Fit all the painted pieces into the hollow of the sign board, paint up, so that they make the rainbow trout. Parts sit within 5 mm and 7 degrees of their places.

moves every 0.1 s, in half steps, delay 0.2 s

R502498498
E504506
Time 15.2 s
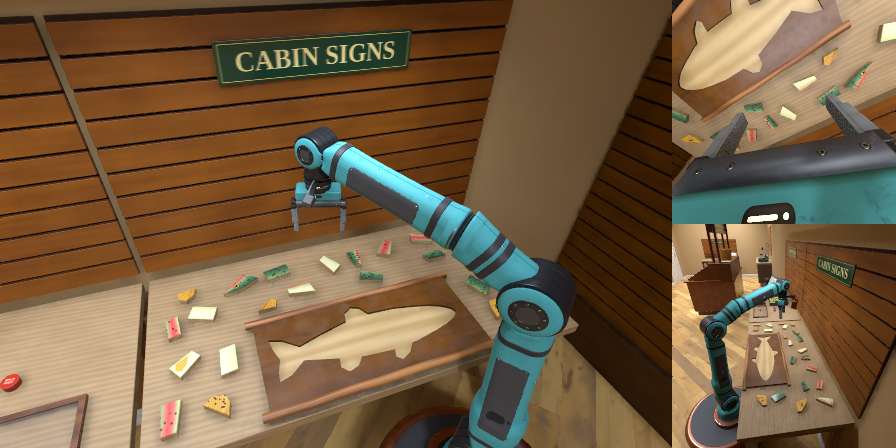C537 R490657452501600500400501499110

E513518
E519526
E517523
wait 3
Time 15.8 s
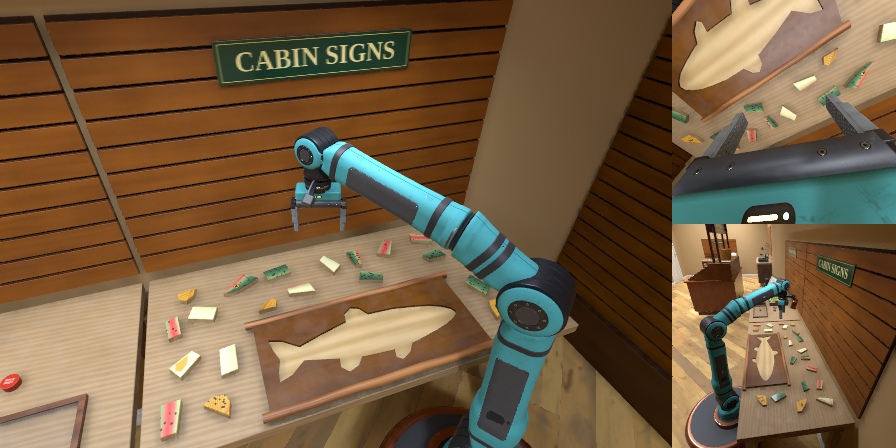C537 R490657452501600500400501499110

hold
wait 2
R518478504504494500500
R536454510506488500500
R566416523512476502500
R589384531516466502500
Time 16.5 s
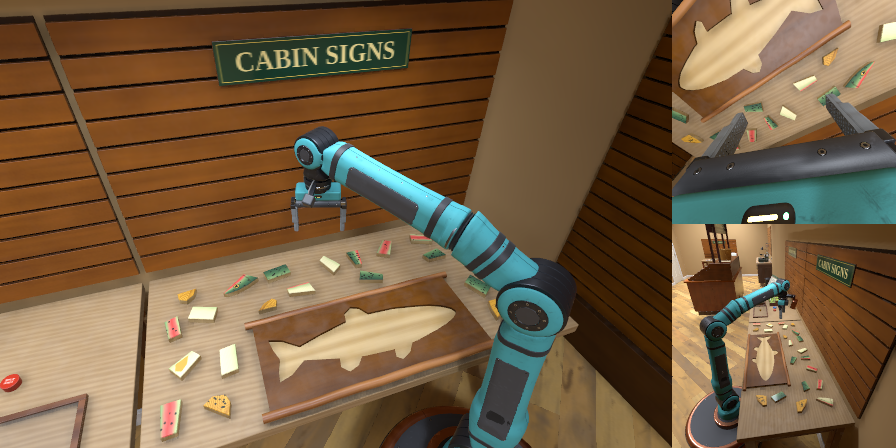C537 R490656453501600500400501498110

R600360536516460503500
R599354535514460501500
R579388527508470501500
R557434519504478499500
hold
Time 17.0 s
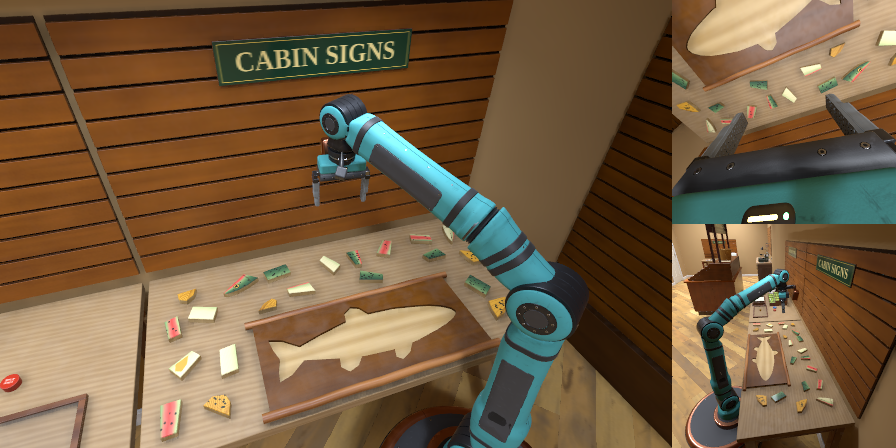C537 R508630460498599510404501473110

R516492503
hold
R505498497
hold
hold
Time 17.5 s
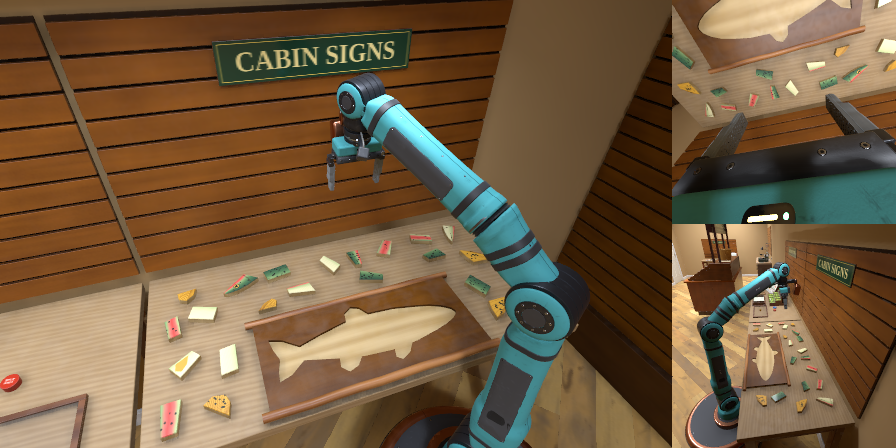C537 R512628461498599510405501468110

hold
hold
R504496495
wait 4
B497502500
B488508500
B475518500
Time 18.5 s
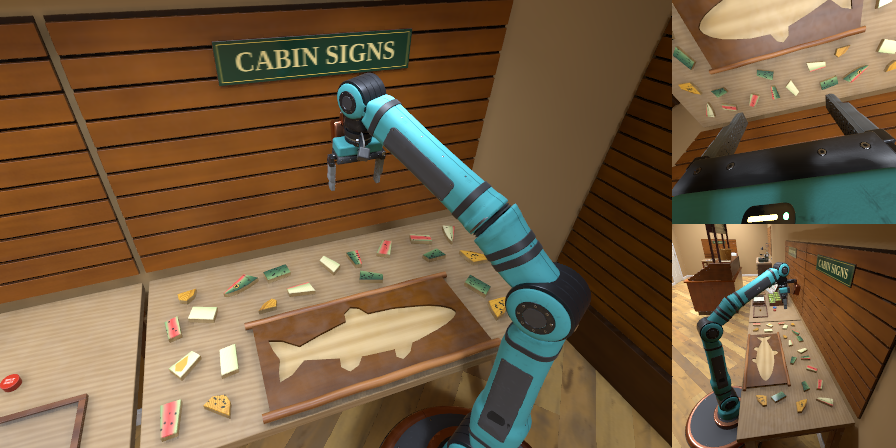C537 R512627461498599510405501468110

R501496492 B463527500
B456532500
B456532500
B461528500
B472520500
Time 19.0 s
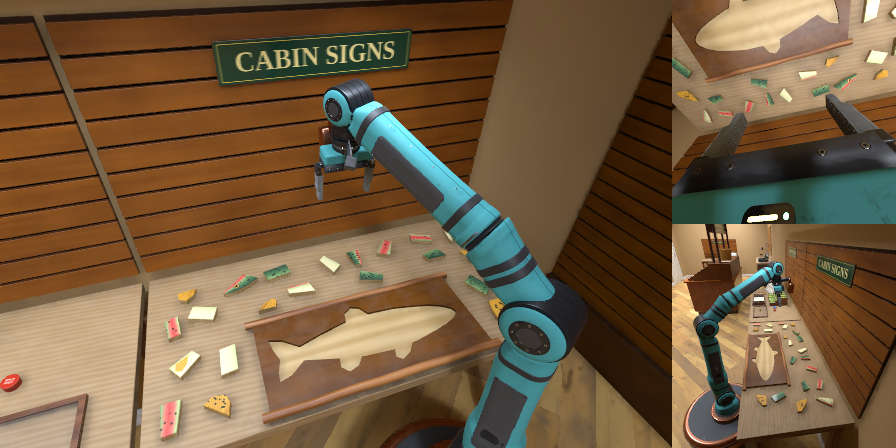C537 R501627445498599510405501468110

B486510500
hold
hold
R501498498
hold
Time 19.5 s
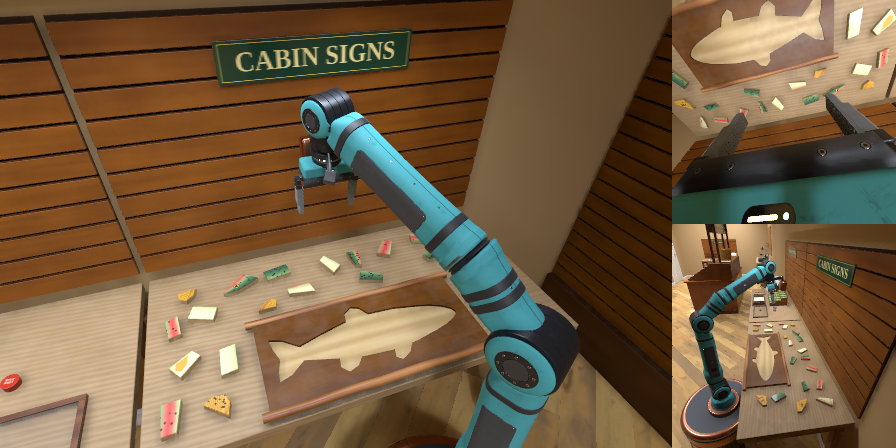C537 R495627436498599510405501468110

hold
hold
R525514500500504500460
R551532504500510500500
R597564511499518502500
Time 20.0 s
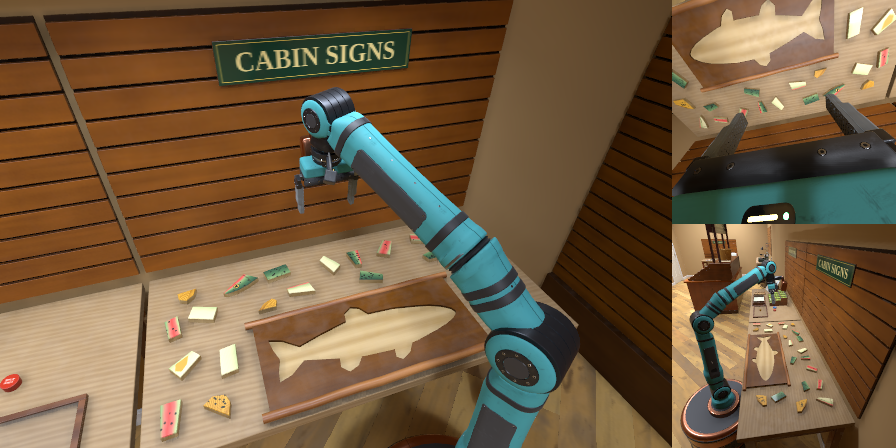C537 R495627436498599510405501468110

R634592514499526502500
R662612517500532500500
R675622516498536500500
R678626515496536499500
R682628515496536499500
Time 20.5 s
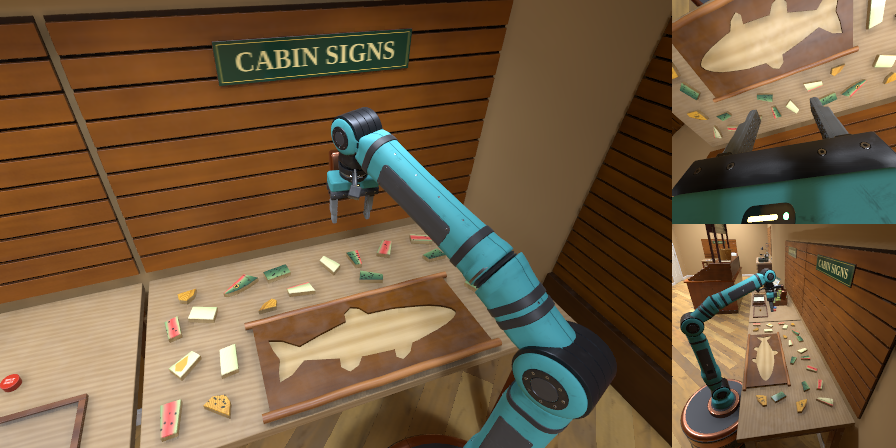C537 R516643439499600509402501482070

R682628514496536498500
R684626515496536498500
R682626518496536498500
R683626519496536498500
R683628520496536498500
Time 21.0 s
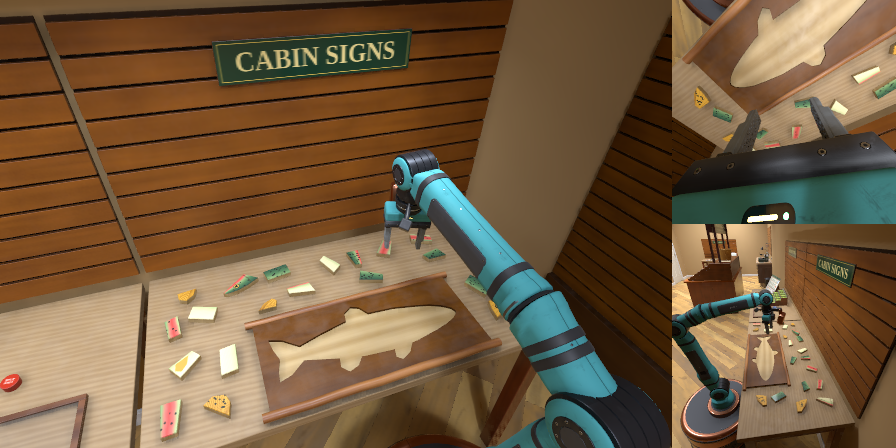C537 R551668442500600506400500507070

R683630519496536499500
R684630520496536499500
R682630520496536499500
R681630518496536499500
R679630518496534499500
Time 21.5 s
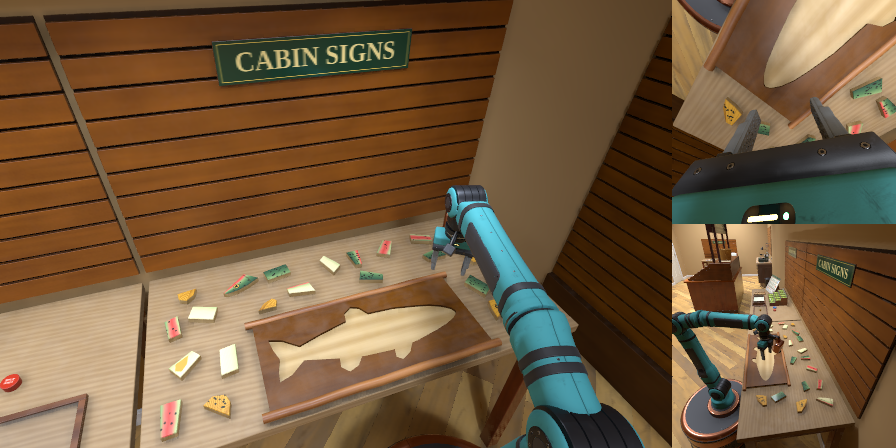C537 R586693447500600502405500531070

R669622516497534497500
R656612516498530496500
R622596512500524496500
R587580509501516497500
R548552505
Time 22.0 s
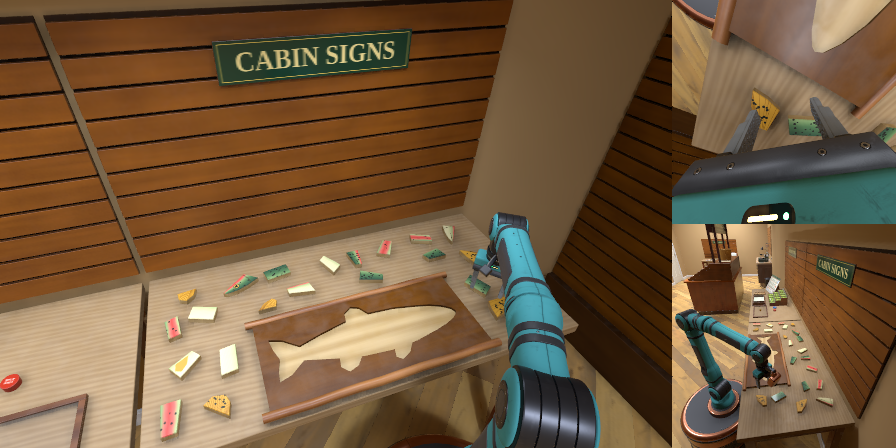C537 R619718450499600499415500552070

R523526502
R507508500
hold
hold
hold
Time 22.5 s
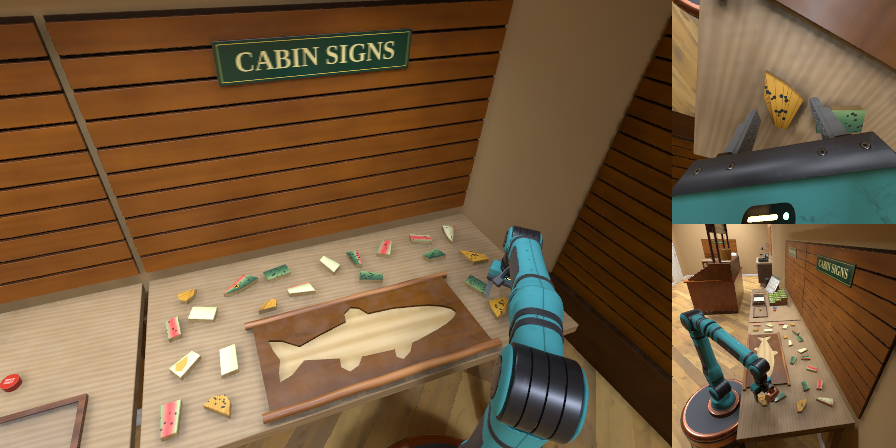C537 R628727451500600499417501556070

hold
hold
R497498499
R496498501
hold
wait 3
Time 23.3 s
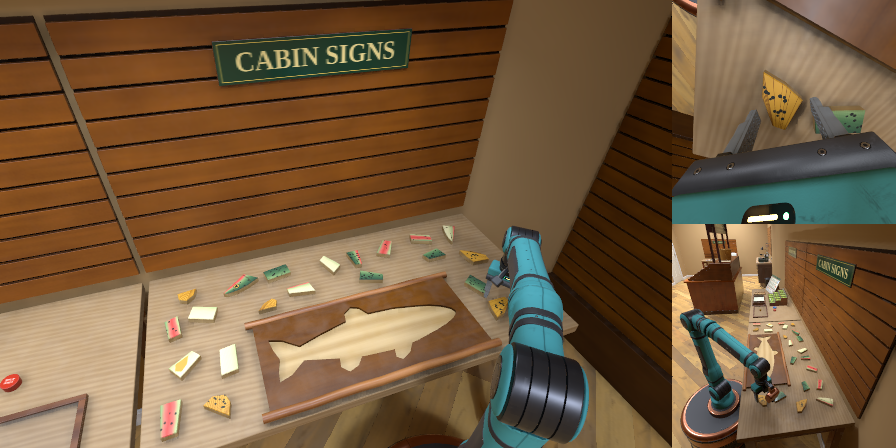C537 R627727452500600499417501556070

R499508496
R499520496
R499528496
R499530498
R499522498
hold
R499504498
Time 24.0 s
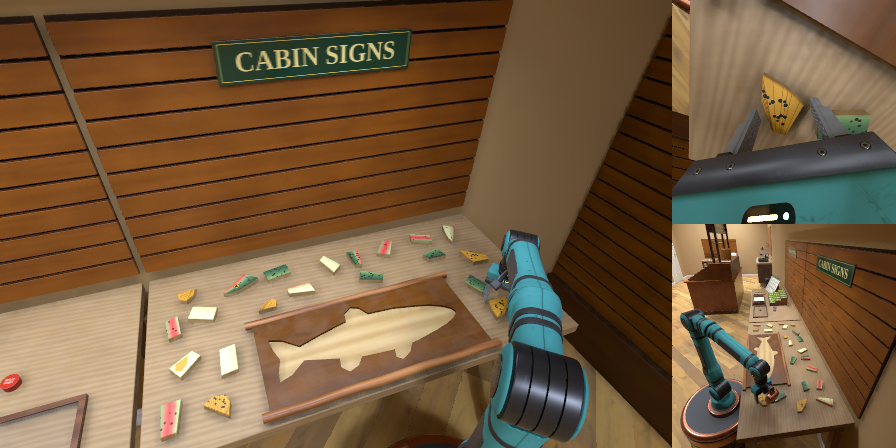C537 R627732451500600499417501556070

R499500498
R499498498500500500482
hold
R499498498
hold
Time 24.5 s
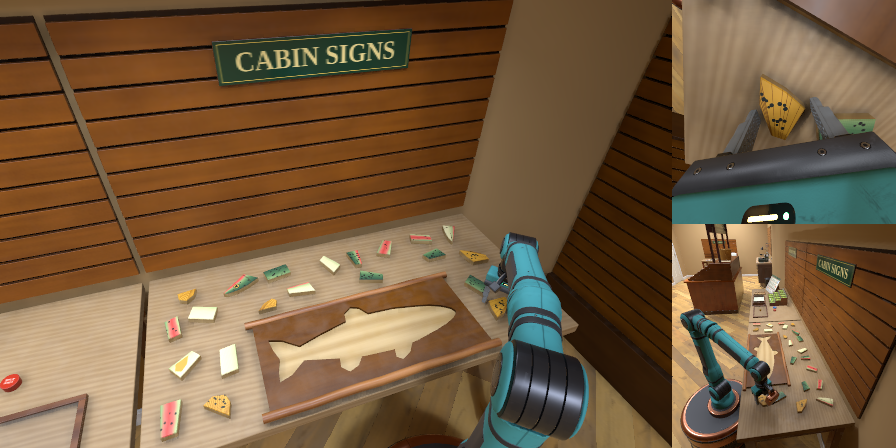C537 R627732451500600499417501556055

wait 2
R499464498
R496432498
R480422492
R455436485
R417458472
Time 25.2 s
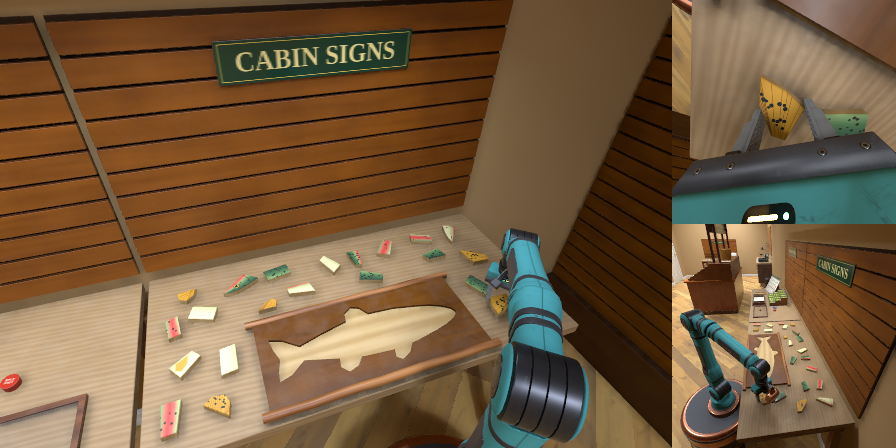C537 R626724451500600499417501556055

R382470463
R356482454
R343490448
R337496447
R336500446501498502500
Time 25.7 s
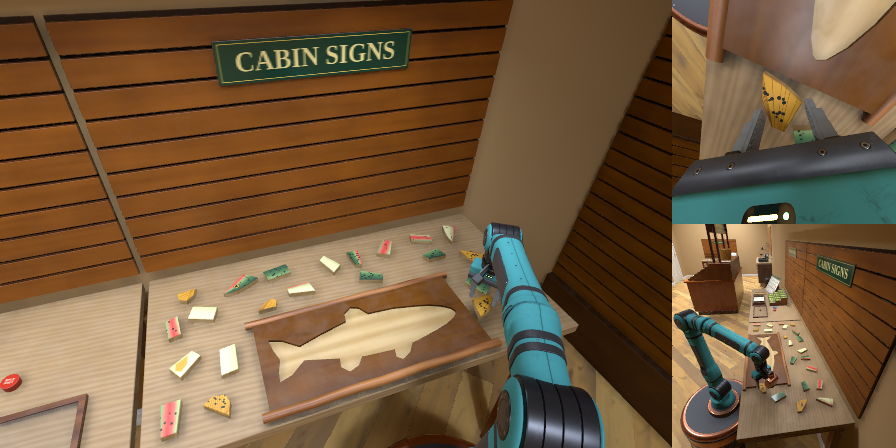C537 R602719444502600499417502556052

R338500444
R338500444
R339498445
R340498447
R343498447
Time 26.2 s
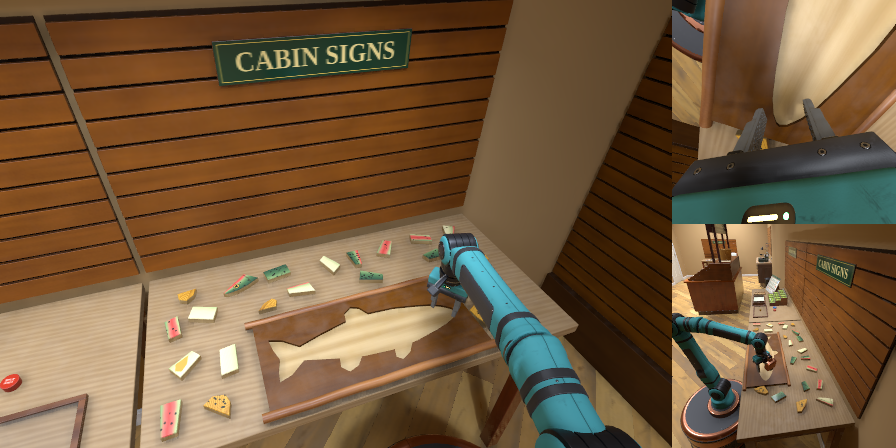C537 R570719434502600500417502556052

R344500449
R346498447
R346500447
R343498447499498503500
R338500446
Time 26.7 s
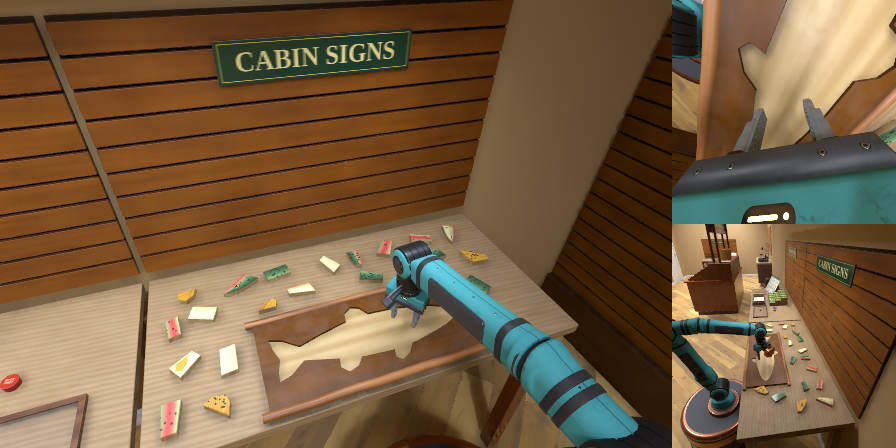C537 R543719425502600500417502556052

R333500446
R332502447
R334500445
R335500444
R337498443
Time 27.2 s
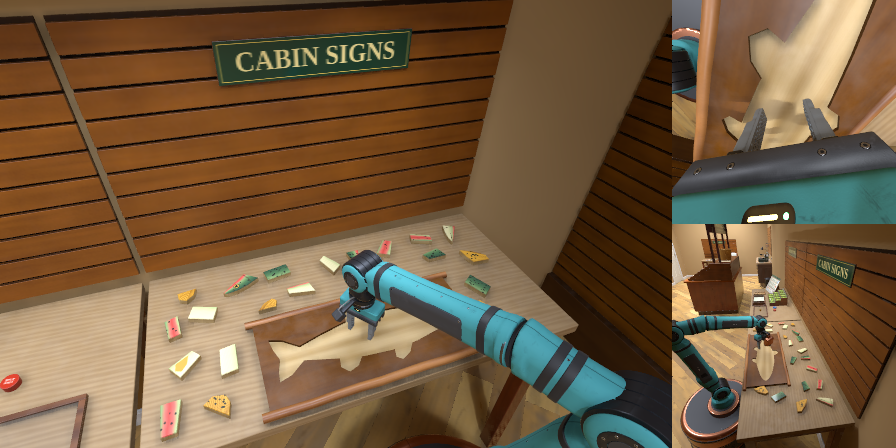C537 R508720414502600500416501555052

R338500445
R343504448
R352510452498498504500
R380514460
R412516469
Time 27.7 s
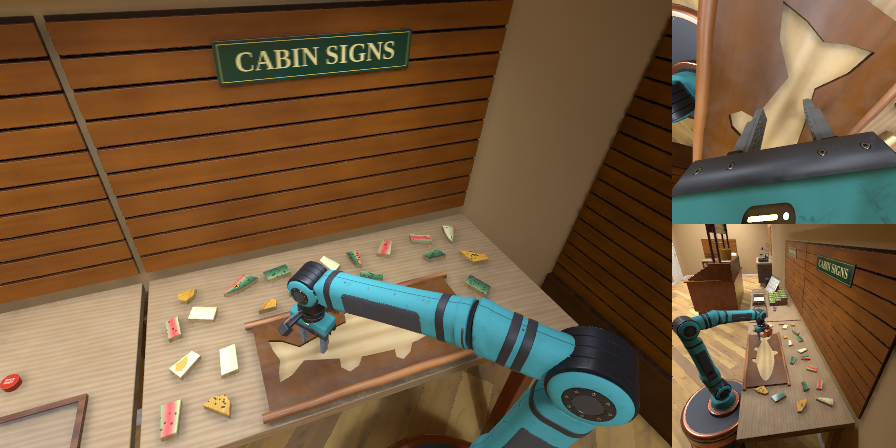C537 R481720404502600500416501555052

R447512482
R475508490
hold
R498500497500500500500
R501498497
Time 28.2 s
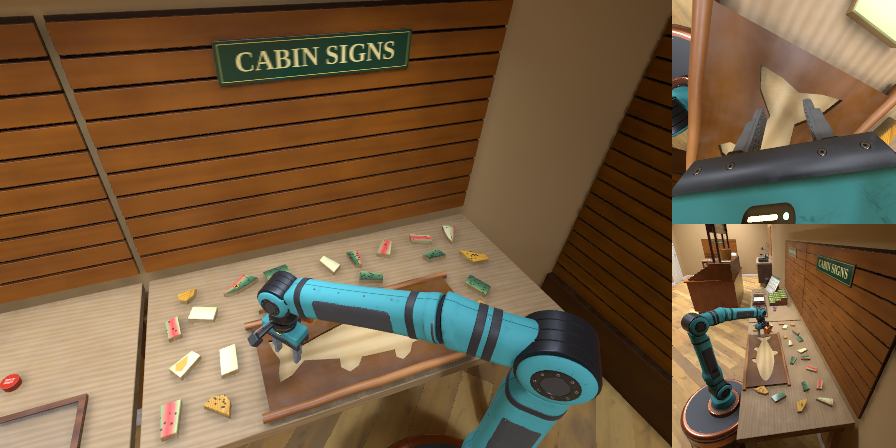C537 R469723401501600500416501554052

hold
R507494500500498500540
R523482506500492500540
R550466515500484500540
R590440530500472500526
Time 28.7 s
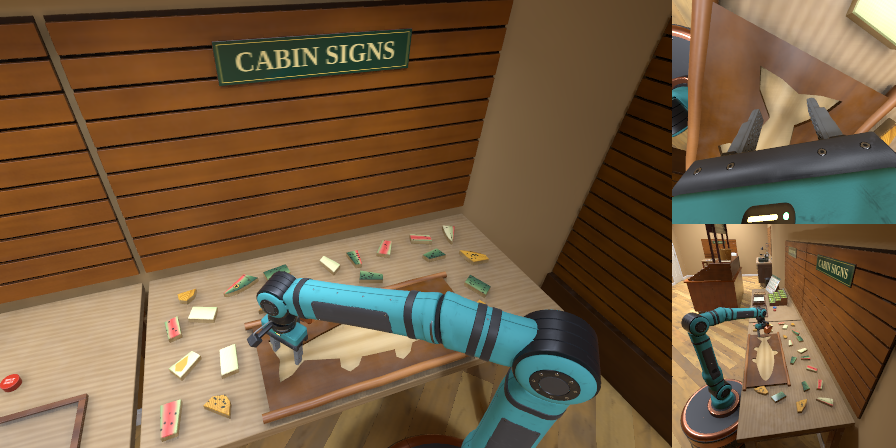C537 R469722401501600499415501553084

R624420539500462500500
R646404549500454500500
R653398550500452500500
R655394551500450500500
R658394550502450499500
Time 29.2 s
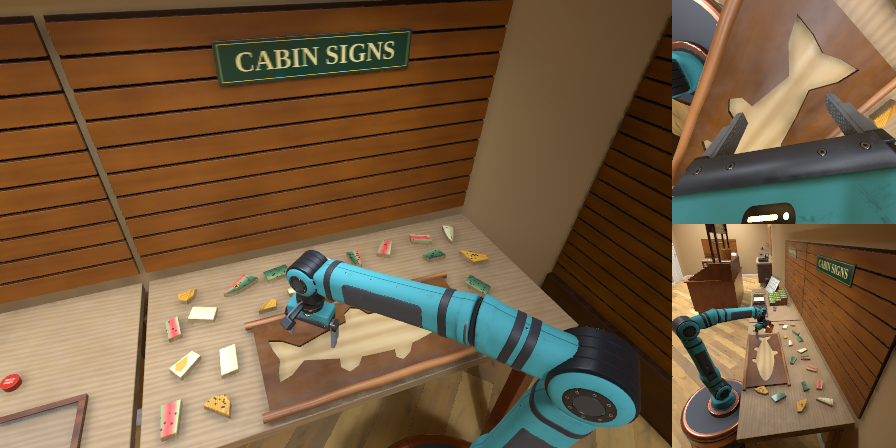C537 R491708409500600499405501531110

R660392551502450499500
R660394551502450498500
R657394552502450498500
R653394550502450498500
R645392549502452498500
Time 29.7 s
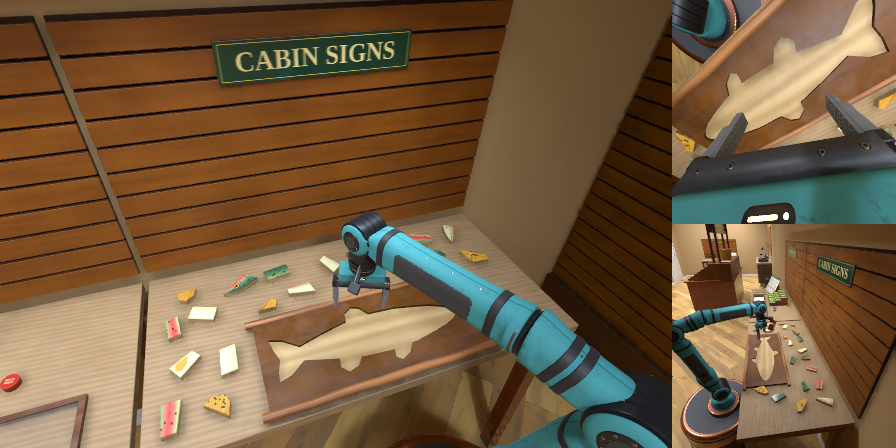C537 R525685420500600499400500494110

R629400543502458498500
R600428532501468496500
R567458521501478496500
R537484510
R515494505501494498500
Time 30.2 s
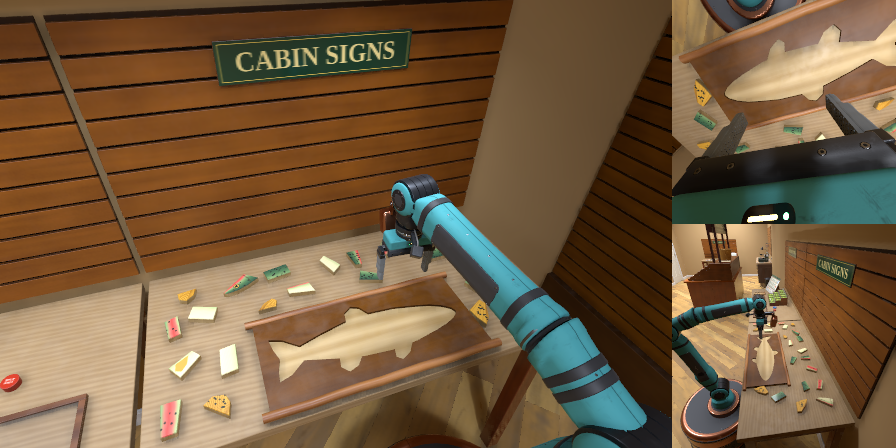C537 R546670427500600500405500470110

R506498500
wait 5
R501498496
hold
hold
hold
R518514502500508500460
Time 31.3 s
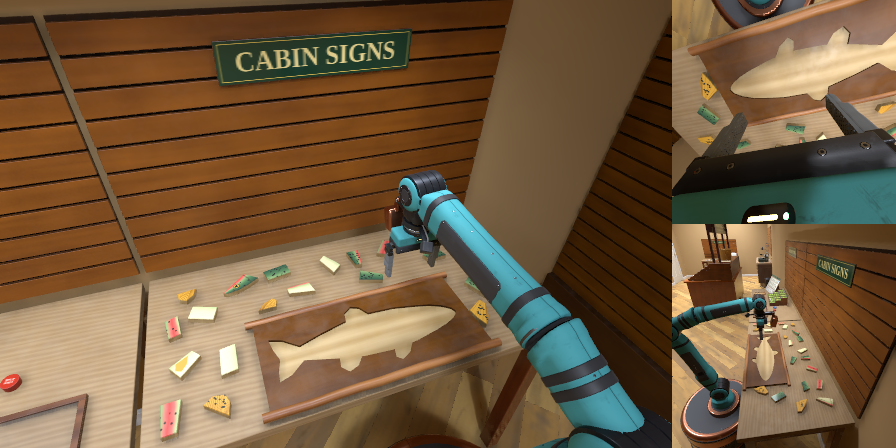C537 R548670427501600500405501469110

R541532509500518500500
R580564519500536500500
R610590530502550501500
R636612535500562500500
R648622537502566498500
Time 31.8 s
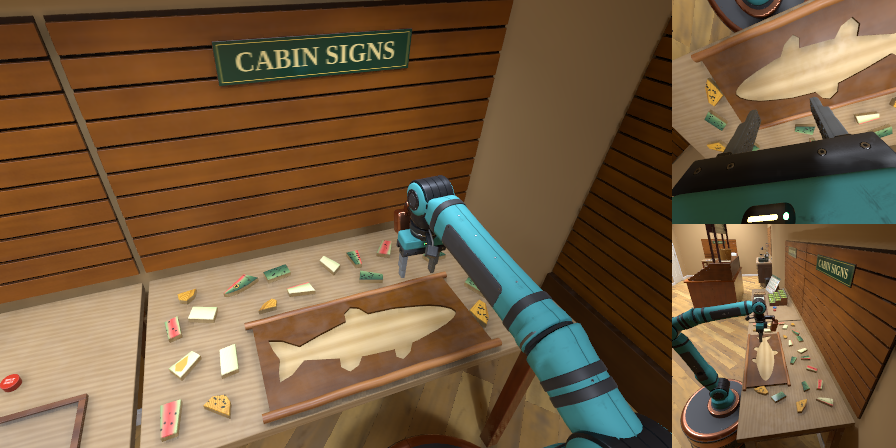C537 R557678430500600499401500483070

R655624538500570498500
R657624540502570498500
R657624539502570498500
R653622540501568496500
R646616539501564496500
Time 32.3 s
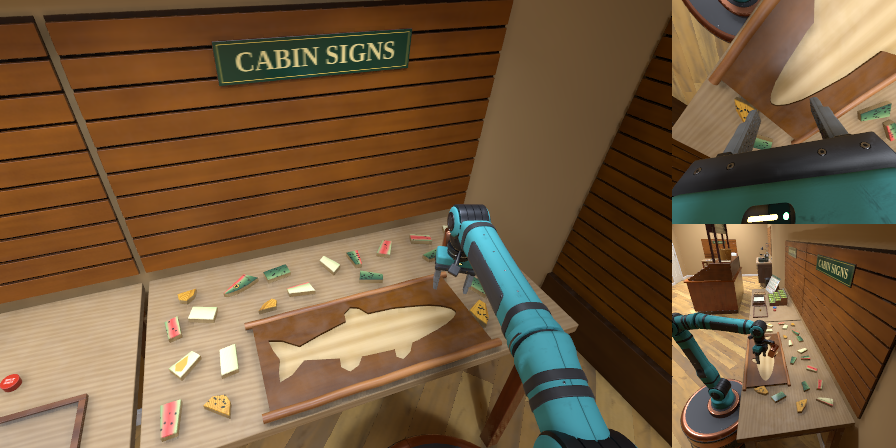C537 R589705439499600499406499533070

R634608536500558496500
R606596526501546497500
R573580515501532497500
R542552507500518497500
hold
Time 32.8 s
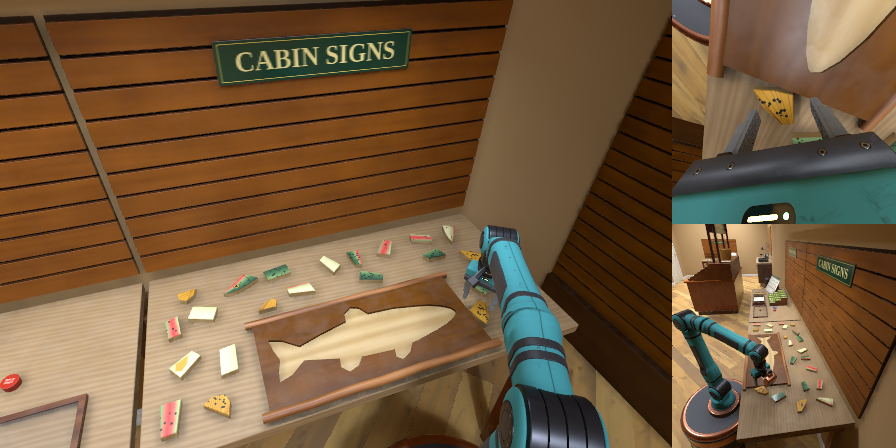C537 R610723445500600499421500562070

hold
hold
hold
R499510498
R499520498
R499530498
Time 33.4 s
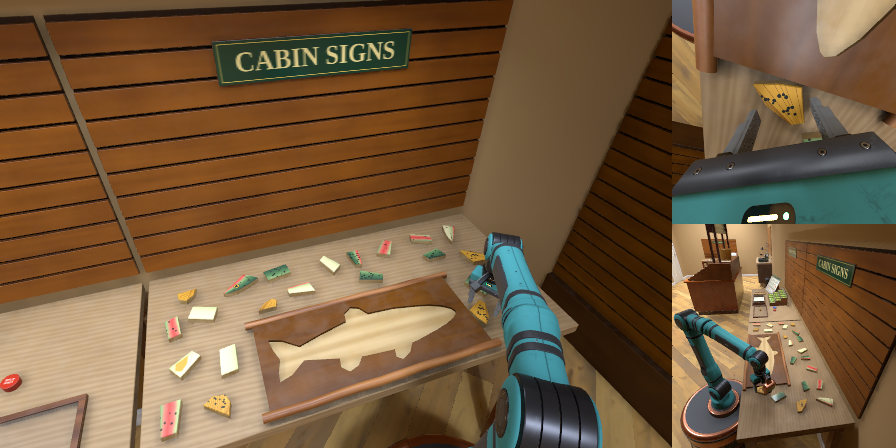C537 R613727445501600499424501565070

R499530498
R500522497
R500512497
hold
hold
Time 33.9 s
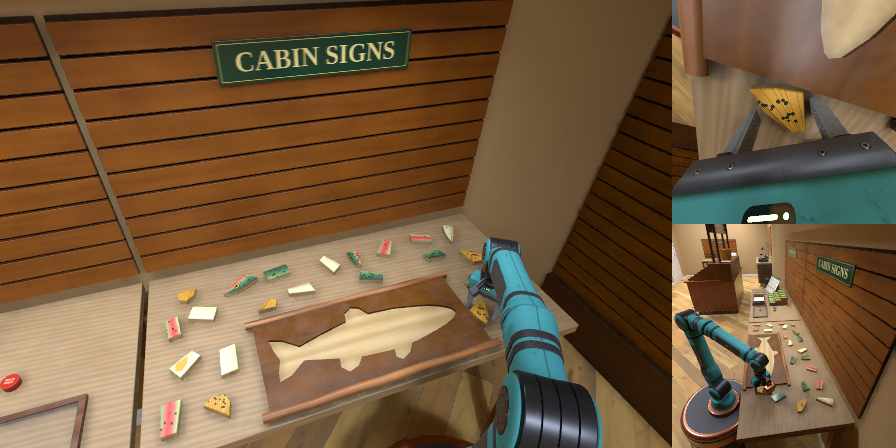C537 R613732445501600499424501564070

R500498500500502500483
hold
hold
hold
hold
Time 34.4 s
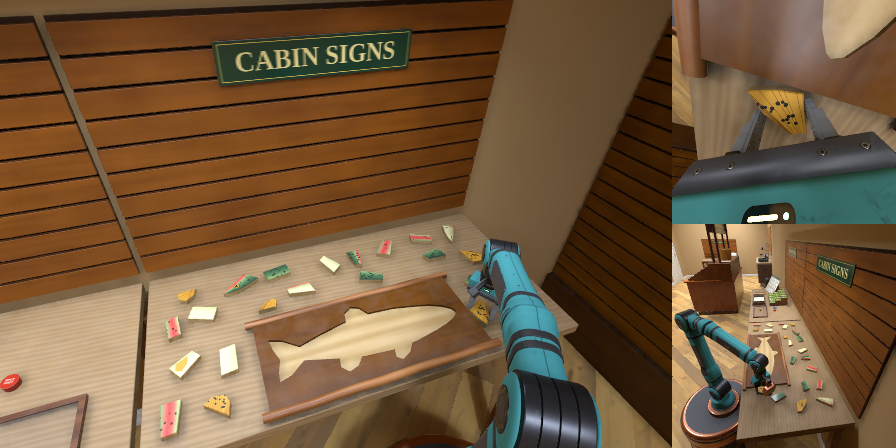C537 R613732445501600499424501565056

R500498497500500500496
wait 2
R499464498
R496432498
R479422491
R456436483500504500500
R417460472500506500500
R383474464500510500500
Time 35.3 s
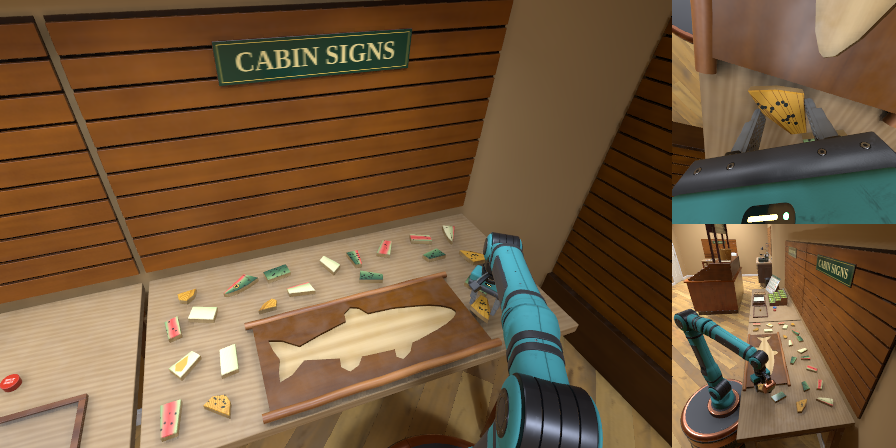C537 R612724445501600499424501565056

R358486455501512501500
R348492450501514501500
R344498446500516503500
R345498445500516503500
R345498447500514503500
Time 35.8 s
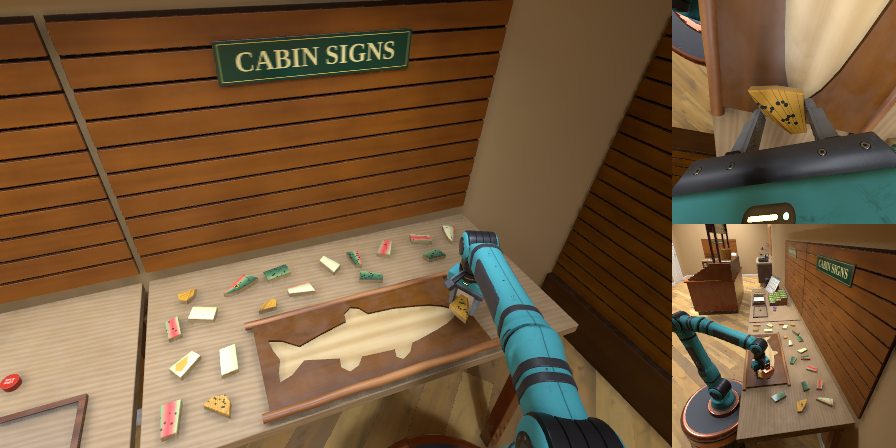C537 R588720438502600500429502571056

R347500448500514503500
R348498448500514503500
R349498449499514504500
R347498449497514503500
R346500449498514503500
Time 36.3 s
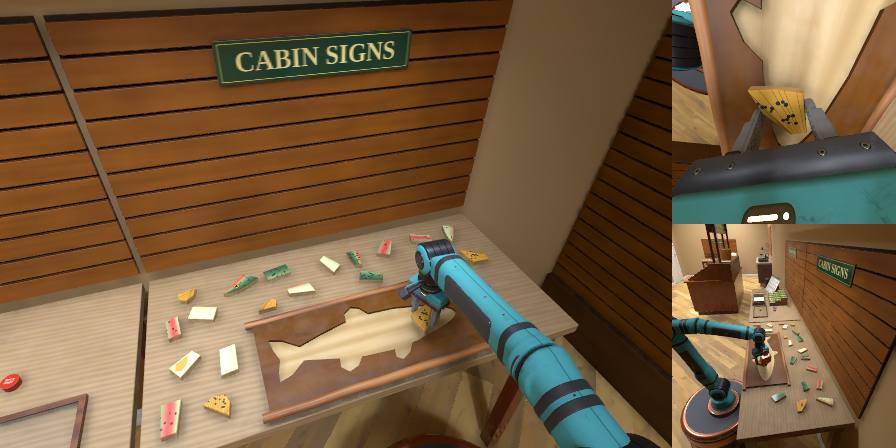C537 R558720428502600500437501577056

R345500449499514502500
R343500447500514503500
R341498444500514503500
R339498445499514502500
R338496445498514503500
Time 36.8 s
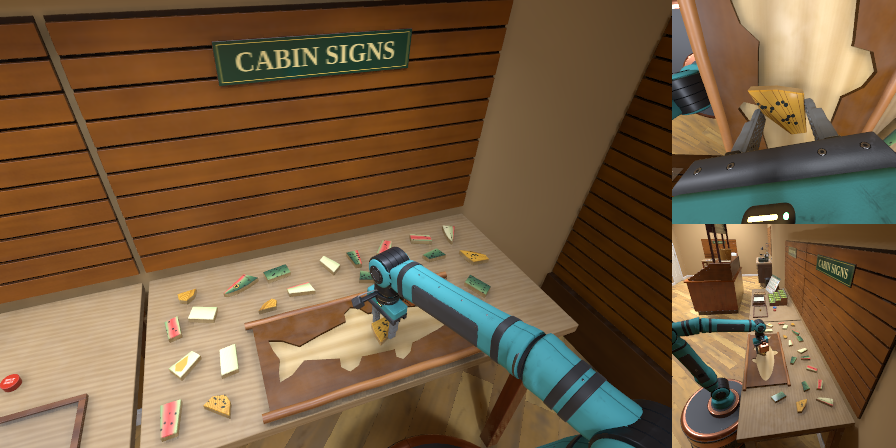C537 R525720417502600500445501584056

R338498447498514503500
R339500446498514503500
R340500446499514502500
R346506448499514502500
R357512451499514502500
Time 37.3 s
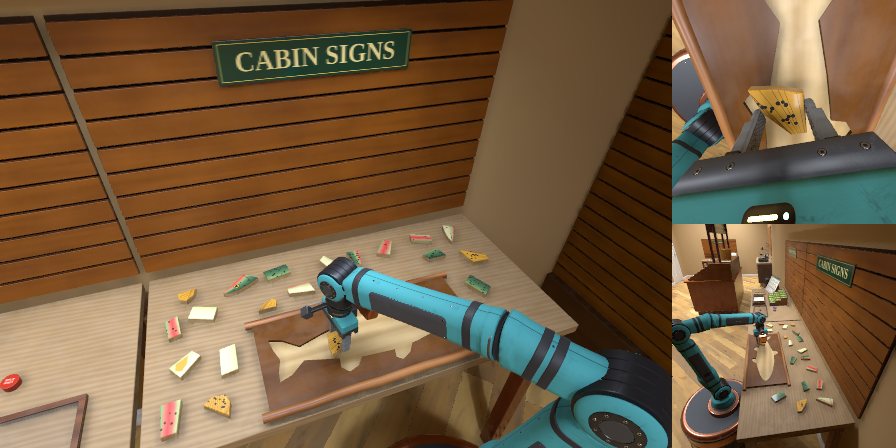C537 R497720408501600500453501588056

R384518460
R417518470499508502500
R451514482
hold
hold
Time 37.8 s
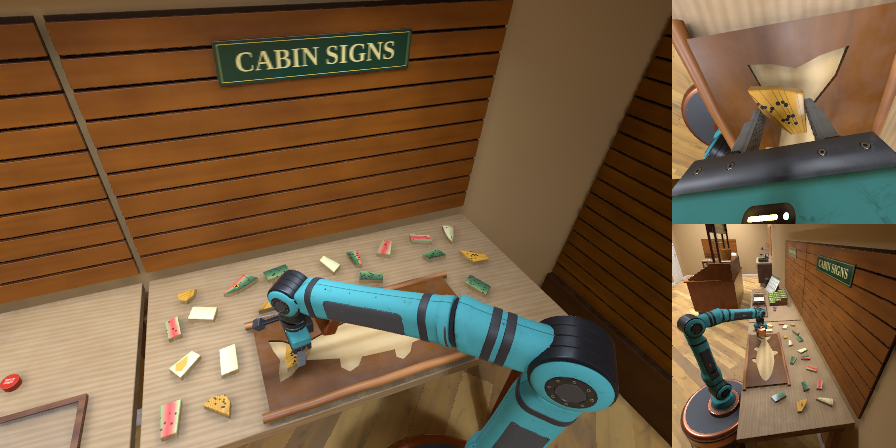C537 R473722400501600499459501591056

R499500497
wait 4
R503496499
hold
hold
R504500500
R504506502
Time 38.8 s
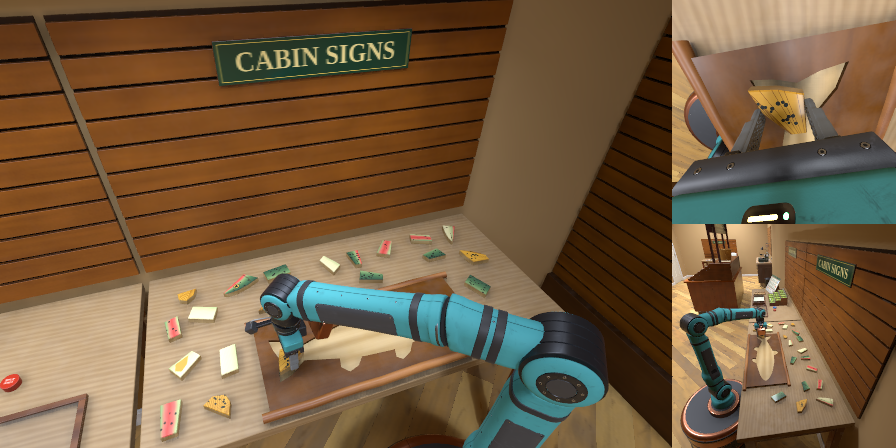C537 R471723399500600499460501592056

R504516502
R503524499
R503526499500502500500
R502524496
R501518494
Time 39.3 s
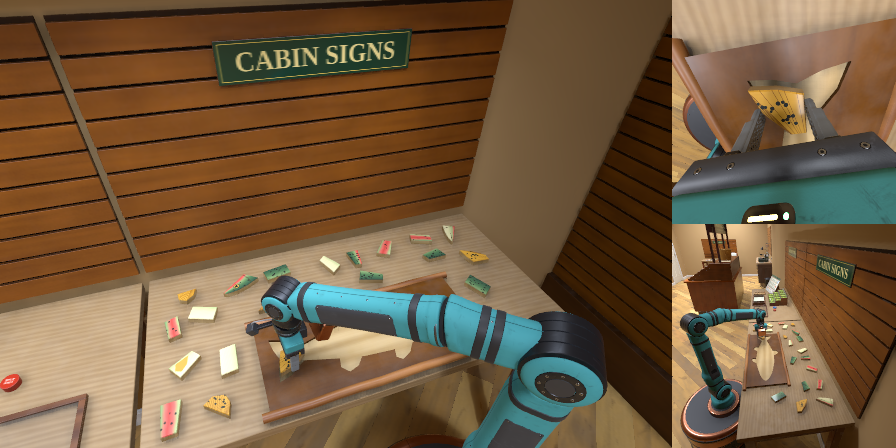C537 R471727400500600499460501592056

R499512491
R498506488
R498502488
R498500488
hold
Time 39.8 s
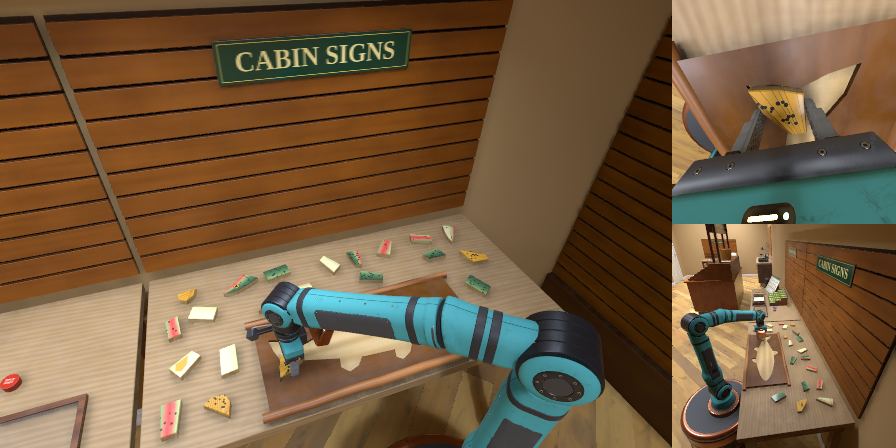C537 R471729398500600499461501592056

hold
hold
R503498499500500500514
R503498499500500500507
hold
hold
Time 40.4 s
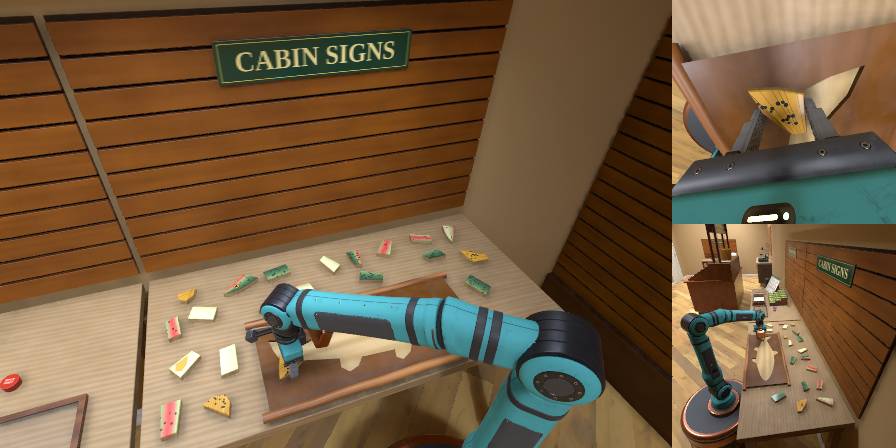C537 R471730398500600499461501592067

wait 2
R501472498
R504448500500498500500
R518442510500492500500
R540456528500484500500
R575476554500472500500
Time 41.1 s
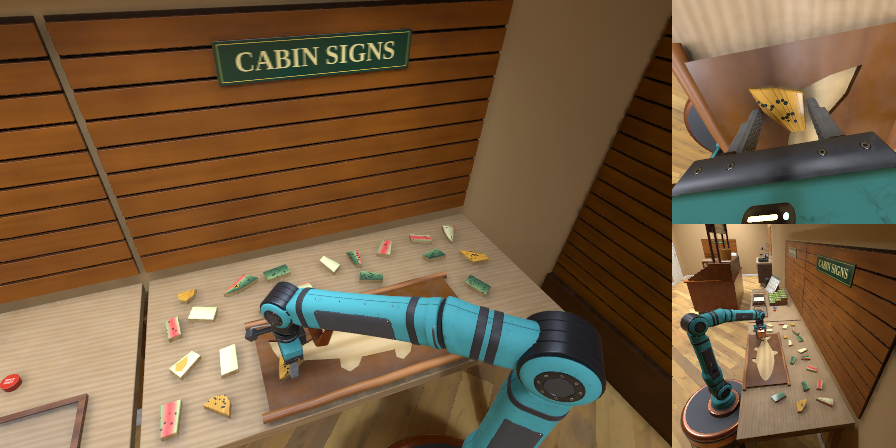C537 R471724398500600499460501592063

R607486578500460500503
R632492593502452501500
R645496602502446501500
R647498604502446501500
R649500604501444498500
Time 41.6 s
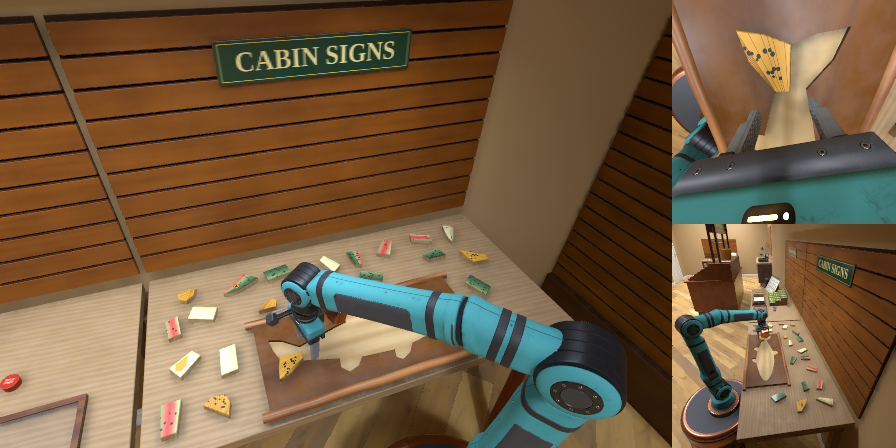C537 R487721410500600499441501581066

R649500604501444499500
R648498605503444497500
R648498604503444497500
R649498604503444498500
R648498604502444499500
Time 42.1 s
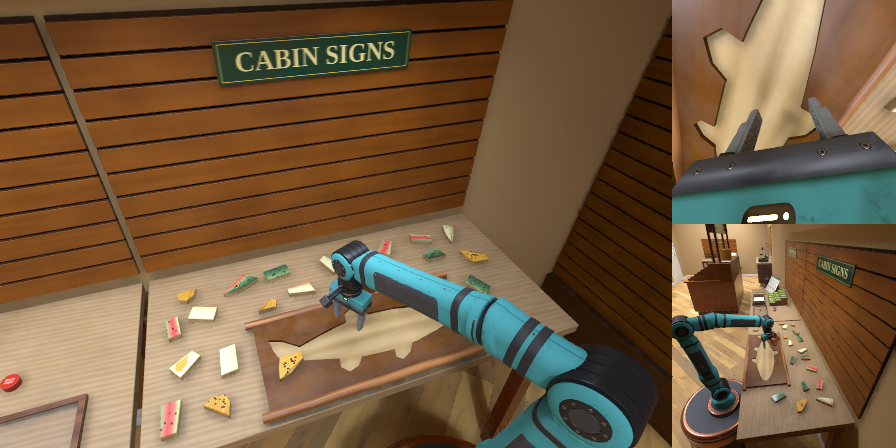C537 R519721433500600499413501550066

R646496605502444499500
R647496606502444499500
R647496606503444497500
R649496606503444497500
R651496605502444498500
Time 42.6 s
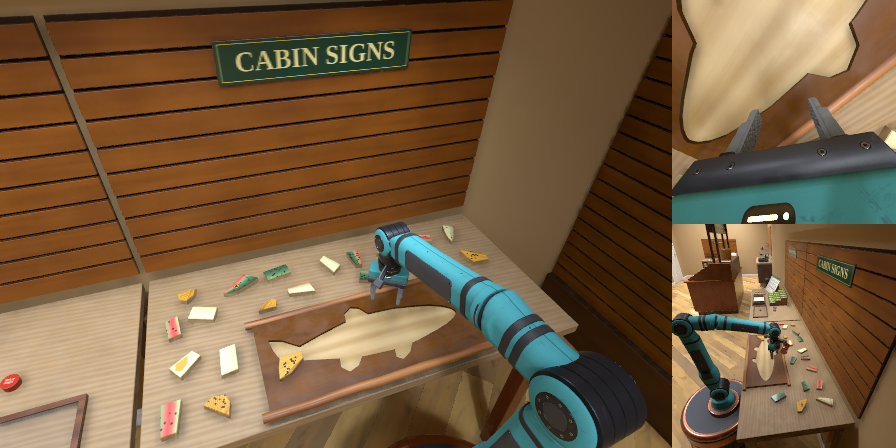C537 R544721452500600499402500518066

R651498604502444498500
R651500605502444498500
R650502605502444498500
R649502607502444498500
R647502607500444498500
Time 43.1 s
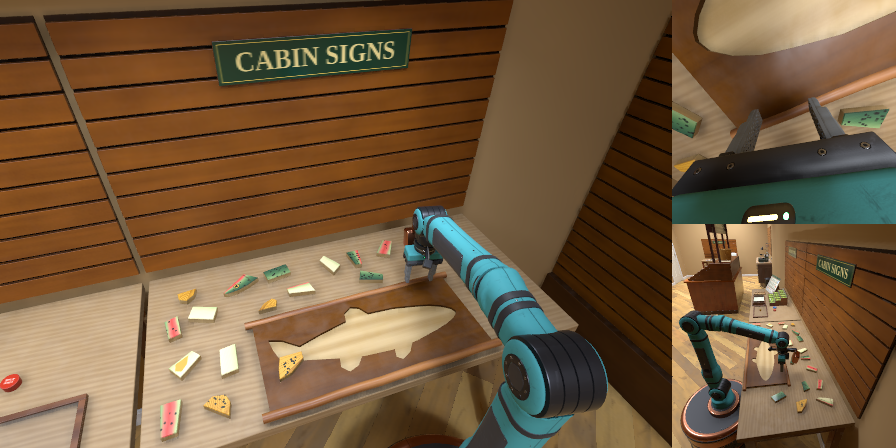C537 R573721472500600500402500480066

R648500609501444498500
R648500608502444496500
R647502605502444496500
R639514600501448498500
R627526590501452498500
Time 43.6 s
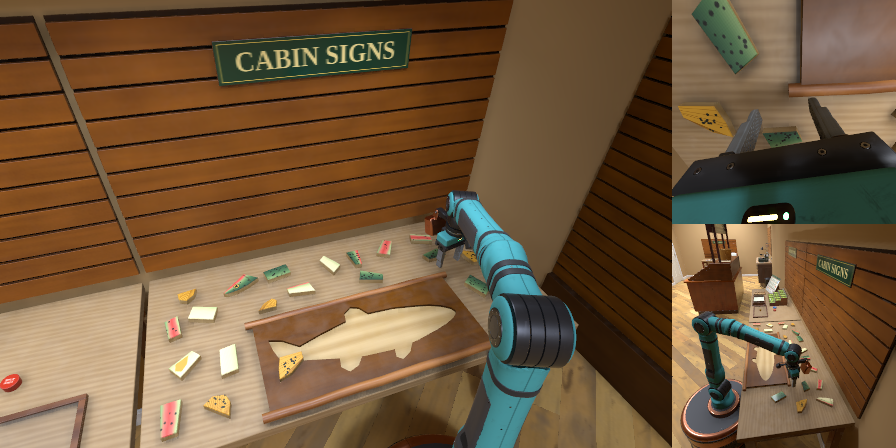C537 R601721494500600500417500445066

R599532572501462498500
R571530550501474499500
R539520526501486499500
hold
hold
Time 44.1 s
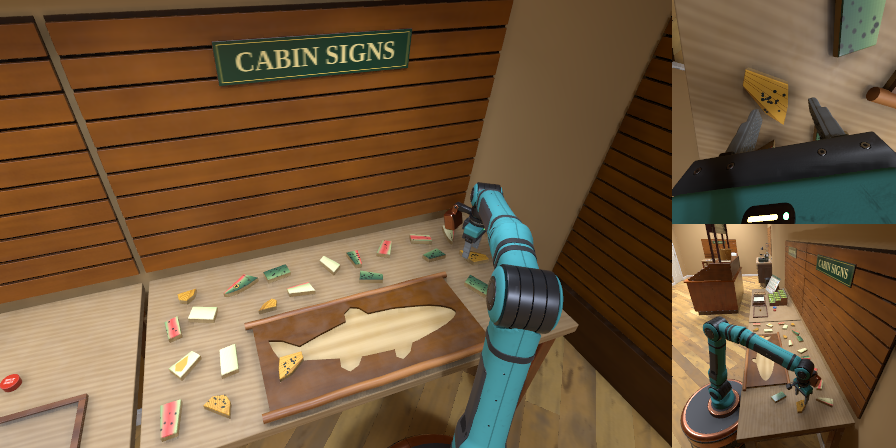C537 R623726509500600501435500424066

R500498500
hold
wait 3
R496496498
hold
hold
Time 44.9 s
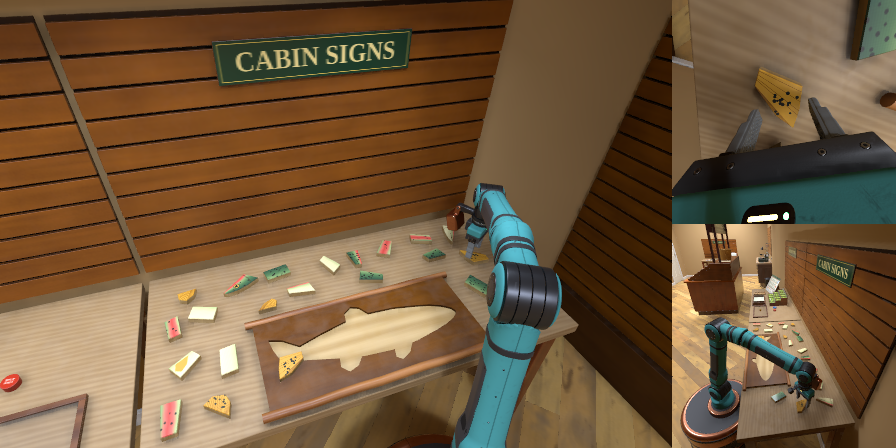C537 R624727510500600501436501423066

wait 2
R497508497500498500500
R499518496
R499528496
R500530497
R499522498
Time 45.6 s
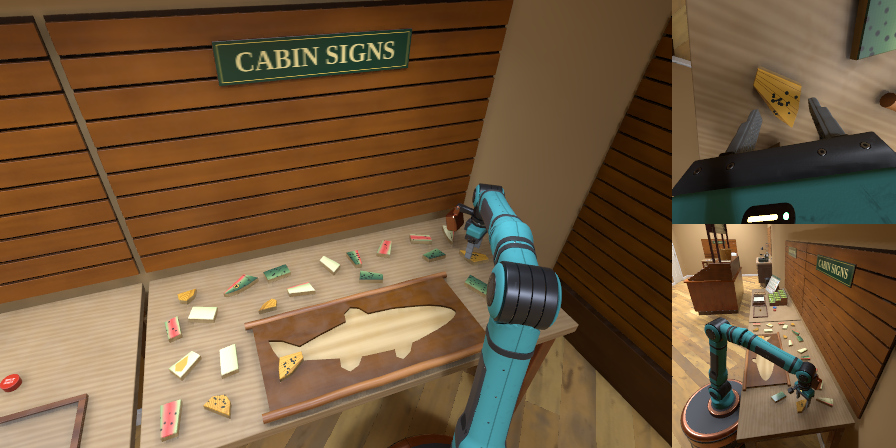C537 R623729510500600501437501423066

R499512498
hold
hold
R500498497500500500481
hold
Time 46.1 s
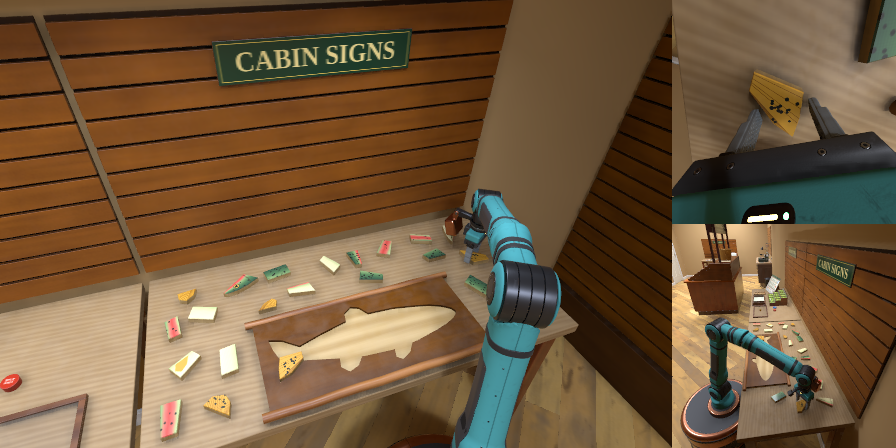C537 R624732510500600501437501423066

hold
hold
hold
hold
hold
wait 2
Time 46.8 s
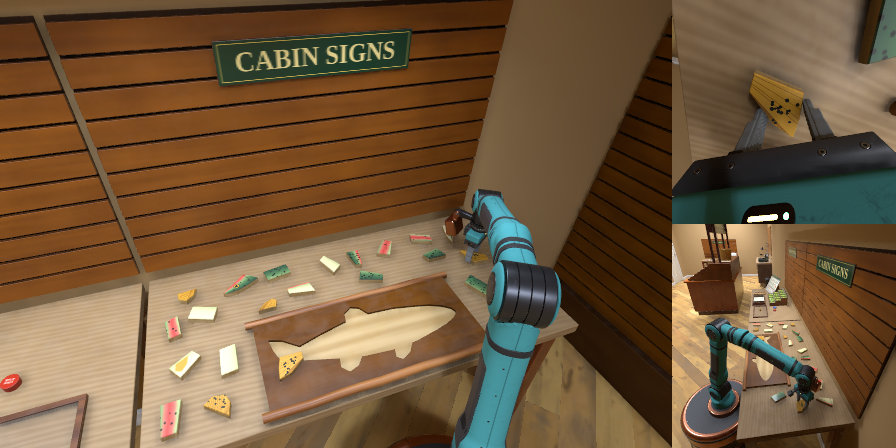C537 R624732510500600501437501423051

hold
R499462498
R495430497
R479420487
R457434473
R422460450
R390474430500498500500
R365484412
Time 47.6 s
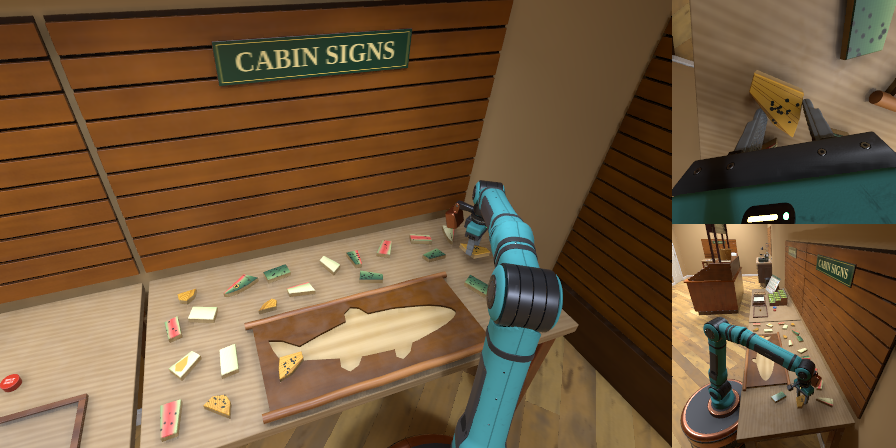C537 R620722507500600501437501423051

R353490406500498500500
R348496405
R345498407498498501500
R345498407
R345498407
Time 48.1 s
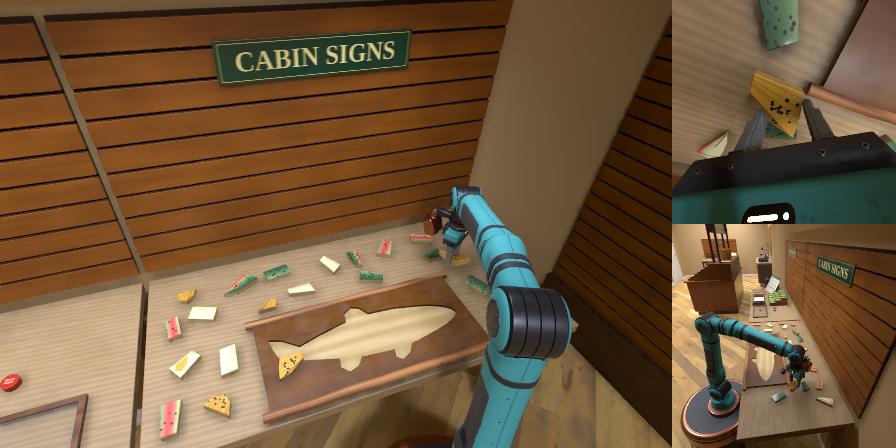C537 R594720491501600501438502422051

R347498405500498503500
R347498405
R347498404500496503500
R346496405
R345498406
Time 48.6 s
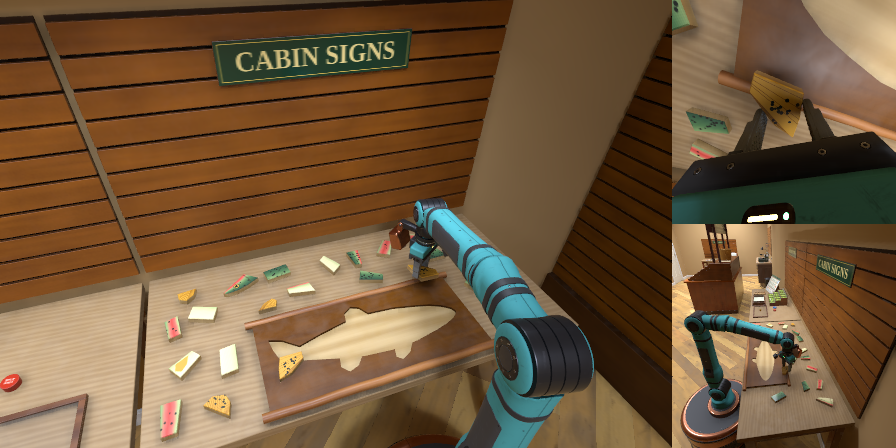C537 R561720471501600501439501421051

R344496406
R346498404498498501500
R347498406
R347498405
R348498405500498503500
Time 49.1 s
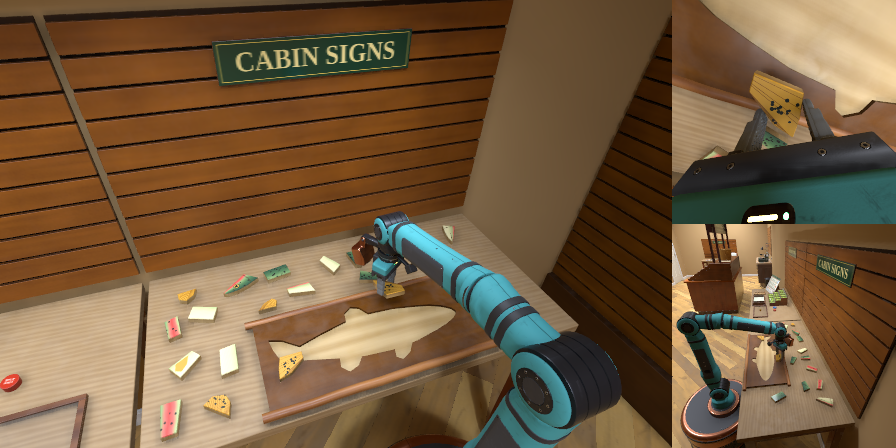C537 R534720455501600501440502420051

R348498404500498503500
R348498404
R350498405500498503500
R348498406
R348500406498498501500
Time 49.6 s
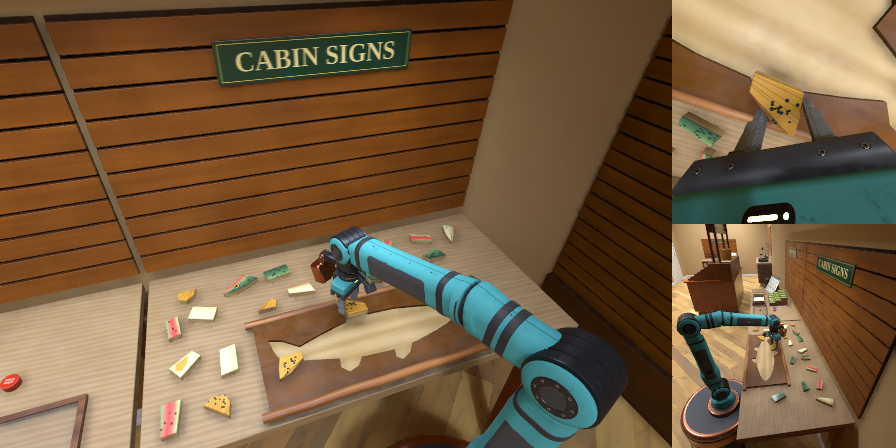C537 R501720435501600501441502419051

R349502405498498501500
R355506410498496501500
R368510420
R399514437
R427514456
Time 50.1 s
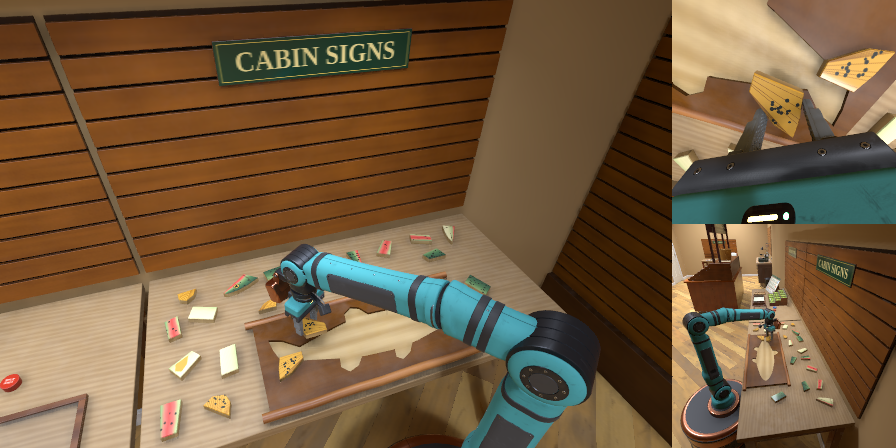C537 R475720419502600501443502418051

R460512474
hold
R494500495
hold
hold
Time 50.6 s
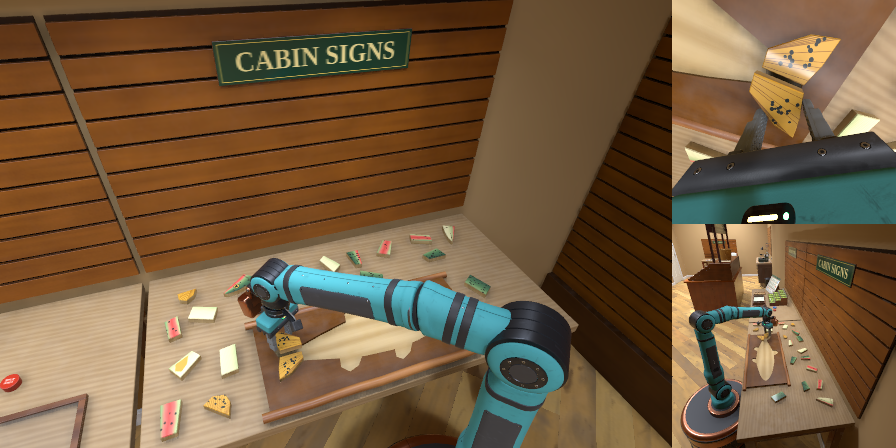C537 R463723412501600501443501418051

hold
hold
hold
R504498499
R506498498
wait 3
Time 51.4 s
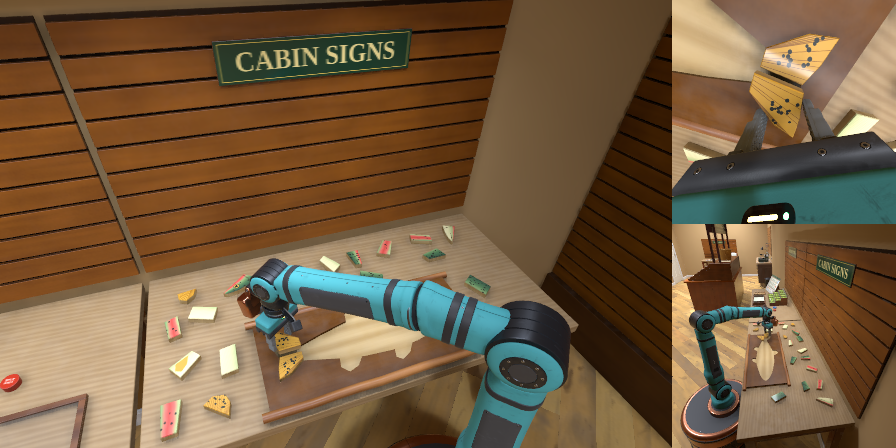C537 R463723412501600501443501418051

R502500499
R499504498
R499510498
R499514498
R502514496
R502512496
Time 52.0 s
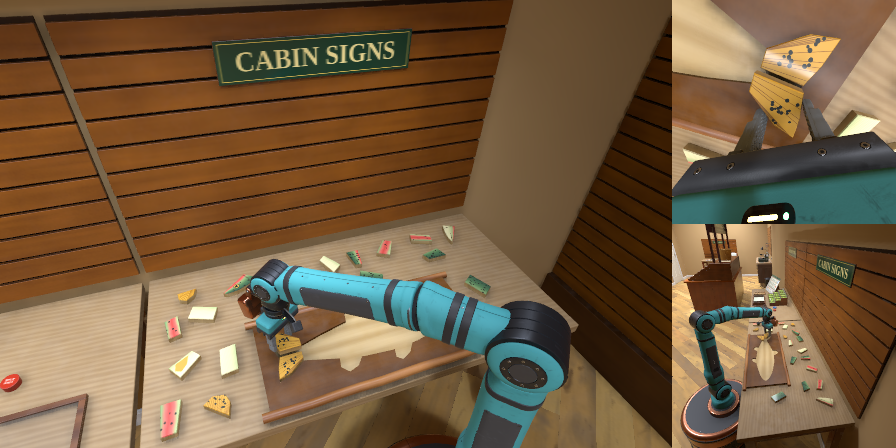C537 R463724412501600501443501418051

R504510495
R502508496
R502512499
R502512499
R500512500
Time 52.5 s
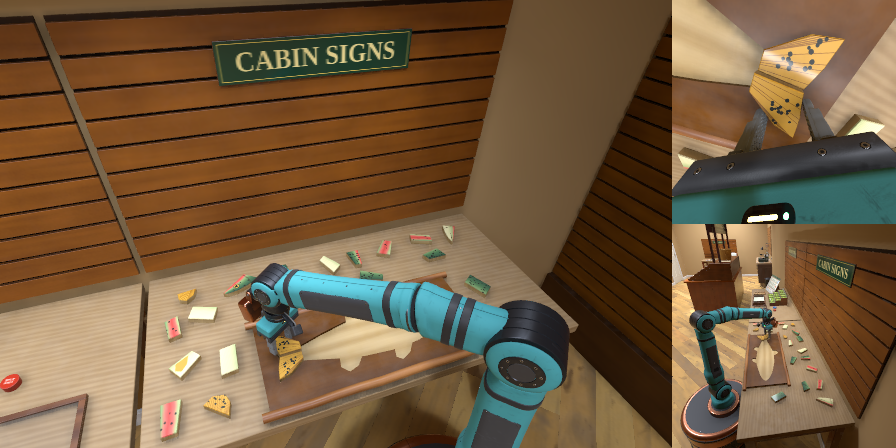C537 R463727411501600501443501418051

R499510498
hold
R500502500
hold
hold
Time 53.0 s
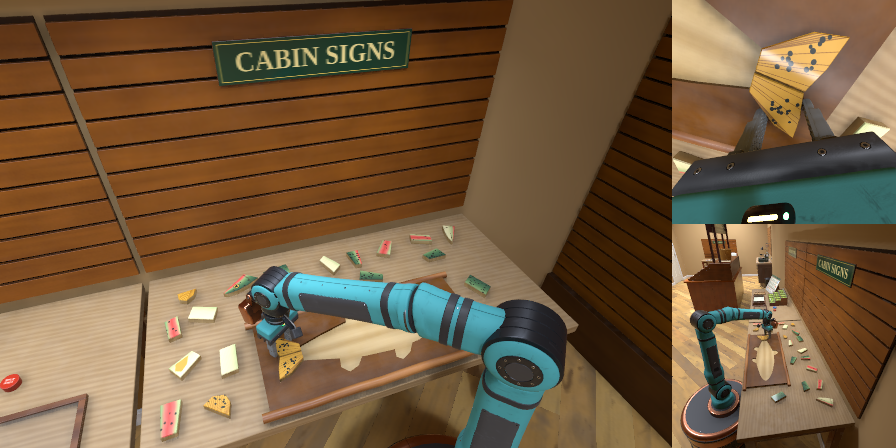C537 R463729411501600501443501418051

hold
R502498499500500500515
R500498497500500500507
hold
hold
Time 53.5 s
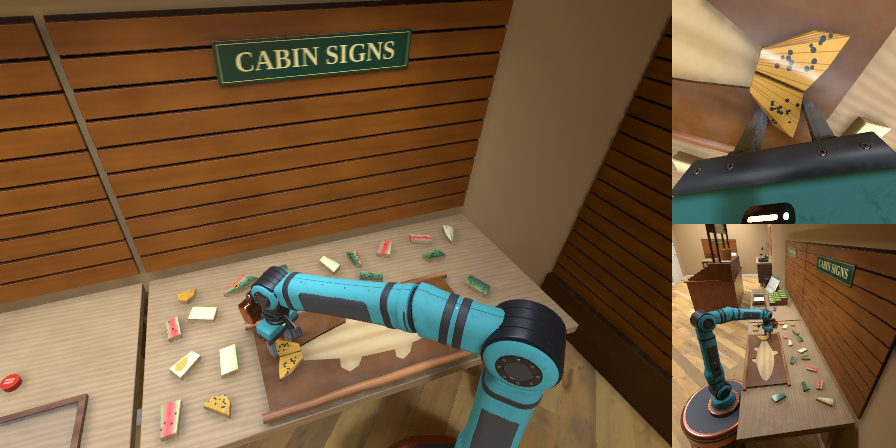C537 R463730412501600500443501418062

hold
hold
R502470499
R500448500
R484442509501494502500
R465458520500486500500
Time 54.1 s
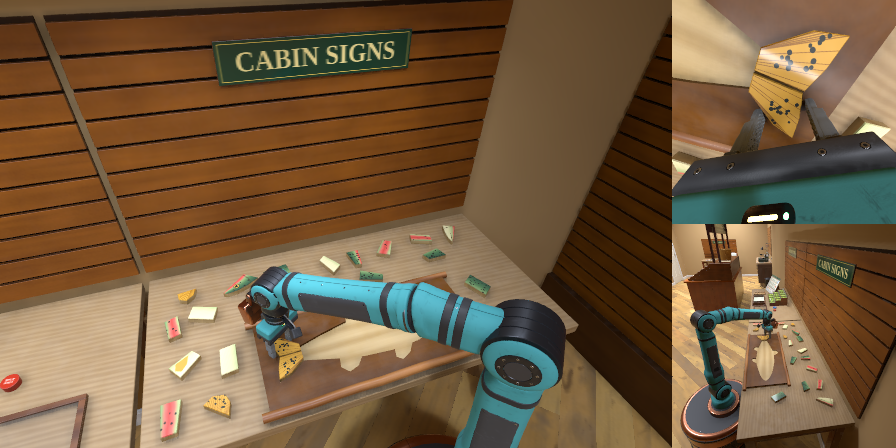C537 R462728412501600501443501418058

R430478539500472500500
R399490558500462500503
R377492571500452500500
R368494579500450500495
R365496580500448500500
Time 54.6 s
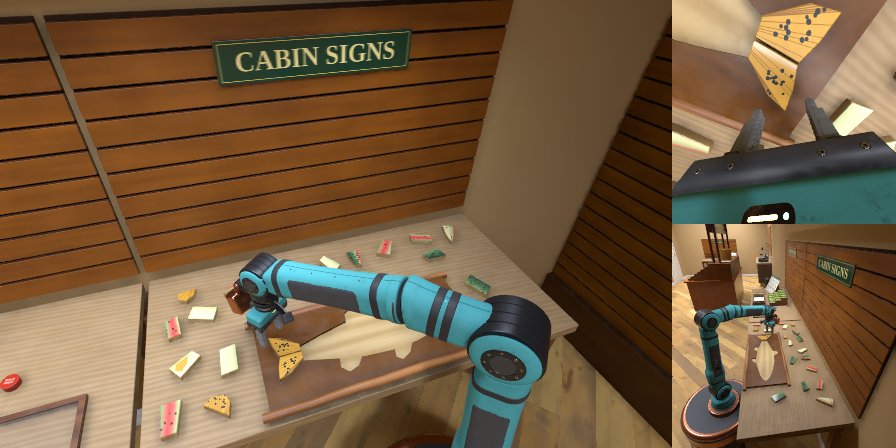C537 R449721420501600501459501409061

R366496580501448502500
R363496580501446502500
R364496581500446502500
R362498581500448502500
R361500580500448502500
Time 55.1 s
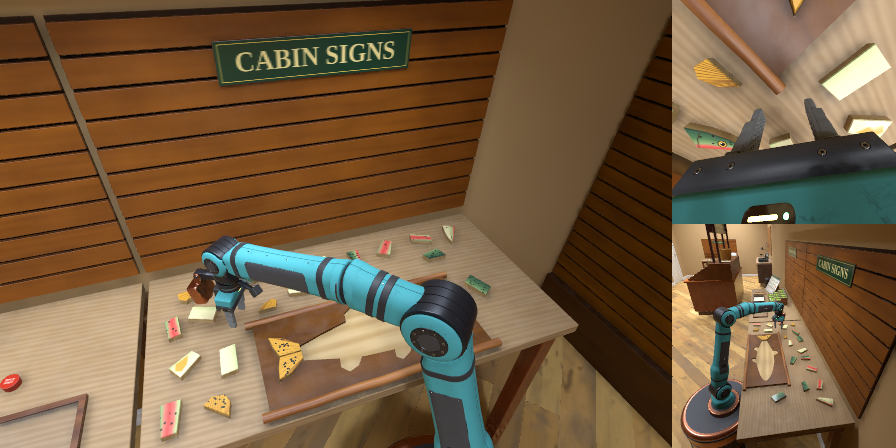C537 R424721434501600501490501400056

R362502579500448500500
R364504578502448500500
R371514576502450500500
R382522568502454502500
R409528552499464502500
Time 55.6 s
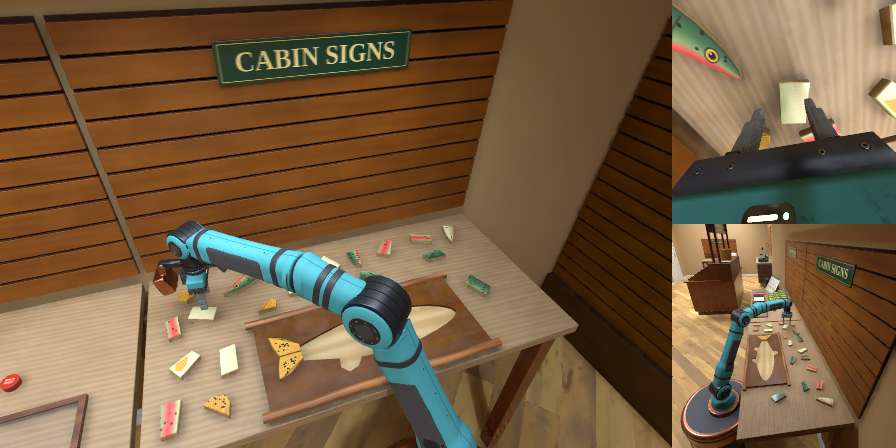C537 R397722450501600501526500403056

R436528536499476502500
R466518518
R486506507502494501500
hold
hold
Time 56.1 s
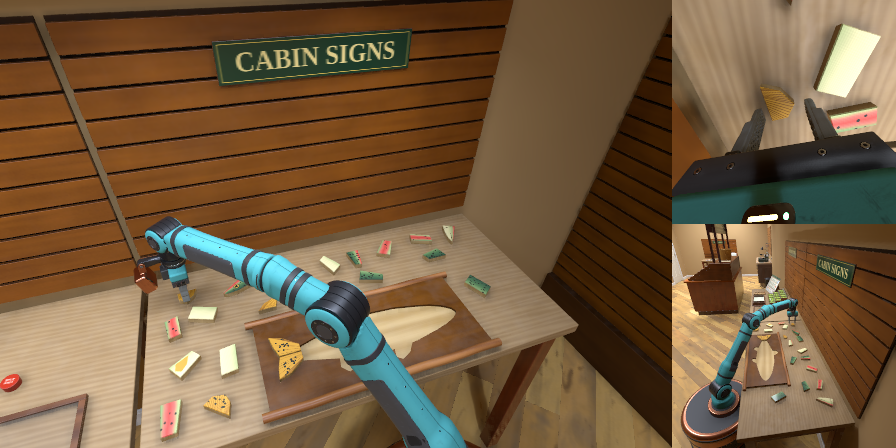C537 R381727459500600500545500411056

R501498498
hold
R501504498
R503512499
R502522501
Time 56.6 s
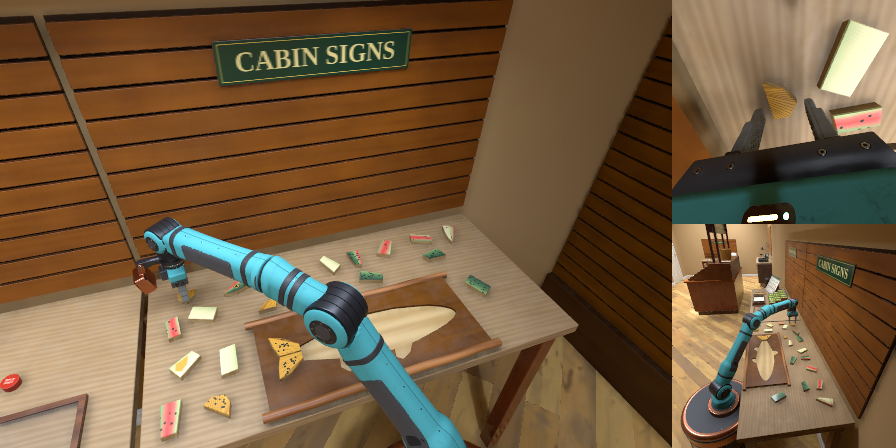C537 R381727459500600501546501411056

R502526501
R502524501
R501516498
hold
hold
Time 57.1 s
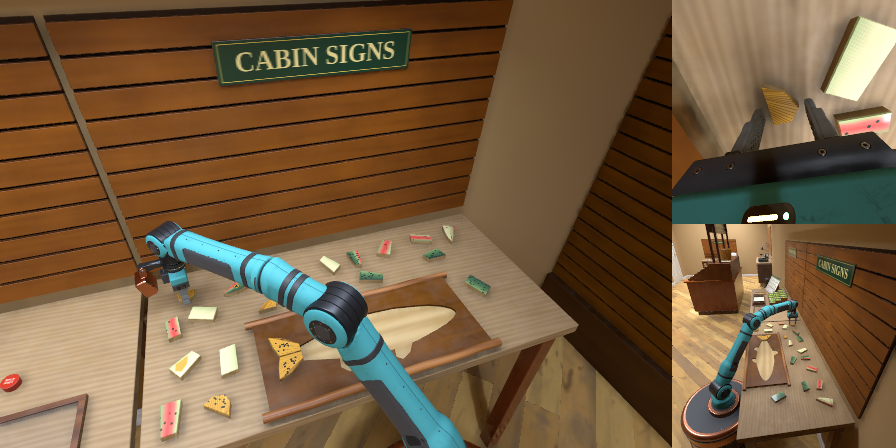C537 R381732459500600501546501411056

hold
R503498499500500500482
hold
hold
hold
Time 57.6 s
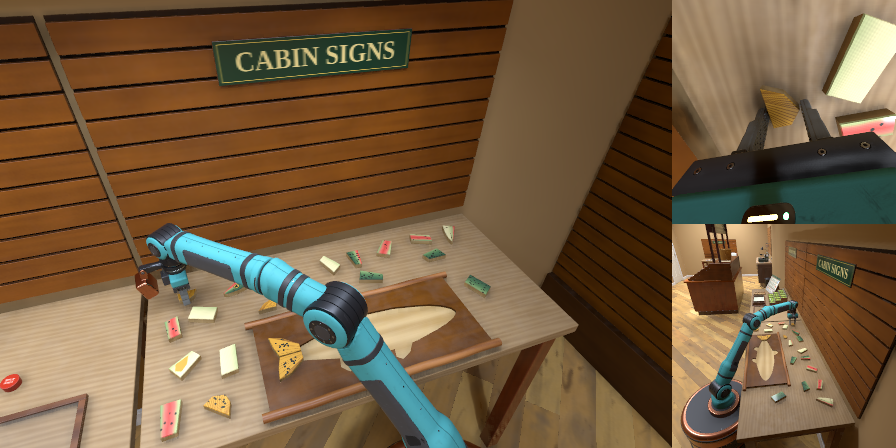C537 R381732459500600501546501411041

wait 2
R503462499
R506430496
R522418488500502500500
R545432478500504500500
R581456463500506500500
R615470448500508500500
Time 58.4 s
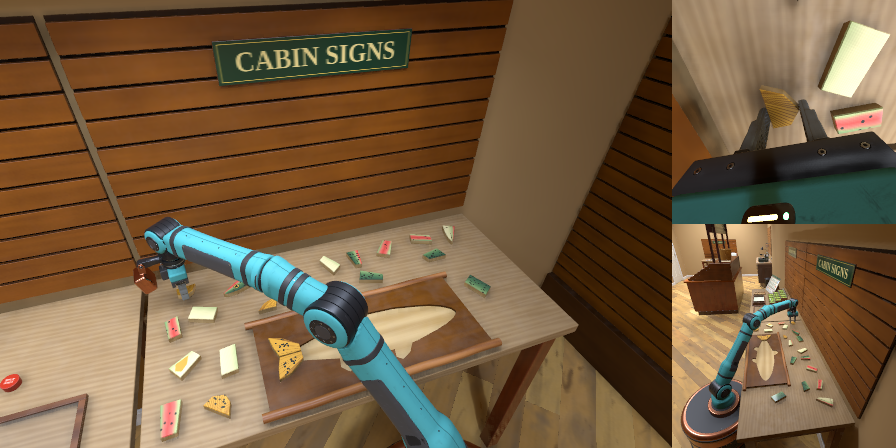C537 R382724459500600501545501411041

R642480435500510500500
R655488429500512500500
R658494427500514500500
R661498426500514500500
R661498426500512500500
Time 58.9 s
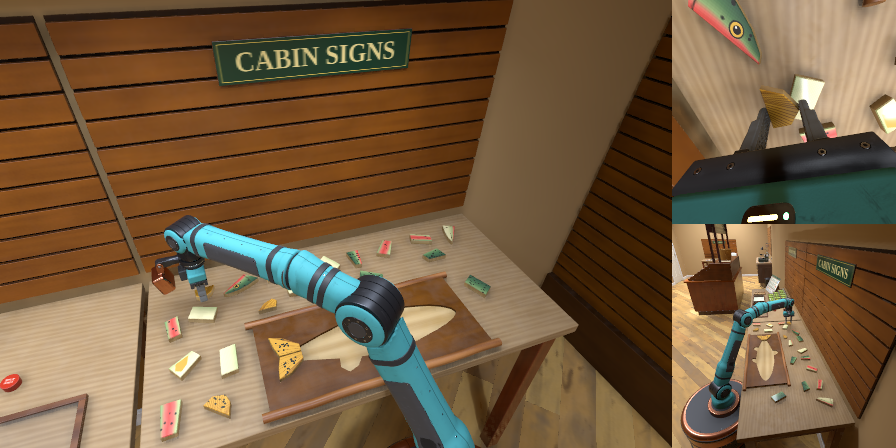C537 R406719449500600501540501408041

R660498425500512500500
R660496425498512499500
R659496427498512499500
R659496427499512497500
R657496428501512498500
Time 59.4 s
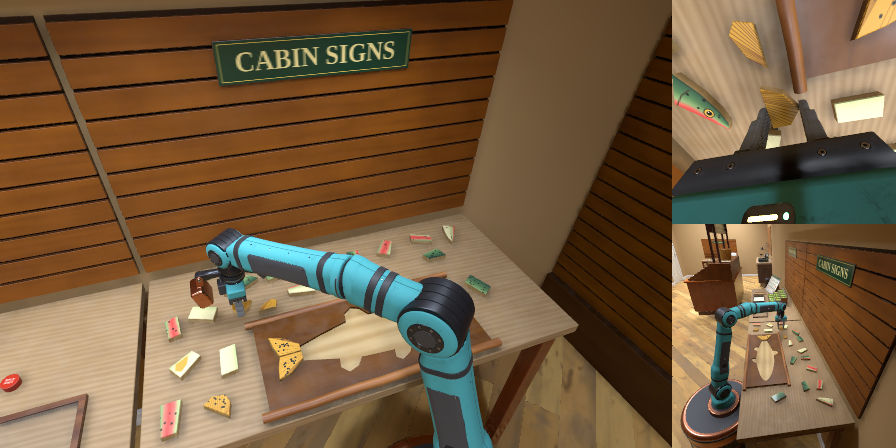C537 R437720434499600501531501405041

R656496425501512498500
R656496425500512500500
R658496426500514500500
R660498426500514500500
R662498428500514498500
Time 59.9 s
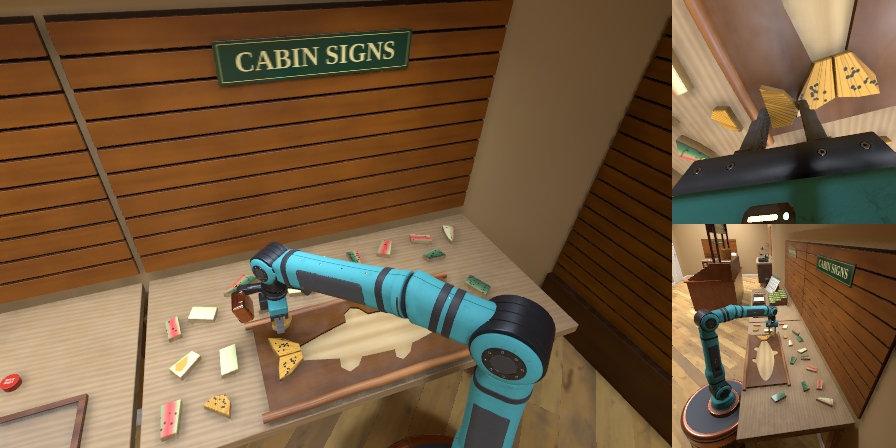C537 R467720420500600501523501403041

R659500428500512498500
R651504432500510498500
R636510437500510500500
R607514452498508500500
R573516466498506500500
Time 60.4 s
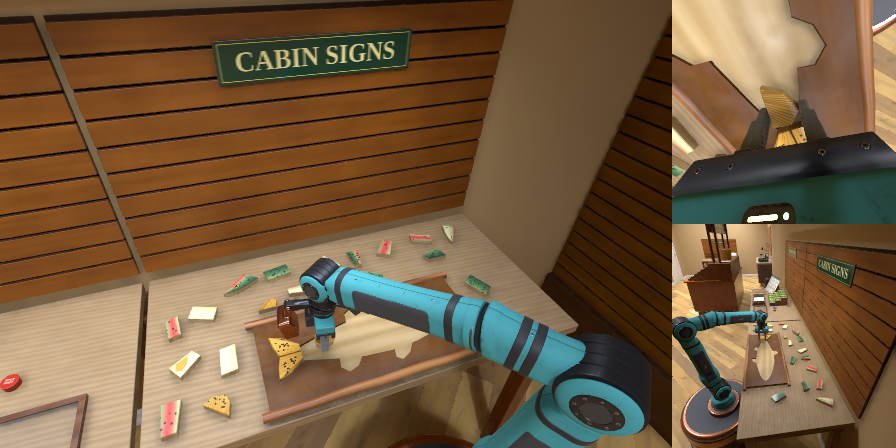C537 R498720406500600501515501401041

R541512481
R517506490500502498500
hold
hold
hold
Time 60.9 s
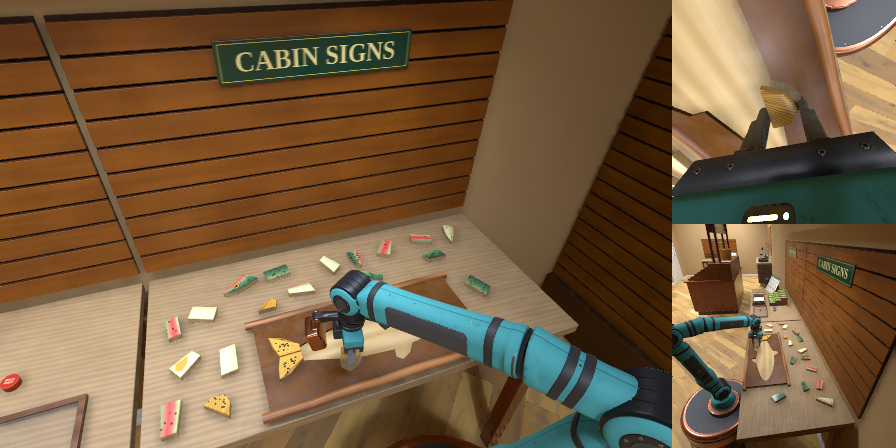C537 R510723401500600501512501401041

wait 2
R500502498
R500506498
R500516498
R500524498
R500528498
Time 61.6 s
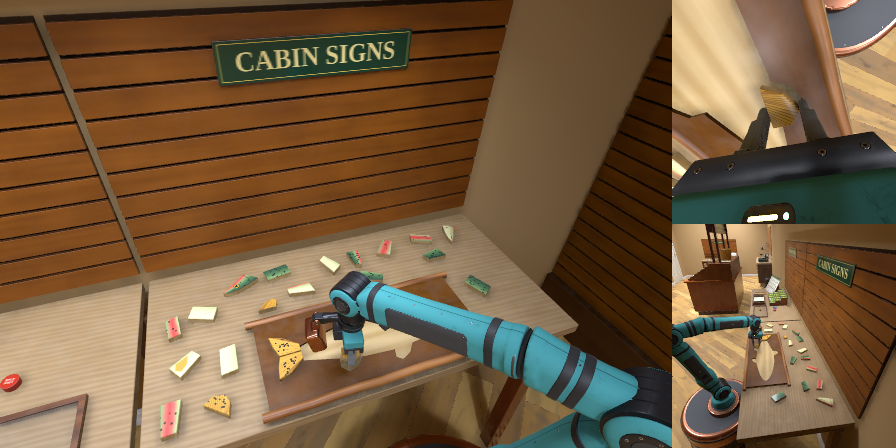C537 R510724401500600501512501401041

R500526496
R501520494
R499514490
R499508488
R500504486
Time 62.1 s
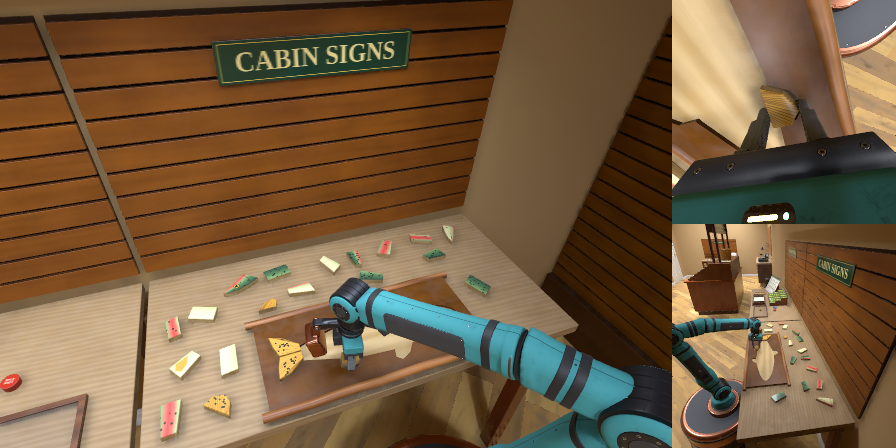C537 R510729400500600501512501401041

hold
hold
hold
R500498496
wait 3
R500498498
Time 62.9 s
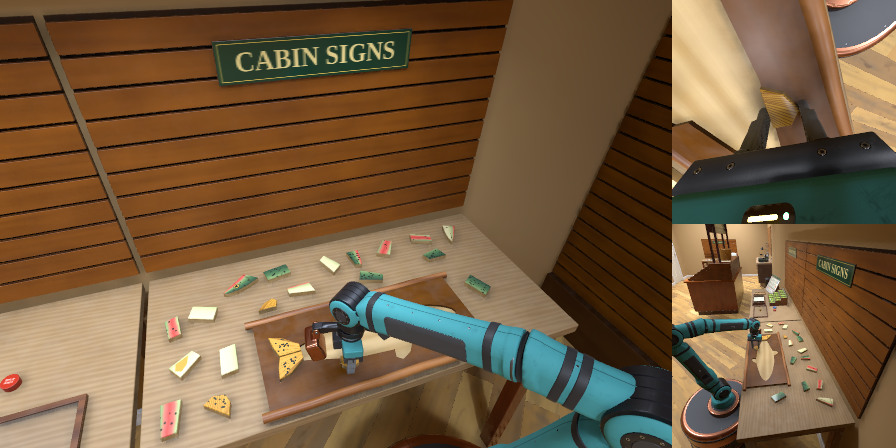C537 R510729399500600501512501401041

hold
hold
R500498496500500500514
R500498498500500500507
hold
R500500498
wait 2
R500498498
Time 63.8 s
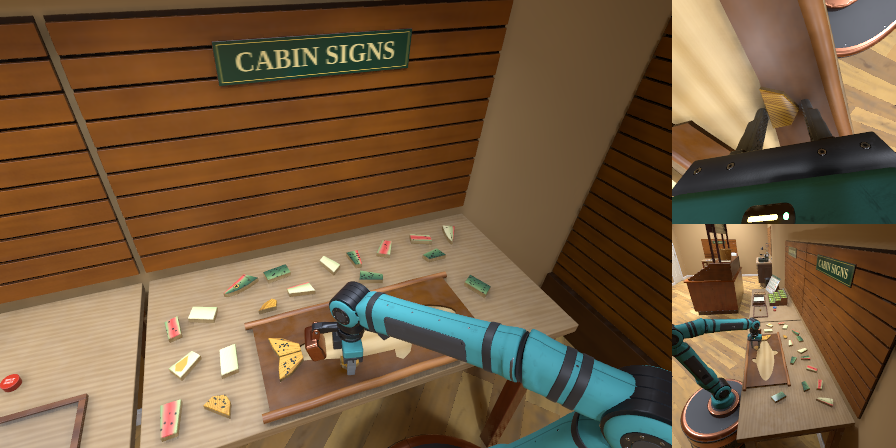C537 R510730399500600501512501401048

R500494498
R500470498
R496448498
R481444492500504500500
R457458485500508500500
R418478473500514500500
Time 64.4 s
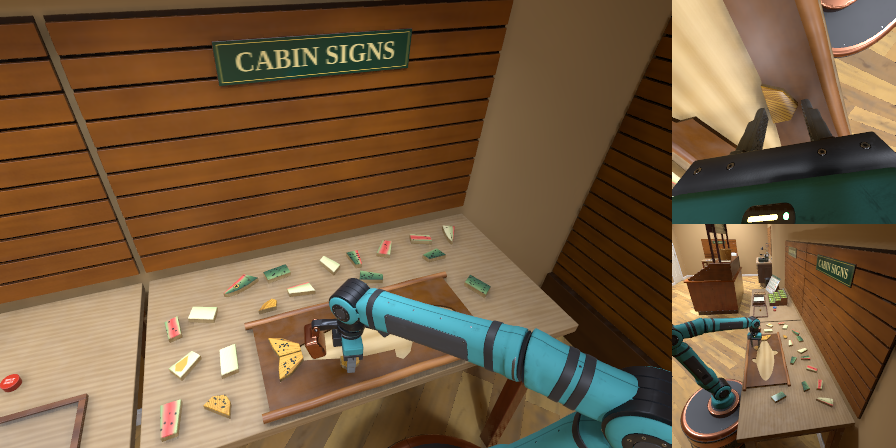C537 R509724398500600501511501401048

R383488461500518500510
R357494451500522500500
R347496446500524500500
R341498445500526502500
R339500446500526502500
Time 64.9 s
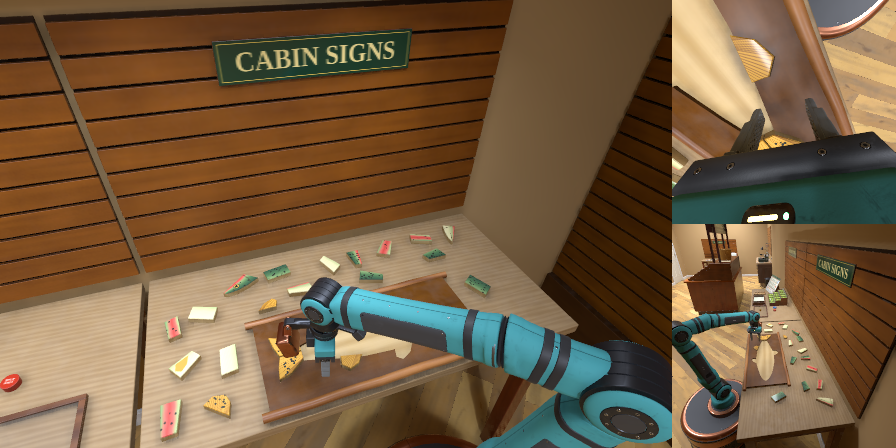C537 R488721392501600501499501400058

R341500445500526502500
R341500445500526502500
R342500444498526502500
R342502446498526502500
R350512449498524502500
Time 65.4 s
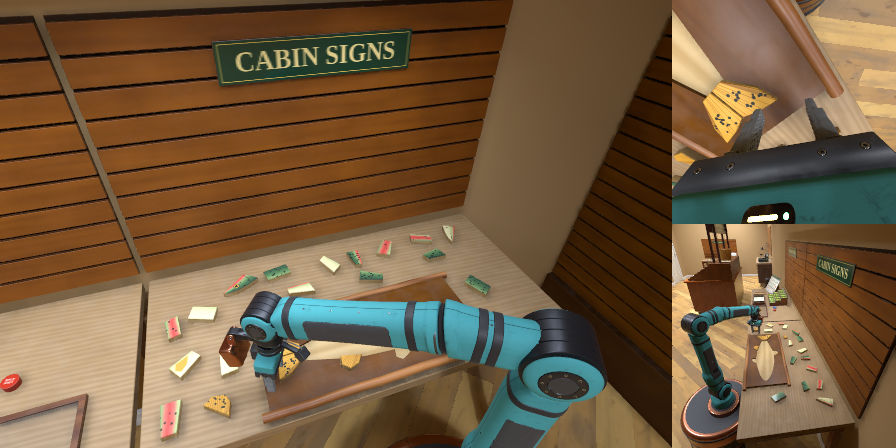C537 R457721381501600501482502402058

R362524454500522502500
R393530464501516502500
R427530474501512502500
R462520485
hold
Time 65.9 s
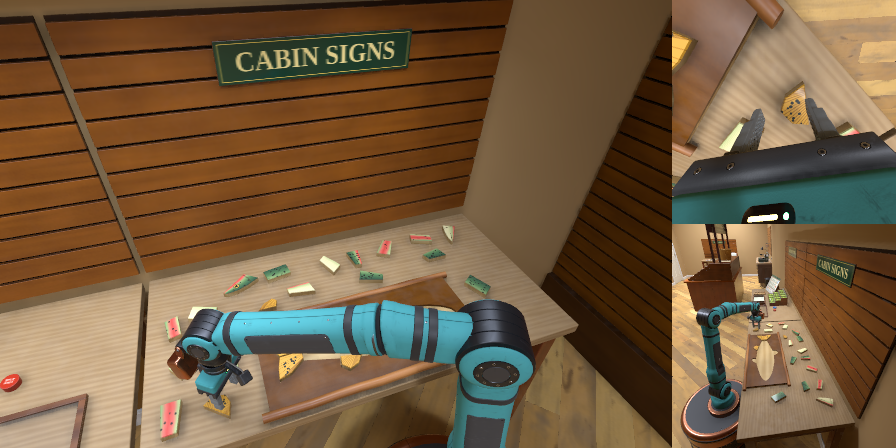C537 R432725373501600501469502405058

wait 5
R502496499
hold
hold
R502508499
R502520499
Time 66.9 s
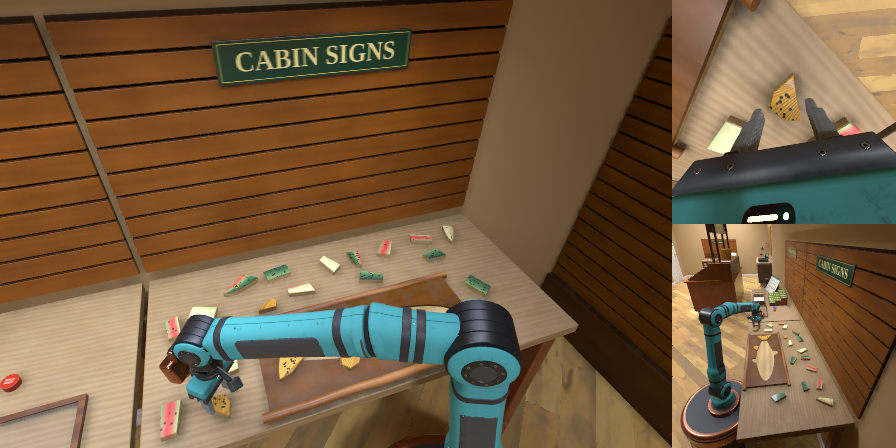C537 R429727373500600501467501406058

R502528499
R502530499
R502520499
R502512499
R502504499
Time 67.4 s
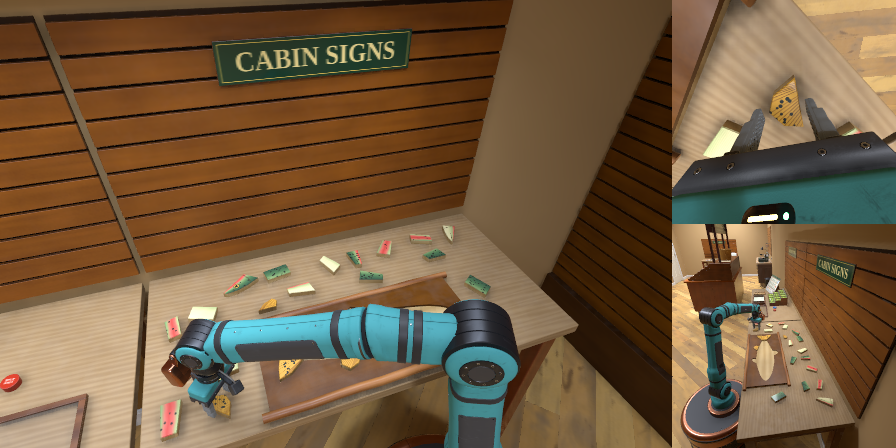C537 R429732373500600501467501406058

hold
R502498499500500500483
R501498497
hold
hold
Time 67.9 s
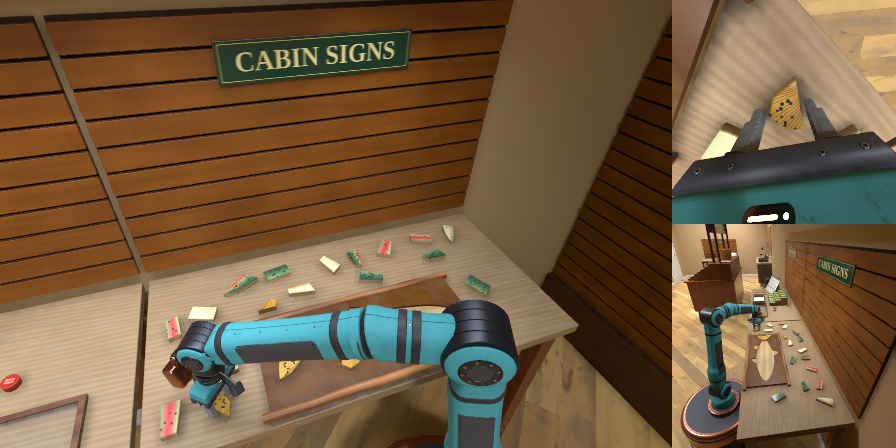C537 R429732373500600501467501406043

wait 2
R502464499
R504432501
R519420510500496500500
R537434527500490500500
R569458552500482500500
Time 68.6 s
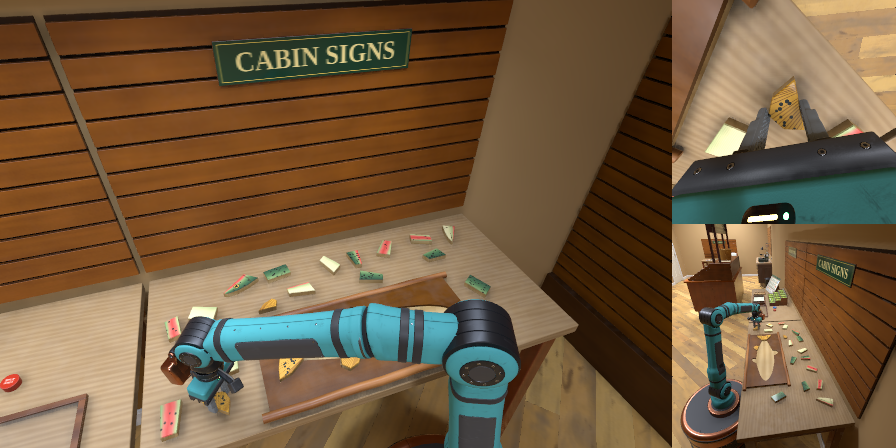C537 R430724374500600501468501405043

R597472575500476500500
R616484592500472500500
R626490598500468500500
R630494601500468500500
R631496604502466500500
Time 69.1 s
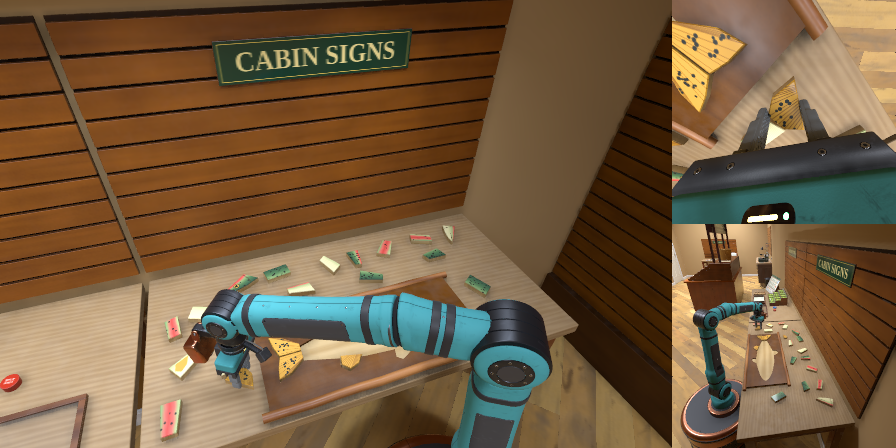C537 R450720389500600500485500401043

R631496603502466500500
R632496604502466498500
R631498604502466498500
R632496604502468498500
R631498602502468498500
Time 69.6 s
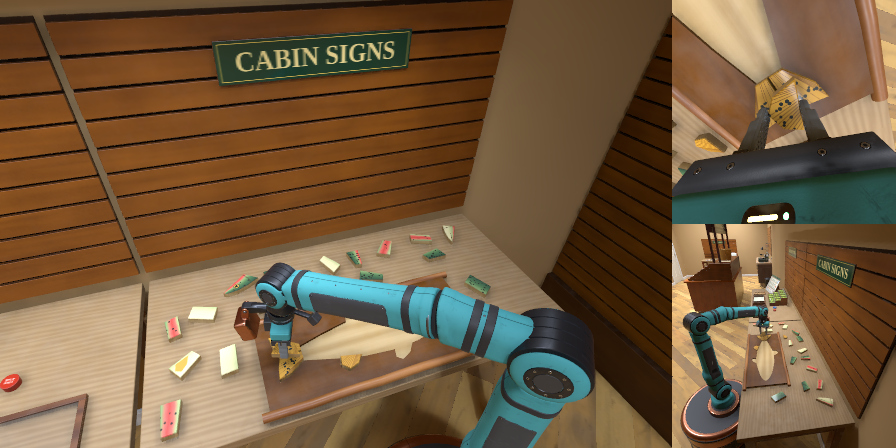C537 R472719408500600500505500400043

R631498603502468498500
R629500602502466498500
R628500602502466498500
R623504598502468498500
R614510590501472498500
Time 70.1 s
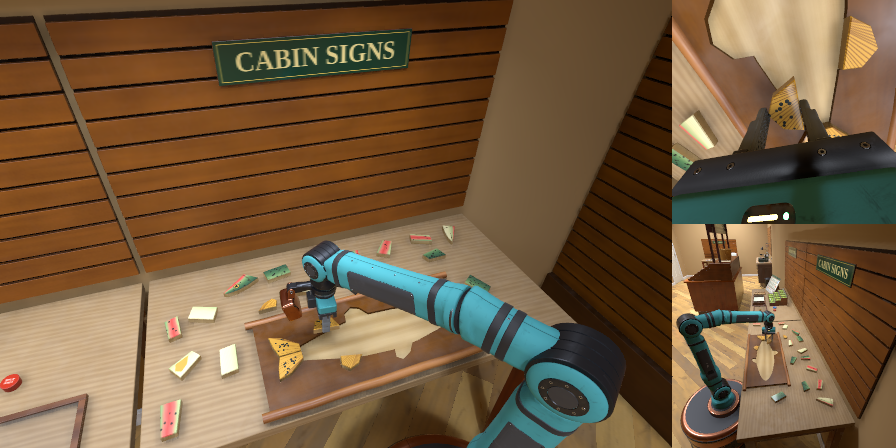C537 R500720430499600500530501405043

R591516570501478498500
R564516547501484498500
R535512525
hold
hold
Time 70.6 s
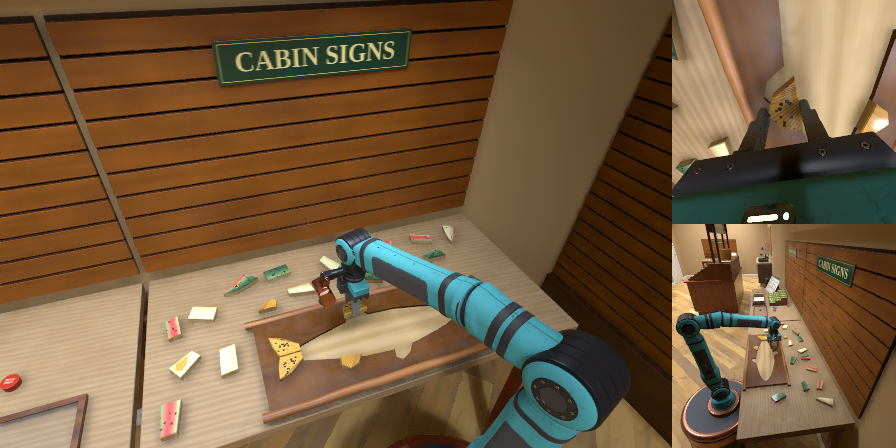C537 R514722441499600500541500409043

R502498501
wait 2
R503502499
R503506499
R503516499
R501524498
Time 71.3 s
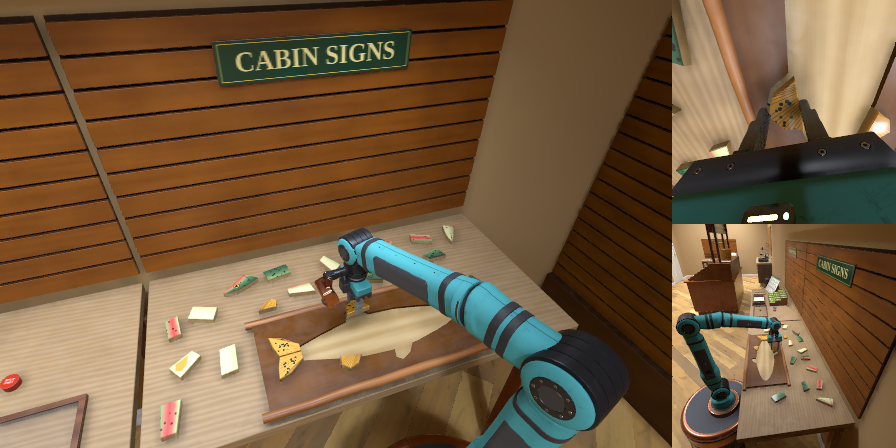C537 R515723442500600501542501409043

R501528498
R501526498
R500520500
R498514504
R498508505
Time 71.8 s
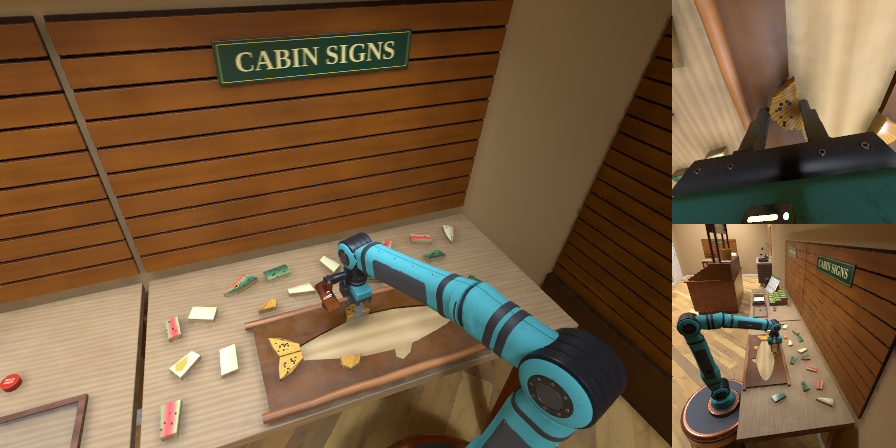C537 R515728442500600501542501409043

R498504505
R498500504
hold
hold
hold
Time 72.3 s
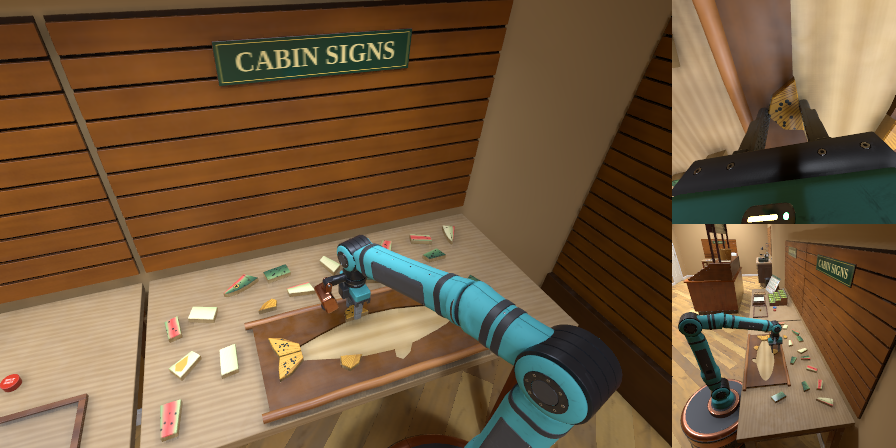C537 R514729443500600501542501409043

R501498498500500500507
hold
hold
hold
R503498499
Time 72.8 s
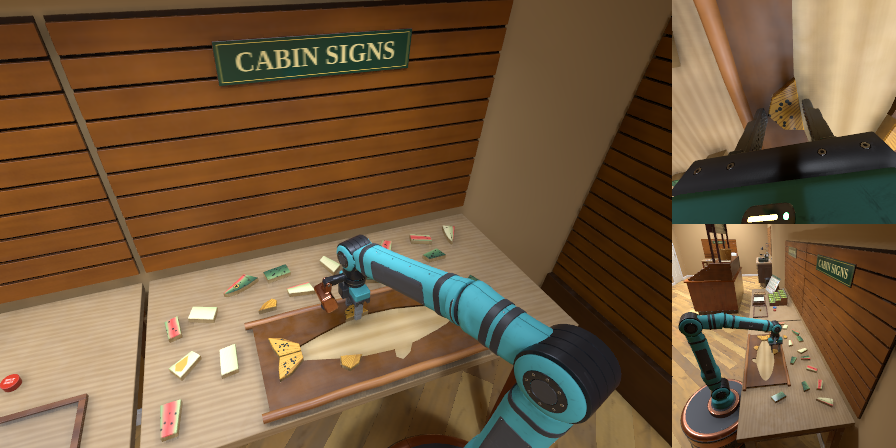C537 R514730444500600501542500409050

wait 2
R501472498
R498448499
R483442499
R460458502502498501500
R421476506500496500500
R386488510500494500494
R359490514500492500500
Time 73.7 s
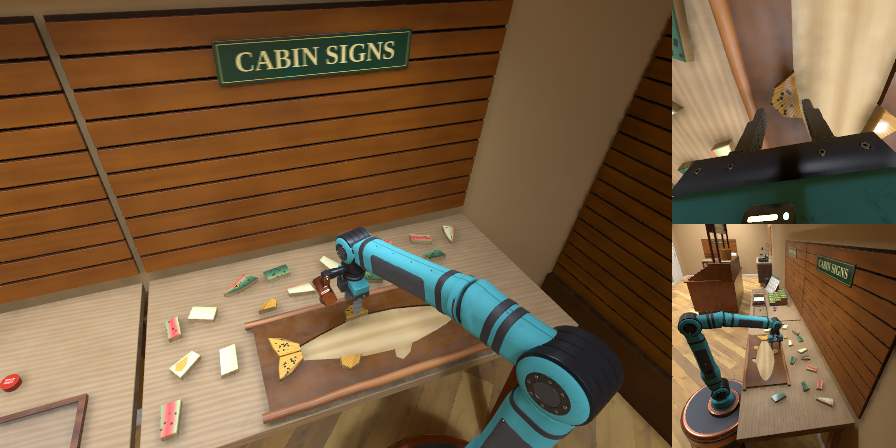C537 R511722444500600501542501409050

R347496514500492500500
R342498514499492502500
R342500512499492502500
R341500513499492502500
R342504512501492503500
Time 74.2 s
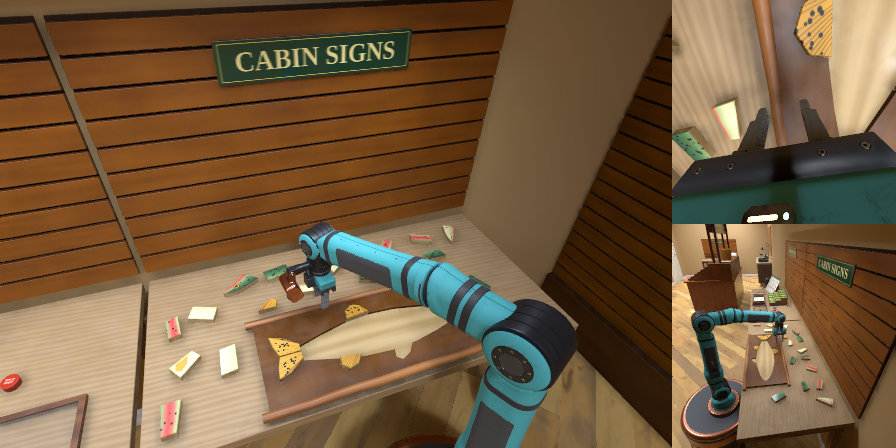C537 R483721447500600501547500412044

R351514510501492503500
R364524509501492503500
R395530507
R425528505
R461518502
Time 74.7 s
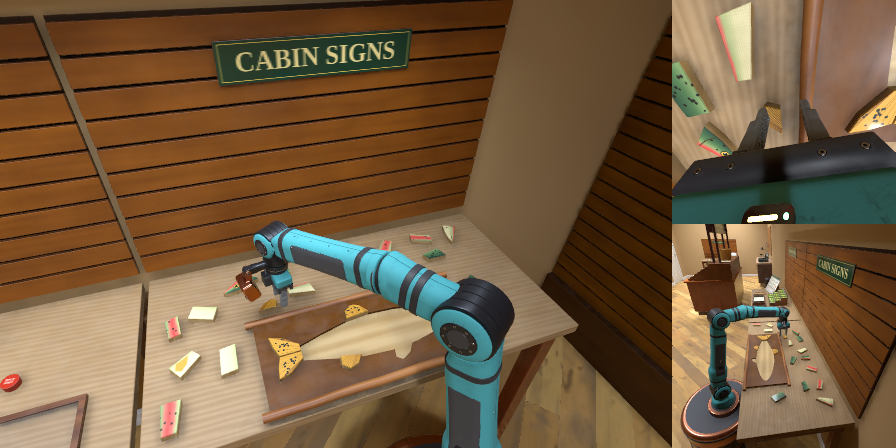C537 R452724450500600501552501414044

hold
hold
hold
hold
R501510498
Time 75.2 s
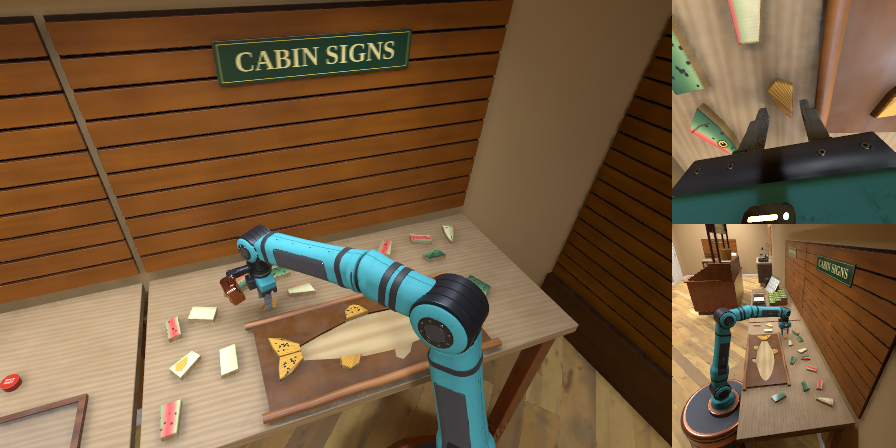C537 R447727450499600501552501415044

R502520497
R502528497
R502526497
R501518498
R503510499
hold
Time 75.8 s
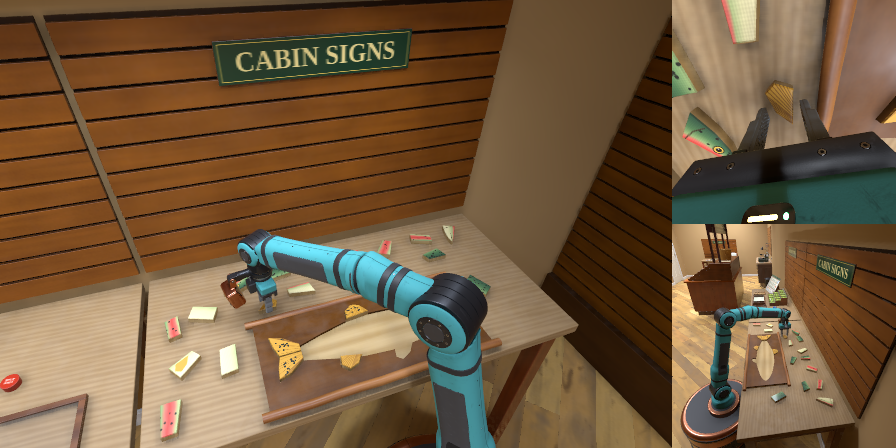C537 R447731450499600501552501415044

hold
hold
R501498498500498500482
hold
hold
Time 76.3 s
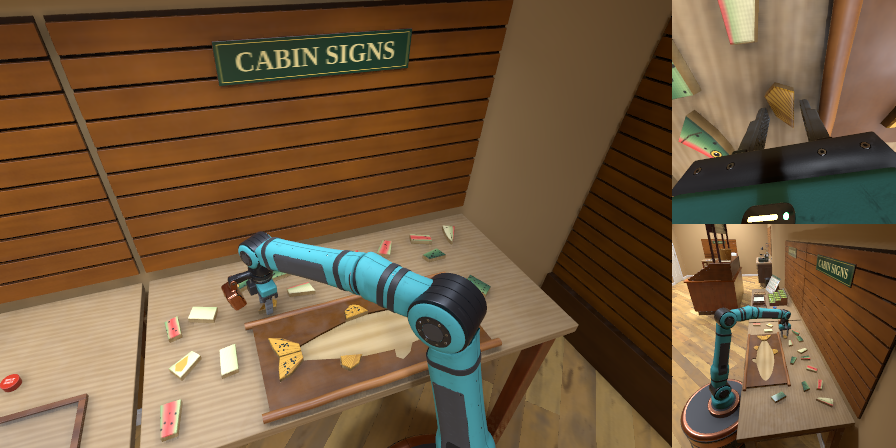C537 R447732450499600501552501415040

hold
R501496498500500500496
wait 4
R502496497
hold
hold
R502462497
R505432496500502500500
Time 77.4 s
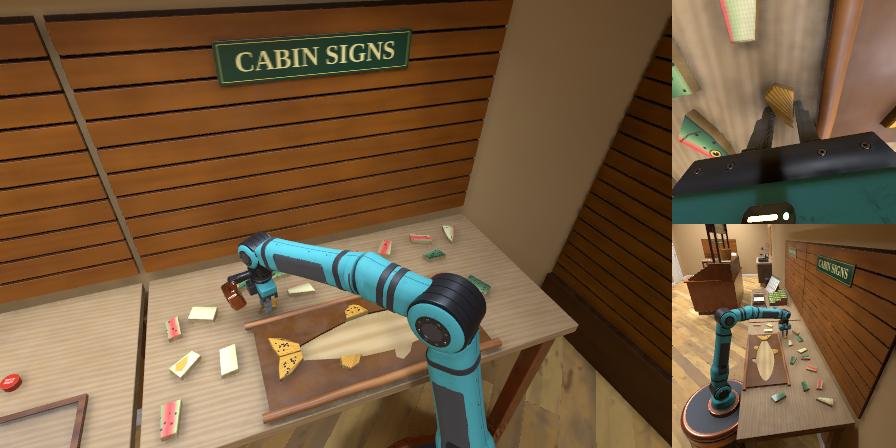C537 R447732450499600501553501415029

R516422493500512500500
R533438488500528500500
R560462478500552500500
R585472469500572500500
R604478460500586500500
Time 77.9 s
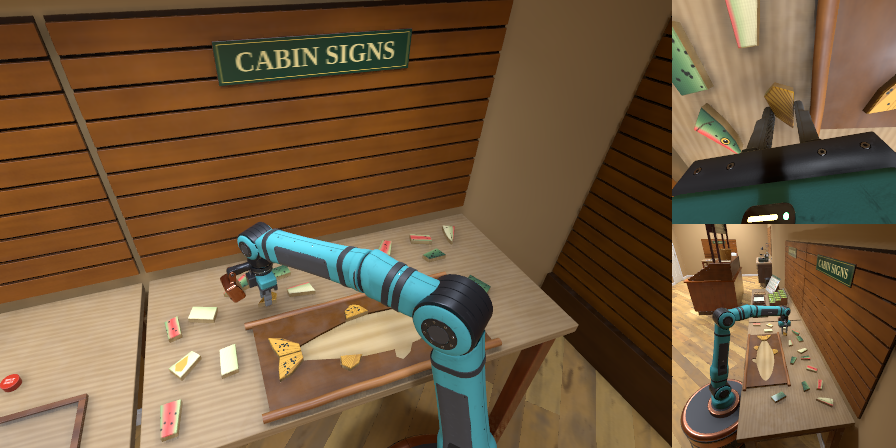C537 R450722448500600500542501409029

R613486458500594500500
R617494457500598498500
R618498457500598498500
R618498457500598498500
R618496456500598500500
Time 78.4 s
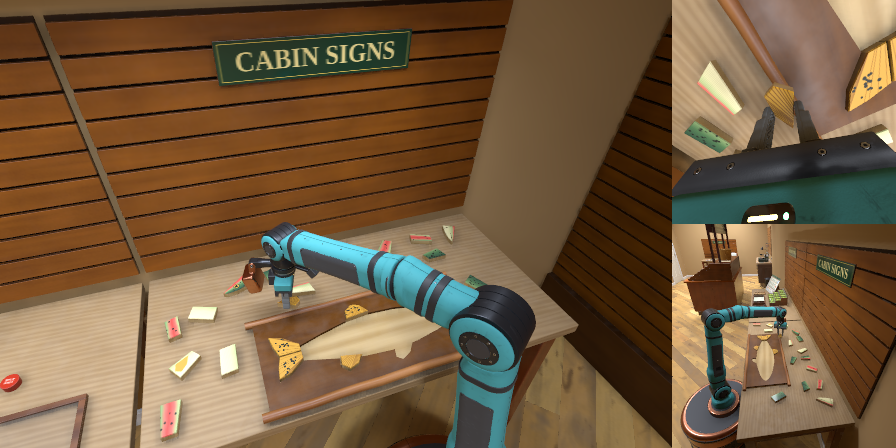C537 R469720442500600501488500401029

R616496456502598499500
R614496456502598499500
R616496457502598499500
R615498458500598500500
R617498457500598500500
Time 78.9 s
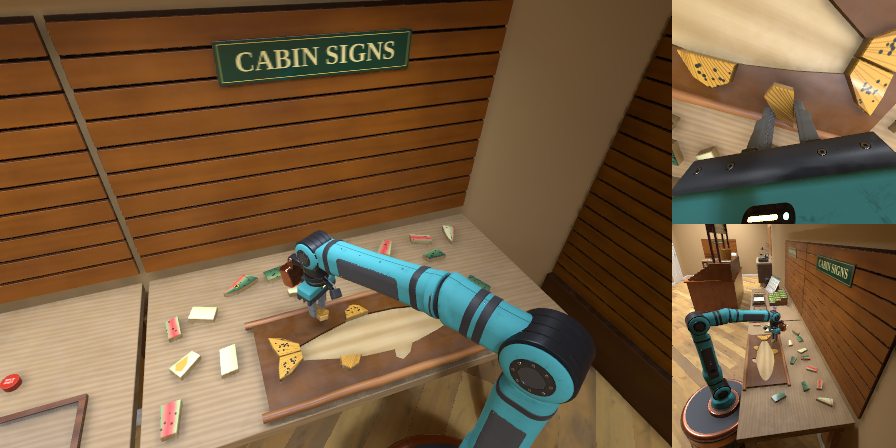C537 R494719433500600501424501435029

R615498457498598499500
R617498457499598497500
R616498456499600498500
R616496456500600498500
R617496457500600498500
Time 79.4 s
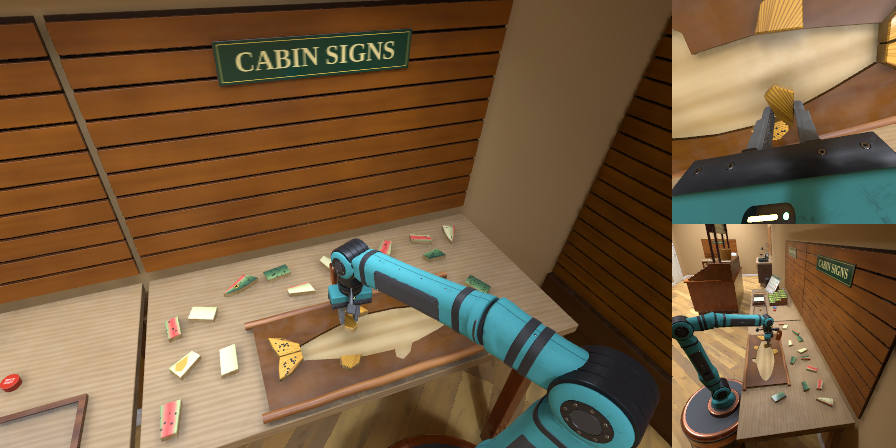C537 R517720425500600499400500497029

R618498456502598498500
R615502458499596498500
R609506460501592497500
R599512464499584498500
R577514472500566497500
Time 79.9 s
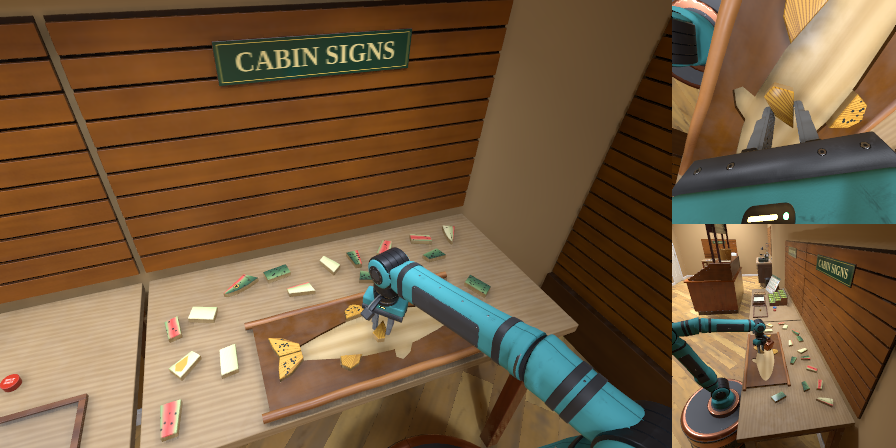C537 R537720417500600499416500555029

R553514480500546497500
R528510489501526498500
hold
hold
hold
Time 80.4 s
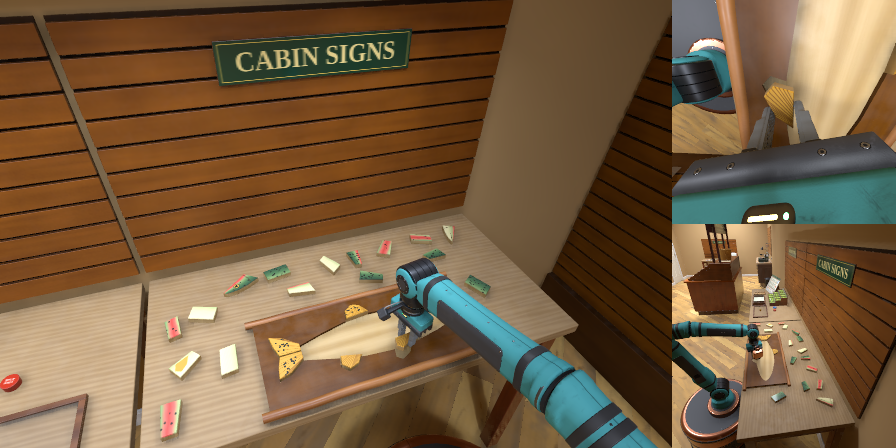C537 R550723413500600499443501582029

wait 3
R500500500
hold
hold
R498502499
R498506499
R498516499
R501526498
R501530498
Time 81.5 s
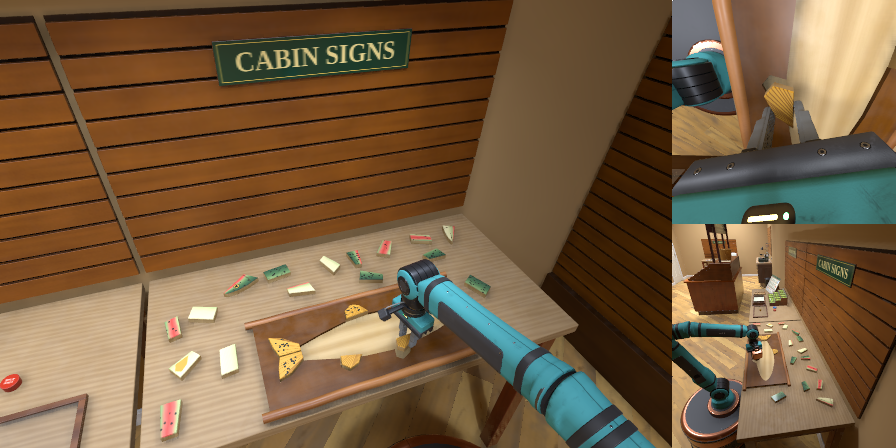C537 R550723413500600500444501583029

R500528500
R498520496
R498514492
R499508487
R499504487
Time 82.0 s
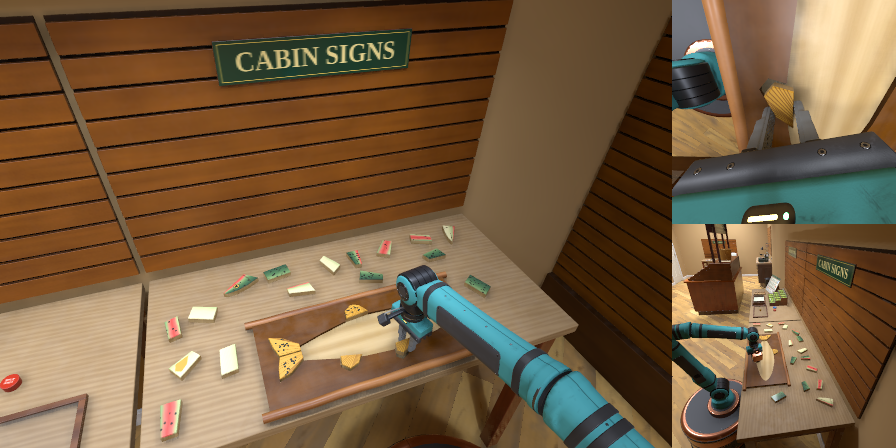C537 R550729413500600499444501583029

hold
hold
hold
hold
R499500497500500500515
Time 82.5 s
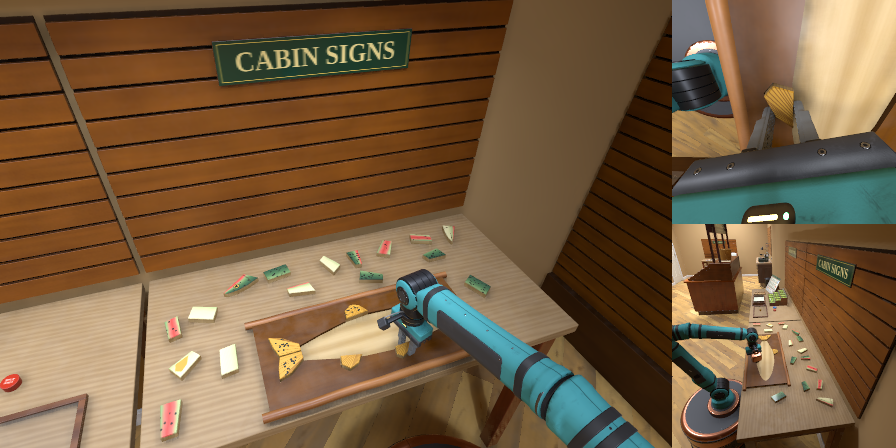C537 R550730411500600499444501583029

R499500497500500500507
hold
hold
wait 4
R500470500
R496446502
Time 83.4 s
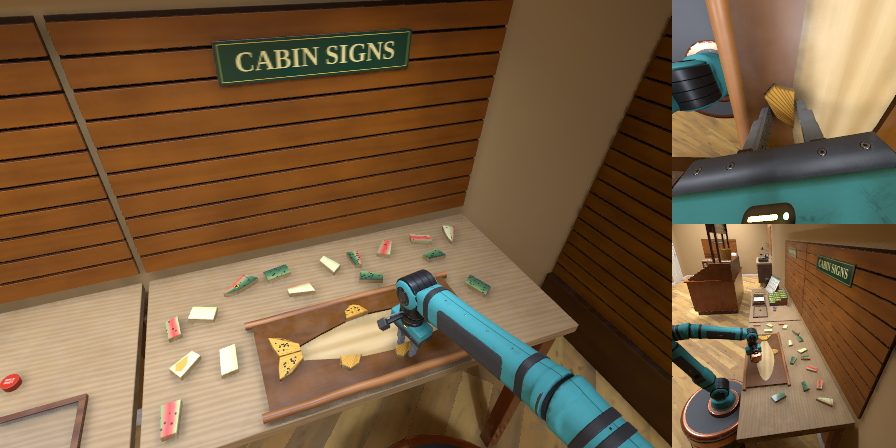C537 R550730411500600499444501583036

R482442512500502500500
R462460525500504500500
R429478549498508499500
R400488571498510499512
R379490588500514500500
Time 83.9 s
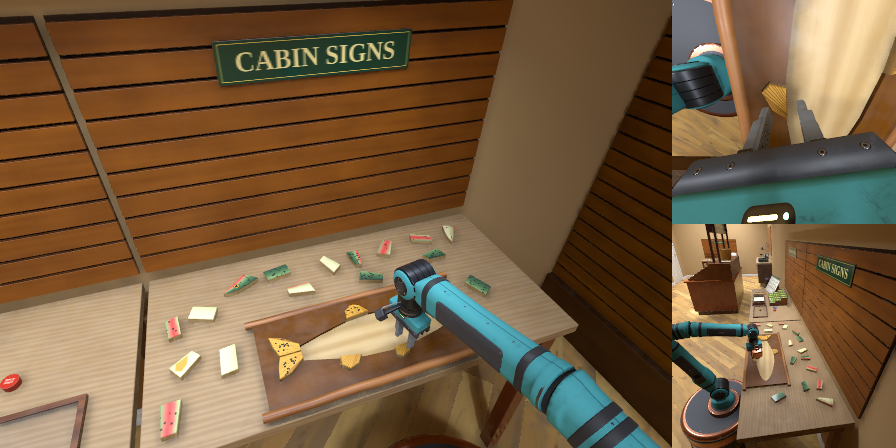C537 R543721415501600499446501584037

R367494596500514500500
R364496598501516503500
R364498597499516502500
R365500597501516503500
R364500596502516501500
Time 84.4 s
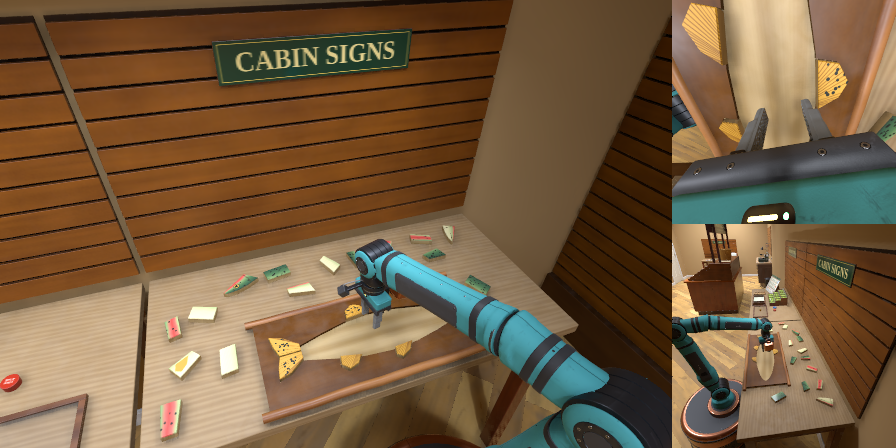C537 R520721432501600499453501588048

R364502596502516501500
R363500595500516500500
R362502597499516502500
R363504595501514503500
R373516590501514503500
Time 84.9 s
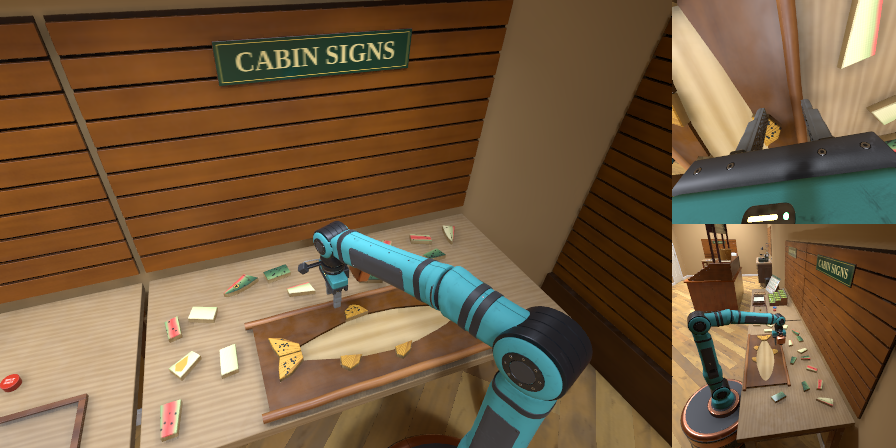C537 R493721452501600499463502593048

R385526582501512503500
R411532562501510503500
R440528544501508503500
R468518523
hold
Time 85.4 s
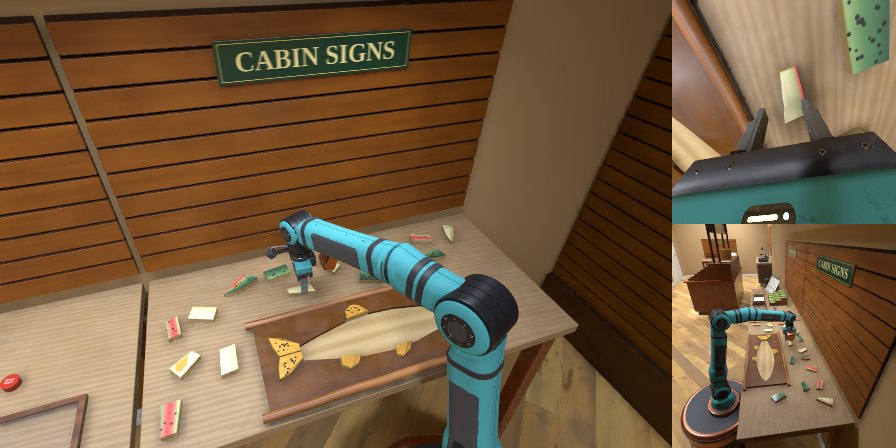C537 R472726467501600499471501596048

R497500503500500500500
hold
hold
hold
R503508497
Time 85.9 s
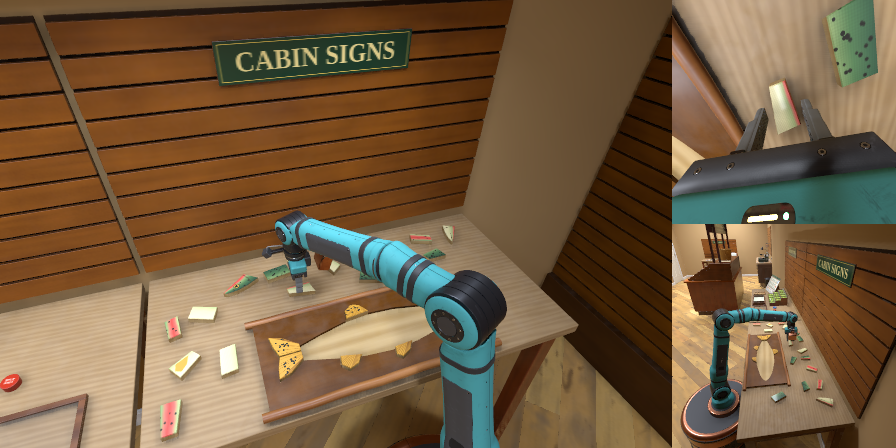C537 R470727469500600499472501596048

R503518497
R501528496
R501526496
R501520498
hold
hold
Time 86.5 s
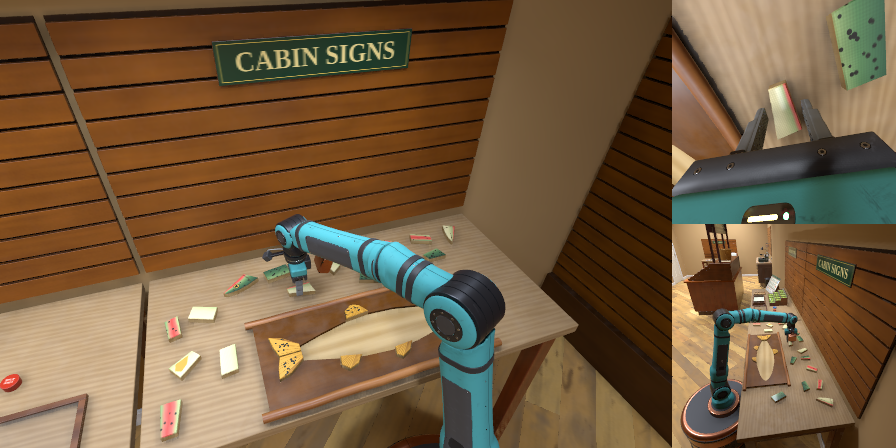C537 R470732468500600499472501596048

hold
R502498499500500500483
hold
hold
hold
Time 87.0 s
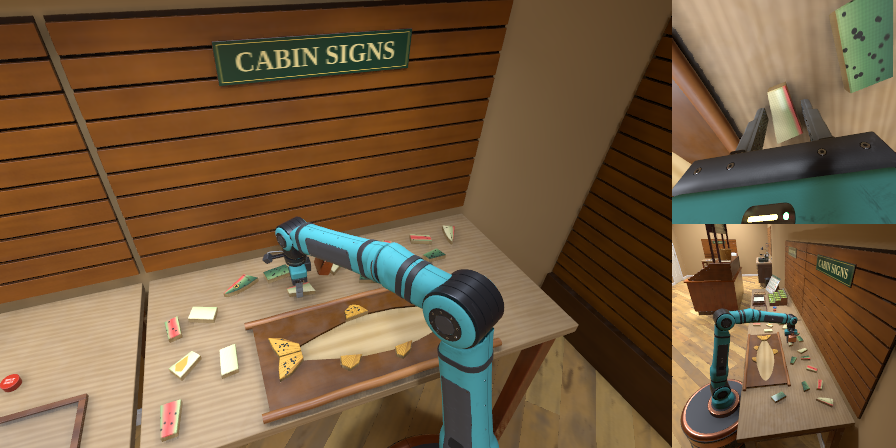C537 R470732468500600499472501596035

hold
R501498496502500501497
hold
hold
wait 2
R501462498
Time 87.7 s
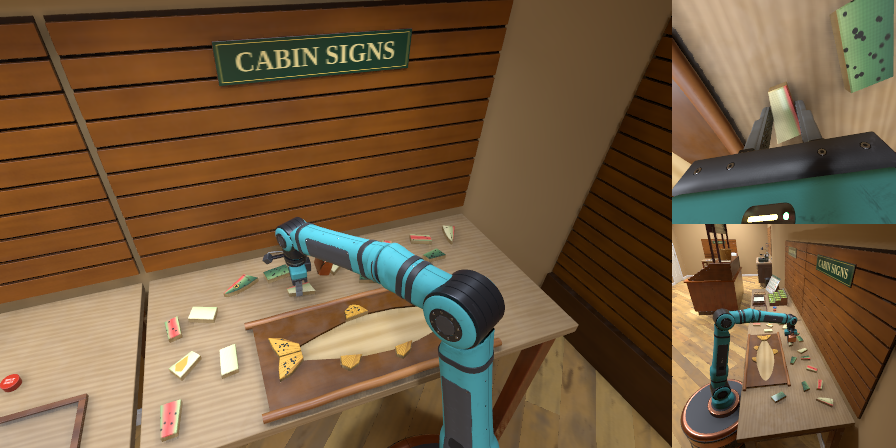C537 R470732468500600499472501596033

R501432496
R506422481
R514438460500502500500
R522460425498504499500
R530472394500506500500
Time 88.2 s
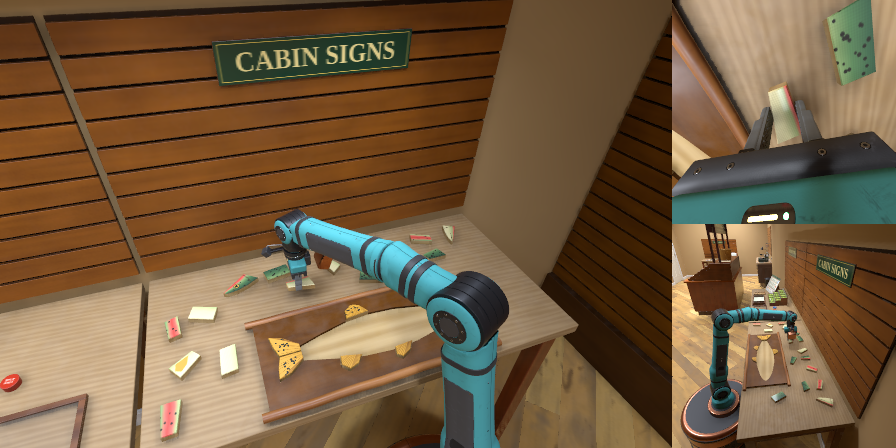C537 R470723466500600500472501596033

R536482371500506500500
R540488360500506500500
R542494356498506499500
R541496356498506500500
R541496356498506501500
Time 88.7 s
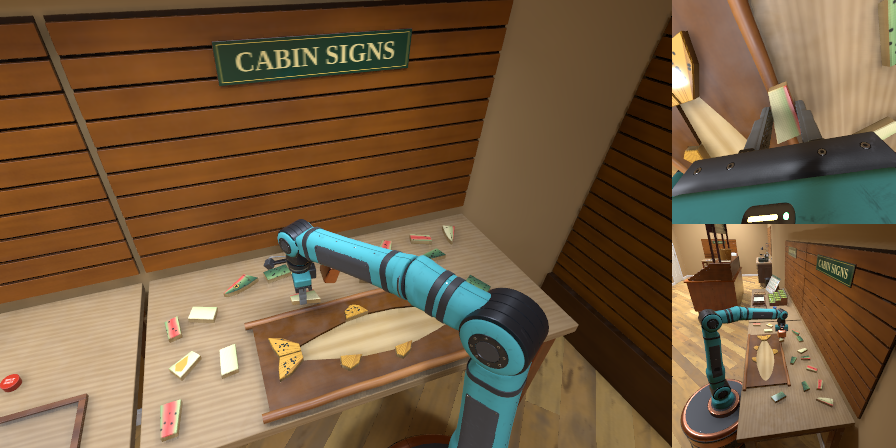C537 R477720443500600500476500597033

R542498356500506502500
R539504363500506500500
R535510377500506500500
R526514403
R520516433
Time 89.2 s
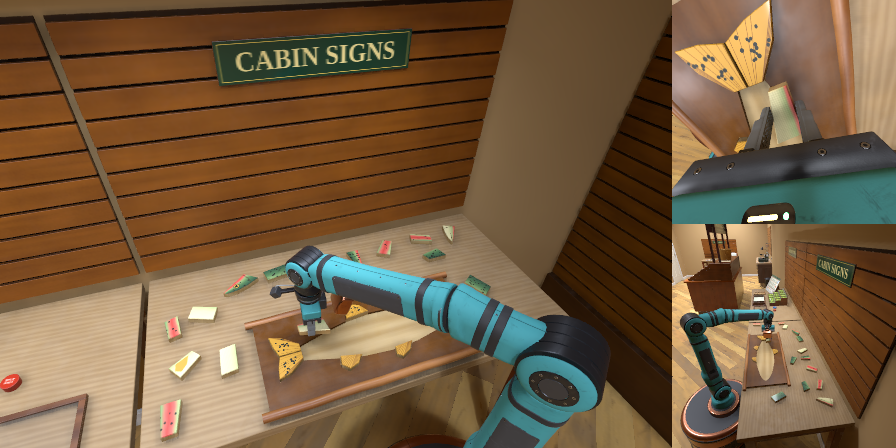C537 R484720416500600500480500598033

R511512461
hold
hold
hold
hold
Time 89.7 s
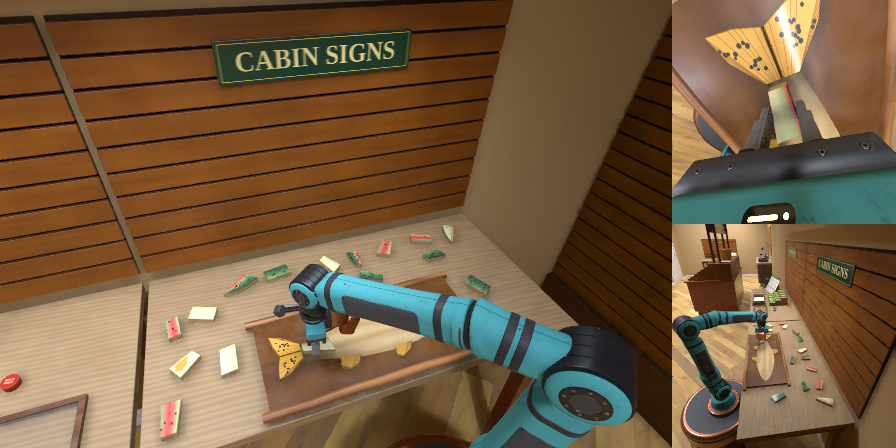C537 R487723407500600499481501598033

hold
hold
R503496496
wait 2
R502500498
R502506498
R502516498
R503526496
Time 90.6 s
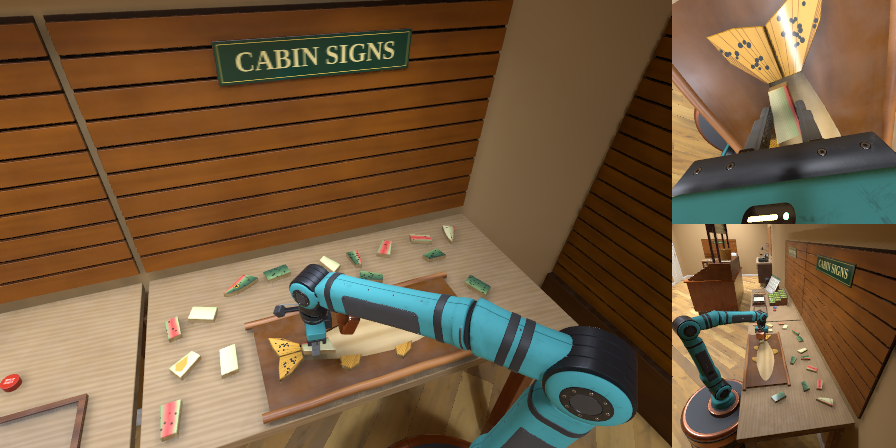C537 R487723407500600499481501598033

R501530496
R501528496
R499520496
R499514494
R499506494
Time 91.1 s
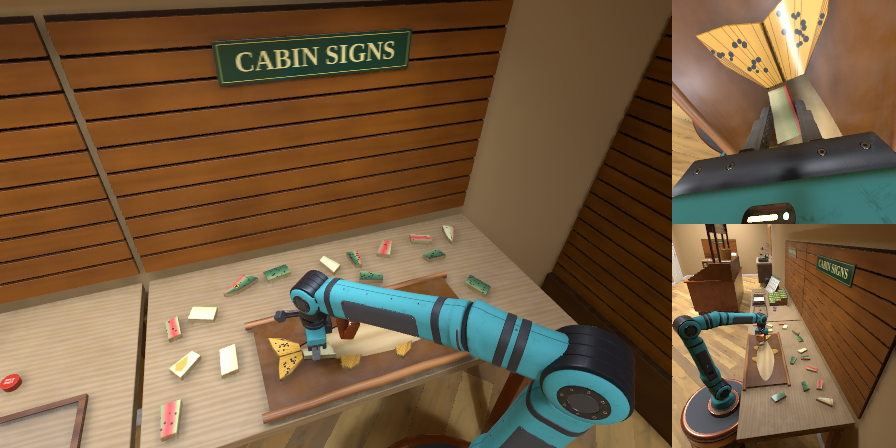C537 R487729407500600499481501598033

hold
hold
hold
R500498498500500500507
hold
hold
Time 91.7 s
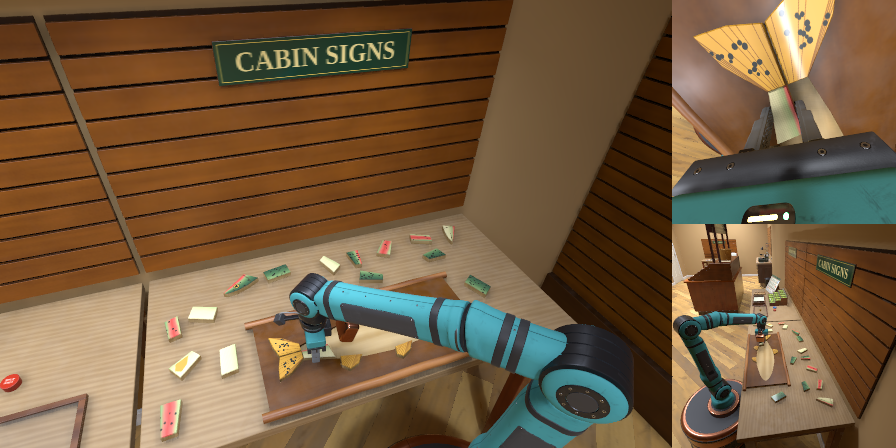C537 R486729406500600499481501598039

R502498498
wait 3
R502470498
R502448500500498500500
R506442511500488500500
R511460527500474500500
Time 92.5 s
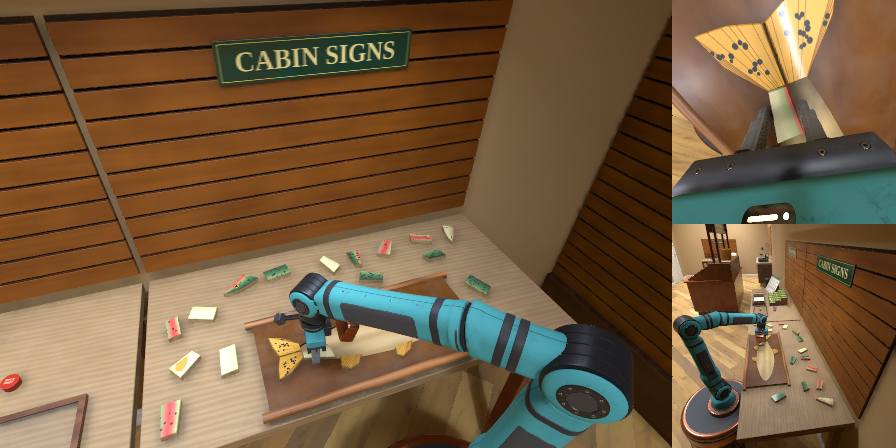C537 R486725406500600499480501598040

R517478555500448500500
R524486578500426500540
R531492596500408500540
R534494602500402500540
R534496607502398501522
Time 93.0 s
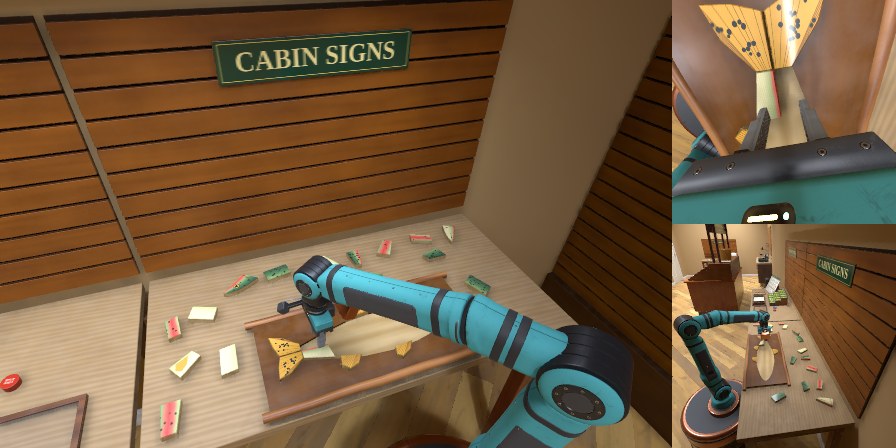C537 R490721419501600499443502582074

R533498609502398501500
R532498610503396500500
R534498611503396500500
R534498611502396499500
R536498610502396499500
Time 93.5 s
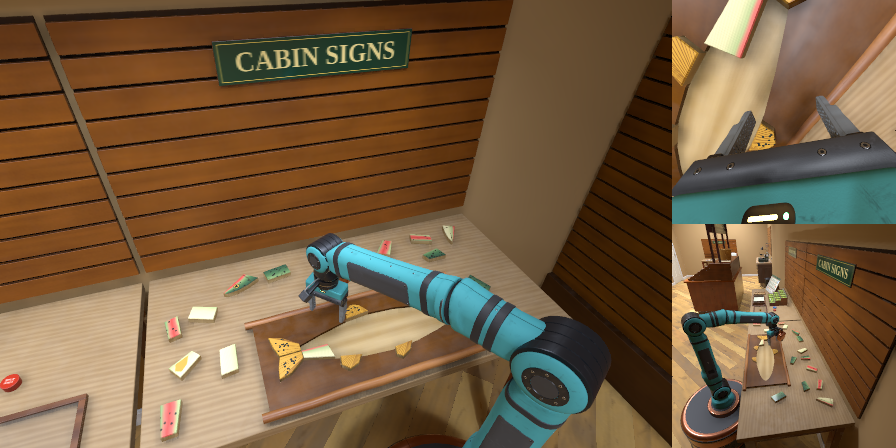C537 R496721438501600499405501532085

R535496609502396500500
R535496608502398500500
R536496610502398500500
R535498609502398500500
R534500610500396500500
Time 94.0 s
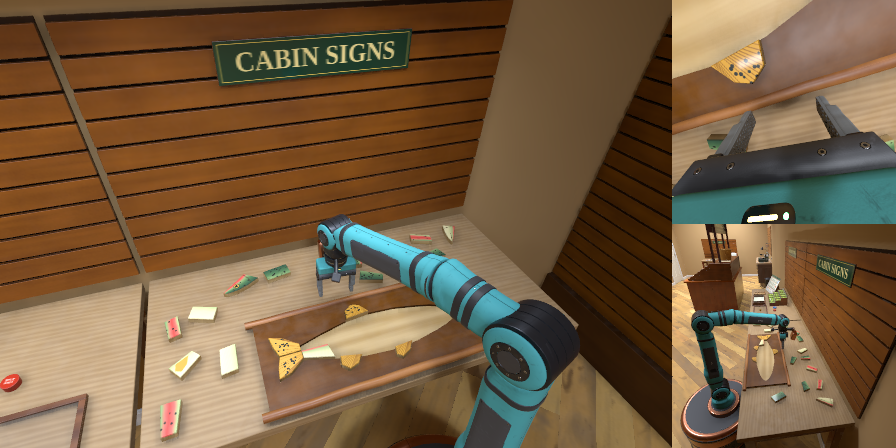C537 R502721460501600500407501463085

R535498609500396500500
R536498611500396500500
R536500609501396501500
R537504609501398502500
R536508607502398499500
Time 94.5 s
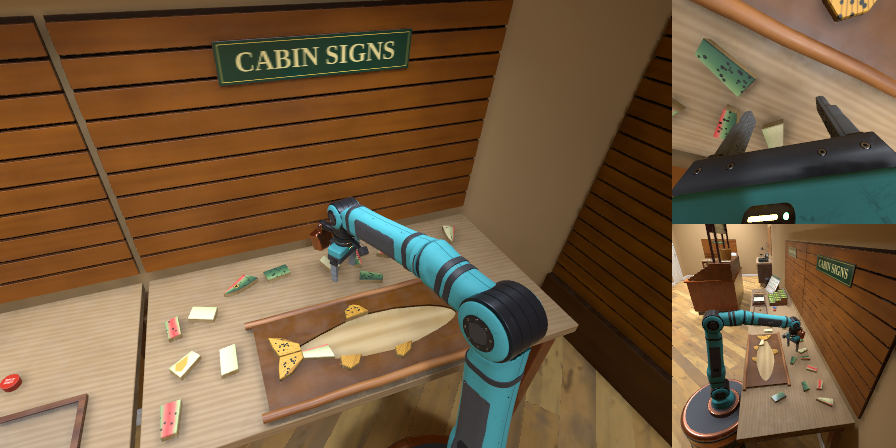C537 R509721484500600500460500408085

R535516602502404499500
R531524591502412500500
R525526570500430500500
R518522549500452500500
R510514526500472500500
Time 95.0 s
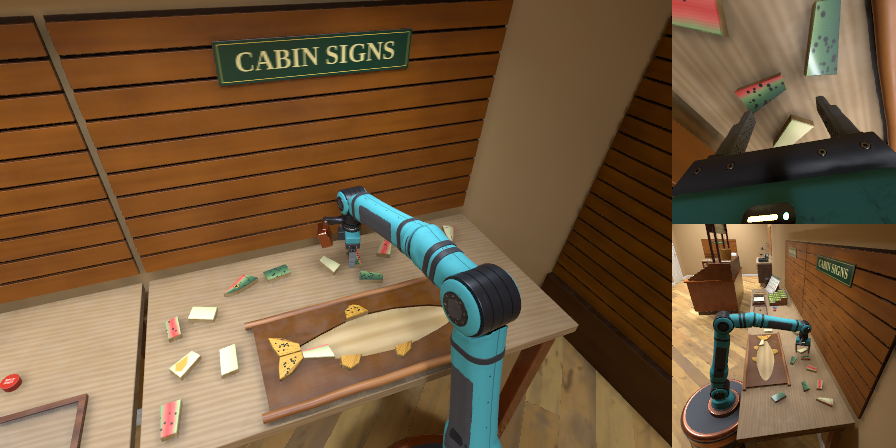C537 R515725502500600501516501401085

R506506511
hold
hold
hold
R501508498
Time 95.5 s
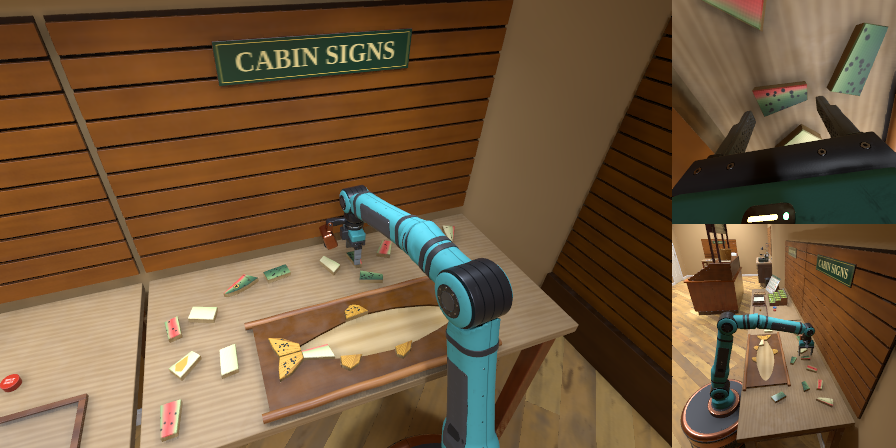C537 R516727505500600500528501404085

R501518498
R501522498
R502520499
R503512497
hold
hold
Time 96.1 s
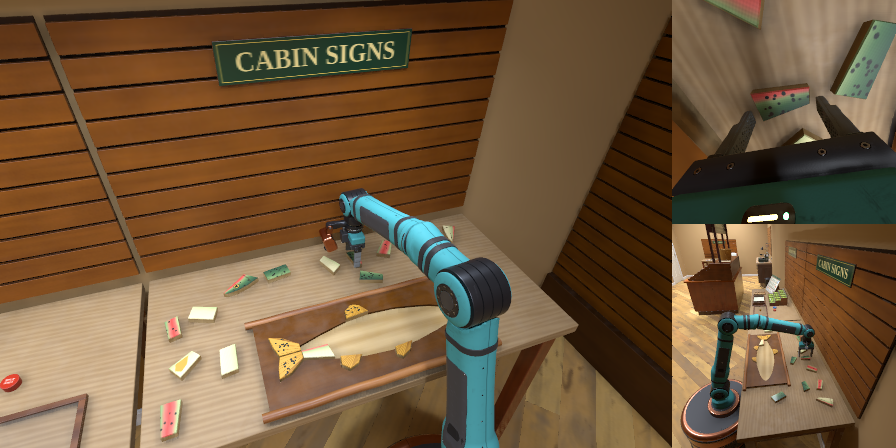C537 R516731505500600500528500404085

R502498499
R502498499500502500483
hold
hold
hold
hold
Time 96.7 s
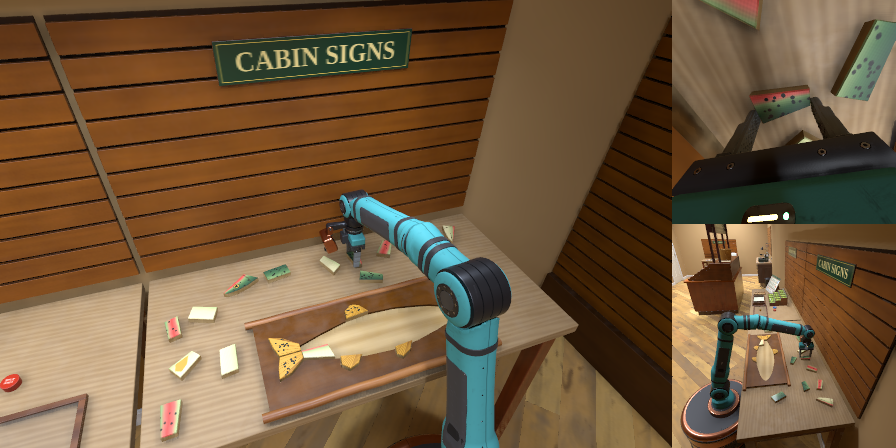C537 R516731505500600500527500404071

hold
R501462498
R499430496
R495420480502508501500
R487436457502518501500
R475460421500536500500
R463474388500550500500
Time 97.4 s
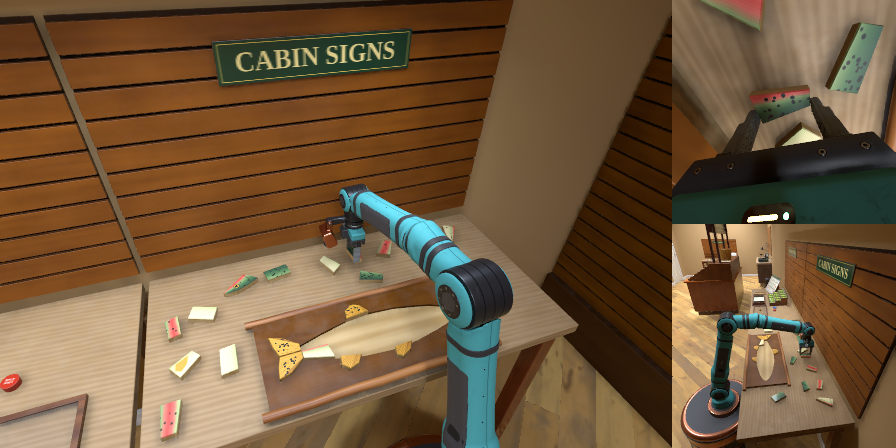C537 R516723504500600501525501403071

R456482365500562500500
R453490352500568500500
R450494349500570500500
R448496349500570500500
R449496348500570502500
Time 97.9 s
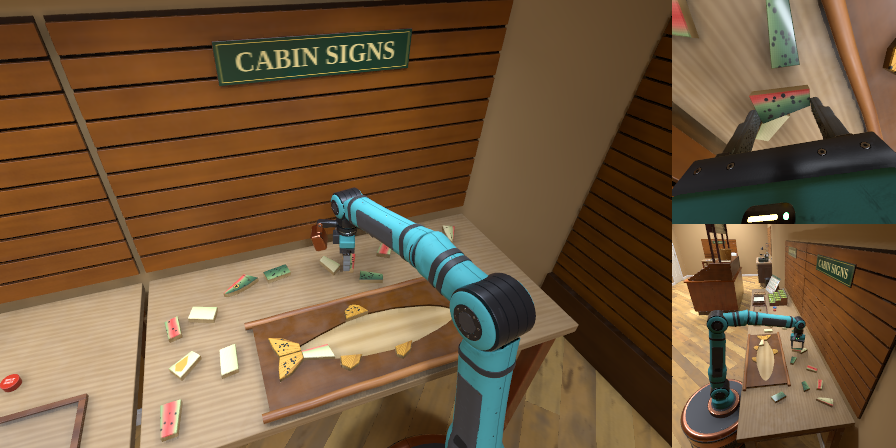C537 R508719482501600501489501401071

R449496348499570502500
R449498346499570503500
R447498346498568501500
R447500345498568501500
R449500348498568501500
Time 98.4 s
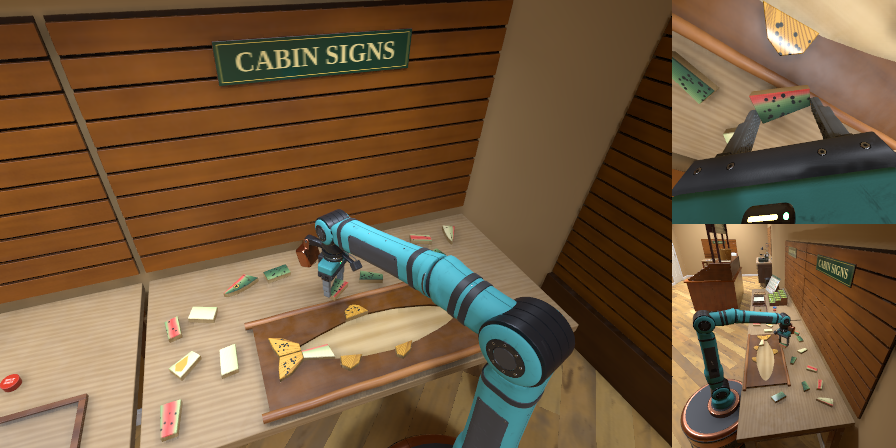C537 R496718449501600501441502420071

R451504356499566501500
R456508370499560501500
R466514396499548502500
R477514428499534502500
R488510459
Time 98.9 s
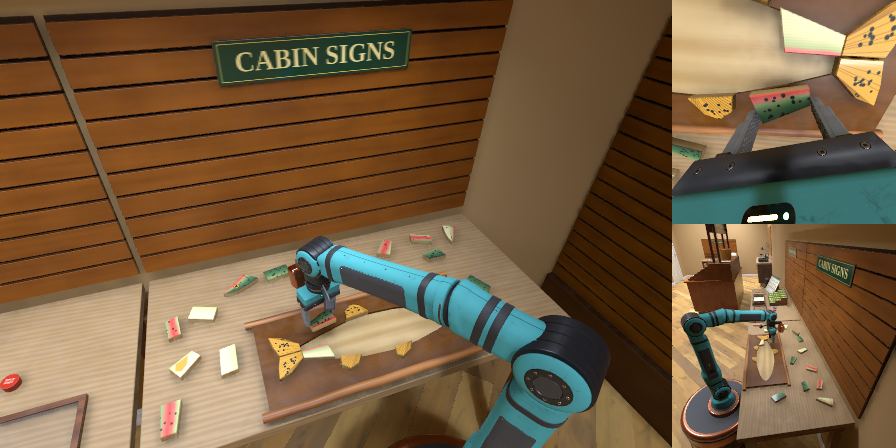C537 R486720422501600501412501452071

hold
R499500493
hold
hold
R499502497
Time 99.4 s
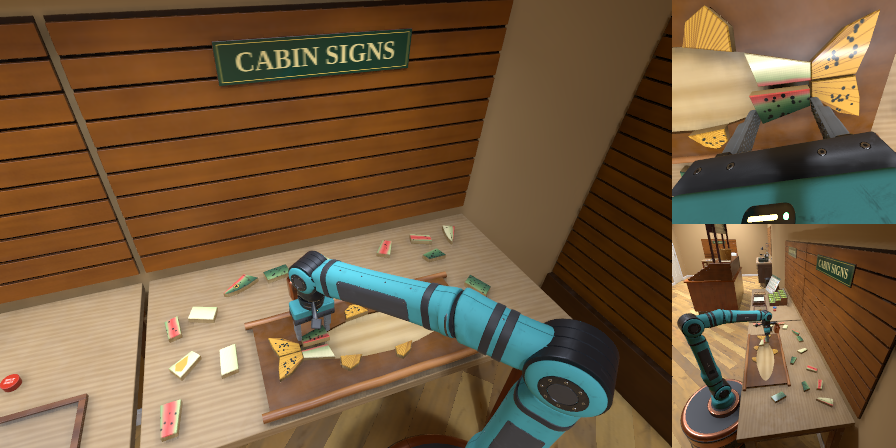C537 R485722417501600500409501459071

R499506497
R496512498
R499516497
R502516496
R502514495
R502510495
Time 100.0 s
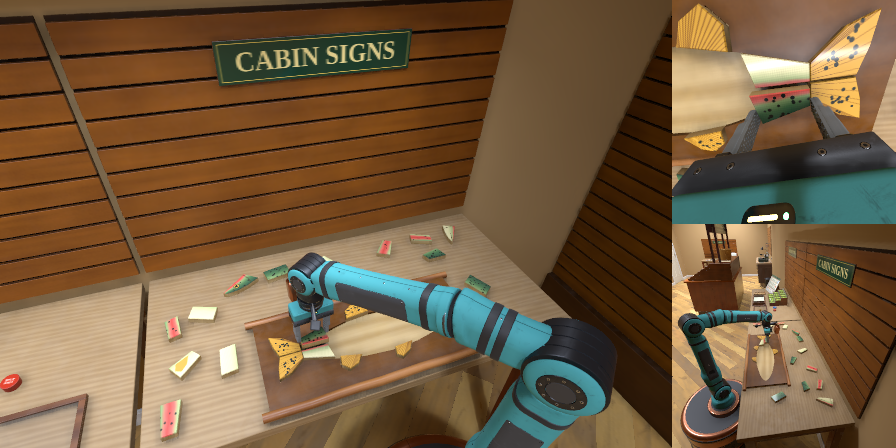C537 R484724417501600500409501459071

R502508496
R501506498
R501506498
R499504497
R497502497
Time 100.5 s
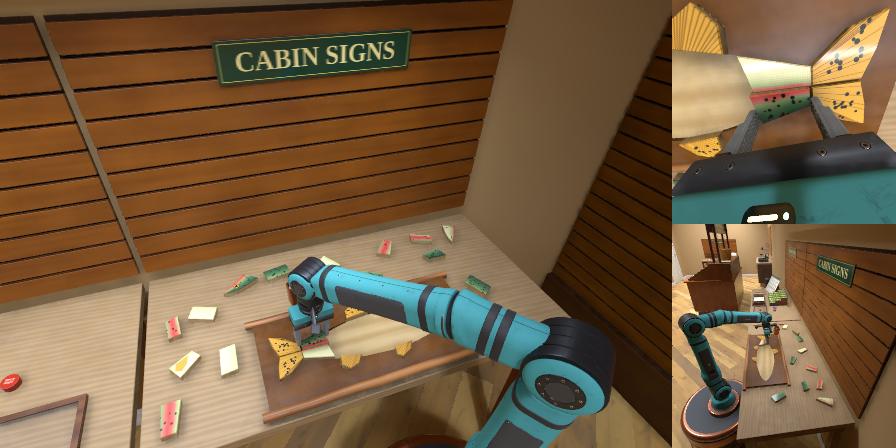C537 R484726417501600500409501459071

R496500498
hold
hold
hold
hold
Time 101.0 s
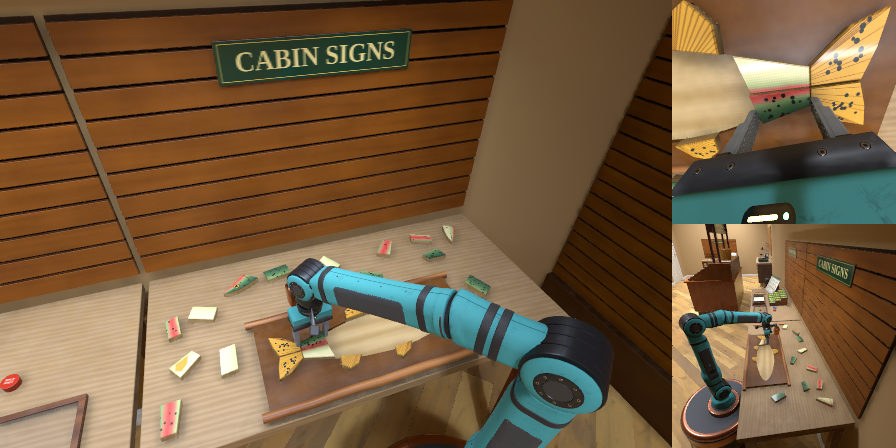C537 R483727417501600500409501459071

R502498496500500500507
hold
hold
R501496498
hold
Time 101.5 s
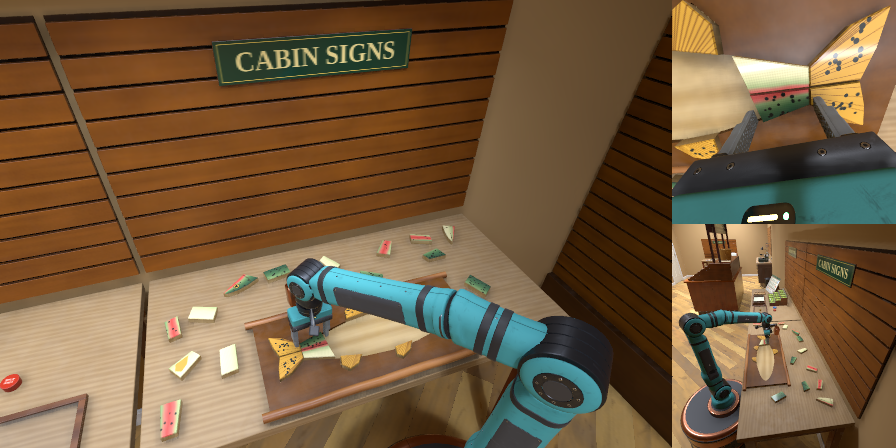C537 R483727416501600500409501459078

hold
R503480499
R499466502500502500500
R486462511500508500500
R468470527500518500500
R438482552500532500500
R413488577500546500478
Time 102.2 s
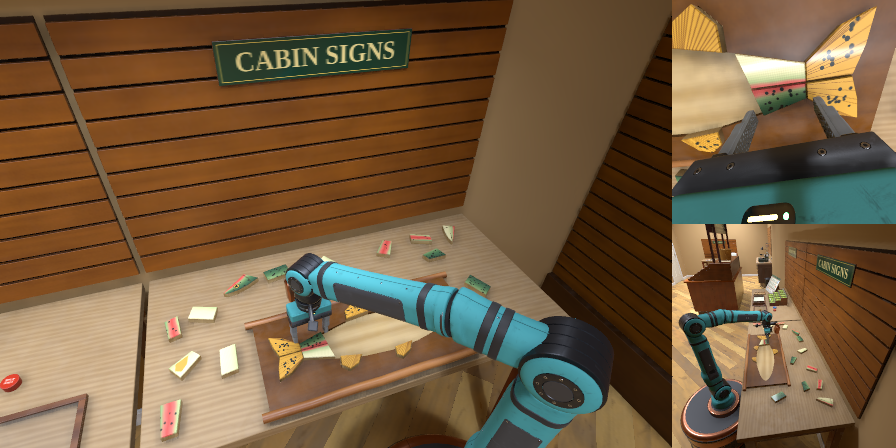C537 R482722418501600500408501462078

R392492595500556500500
R381496603500560500500
R379498606500562500500
R377500607502562500500
R379500609502562500500
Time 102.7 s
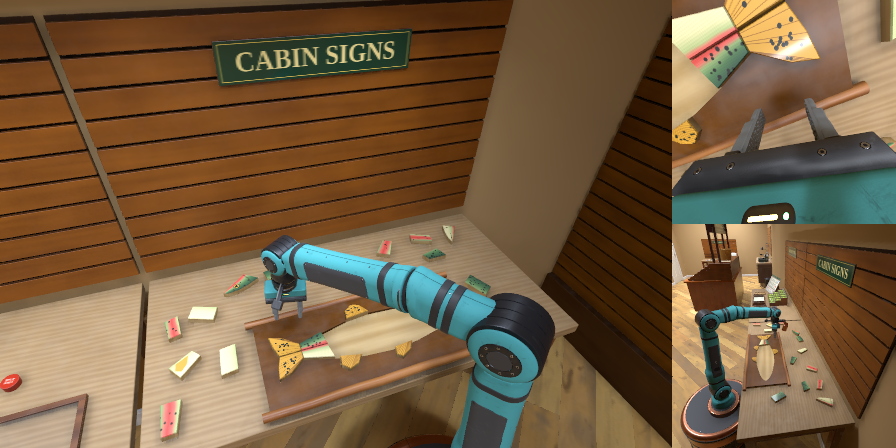C537 R461721436501600499400501497056

R378500607502562500500
R378500608500564500500
R379502608500562502500
R387512604501560502500
R397524594501554502500
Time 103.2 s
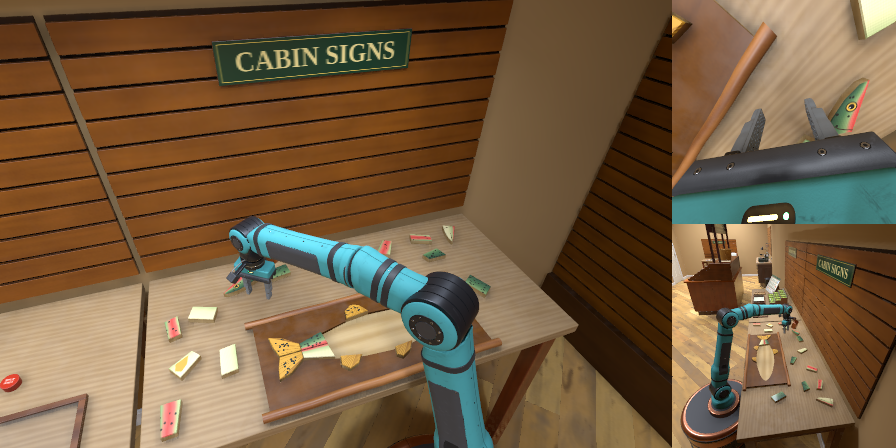C537 R435722460501600499410502543056

R418528572501542502500
R444528550500530500500
R470516527
hold
hold
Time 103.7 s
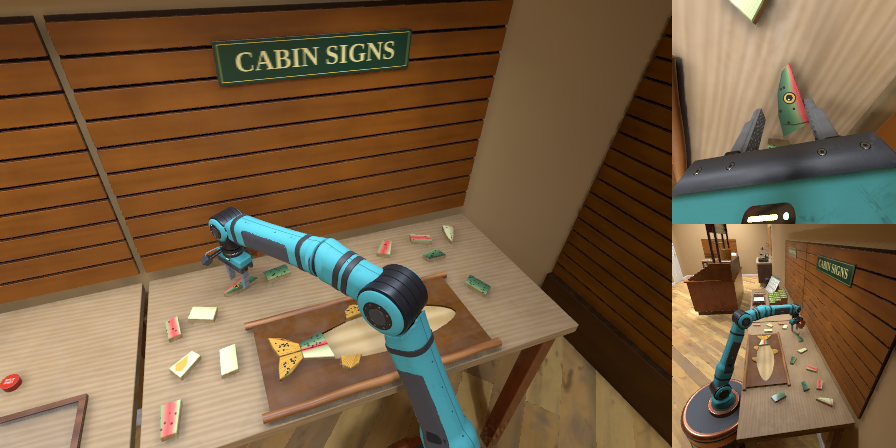C537 R421726472501600499422502563056

hold
hold
R502508499
R502518499
R502528499
R502528499
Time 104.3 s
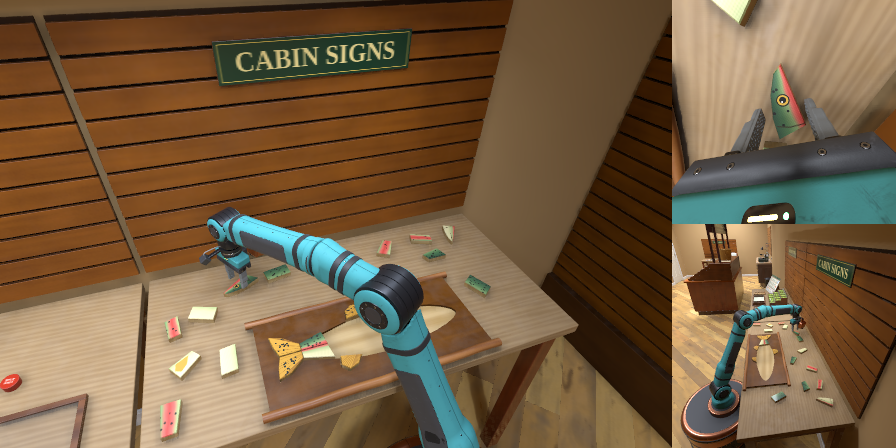C537 R421729472501600499423501563056

R502520499
hold
hold
hold
R503498497501500502482
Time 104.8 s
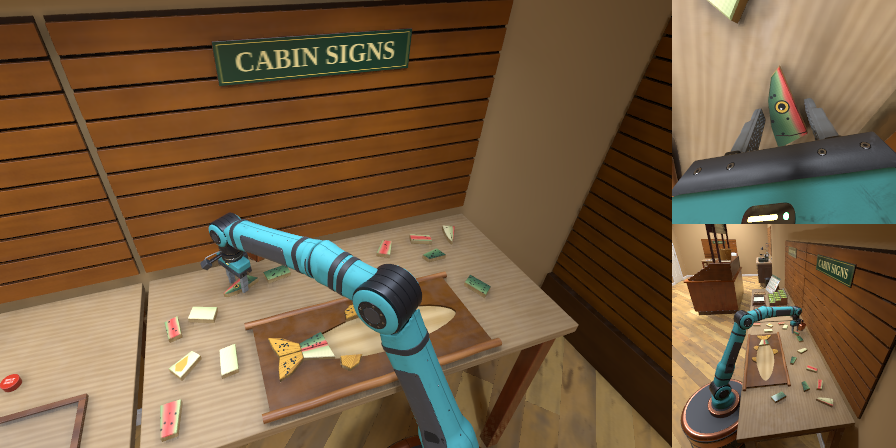C537 R421732472501600499423501563056

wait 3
R502496499
R502496499500500500497
hold
hold
R502462499
R505430496500498500500
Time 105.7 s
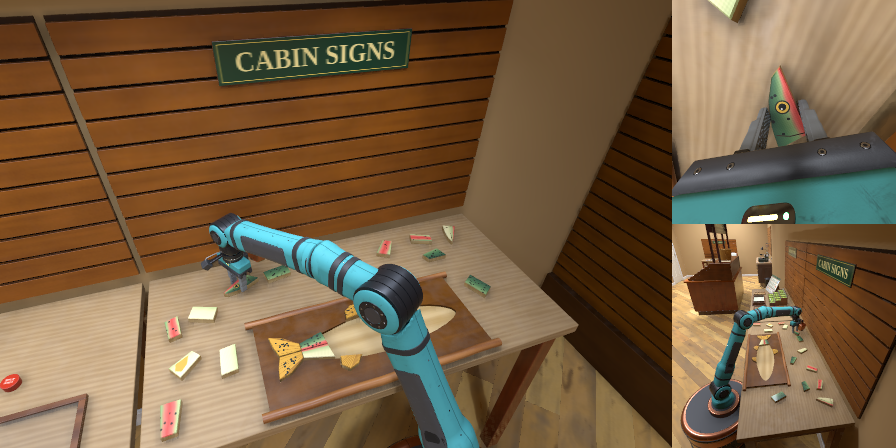C537 R421732472500600499423501563041

R523418494500490500500
R549432490500480500500
R591458485500462500500
R628472480500446500500
R659482473500434500500
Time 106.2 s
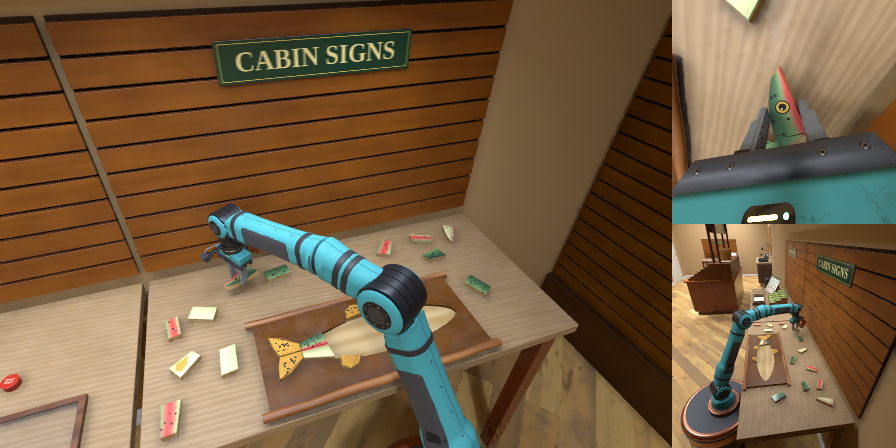C537 R425722472501600499419501559041

R672490469500428500500
R677496469502426499500
R675498469502424499500
R678498468502424500500
R677496465500424500500
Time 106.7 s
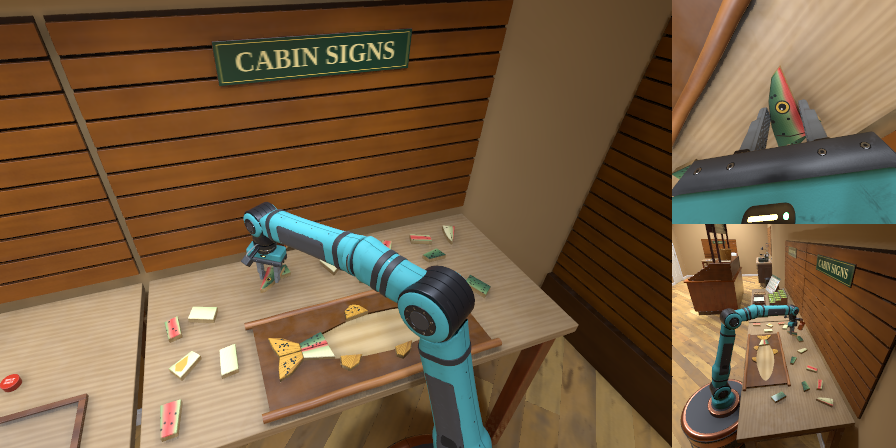C537 R459720466501600500401501512041

R675496466500424500500
R675496466500426498500
R677496468500426498500
R677496467501426498500
R678496467501424498500
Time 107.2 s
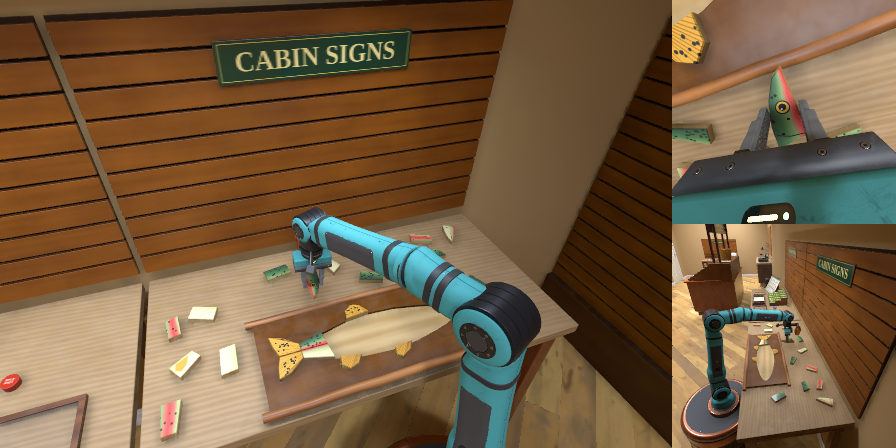C537 R489720461500600500406500466041

R677496465501424498500
R678498466501424498500
R677498466500424500500
R677498468500424500500
R676498469499426498500
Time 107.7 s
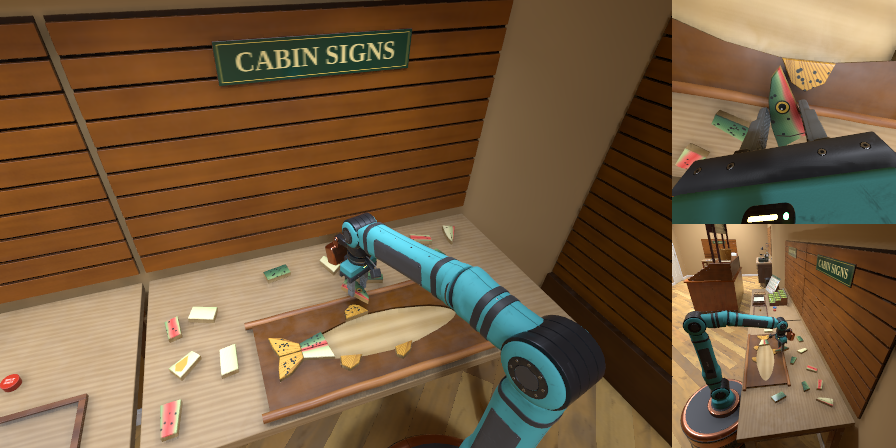C537 R524720454500600501435501424041

R677498470501426497500
R675498470501426497500
R667504472501428497500
R651510475501434498500
R618514480500450498500
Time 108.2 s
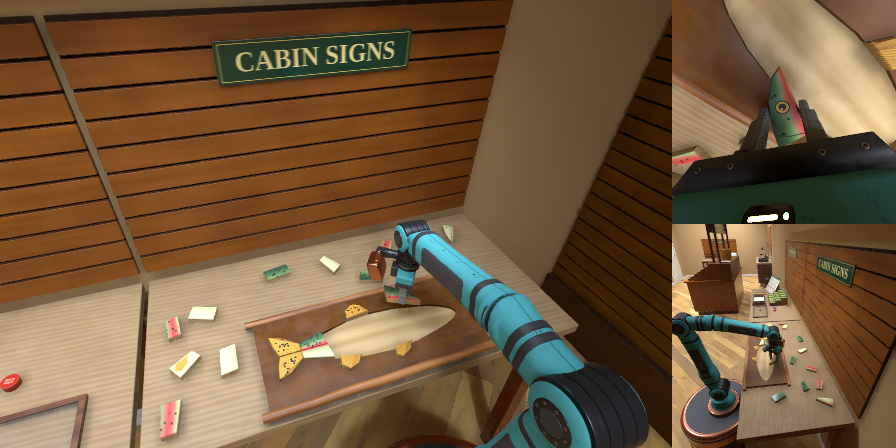C537 R562720448499600501485501401041

R583516487500466498500
R548510493500482498500
hold
hold
hold
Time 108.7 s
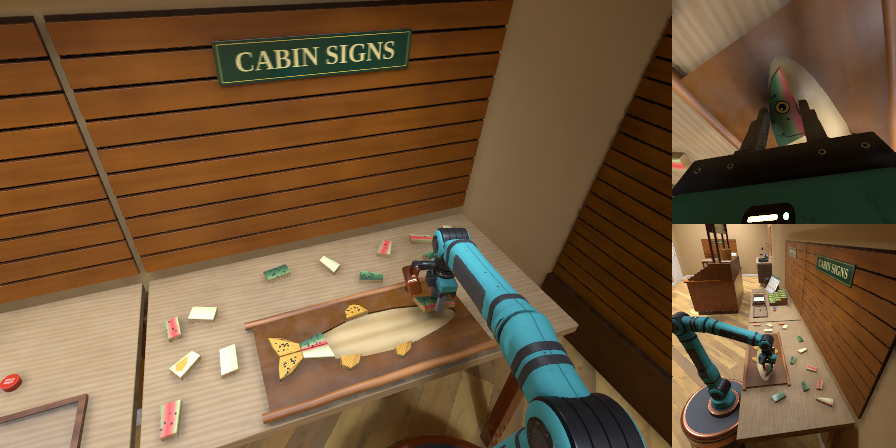C537 R578723445499600501510501400041

R500498498500500498500
hold
hold
hold
R500502498
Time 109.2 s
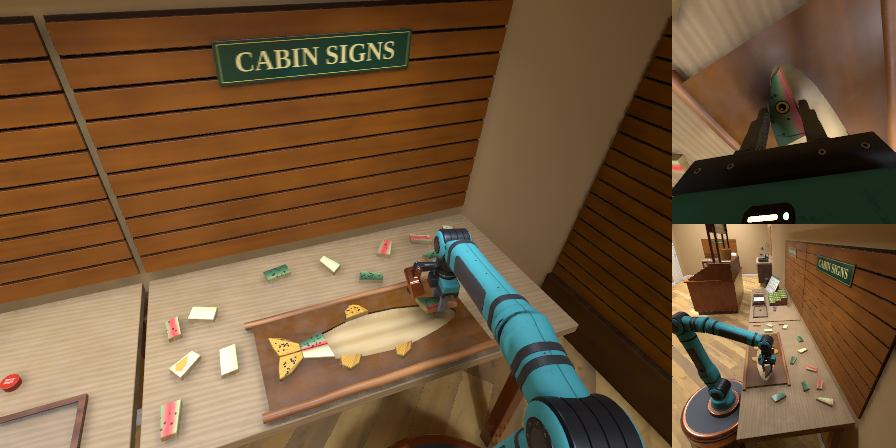C537 R579723445500600501510501401041

R500506498
R498516498
R498524498
R498528498
R500526500
R502520502
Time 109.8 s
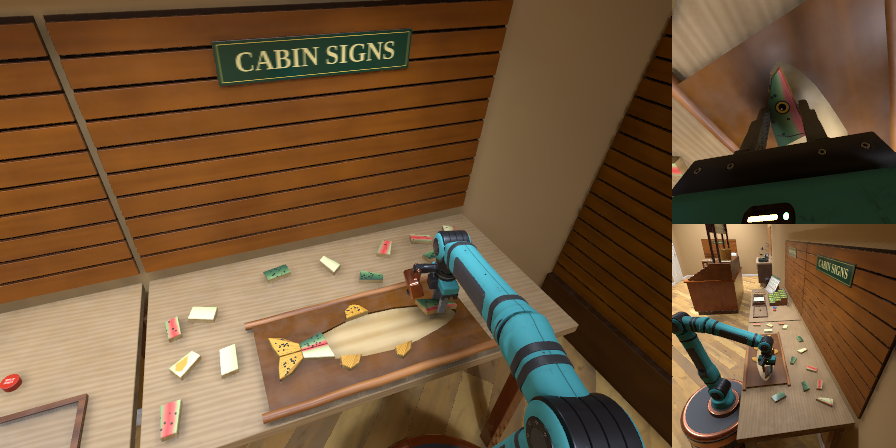C537 R578726445500600501510501401041

R506514505
hold
hold
hold
hold
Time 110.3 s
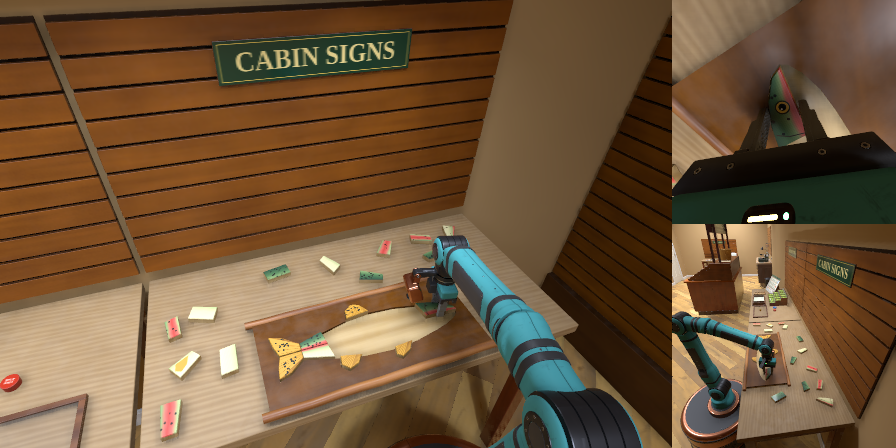C537 R579729446500600501510501401041

R500498498500500500507
hold
hold
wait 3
R500472500
R500448502500502500500
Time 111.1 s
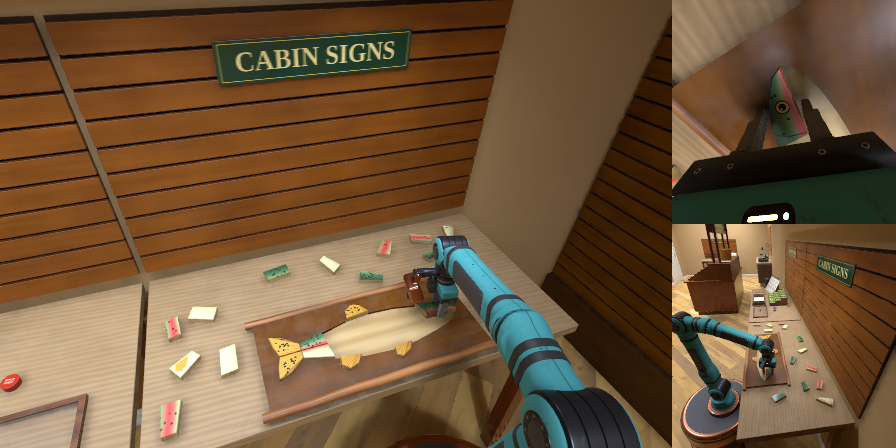C537 R579729446500600501510501401048

R506444519500510500500
R514458542500524500500
R527478583500546500500
R540488618500566500503
R549494642500580500500
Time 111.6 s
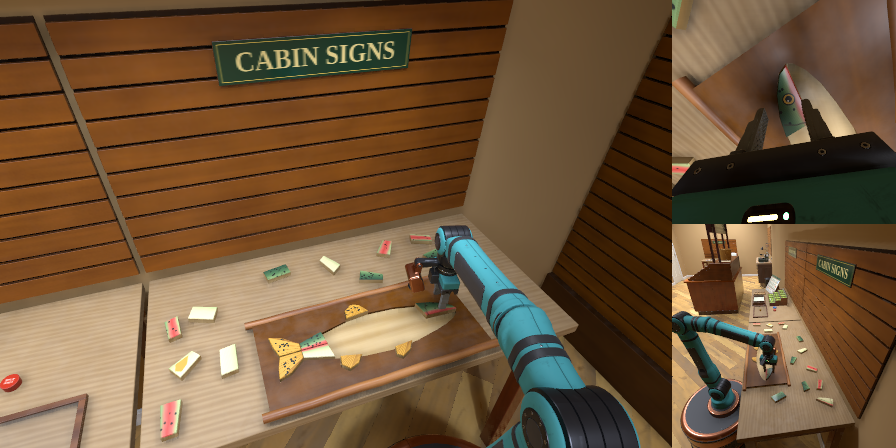C537 R581722454500600501495501400048

R554496655500586500500
R556498660500588500500
R556498661502590499500
R557500661502590499500
R557500661502590499500
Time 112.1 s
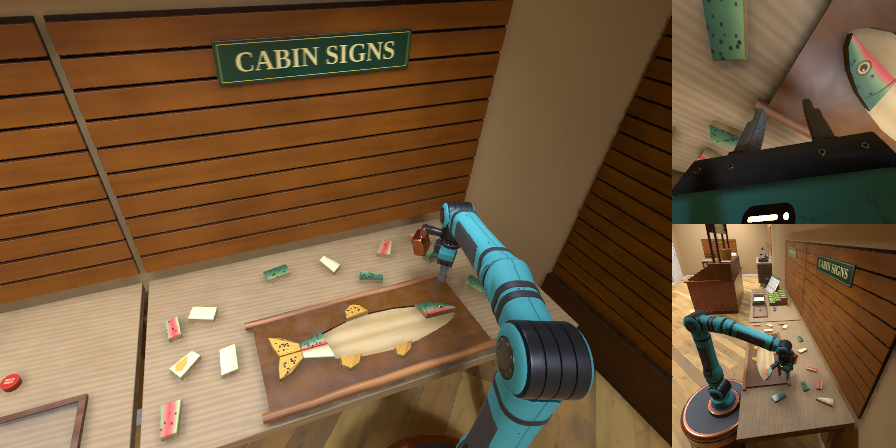C537 R592721484500600500441500420051

R555498661502590499500
R556498660501590499500
R555496660501590498500
R556500660501588498500
R553510654501584498500
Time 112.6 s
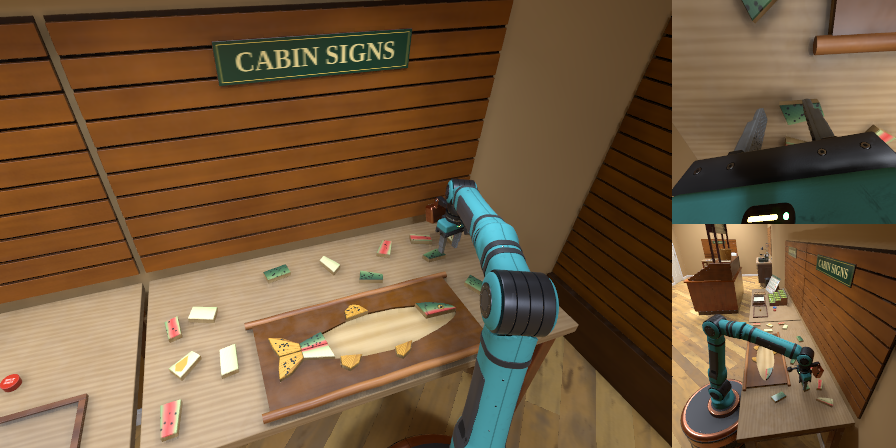C537 R603721516500600499405500469051

R549524641500578498500
R536530608502560498500
R524530575502542498500
R512518539
R506508517502510500500
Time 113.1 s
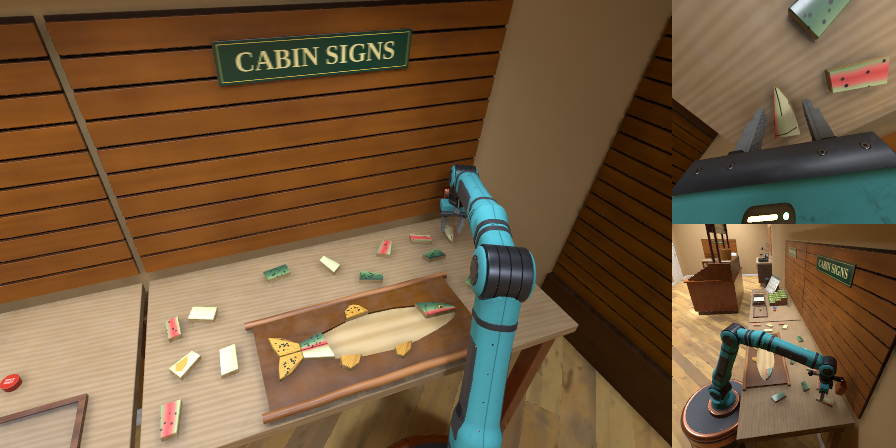C537 R611726540501600499401501513051

hold
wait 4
R498496498
R496496499
hold
hold
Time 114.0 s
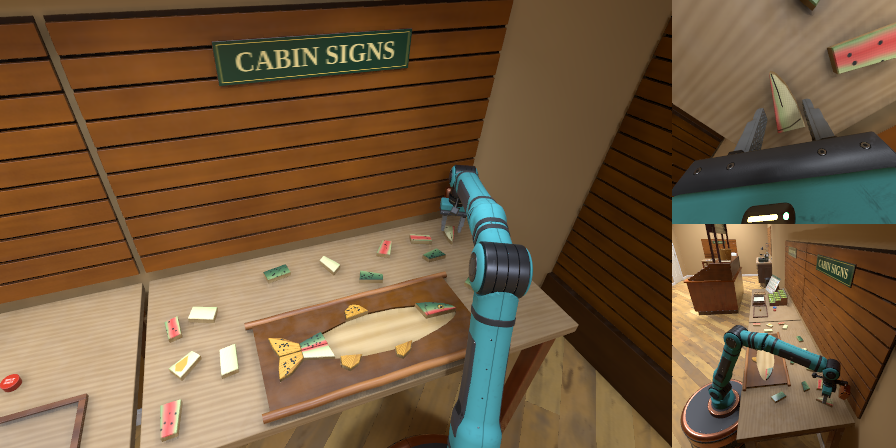C537 R612727541500600500401501516051

hold
hold
R499508496
R499518496
R499522496
R499520496
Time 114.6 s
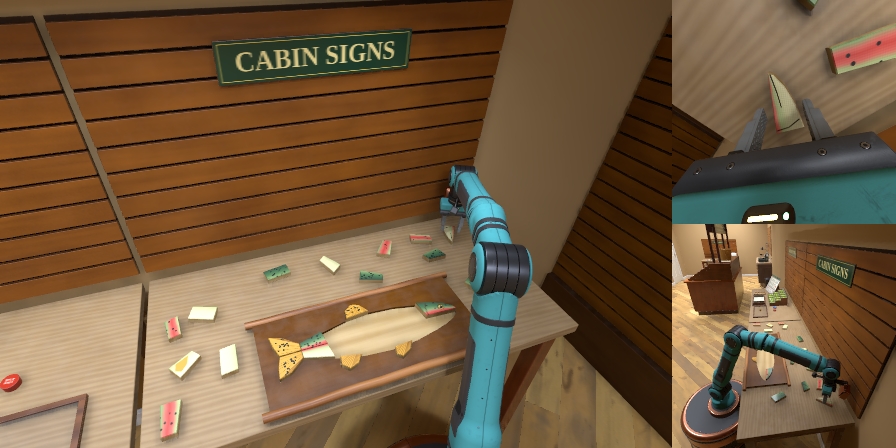C537 R611728541500600500401501516051

R499512496
R498506498
R498502498
hold
R500498498500500500482
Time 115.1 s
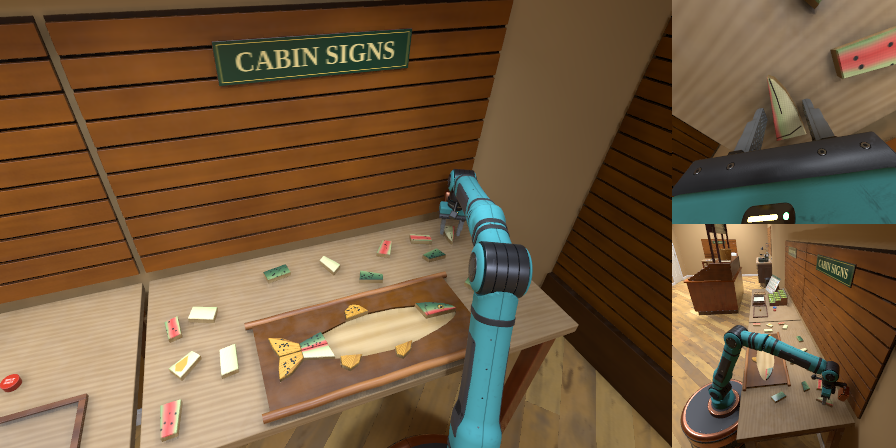C537 R611731541500600500401501516051

hold
hold
hold
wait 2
R498462498
R497430494500498498500
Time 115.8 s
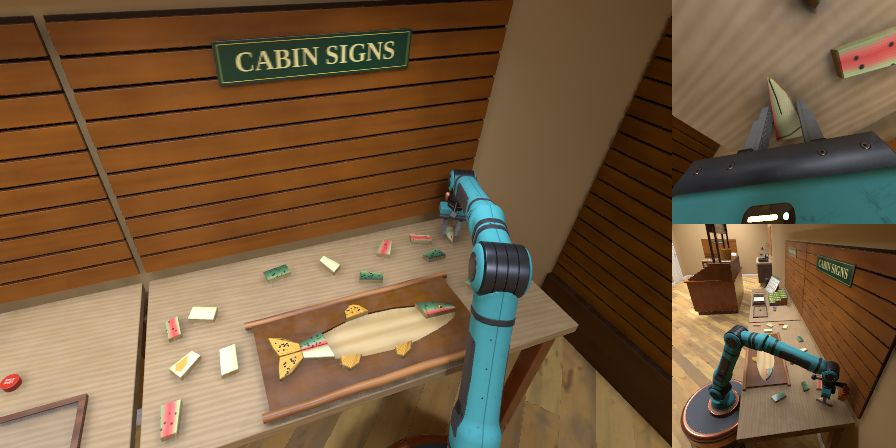C537 R611731541500600500401500516035

R493420479502488498500
R487436456500474500500
R476460419500452500500
R465474385500432500500
R457482358500418500500
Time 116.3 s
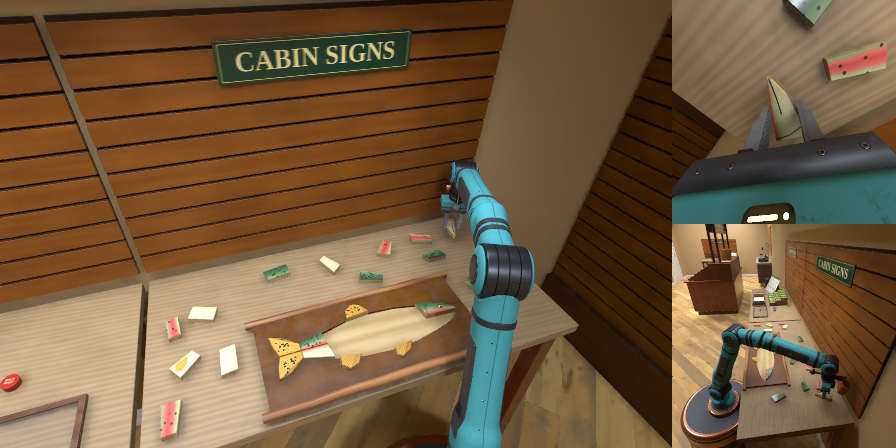C537 R609720534501600500400501500035

R453488346500410500500
R453494342500408500500
R455498343500406500500
R456498341499406502500
R456498340499406502500
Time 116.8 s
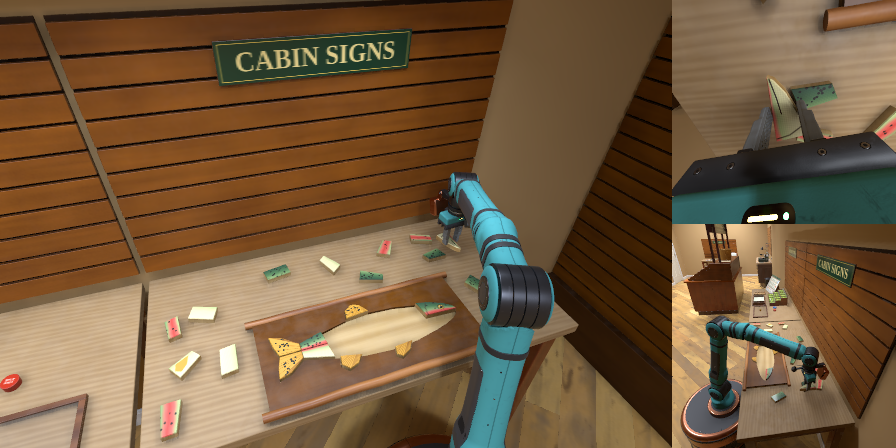C537 R601718507501600501415502448035

R455498339497406500500
R453498339499406499500
R454498340497406500500
R454498340498408501500
R455500339498408501500
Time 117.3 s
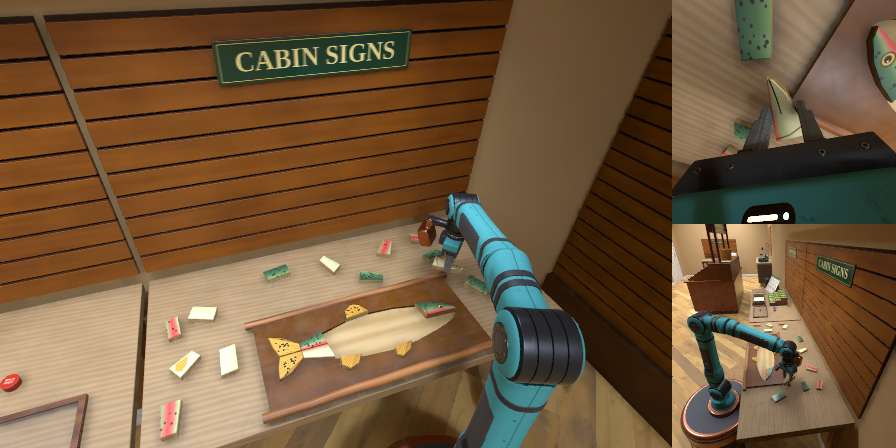C537 R591718473501600501470502405035

R455502342498408500500
R459506350498412500500
R462512364498420502500
R471516394500438502500
R479516425500456502500
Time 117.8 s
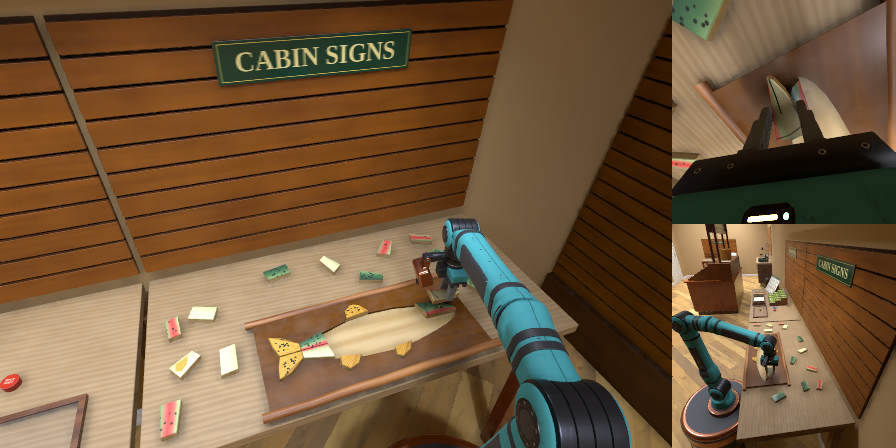C537 R584719446500600501524501403035

R489510458
hold
R499500493498496499500
R499498497498498499497
hold
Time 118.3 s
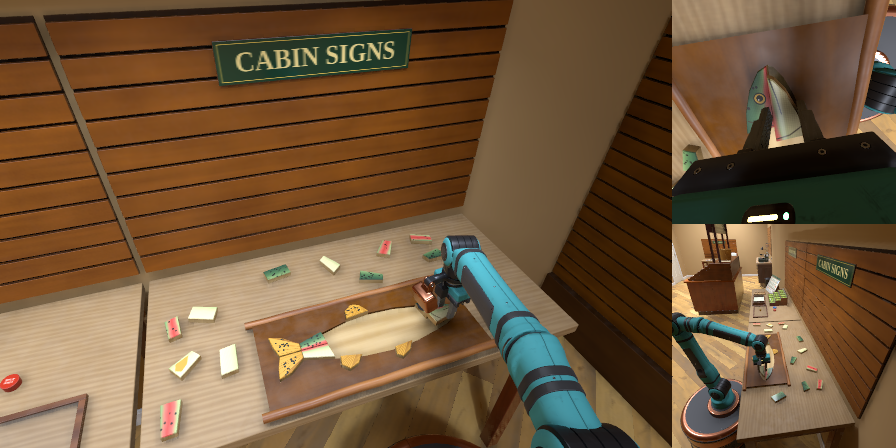C537 R581722437500600501542501409035

R501498498500500500500
hold
hold
hold
R499498497
hold
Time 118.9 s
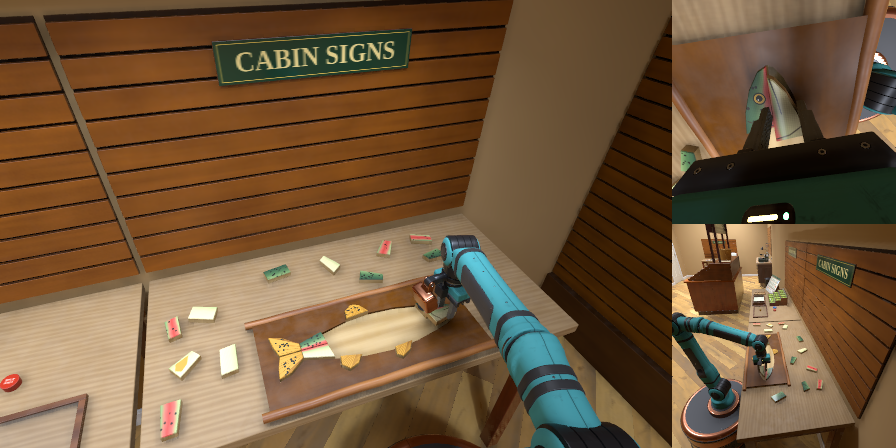C537 R581722437500600501543501410035

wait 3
R501498498
hold
hold
R501502498
R502506496
R502510496
R501514498
R500514500
R499514502
R499510502
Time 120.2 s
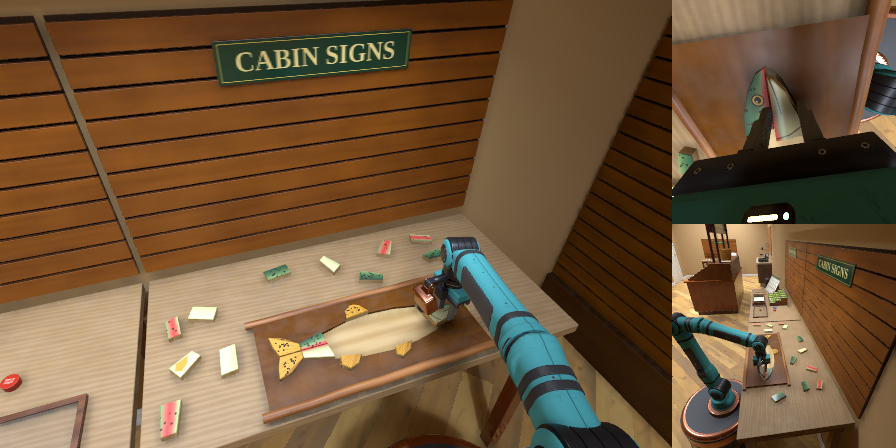C537 R582724437500600500543501410035

R499508502
R498506499
R501506498
R503504499
R507502499
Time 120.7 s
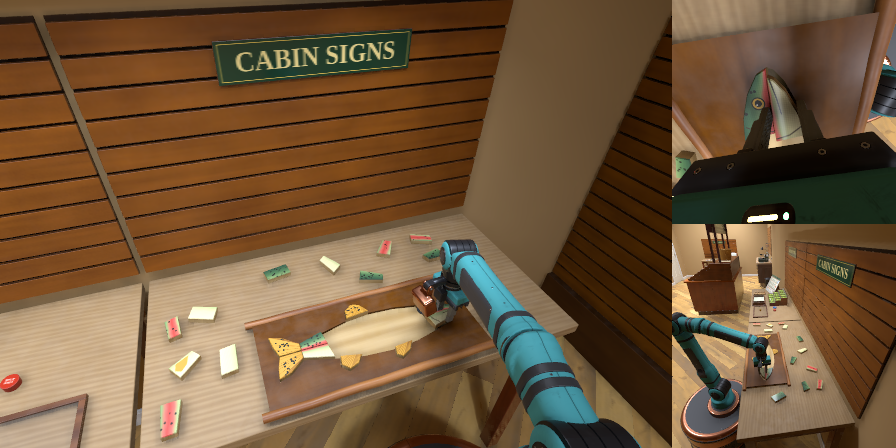C537 R581726437500600501543501410035

R510500502
R510500502
hold
hold
hold
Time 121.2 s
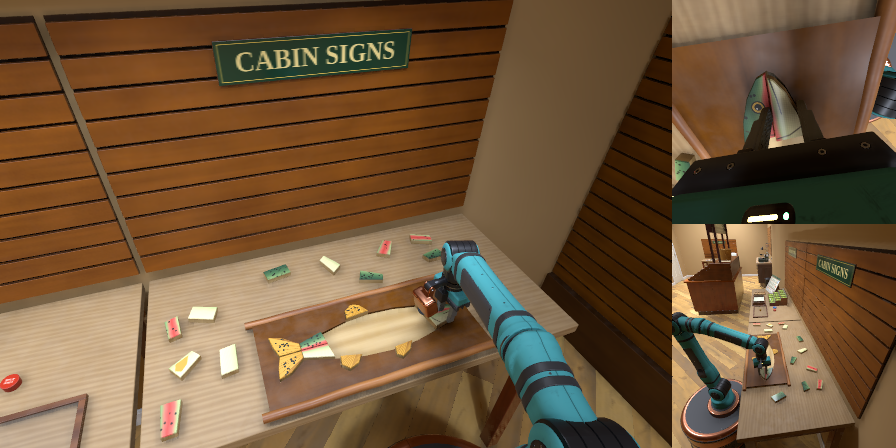C537 R583727438500600501543501410035

hold
R501498498500500500507
hold
hold
hold
hold
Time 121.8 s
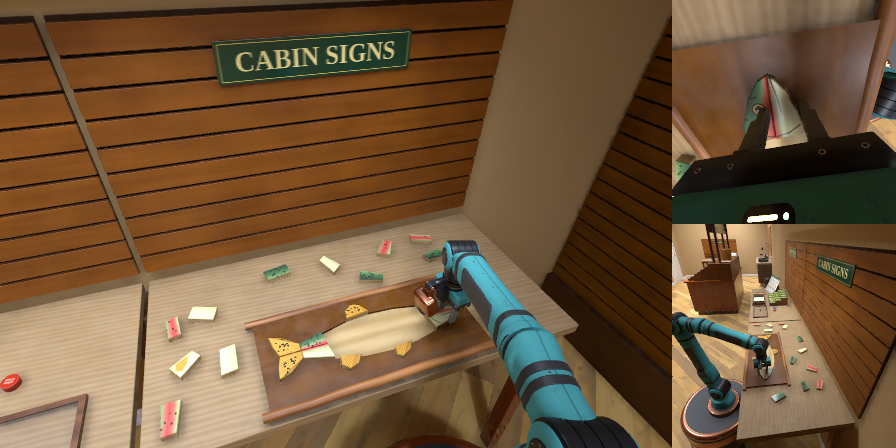C537 R583727438500600501543501410042

hold
R499482497
R498468499
R484462510500504500500
R468470527500510500500
R440482554500520500500
R414490576500528500507
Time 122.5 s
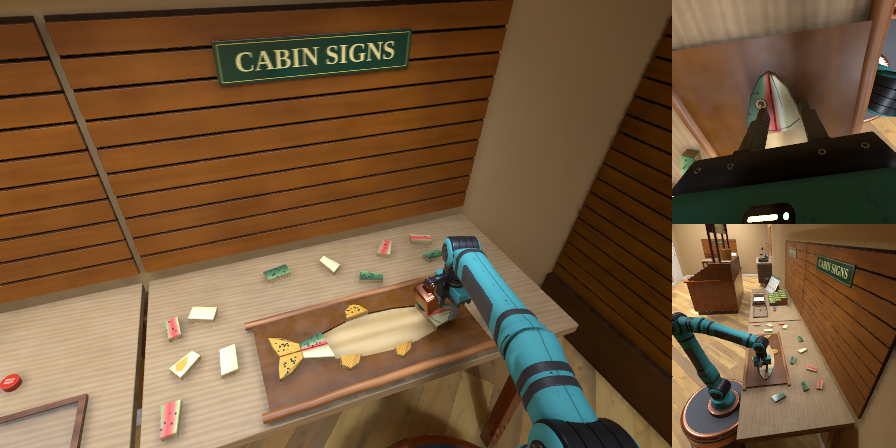C537 R581722439500600501541501409042

R395492591502532501500
R385496598502534501500
R380498601502536501500
R378498602501536502500
R378500603500538502500
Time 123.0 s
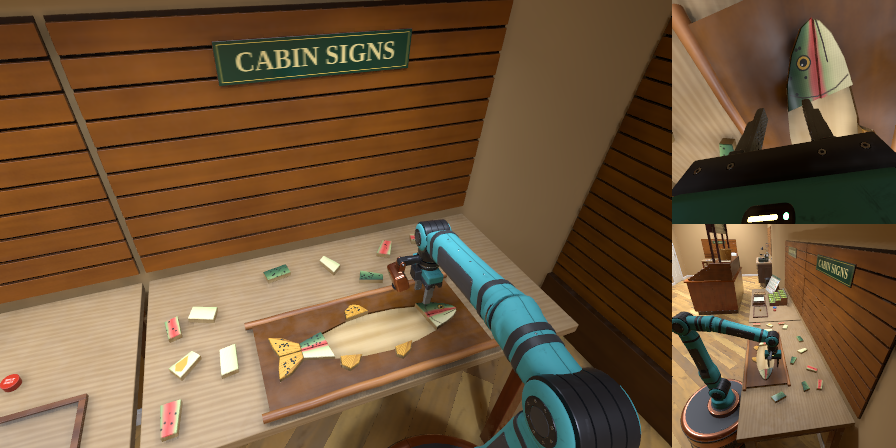C537 R562721456501600501521501402049

R380504602502536502500
R387514598502534502500
R397524588502532502500
R419530569502524502500
R445528548500518500500
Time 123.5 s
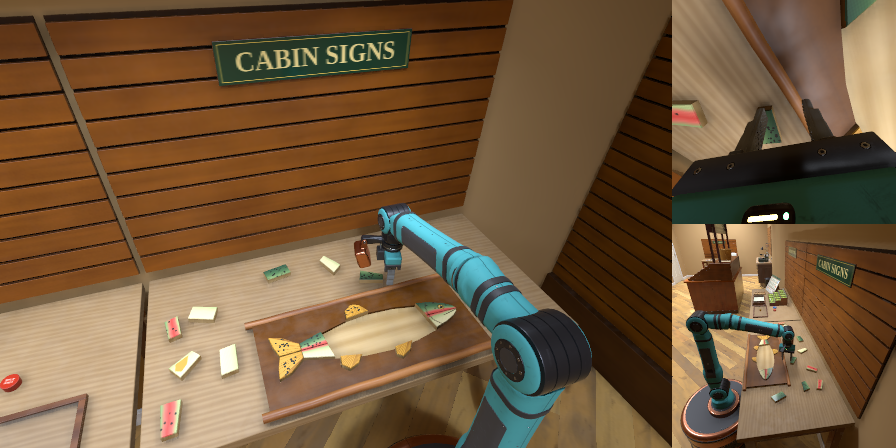C537 R538724477501600501495501400049

R470518526
hold
hold
hold
hold
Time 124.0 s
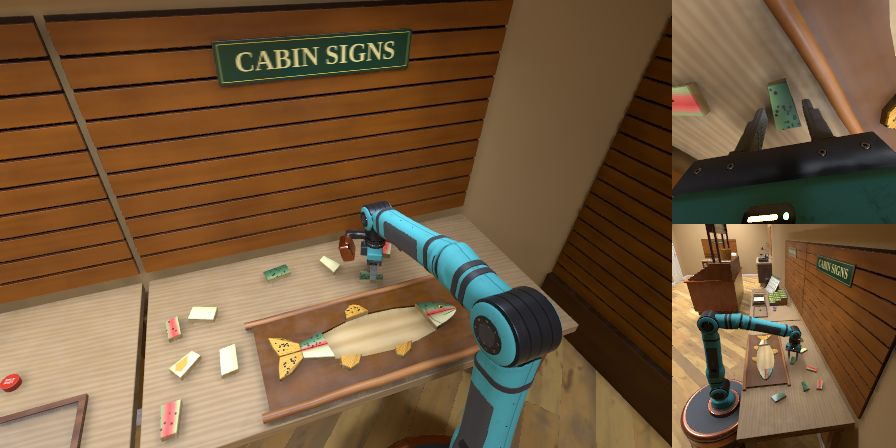C537 R532727482501600501490501401049

hold
hold
R504498500
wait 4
R502508498
R504518500
R504526500
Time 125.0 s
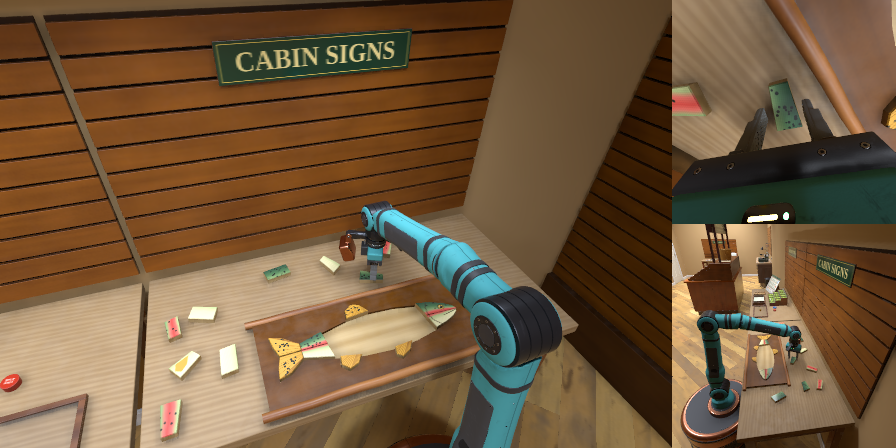C537 R532727483501600501490501401049

R504526500
R502520498
hold
hold
hold
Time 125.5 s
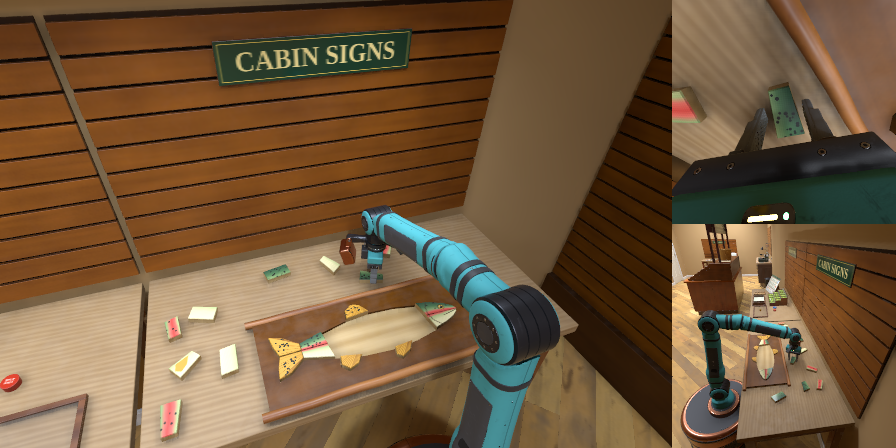C537 R533732483501600501490501401049

R502498500500500502483
hold
hold
hold
hold
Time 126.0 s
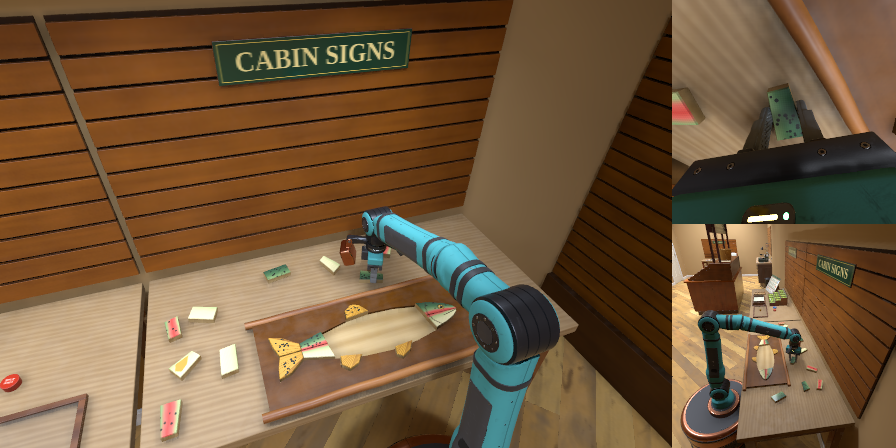C537 R533732483500600500490500401035

R502498498500500500496
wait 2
R500462498
R500432498502502500500
R495424489502512500500
R489444475500526500500
R478462456500550500500
R470472440500572500500
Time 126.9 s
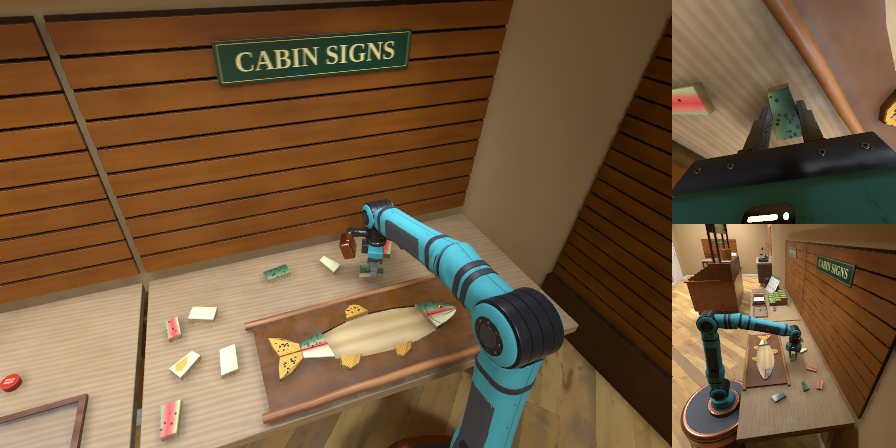C537 R532722481500600501482501402035

R461478427500588500500
R458486421500596500500
R456492419500598500500
R456496419500600500500
R454498418500600500500
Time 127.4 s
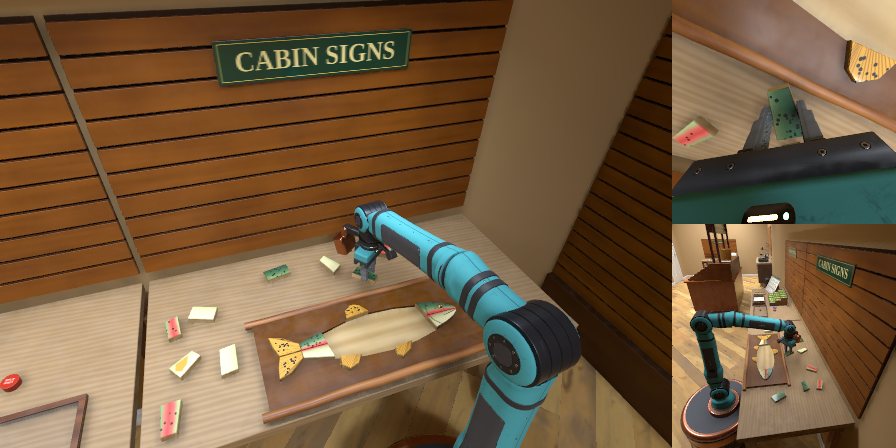C537 R525720469501600501434501425035

R454498418500600503500
R456498417499600502500
R457496418499600502500
R457496417500600500500
R457496420500600500500
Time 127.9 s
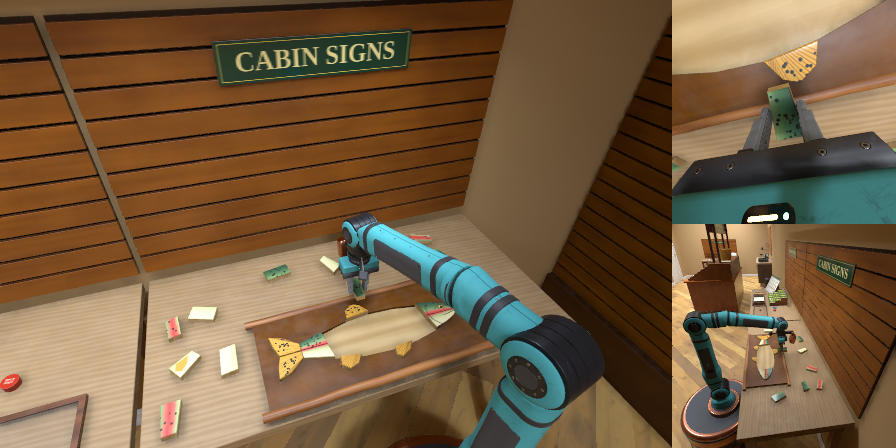C537 R515720451501600500401501490035

R456496421500600500500
R457498420500600500500
R457502420500600500500
R457506420498598501500
R459510424499594503500
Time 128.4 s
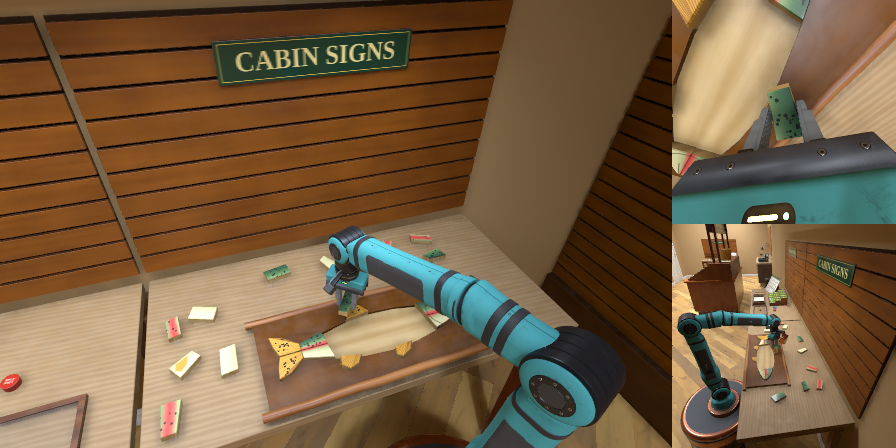C537 R507719438501600500413501549035

R464512430498586501500
R472512443499568501500
R480510461500548500500
R490508479500526500500
hold
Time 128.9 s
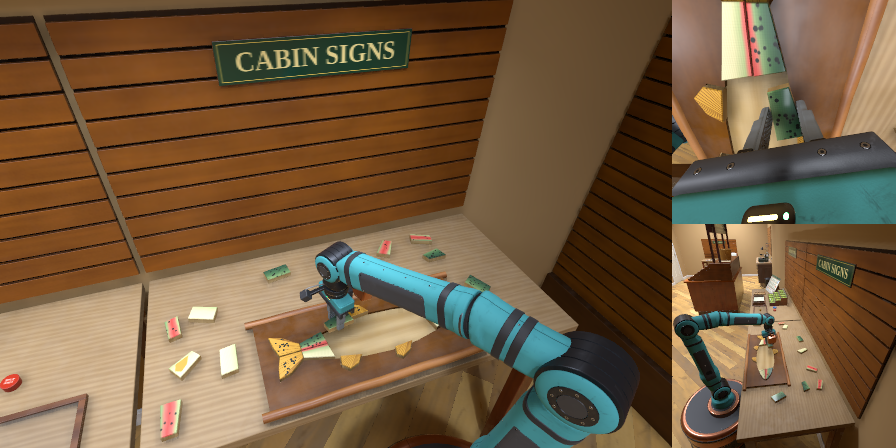C537 R500722425501600499451501587035

R500500496
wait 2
R502500496
R502506496
R502514496
R501524498
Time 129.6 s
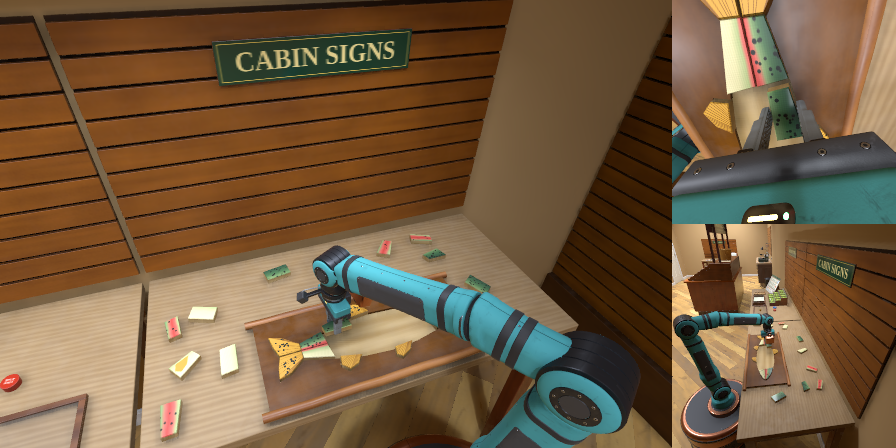C537 R499723424501600499456501590035

R501526498
R500526500500502500500
R497520501
R496516503
hold
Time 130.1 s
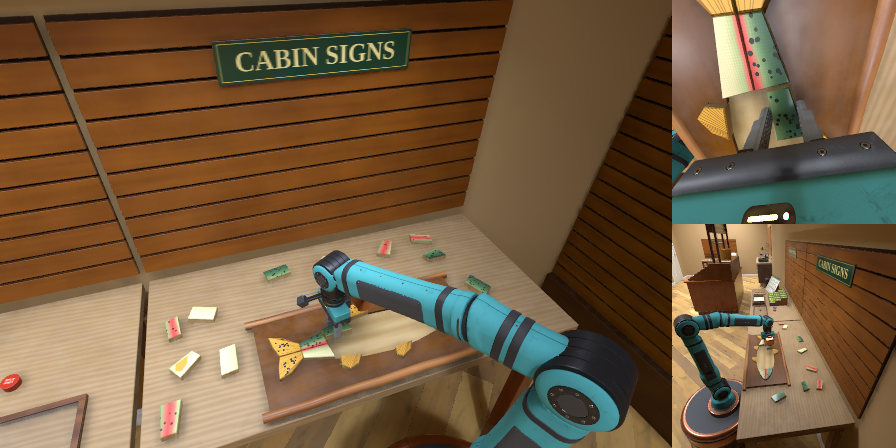C537 R499728424501600499456501590035

hold
hold
R501498498500500500515
R501498498500500500507
hold
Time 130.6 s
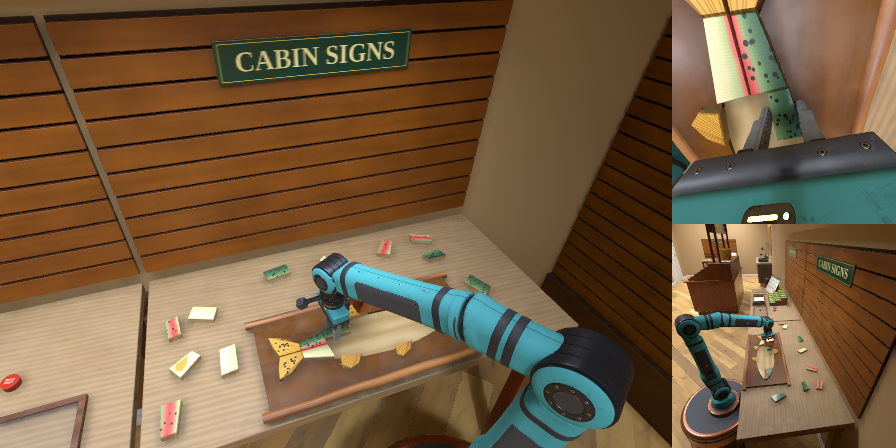C537 R499729424501600499456501590043

R501498498
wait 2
R501472498
R500450500
R489444513
R476460531500498500500
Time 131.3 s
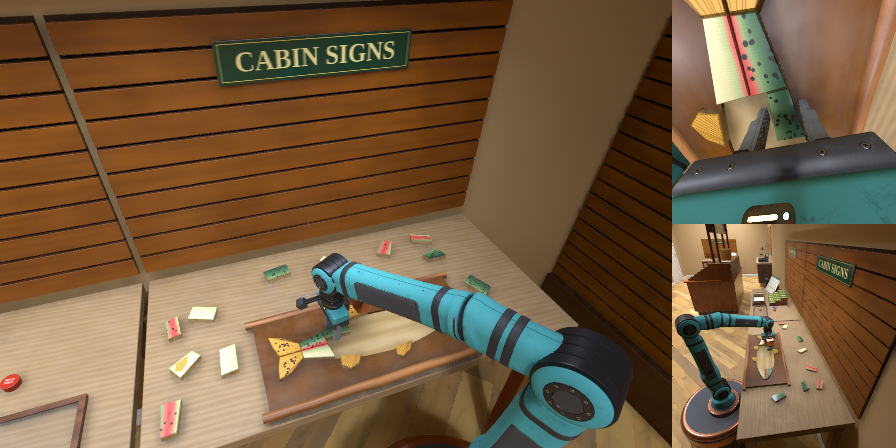C537 R499728424501600499456501590042

R452476563
R430488591500496500516
R414492612
R408496620
R407498624502498501500
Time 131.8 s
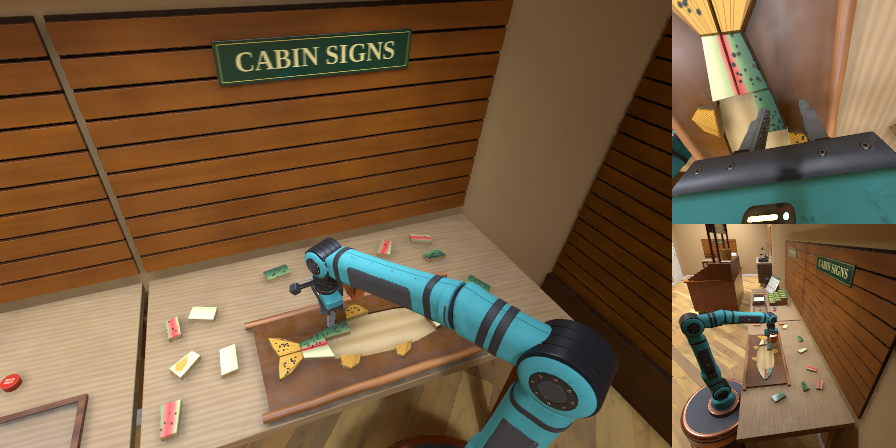C537 R491721434501600499455501589052

R408498621
R408498621501496503500
R407500621
R407500623
R408504624502498501500
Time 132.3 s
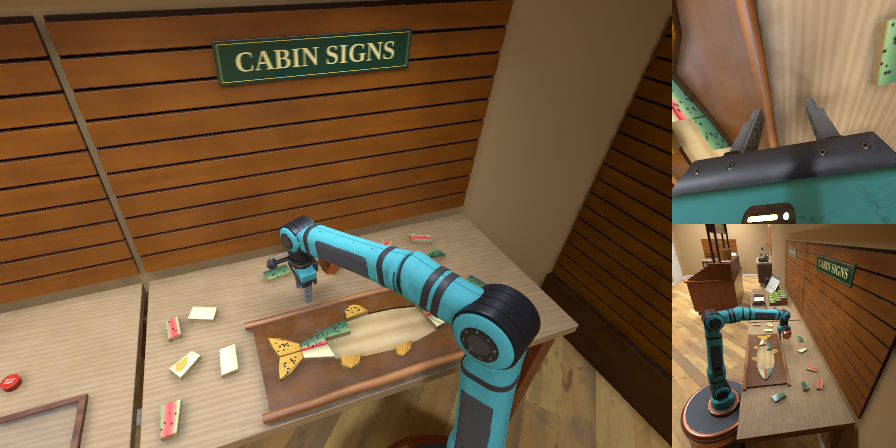C537 R471721461501600499453501588058

R415514618502498501500
R422526608
R440530583500498500500
R456528556
R478516529
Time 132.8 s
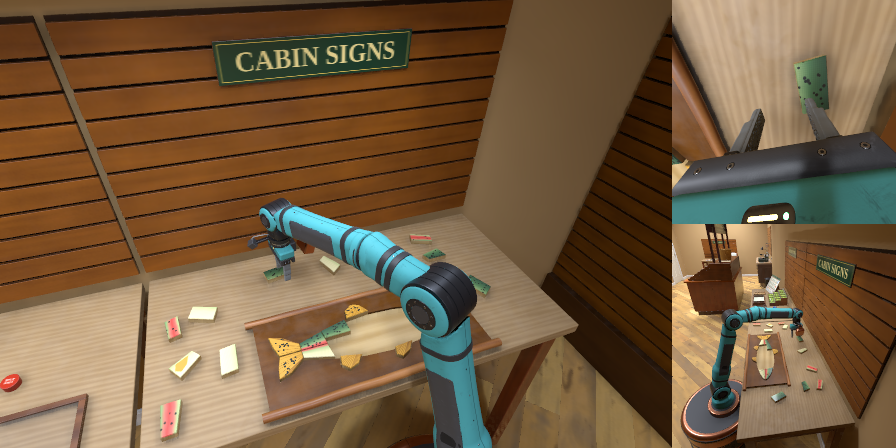C537 R455724482501600499452501588058

hold
hold
R500498500
hold
hold
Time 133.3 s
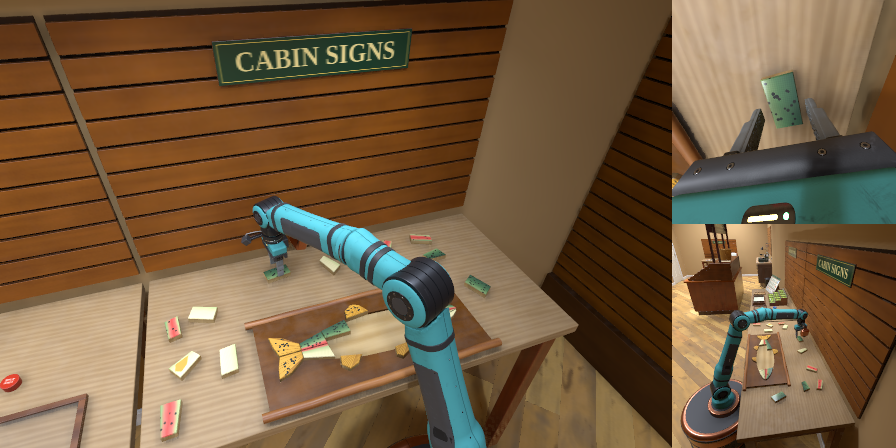C537 R451727488501600499452502588058

hold
R502506496
R502516496
R502522496
R501520498
R501512498
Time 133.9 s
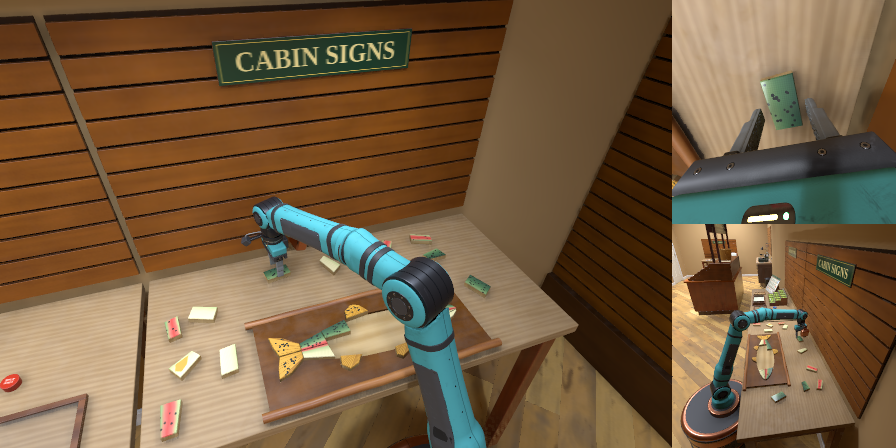C537 R451729488501600499452501588058

hold
hold
hold
R501498498502500501483
hold
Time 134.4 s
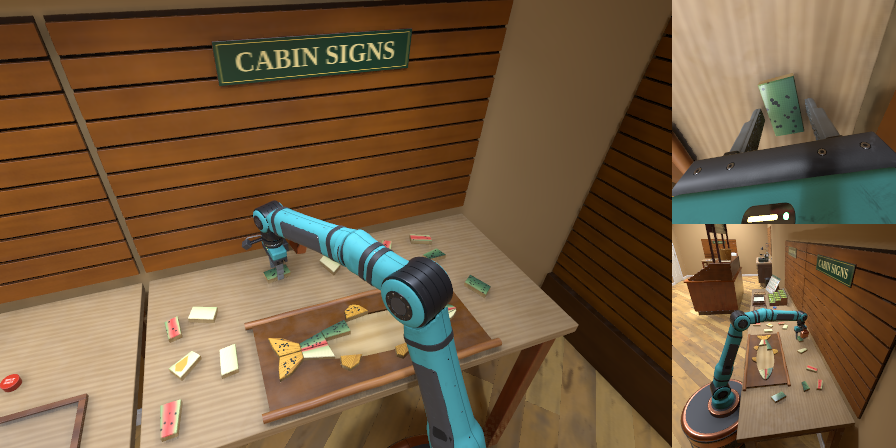C537 R451731488501600499452501588058

hold
hold
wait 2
R502462496
R506430494
R520420484
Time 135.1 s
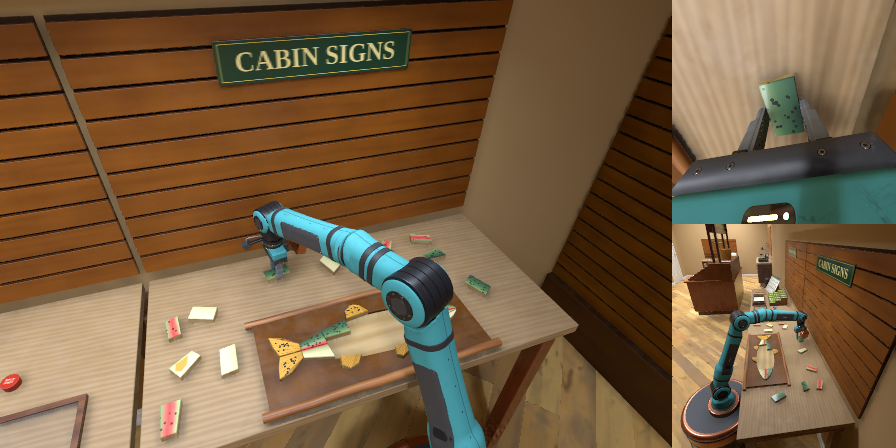C537 R450730488501600499452501588044

R541434467
R572456443500502500500
R600470420
R624480401500504500500
R635488393500504500500
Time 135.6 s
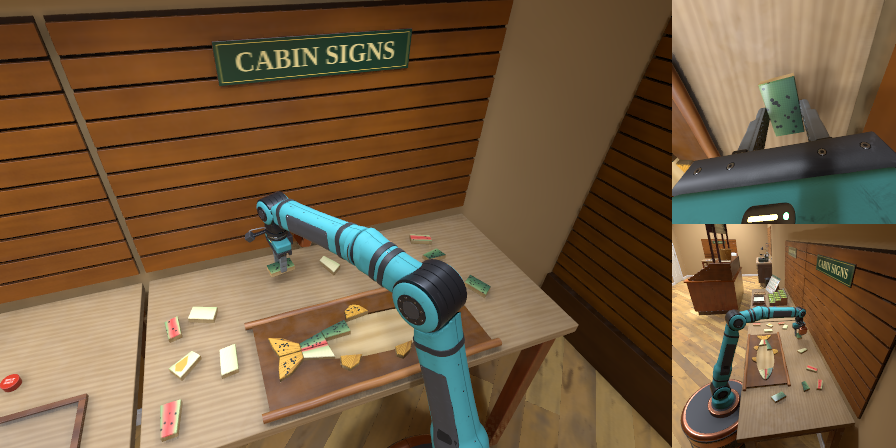C537 R459719481500600499452501588044

R638494390
R637500389498504499500
R638500389498504499500
R637498390498506499500
R640498391
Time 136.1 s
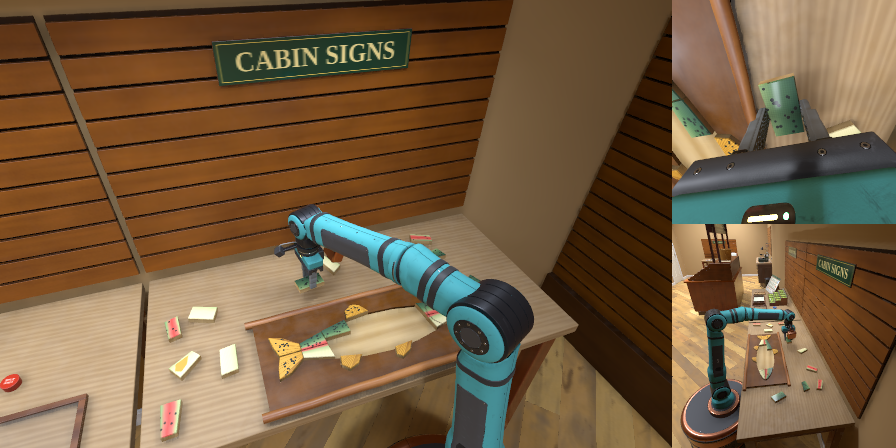C537 R488719458500600499455501589044

R637498394501506498500
R631504399
R620510407501504498500
R594516427
R566516449498502499500
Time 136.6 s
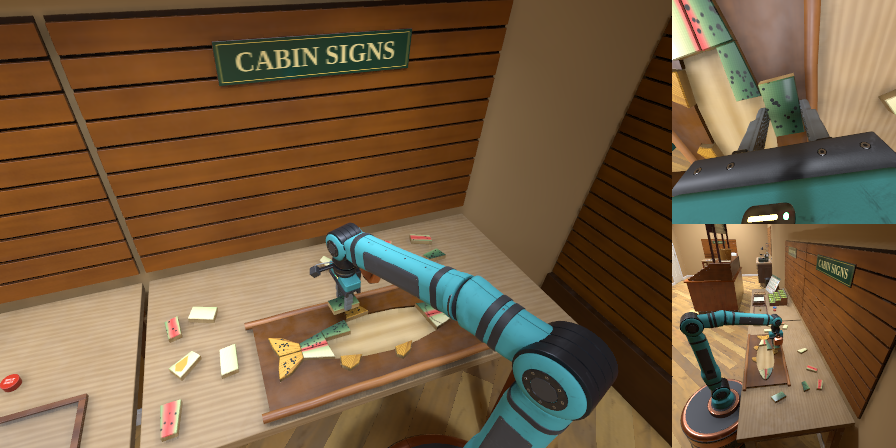C537 R514720438500600500458500591044

R535512472
hold
hold
hold
R501496498
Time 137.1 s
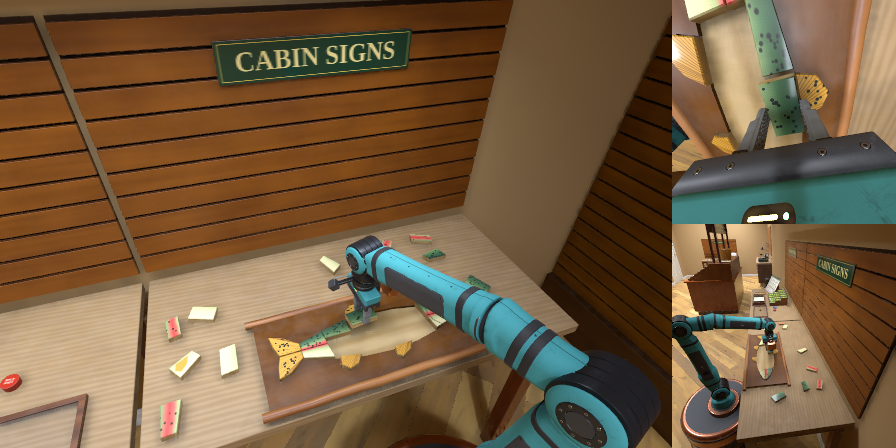C537 R520722433500600499458501591044

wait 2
R501500498
R501506498
R501514498
R501520498
R501520498
R500520500
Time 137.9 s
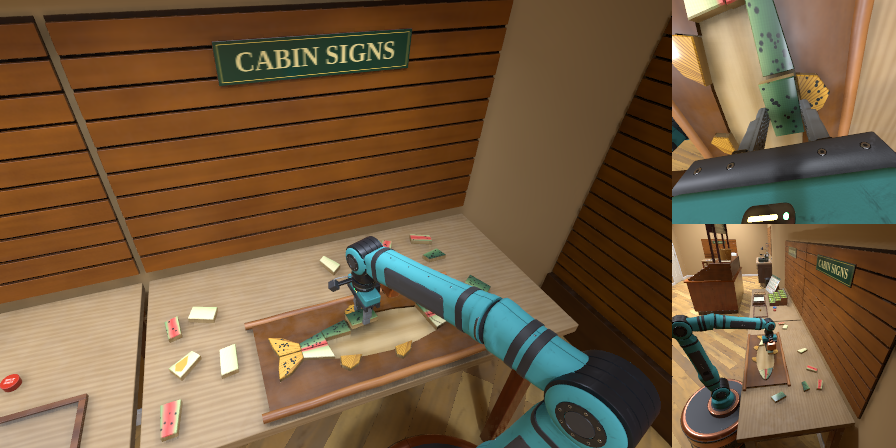C537 R520724433500600499458501591044

R498514499
R496508500
R496502500
hold
hold
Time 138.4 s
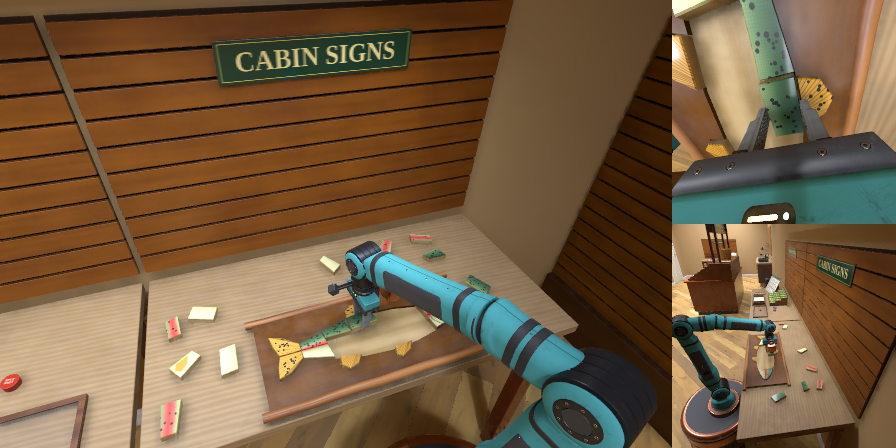C537 R519727434500600499458501591044

hold
R501498498500500500507
hold
hold
hold
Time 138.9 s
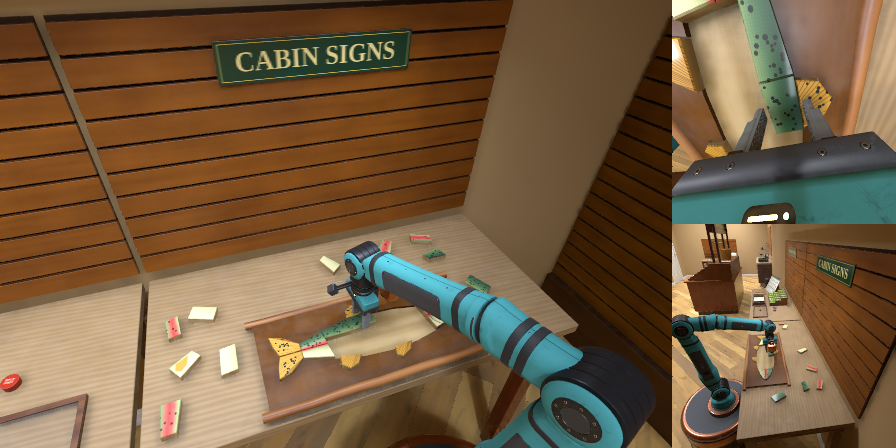C537 R519727434500600499458501591051

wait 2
R501482498
R504468500
R520462505502506501500
R543470513502514501500
R578480531500528500500
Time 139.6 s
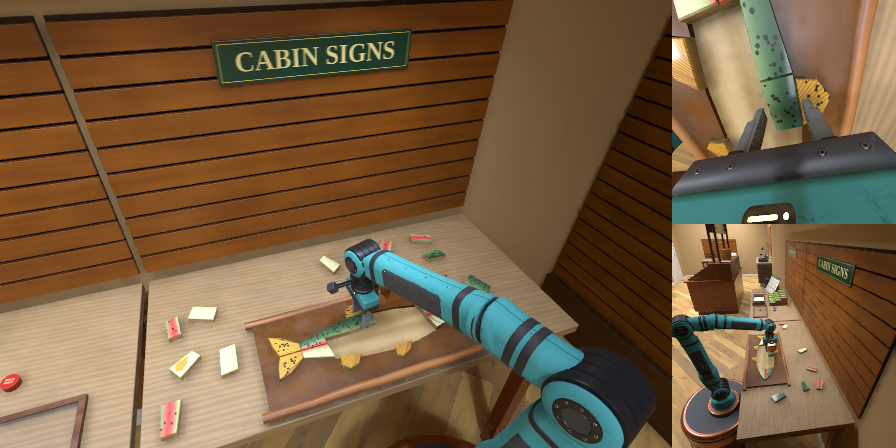C537 R520724434500600499459501591051

R609488544500540500508
R633492555500548500500
R646494557501552498500
R651496558500554498500
R654496559500554498500
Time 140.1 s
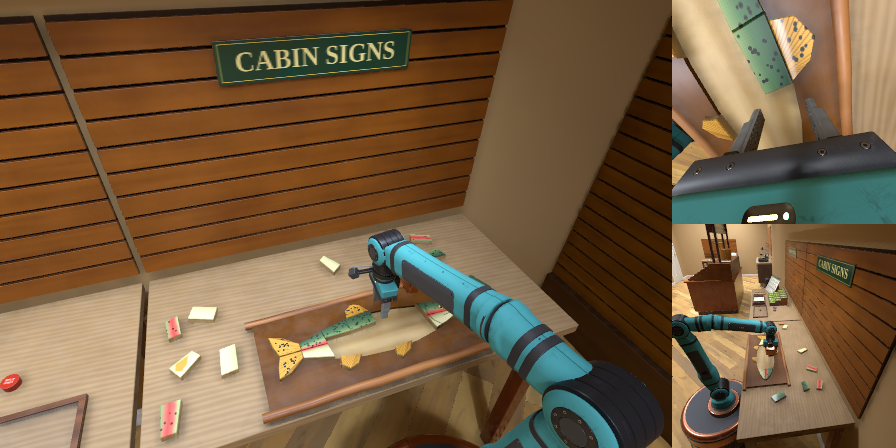C537 R539721442499600499483501598059

R655498559500554498500
R655500559500554498500
R655500558500554498500
R654502557502554498500
R654500557501554496500
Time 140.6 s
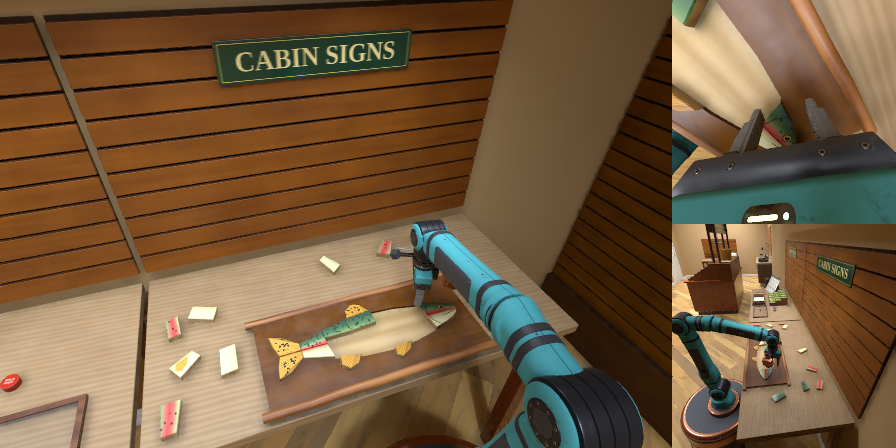C537 R569721454498600498519502598059

R653498557501554496500
R653500558501554496500
R650502558501554497500
R643514555501550497500
R631524550499546498500
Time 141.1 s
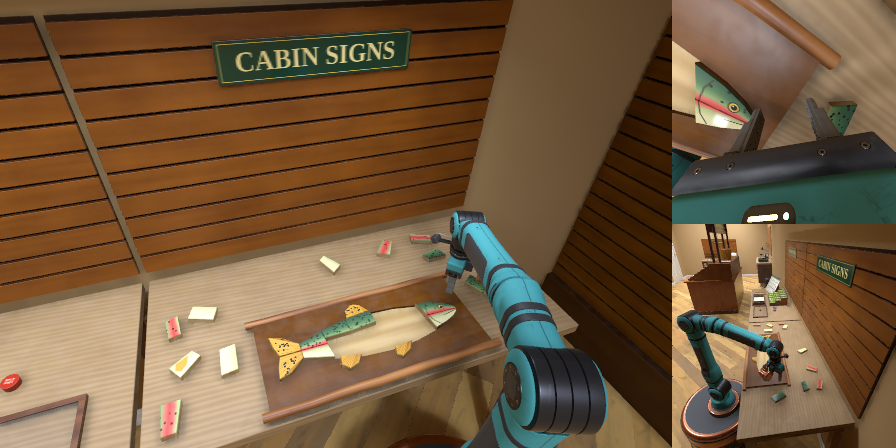C537 R599721465499600499553501585059

R603530538499536498500
R573530528499526498500
R541520514
hold
R504502501501502499500
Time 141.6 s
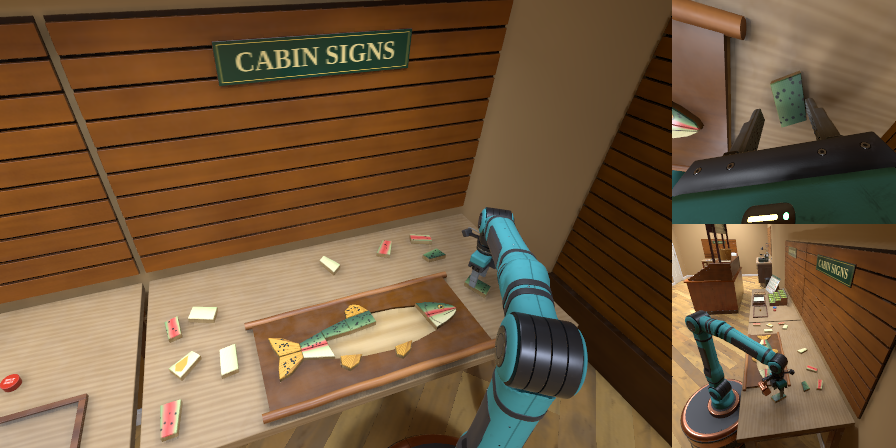C537 R619727473499600499572502570059

R500498500
R500498500
hold
hold
hold
R497498497
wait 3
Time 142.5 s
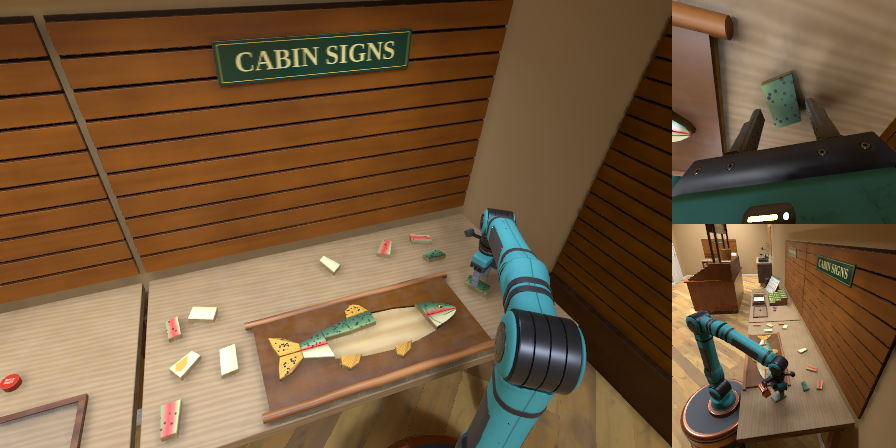C537 R619727474499600499572501569059

R499498499
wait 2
R499508499
R500520497
R500528497
R500530497
R499522499
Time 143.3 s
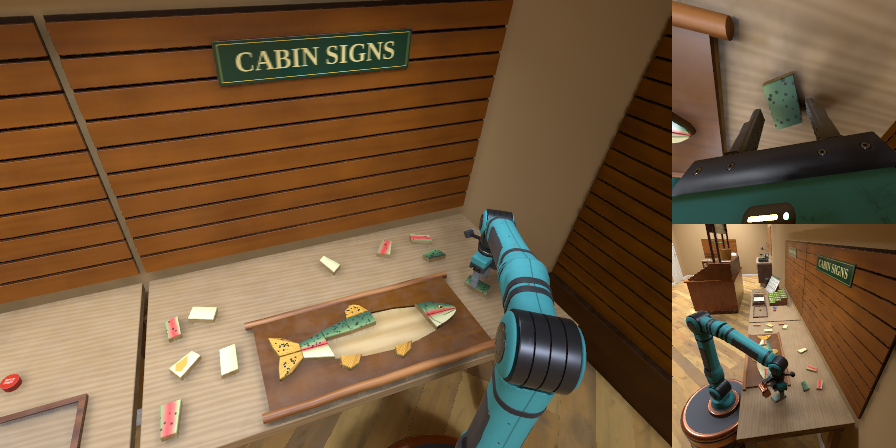C537 R619729473499600499572501569059

hold
R499504499
hold
R500498497500500500483
hold
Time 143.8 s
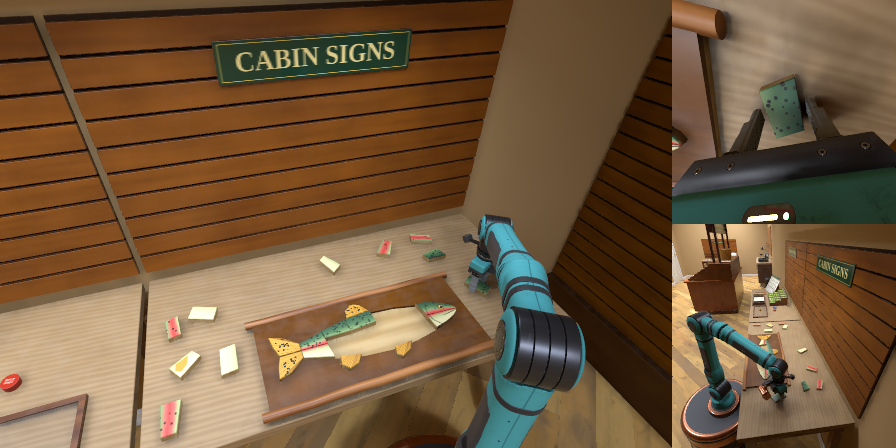C537 R619732473499600499572501569059

hold
hold
R499498499
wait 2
R499462499
R497430497
R481420491501492499500
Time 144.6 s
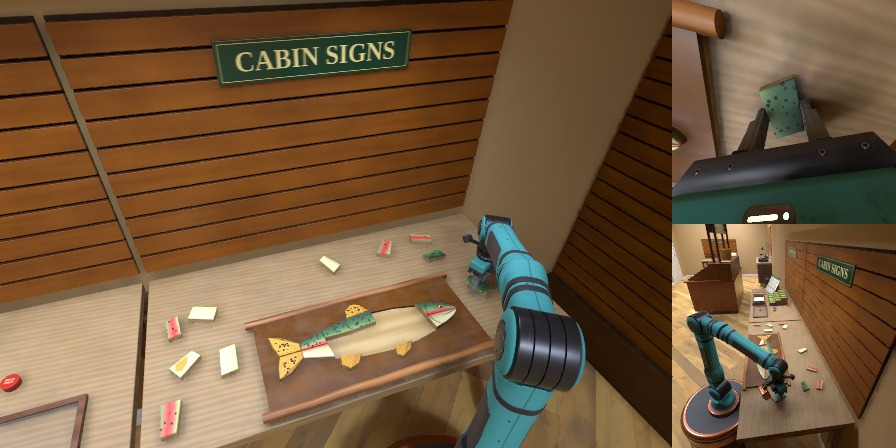C537 R619731473499600499572501569044

R457436479501484499500
R419460464500468500500
R381474449500456500500
R357486439500446500500
R344490433500442500500
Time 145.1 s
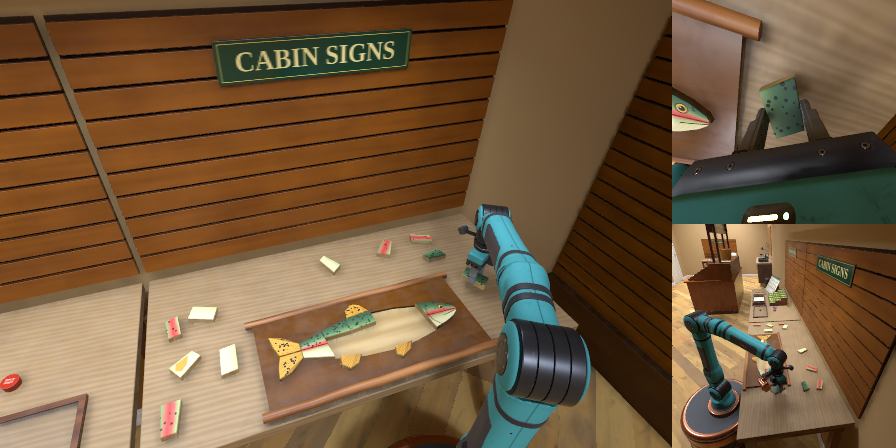C537 R606720468500600499560501580044

R340496431501440502500
R340498431499438503500
R341498431499438503500
R342496431499438503500
R342498432499438502500
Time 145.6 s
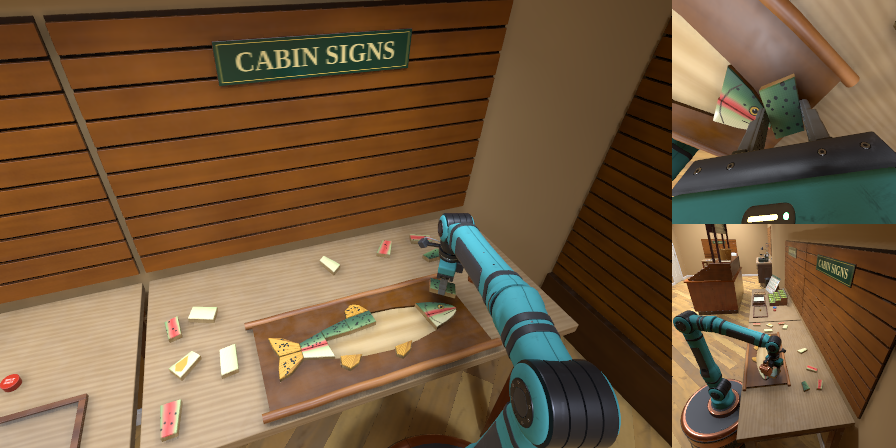C537 R578720456500600499526501596044

R342498433500440502500
R350506436500442502500
R363512441500448502500
R392516454500458502500
R426516466500470502500
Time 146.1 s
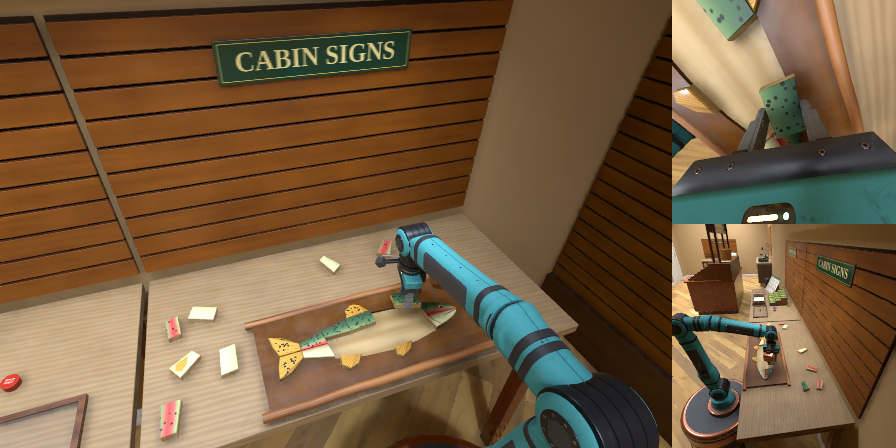C537 R548720444501600499487501599044

R459512480
hold
hold
hold
R501498498499500502500
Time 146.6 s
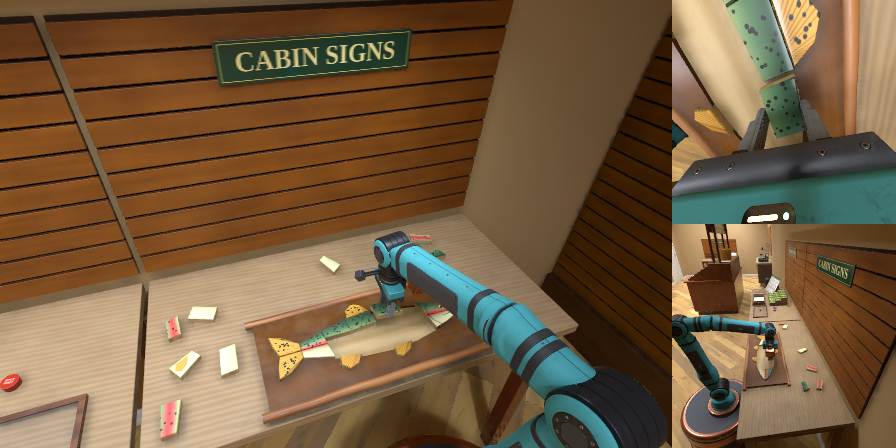C537 R538723440501600499474501596044

hold
hold
hold
R500502500
R500506500
R500516500
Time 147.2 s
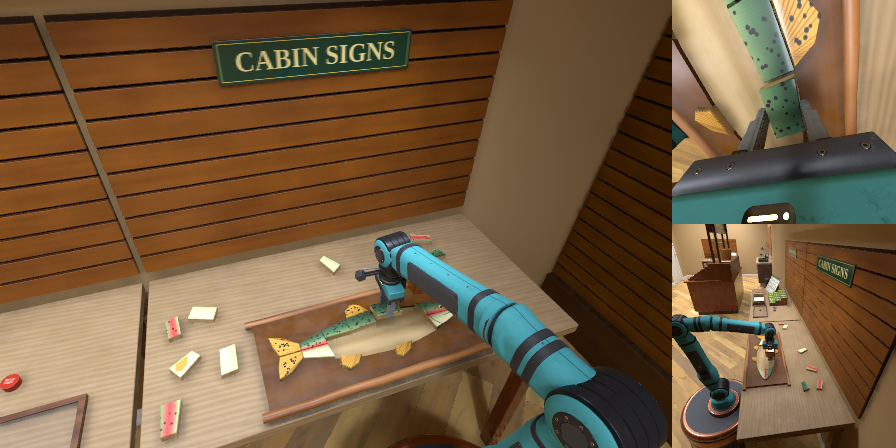C537 R538723440500600499474501596044

R501524498
R501528498
R501528498
R498522501
R495516503
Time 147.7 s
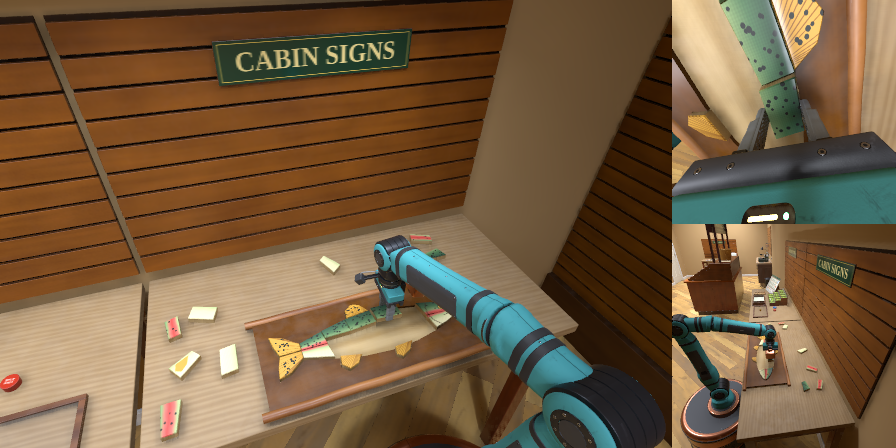C537 R538727440500600499474501596044

hold
R496502501
hold
hold
R500500500500500500507
hold
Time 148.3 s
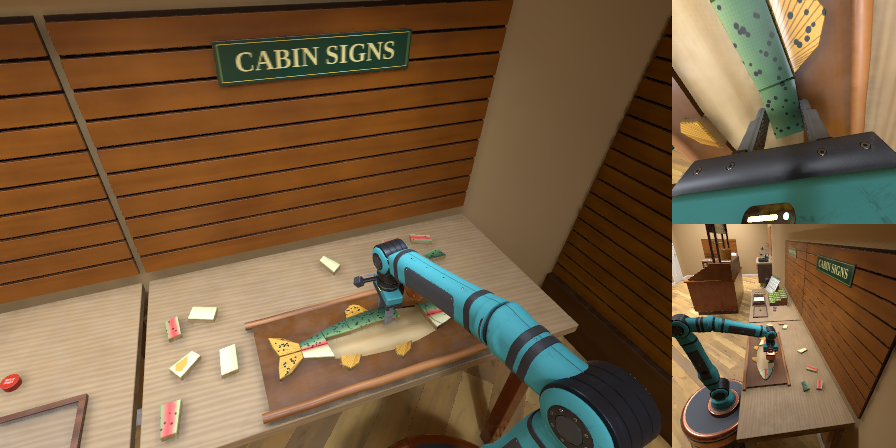C537 R538729440500600499474501596044

hold
R501498498
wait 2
R501470498
R502446501
R513440514500498500500
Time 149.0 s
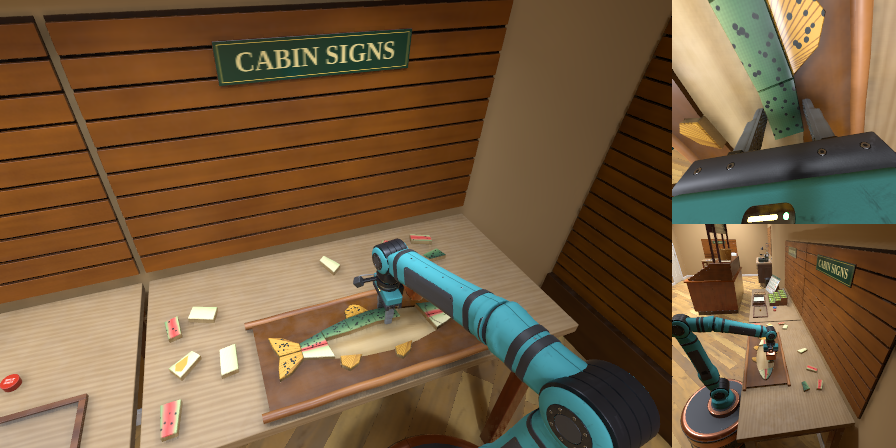C537 R537729441500600499474501596051

R528458534
R552478570500494500500
R574490599500492500500
R591494621500490500500
R599496631500490500500
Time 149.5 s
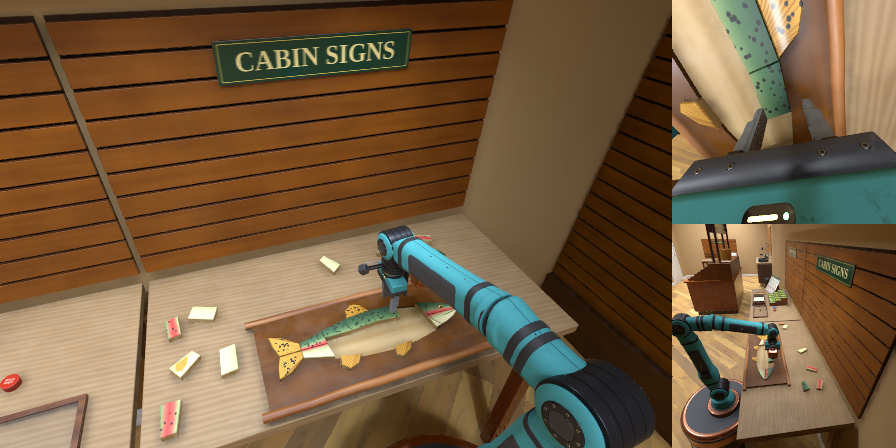C537 R544721449500600499471501596051

R600496636503490499500
R601496636503490499500
R602498636503490499500
R600502636501490498500
R601502636501490498500
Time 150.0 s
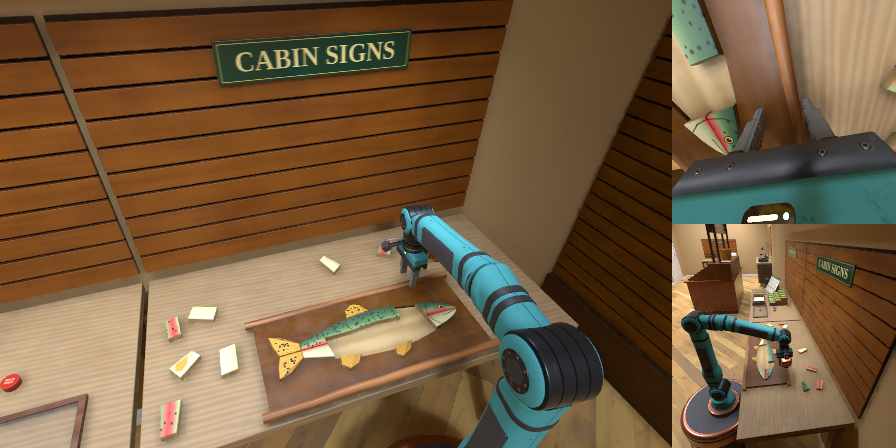C537 R563721476499600498465501594051

R600504635501488498500
R597512630503490499500
R588524620503490499500
R568530593
R547528565503494499500
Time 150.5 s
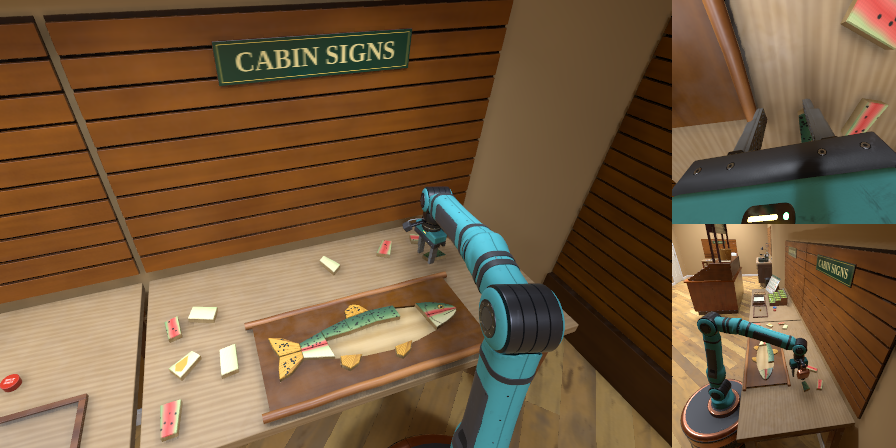C537 R582723502500600498458501591051

R526518534
R513508515
R505502504501500498500
hold
hold
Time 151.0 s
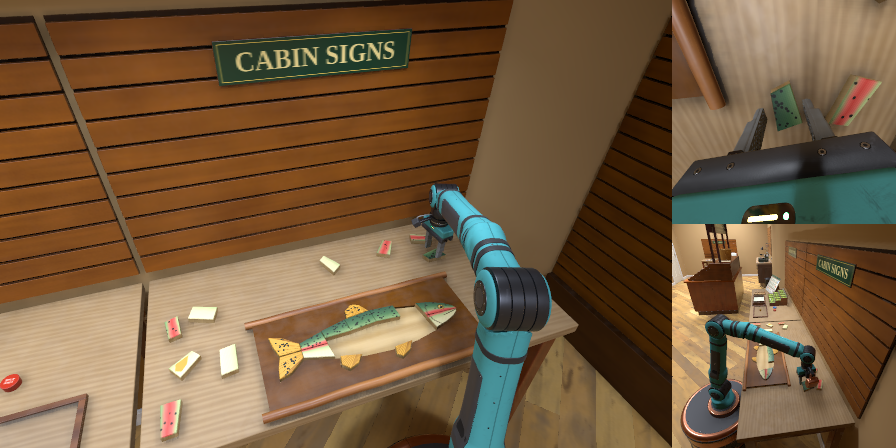C537 R588727510500600499456501590051

hold
R499508497
R499520497
R499528497
R498528499
R498520499
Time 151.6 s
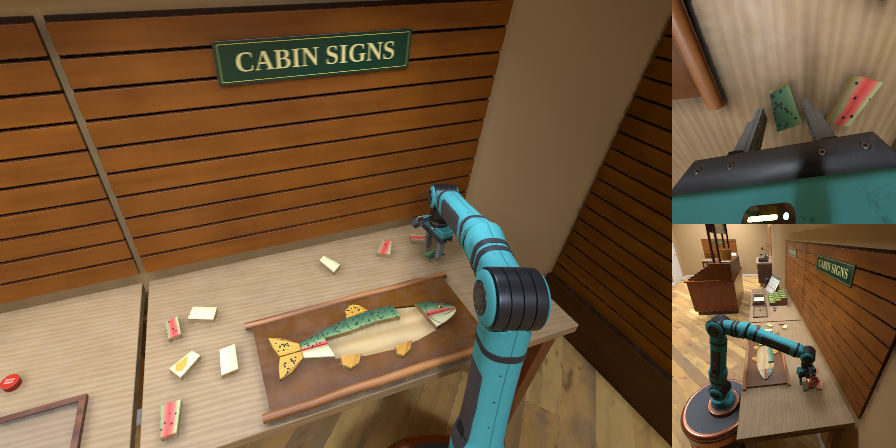C537 R588729510501600499456501590051

hold
R501504498
R501500498
R501500498500500500482
hold
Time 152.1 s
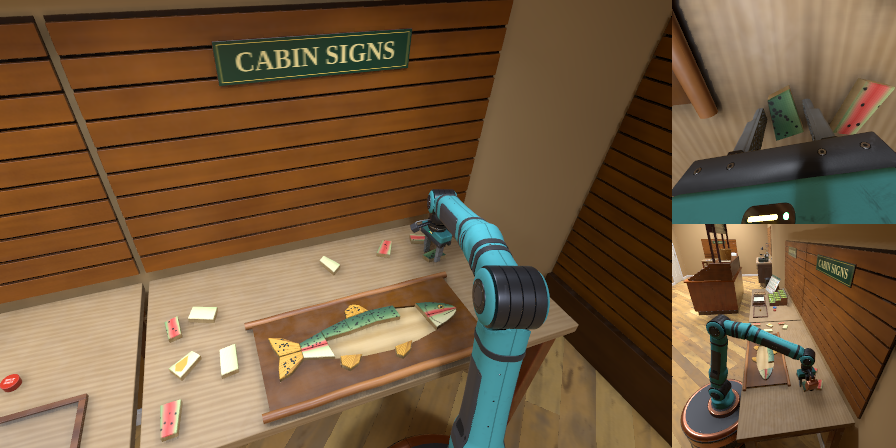C537 R588732510501600499456501590051

hold
hold
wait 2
R499462497
R498432495500498500500
R495424487500488500500
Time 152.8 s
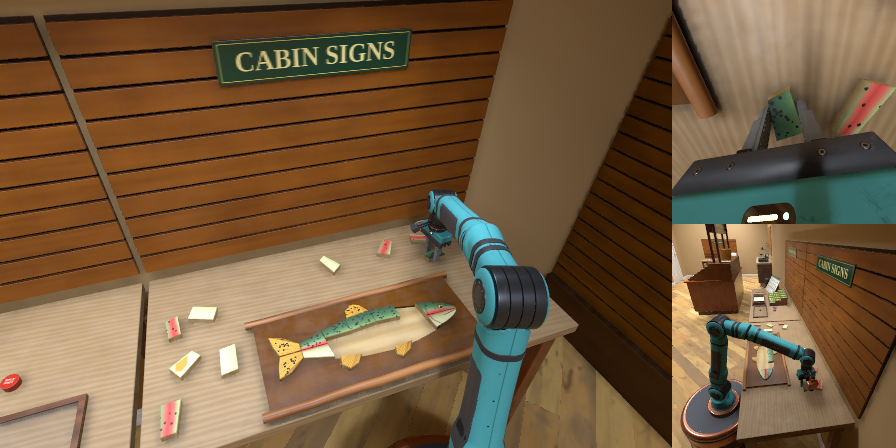C537 R588731510501600499456501590037

R490440475500472500500
R480464459500448500500
R472474443500426500500
R465480428500410500500
R463484419500402500500
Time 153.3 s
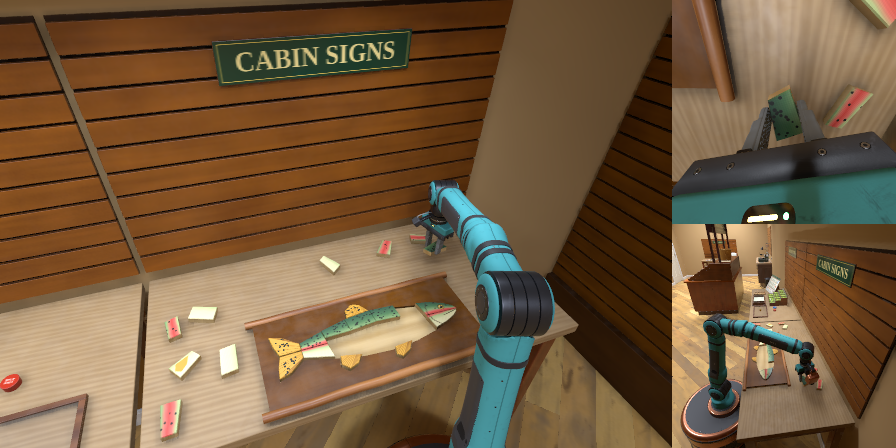C537 R585721504501600499432501574037

R462490417499398501500
R463494418498398501500
R466498419499398503500
R464498419501398502500
R464498418500398502500
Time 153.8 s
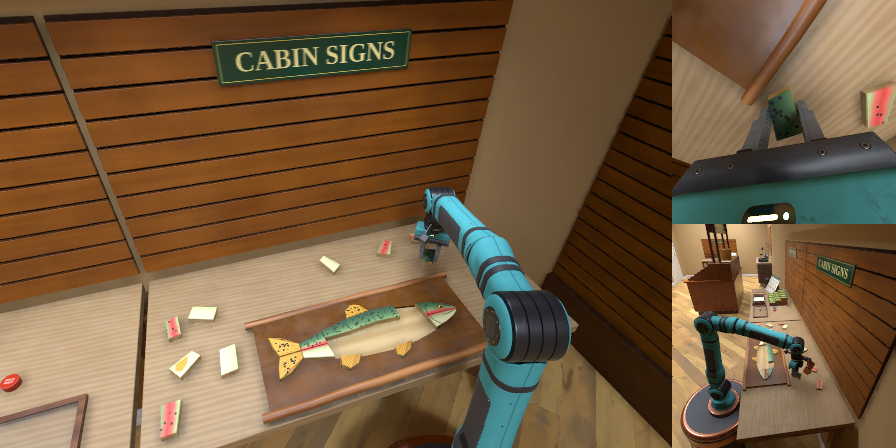C537 R577720488501600500401501513037

R464498418500398500500
R464498419500398500500
R464498421500398500500
R466498419499398502500
R466498420499398502500
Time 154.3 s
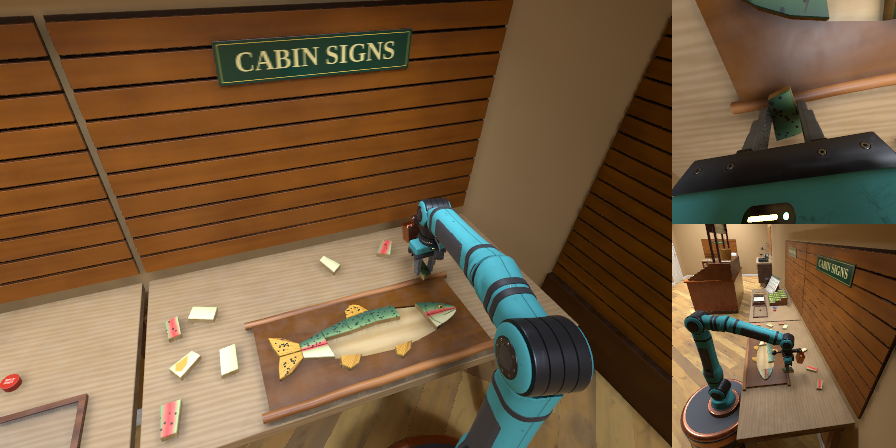C537 R570720473501600501416501446037

R466498418499398502500
R465498418500398500500
R464500417500398500500
R465504419500400500500
R467508423498404501500
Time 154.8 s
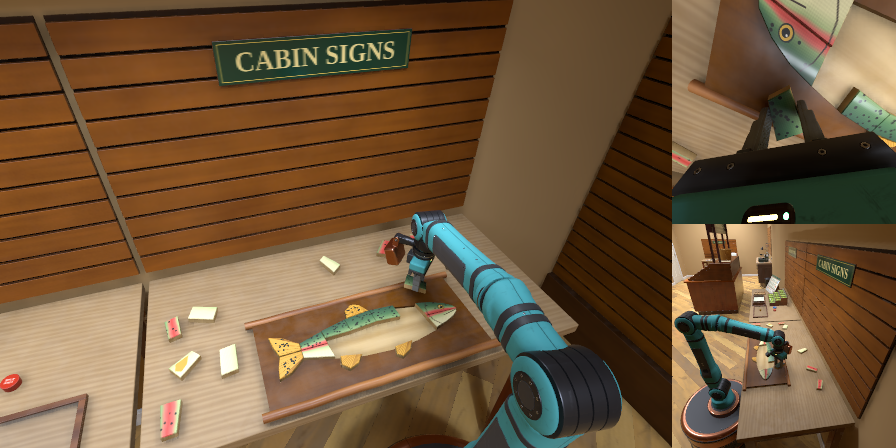C537 R564720458501600501464502407037

R471510431498414500500
R476512446498432500500
R483512462500452500500
R491508477
R496504487500488502500
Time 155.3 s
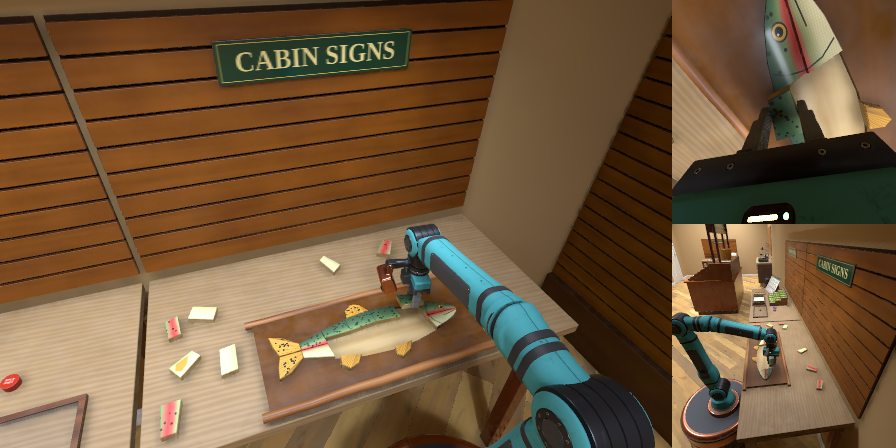C537 R558723445500600501521501402037

hold
hold
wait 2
R500502498
R500506498
R500516498
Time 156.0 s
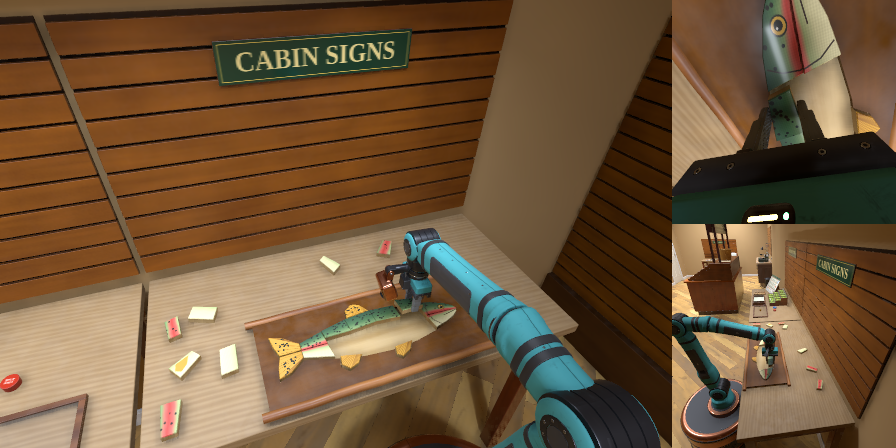C537 R558723445499600501524501403037

R500524498
R500528498
R500526500
R498520501
R497512505
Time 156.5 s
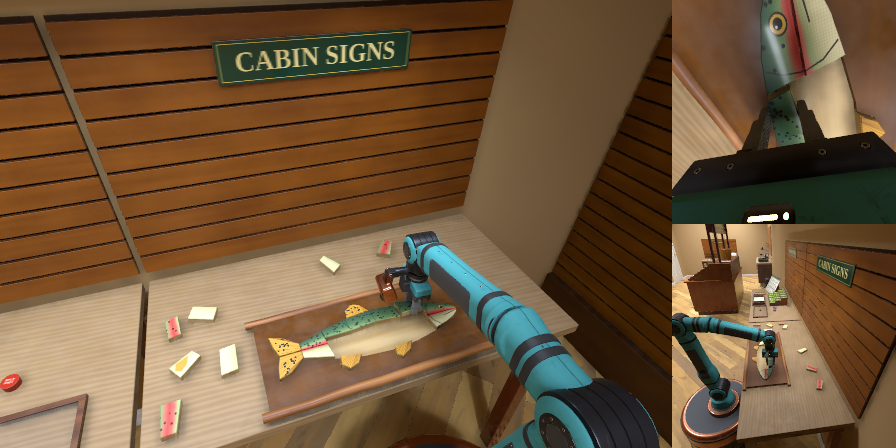C537 R558728445499600501524501403037

R497506503
R498502501
hold
hold
R500498500500500498514
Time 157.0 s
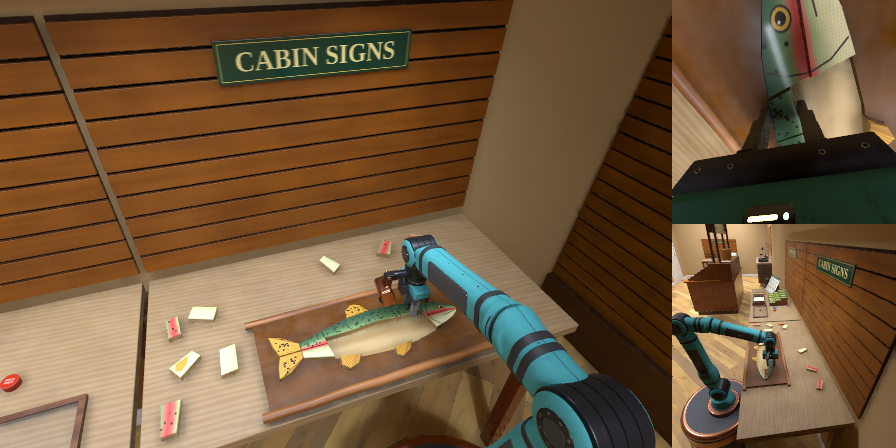C537 R557729445499600501524501403037

R500498500500500498507
hold
hold
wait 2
R500472498
R497448497
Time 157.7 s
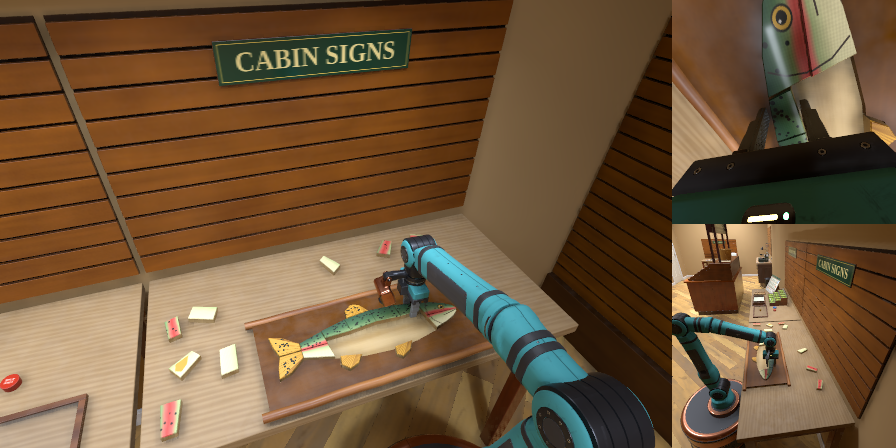C537 R557730445500600501524501403044

R481442491500498500500
R459458484500494500500
R420478475500488500500
R384488467500484502510
R357492460499480502500
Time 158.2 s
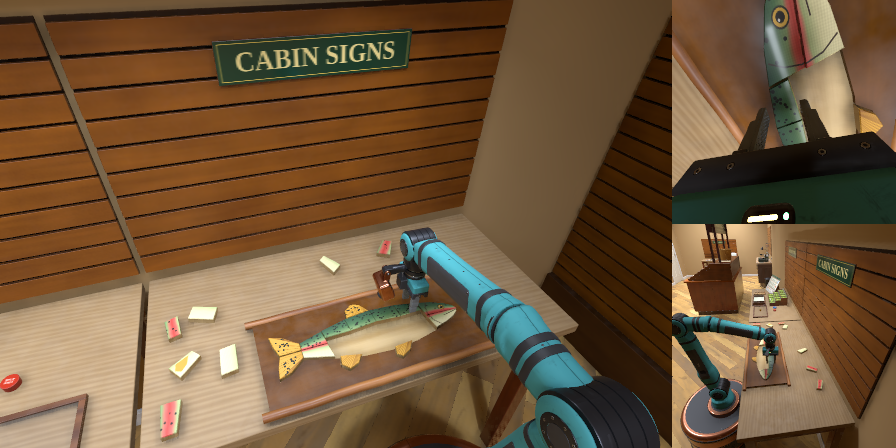C537 R554722444500600501525501403044

R344496455499478502500
R339498453499478502500
R337500451499478502500
R336500452499478502500
R338502452499476502500
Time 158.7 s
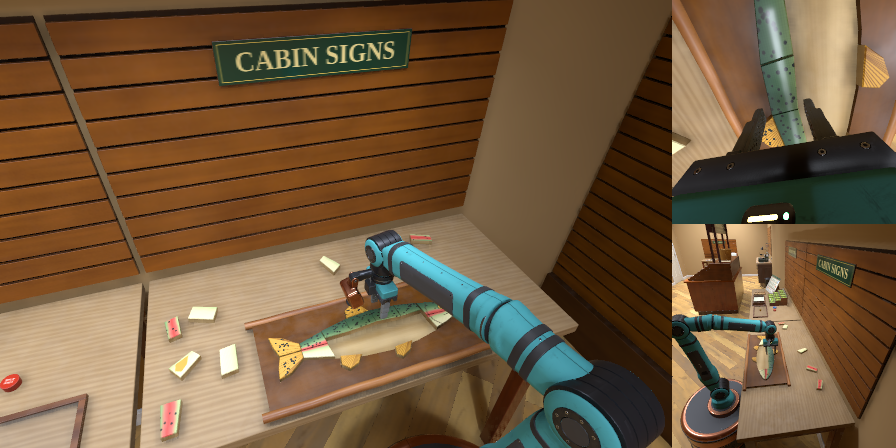C537 R526721437500600501538501408054

R338500450499476502500
R339498451499476502500
R338498451499478502500
R337498450499478502500
R337498451499478502500
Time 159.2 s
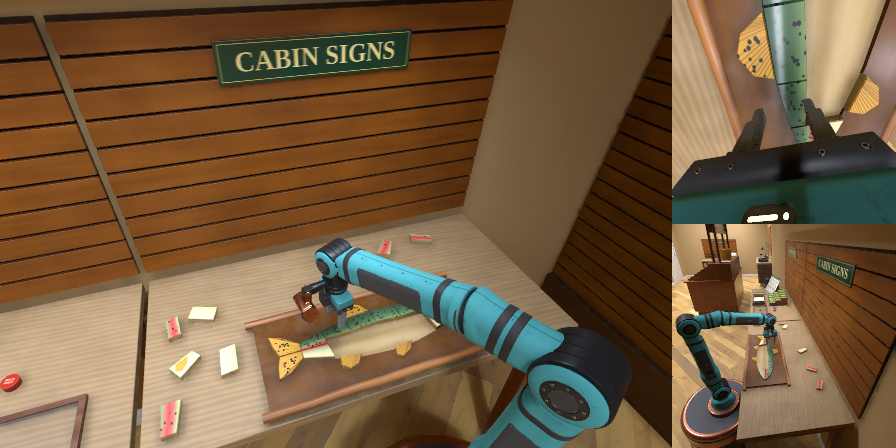C537 R492721427501600501553501415054

R339500454499478502500
R340498453499478502500
R340498453500478503500
R339498451500476503500
R339500452500476503500
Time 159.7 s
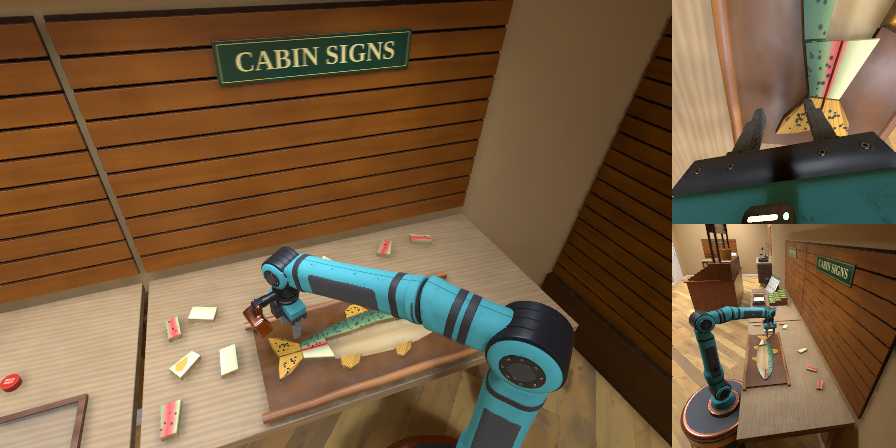C537 R460721418501600501565500424054

R338500453499476501500
R339500453499478501500
R340500452499478501500
R342502454499478501500
R349512456498478501500
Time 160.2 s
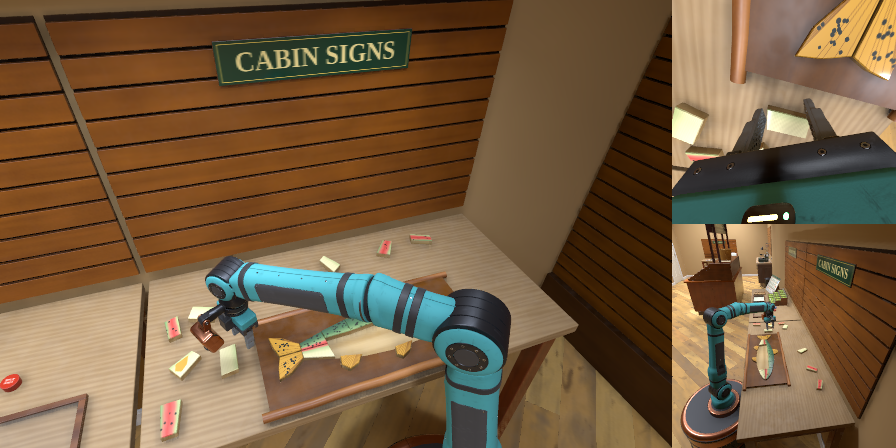C537 R431721410500600501575501434054

R362524460498480501500
R393530468500484503500
R426528479
R460518488
hold
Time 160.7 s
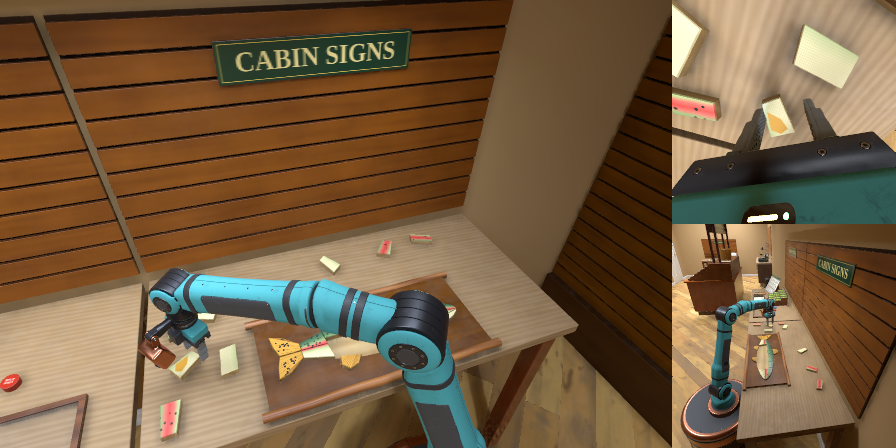C537 R404725402500600500583500445054

R493502497
R499498498
hold
hold
hold
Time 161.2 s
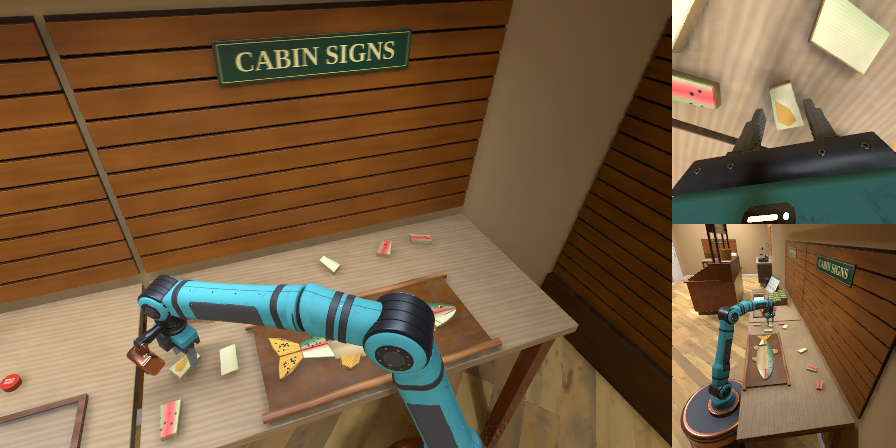C537 R400727401499600500584501446054

hold
R503496498
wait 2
R503508498500498500500
R504520499
R504528499
R502528499
R503518498
R501510497
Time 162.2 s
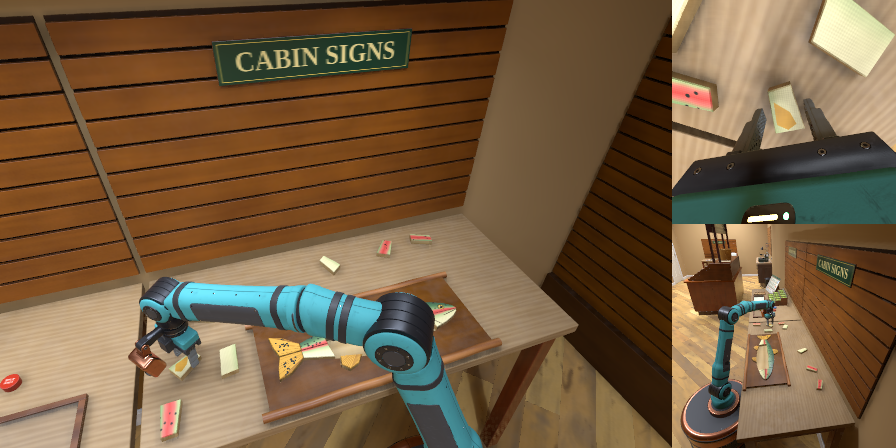C537 R401731402499600500584501446054

hold
R502498499
R502498499500500500483
hold
hold
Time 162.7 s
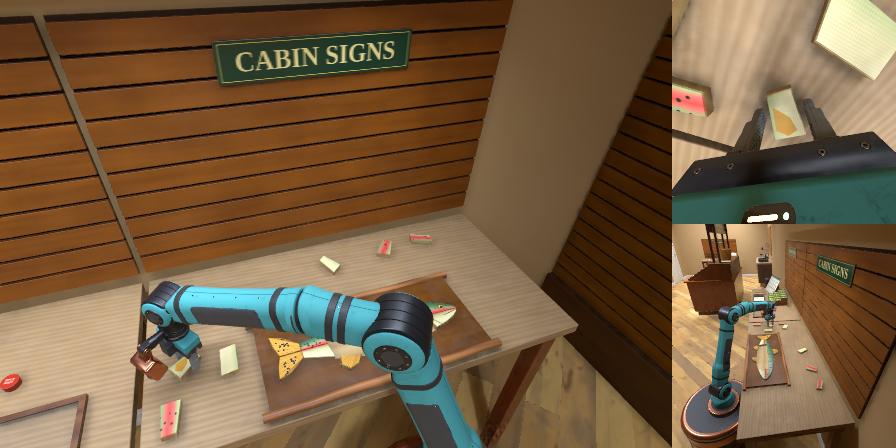C537 R401732401499600500584501446041

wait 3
R501462497
R505430497
R522420500500502500500
R549434506500504500500
R590460514500508500500
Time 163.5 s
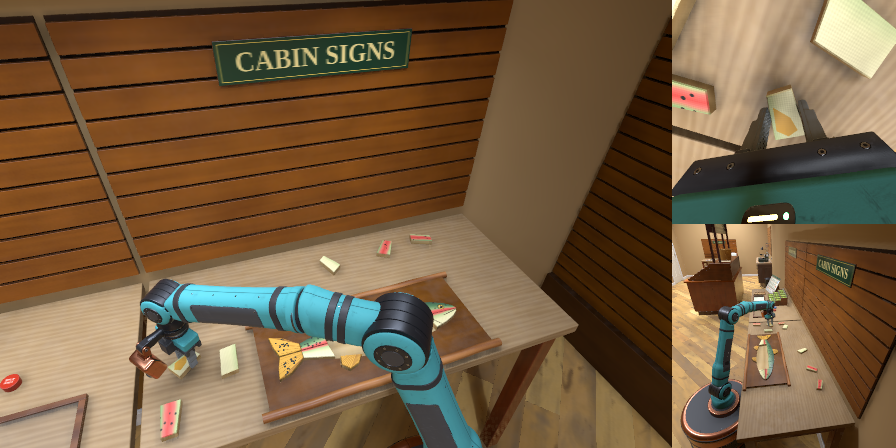C537 R401725401499600500584501446040

R625472519500512500500
R654482522500516500500
R665488524502518499500
R669494526502518499500
R668496525502516499500
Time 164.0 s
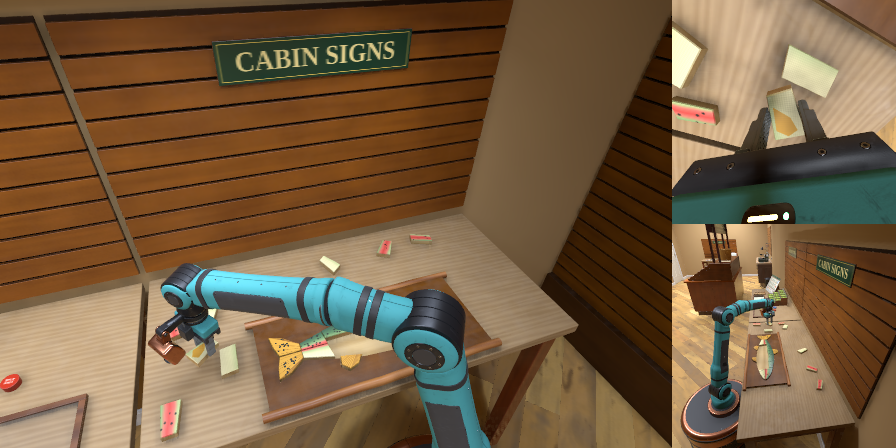C537 R421720405499600500581501441040

R668498524500516500500
R670498524500516500500
R670500524500518500500
R670498523501518499500
R671498524501518499500
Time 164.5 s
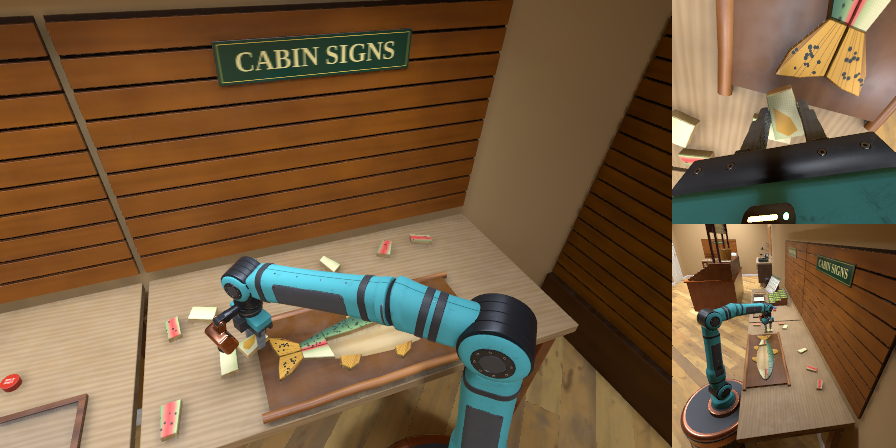C537 R453719410499600500573501432040

R670496524500516497500
R672496524500516497500
R671496525500516497500
R672498527501516498500
R672498527501518498500
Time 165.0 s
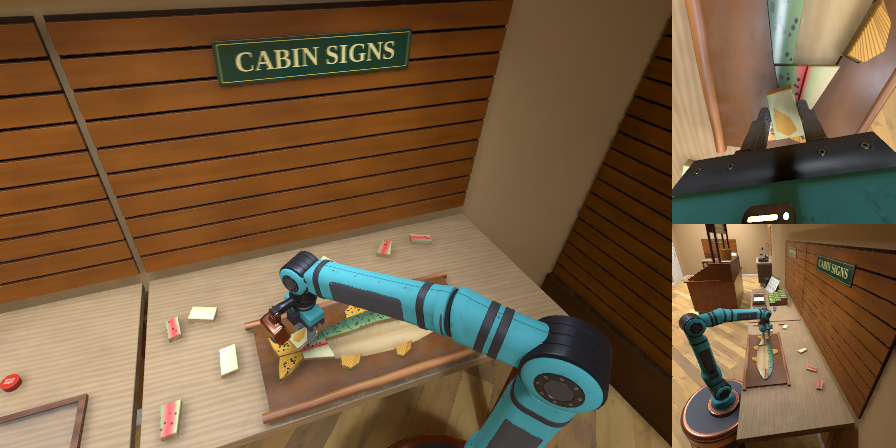C537 R487719415499600500565501424040

R671498528501518498500
R671496526501518498500
R672496527501516498500
R672498527501516498500
R669498525501516498500
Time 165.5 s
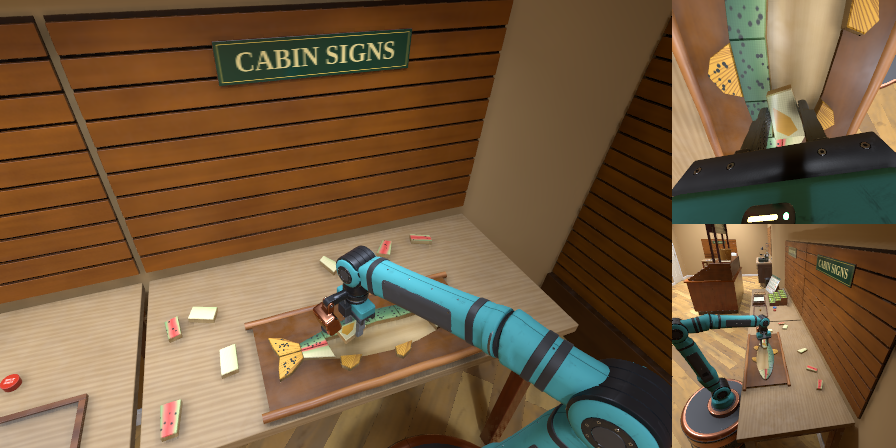C537 R520719421499600500555501417040

R666500524501518498500
R655502523502516497500
R645510523502516496500
R615514517502512496500
R583516512
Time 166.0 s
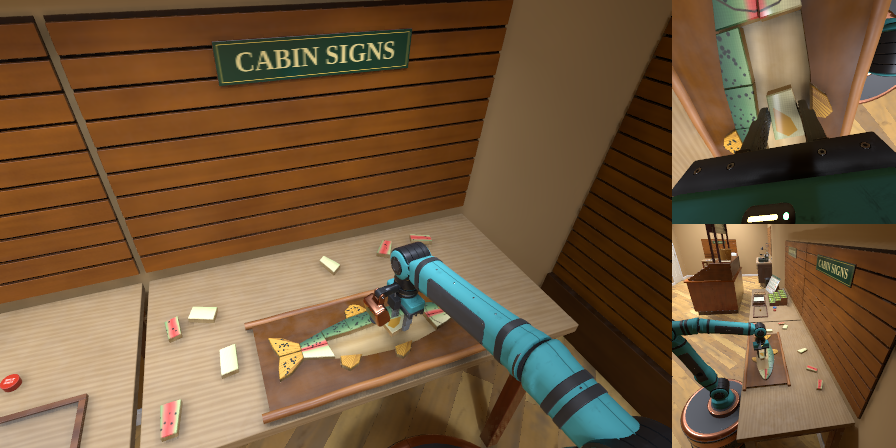C537 R552720426498600500546501411040

R548512507
hold
R508500501
hold
hold
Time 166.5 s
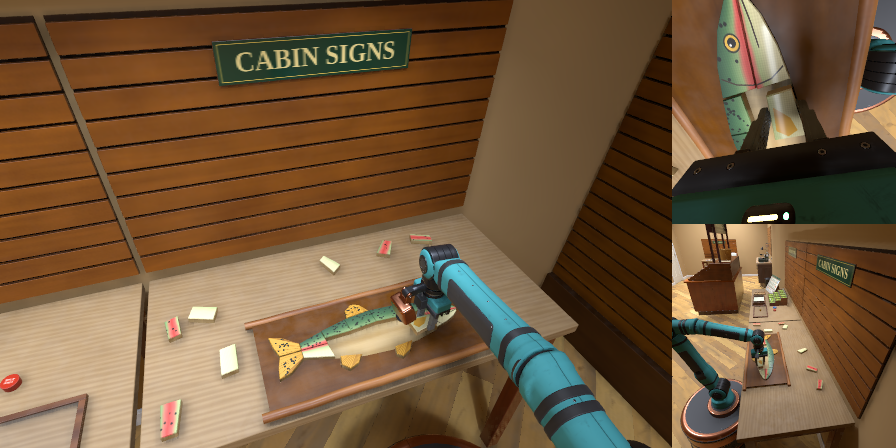C537 R566723428499600501542501409040

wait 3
R498500499
hold
hold
R498502499
R498506499500502500500
R498516499
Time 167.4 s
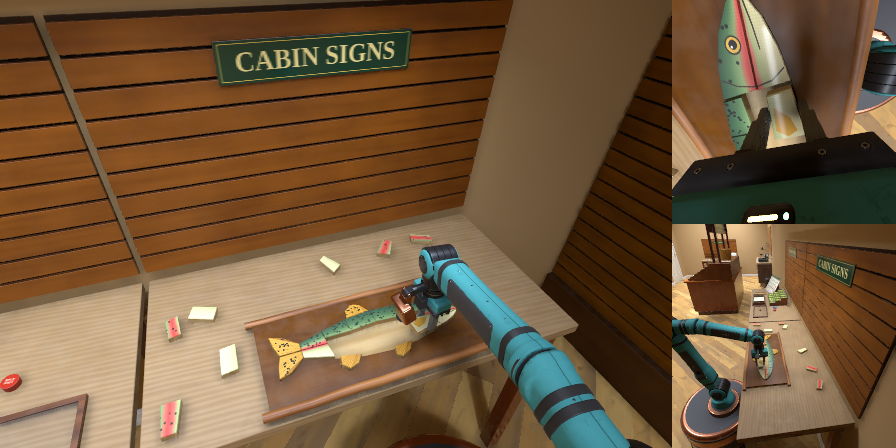C537 R566723428500600501542501409040

R501524498
R501528498
R501526498
R503520497
R507514494
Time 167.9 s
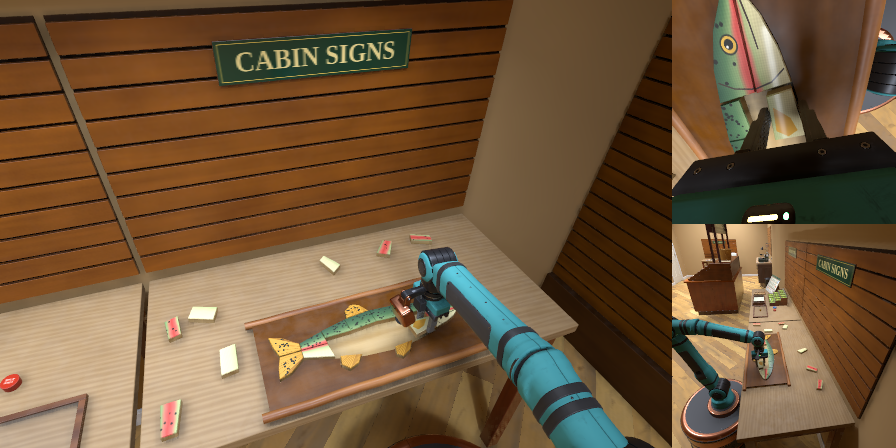C537 R566727428500600501541501409040

hold
hold
hold
R501500498500500500507
hold
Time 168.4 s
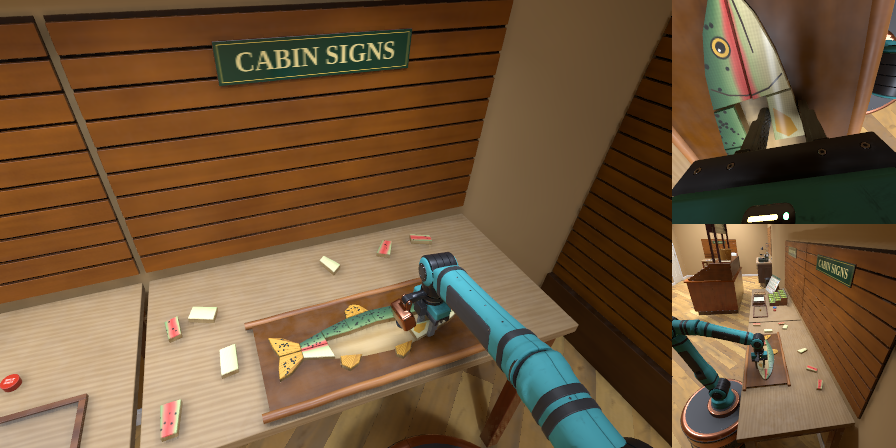C537 R566729428500600501541501409040

hold
R501498498
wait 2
R501472498
R497450501
R479444502
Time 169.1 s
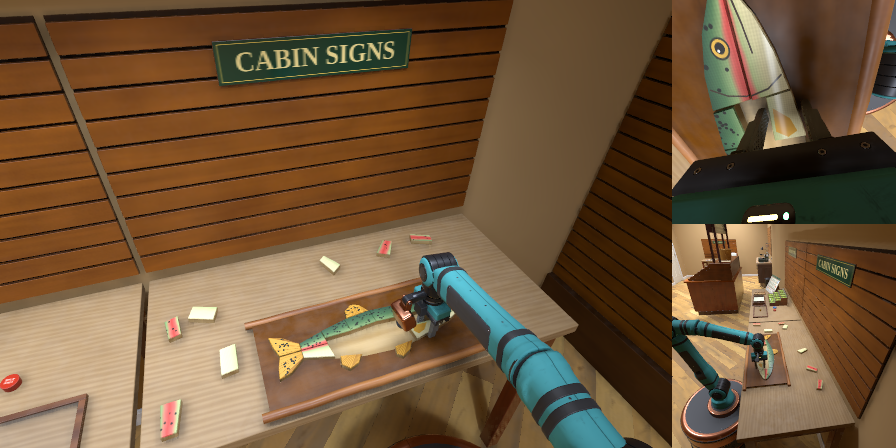C537 R566729428500600501541501409047

R455458504500502500500
R413478507500506500500
R377488511500510500515
R348494513500512500500
R334496513500512500500
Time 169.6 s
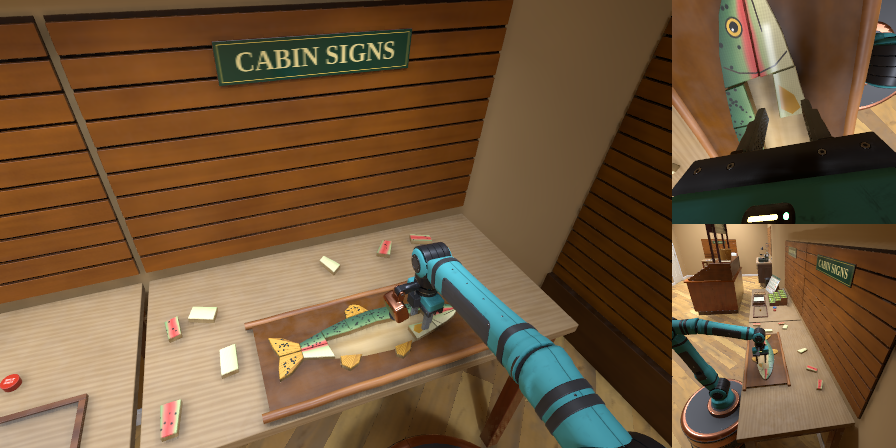C537 R556721429500600501539501408050

R328498511499512502500
R327500510499514502500
R326500510499514502500
R327498511499514502500
R326498513499512502500
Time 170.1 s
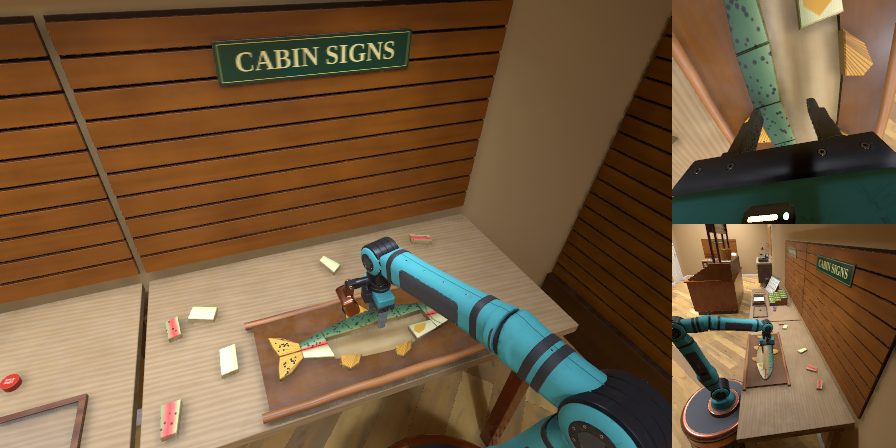C537 R523721432501600501530501405062

R325498513501512504500
R324498514501512502500
R325498515501514502500
R326498514500514502500
R327498513500514502500
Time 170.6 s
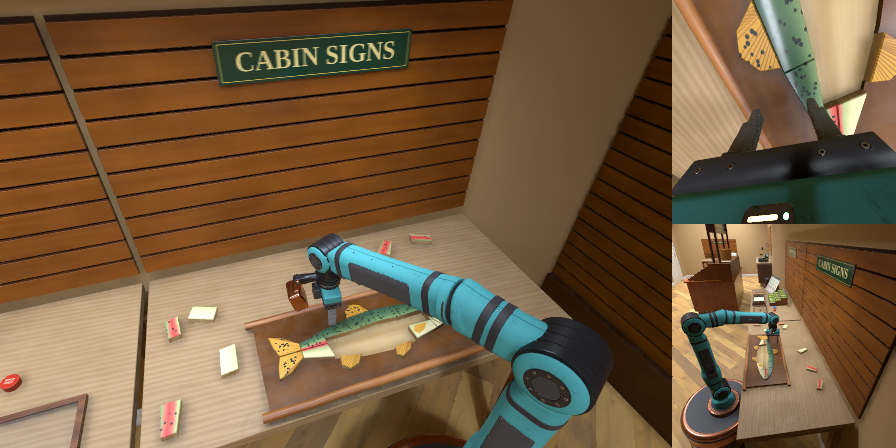C537 R489721435501600501522501403062

R328498513500512502500
R327498512500512502500
R328498513500512502500
R328498515500514502500
R329498514500514502500
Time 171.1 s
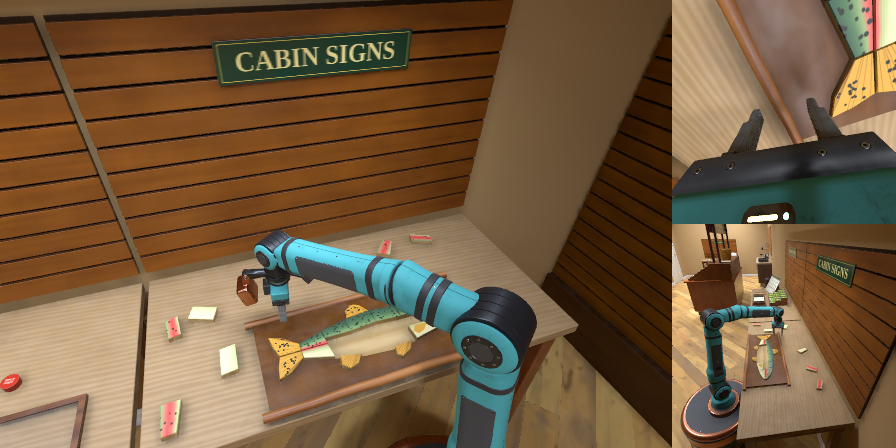C537 R452721438501600501513501401062

R327498515500514502500
R328498515500512502500
R331502514500512502500
R341512513502512502500
R355524510502512502500
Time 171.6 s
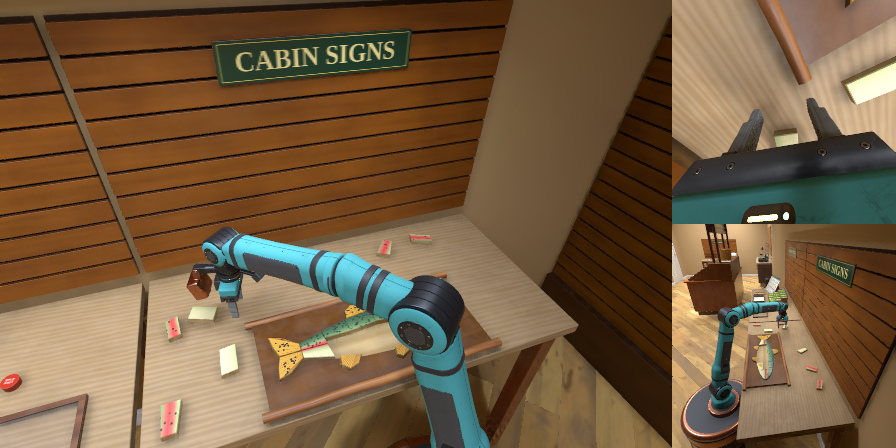C537 R418721441501600500504500400062

R388530509
R422528506500506502500
R458518504
hold
hold
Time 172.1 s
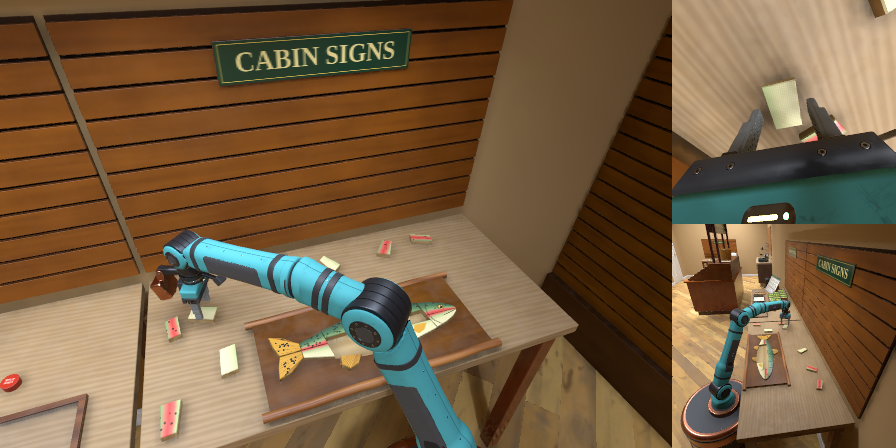C537 R399726443501600501499501400062

hold
hold
R502498498
hold
R504496496
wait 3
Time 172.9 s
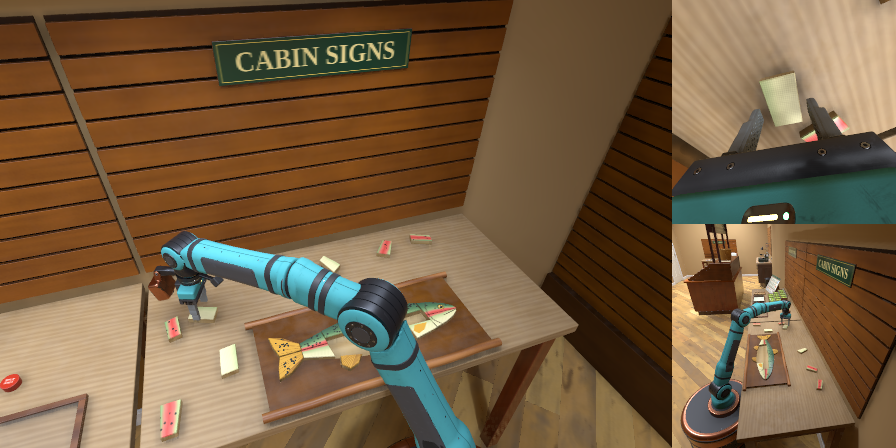C537 R399727442500600501499501400062

hold
R504508500
R504518500
R504524500
R502522498
hold
R502506498
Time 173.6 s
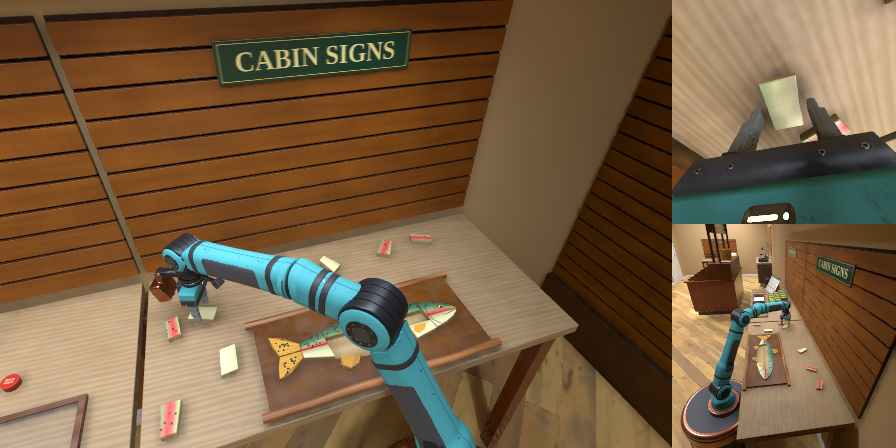C537 R399730443500600501499501400062

hold
R502500498500500500483
hold
hold
hold
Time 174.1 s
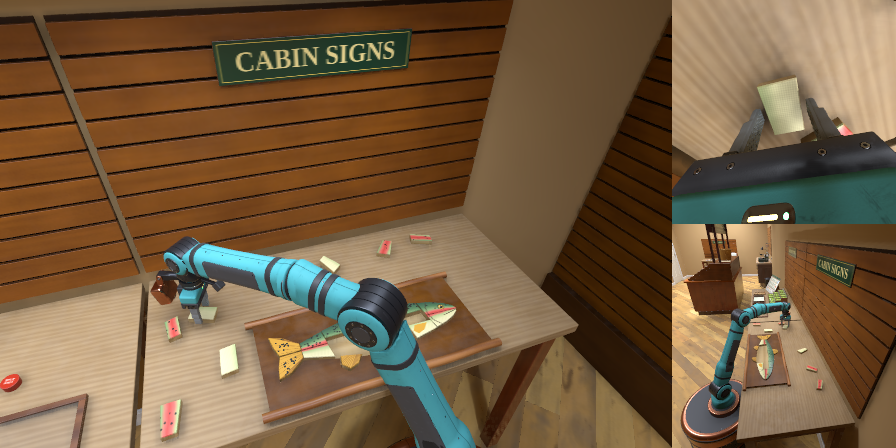C537 R399731443500600501499501400047

hold
R502496498500500500497
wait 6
R500460500
R504430500
R520420496
R548434491500496500500
R588458484500494500500
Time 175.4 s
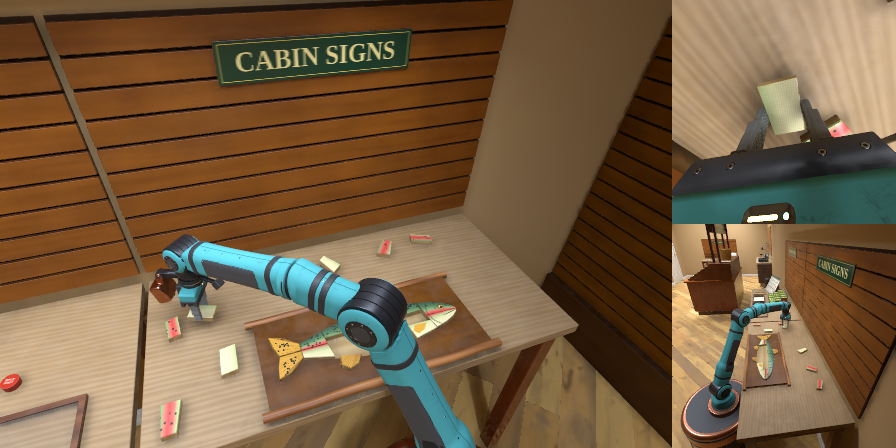C537 R399726443500600501498501400047

R622472480500490500500
R648482473500488500500
R660490471500486500500
R665494472500486500500
R665496473500486500500
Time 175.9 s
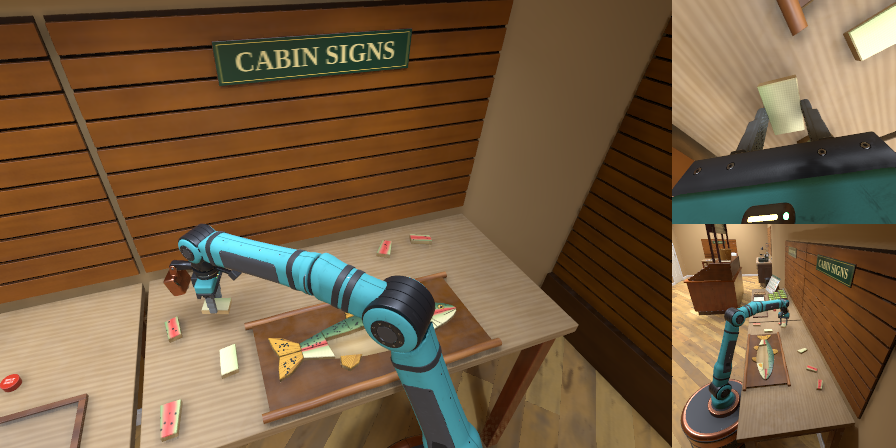C537 R418719440500600501504501400047

R666496472500486500500
R667498474500486500500
R668498473500486498500
R666498474500486498500
R665496473500486498500
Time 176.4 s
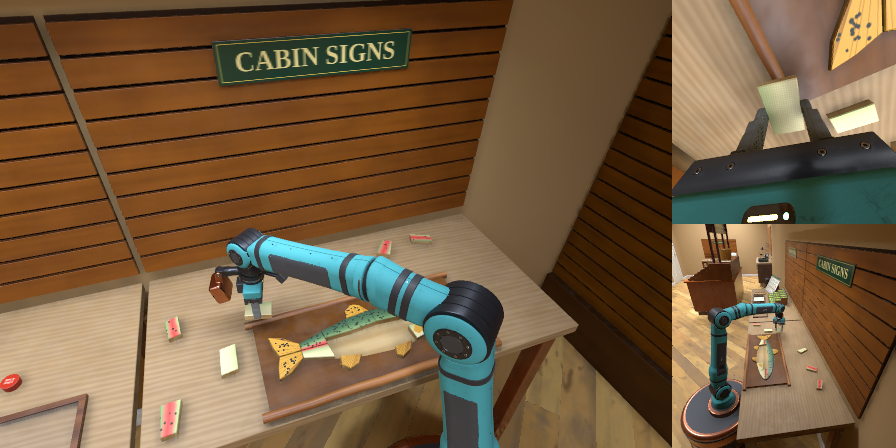C537 R451719435499600501514501401047

R664496474500486500500
R665494473500486500500
R667494472500486500500
R666494471500486498500
R666496470500486498500
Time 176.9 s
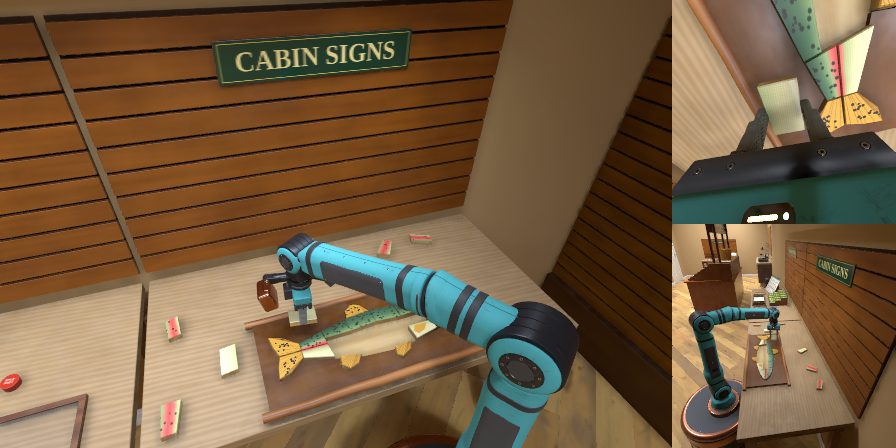C537 R486718429499600500524501403047

R664496473501486498500
R663496474501486498500
R663496474501486498500
R660500474501486498500
R655506474501488498500
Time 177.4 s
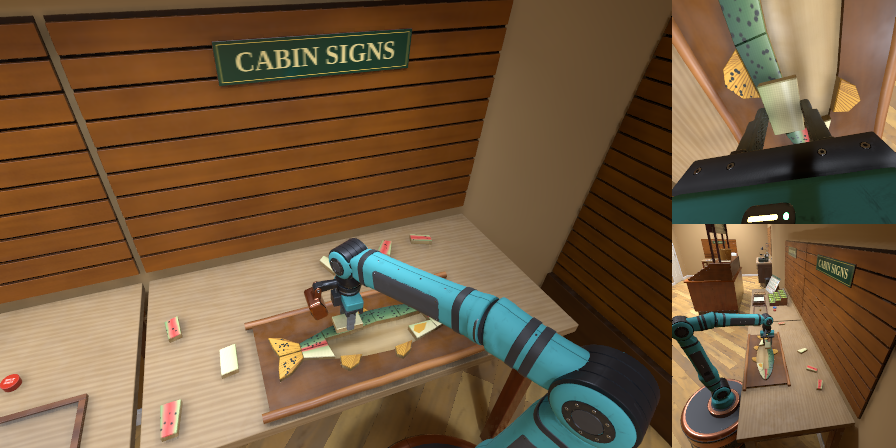C537 R518718424499600501533501406047

R641512476501488498500
R611516479
R577516486501494498500
R543510492
hold
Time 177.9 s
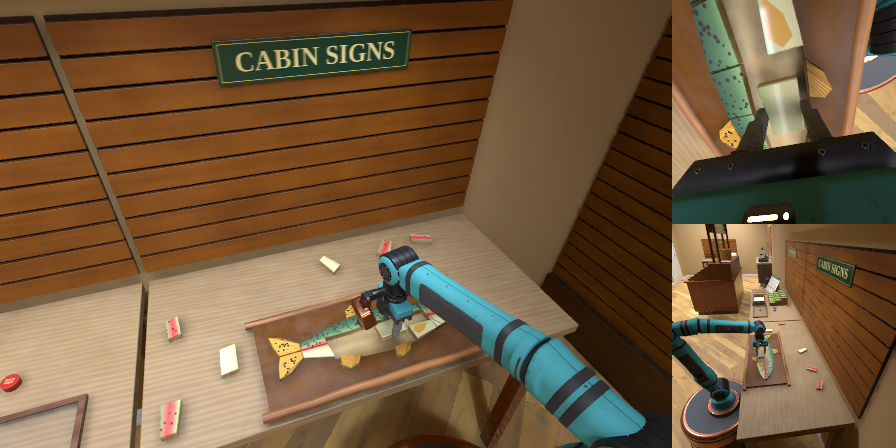C537 R544721420499600501540501408047

hold
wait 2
R500498500
hold
hold
R497500501
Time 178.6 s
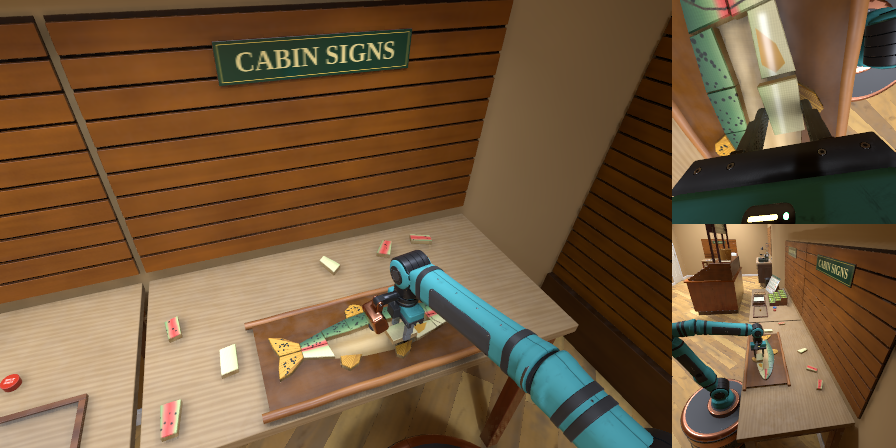C537 R546722419500600501541501409047

hold
hold
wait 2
R501502498
R501506498
R501514498
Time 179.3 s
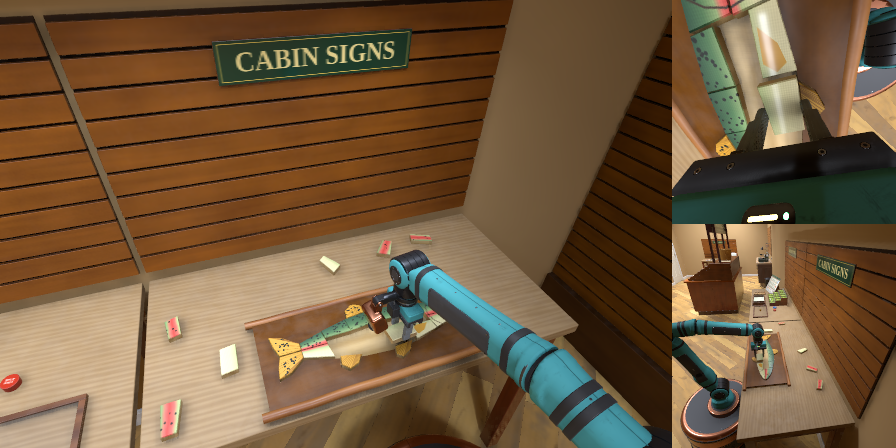C537 R546722420500600501541501409047

R501518498
R501520498
R501520498
R503516497
R505510498
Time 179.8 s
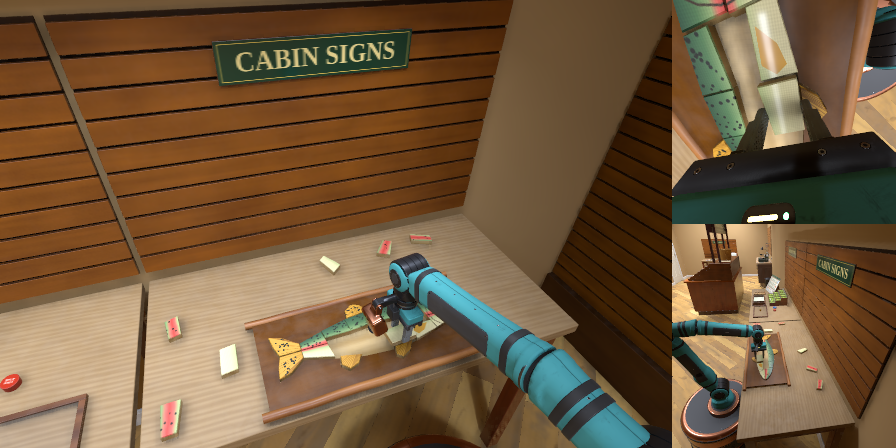C537 R546725420500600501541501409047

hold
hold
R501498498
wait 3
R501498498500500500507
hold
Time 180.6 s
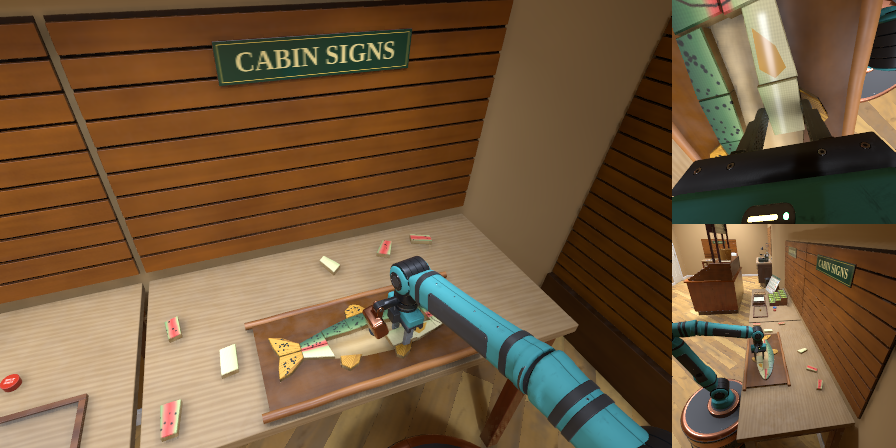C537 R547727420500600501541501409047

hold
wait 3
R499482497
R496466498500502500500
R480462496500508500500
R458472492500518500500
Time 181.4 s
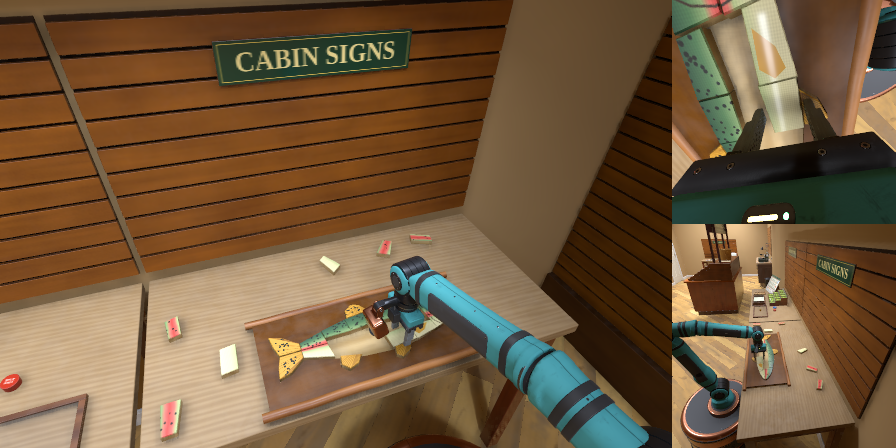C537 R547726420500600501541501409054

R419484487500532500500
R382490483500546500506
R355492479500558500500
R342496477500564500500
R338496474500566502500
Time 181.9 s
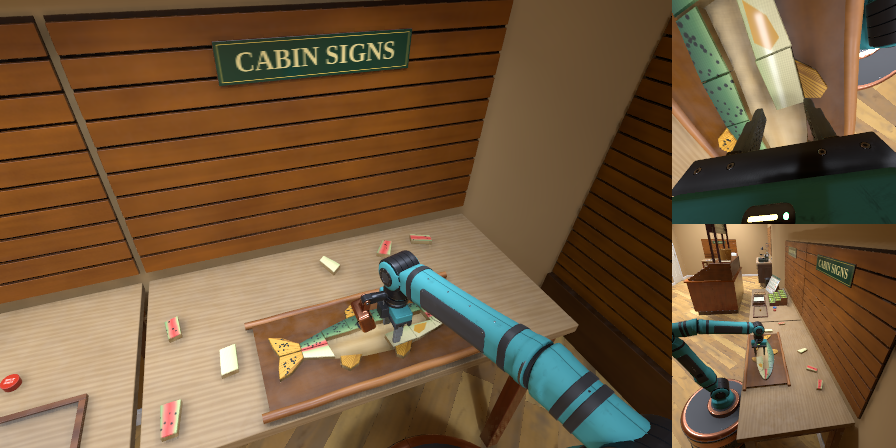C537 R534721418500600501524501403060

R338500473500566502500
R338500474500566502500
R338500474500564502500
R338500475500564502500
R339500476501566502500
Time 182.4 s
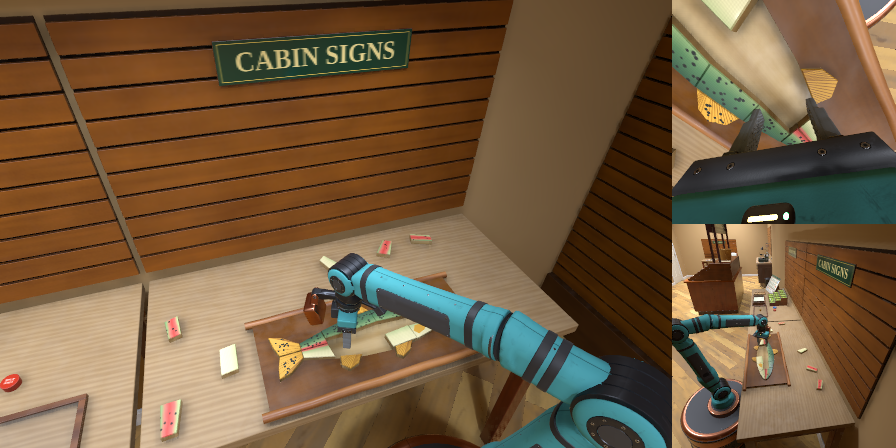C537 R500721413501600501475501403060

R338500475499566503500
R339498475499566503500
R338498476499566503500
R338498474501566502500
R338500475501566502500
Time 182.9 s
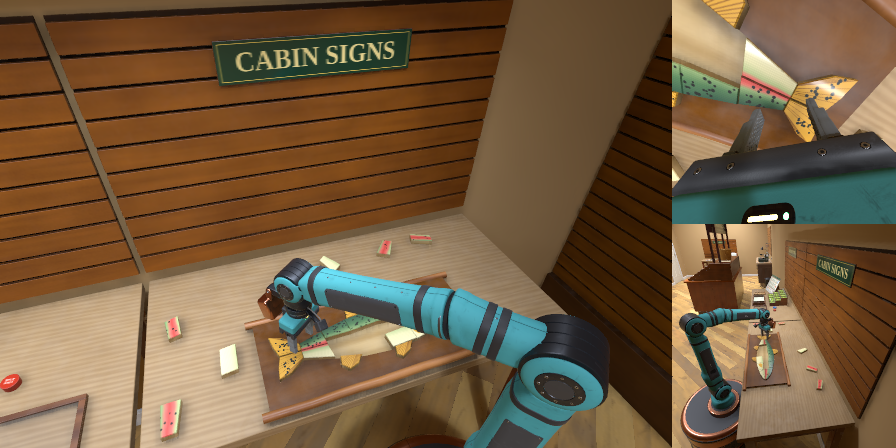C537 R468721409501600501436501423060

R340504474499564501500
R349514476499562502500
R364526479499556502500
R394530484499544502500
R427528490499530502500
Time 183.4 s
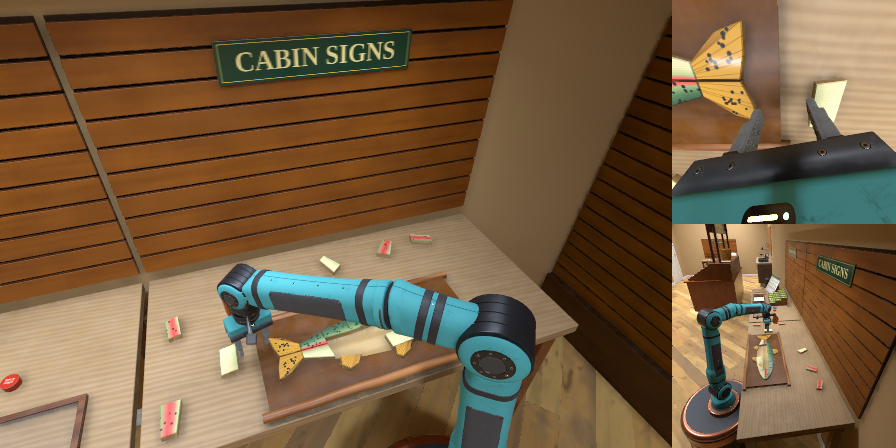C537 R440722405502600500411501454060

R460516493
R484508497
R497500497502502501500
R501498498
hold
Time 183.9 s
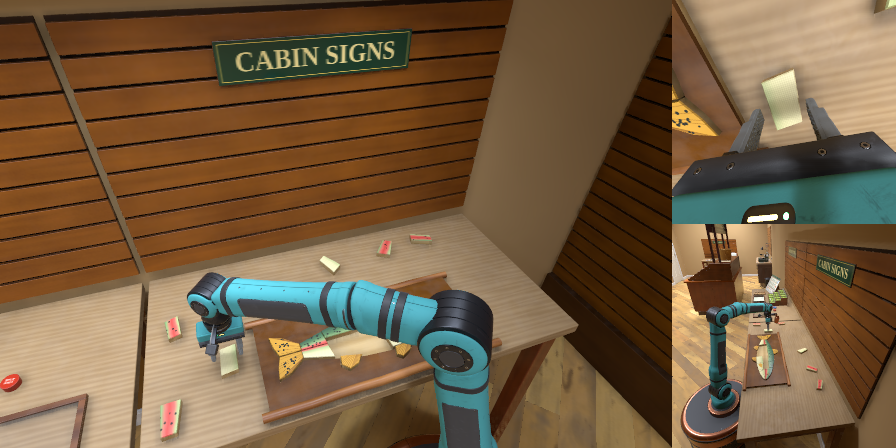C537 R427727403501600500405501470060

hold
R503508499
R503520499
R503528499
R503528499
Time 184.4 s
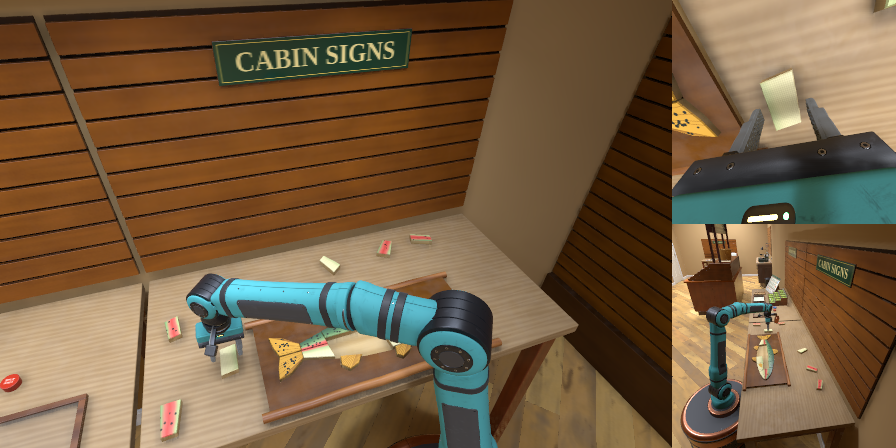C537 R427729403501600500405501470060

R503520497
R503510497
hold
hold
R503498499500500500482
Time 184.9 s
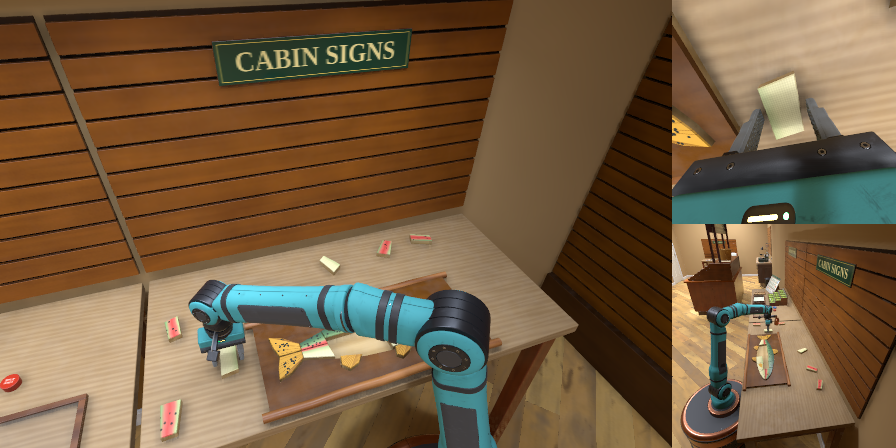C537 R428732403501600500405501470060

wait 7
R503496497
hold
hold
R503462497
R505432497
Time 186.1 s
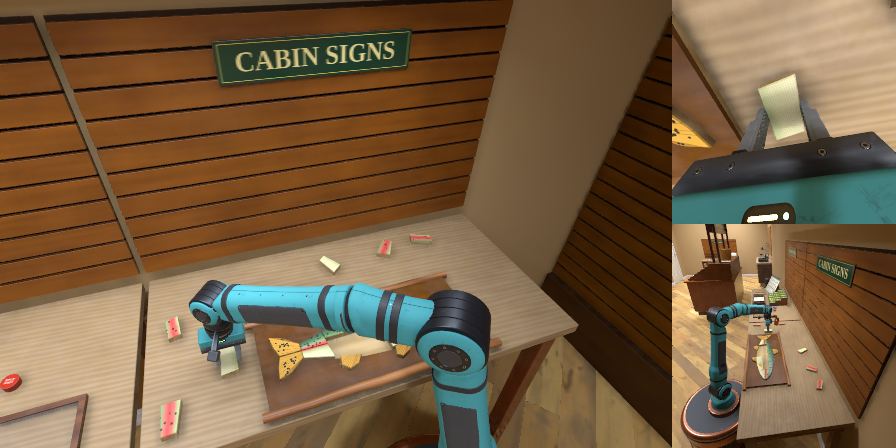C537 R428732403501600500405501470045

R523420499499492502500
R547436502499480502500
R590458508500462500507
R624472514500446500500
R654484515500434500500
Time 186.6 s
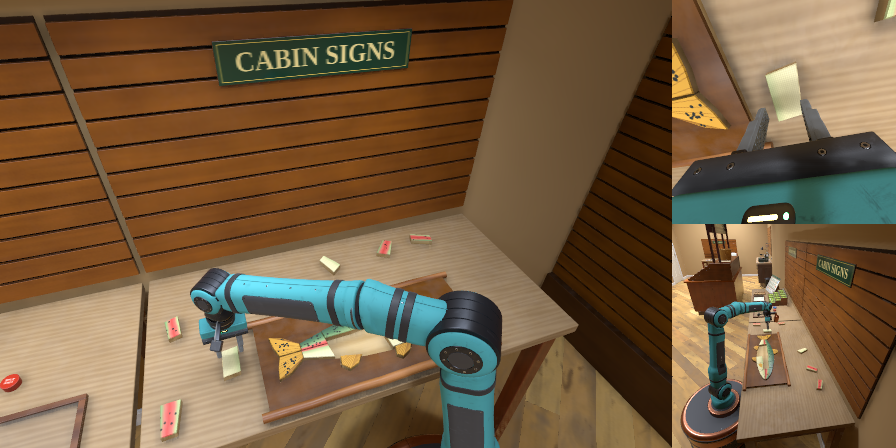C537 R433721403501600500408501462042

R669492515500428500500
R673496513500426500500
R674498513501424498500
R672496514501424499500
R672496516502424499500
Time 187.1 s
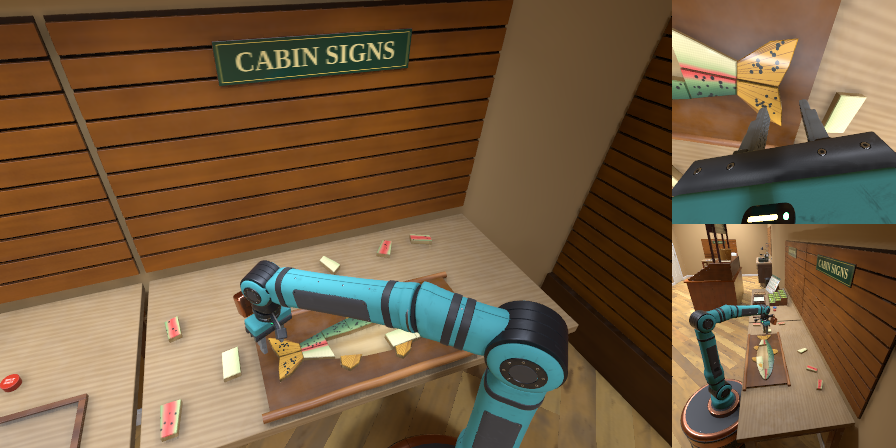C537 R468720407500600500439500420042

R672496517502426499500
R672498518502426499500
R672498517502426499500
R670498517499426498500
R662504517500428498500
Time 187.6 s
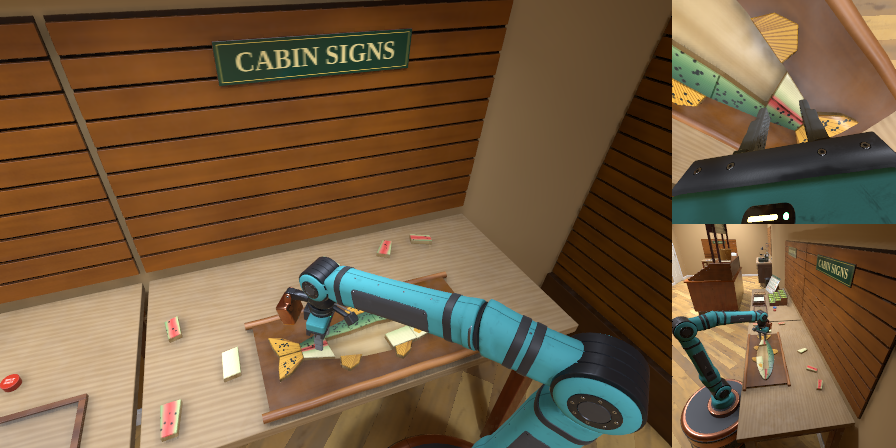C537 R498720410499600501481501402042

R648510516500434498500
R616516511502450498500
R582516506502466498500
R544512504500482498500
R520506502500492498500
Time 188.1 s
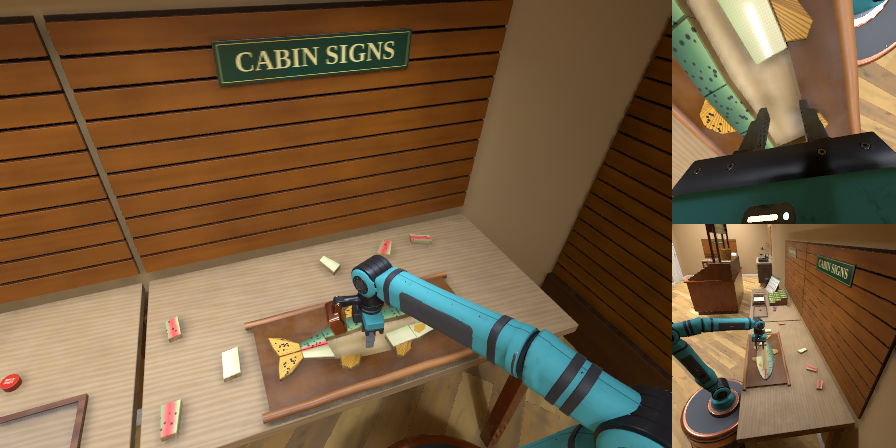C537 R526722413499600501524501403042

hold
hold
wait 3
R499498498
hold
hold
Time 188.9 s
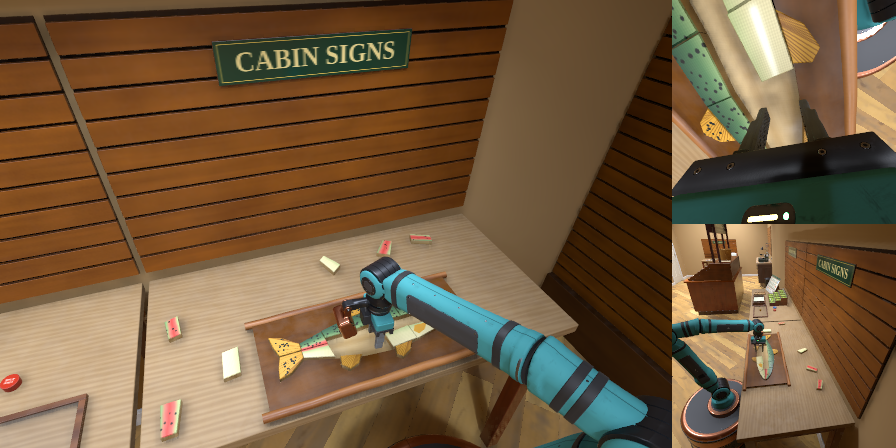C537 R528723413500600501526501403042

R484490498500488500540
R468482498500474500540
R436464499500450500540
R413450498500430500536
R394440498500416500500
R386434499500408500500
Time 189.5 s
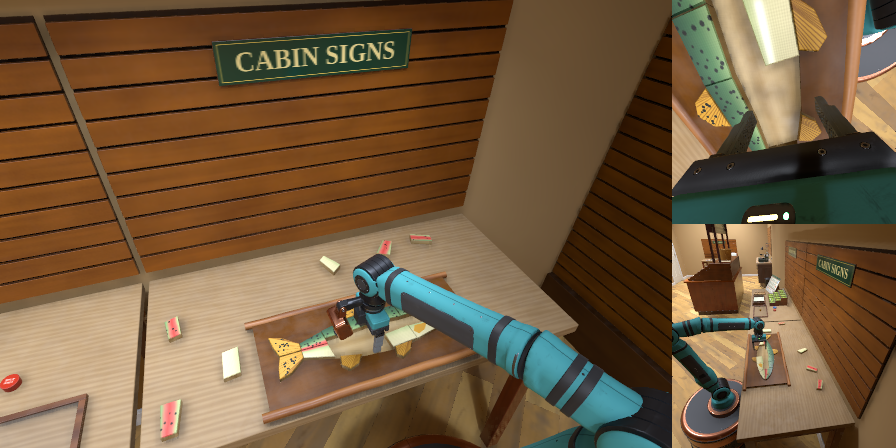C537 R518717413500600501550501414110

R383432499500406500500
R382430499499404502500
R381430499499404501500
R384430500498406501500
R390430499500410500500
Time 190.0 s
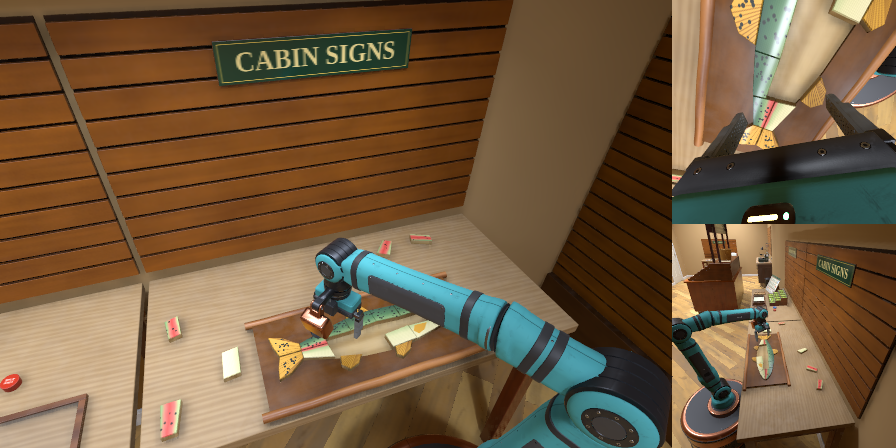C537 R498705413500600501590501456110

R400432499500418500500
R422450498500436502500
R446470499500456502500
R472488498500476502500
hold
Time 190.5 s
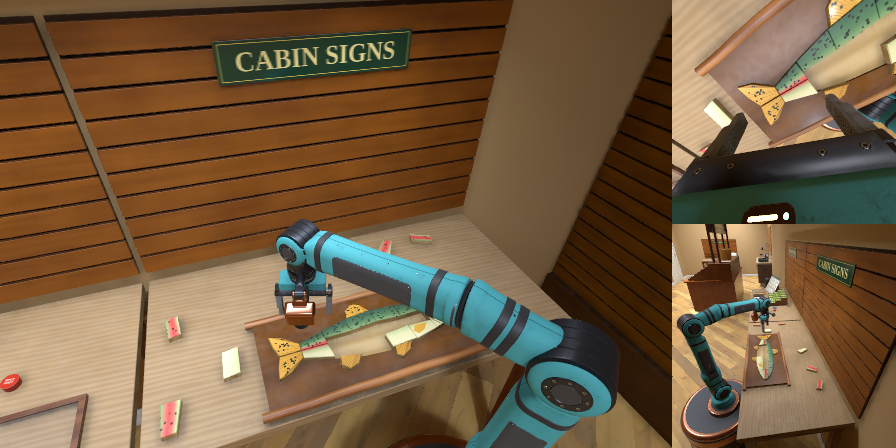C537 R479694414499600500600501506110

hold
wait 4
R504498498
hold
hold
R494502495500512500460
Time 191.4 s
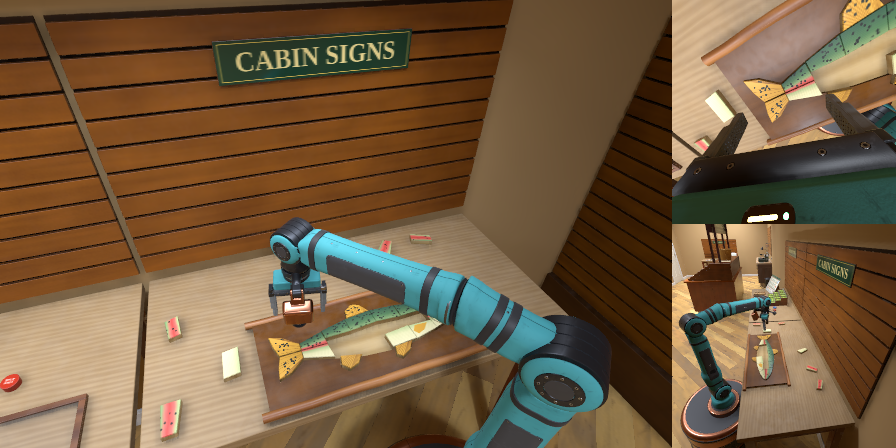C537 R477694414499600500599501511110

R487508493500528500460
R471516489500554500460
R459524486500576500479
R450530483500592500500
R445532482500600500500
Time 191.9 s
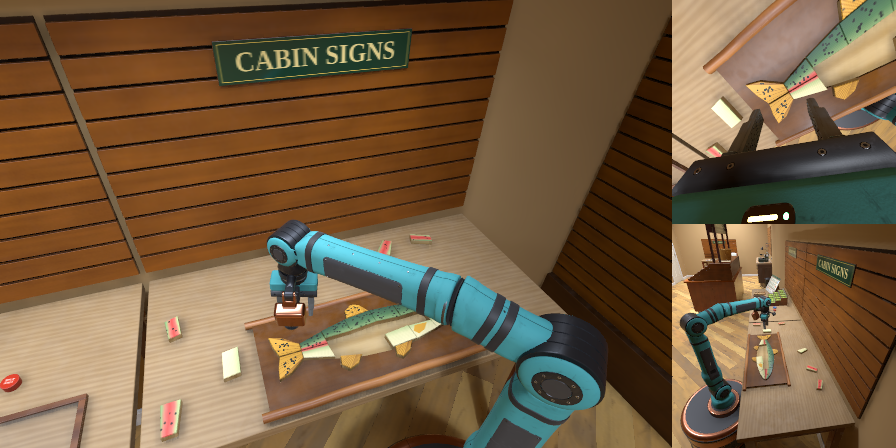C537 R474696413499600500599501488059

R446532481500602500500
R444532480500602500500
R443534482501602502500
R445532482501602502500
R446534484500604503500
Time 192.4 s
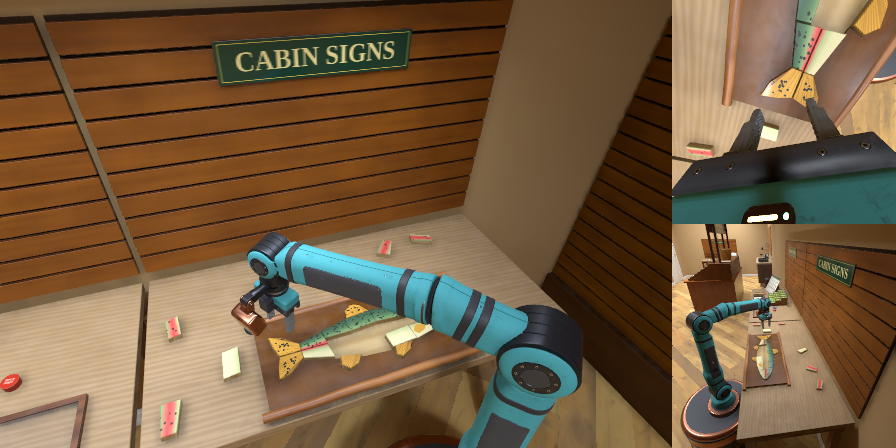C537 R461704409500600501564501423059

R446532483500604503500
R445534480499604502500
R443534480500604500500
R445534481500604500500
R445536481500604500500
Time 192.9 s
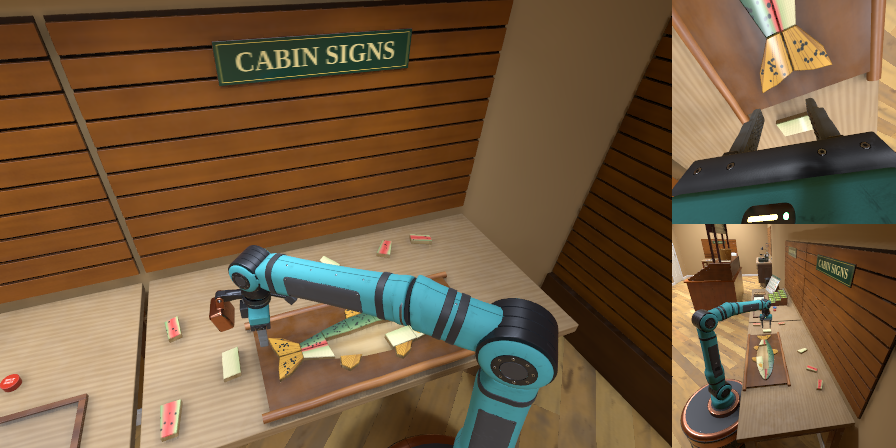C537 R450711406501600501498501400059

R446534483500602502500
R444534481500602502500
R445534481501602502500
R445534480500602500500
R448532482500598500500
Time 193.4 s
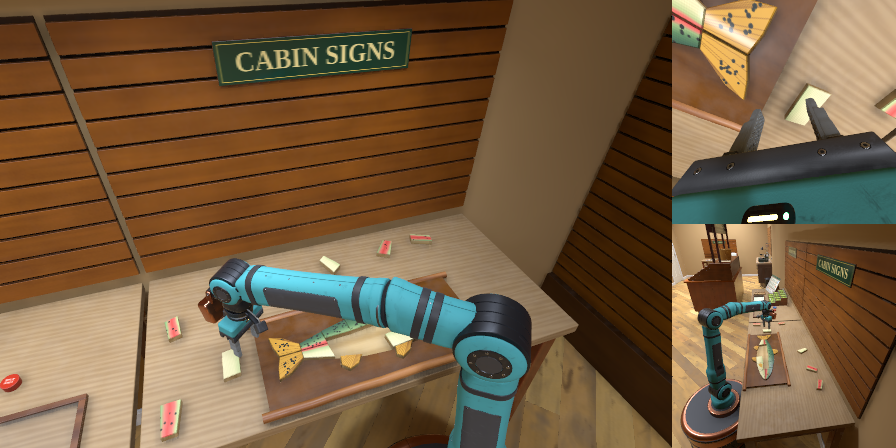C537 R440718403501600500439501420059

R452530484500590500500
R465532487500570500500
R475534491502548501500
R487526494502526501500
R495514496
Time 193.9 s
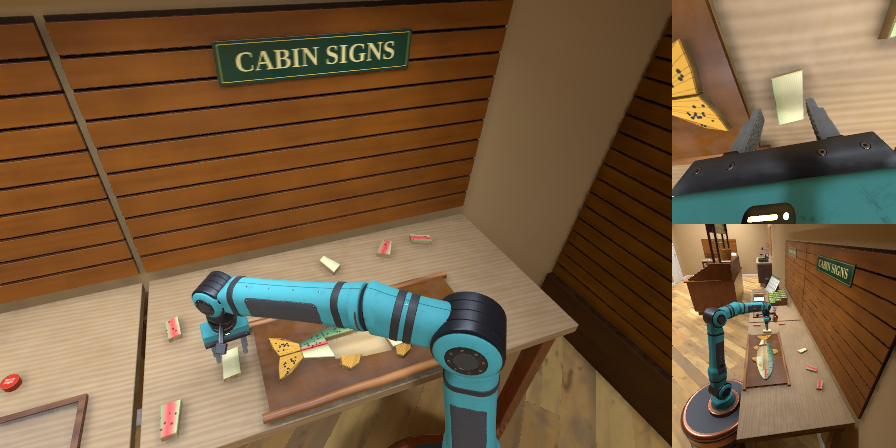C537 R431725400501600500405501468059

R499504497500504500500
hold
hold
R502508499
R502518499
R502528499
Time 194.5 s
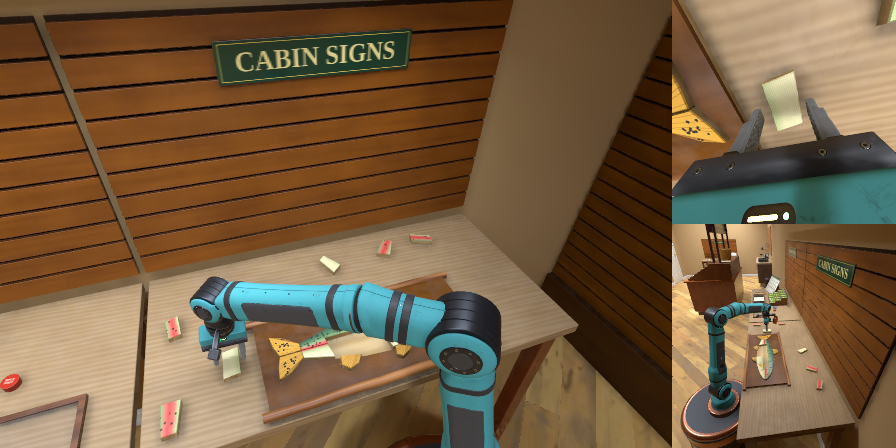C537 R430727400501600500404501471059

R501528498
R501522498
hold
hold
hold
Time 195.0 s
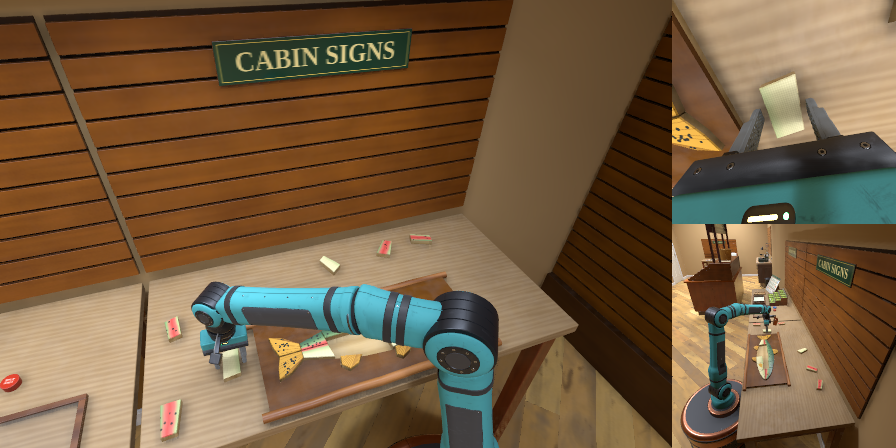C537 R430732400501600500404501471059

R502498499500500500483
hold
hold
hold
hold
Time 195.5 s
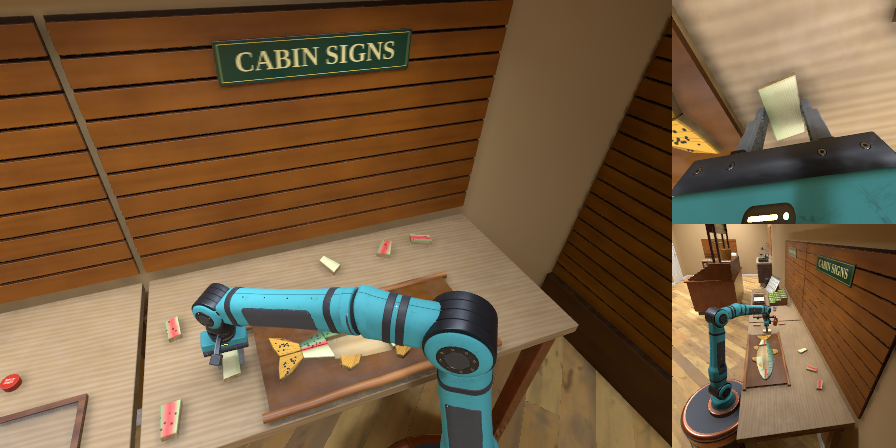C537 R430732400501600500404501471045

hold
R502462499
R504432499
R523420501500492500500
R548436502500480500500
R587460508500462500500
R622474514500446500500
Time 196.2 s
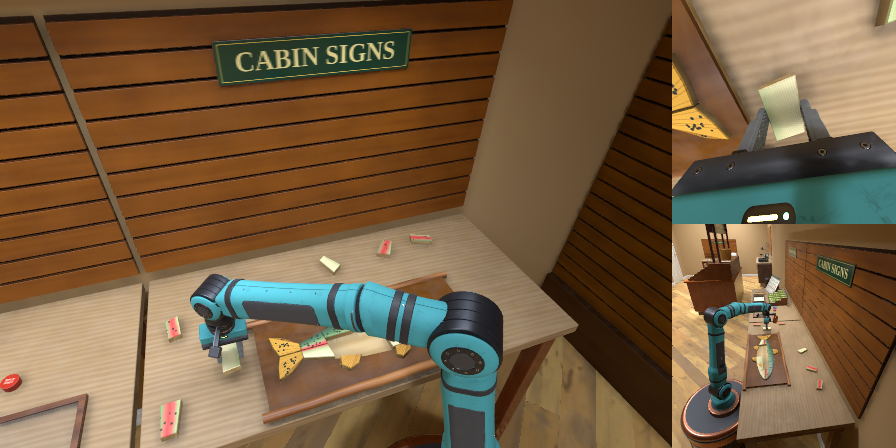C537 R434722401501600500406501465045

R650484518500434500500
R664490520500426500500
R667494522500424500500
R669496522500424500500
R669498522501424499500
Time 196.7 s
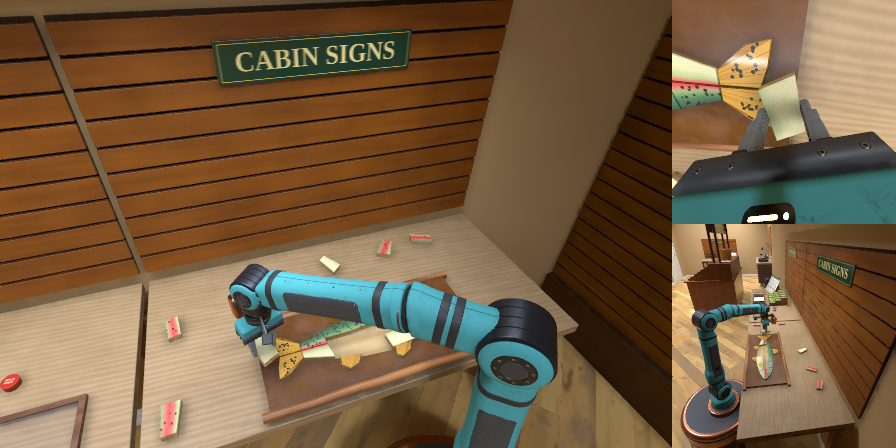C537 R460720404501600500428500431045

R670498519502426499500
R672496519502426499500
R671494520500426500500
R670496521500424500500
R668500521502424499500
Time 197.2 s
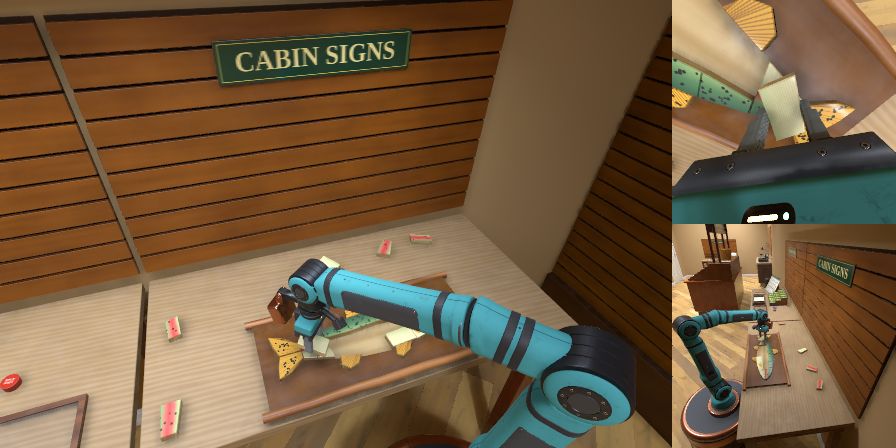C537 R493720409500600500471500404045

R659506519502428498500
R644512516502436498500
R612514513500450498500
R579516510500464498500
R544510505
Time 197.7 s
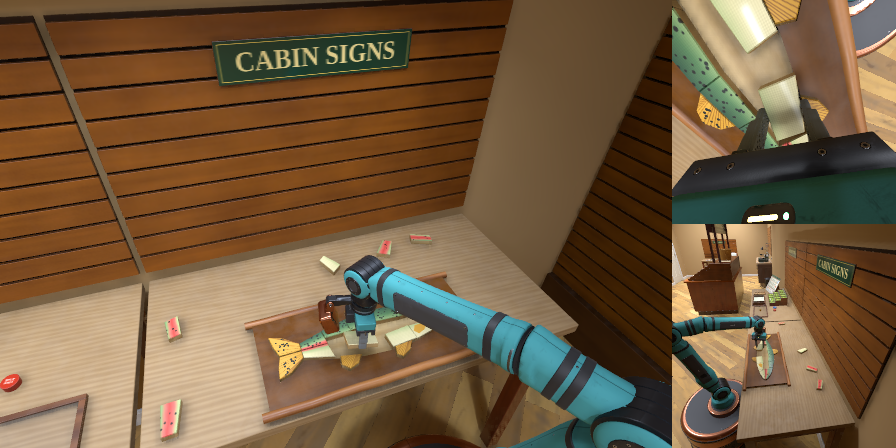C537 R523721412499600501517501402045

R520506504
hold
hold
R501498498
hold
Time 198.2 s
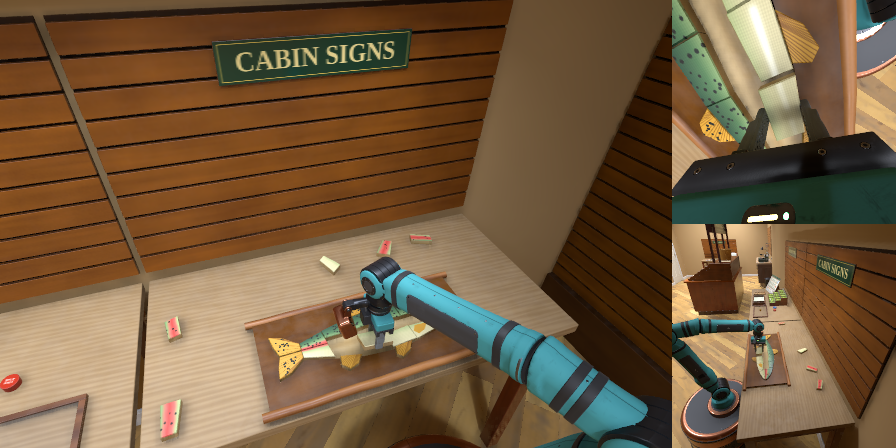C537 R528723413500600501526501403045

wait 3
R499498498
hold
hold
R501502498
R501506498
R501516498
R501526498
R501530498
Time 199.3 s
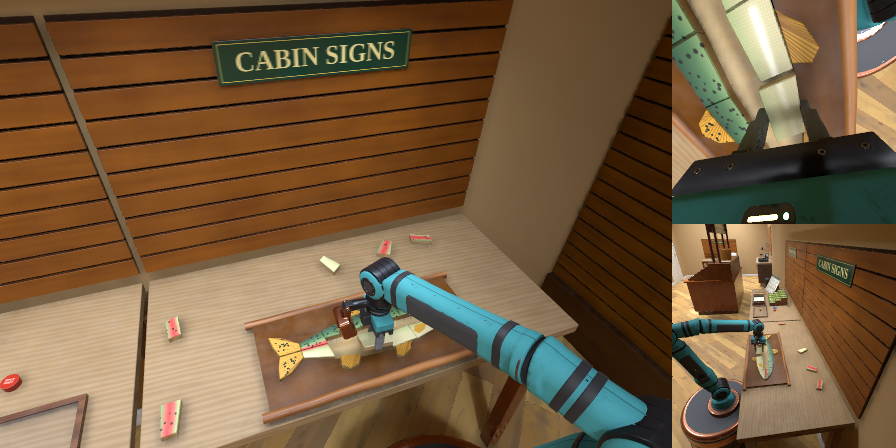C537 R528724413500600501526501403045

R501528498
R503522497
R505516495
R505508495
hold
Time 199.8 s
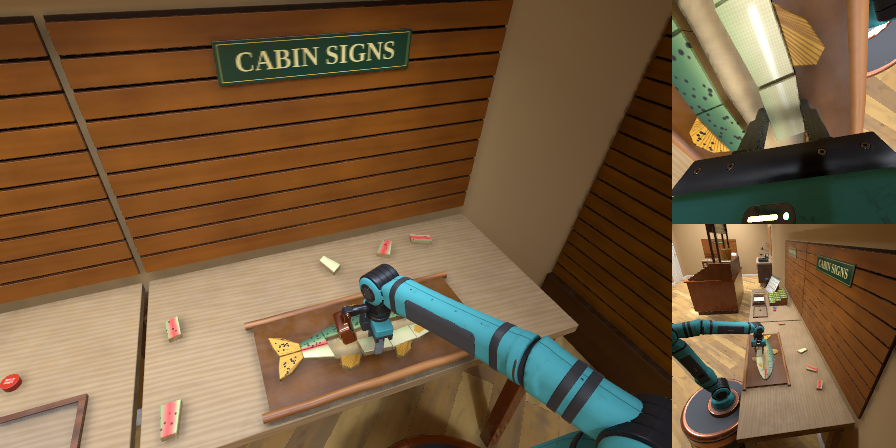C537 R528729413500600500526500403045

hold
R502500499500500500507
hold
hold
hold
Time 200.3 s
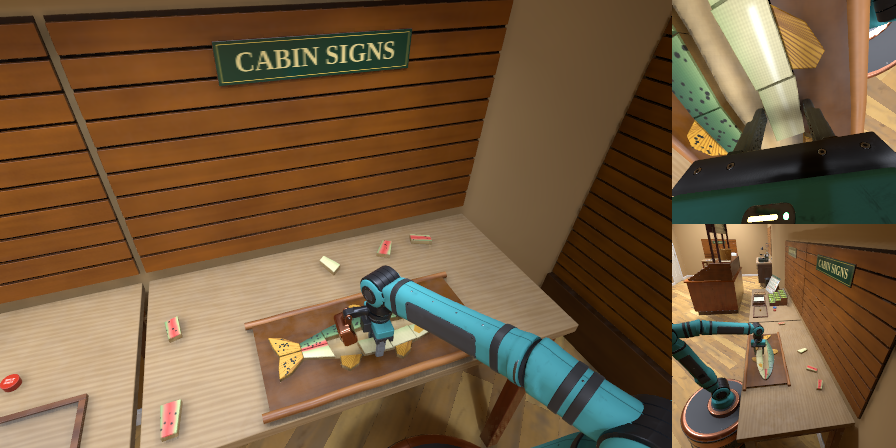C537 R529730413500600501526501403052

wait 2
R501470498
R499448502
R494442515502506501500
R485458535500514500500
R469478573500526500500
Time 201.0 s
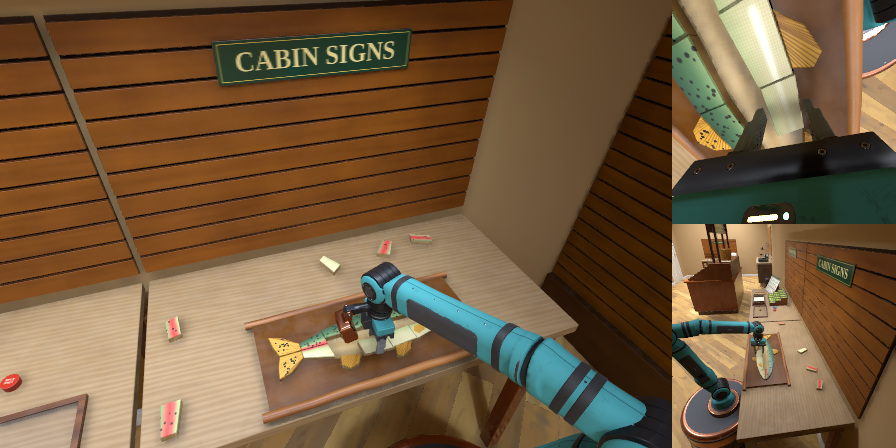C537 R529724413500600501525501403052

R457490605500536500500
R448494630500544500500
R445496642500548500500
R444498646500550500500
R444498647502550500500
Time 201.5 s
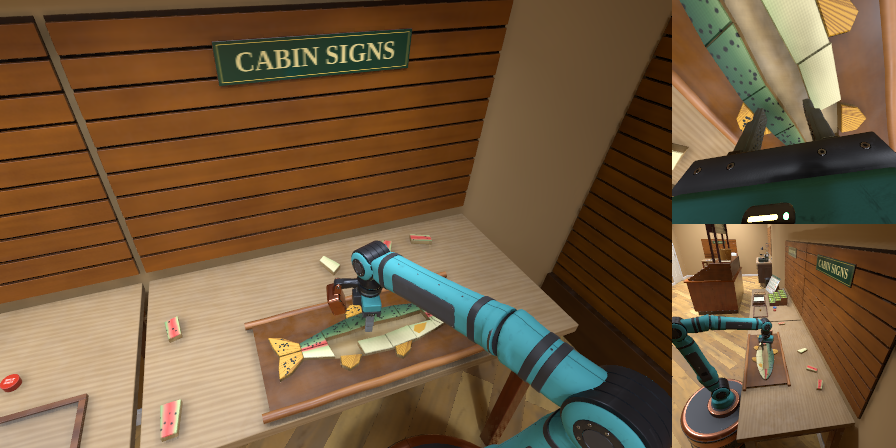C537 R520721436500600500499500400052

R442500647502550500500
R442498646502550500500
R441498646502550500500
R442498646502550499500
R443500647502550499500
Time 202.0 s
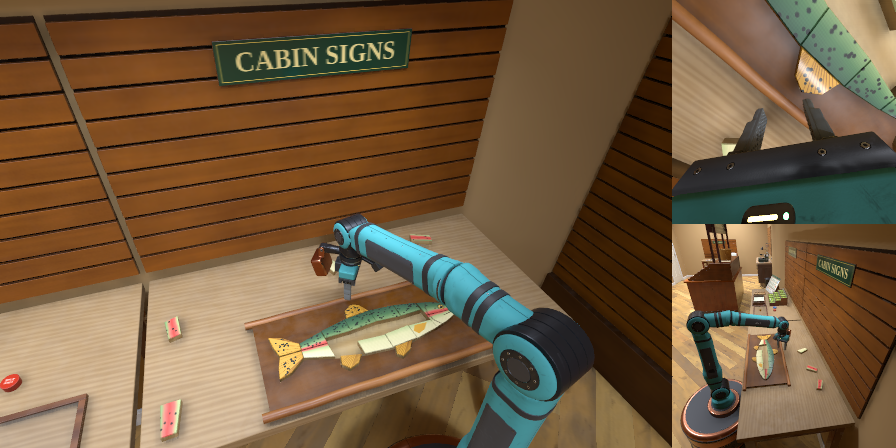C537 R509721462500600500468500405052

R444504645502550499500
R447514639502546499500
R451522625503542501500
R461528598501532502500
R472526568501524502500
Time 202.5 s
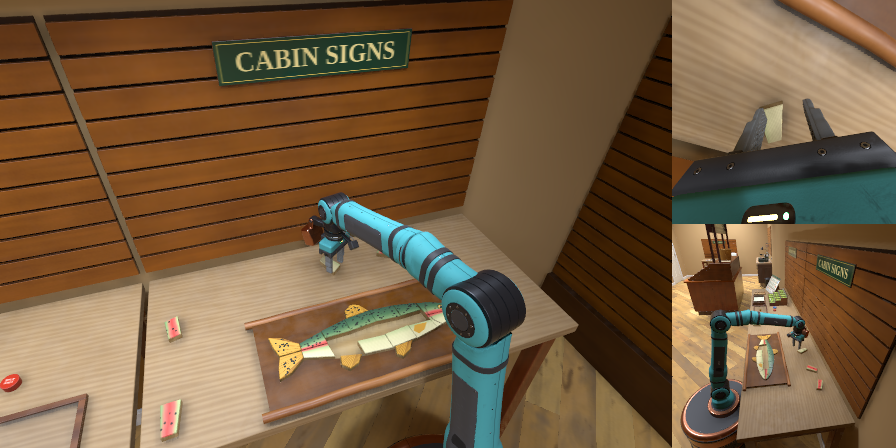C537 R498723490501600500439501421052

R486516536
R494508514
R500500503
hold
hold
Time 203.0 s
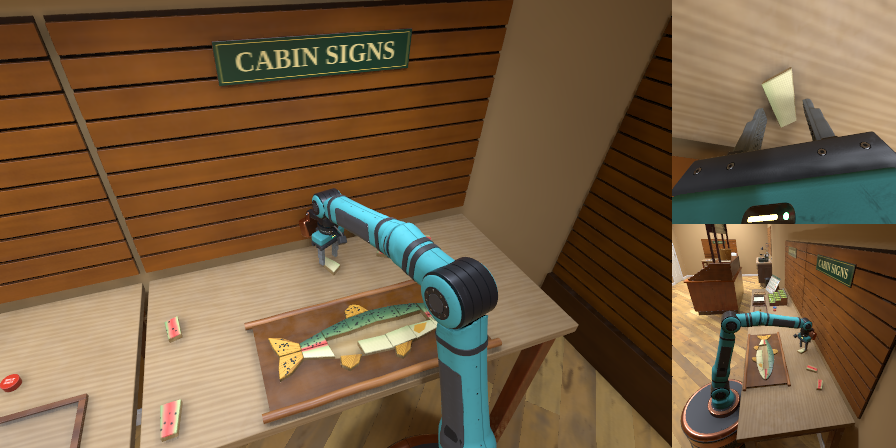C537 R494727499501600500431501428052

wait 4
R504508499
R504518499
R504522499
R503520497
hold
R503506497
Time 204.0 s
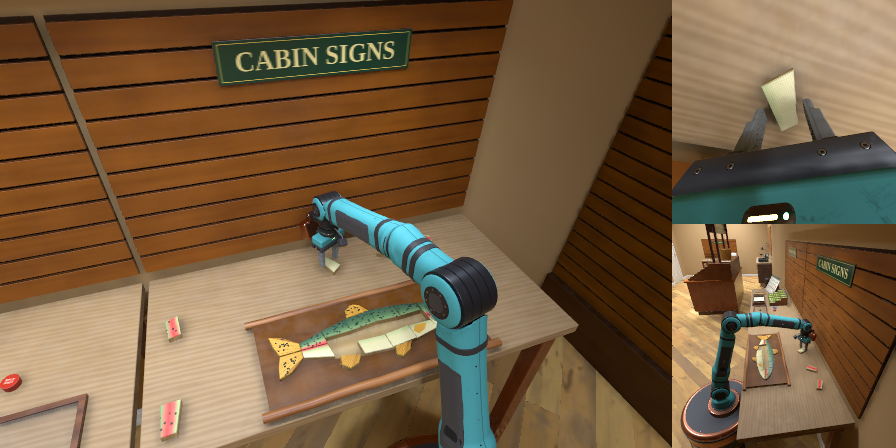C537 R495730499501600500431501428052

hold
R501498499500500500482
hold
hold
hold
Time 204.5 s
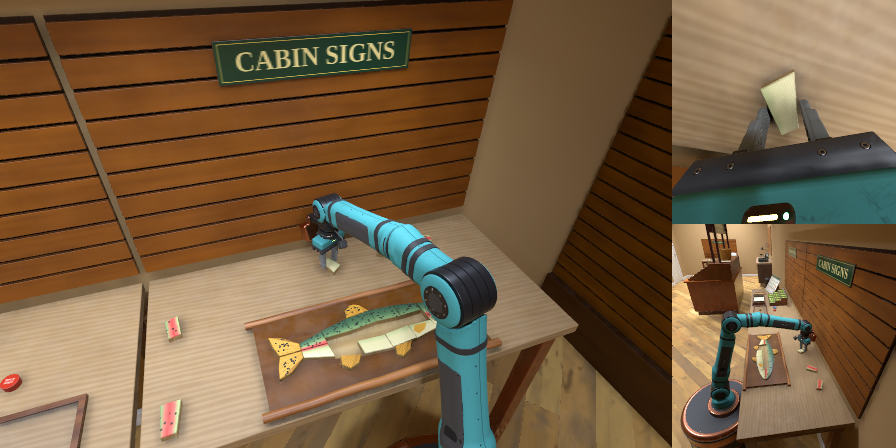C537 R495731499501600500431501428037

hold
R501498499500500500496
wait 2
R501462499
R503430494501498501500
R506420475501492501500
R511434448501484501500
R514458404500472500500
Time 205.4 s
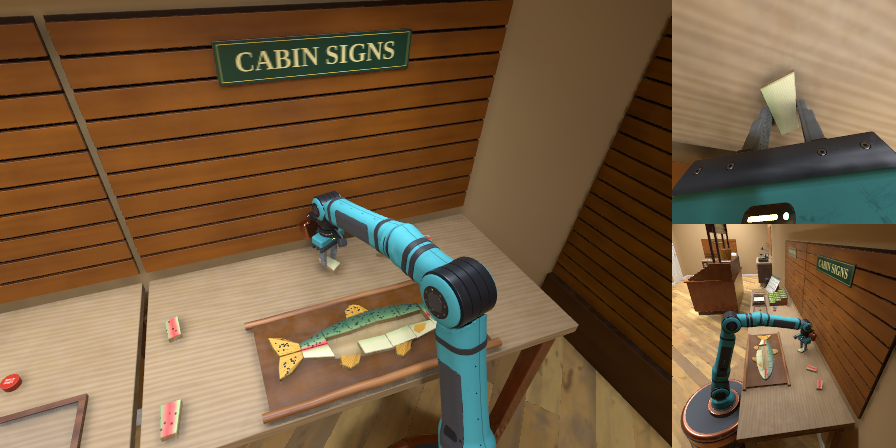C537 R495726499501600500431501427037

R518474368500460500500
R523484337500452500500
R527490325500448500500
R527494321499446498500
R528496321497446499500
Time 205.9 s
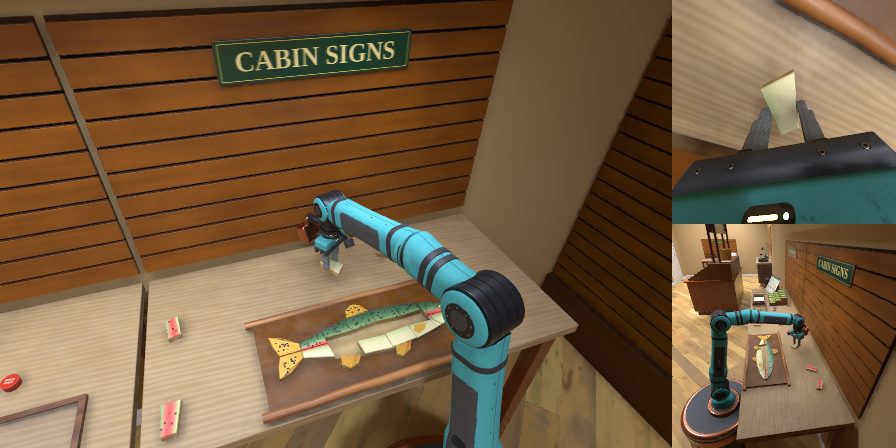C537 R498719478500600501449501414037

R527498318497446499500
R530498319498446501500
R528498320498446501500
R526498321498446500500
R524504329498448500500
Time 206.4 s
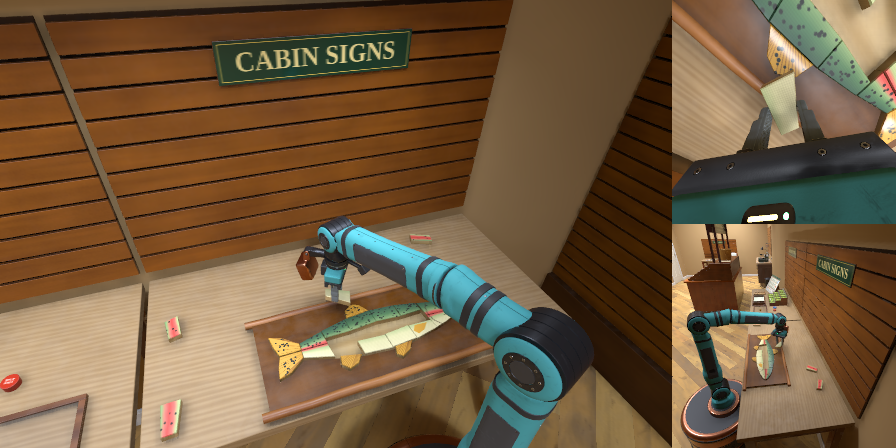C537 R503718439500600502488502401037

R524510345498452500500
R520514378498462500500
R513516415498474502500
R507512452498486502500
hold
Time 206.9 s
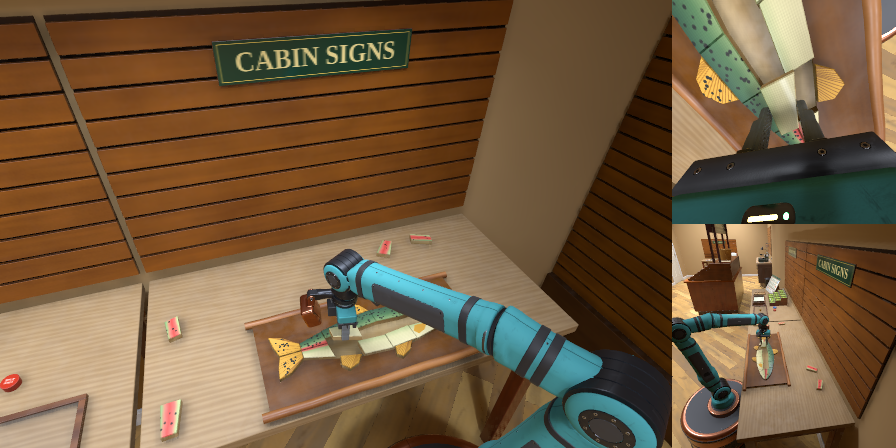C537 R507720411500600502518501402037

hold
R501498496
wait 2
R500502498498500500500
R500506500496500499500
R500514500
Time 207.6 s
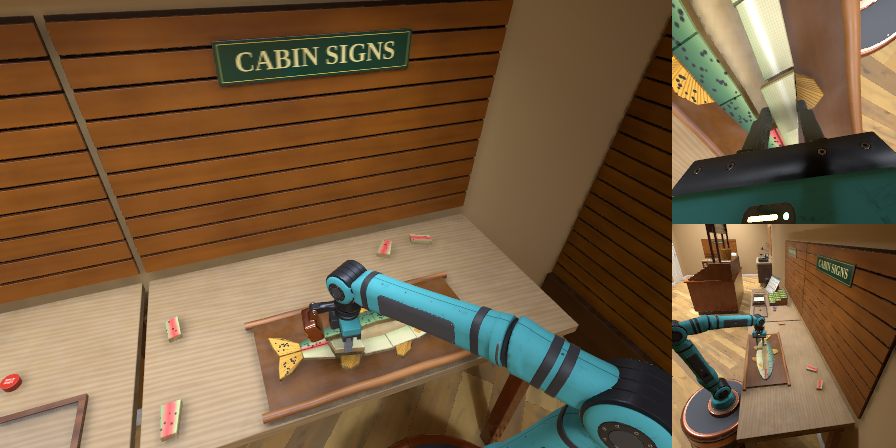C537 R508721409500600500521501402037

R500520500
R500522498
R500522498
R503516496
R504508493
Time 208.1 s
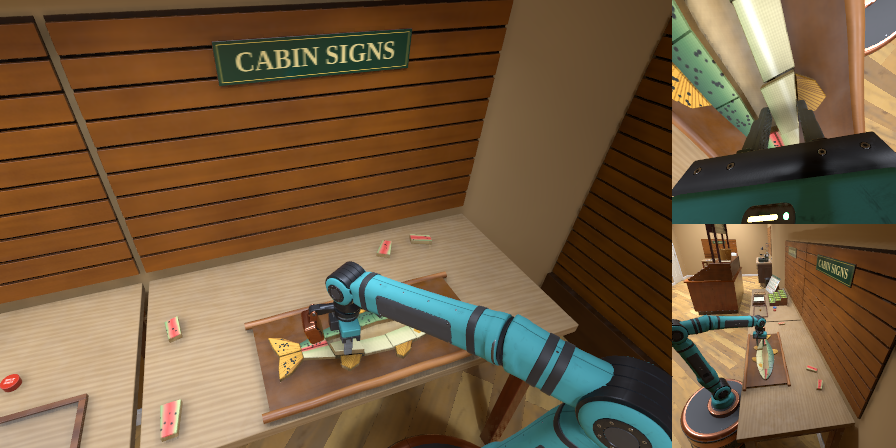C537 R508725409500600499521499402037

hold
R503500495
hold
hold
hold
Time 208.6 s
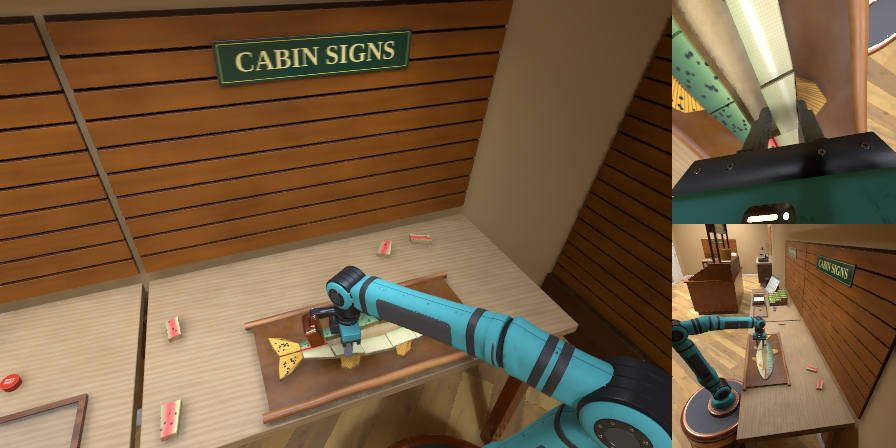C537 R508727408500600499521499402037

hold
R500500498
hold
hold
R500500498500500500514
R500498498500500500507
hold
R500498498
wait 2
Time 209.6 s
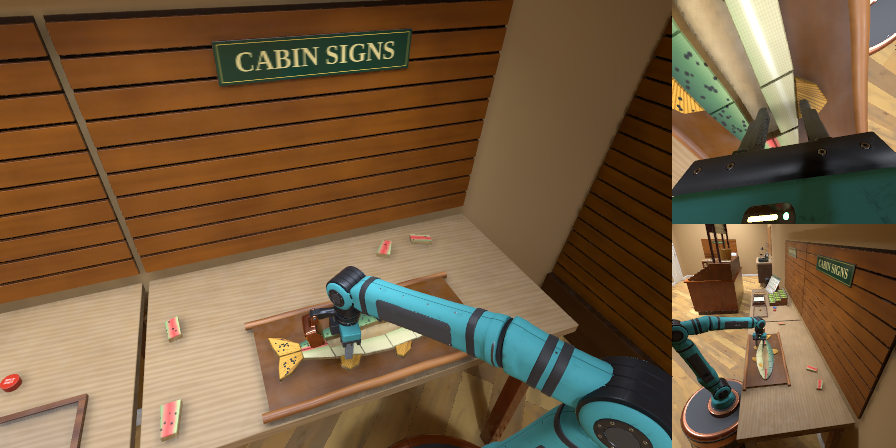C537 R508727408500600499521499402044

R500482498502500500500
R502466500504500501500
R511462517
R524470540504502501500
R547482579502506500500
R567490612500508500505
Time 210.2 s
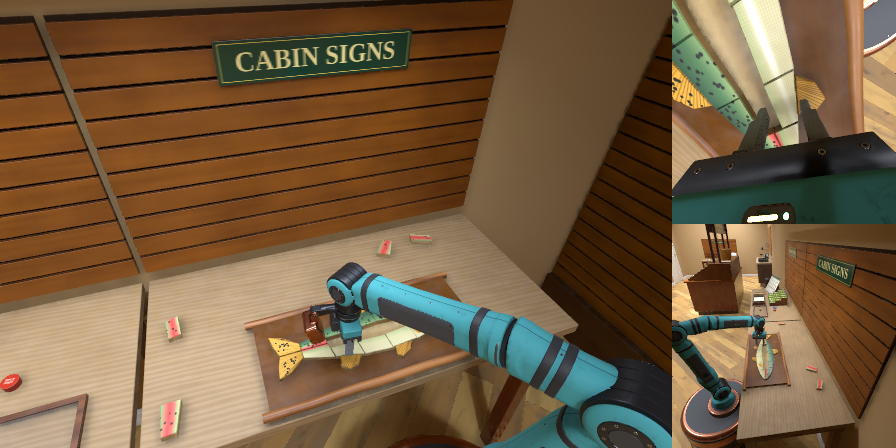C537 R510722412499600501520501402044

R581494634500510498500
R589496645500510498500
R592496650502510498500
R594496652502510498500
R593496655502510498500
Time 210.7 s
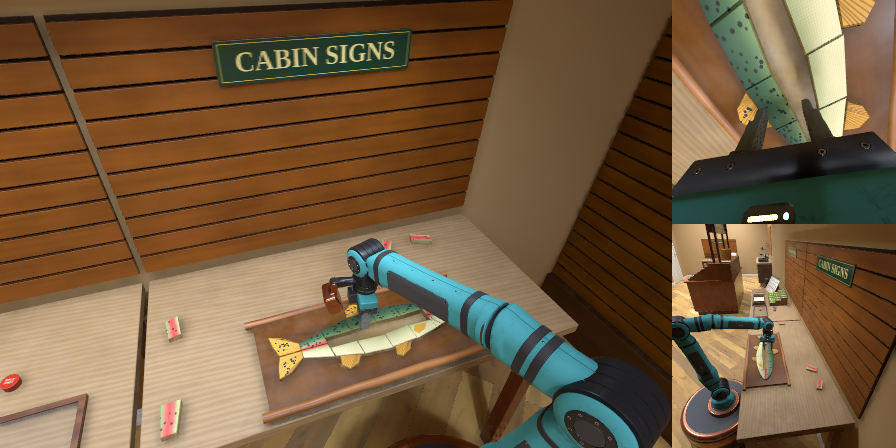C537 R525721438499600500514500401049

R593498655502510498500
R593500656502510498500
R593500656502510498500
R595498655502510498500
R593498655502510498500
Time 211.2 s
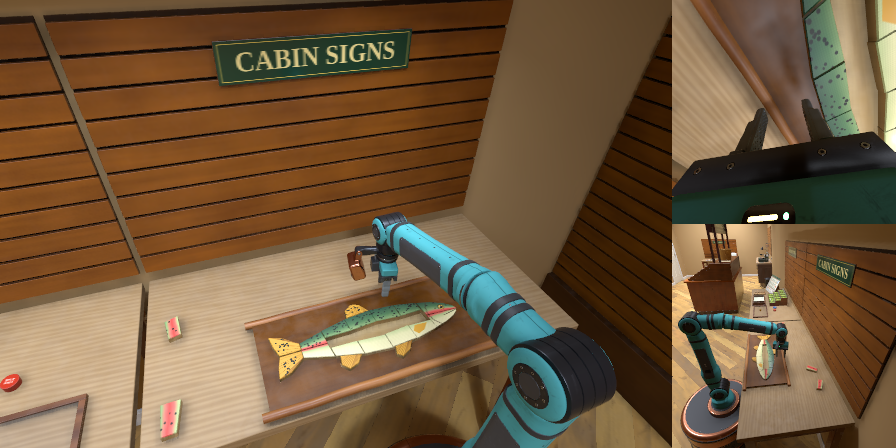C537 R543721469499600500507500400049

R595496654502510498500
R593498652502512498500
R595498653502510498500
R593498654502510498500
R594500654500510498500
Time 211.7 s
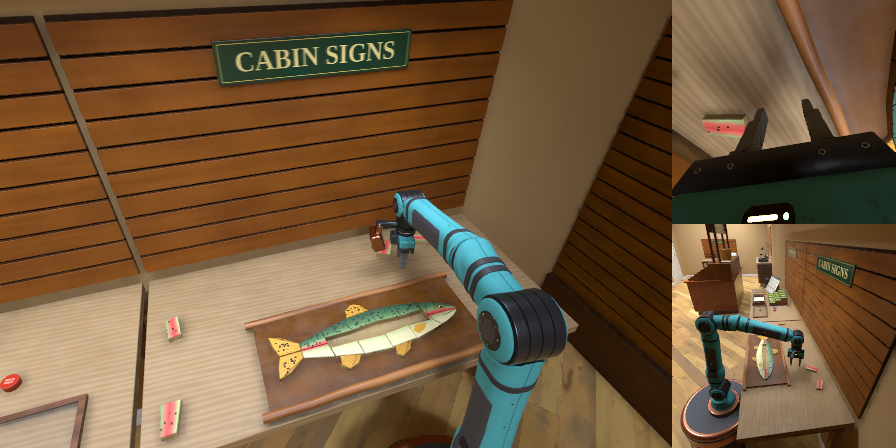C537 R559721496499600500500500400049

R592502653500510498500
R588514646502510500500
R579524633502510500500
R562532603
R543530571
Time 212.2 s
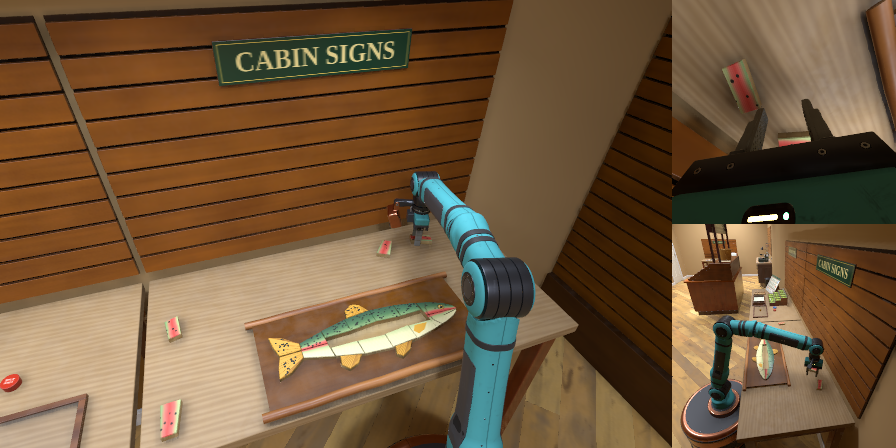C537 R577723525500600500494500400049

R523520538502502498500
hold
hold
hold
hold
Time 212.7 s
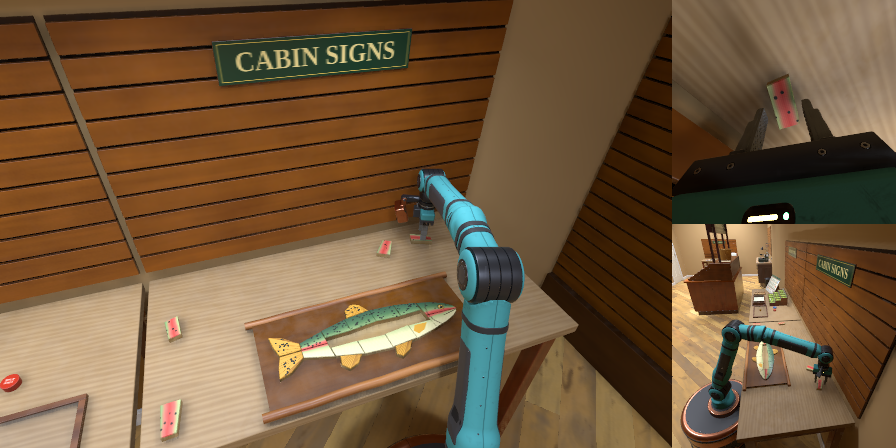C537 R583727534500600501492501400049

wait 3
R498496498
hold
hold
R502508498
R504518498
R504524498
R502520498
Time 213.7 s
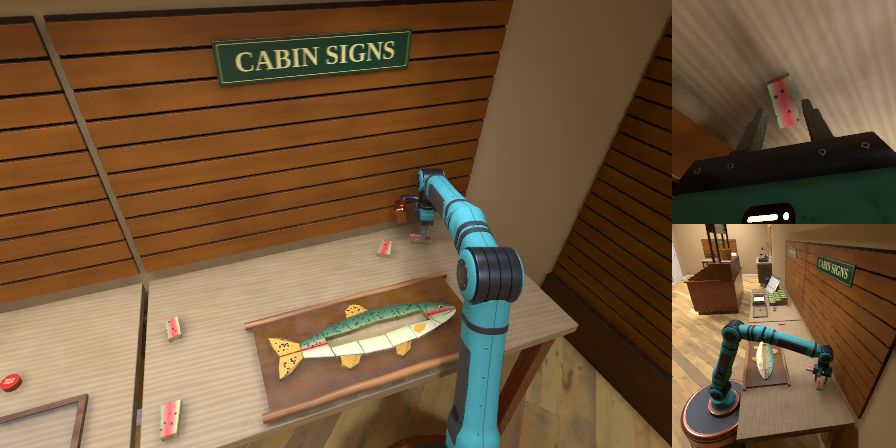C537 R582727534500600501492501400049

R500514498
hold
hold
hold
R500498498500500500483
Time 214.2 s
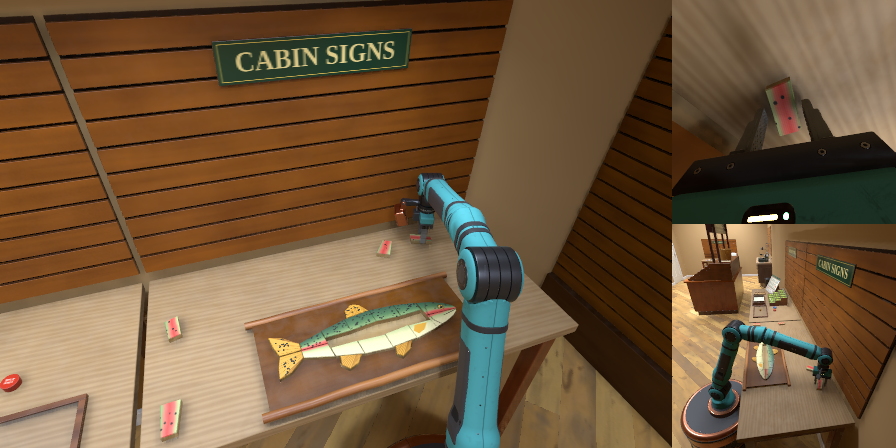C537 R583731534500600501492501400049

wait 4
R500498498500500500497
hold
hold
R502462498
R500432496
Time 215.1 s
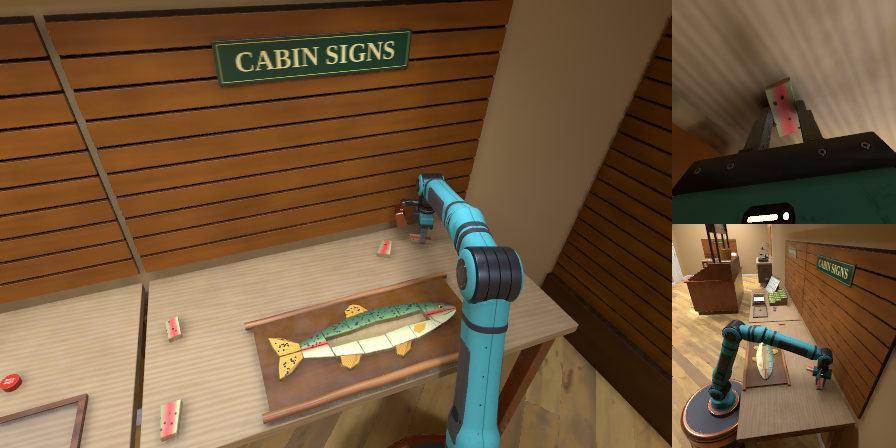C537 R583731534500600501492501400034

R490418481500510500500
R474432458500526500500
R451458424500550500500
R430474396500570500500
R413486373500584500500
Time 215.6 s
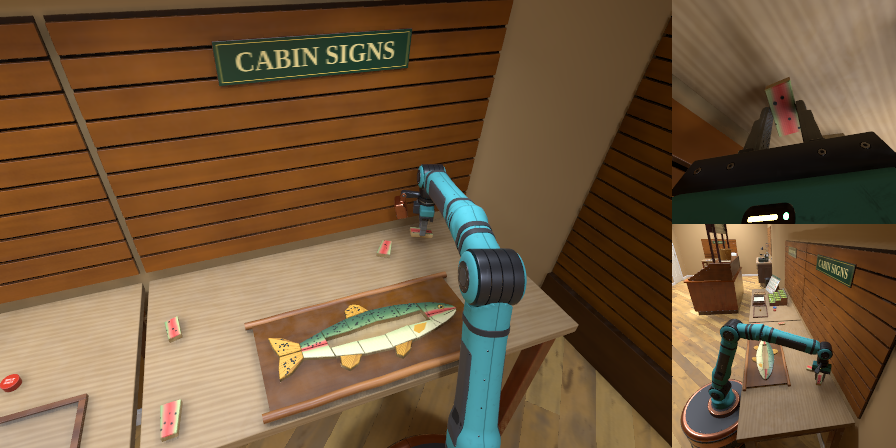C537 R580720530501600501481501402034

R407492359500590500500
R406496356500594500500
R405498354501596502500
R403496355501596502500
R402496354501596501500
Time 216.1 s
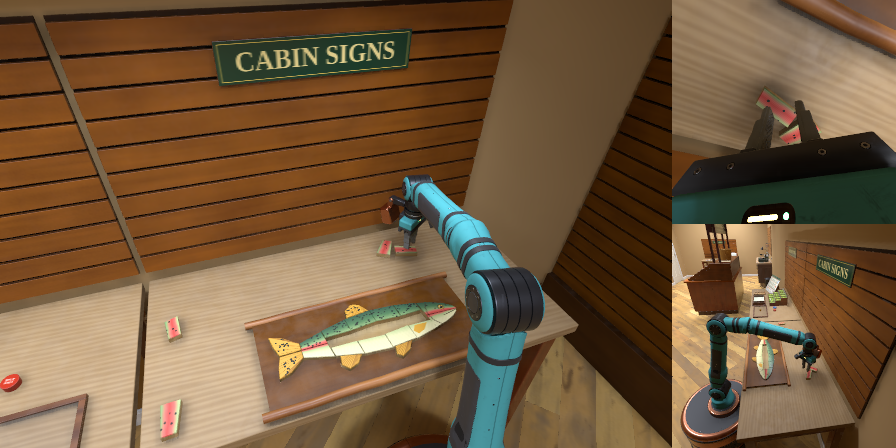C537 R560719501501600501424501435031

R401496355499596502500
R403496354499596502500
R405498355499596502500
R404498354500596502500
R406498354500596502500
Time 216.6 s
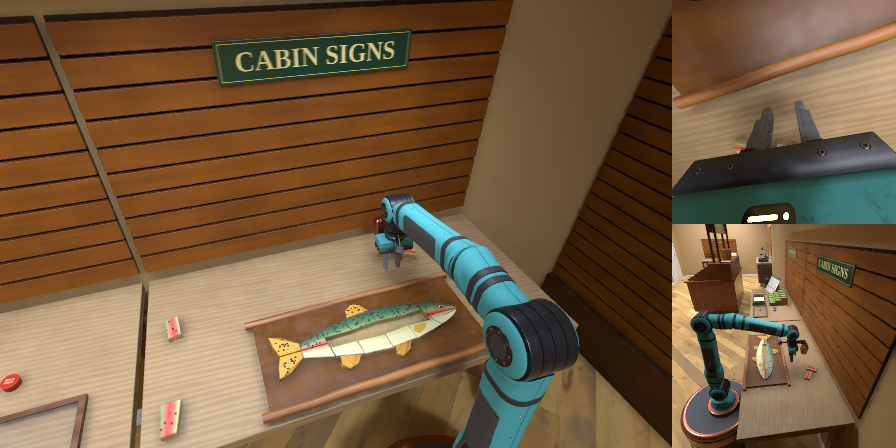C537 R543718476501600501401501488031

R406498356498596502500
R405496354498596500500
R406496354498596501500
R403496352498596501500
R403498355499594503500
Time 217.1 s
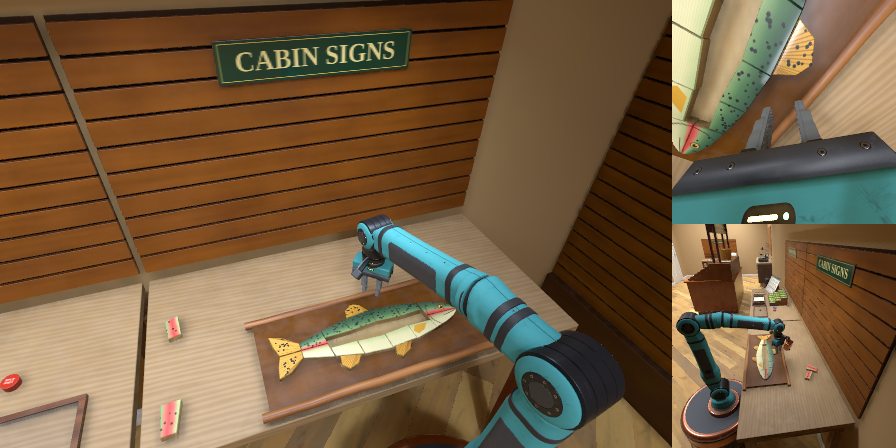C537 R522718445501600500418501557031

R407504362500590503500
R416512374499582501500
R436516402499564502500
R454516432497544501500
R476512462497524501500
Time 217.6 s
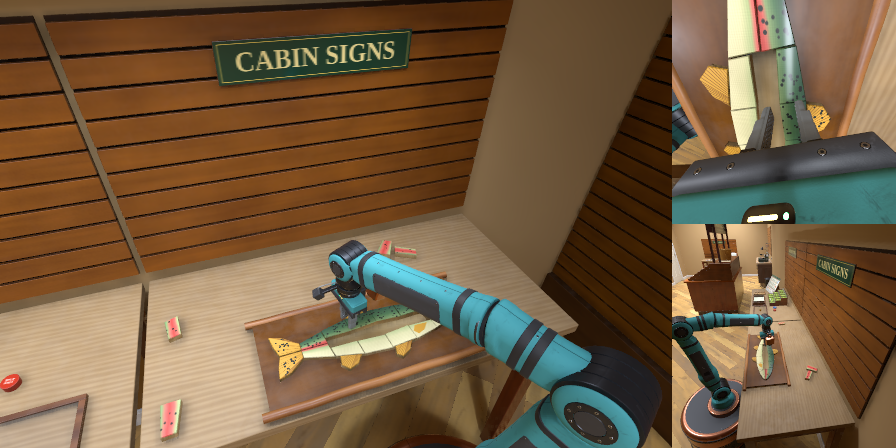C537 R507720422501600500457500590031

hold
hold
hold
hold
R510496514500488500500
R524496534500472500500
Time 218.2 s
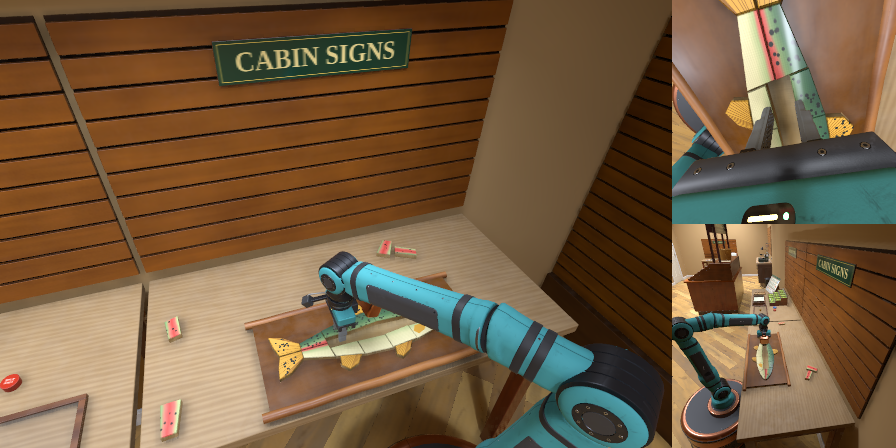C537 R504722417501600499467501594031

R546496567500446500500
R564496594500424500500
R577496617502408501500
R584496627502400501518
R586498632502398501500
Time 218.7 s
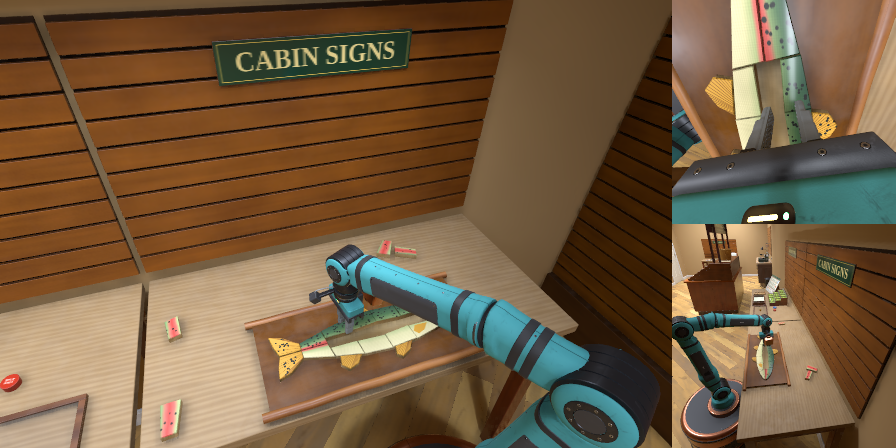C537 R510721427501600498442502581031

R586498633503396500500
R587498632502396499500
R586498634504396498500
R587498633502396499500
R586498634502396500500
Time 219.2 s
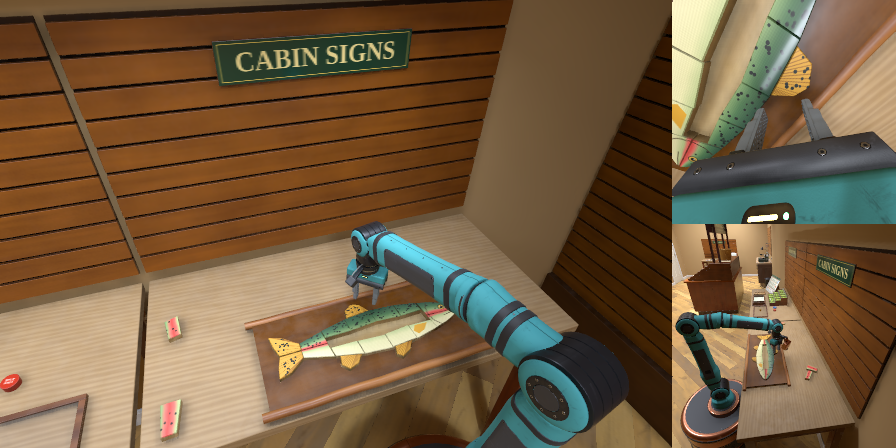C537 R526721453500600499403501525049

R588498634502396500500
R587498633502396500500
R585498632502396499500
R583498630503396499500
R583500631503396499500
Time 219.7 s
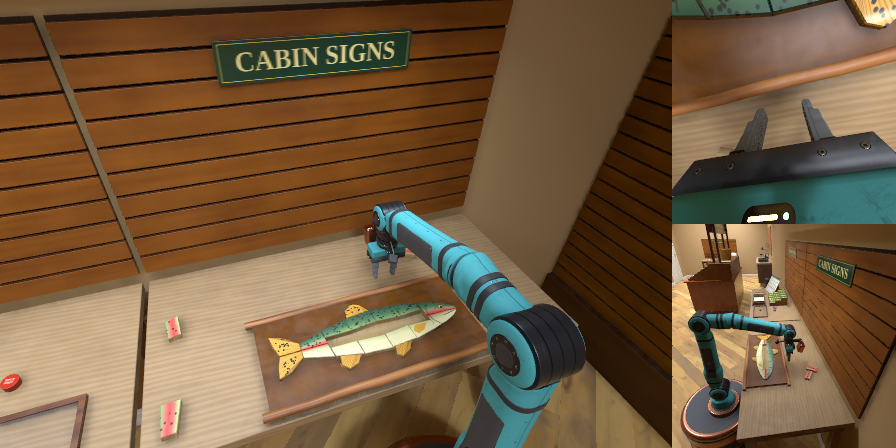C537 R543721479500600499410500456049

R584502630503396500500
R581512625501402499500
R573522613502410499500
R557528588500430500500
R540528560500452500500
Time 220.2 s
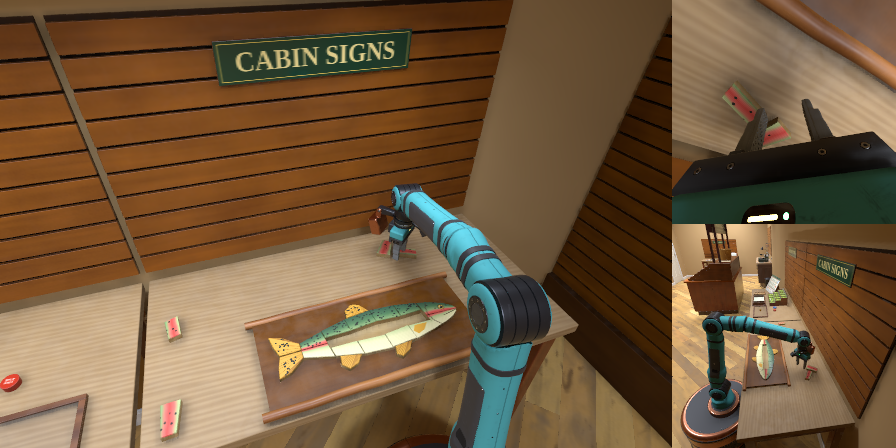C537 R560723507500600501465501406049

R523518531500472500500
hold
R505500503502496500500
hold
hold
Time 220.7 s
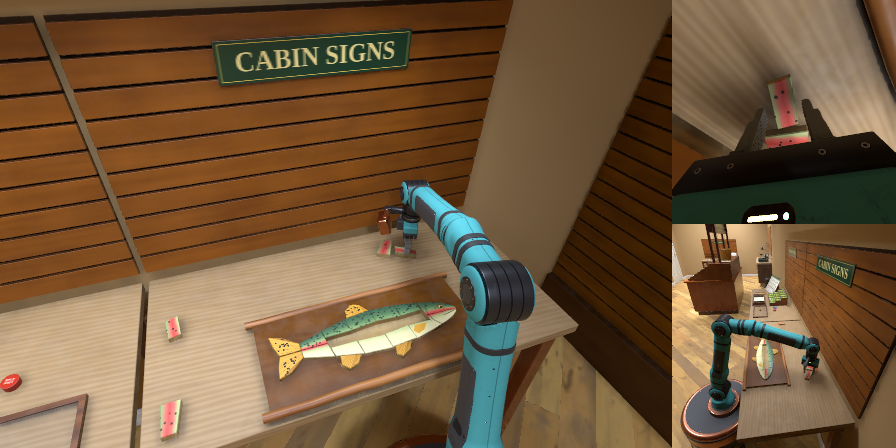C537 R565727515500600500487500401049

hold
R500508498500506500500
R499518496500512500500
R499524496500512500500
R500522498
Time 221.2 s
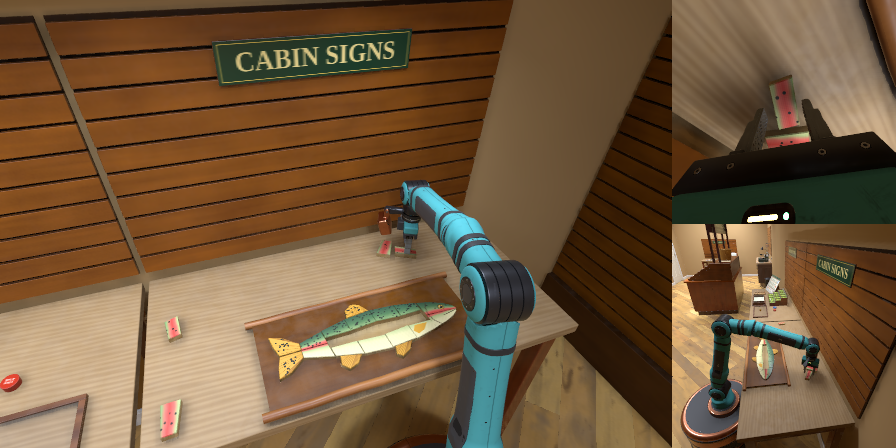C537 R565728515500600501485501401049

R500514498
hold
R502502498
hold
R502498498500500500483
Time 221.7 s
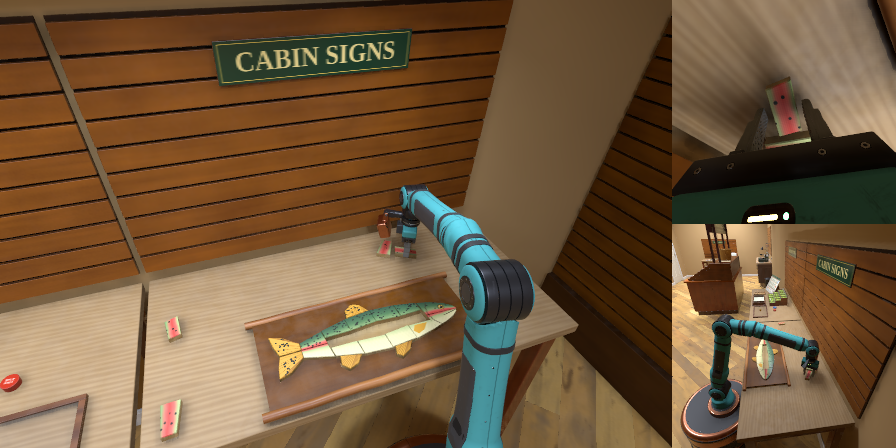C537 R565731515500600501481501402049

hold
hold
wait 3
R500464498
R499432496500502500500
R490422482500514500500
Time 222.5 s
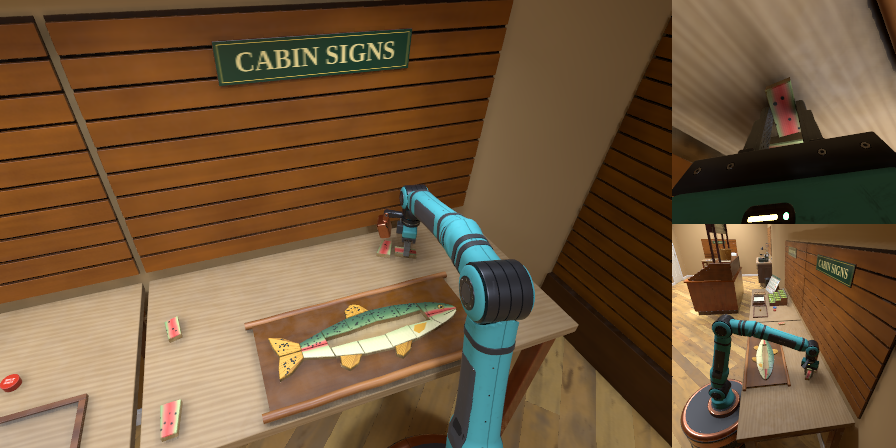C537 R565731515500600501481501402034

R478436462500528500500
R456458429500552500500
R438472402500572500500
R425482381500588500500
R419488372500596500500
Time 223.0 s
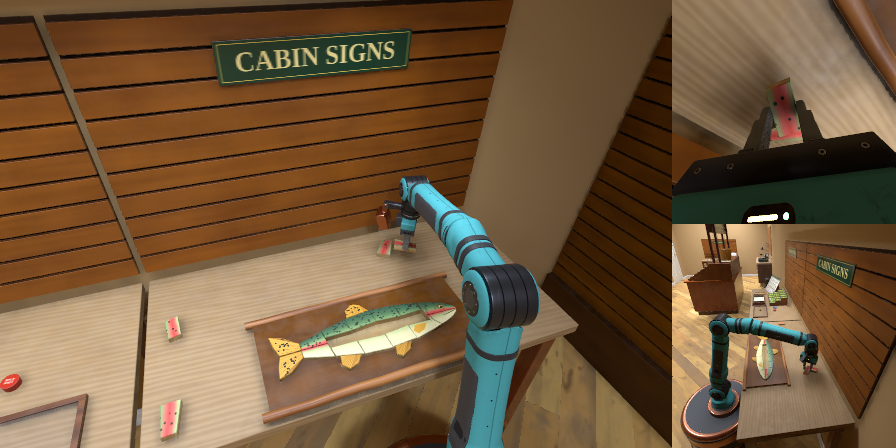C537 R561720509500600501465501406034

R418494367500600500500
R415496365500602500500
R417498364500602500500
R419498362500602500500
R420496364499602502500
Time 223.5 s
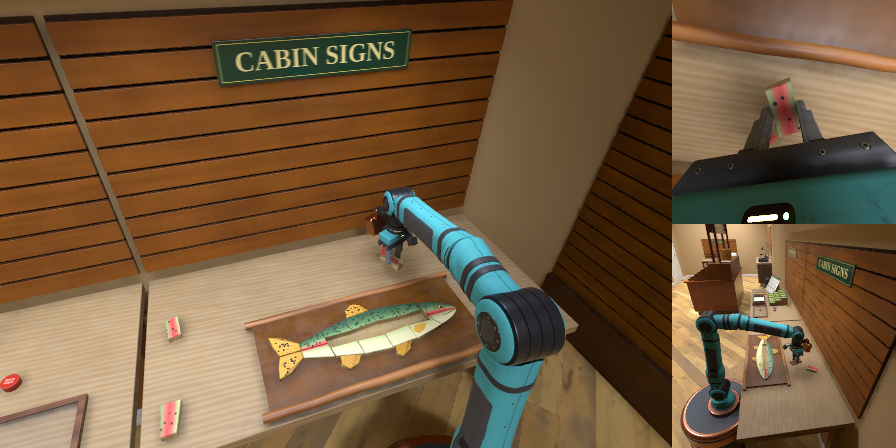C537 R545718484501600501415501447034

R419496363499602502500
R419496365500602502500
R418498365500602502500
R419498364500602500500
R417498365500600500500
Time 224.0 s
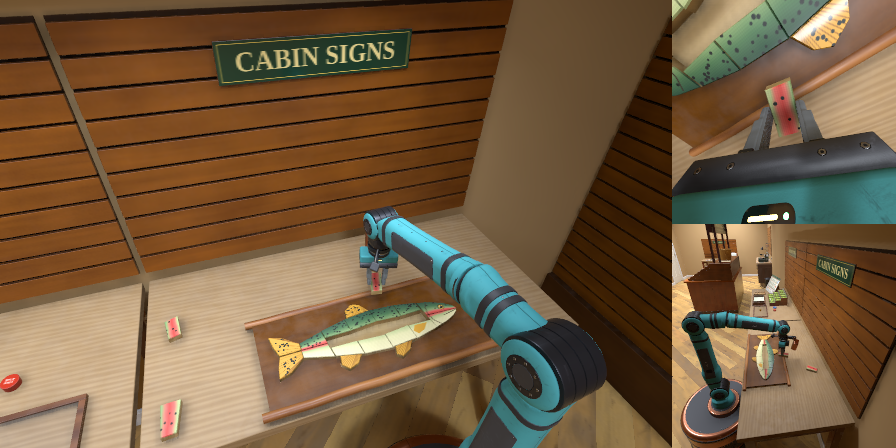C537 R529718458501600500401501514034

R417498364498600501500
R417500368499600503500
R421506375500596503500
R428512386499588501500
R445516411499568502500
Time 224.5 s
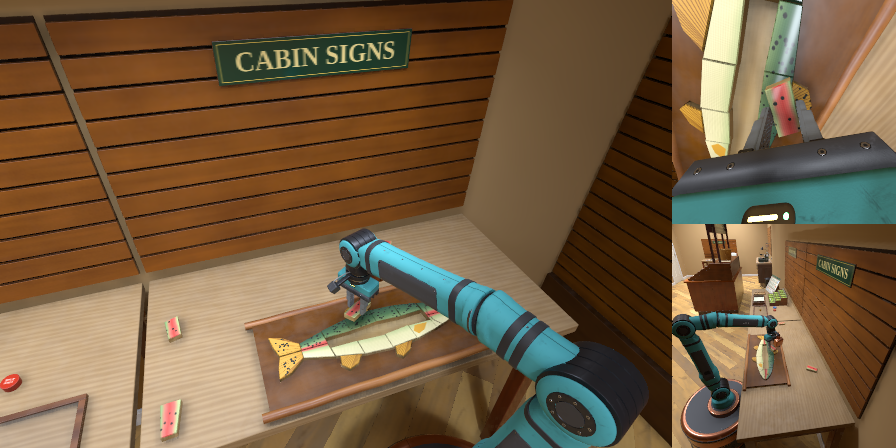C537 R513718432501600500433501574034

R461514437497548501500
R479510465
R490506483497512501500
hold
hold
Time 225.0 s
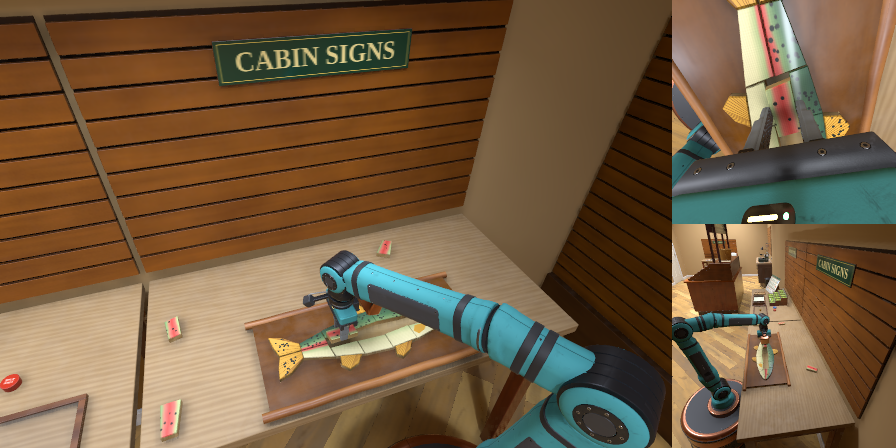C537 R504721417501600499466501594034

hold
R501500498
R503504499
R503512499
R503520499
R503522499
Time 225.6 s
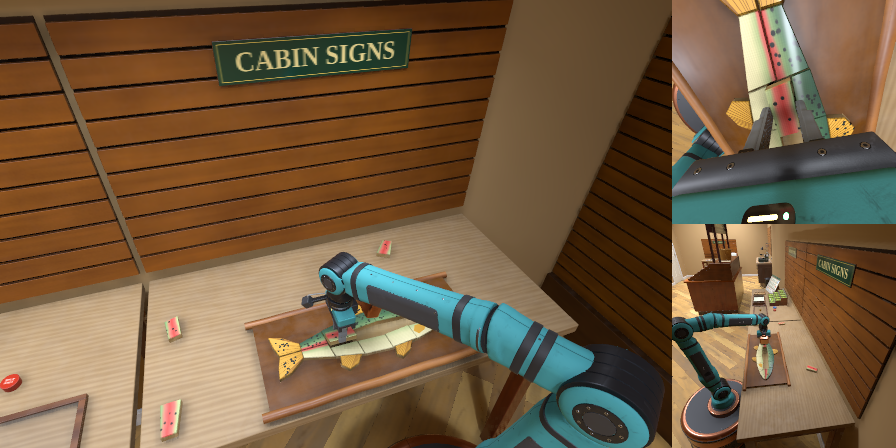C537 R504723417500600499467501594034

R501522498
R501516498
R499510497
hold
hold
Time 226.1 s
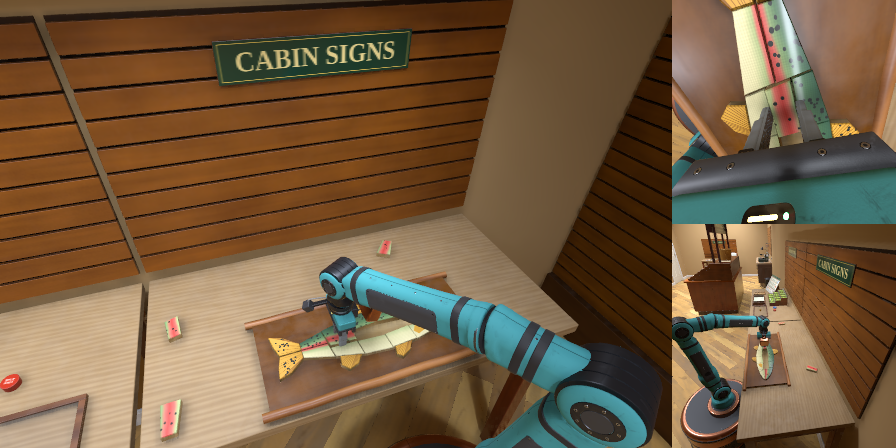C537 R504727417500600499467501594034

hold
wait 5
R503498497500498500507
hold
hold
R501498498
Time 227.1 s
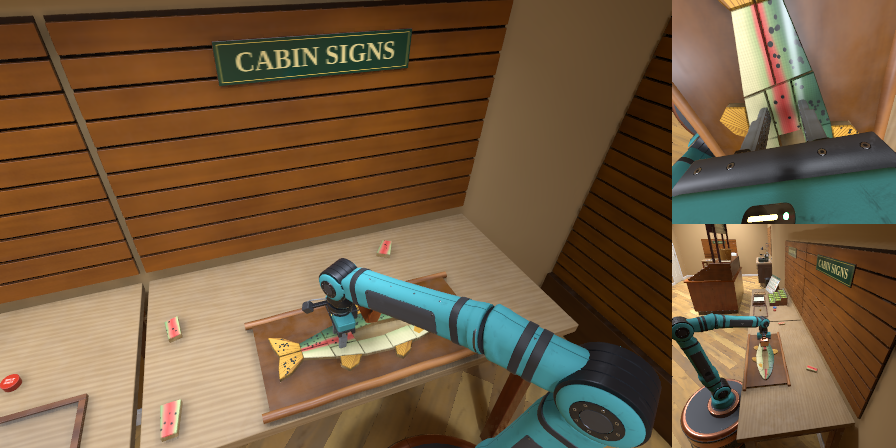C537 R504727417500600499466501594041

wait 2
R501480498
R498466499
R481462500502492501500
R456470504502482501500
R416482508500466500500
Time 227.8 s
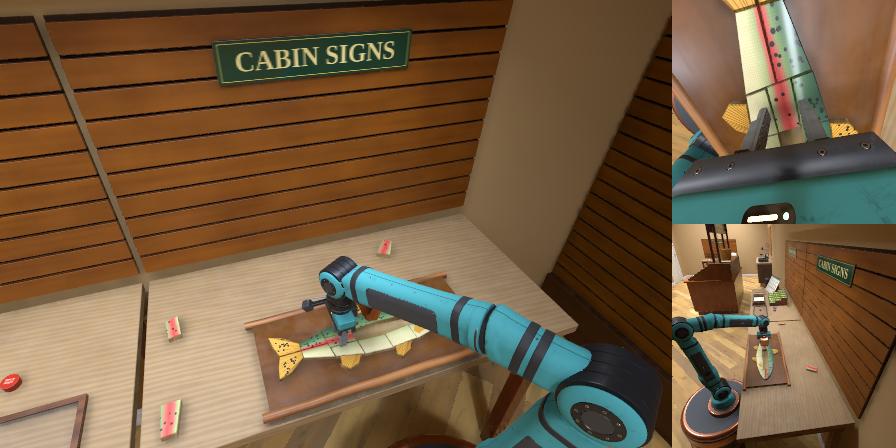C537 R503723417500600499466501594041

R382488512500452500511
R356494515500442500500
R343498515500436500500
R338498513500434500500
R335498512499434502500
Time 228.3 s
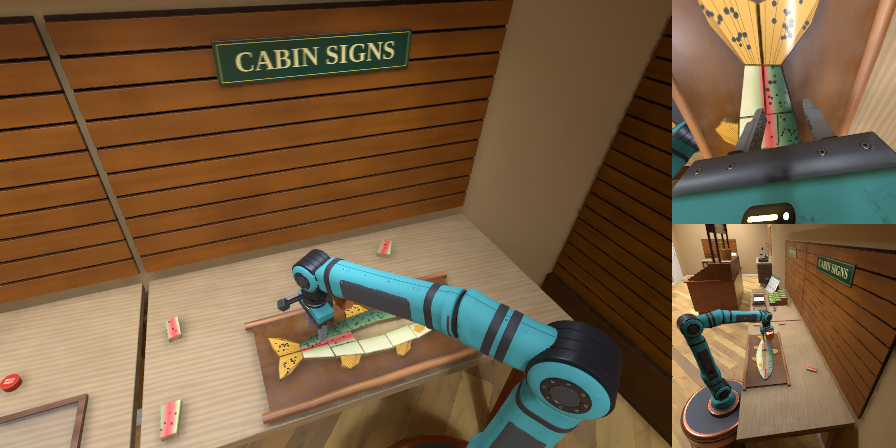C537 R478721419501600499435501576052

R335498511500434503500
R335498512500434503500
R334498510500434503500
R334498509499434503500
R334498512501434502500
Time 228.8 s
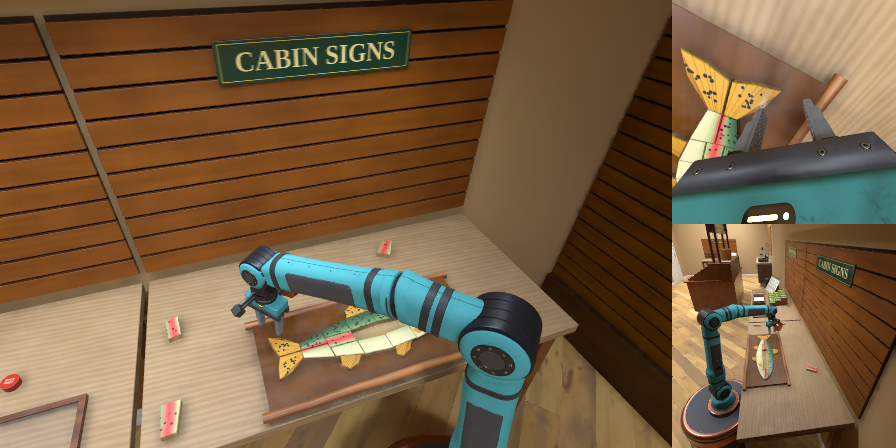C537 R445721422501600499408502540052

R335498513501434502500
R337498514501434502500
R338498513500434502500
R338498513500434502500
R340502512500434502500
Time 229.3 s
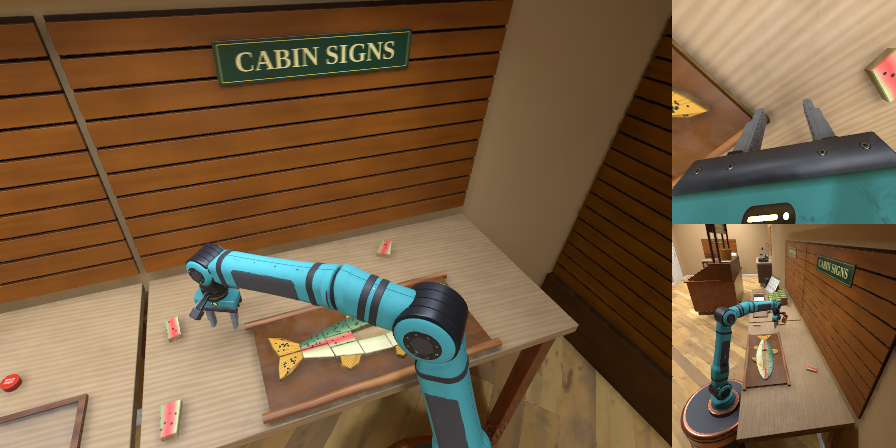C537 R416721424502600500400502501052

R349512512500438502500
R362522513500444502500
R392528509499456502500
R424526505499470502500
R460518503499482502500
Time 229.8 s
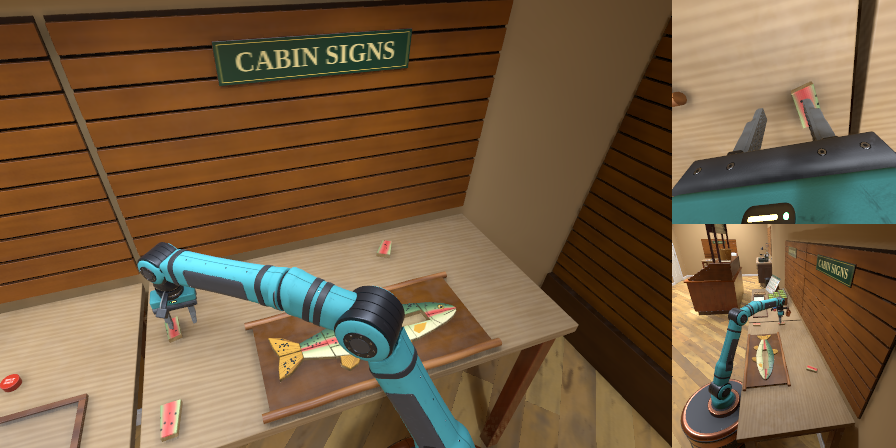C537 R387724427501600500408501461052

hold
hold
R501498498500500500500
hold
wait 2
R503508499
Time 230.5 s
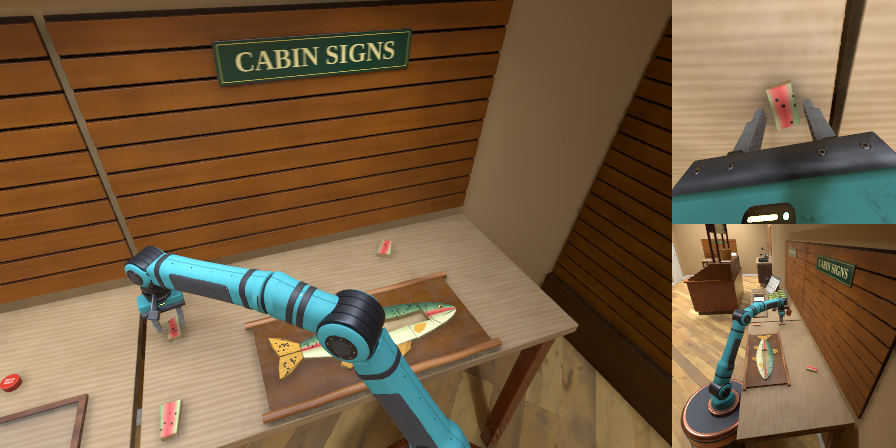C537 R381727427501600500411501454052

R504518500
R504524500
R503520499
R501512498
R501506498
hold
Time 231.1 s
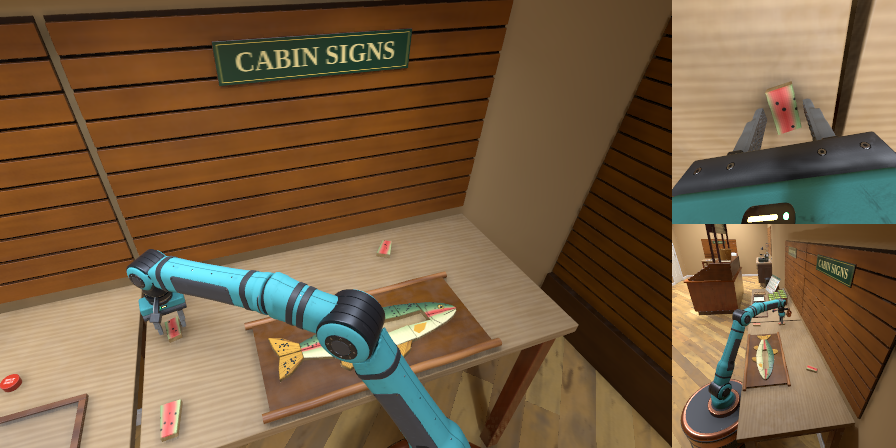C537 R382731428501600500411501454052

R503498499502502501483
hold
hold
R501496498500500500500
hold
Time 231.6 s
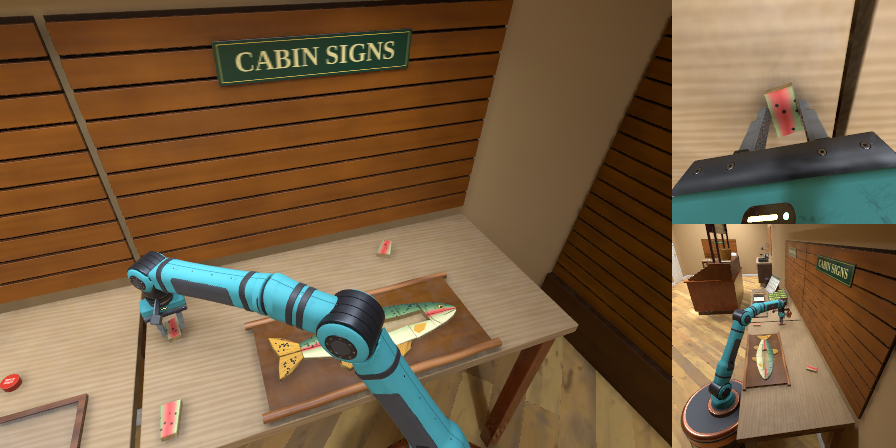C537 R382731428501600500411501454037

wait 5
R504496497
hold
hold
hold
hold
R501462498
R505430498
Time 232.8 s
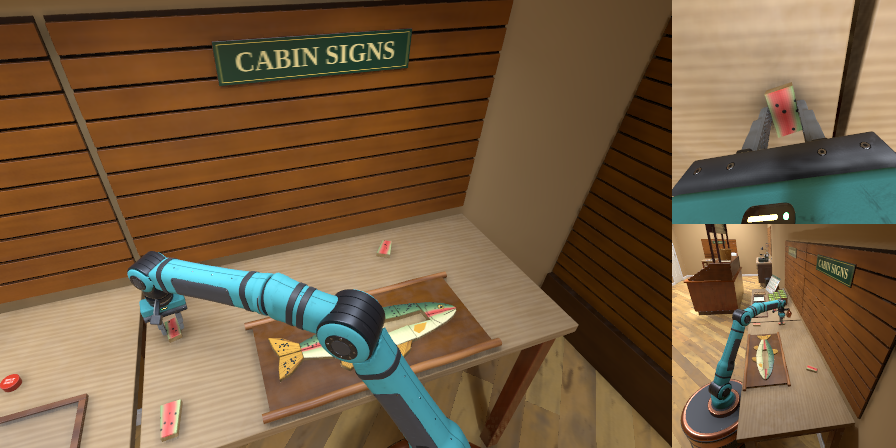C537 R382731428501600500411501454037

R523418498500506500500
R551434501500514500500
R595458503500526500500
R633474506500536500500
R663484506500544500500
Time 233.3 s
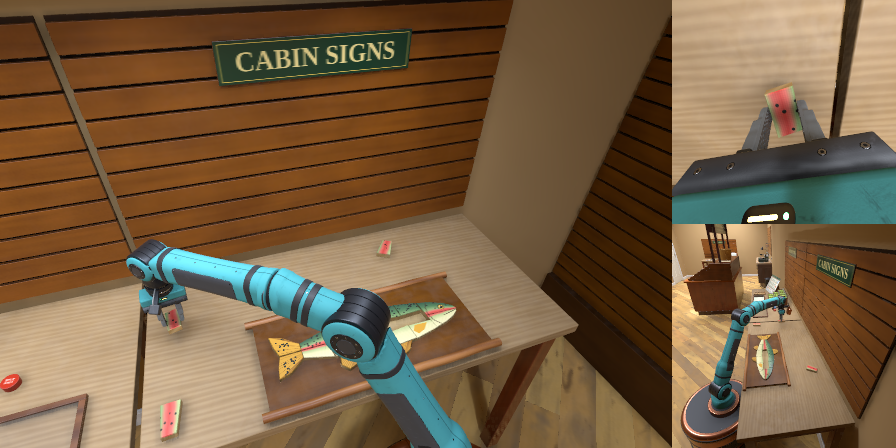C537 R388720428501600500409501459037

R678490505500548500500
R682496506500550500500
R684498504500550500500
R684498504500550498500
R683496503500550498500
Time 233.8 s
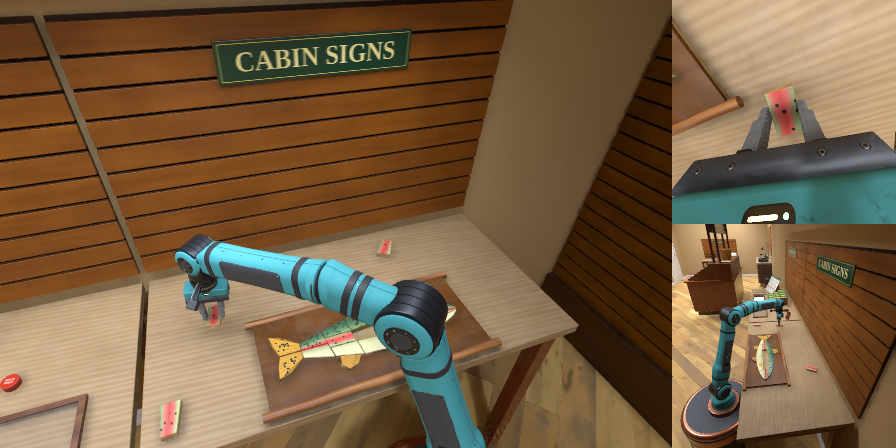C537 R424719430500600499400500494037

R682496504502550498500
R680498506502550498500
R682498507502550498500
R683496509500550498500
R684496510500550498500
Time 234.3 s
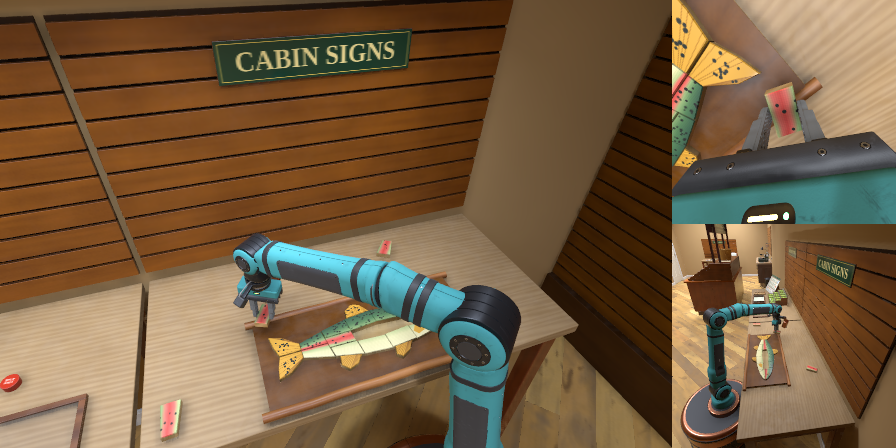C537 R460719431500600500404501528037

R684494508500550500500
R683496509502550499500
R682494508501550497500
R682496507501550497500
R681496507501550497500
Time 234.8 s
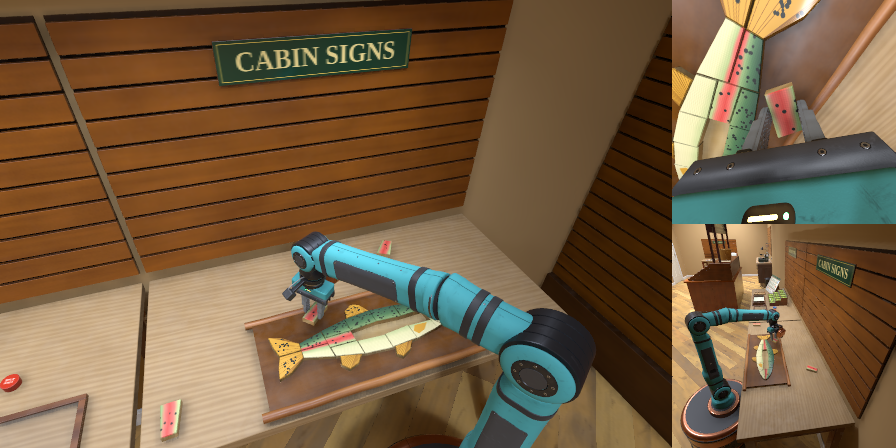C537 R492719433500600499417500556037

R683496506500550497500
R684496506500552497500
R684498505501552499500
R681500505501550498500
R673504506501548498500
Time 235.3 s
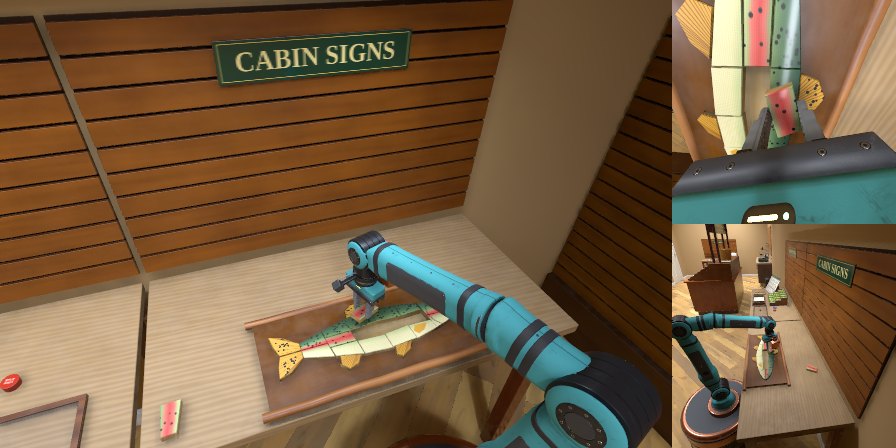C537 R527719435499600499441501581037

R657510508499542497500
R623514507500534496500
R586516504500522496500
R549510502501512496500
hold
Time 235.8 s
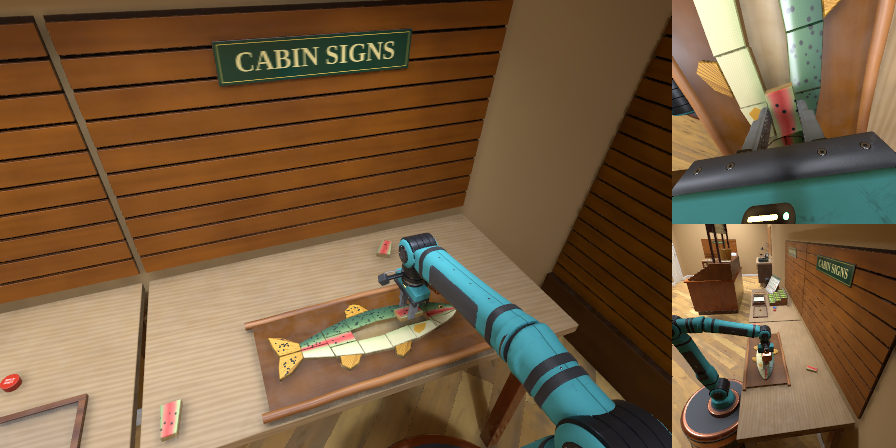C537 R556721436499600499465501594037

hold
R503498499
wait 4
R498500499
hold
hold
R498502499
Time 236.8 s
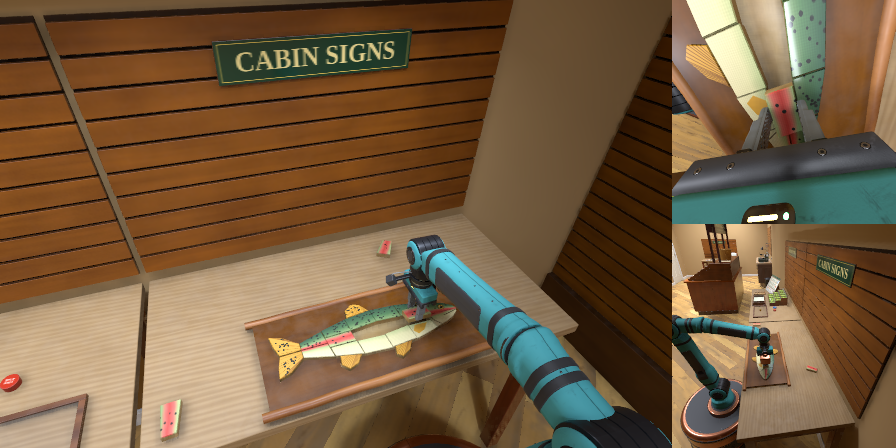C537 R559722436500600499467501595037

R499506497
R499514497
R499520497
R499522497
R501520498
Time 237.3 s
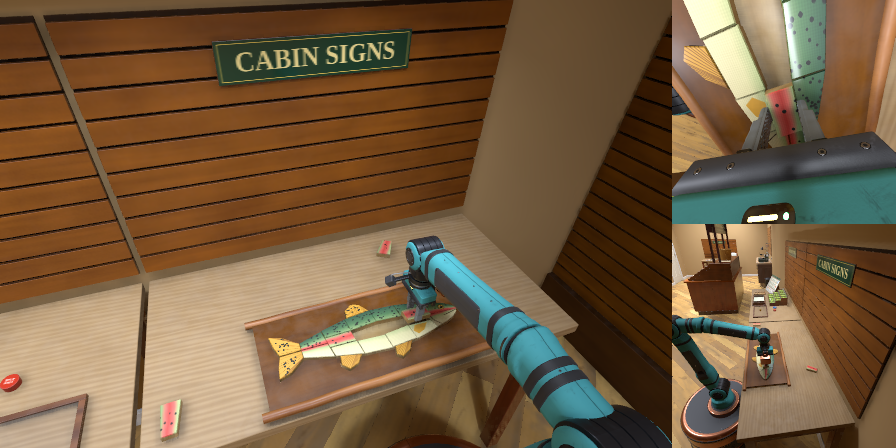C537 R558724436500600499467501595037

R501512498
R503508499
hold
hold
hold
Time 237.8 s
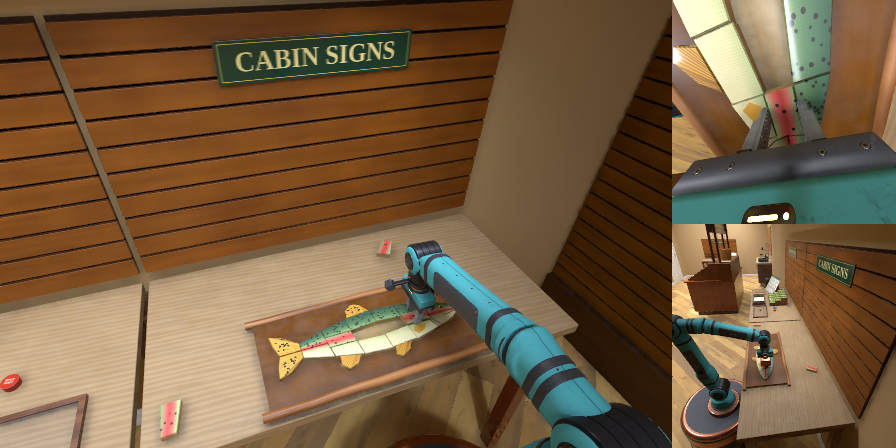C537 R558727436500600499467501595037

hold
R501498498500502500507
hold
hold
R499498497500500500500
hold
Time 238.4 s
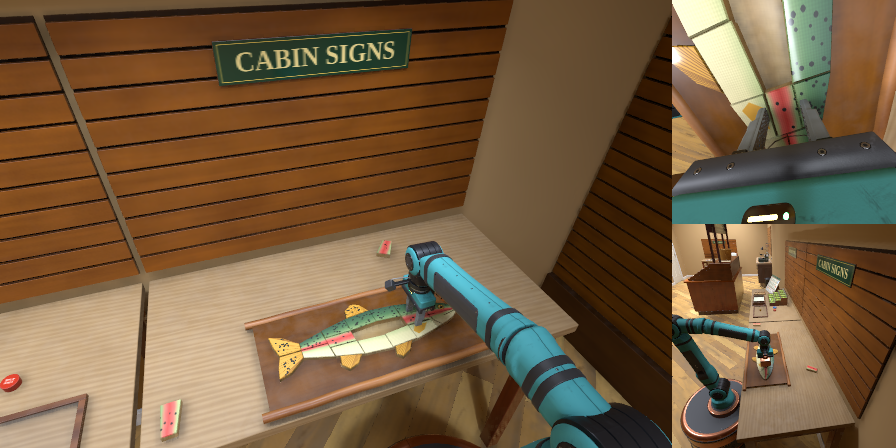C537 R559727436500600499468501595044

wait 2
R501480498
R499466502500498500500
R498462512500488500500
R497472528500472500500
R493484557500448500500
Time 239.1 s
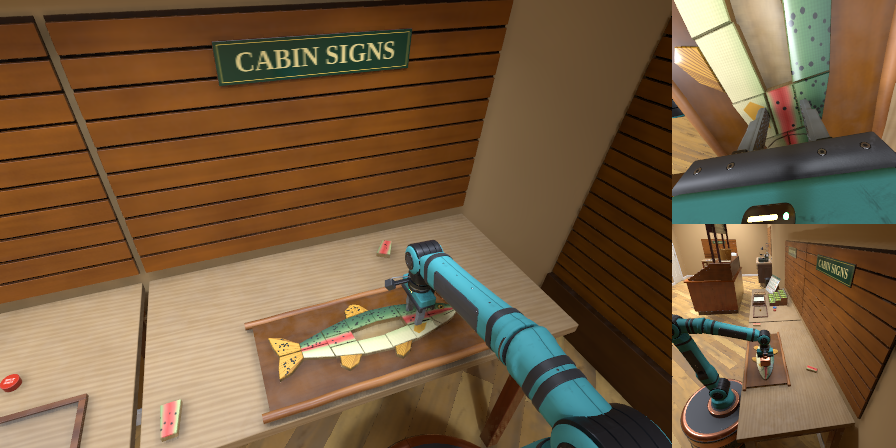C537 R558724436500600499468501595044

R490488582500426500540
R485492601500412500540
R485496610500404500540
R485498613502400501500
R485498611501398501500
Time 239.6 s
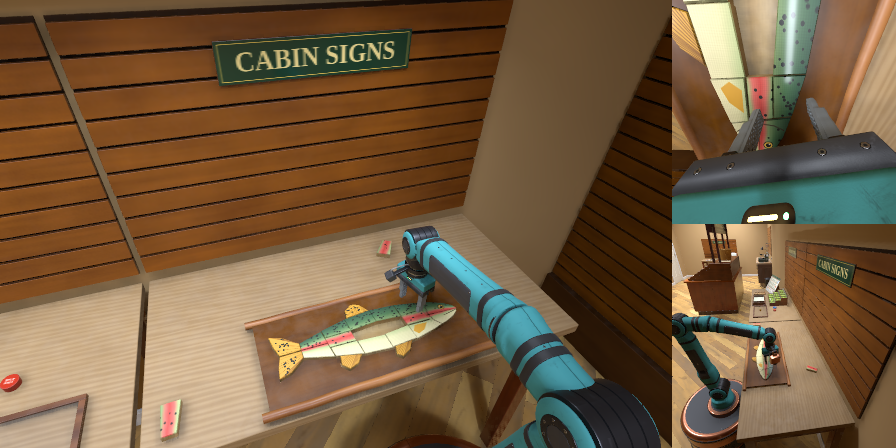C537 R557721449501600499432501574083

R485496612501398502500
R483498613500400500500
R484498614502400499500
R485500614502400500500
R486500611502398502500
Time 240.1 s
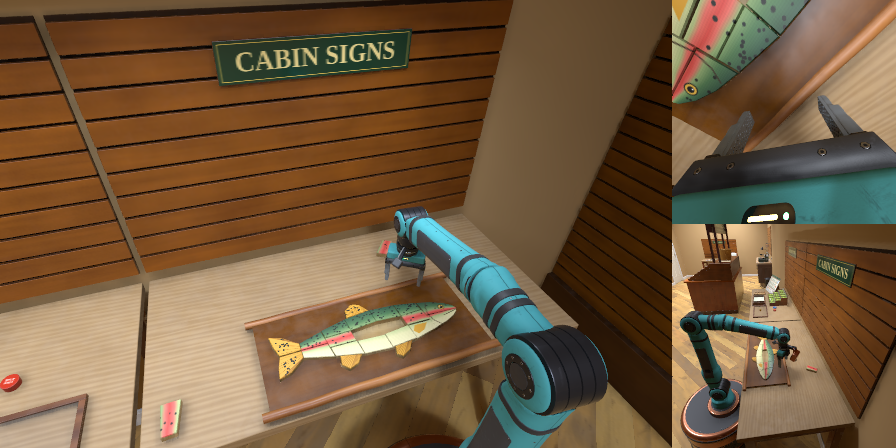C537 R553721472501600499401501514090

R485498611500398502500
R483498613500398500500
R483498613500398500500
R484502612502400501500
R485508610502400501500
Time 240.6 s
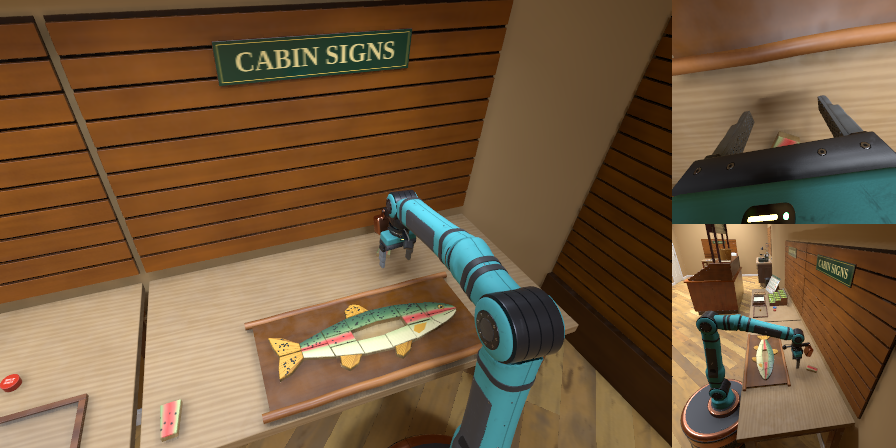C537 R550721494501600500415501447090

R488516605501406501500
R488524597500414500500
R491526575500432500500
R494524551500452500500
R498516526
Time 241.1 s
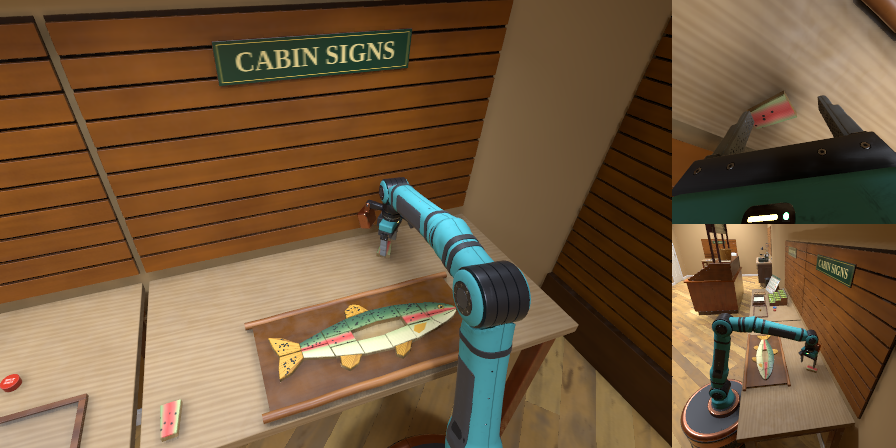C537 R547724516501600500465501406090

R499506511502488501500
hold
hold
R502498498500500500500
hold
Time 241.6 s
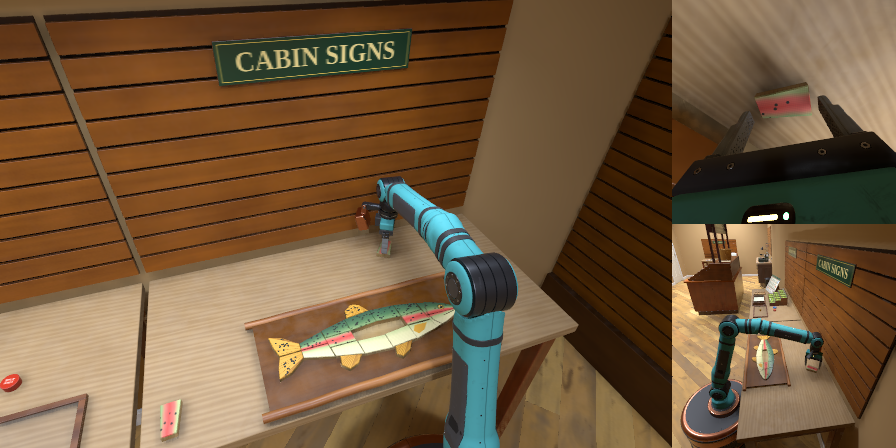C537 R547727521500600501480501402090

R502504498
R502512498
R502520498
R502522500
R502516500
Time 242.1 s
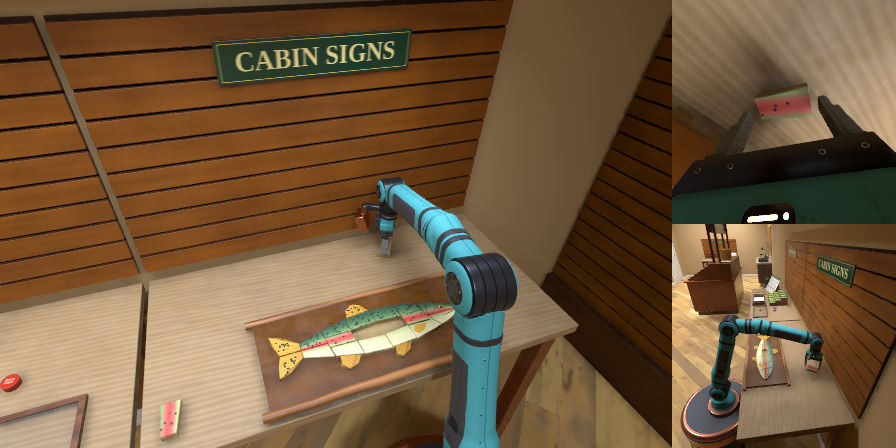C537 R547729520500600501480501402090

R502510498
hold
hold
hold
R500498500500500500483
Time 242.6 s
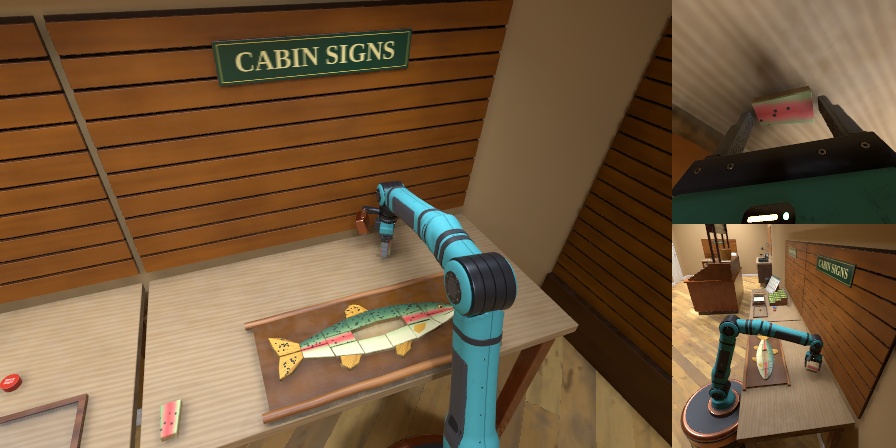C537 R547731520500600501480501402090

hold
hold
hold
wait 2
R502462498
R501432494
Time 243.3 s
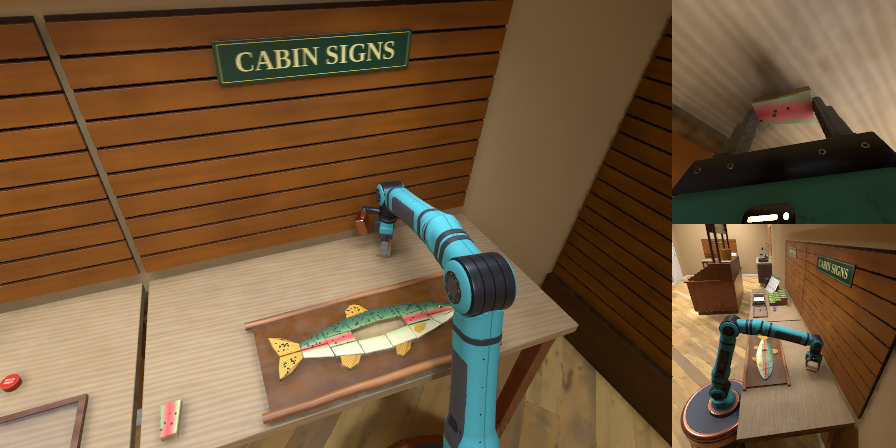C537 R547731521500600501480501402076

R501420475500506500500
R500434449500514500500
R497458407500528500500
R492474370500540500500
R489484339500548500500
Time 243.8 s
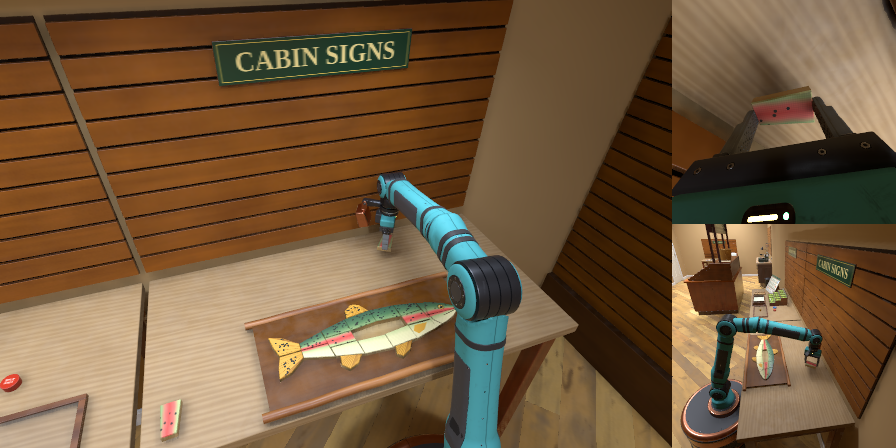C537 R546720512501600501472501404076

R490490324500552500500
R491496320500552500500
R490498319500554500500
R492498319498554501500
R491498319498554501500
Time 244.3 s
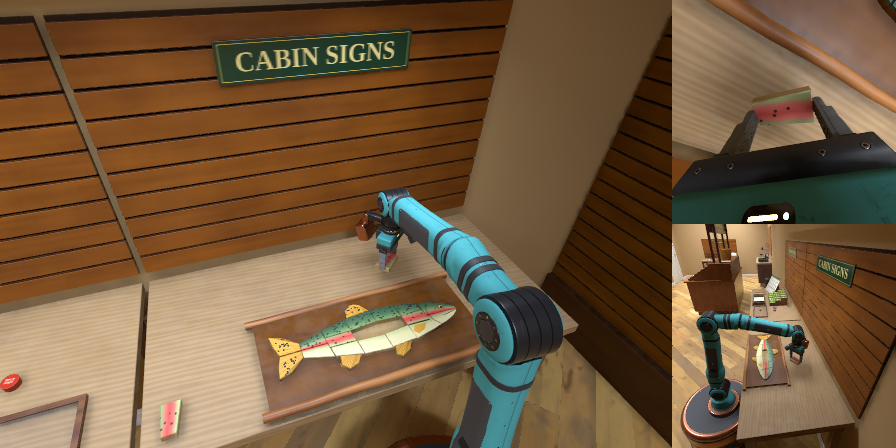C537 R544719479501600501440502420076

R493496317498552501500
R492496320500552500500
R492502328500550500500
R493510344499546502500
R496516378499536502500
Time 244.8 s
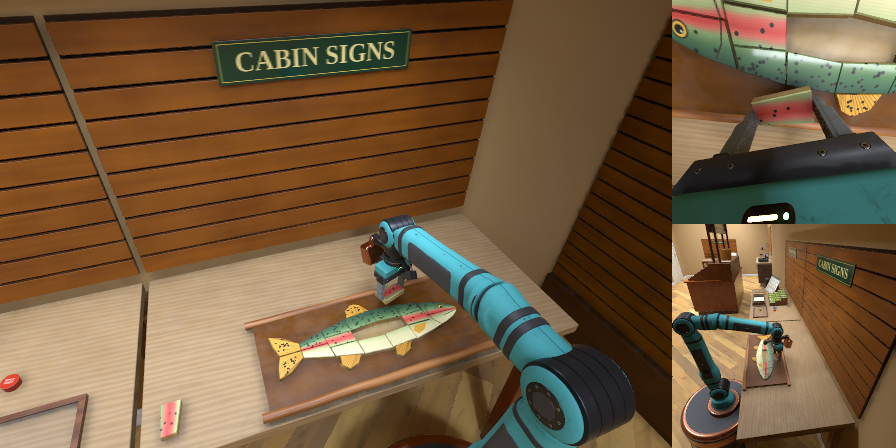C537 R542719444501600501416502446076

R497516415499524502500
R497512453500514500500
hold
hold
hold
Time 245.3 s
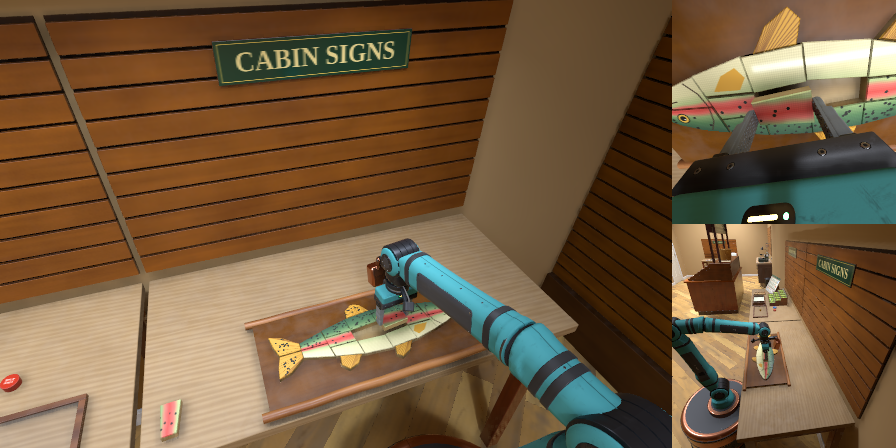C537 R542722430501600501409501459076

R501498498
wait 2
R503502499
R503508499
R503516499
R501520498
R501522498
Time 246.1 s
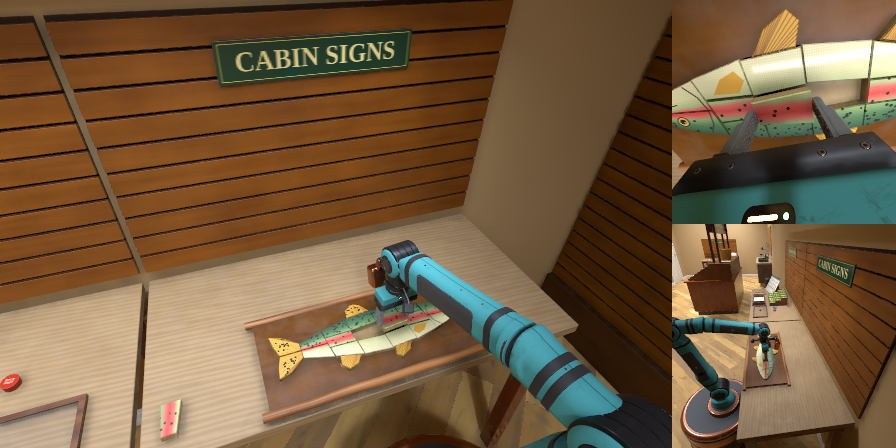C537 R542723430501600501409501459076

R501518498
R503512499
R503506497
hold
hold
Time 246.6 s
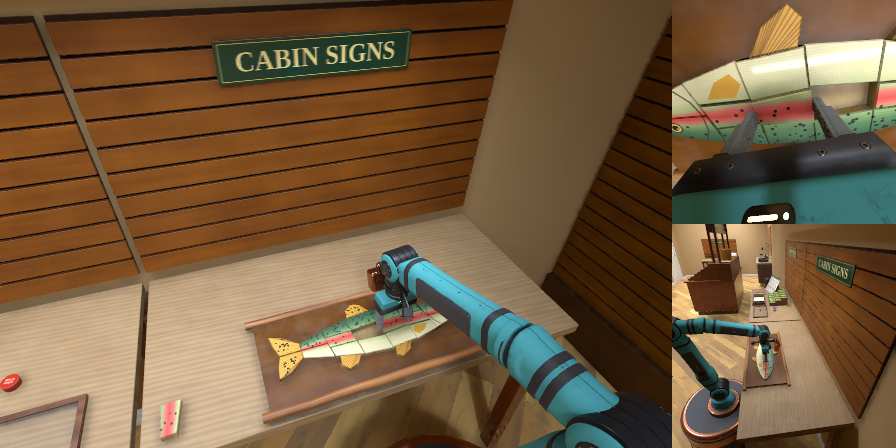C537 R542727430501600501409501459076

hold
hold
R500498500500500500514
R500498500500500500507
hold
hold
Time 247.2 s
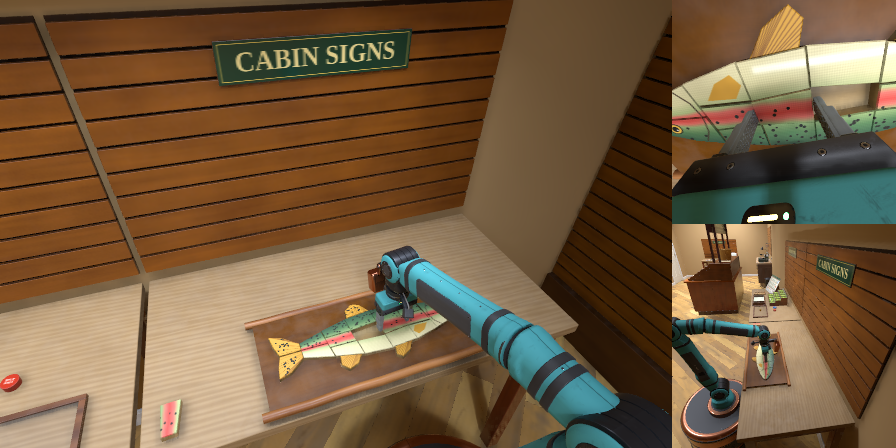C537 R542727430501600501409501459090

hold
hold
R499482497
R497468497
R481462489500494500500
R460470478500486500500
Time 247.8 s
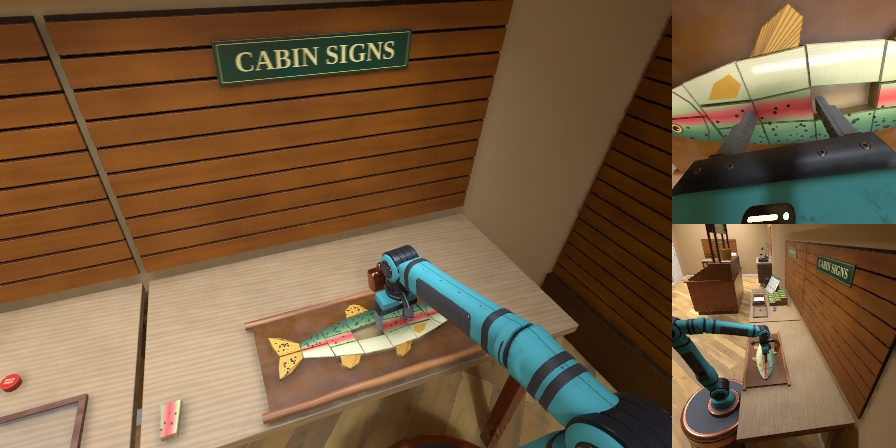C537 R542724430501600501409501459083

R421482460500474500500
R387490444500464500513
R361494433499458502500
R347498425499454502500
R343498422499452502500
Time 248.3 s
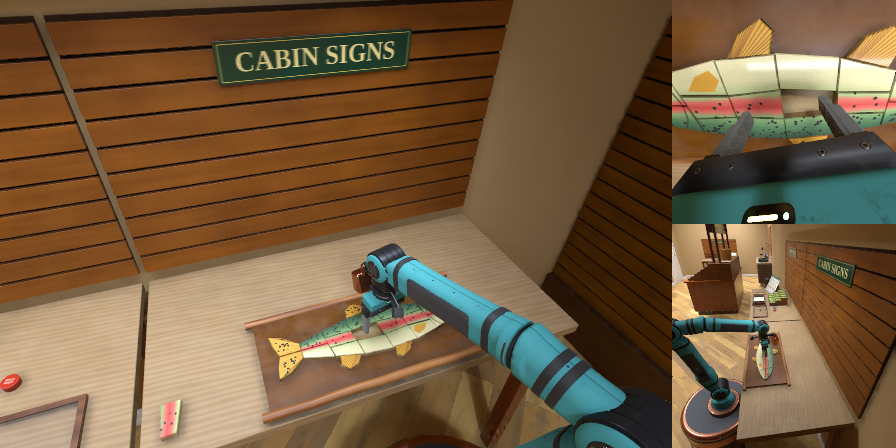C537 R524721422502600501419502441096

R341498422499452502500
R342498423499452502500
R342498424499452501500
R341498422498452501500
R341498421498450501500
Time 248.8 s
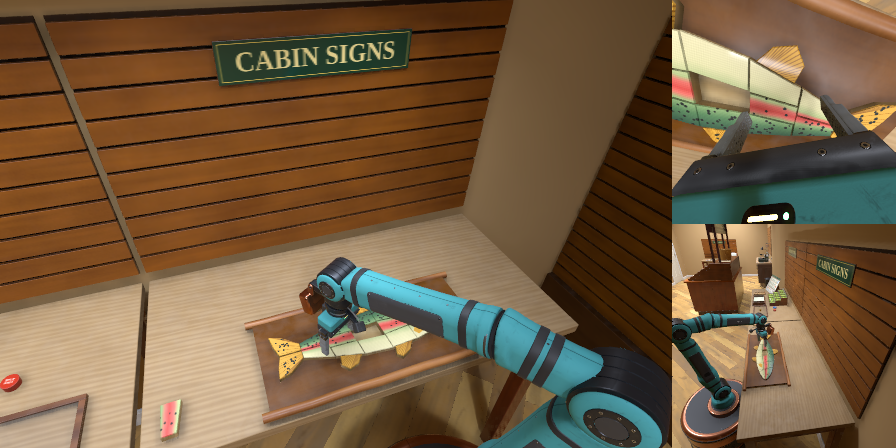C537 R493721407502600502442502418096

R341498421497452502500
R343498420497452502500
R343496421497452504500
R342496420499450503500
R343496422499450503500
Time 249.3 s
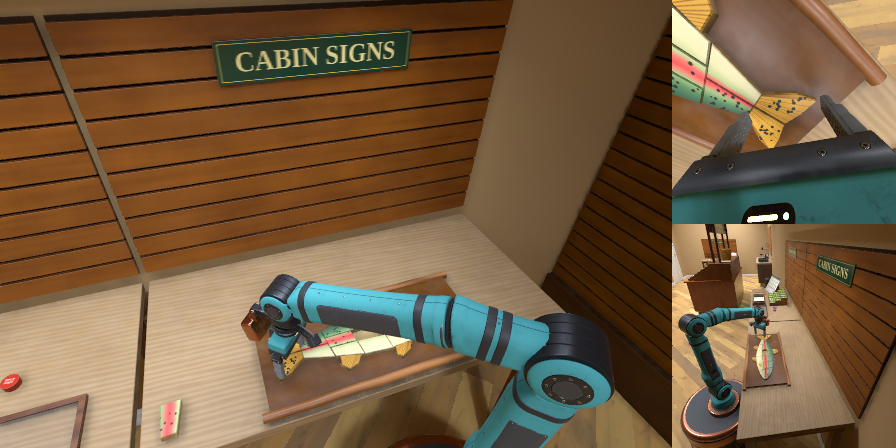C537 R465721393501600501469502405096

R343498423499452502500
R343498424498452502500
R343500422498452502500
R343500423500452500500
R345504423500452500500
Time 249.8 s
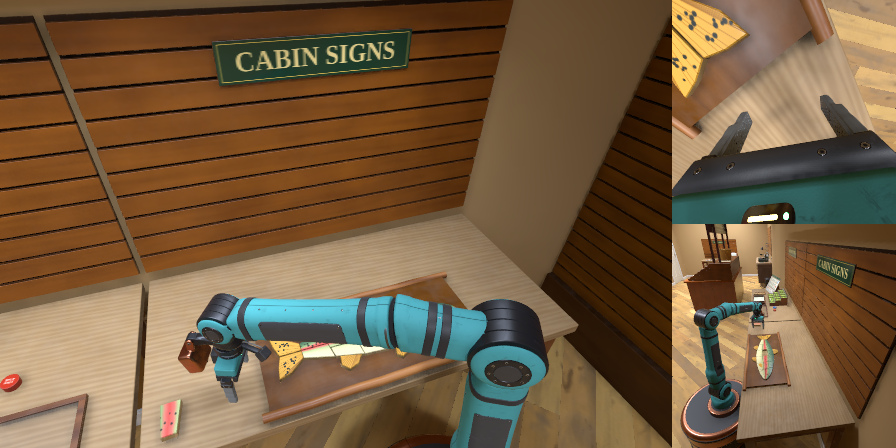C537 R435721379500600501502501400096

R353514427500454500500
R366524433498458502500
R396530448498468502500
R429528464498478501500
R462520481499488502500
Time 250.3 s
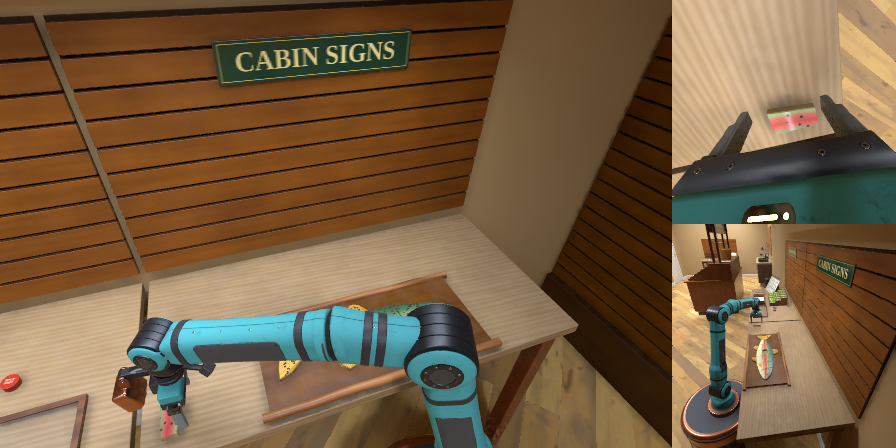C537 R407724365501600501531501405096

R484508490
hold
hold
R501498498
hold
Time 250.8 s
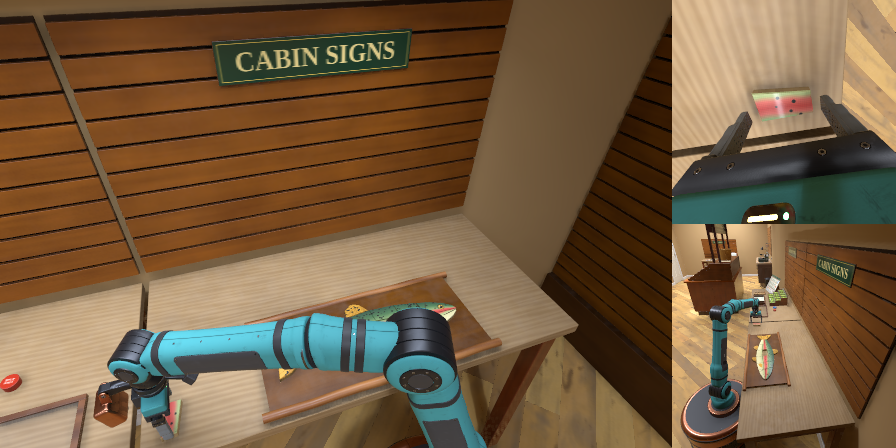C537 R402727363500600501536501407096

R503504499
R503514499
R504522500
R503522499
R503516499
R503510499
hold
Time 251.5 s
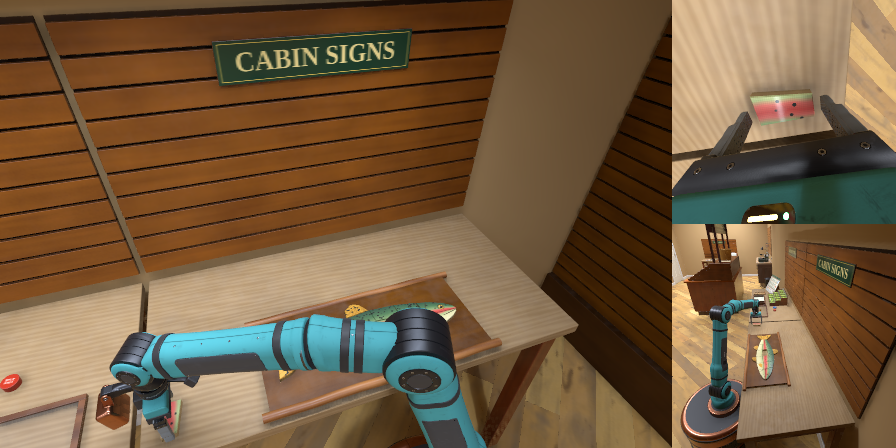C537 R402730363500600501536501407096

hold
hold
R503498499500500500482
hold
hold
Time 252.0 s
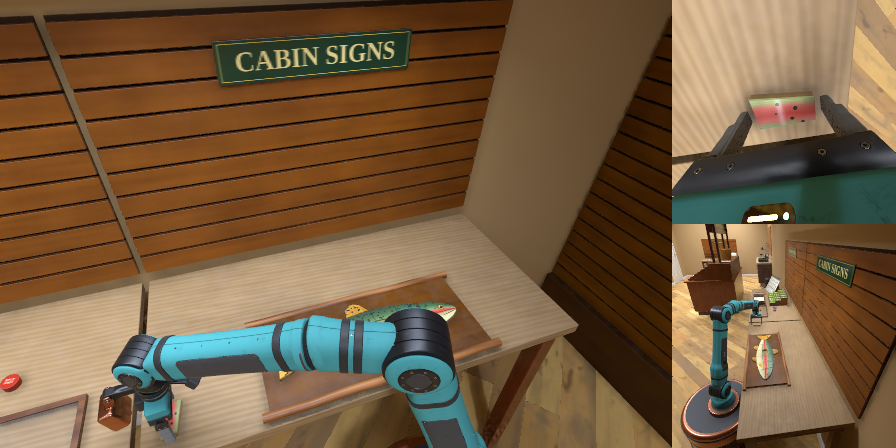C537 R402731363500600501536501407095

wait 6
R503496497
hold
hold
R503462499
R504432500
R519422507500506500500
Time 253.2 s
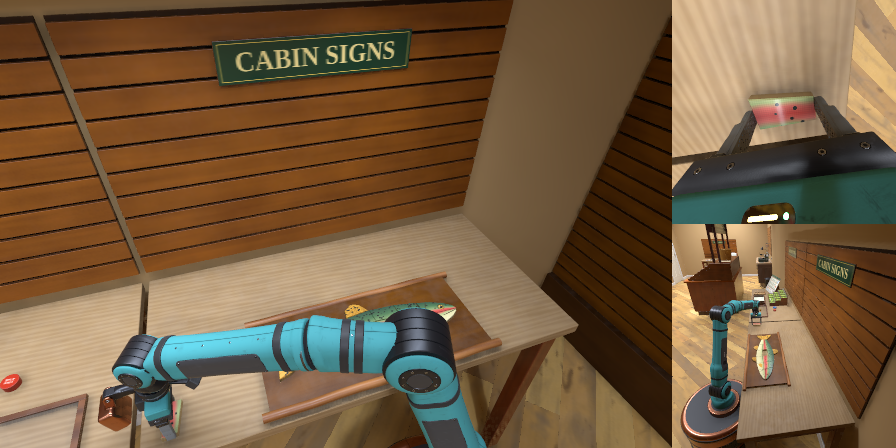C537 R402731363500600501536501407081

R541436516500514500500
R577460535500528500500
R611474552500538500500
R635482565500546500500
R645490570502550500500
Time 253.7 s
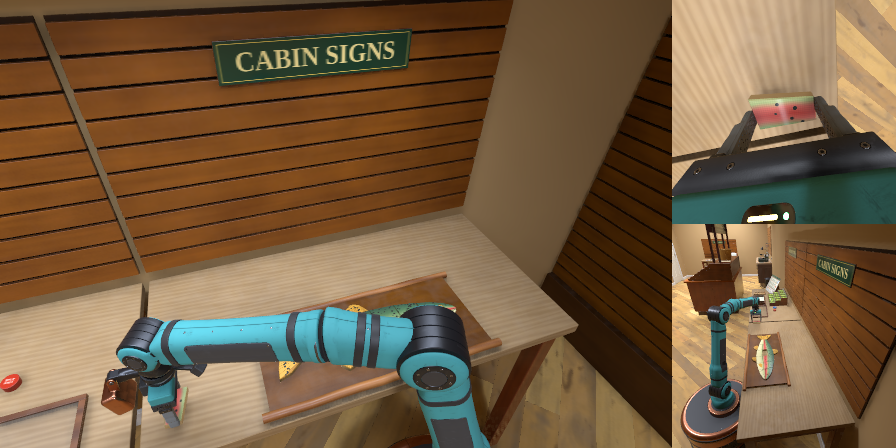C537 R414719369500600500522500402081

R649494573502552500500
R651498572502552498500
R651496573502552498500
R650496572500552498500
R650496571502554500500
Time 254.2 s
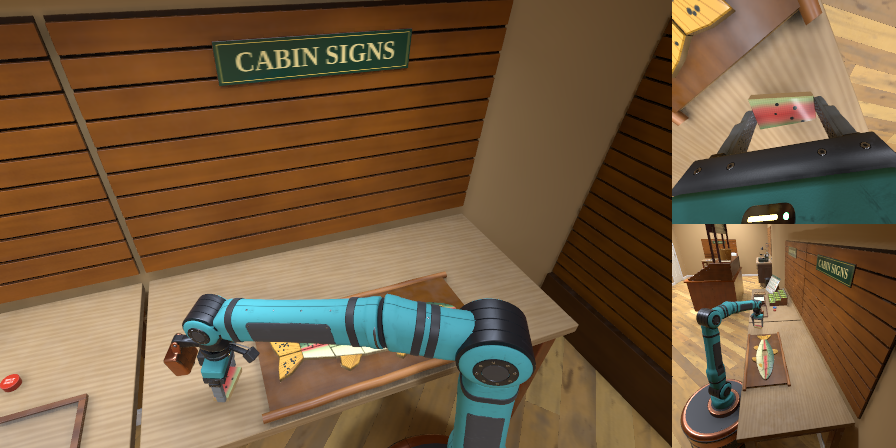C537 R440719382500600500491500400081

R650496569502552500500
R649496570502552500500
R650496570501552497500
R650498570501554497500
R649498571501554497500
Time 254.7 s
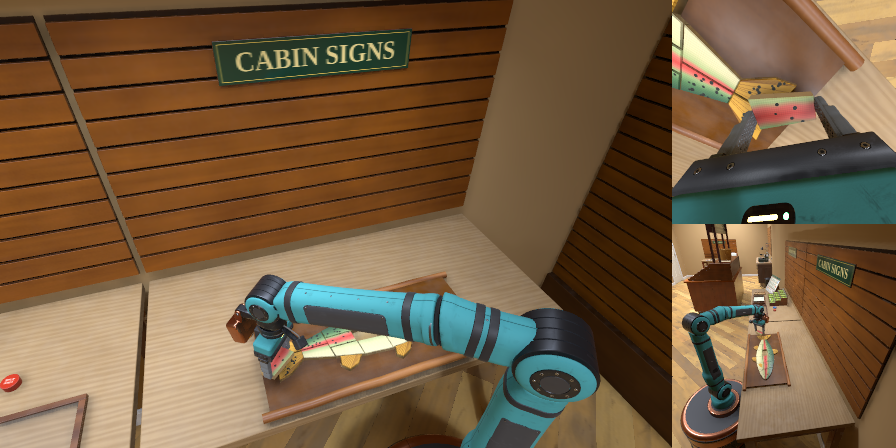C537 R472718397500600500453500412081

R649498572502552499500
R649496574502552499500
R649496572502552499500
R649500572501552499500
R640506567503550497500
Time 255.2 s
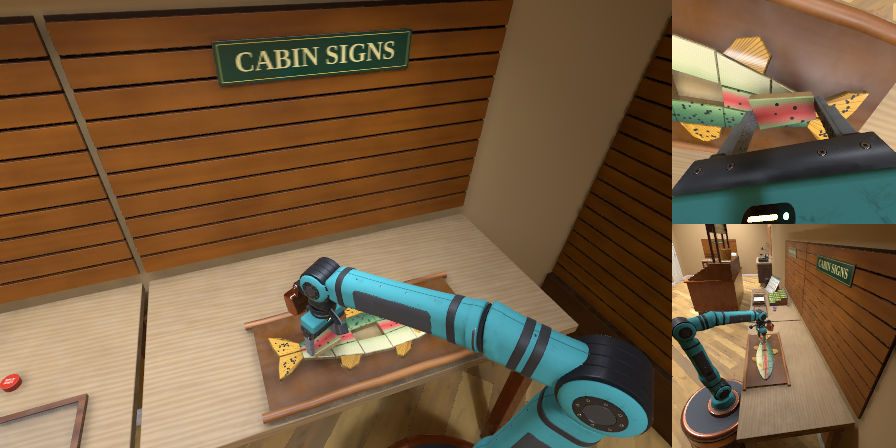C537 R501718412500600499425500434081

R629512560502544497500
R601514548502534497500
R571516533501524498500
R540510519501514498500
R518506509
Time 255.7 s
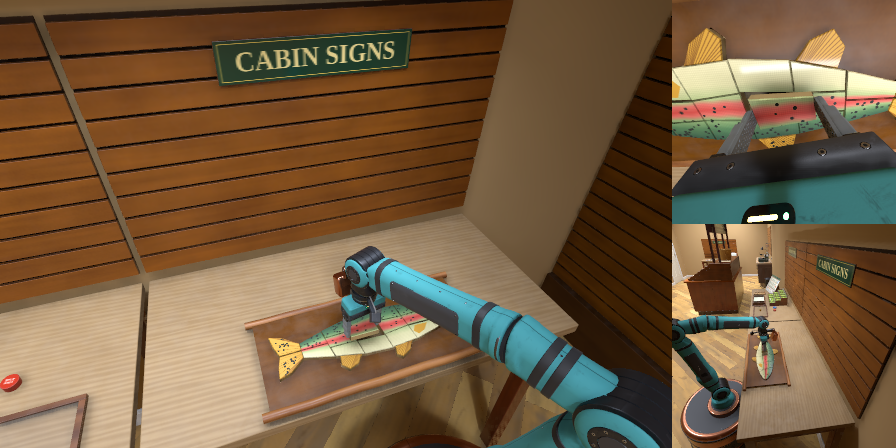C537 R521721421500600500411500455081

hold
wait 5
R498498499
hold
hold
R500502500
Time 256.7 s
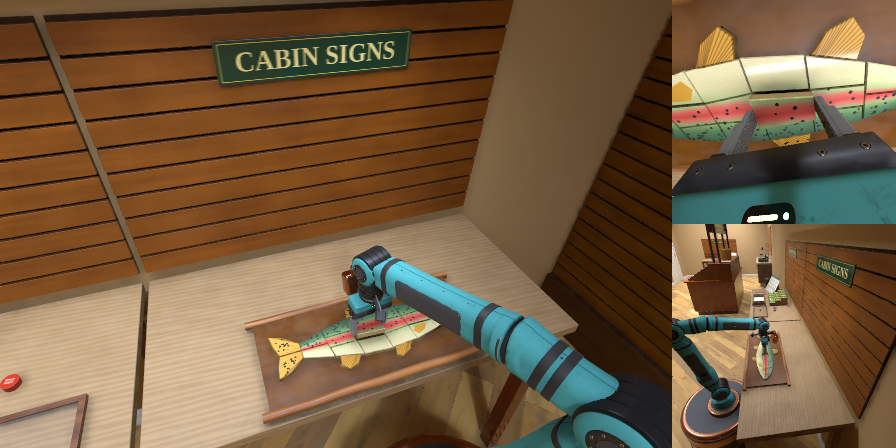C537 R523722423501600500409501458081

R500506500
R500514500
R500520500
R501522498
R501520498
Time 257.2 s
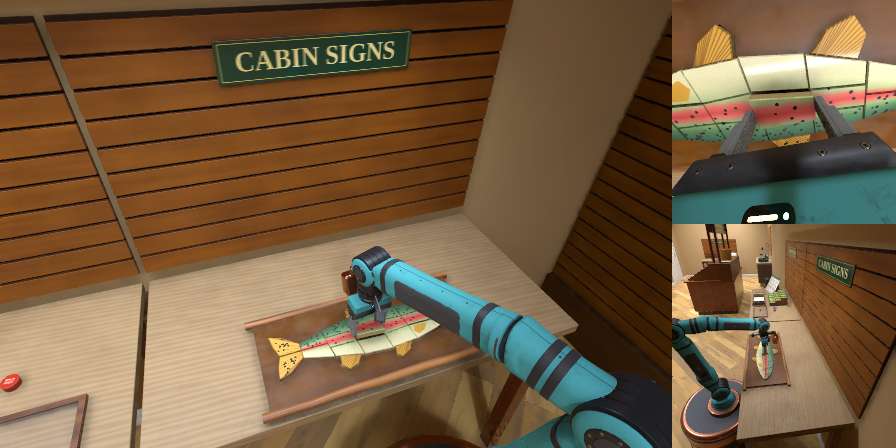C537 R523723423501600500409501458081

R501514498
R501510498
hold
hold
hold
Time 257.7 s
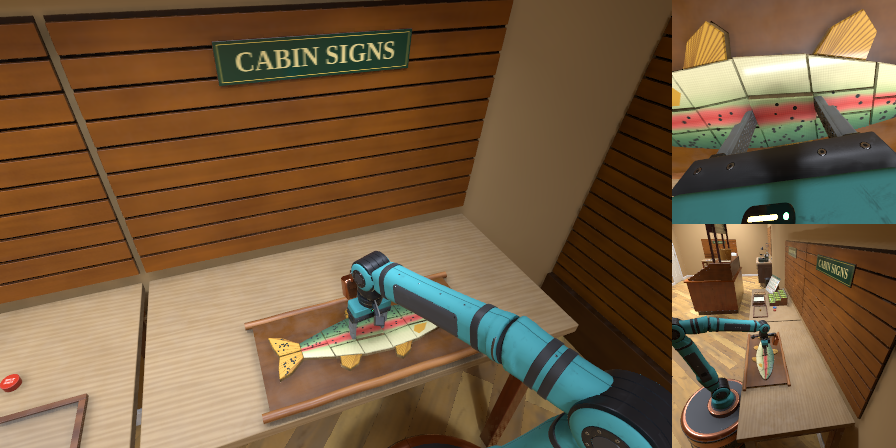C537 R523727423501600500409501458081

hold
R501498498500500500514
R501498498500500500507
hold
hold
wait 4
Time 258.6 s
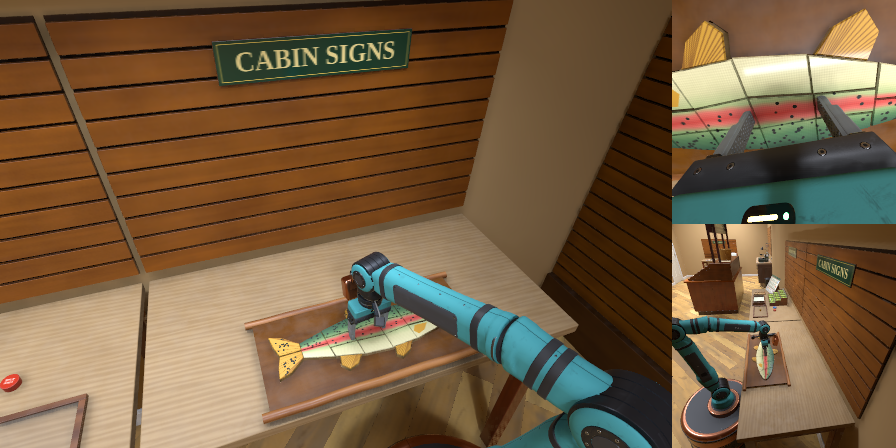C537 R523727423501600500409501458088

R501476498
R501456498
R503442495
R506438492502500501522
R509424484
R514404480
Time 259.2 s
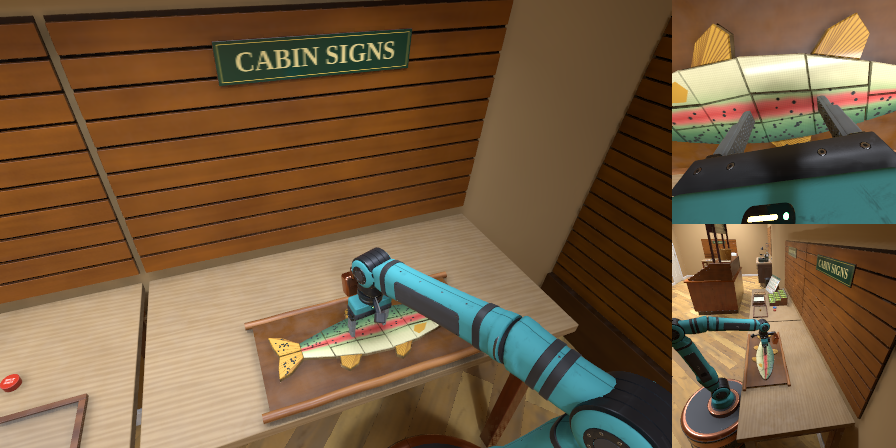C537 R523721423501600500409501458088

R516384474
R518376471
R518374471
R518374471
R518374471
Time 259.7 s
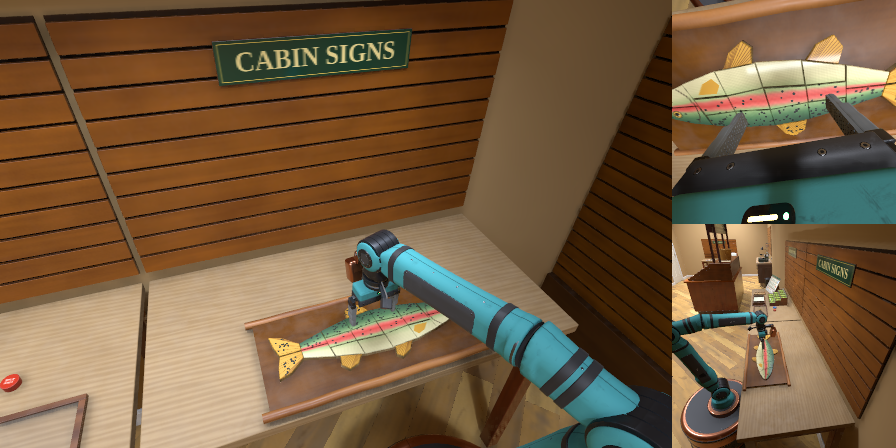C537 R526702419501600501409501458110

R518374471
R517372473
R516374474
R514406480
R510446487
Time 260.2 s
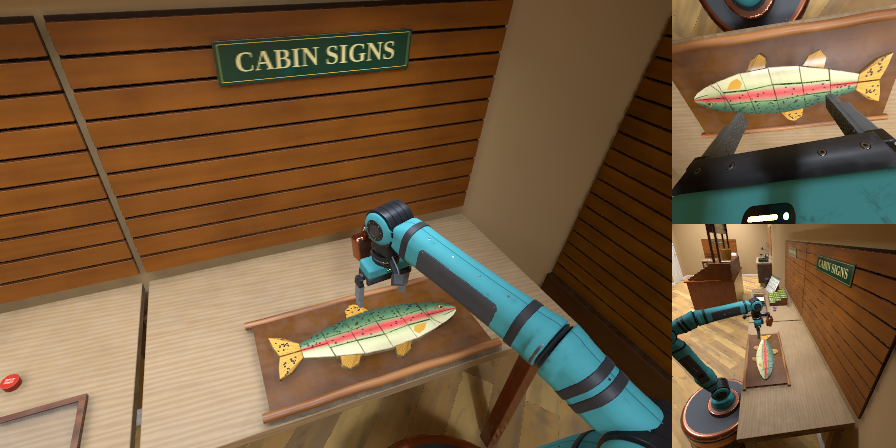C537 R530677414500600501409501458110

R506480492
hold
hold
hold
hold
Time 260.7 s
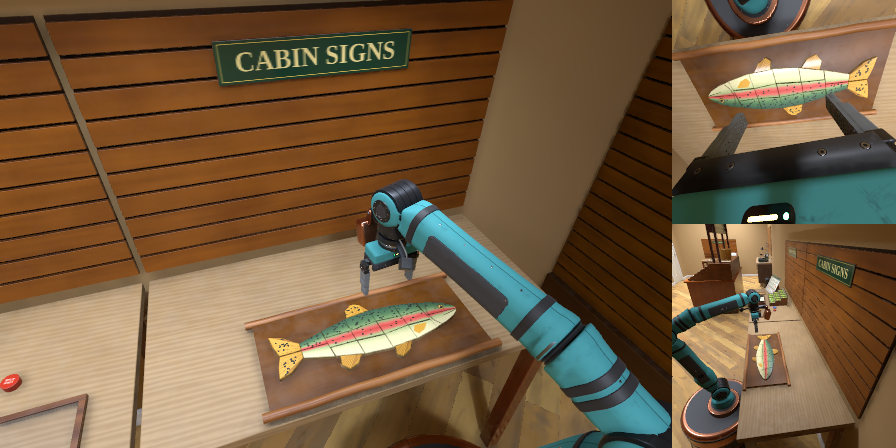C537 R531668412501600501409501458110

hold
hold
hold
hold
hold
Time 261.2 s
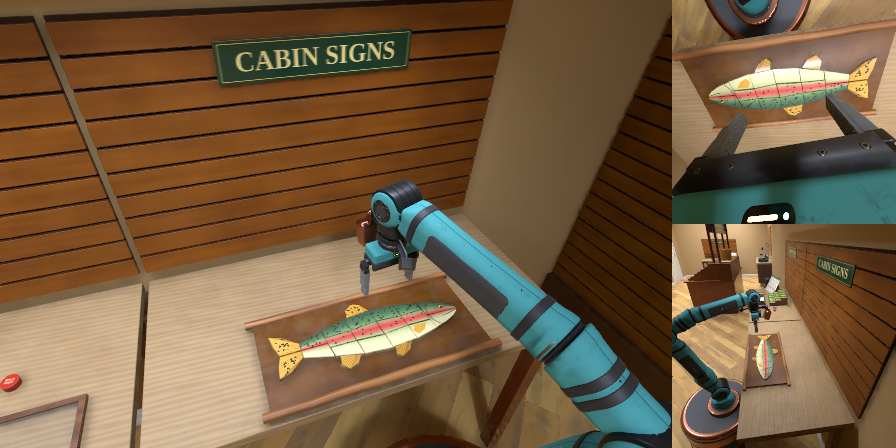C537 R531668412501600501409501458110

hold
hold
hold
hold
hold
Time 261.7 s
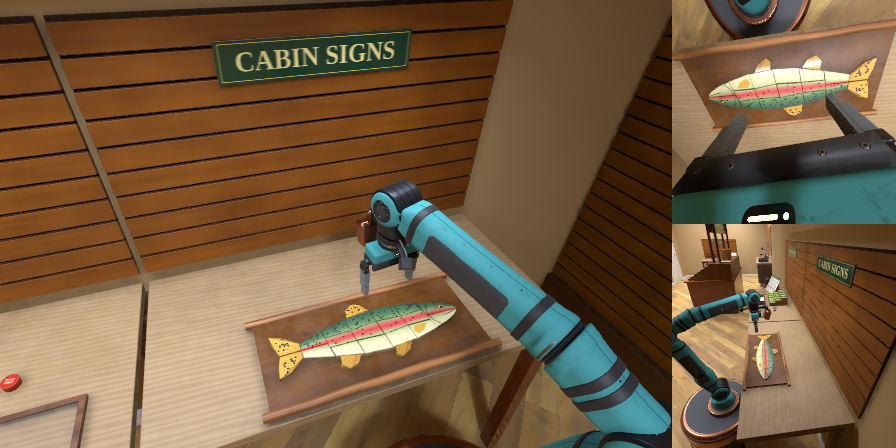C537 R531668412501600500409501458110

done
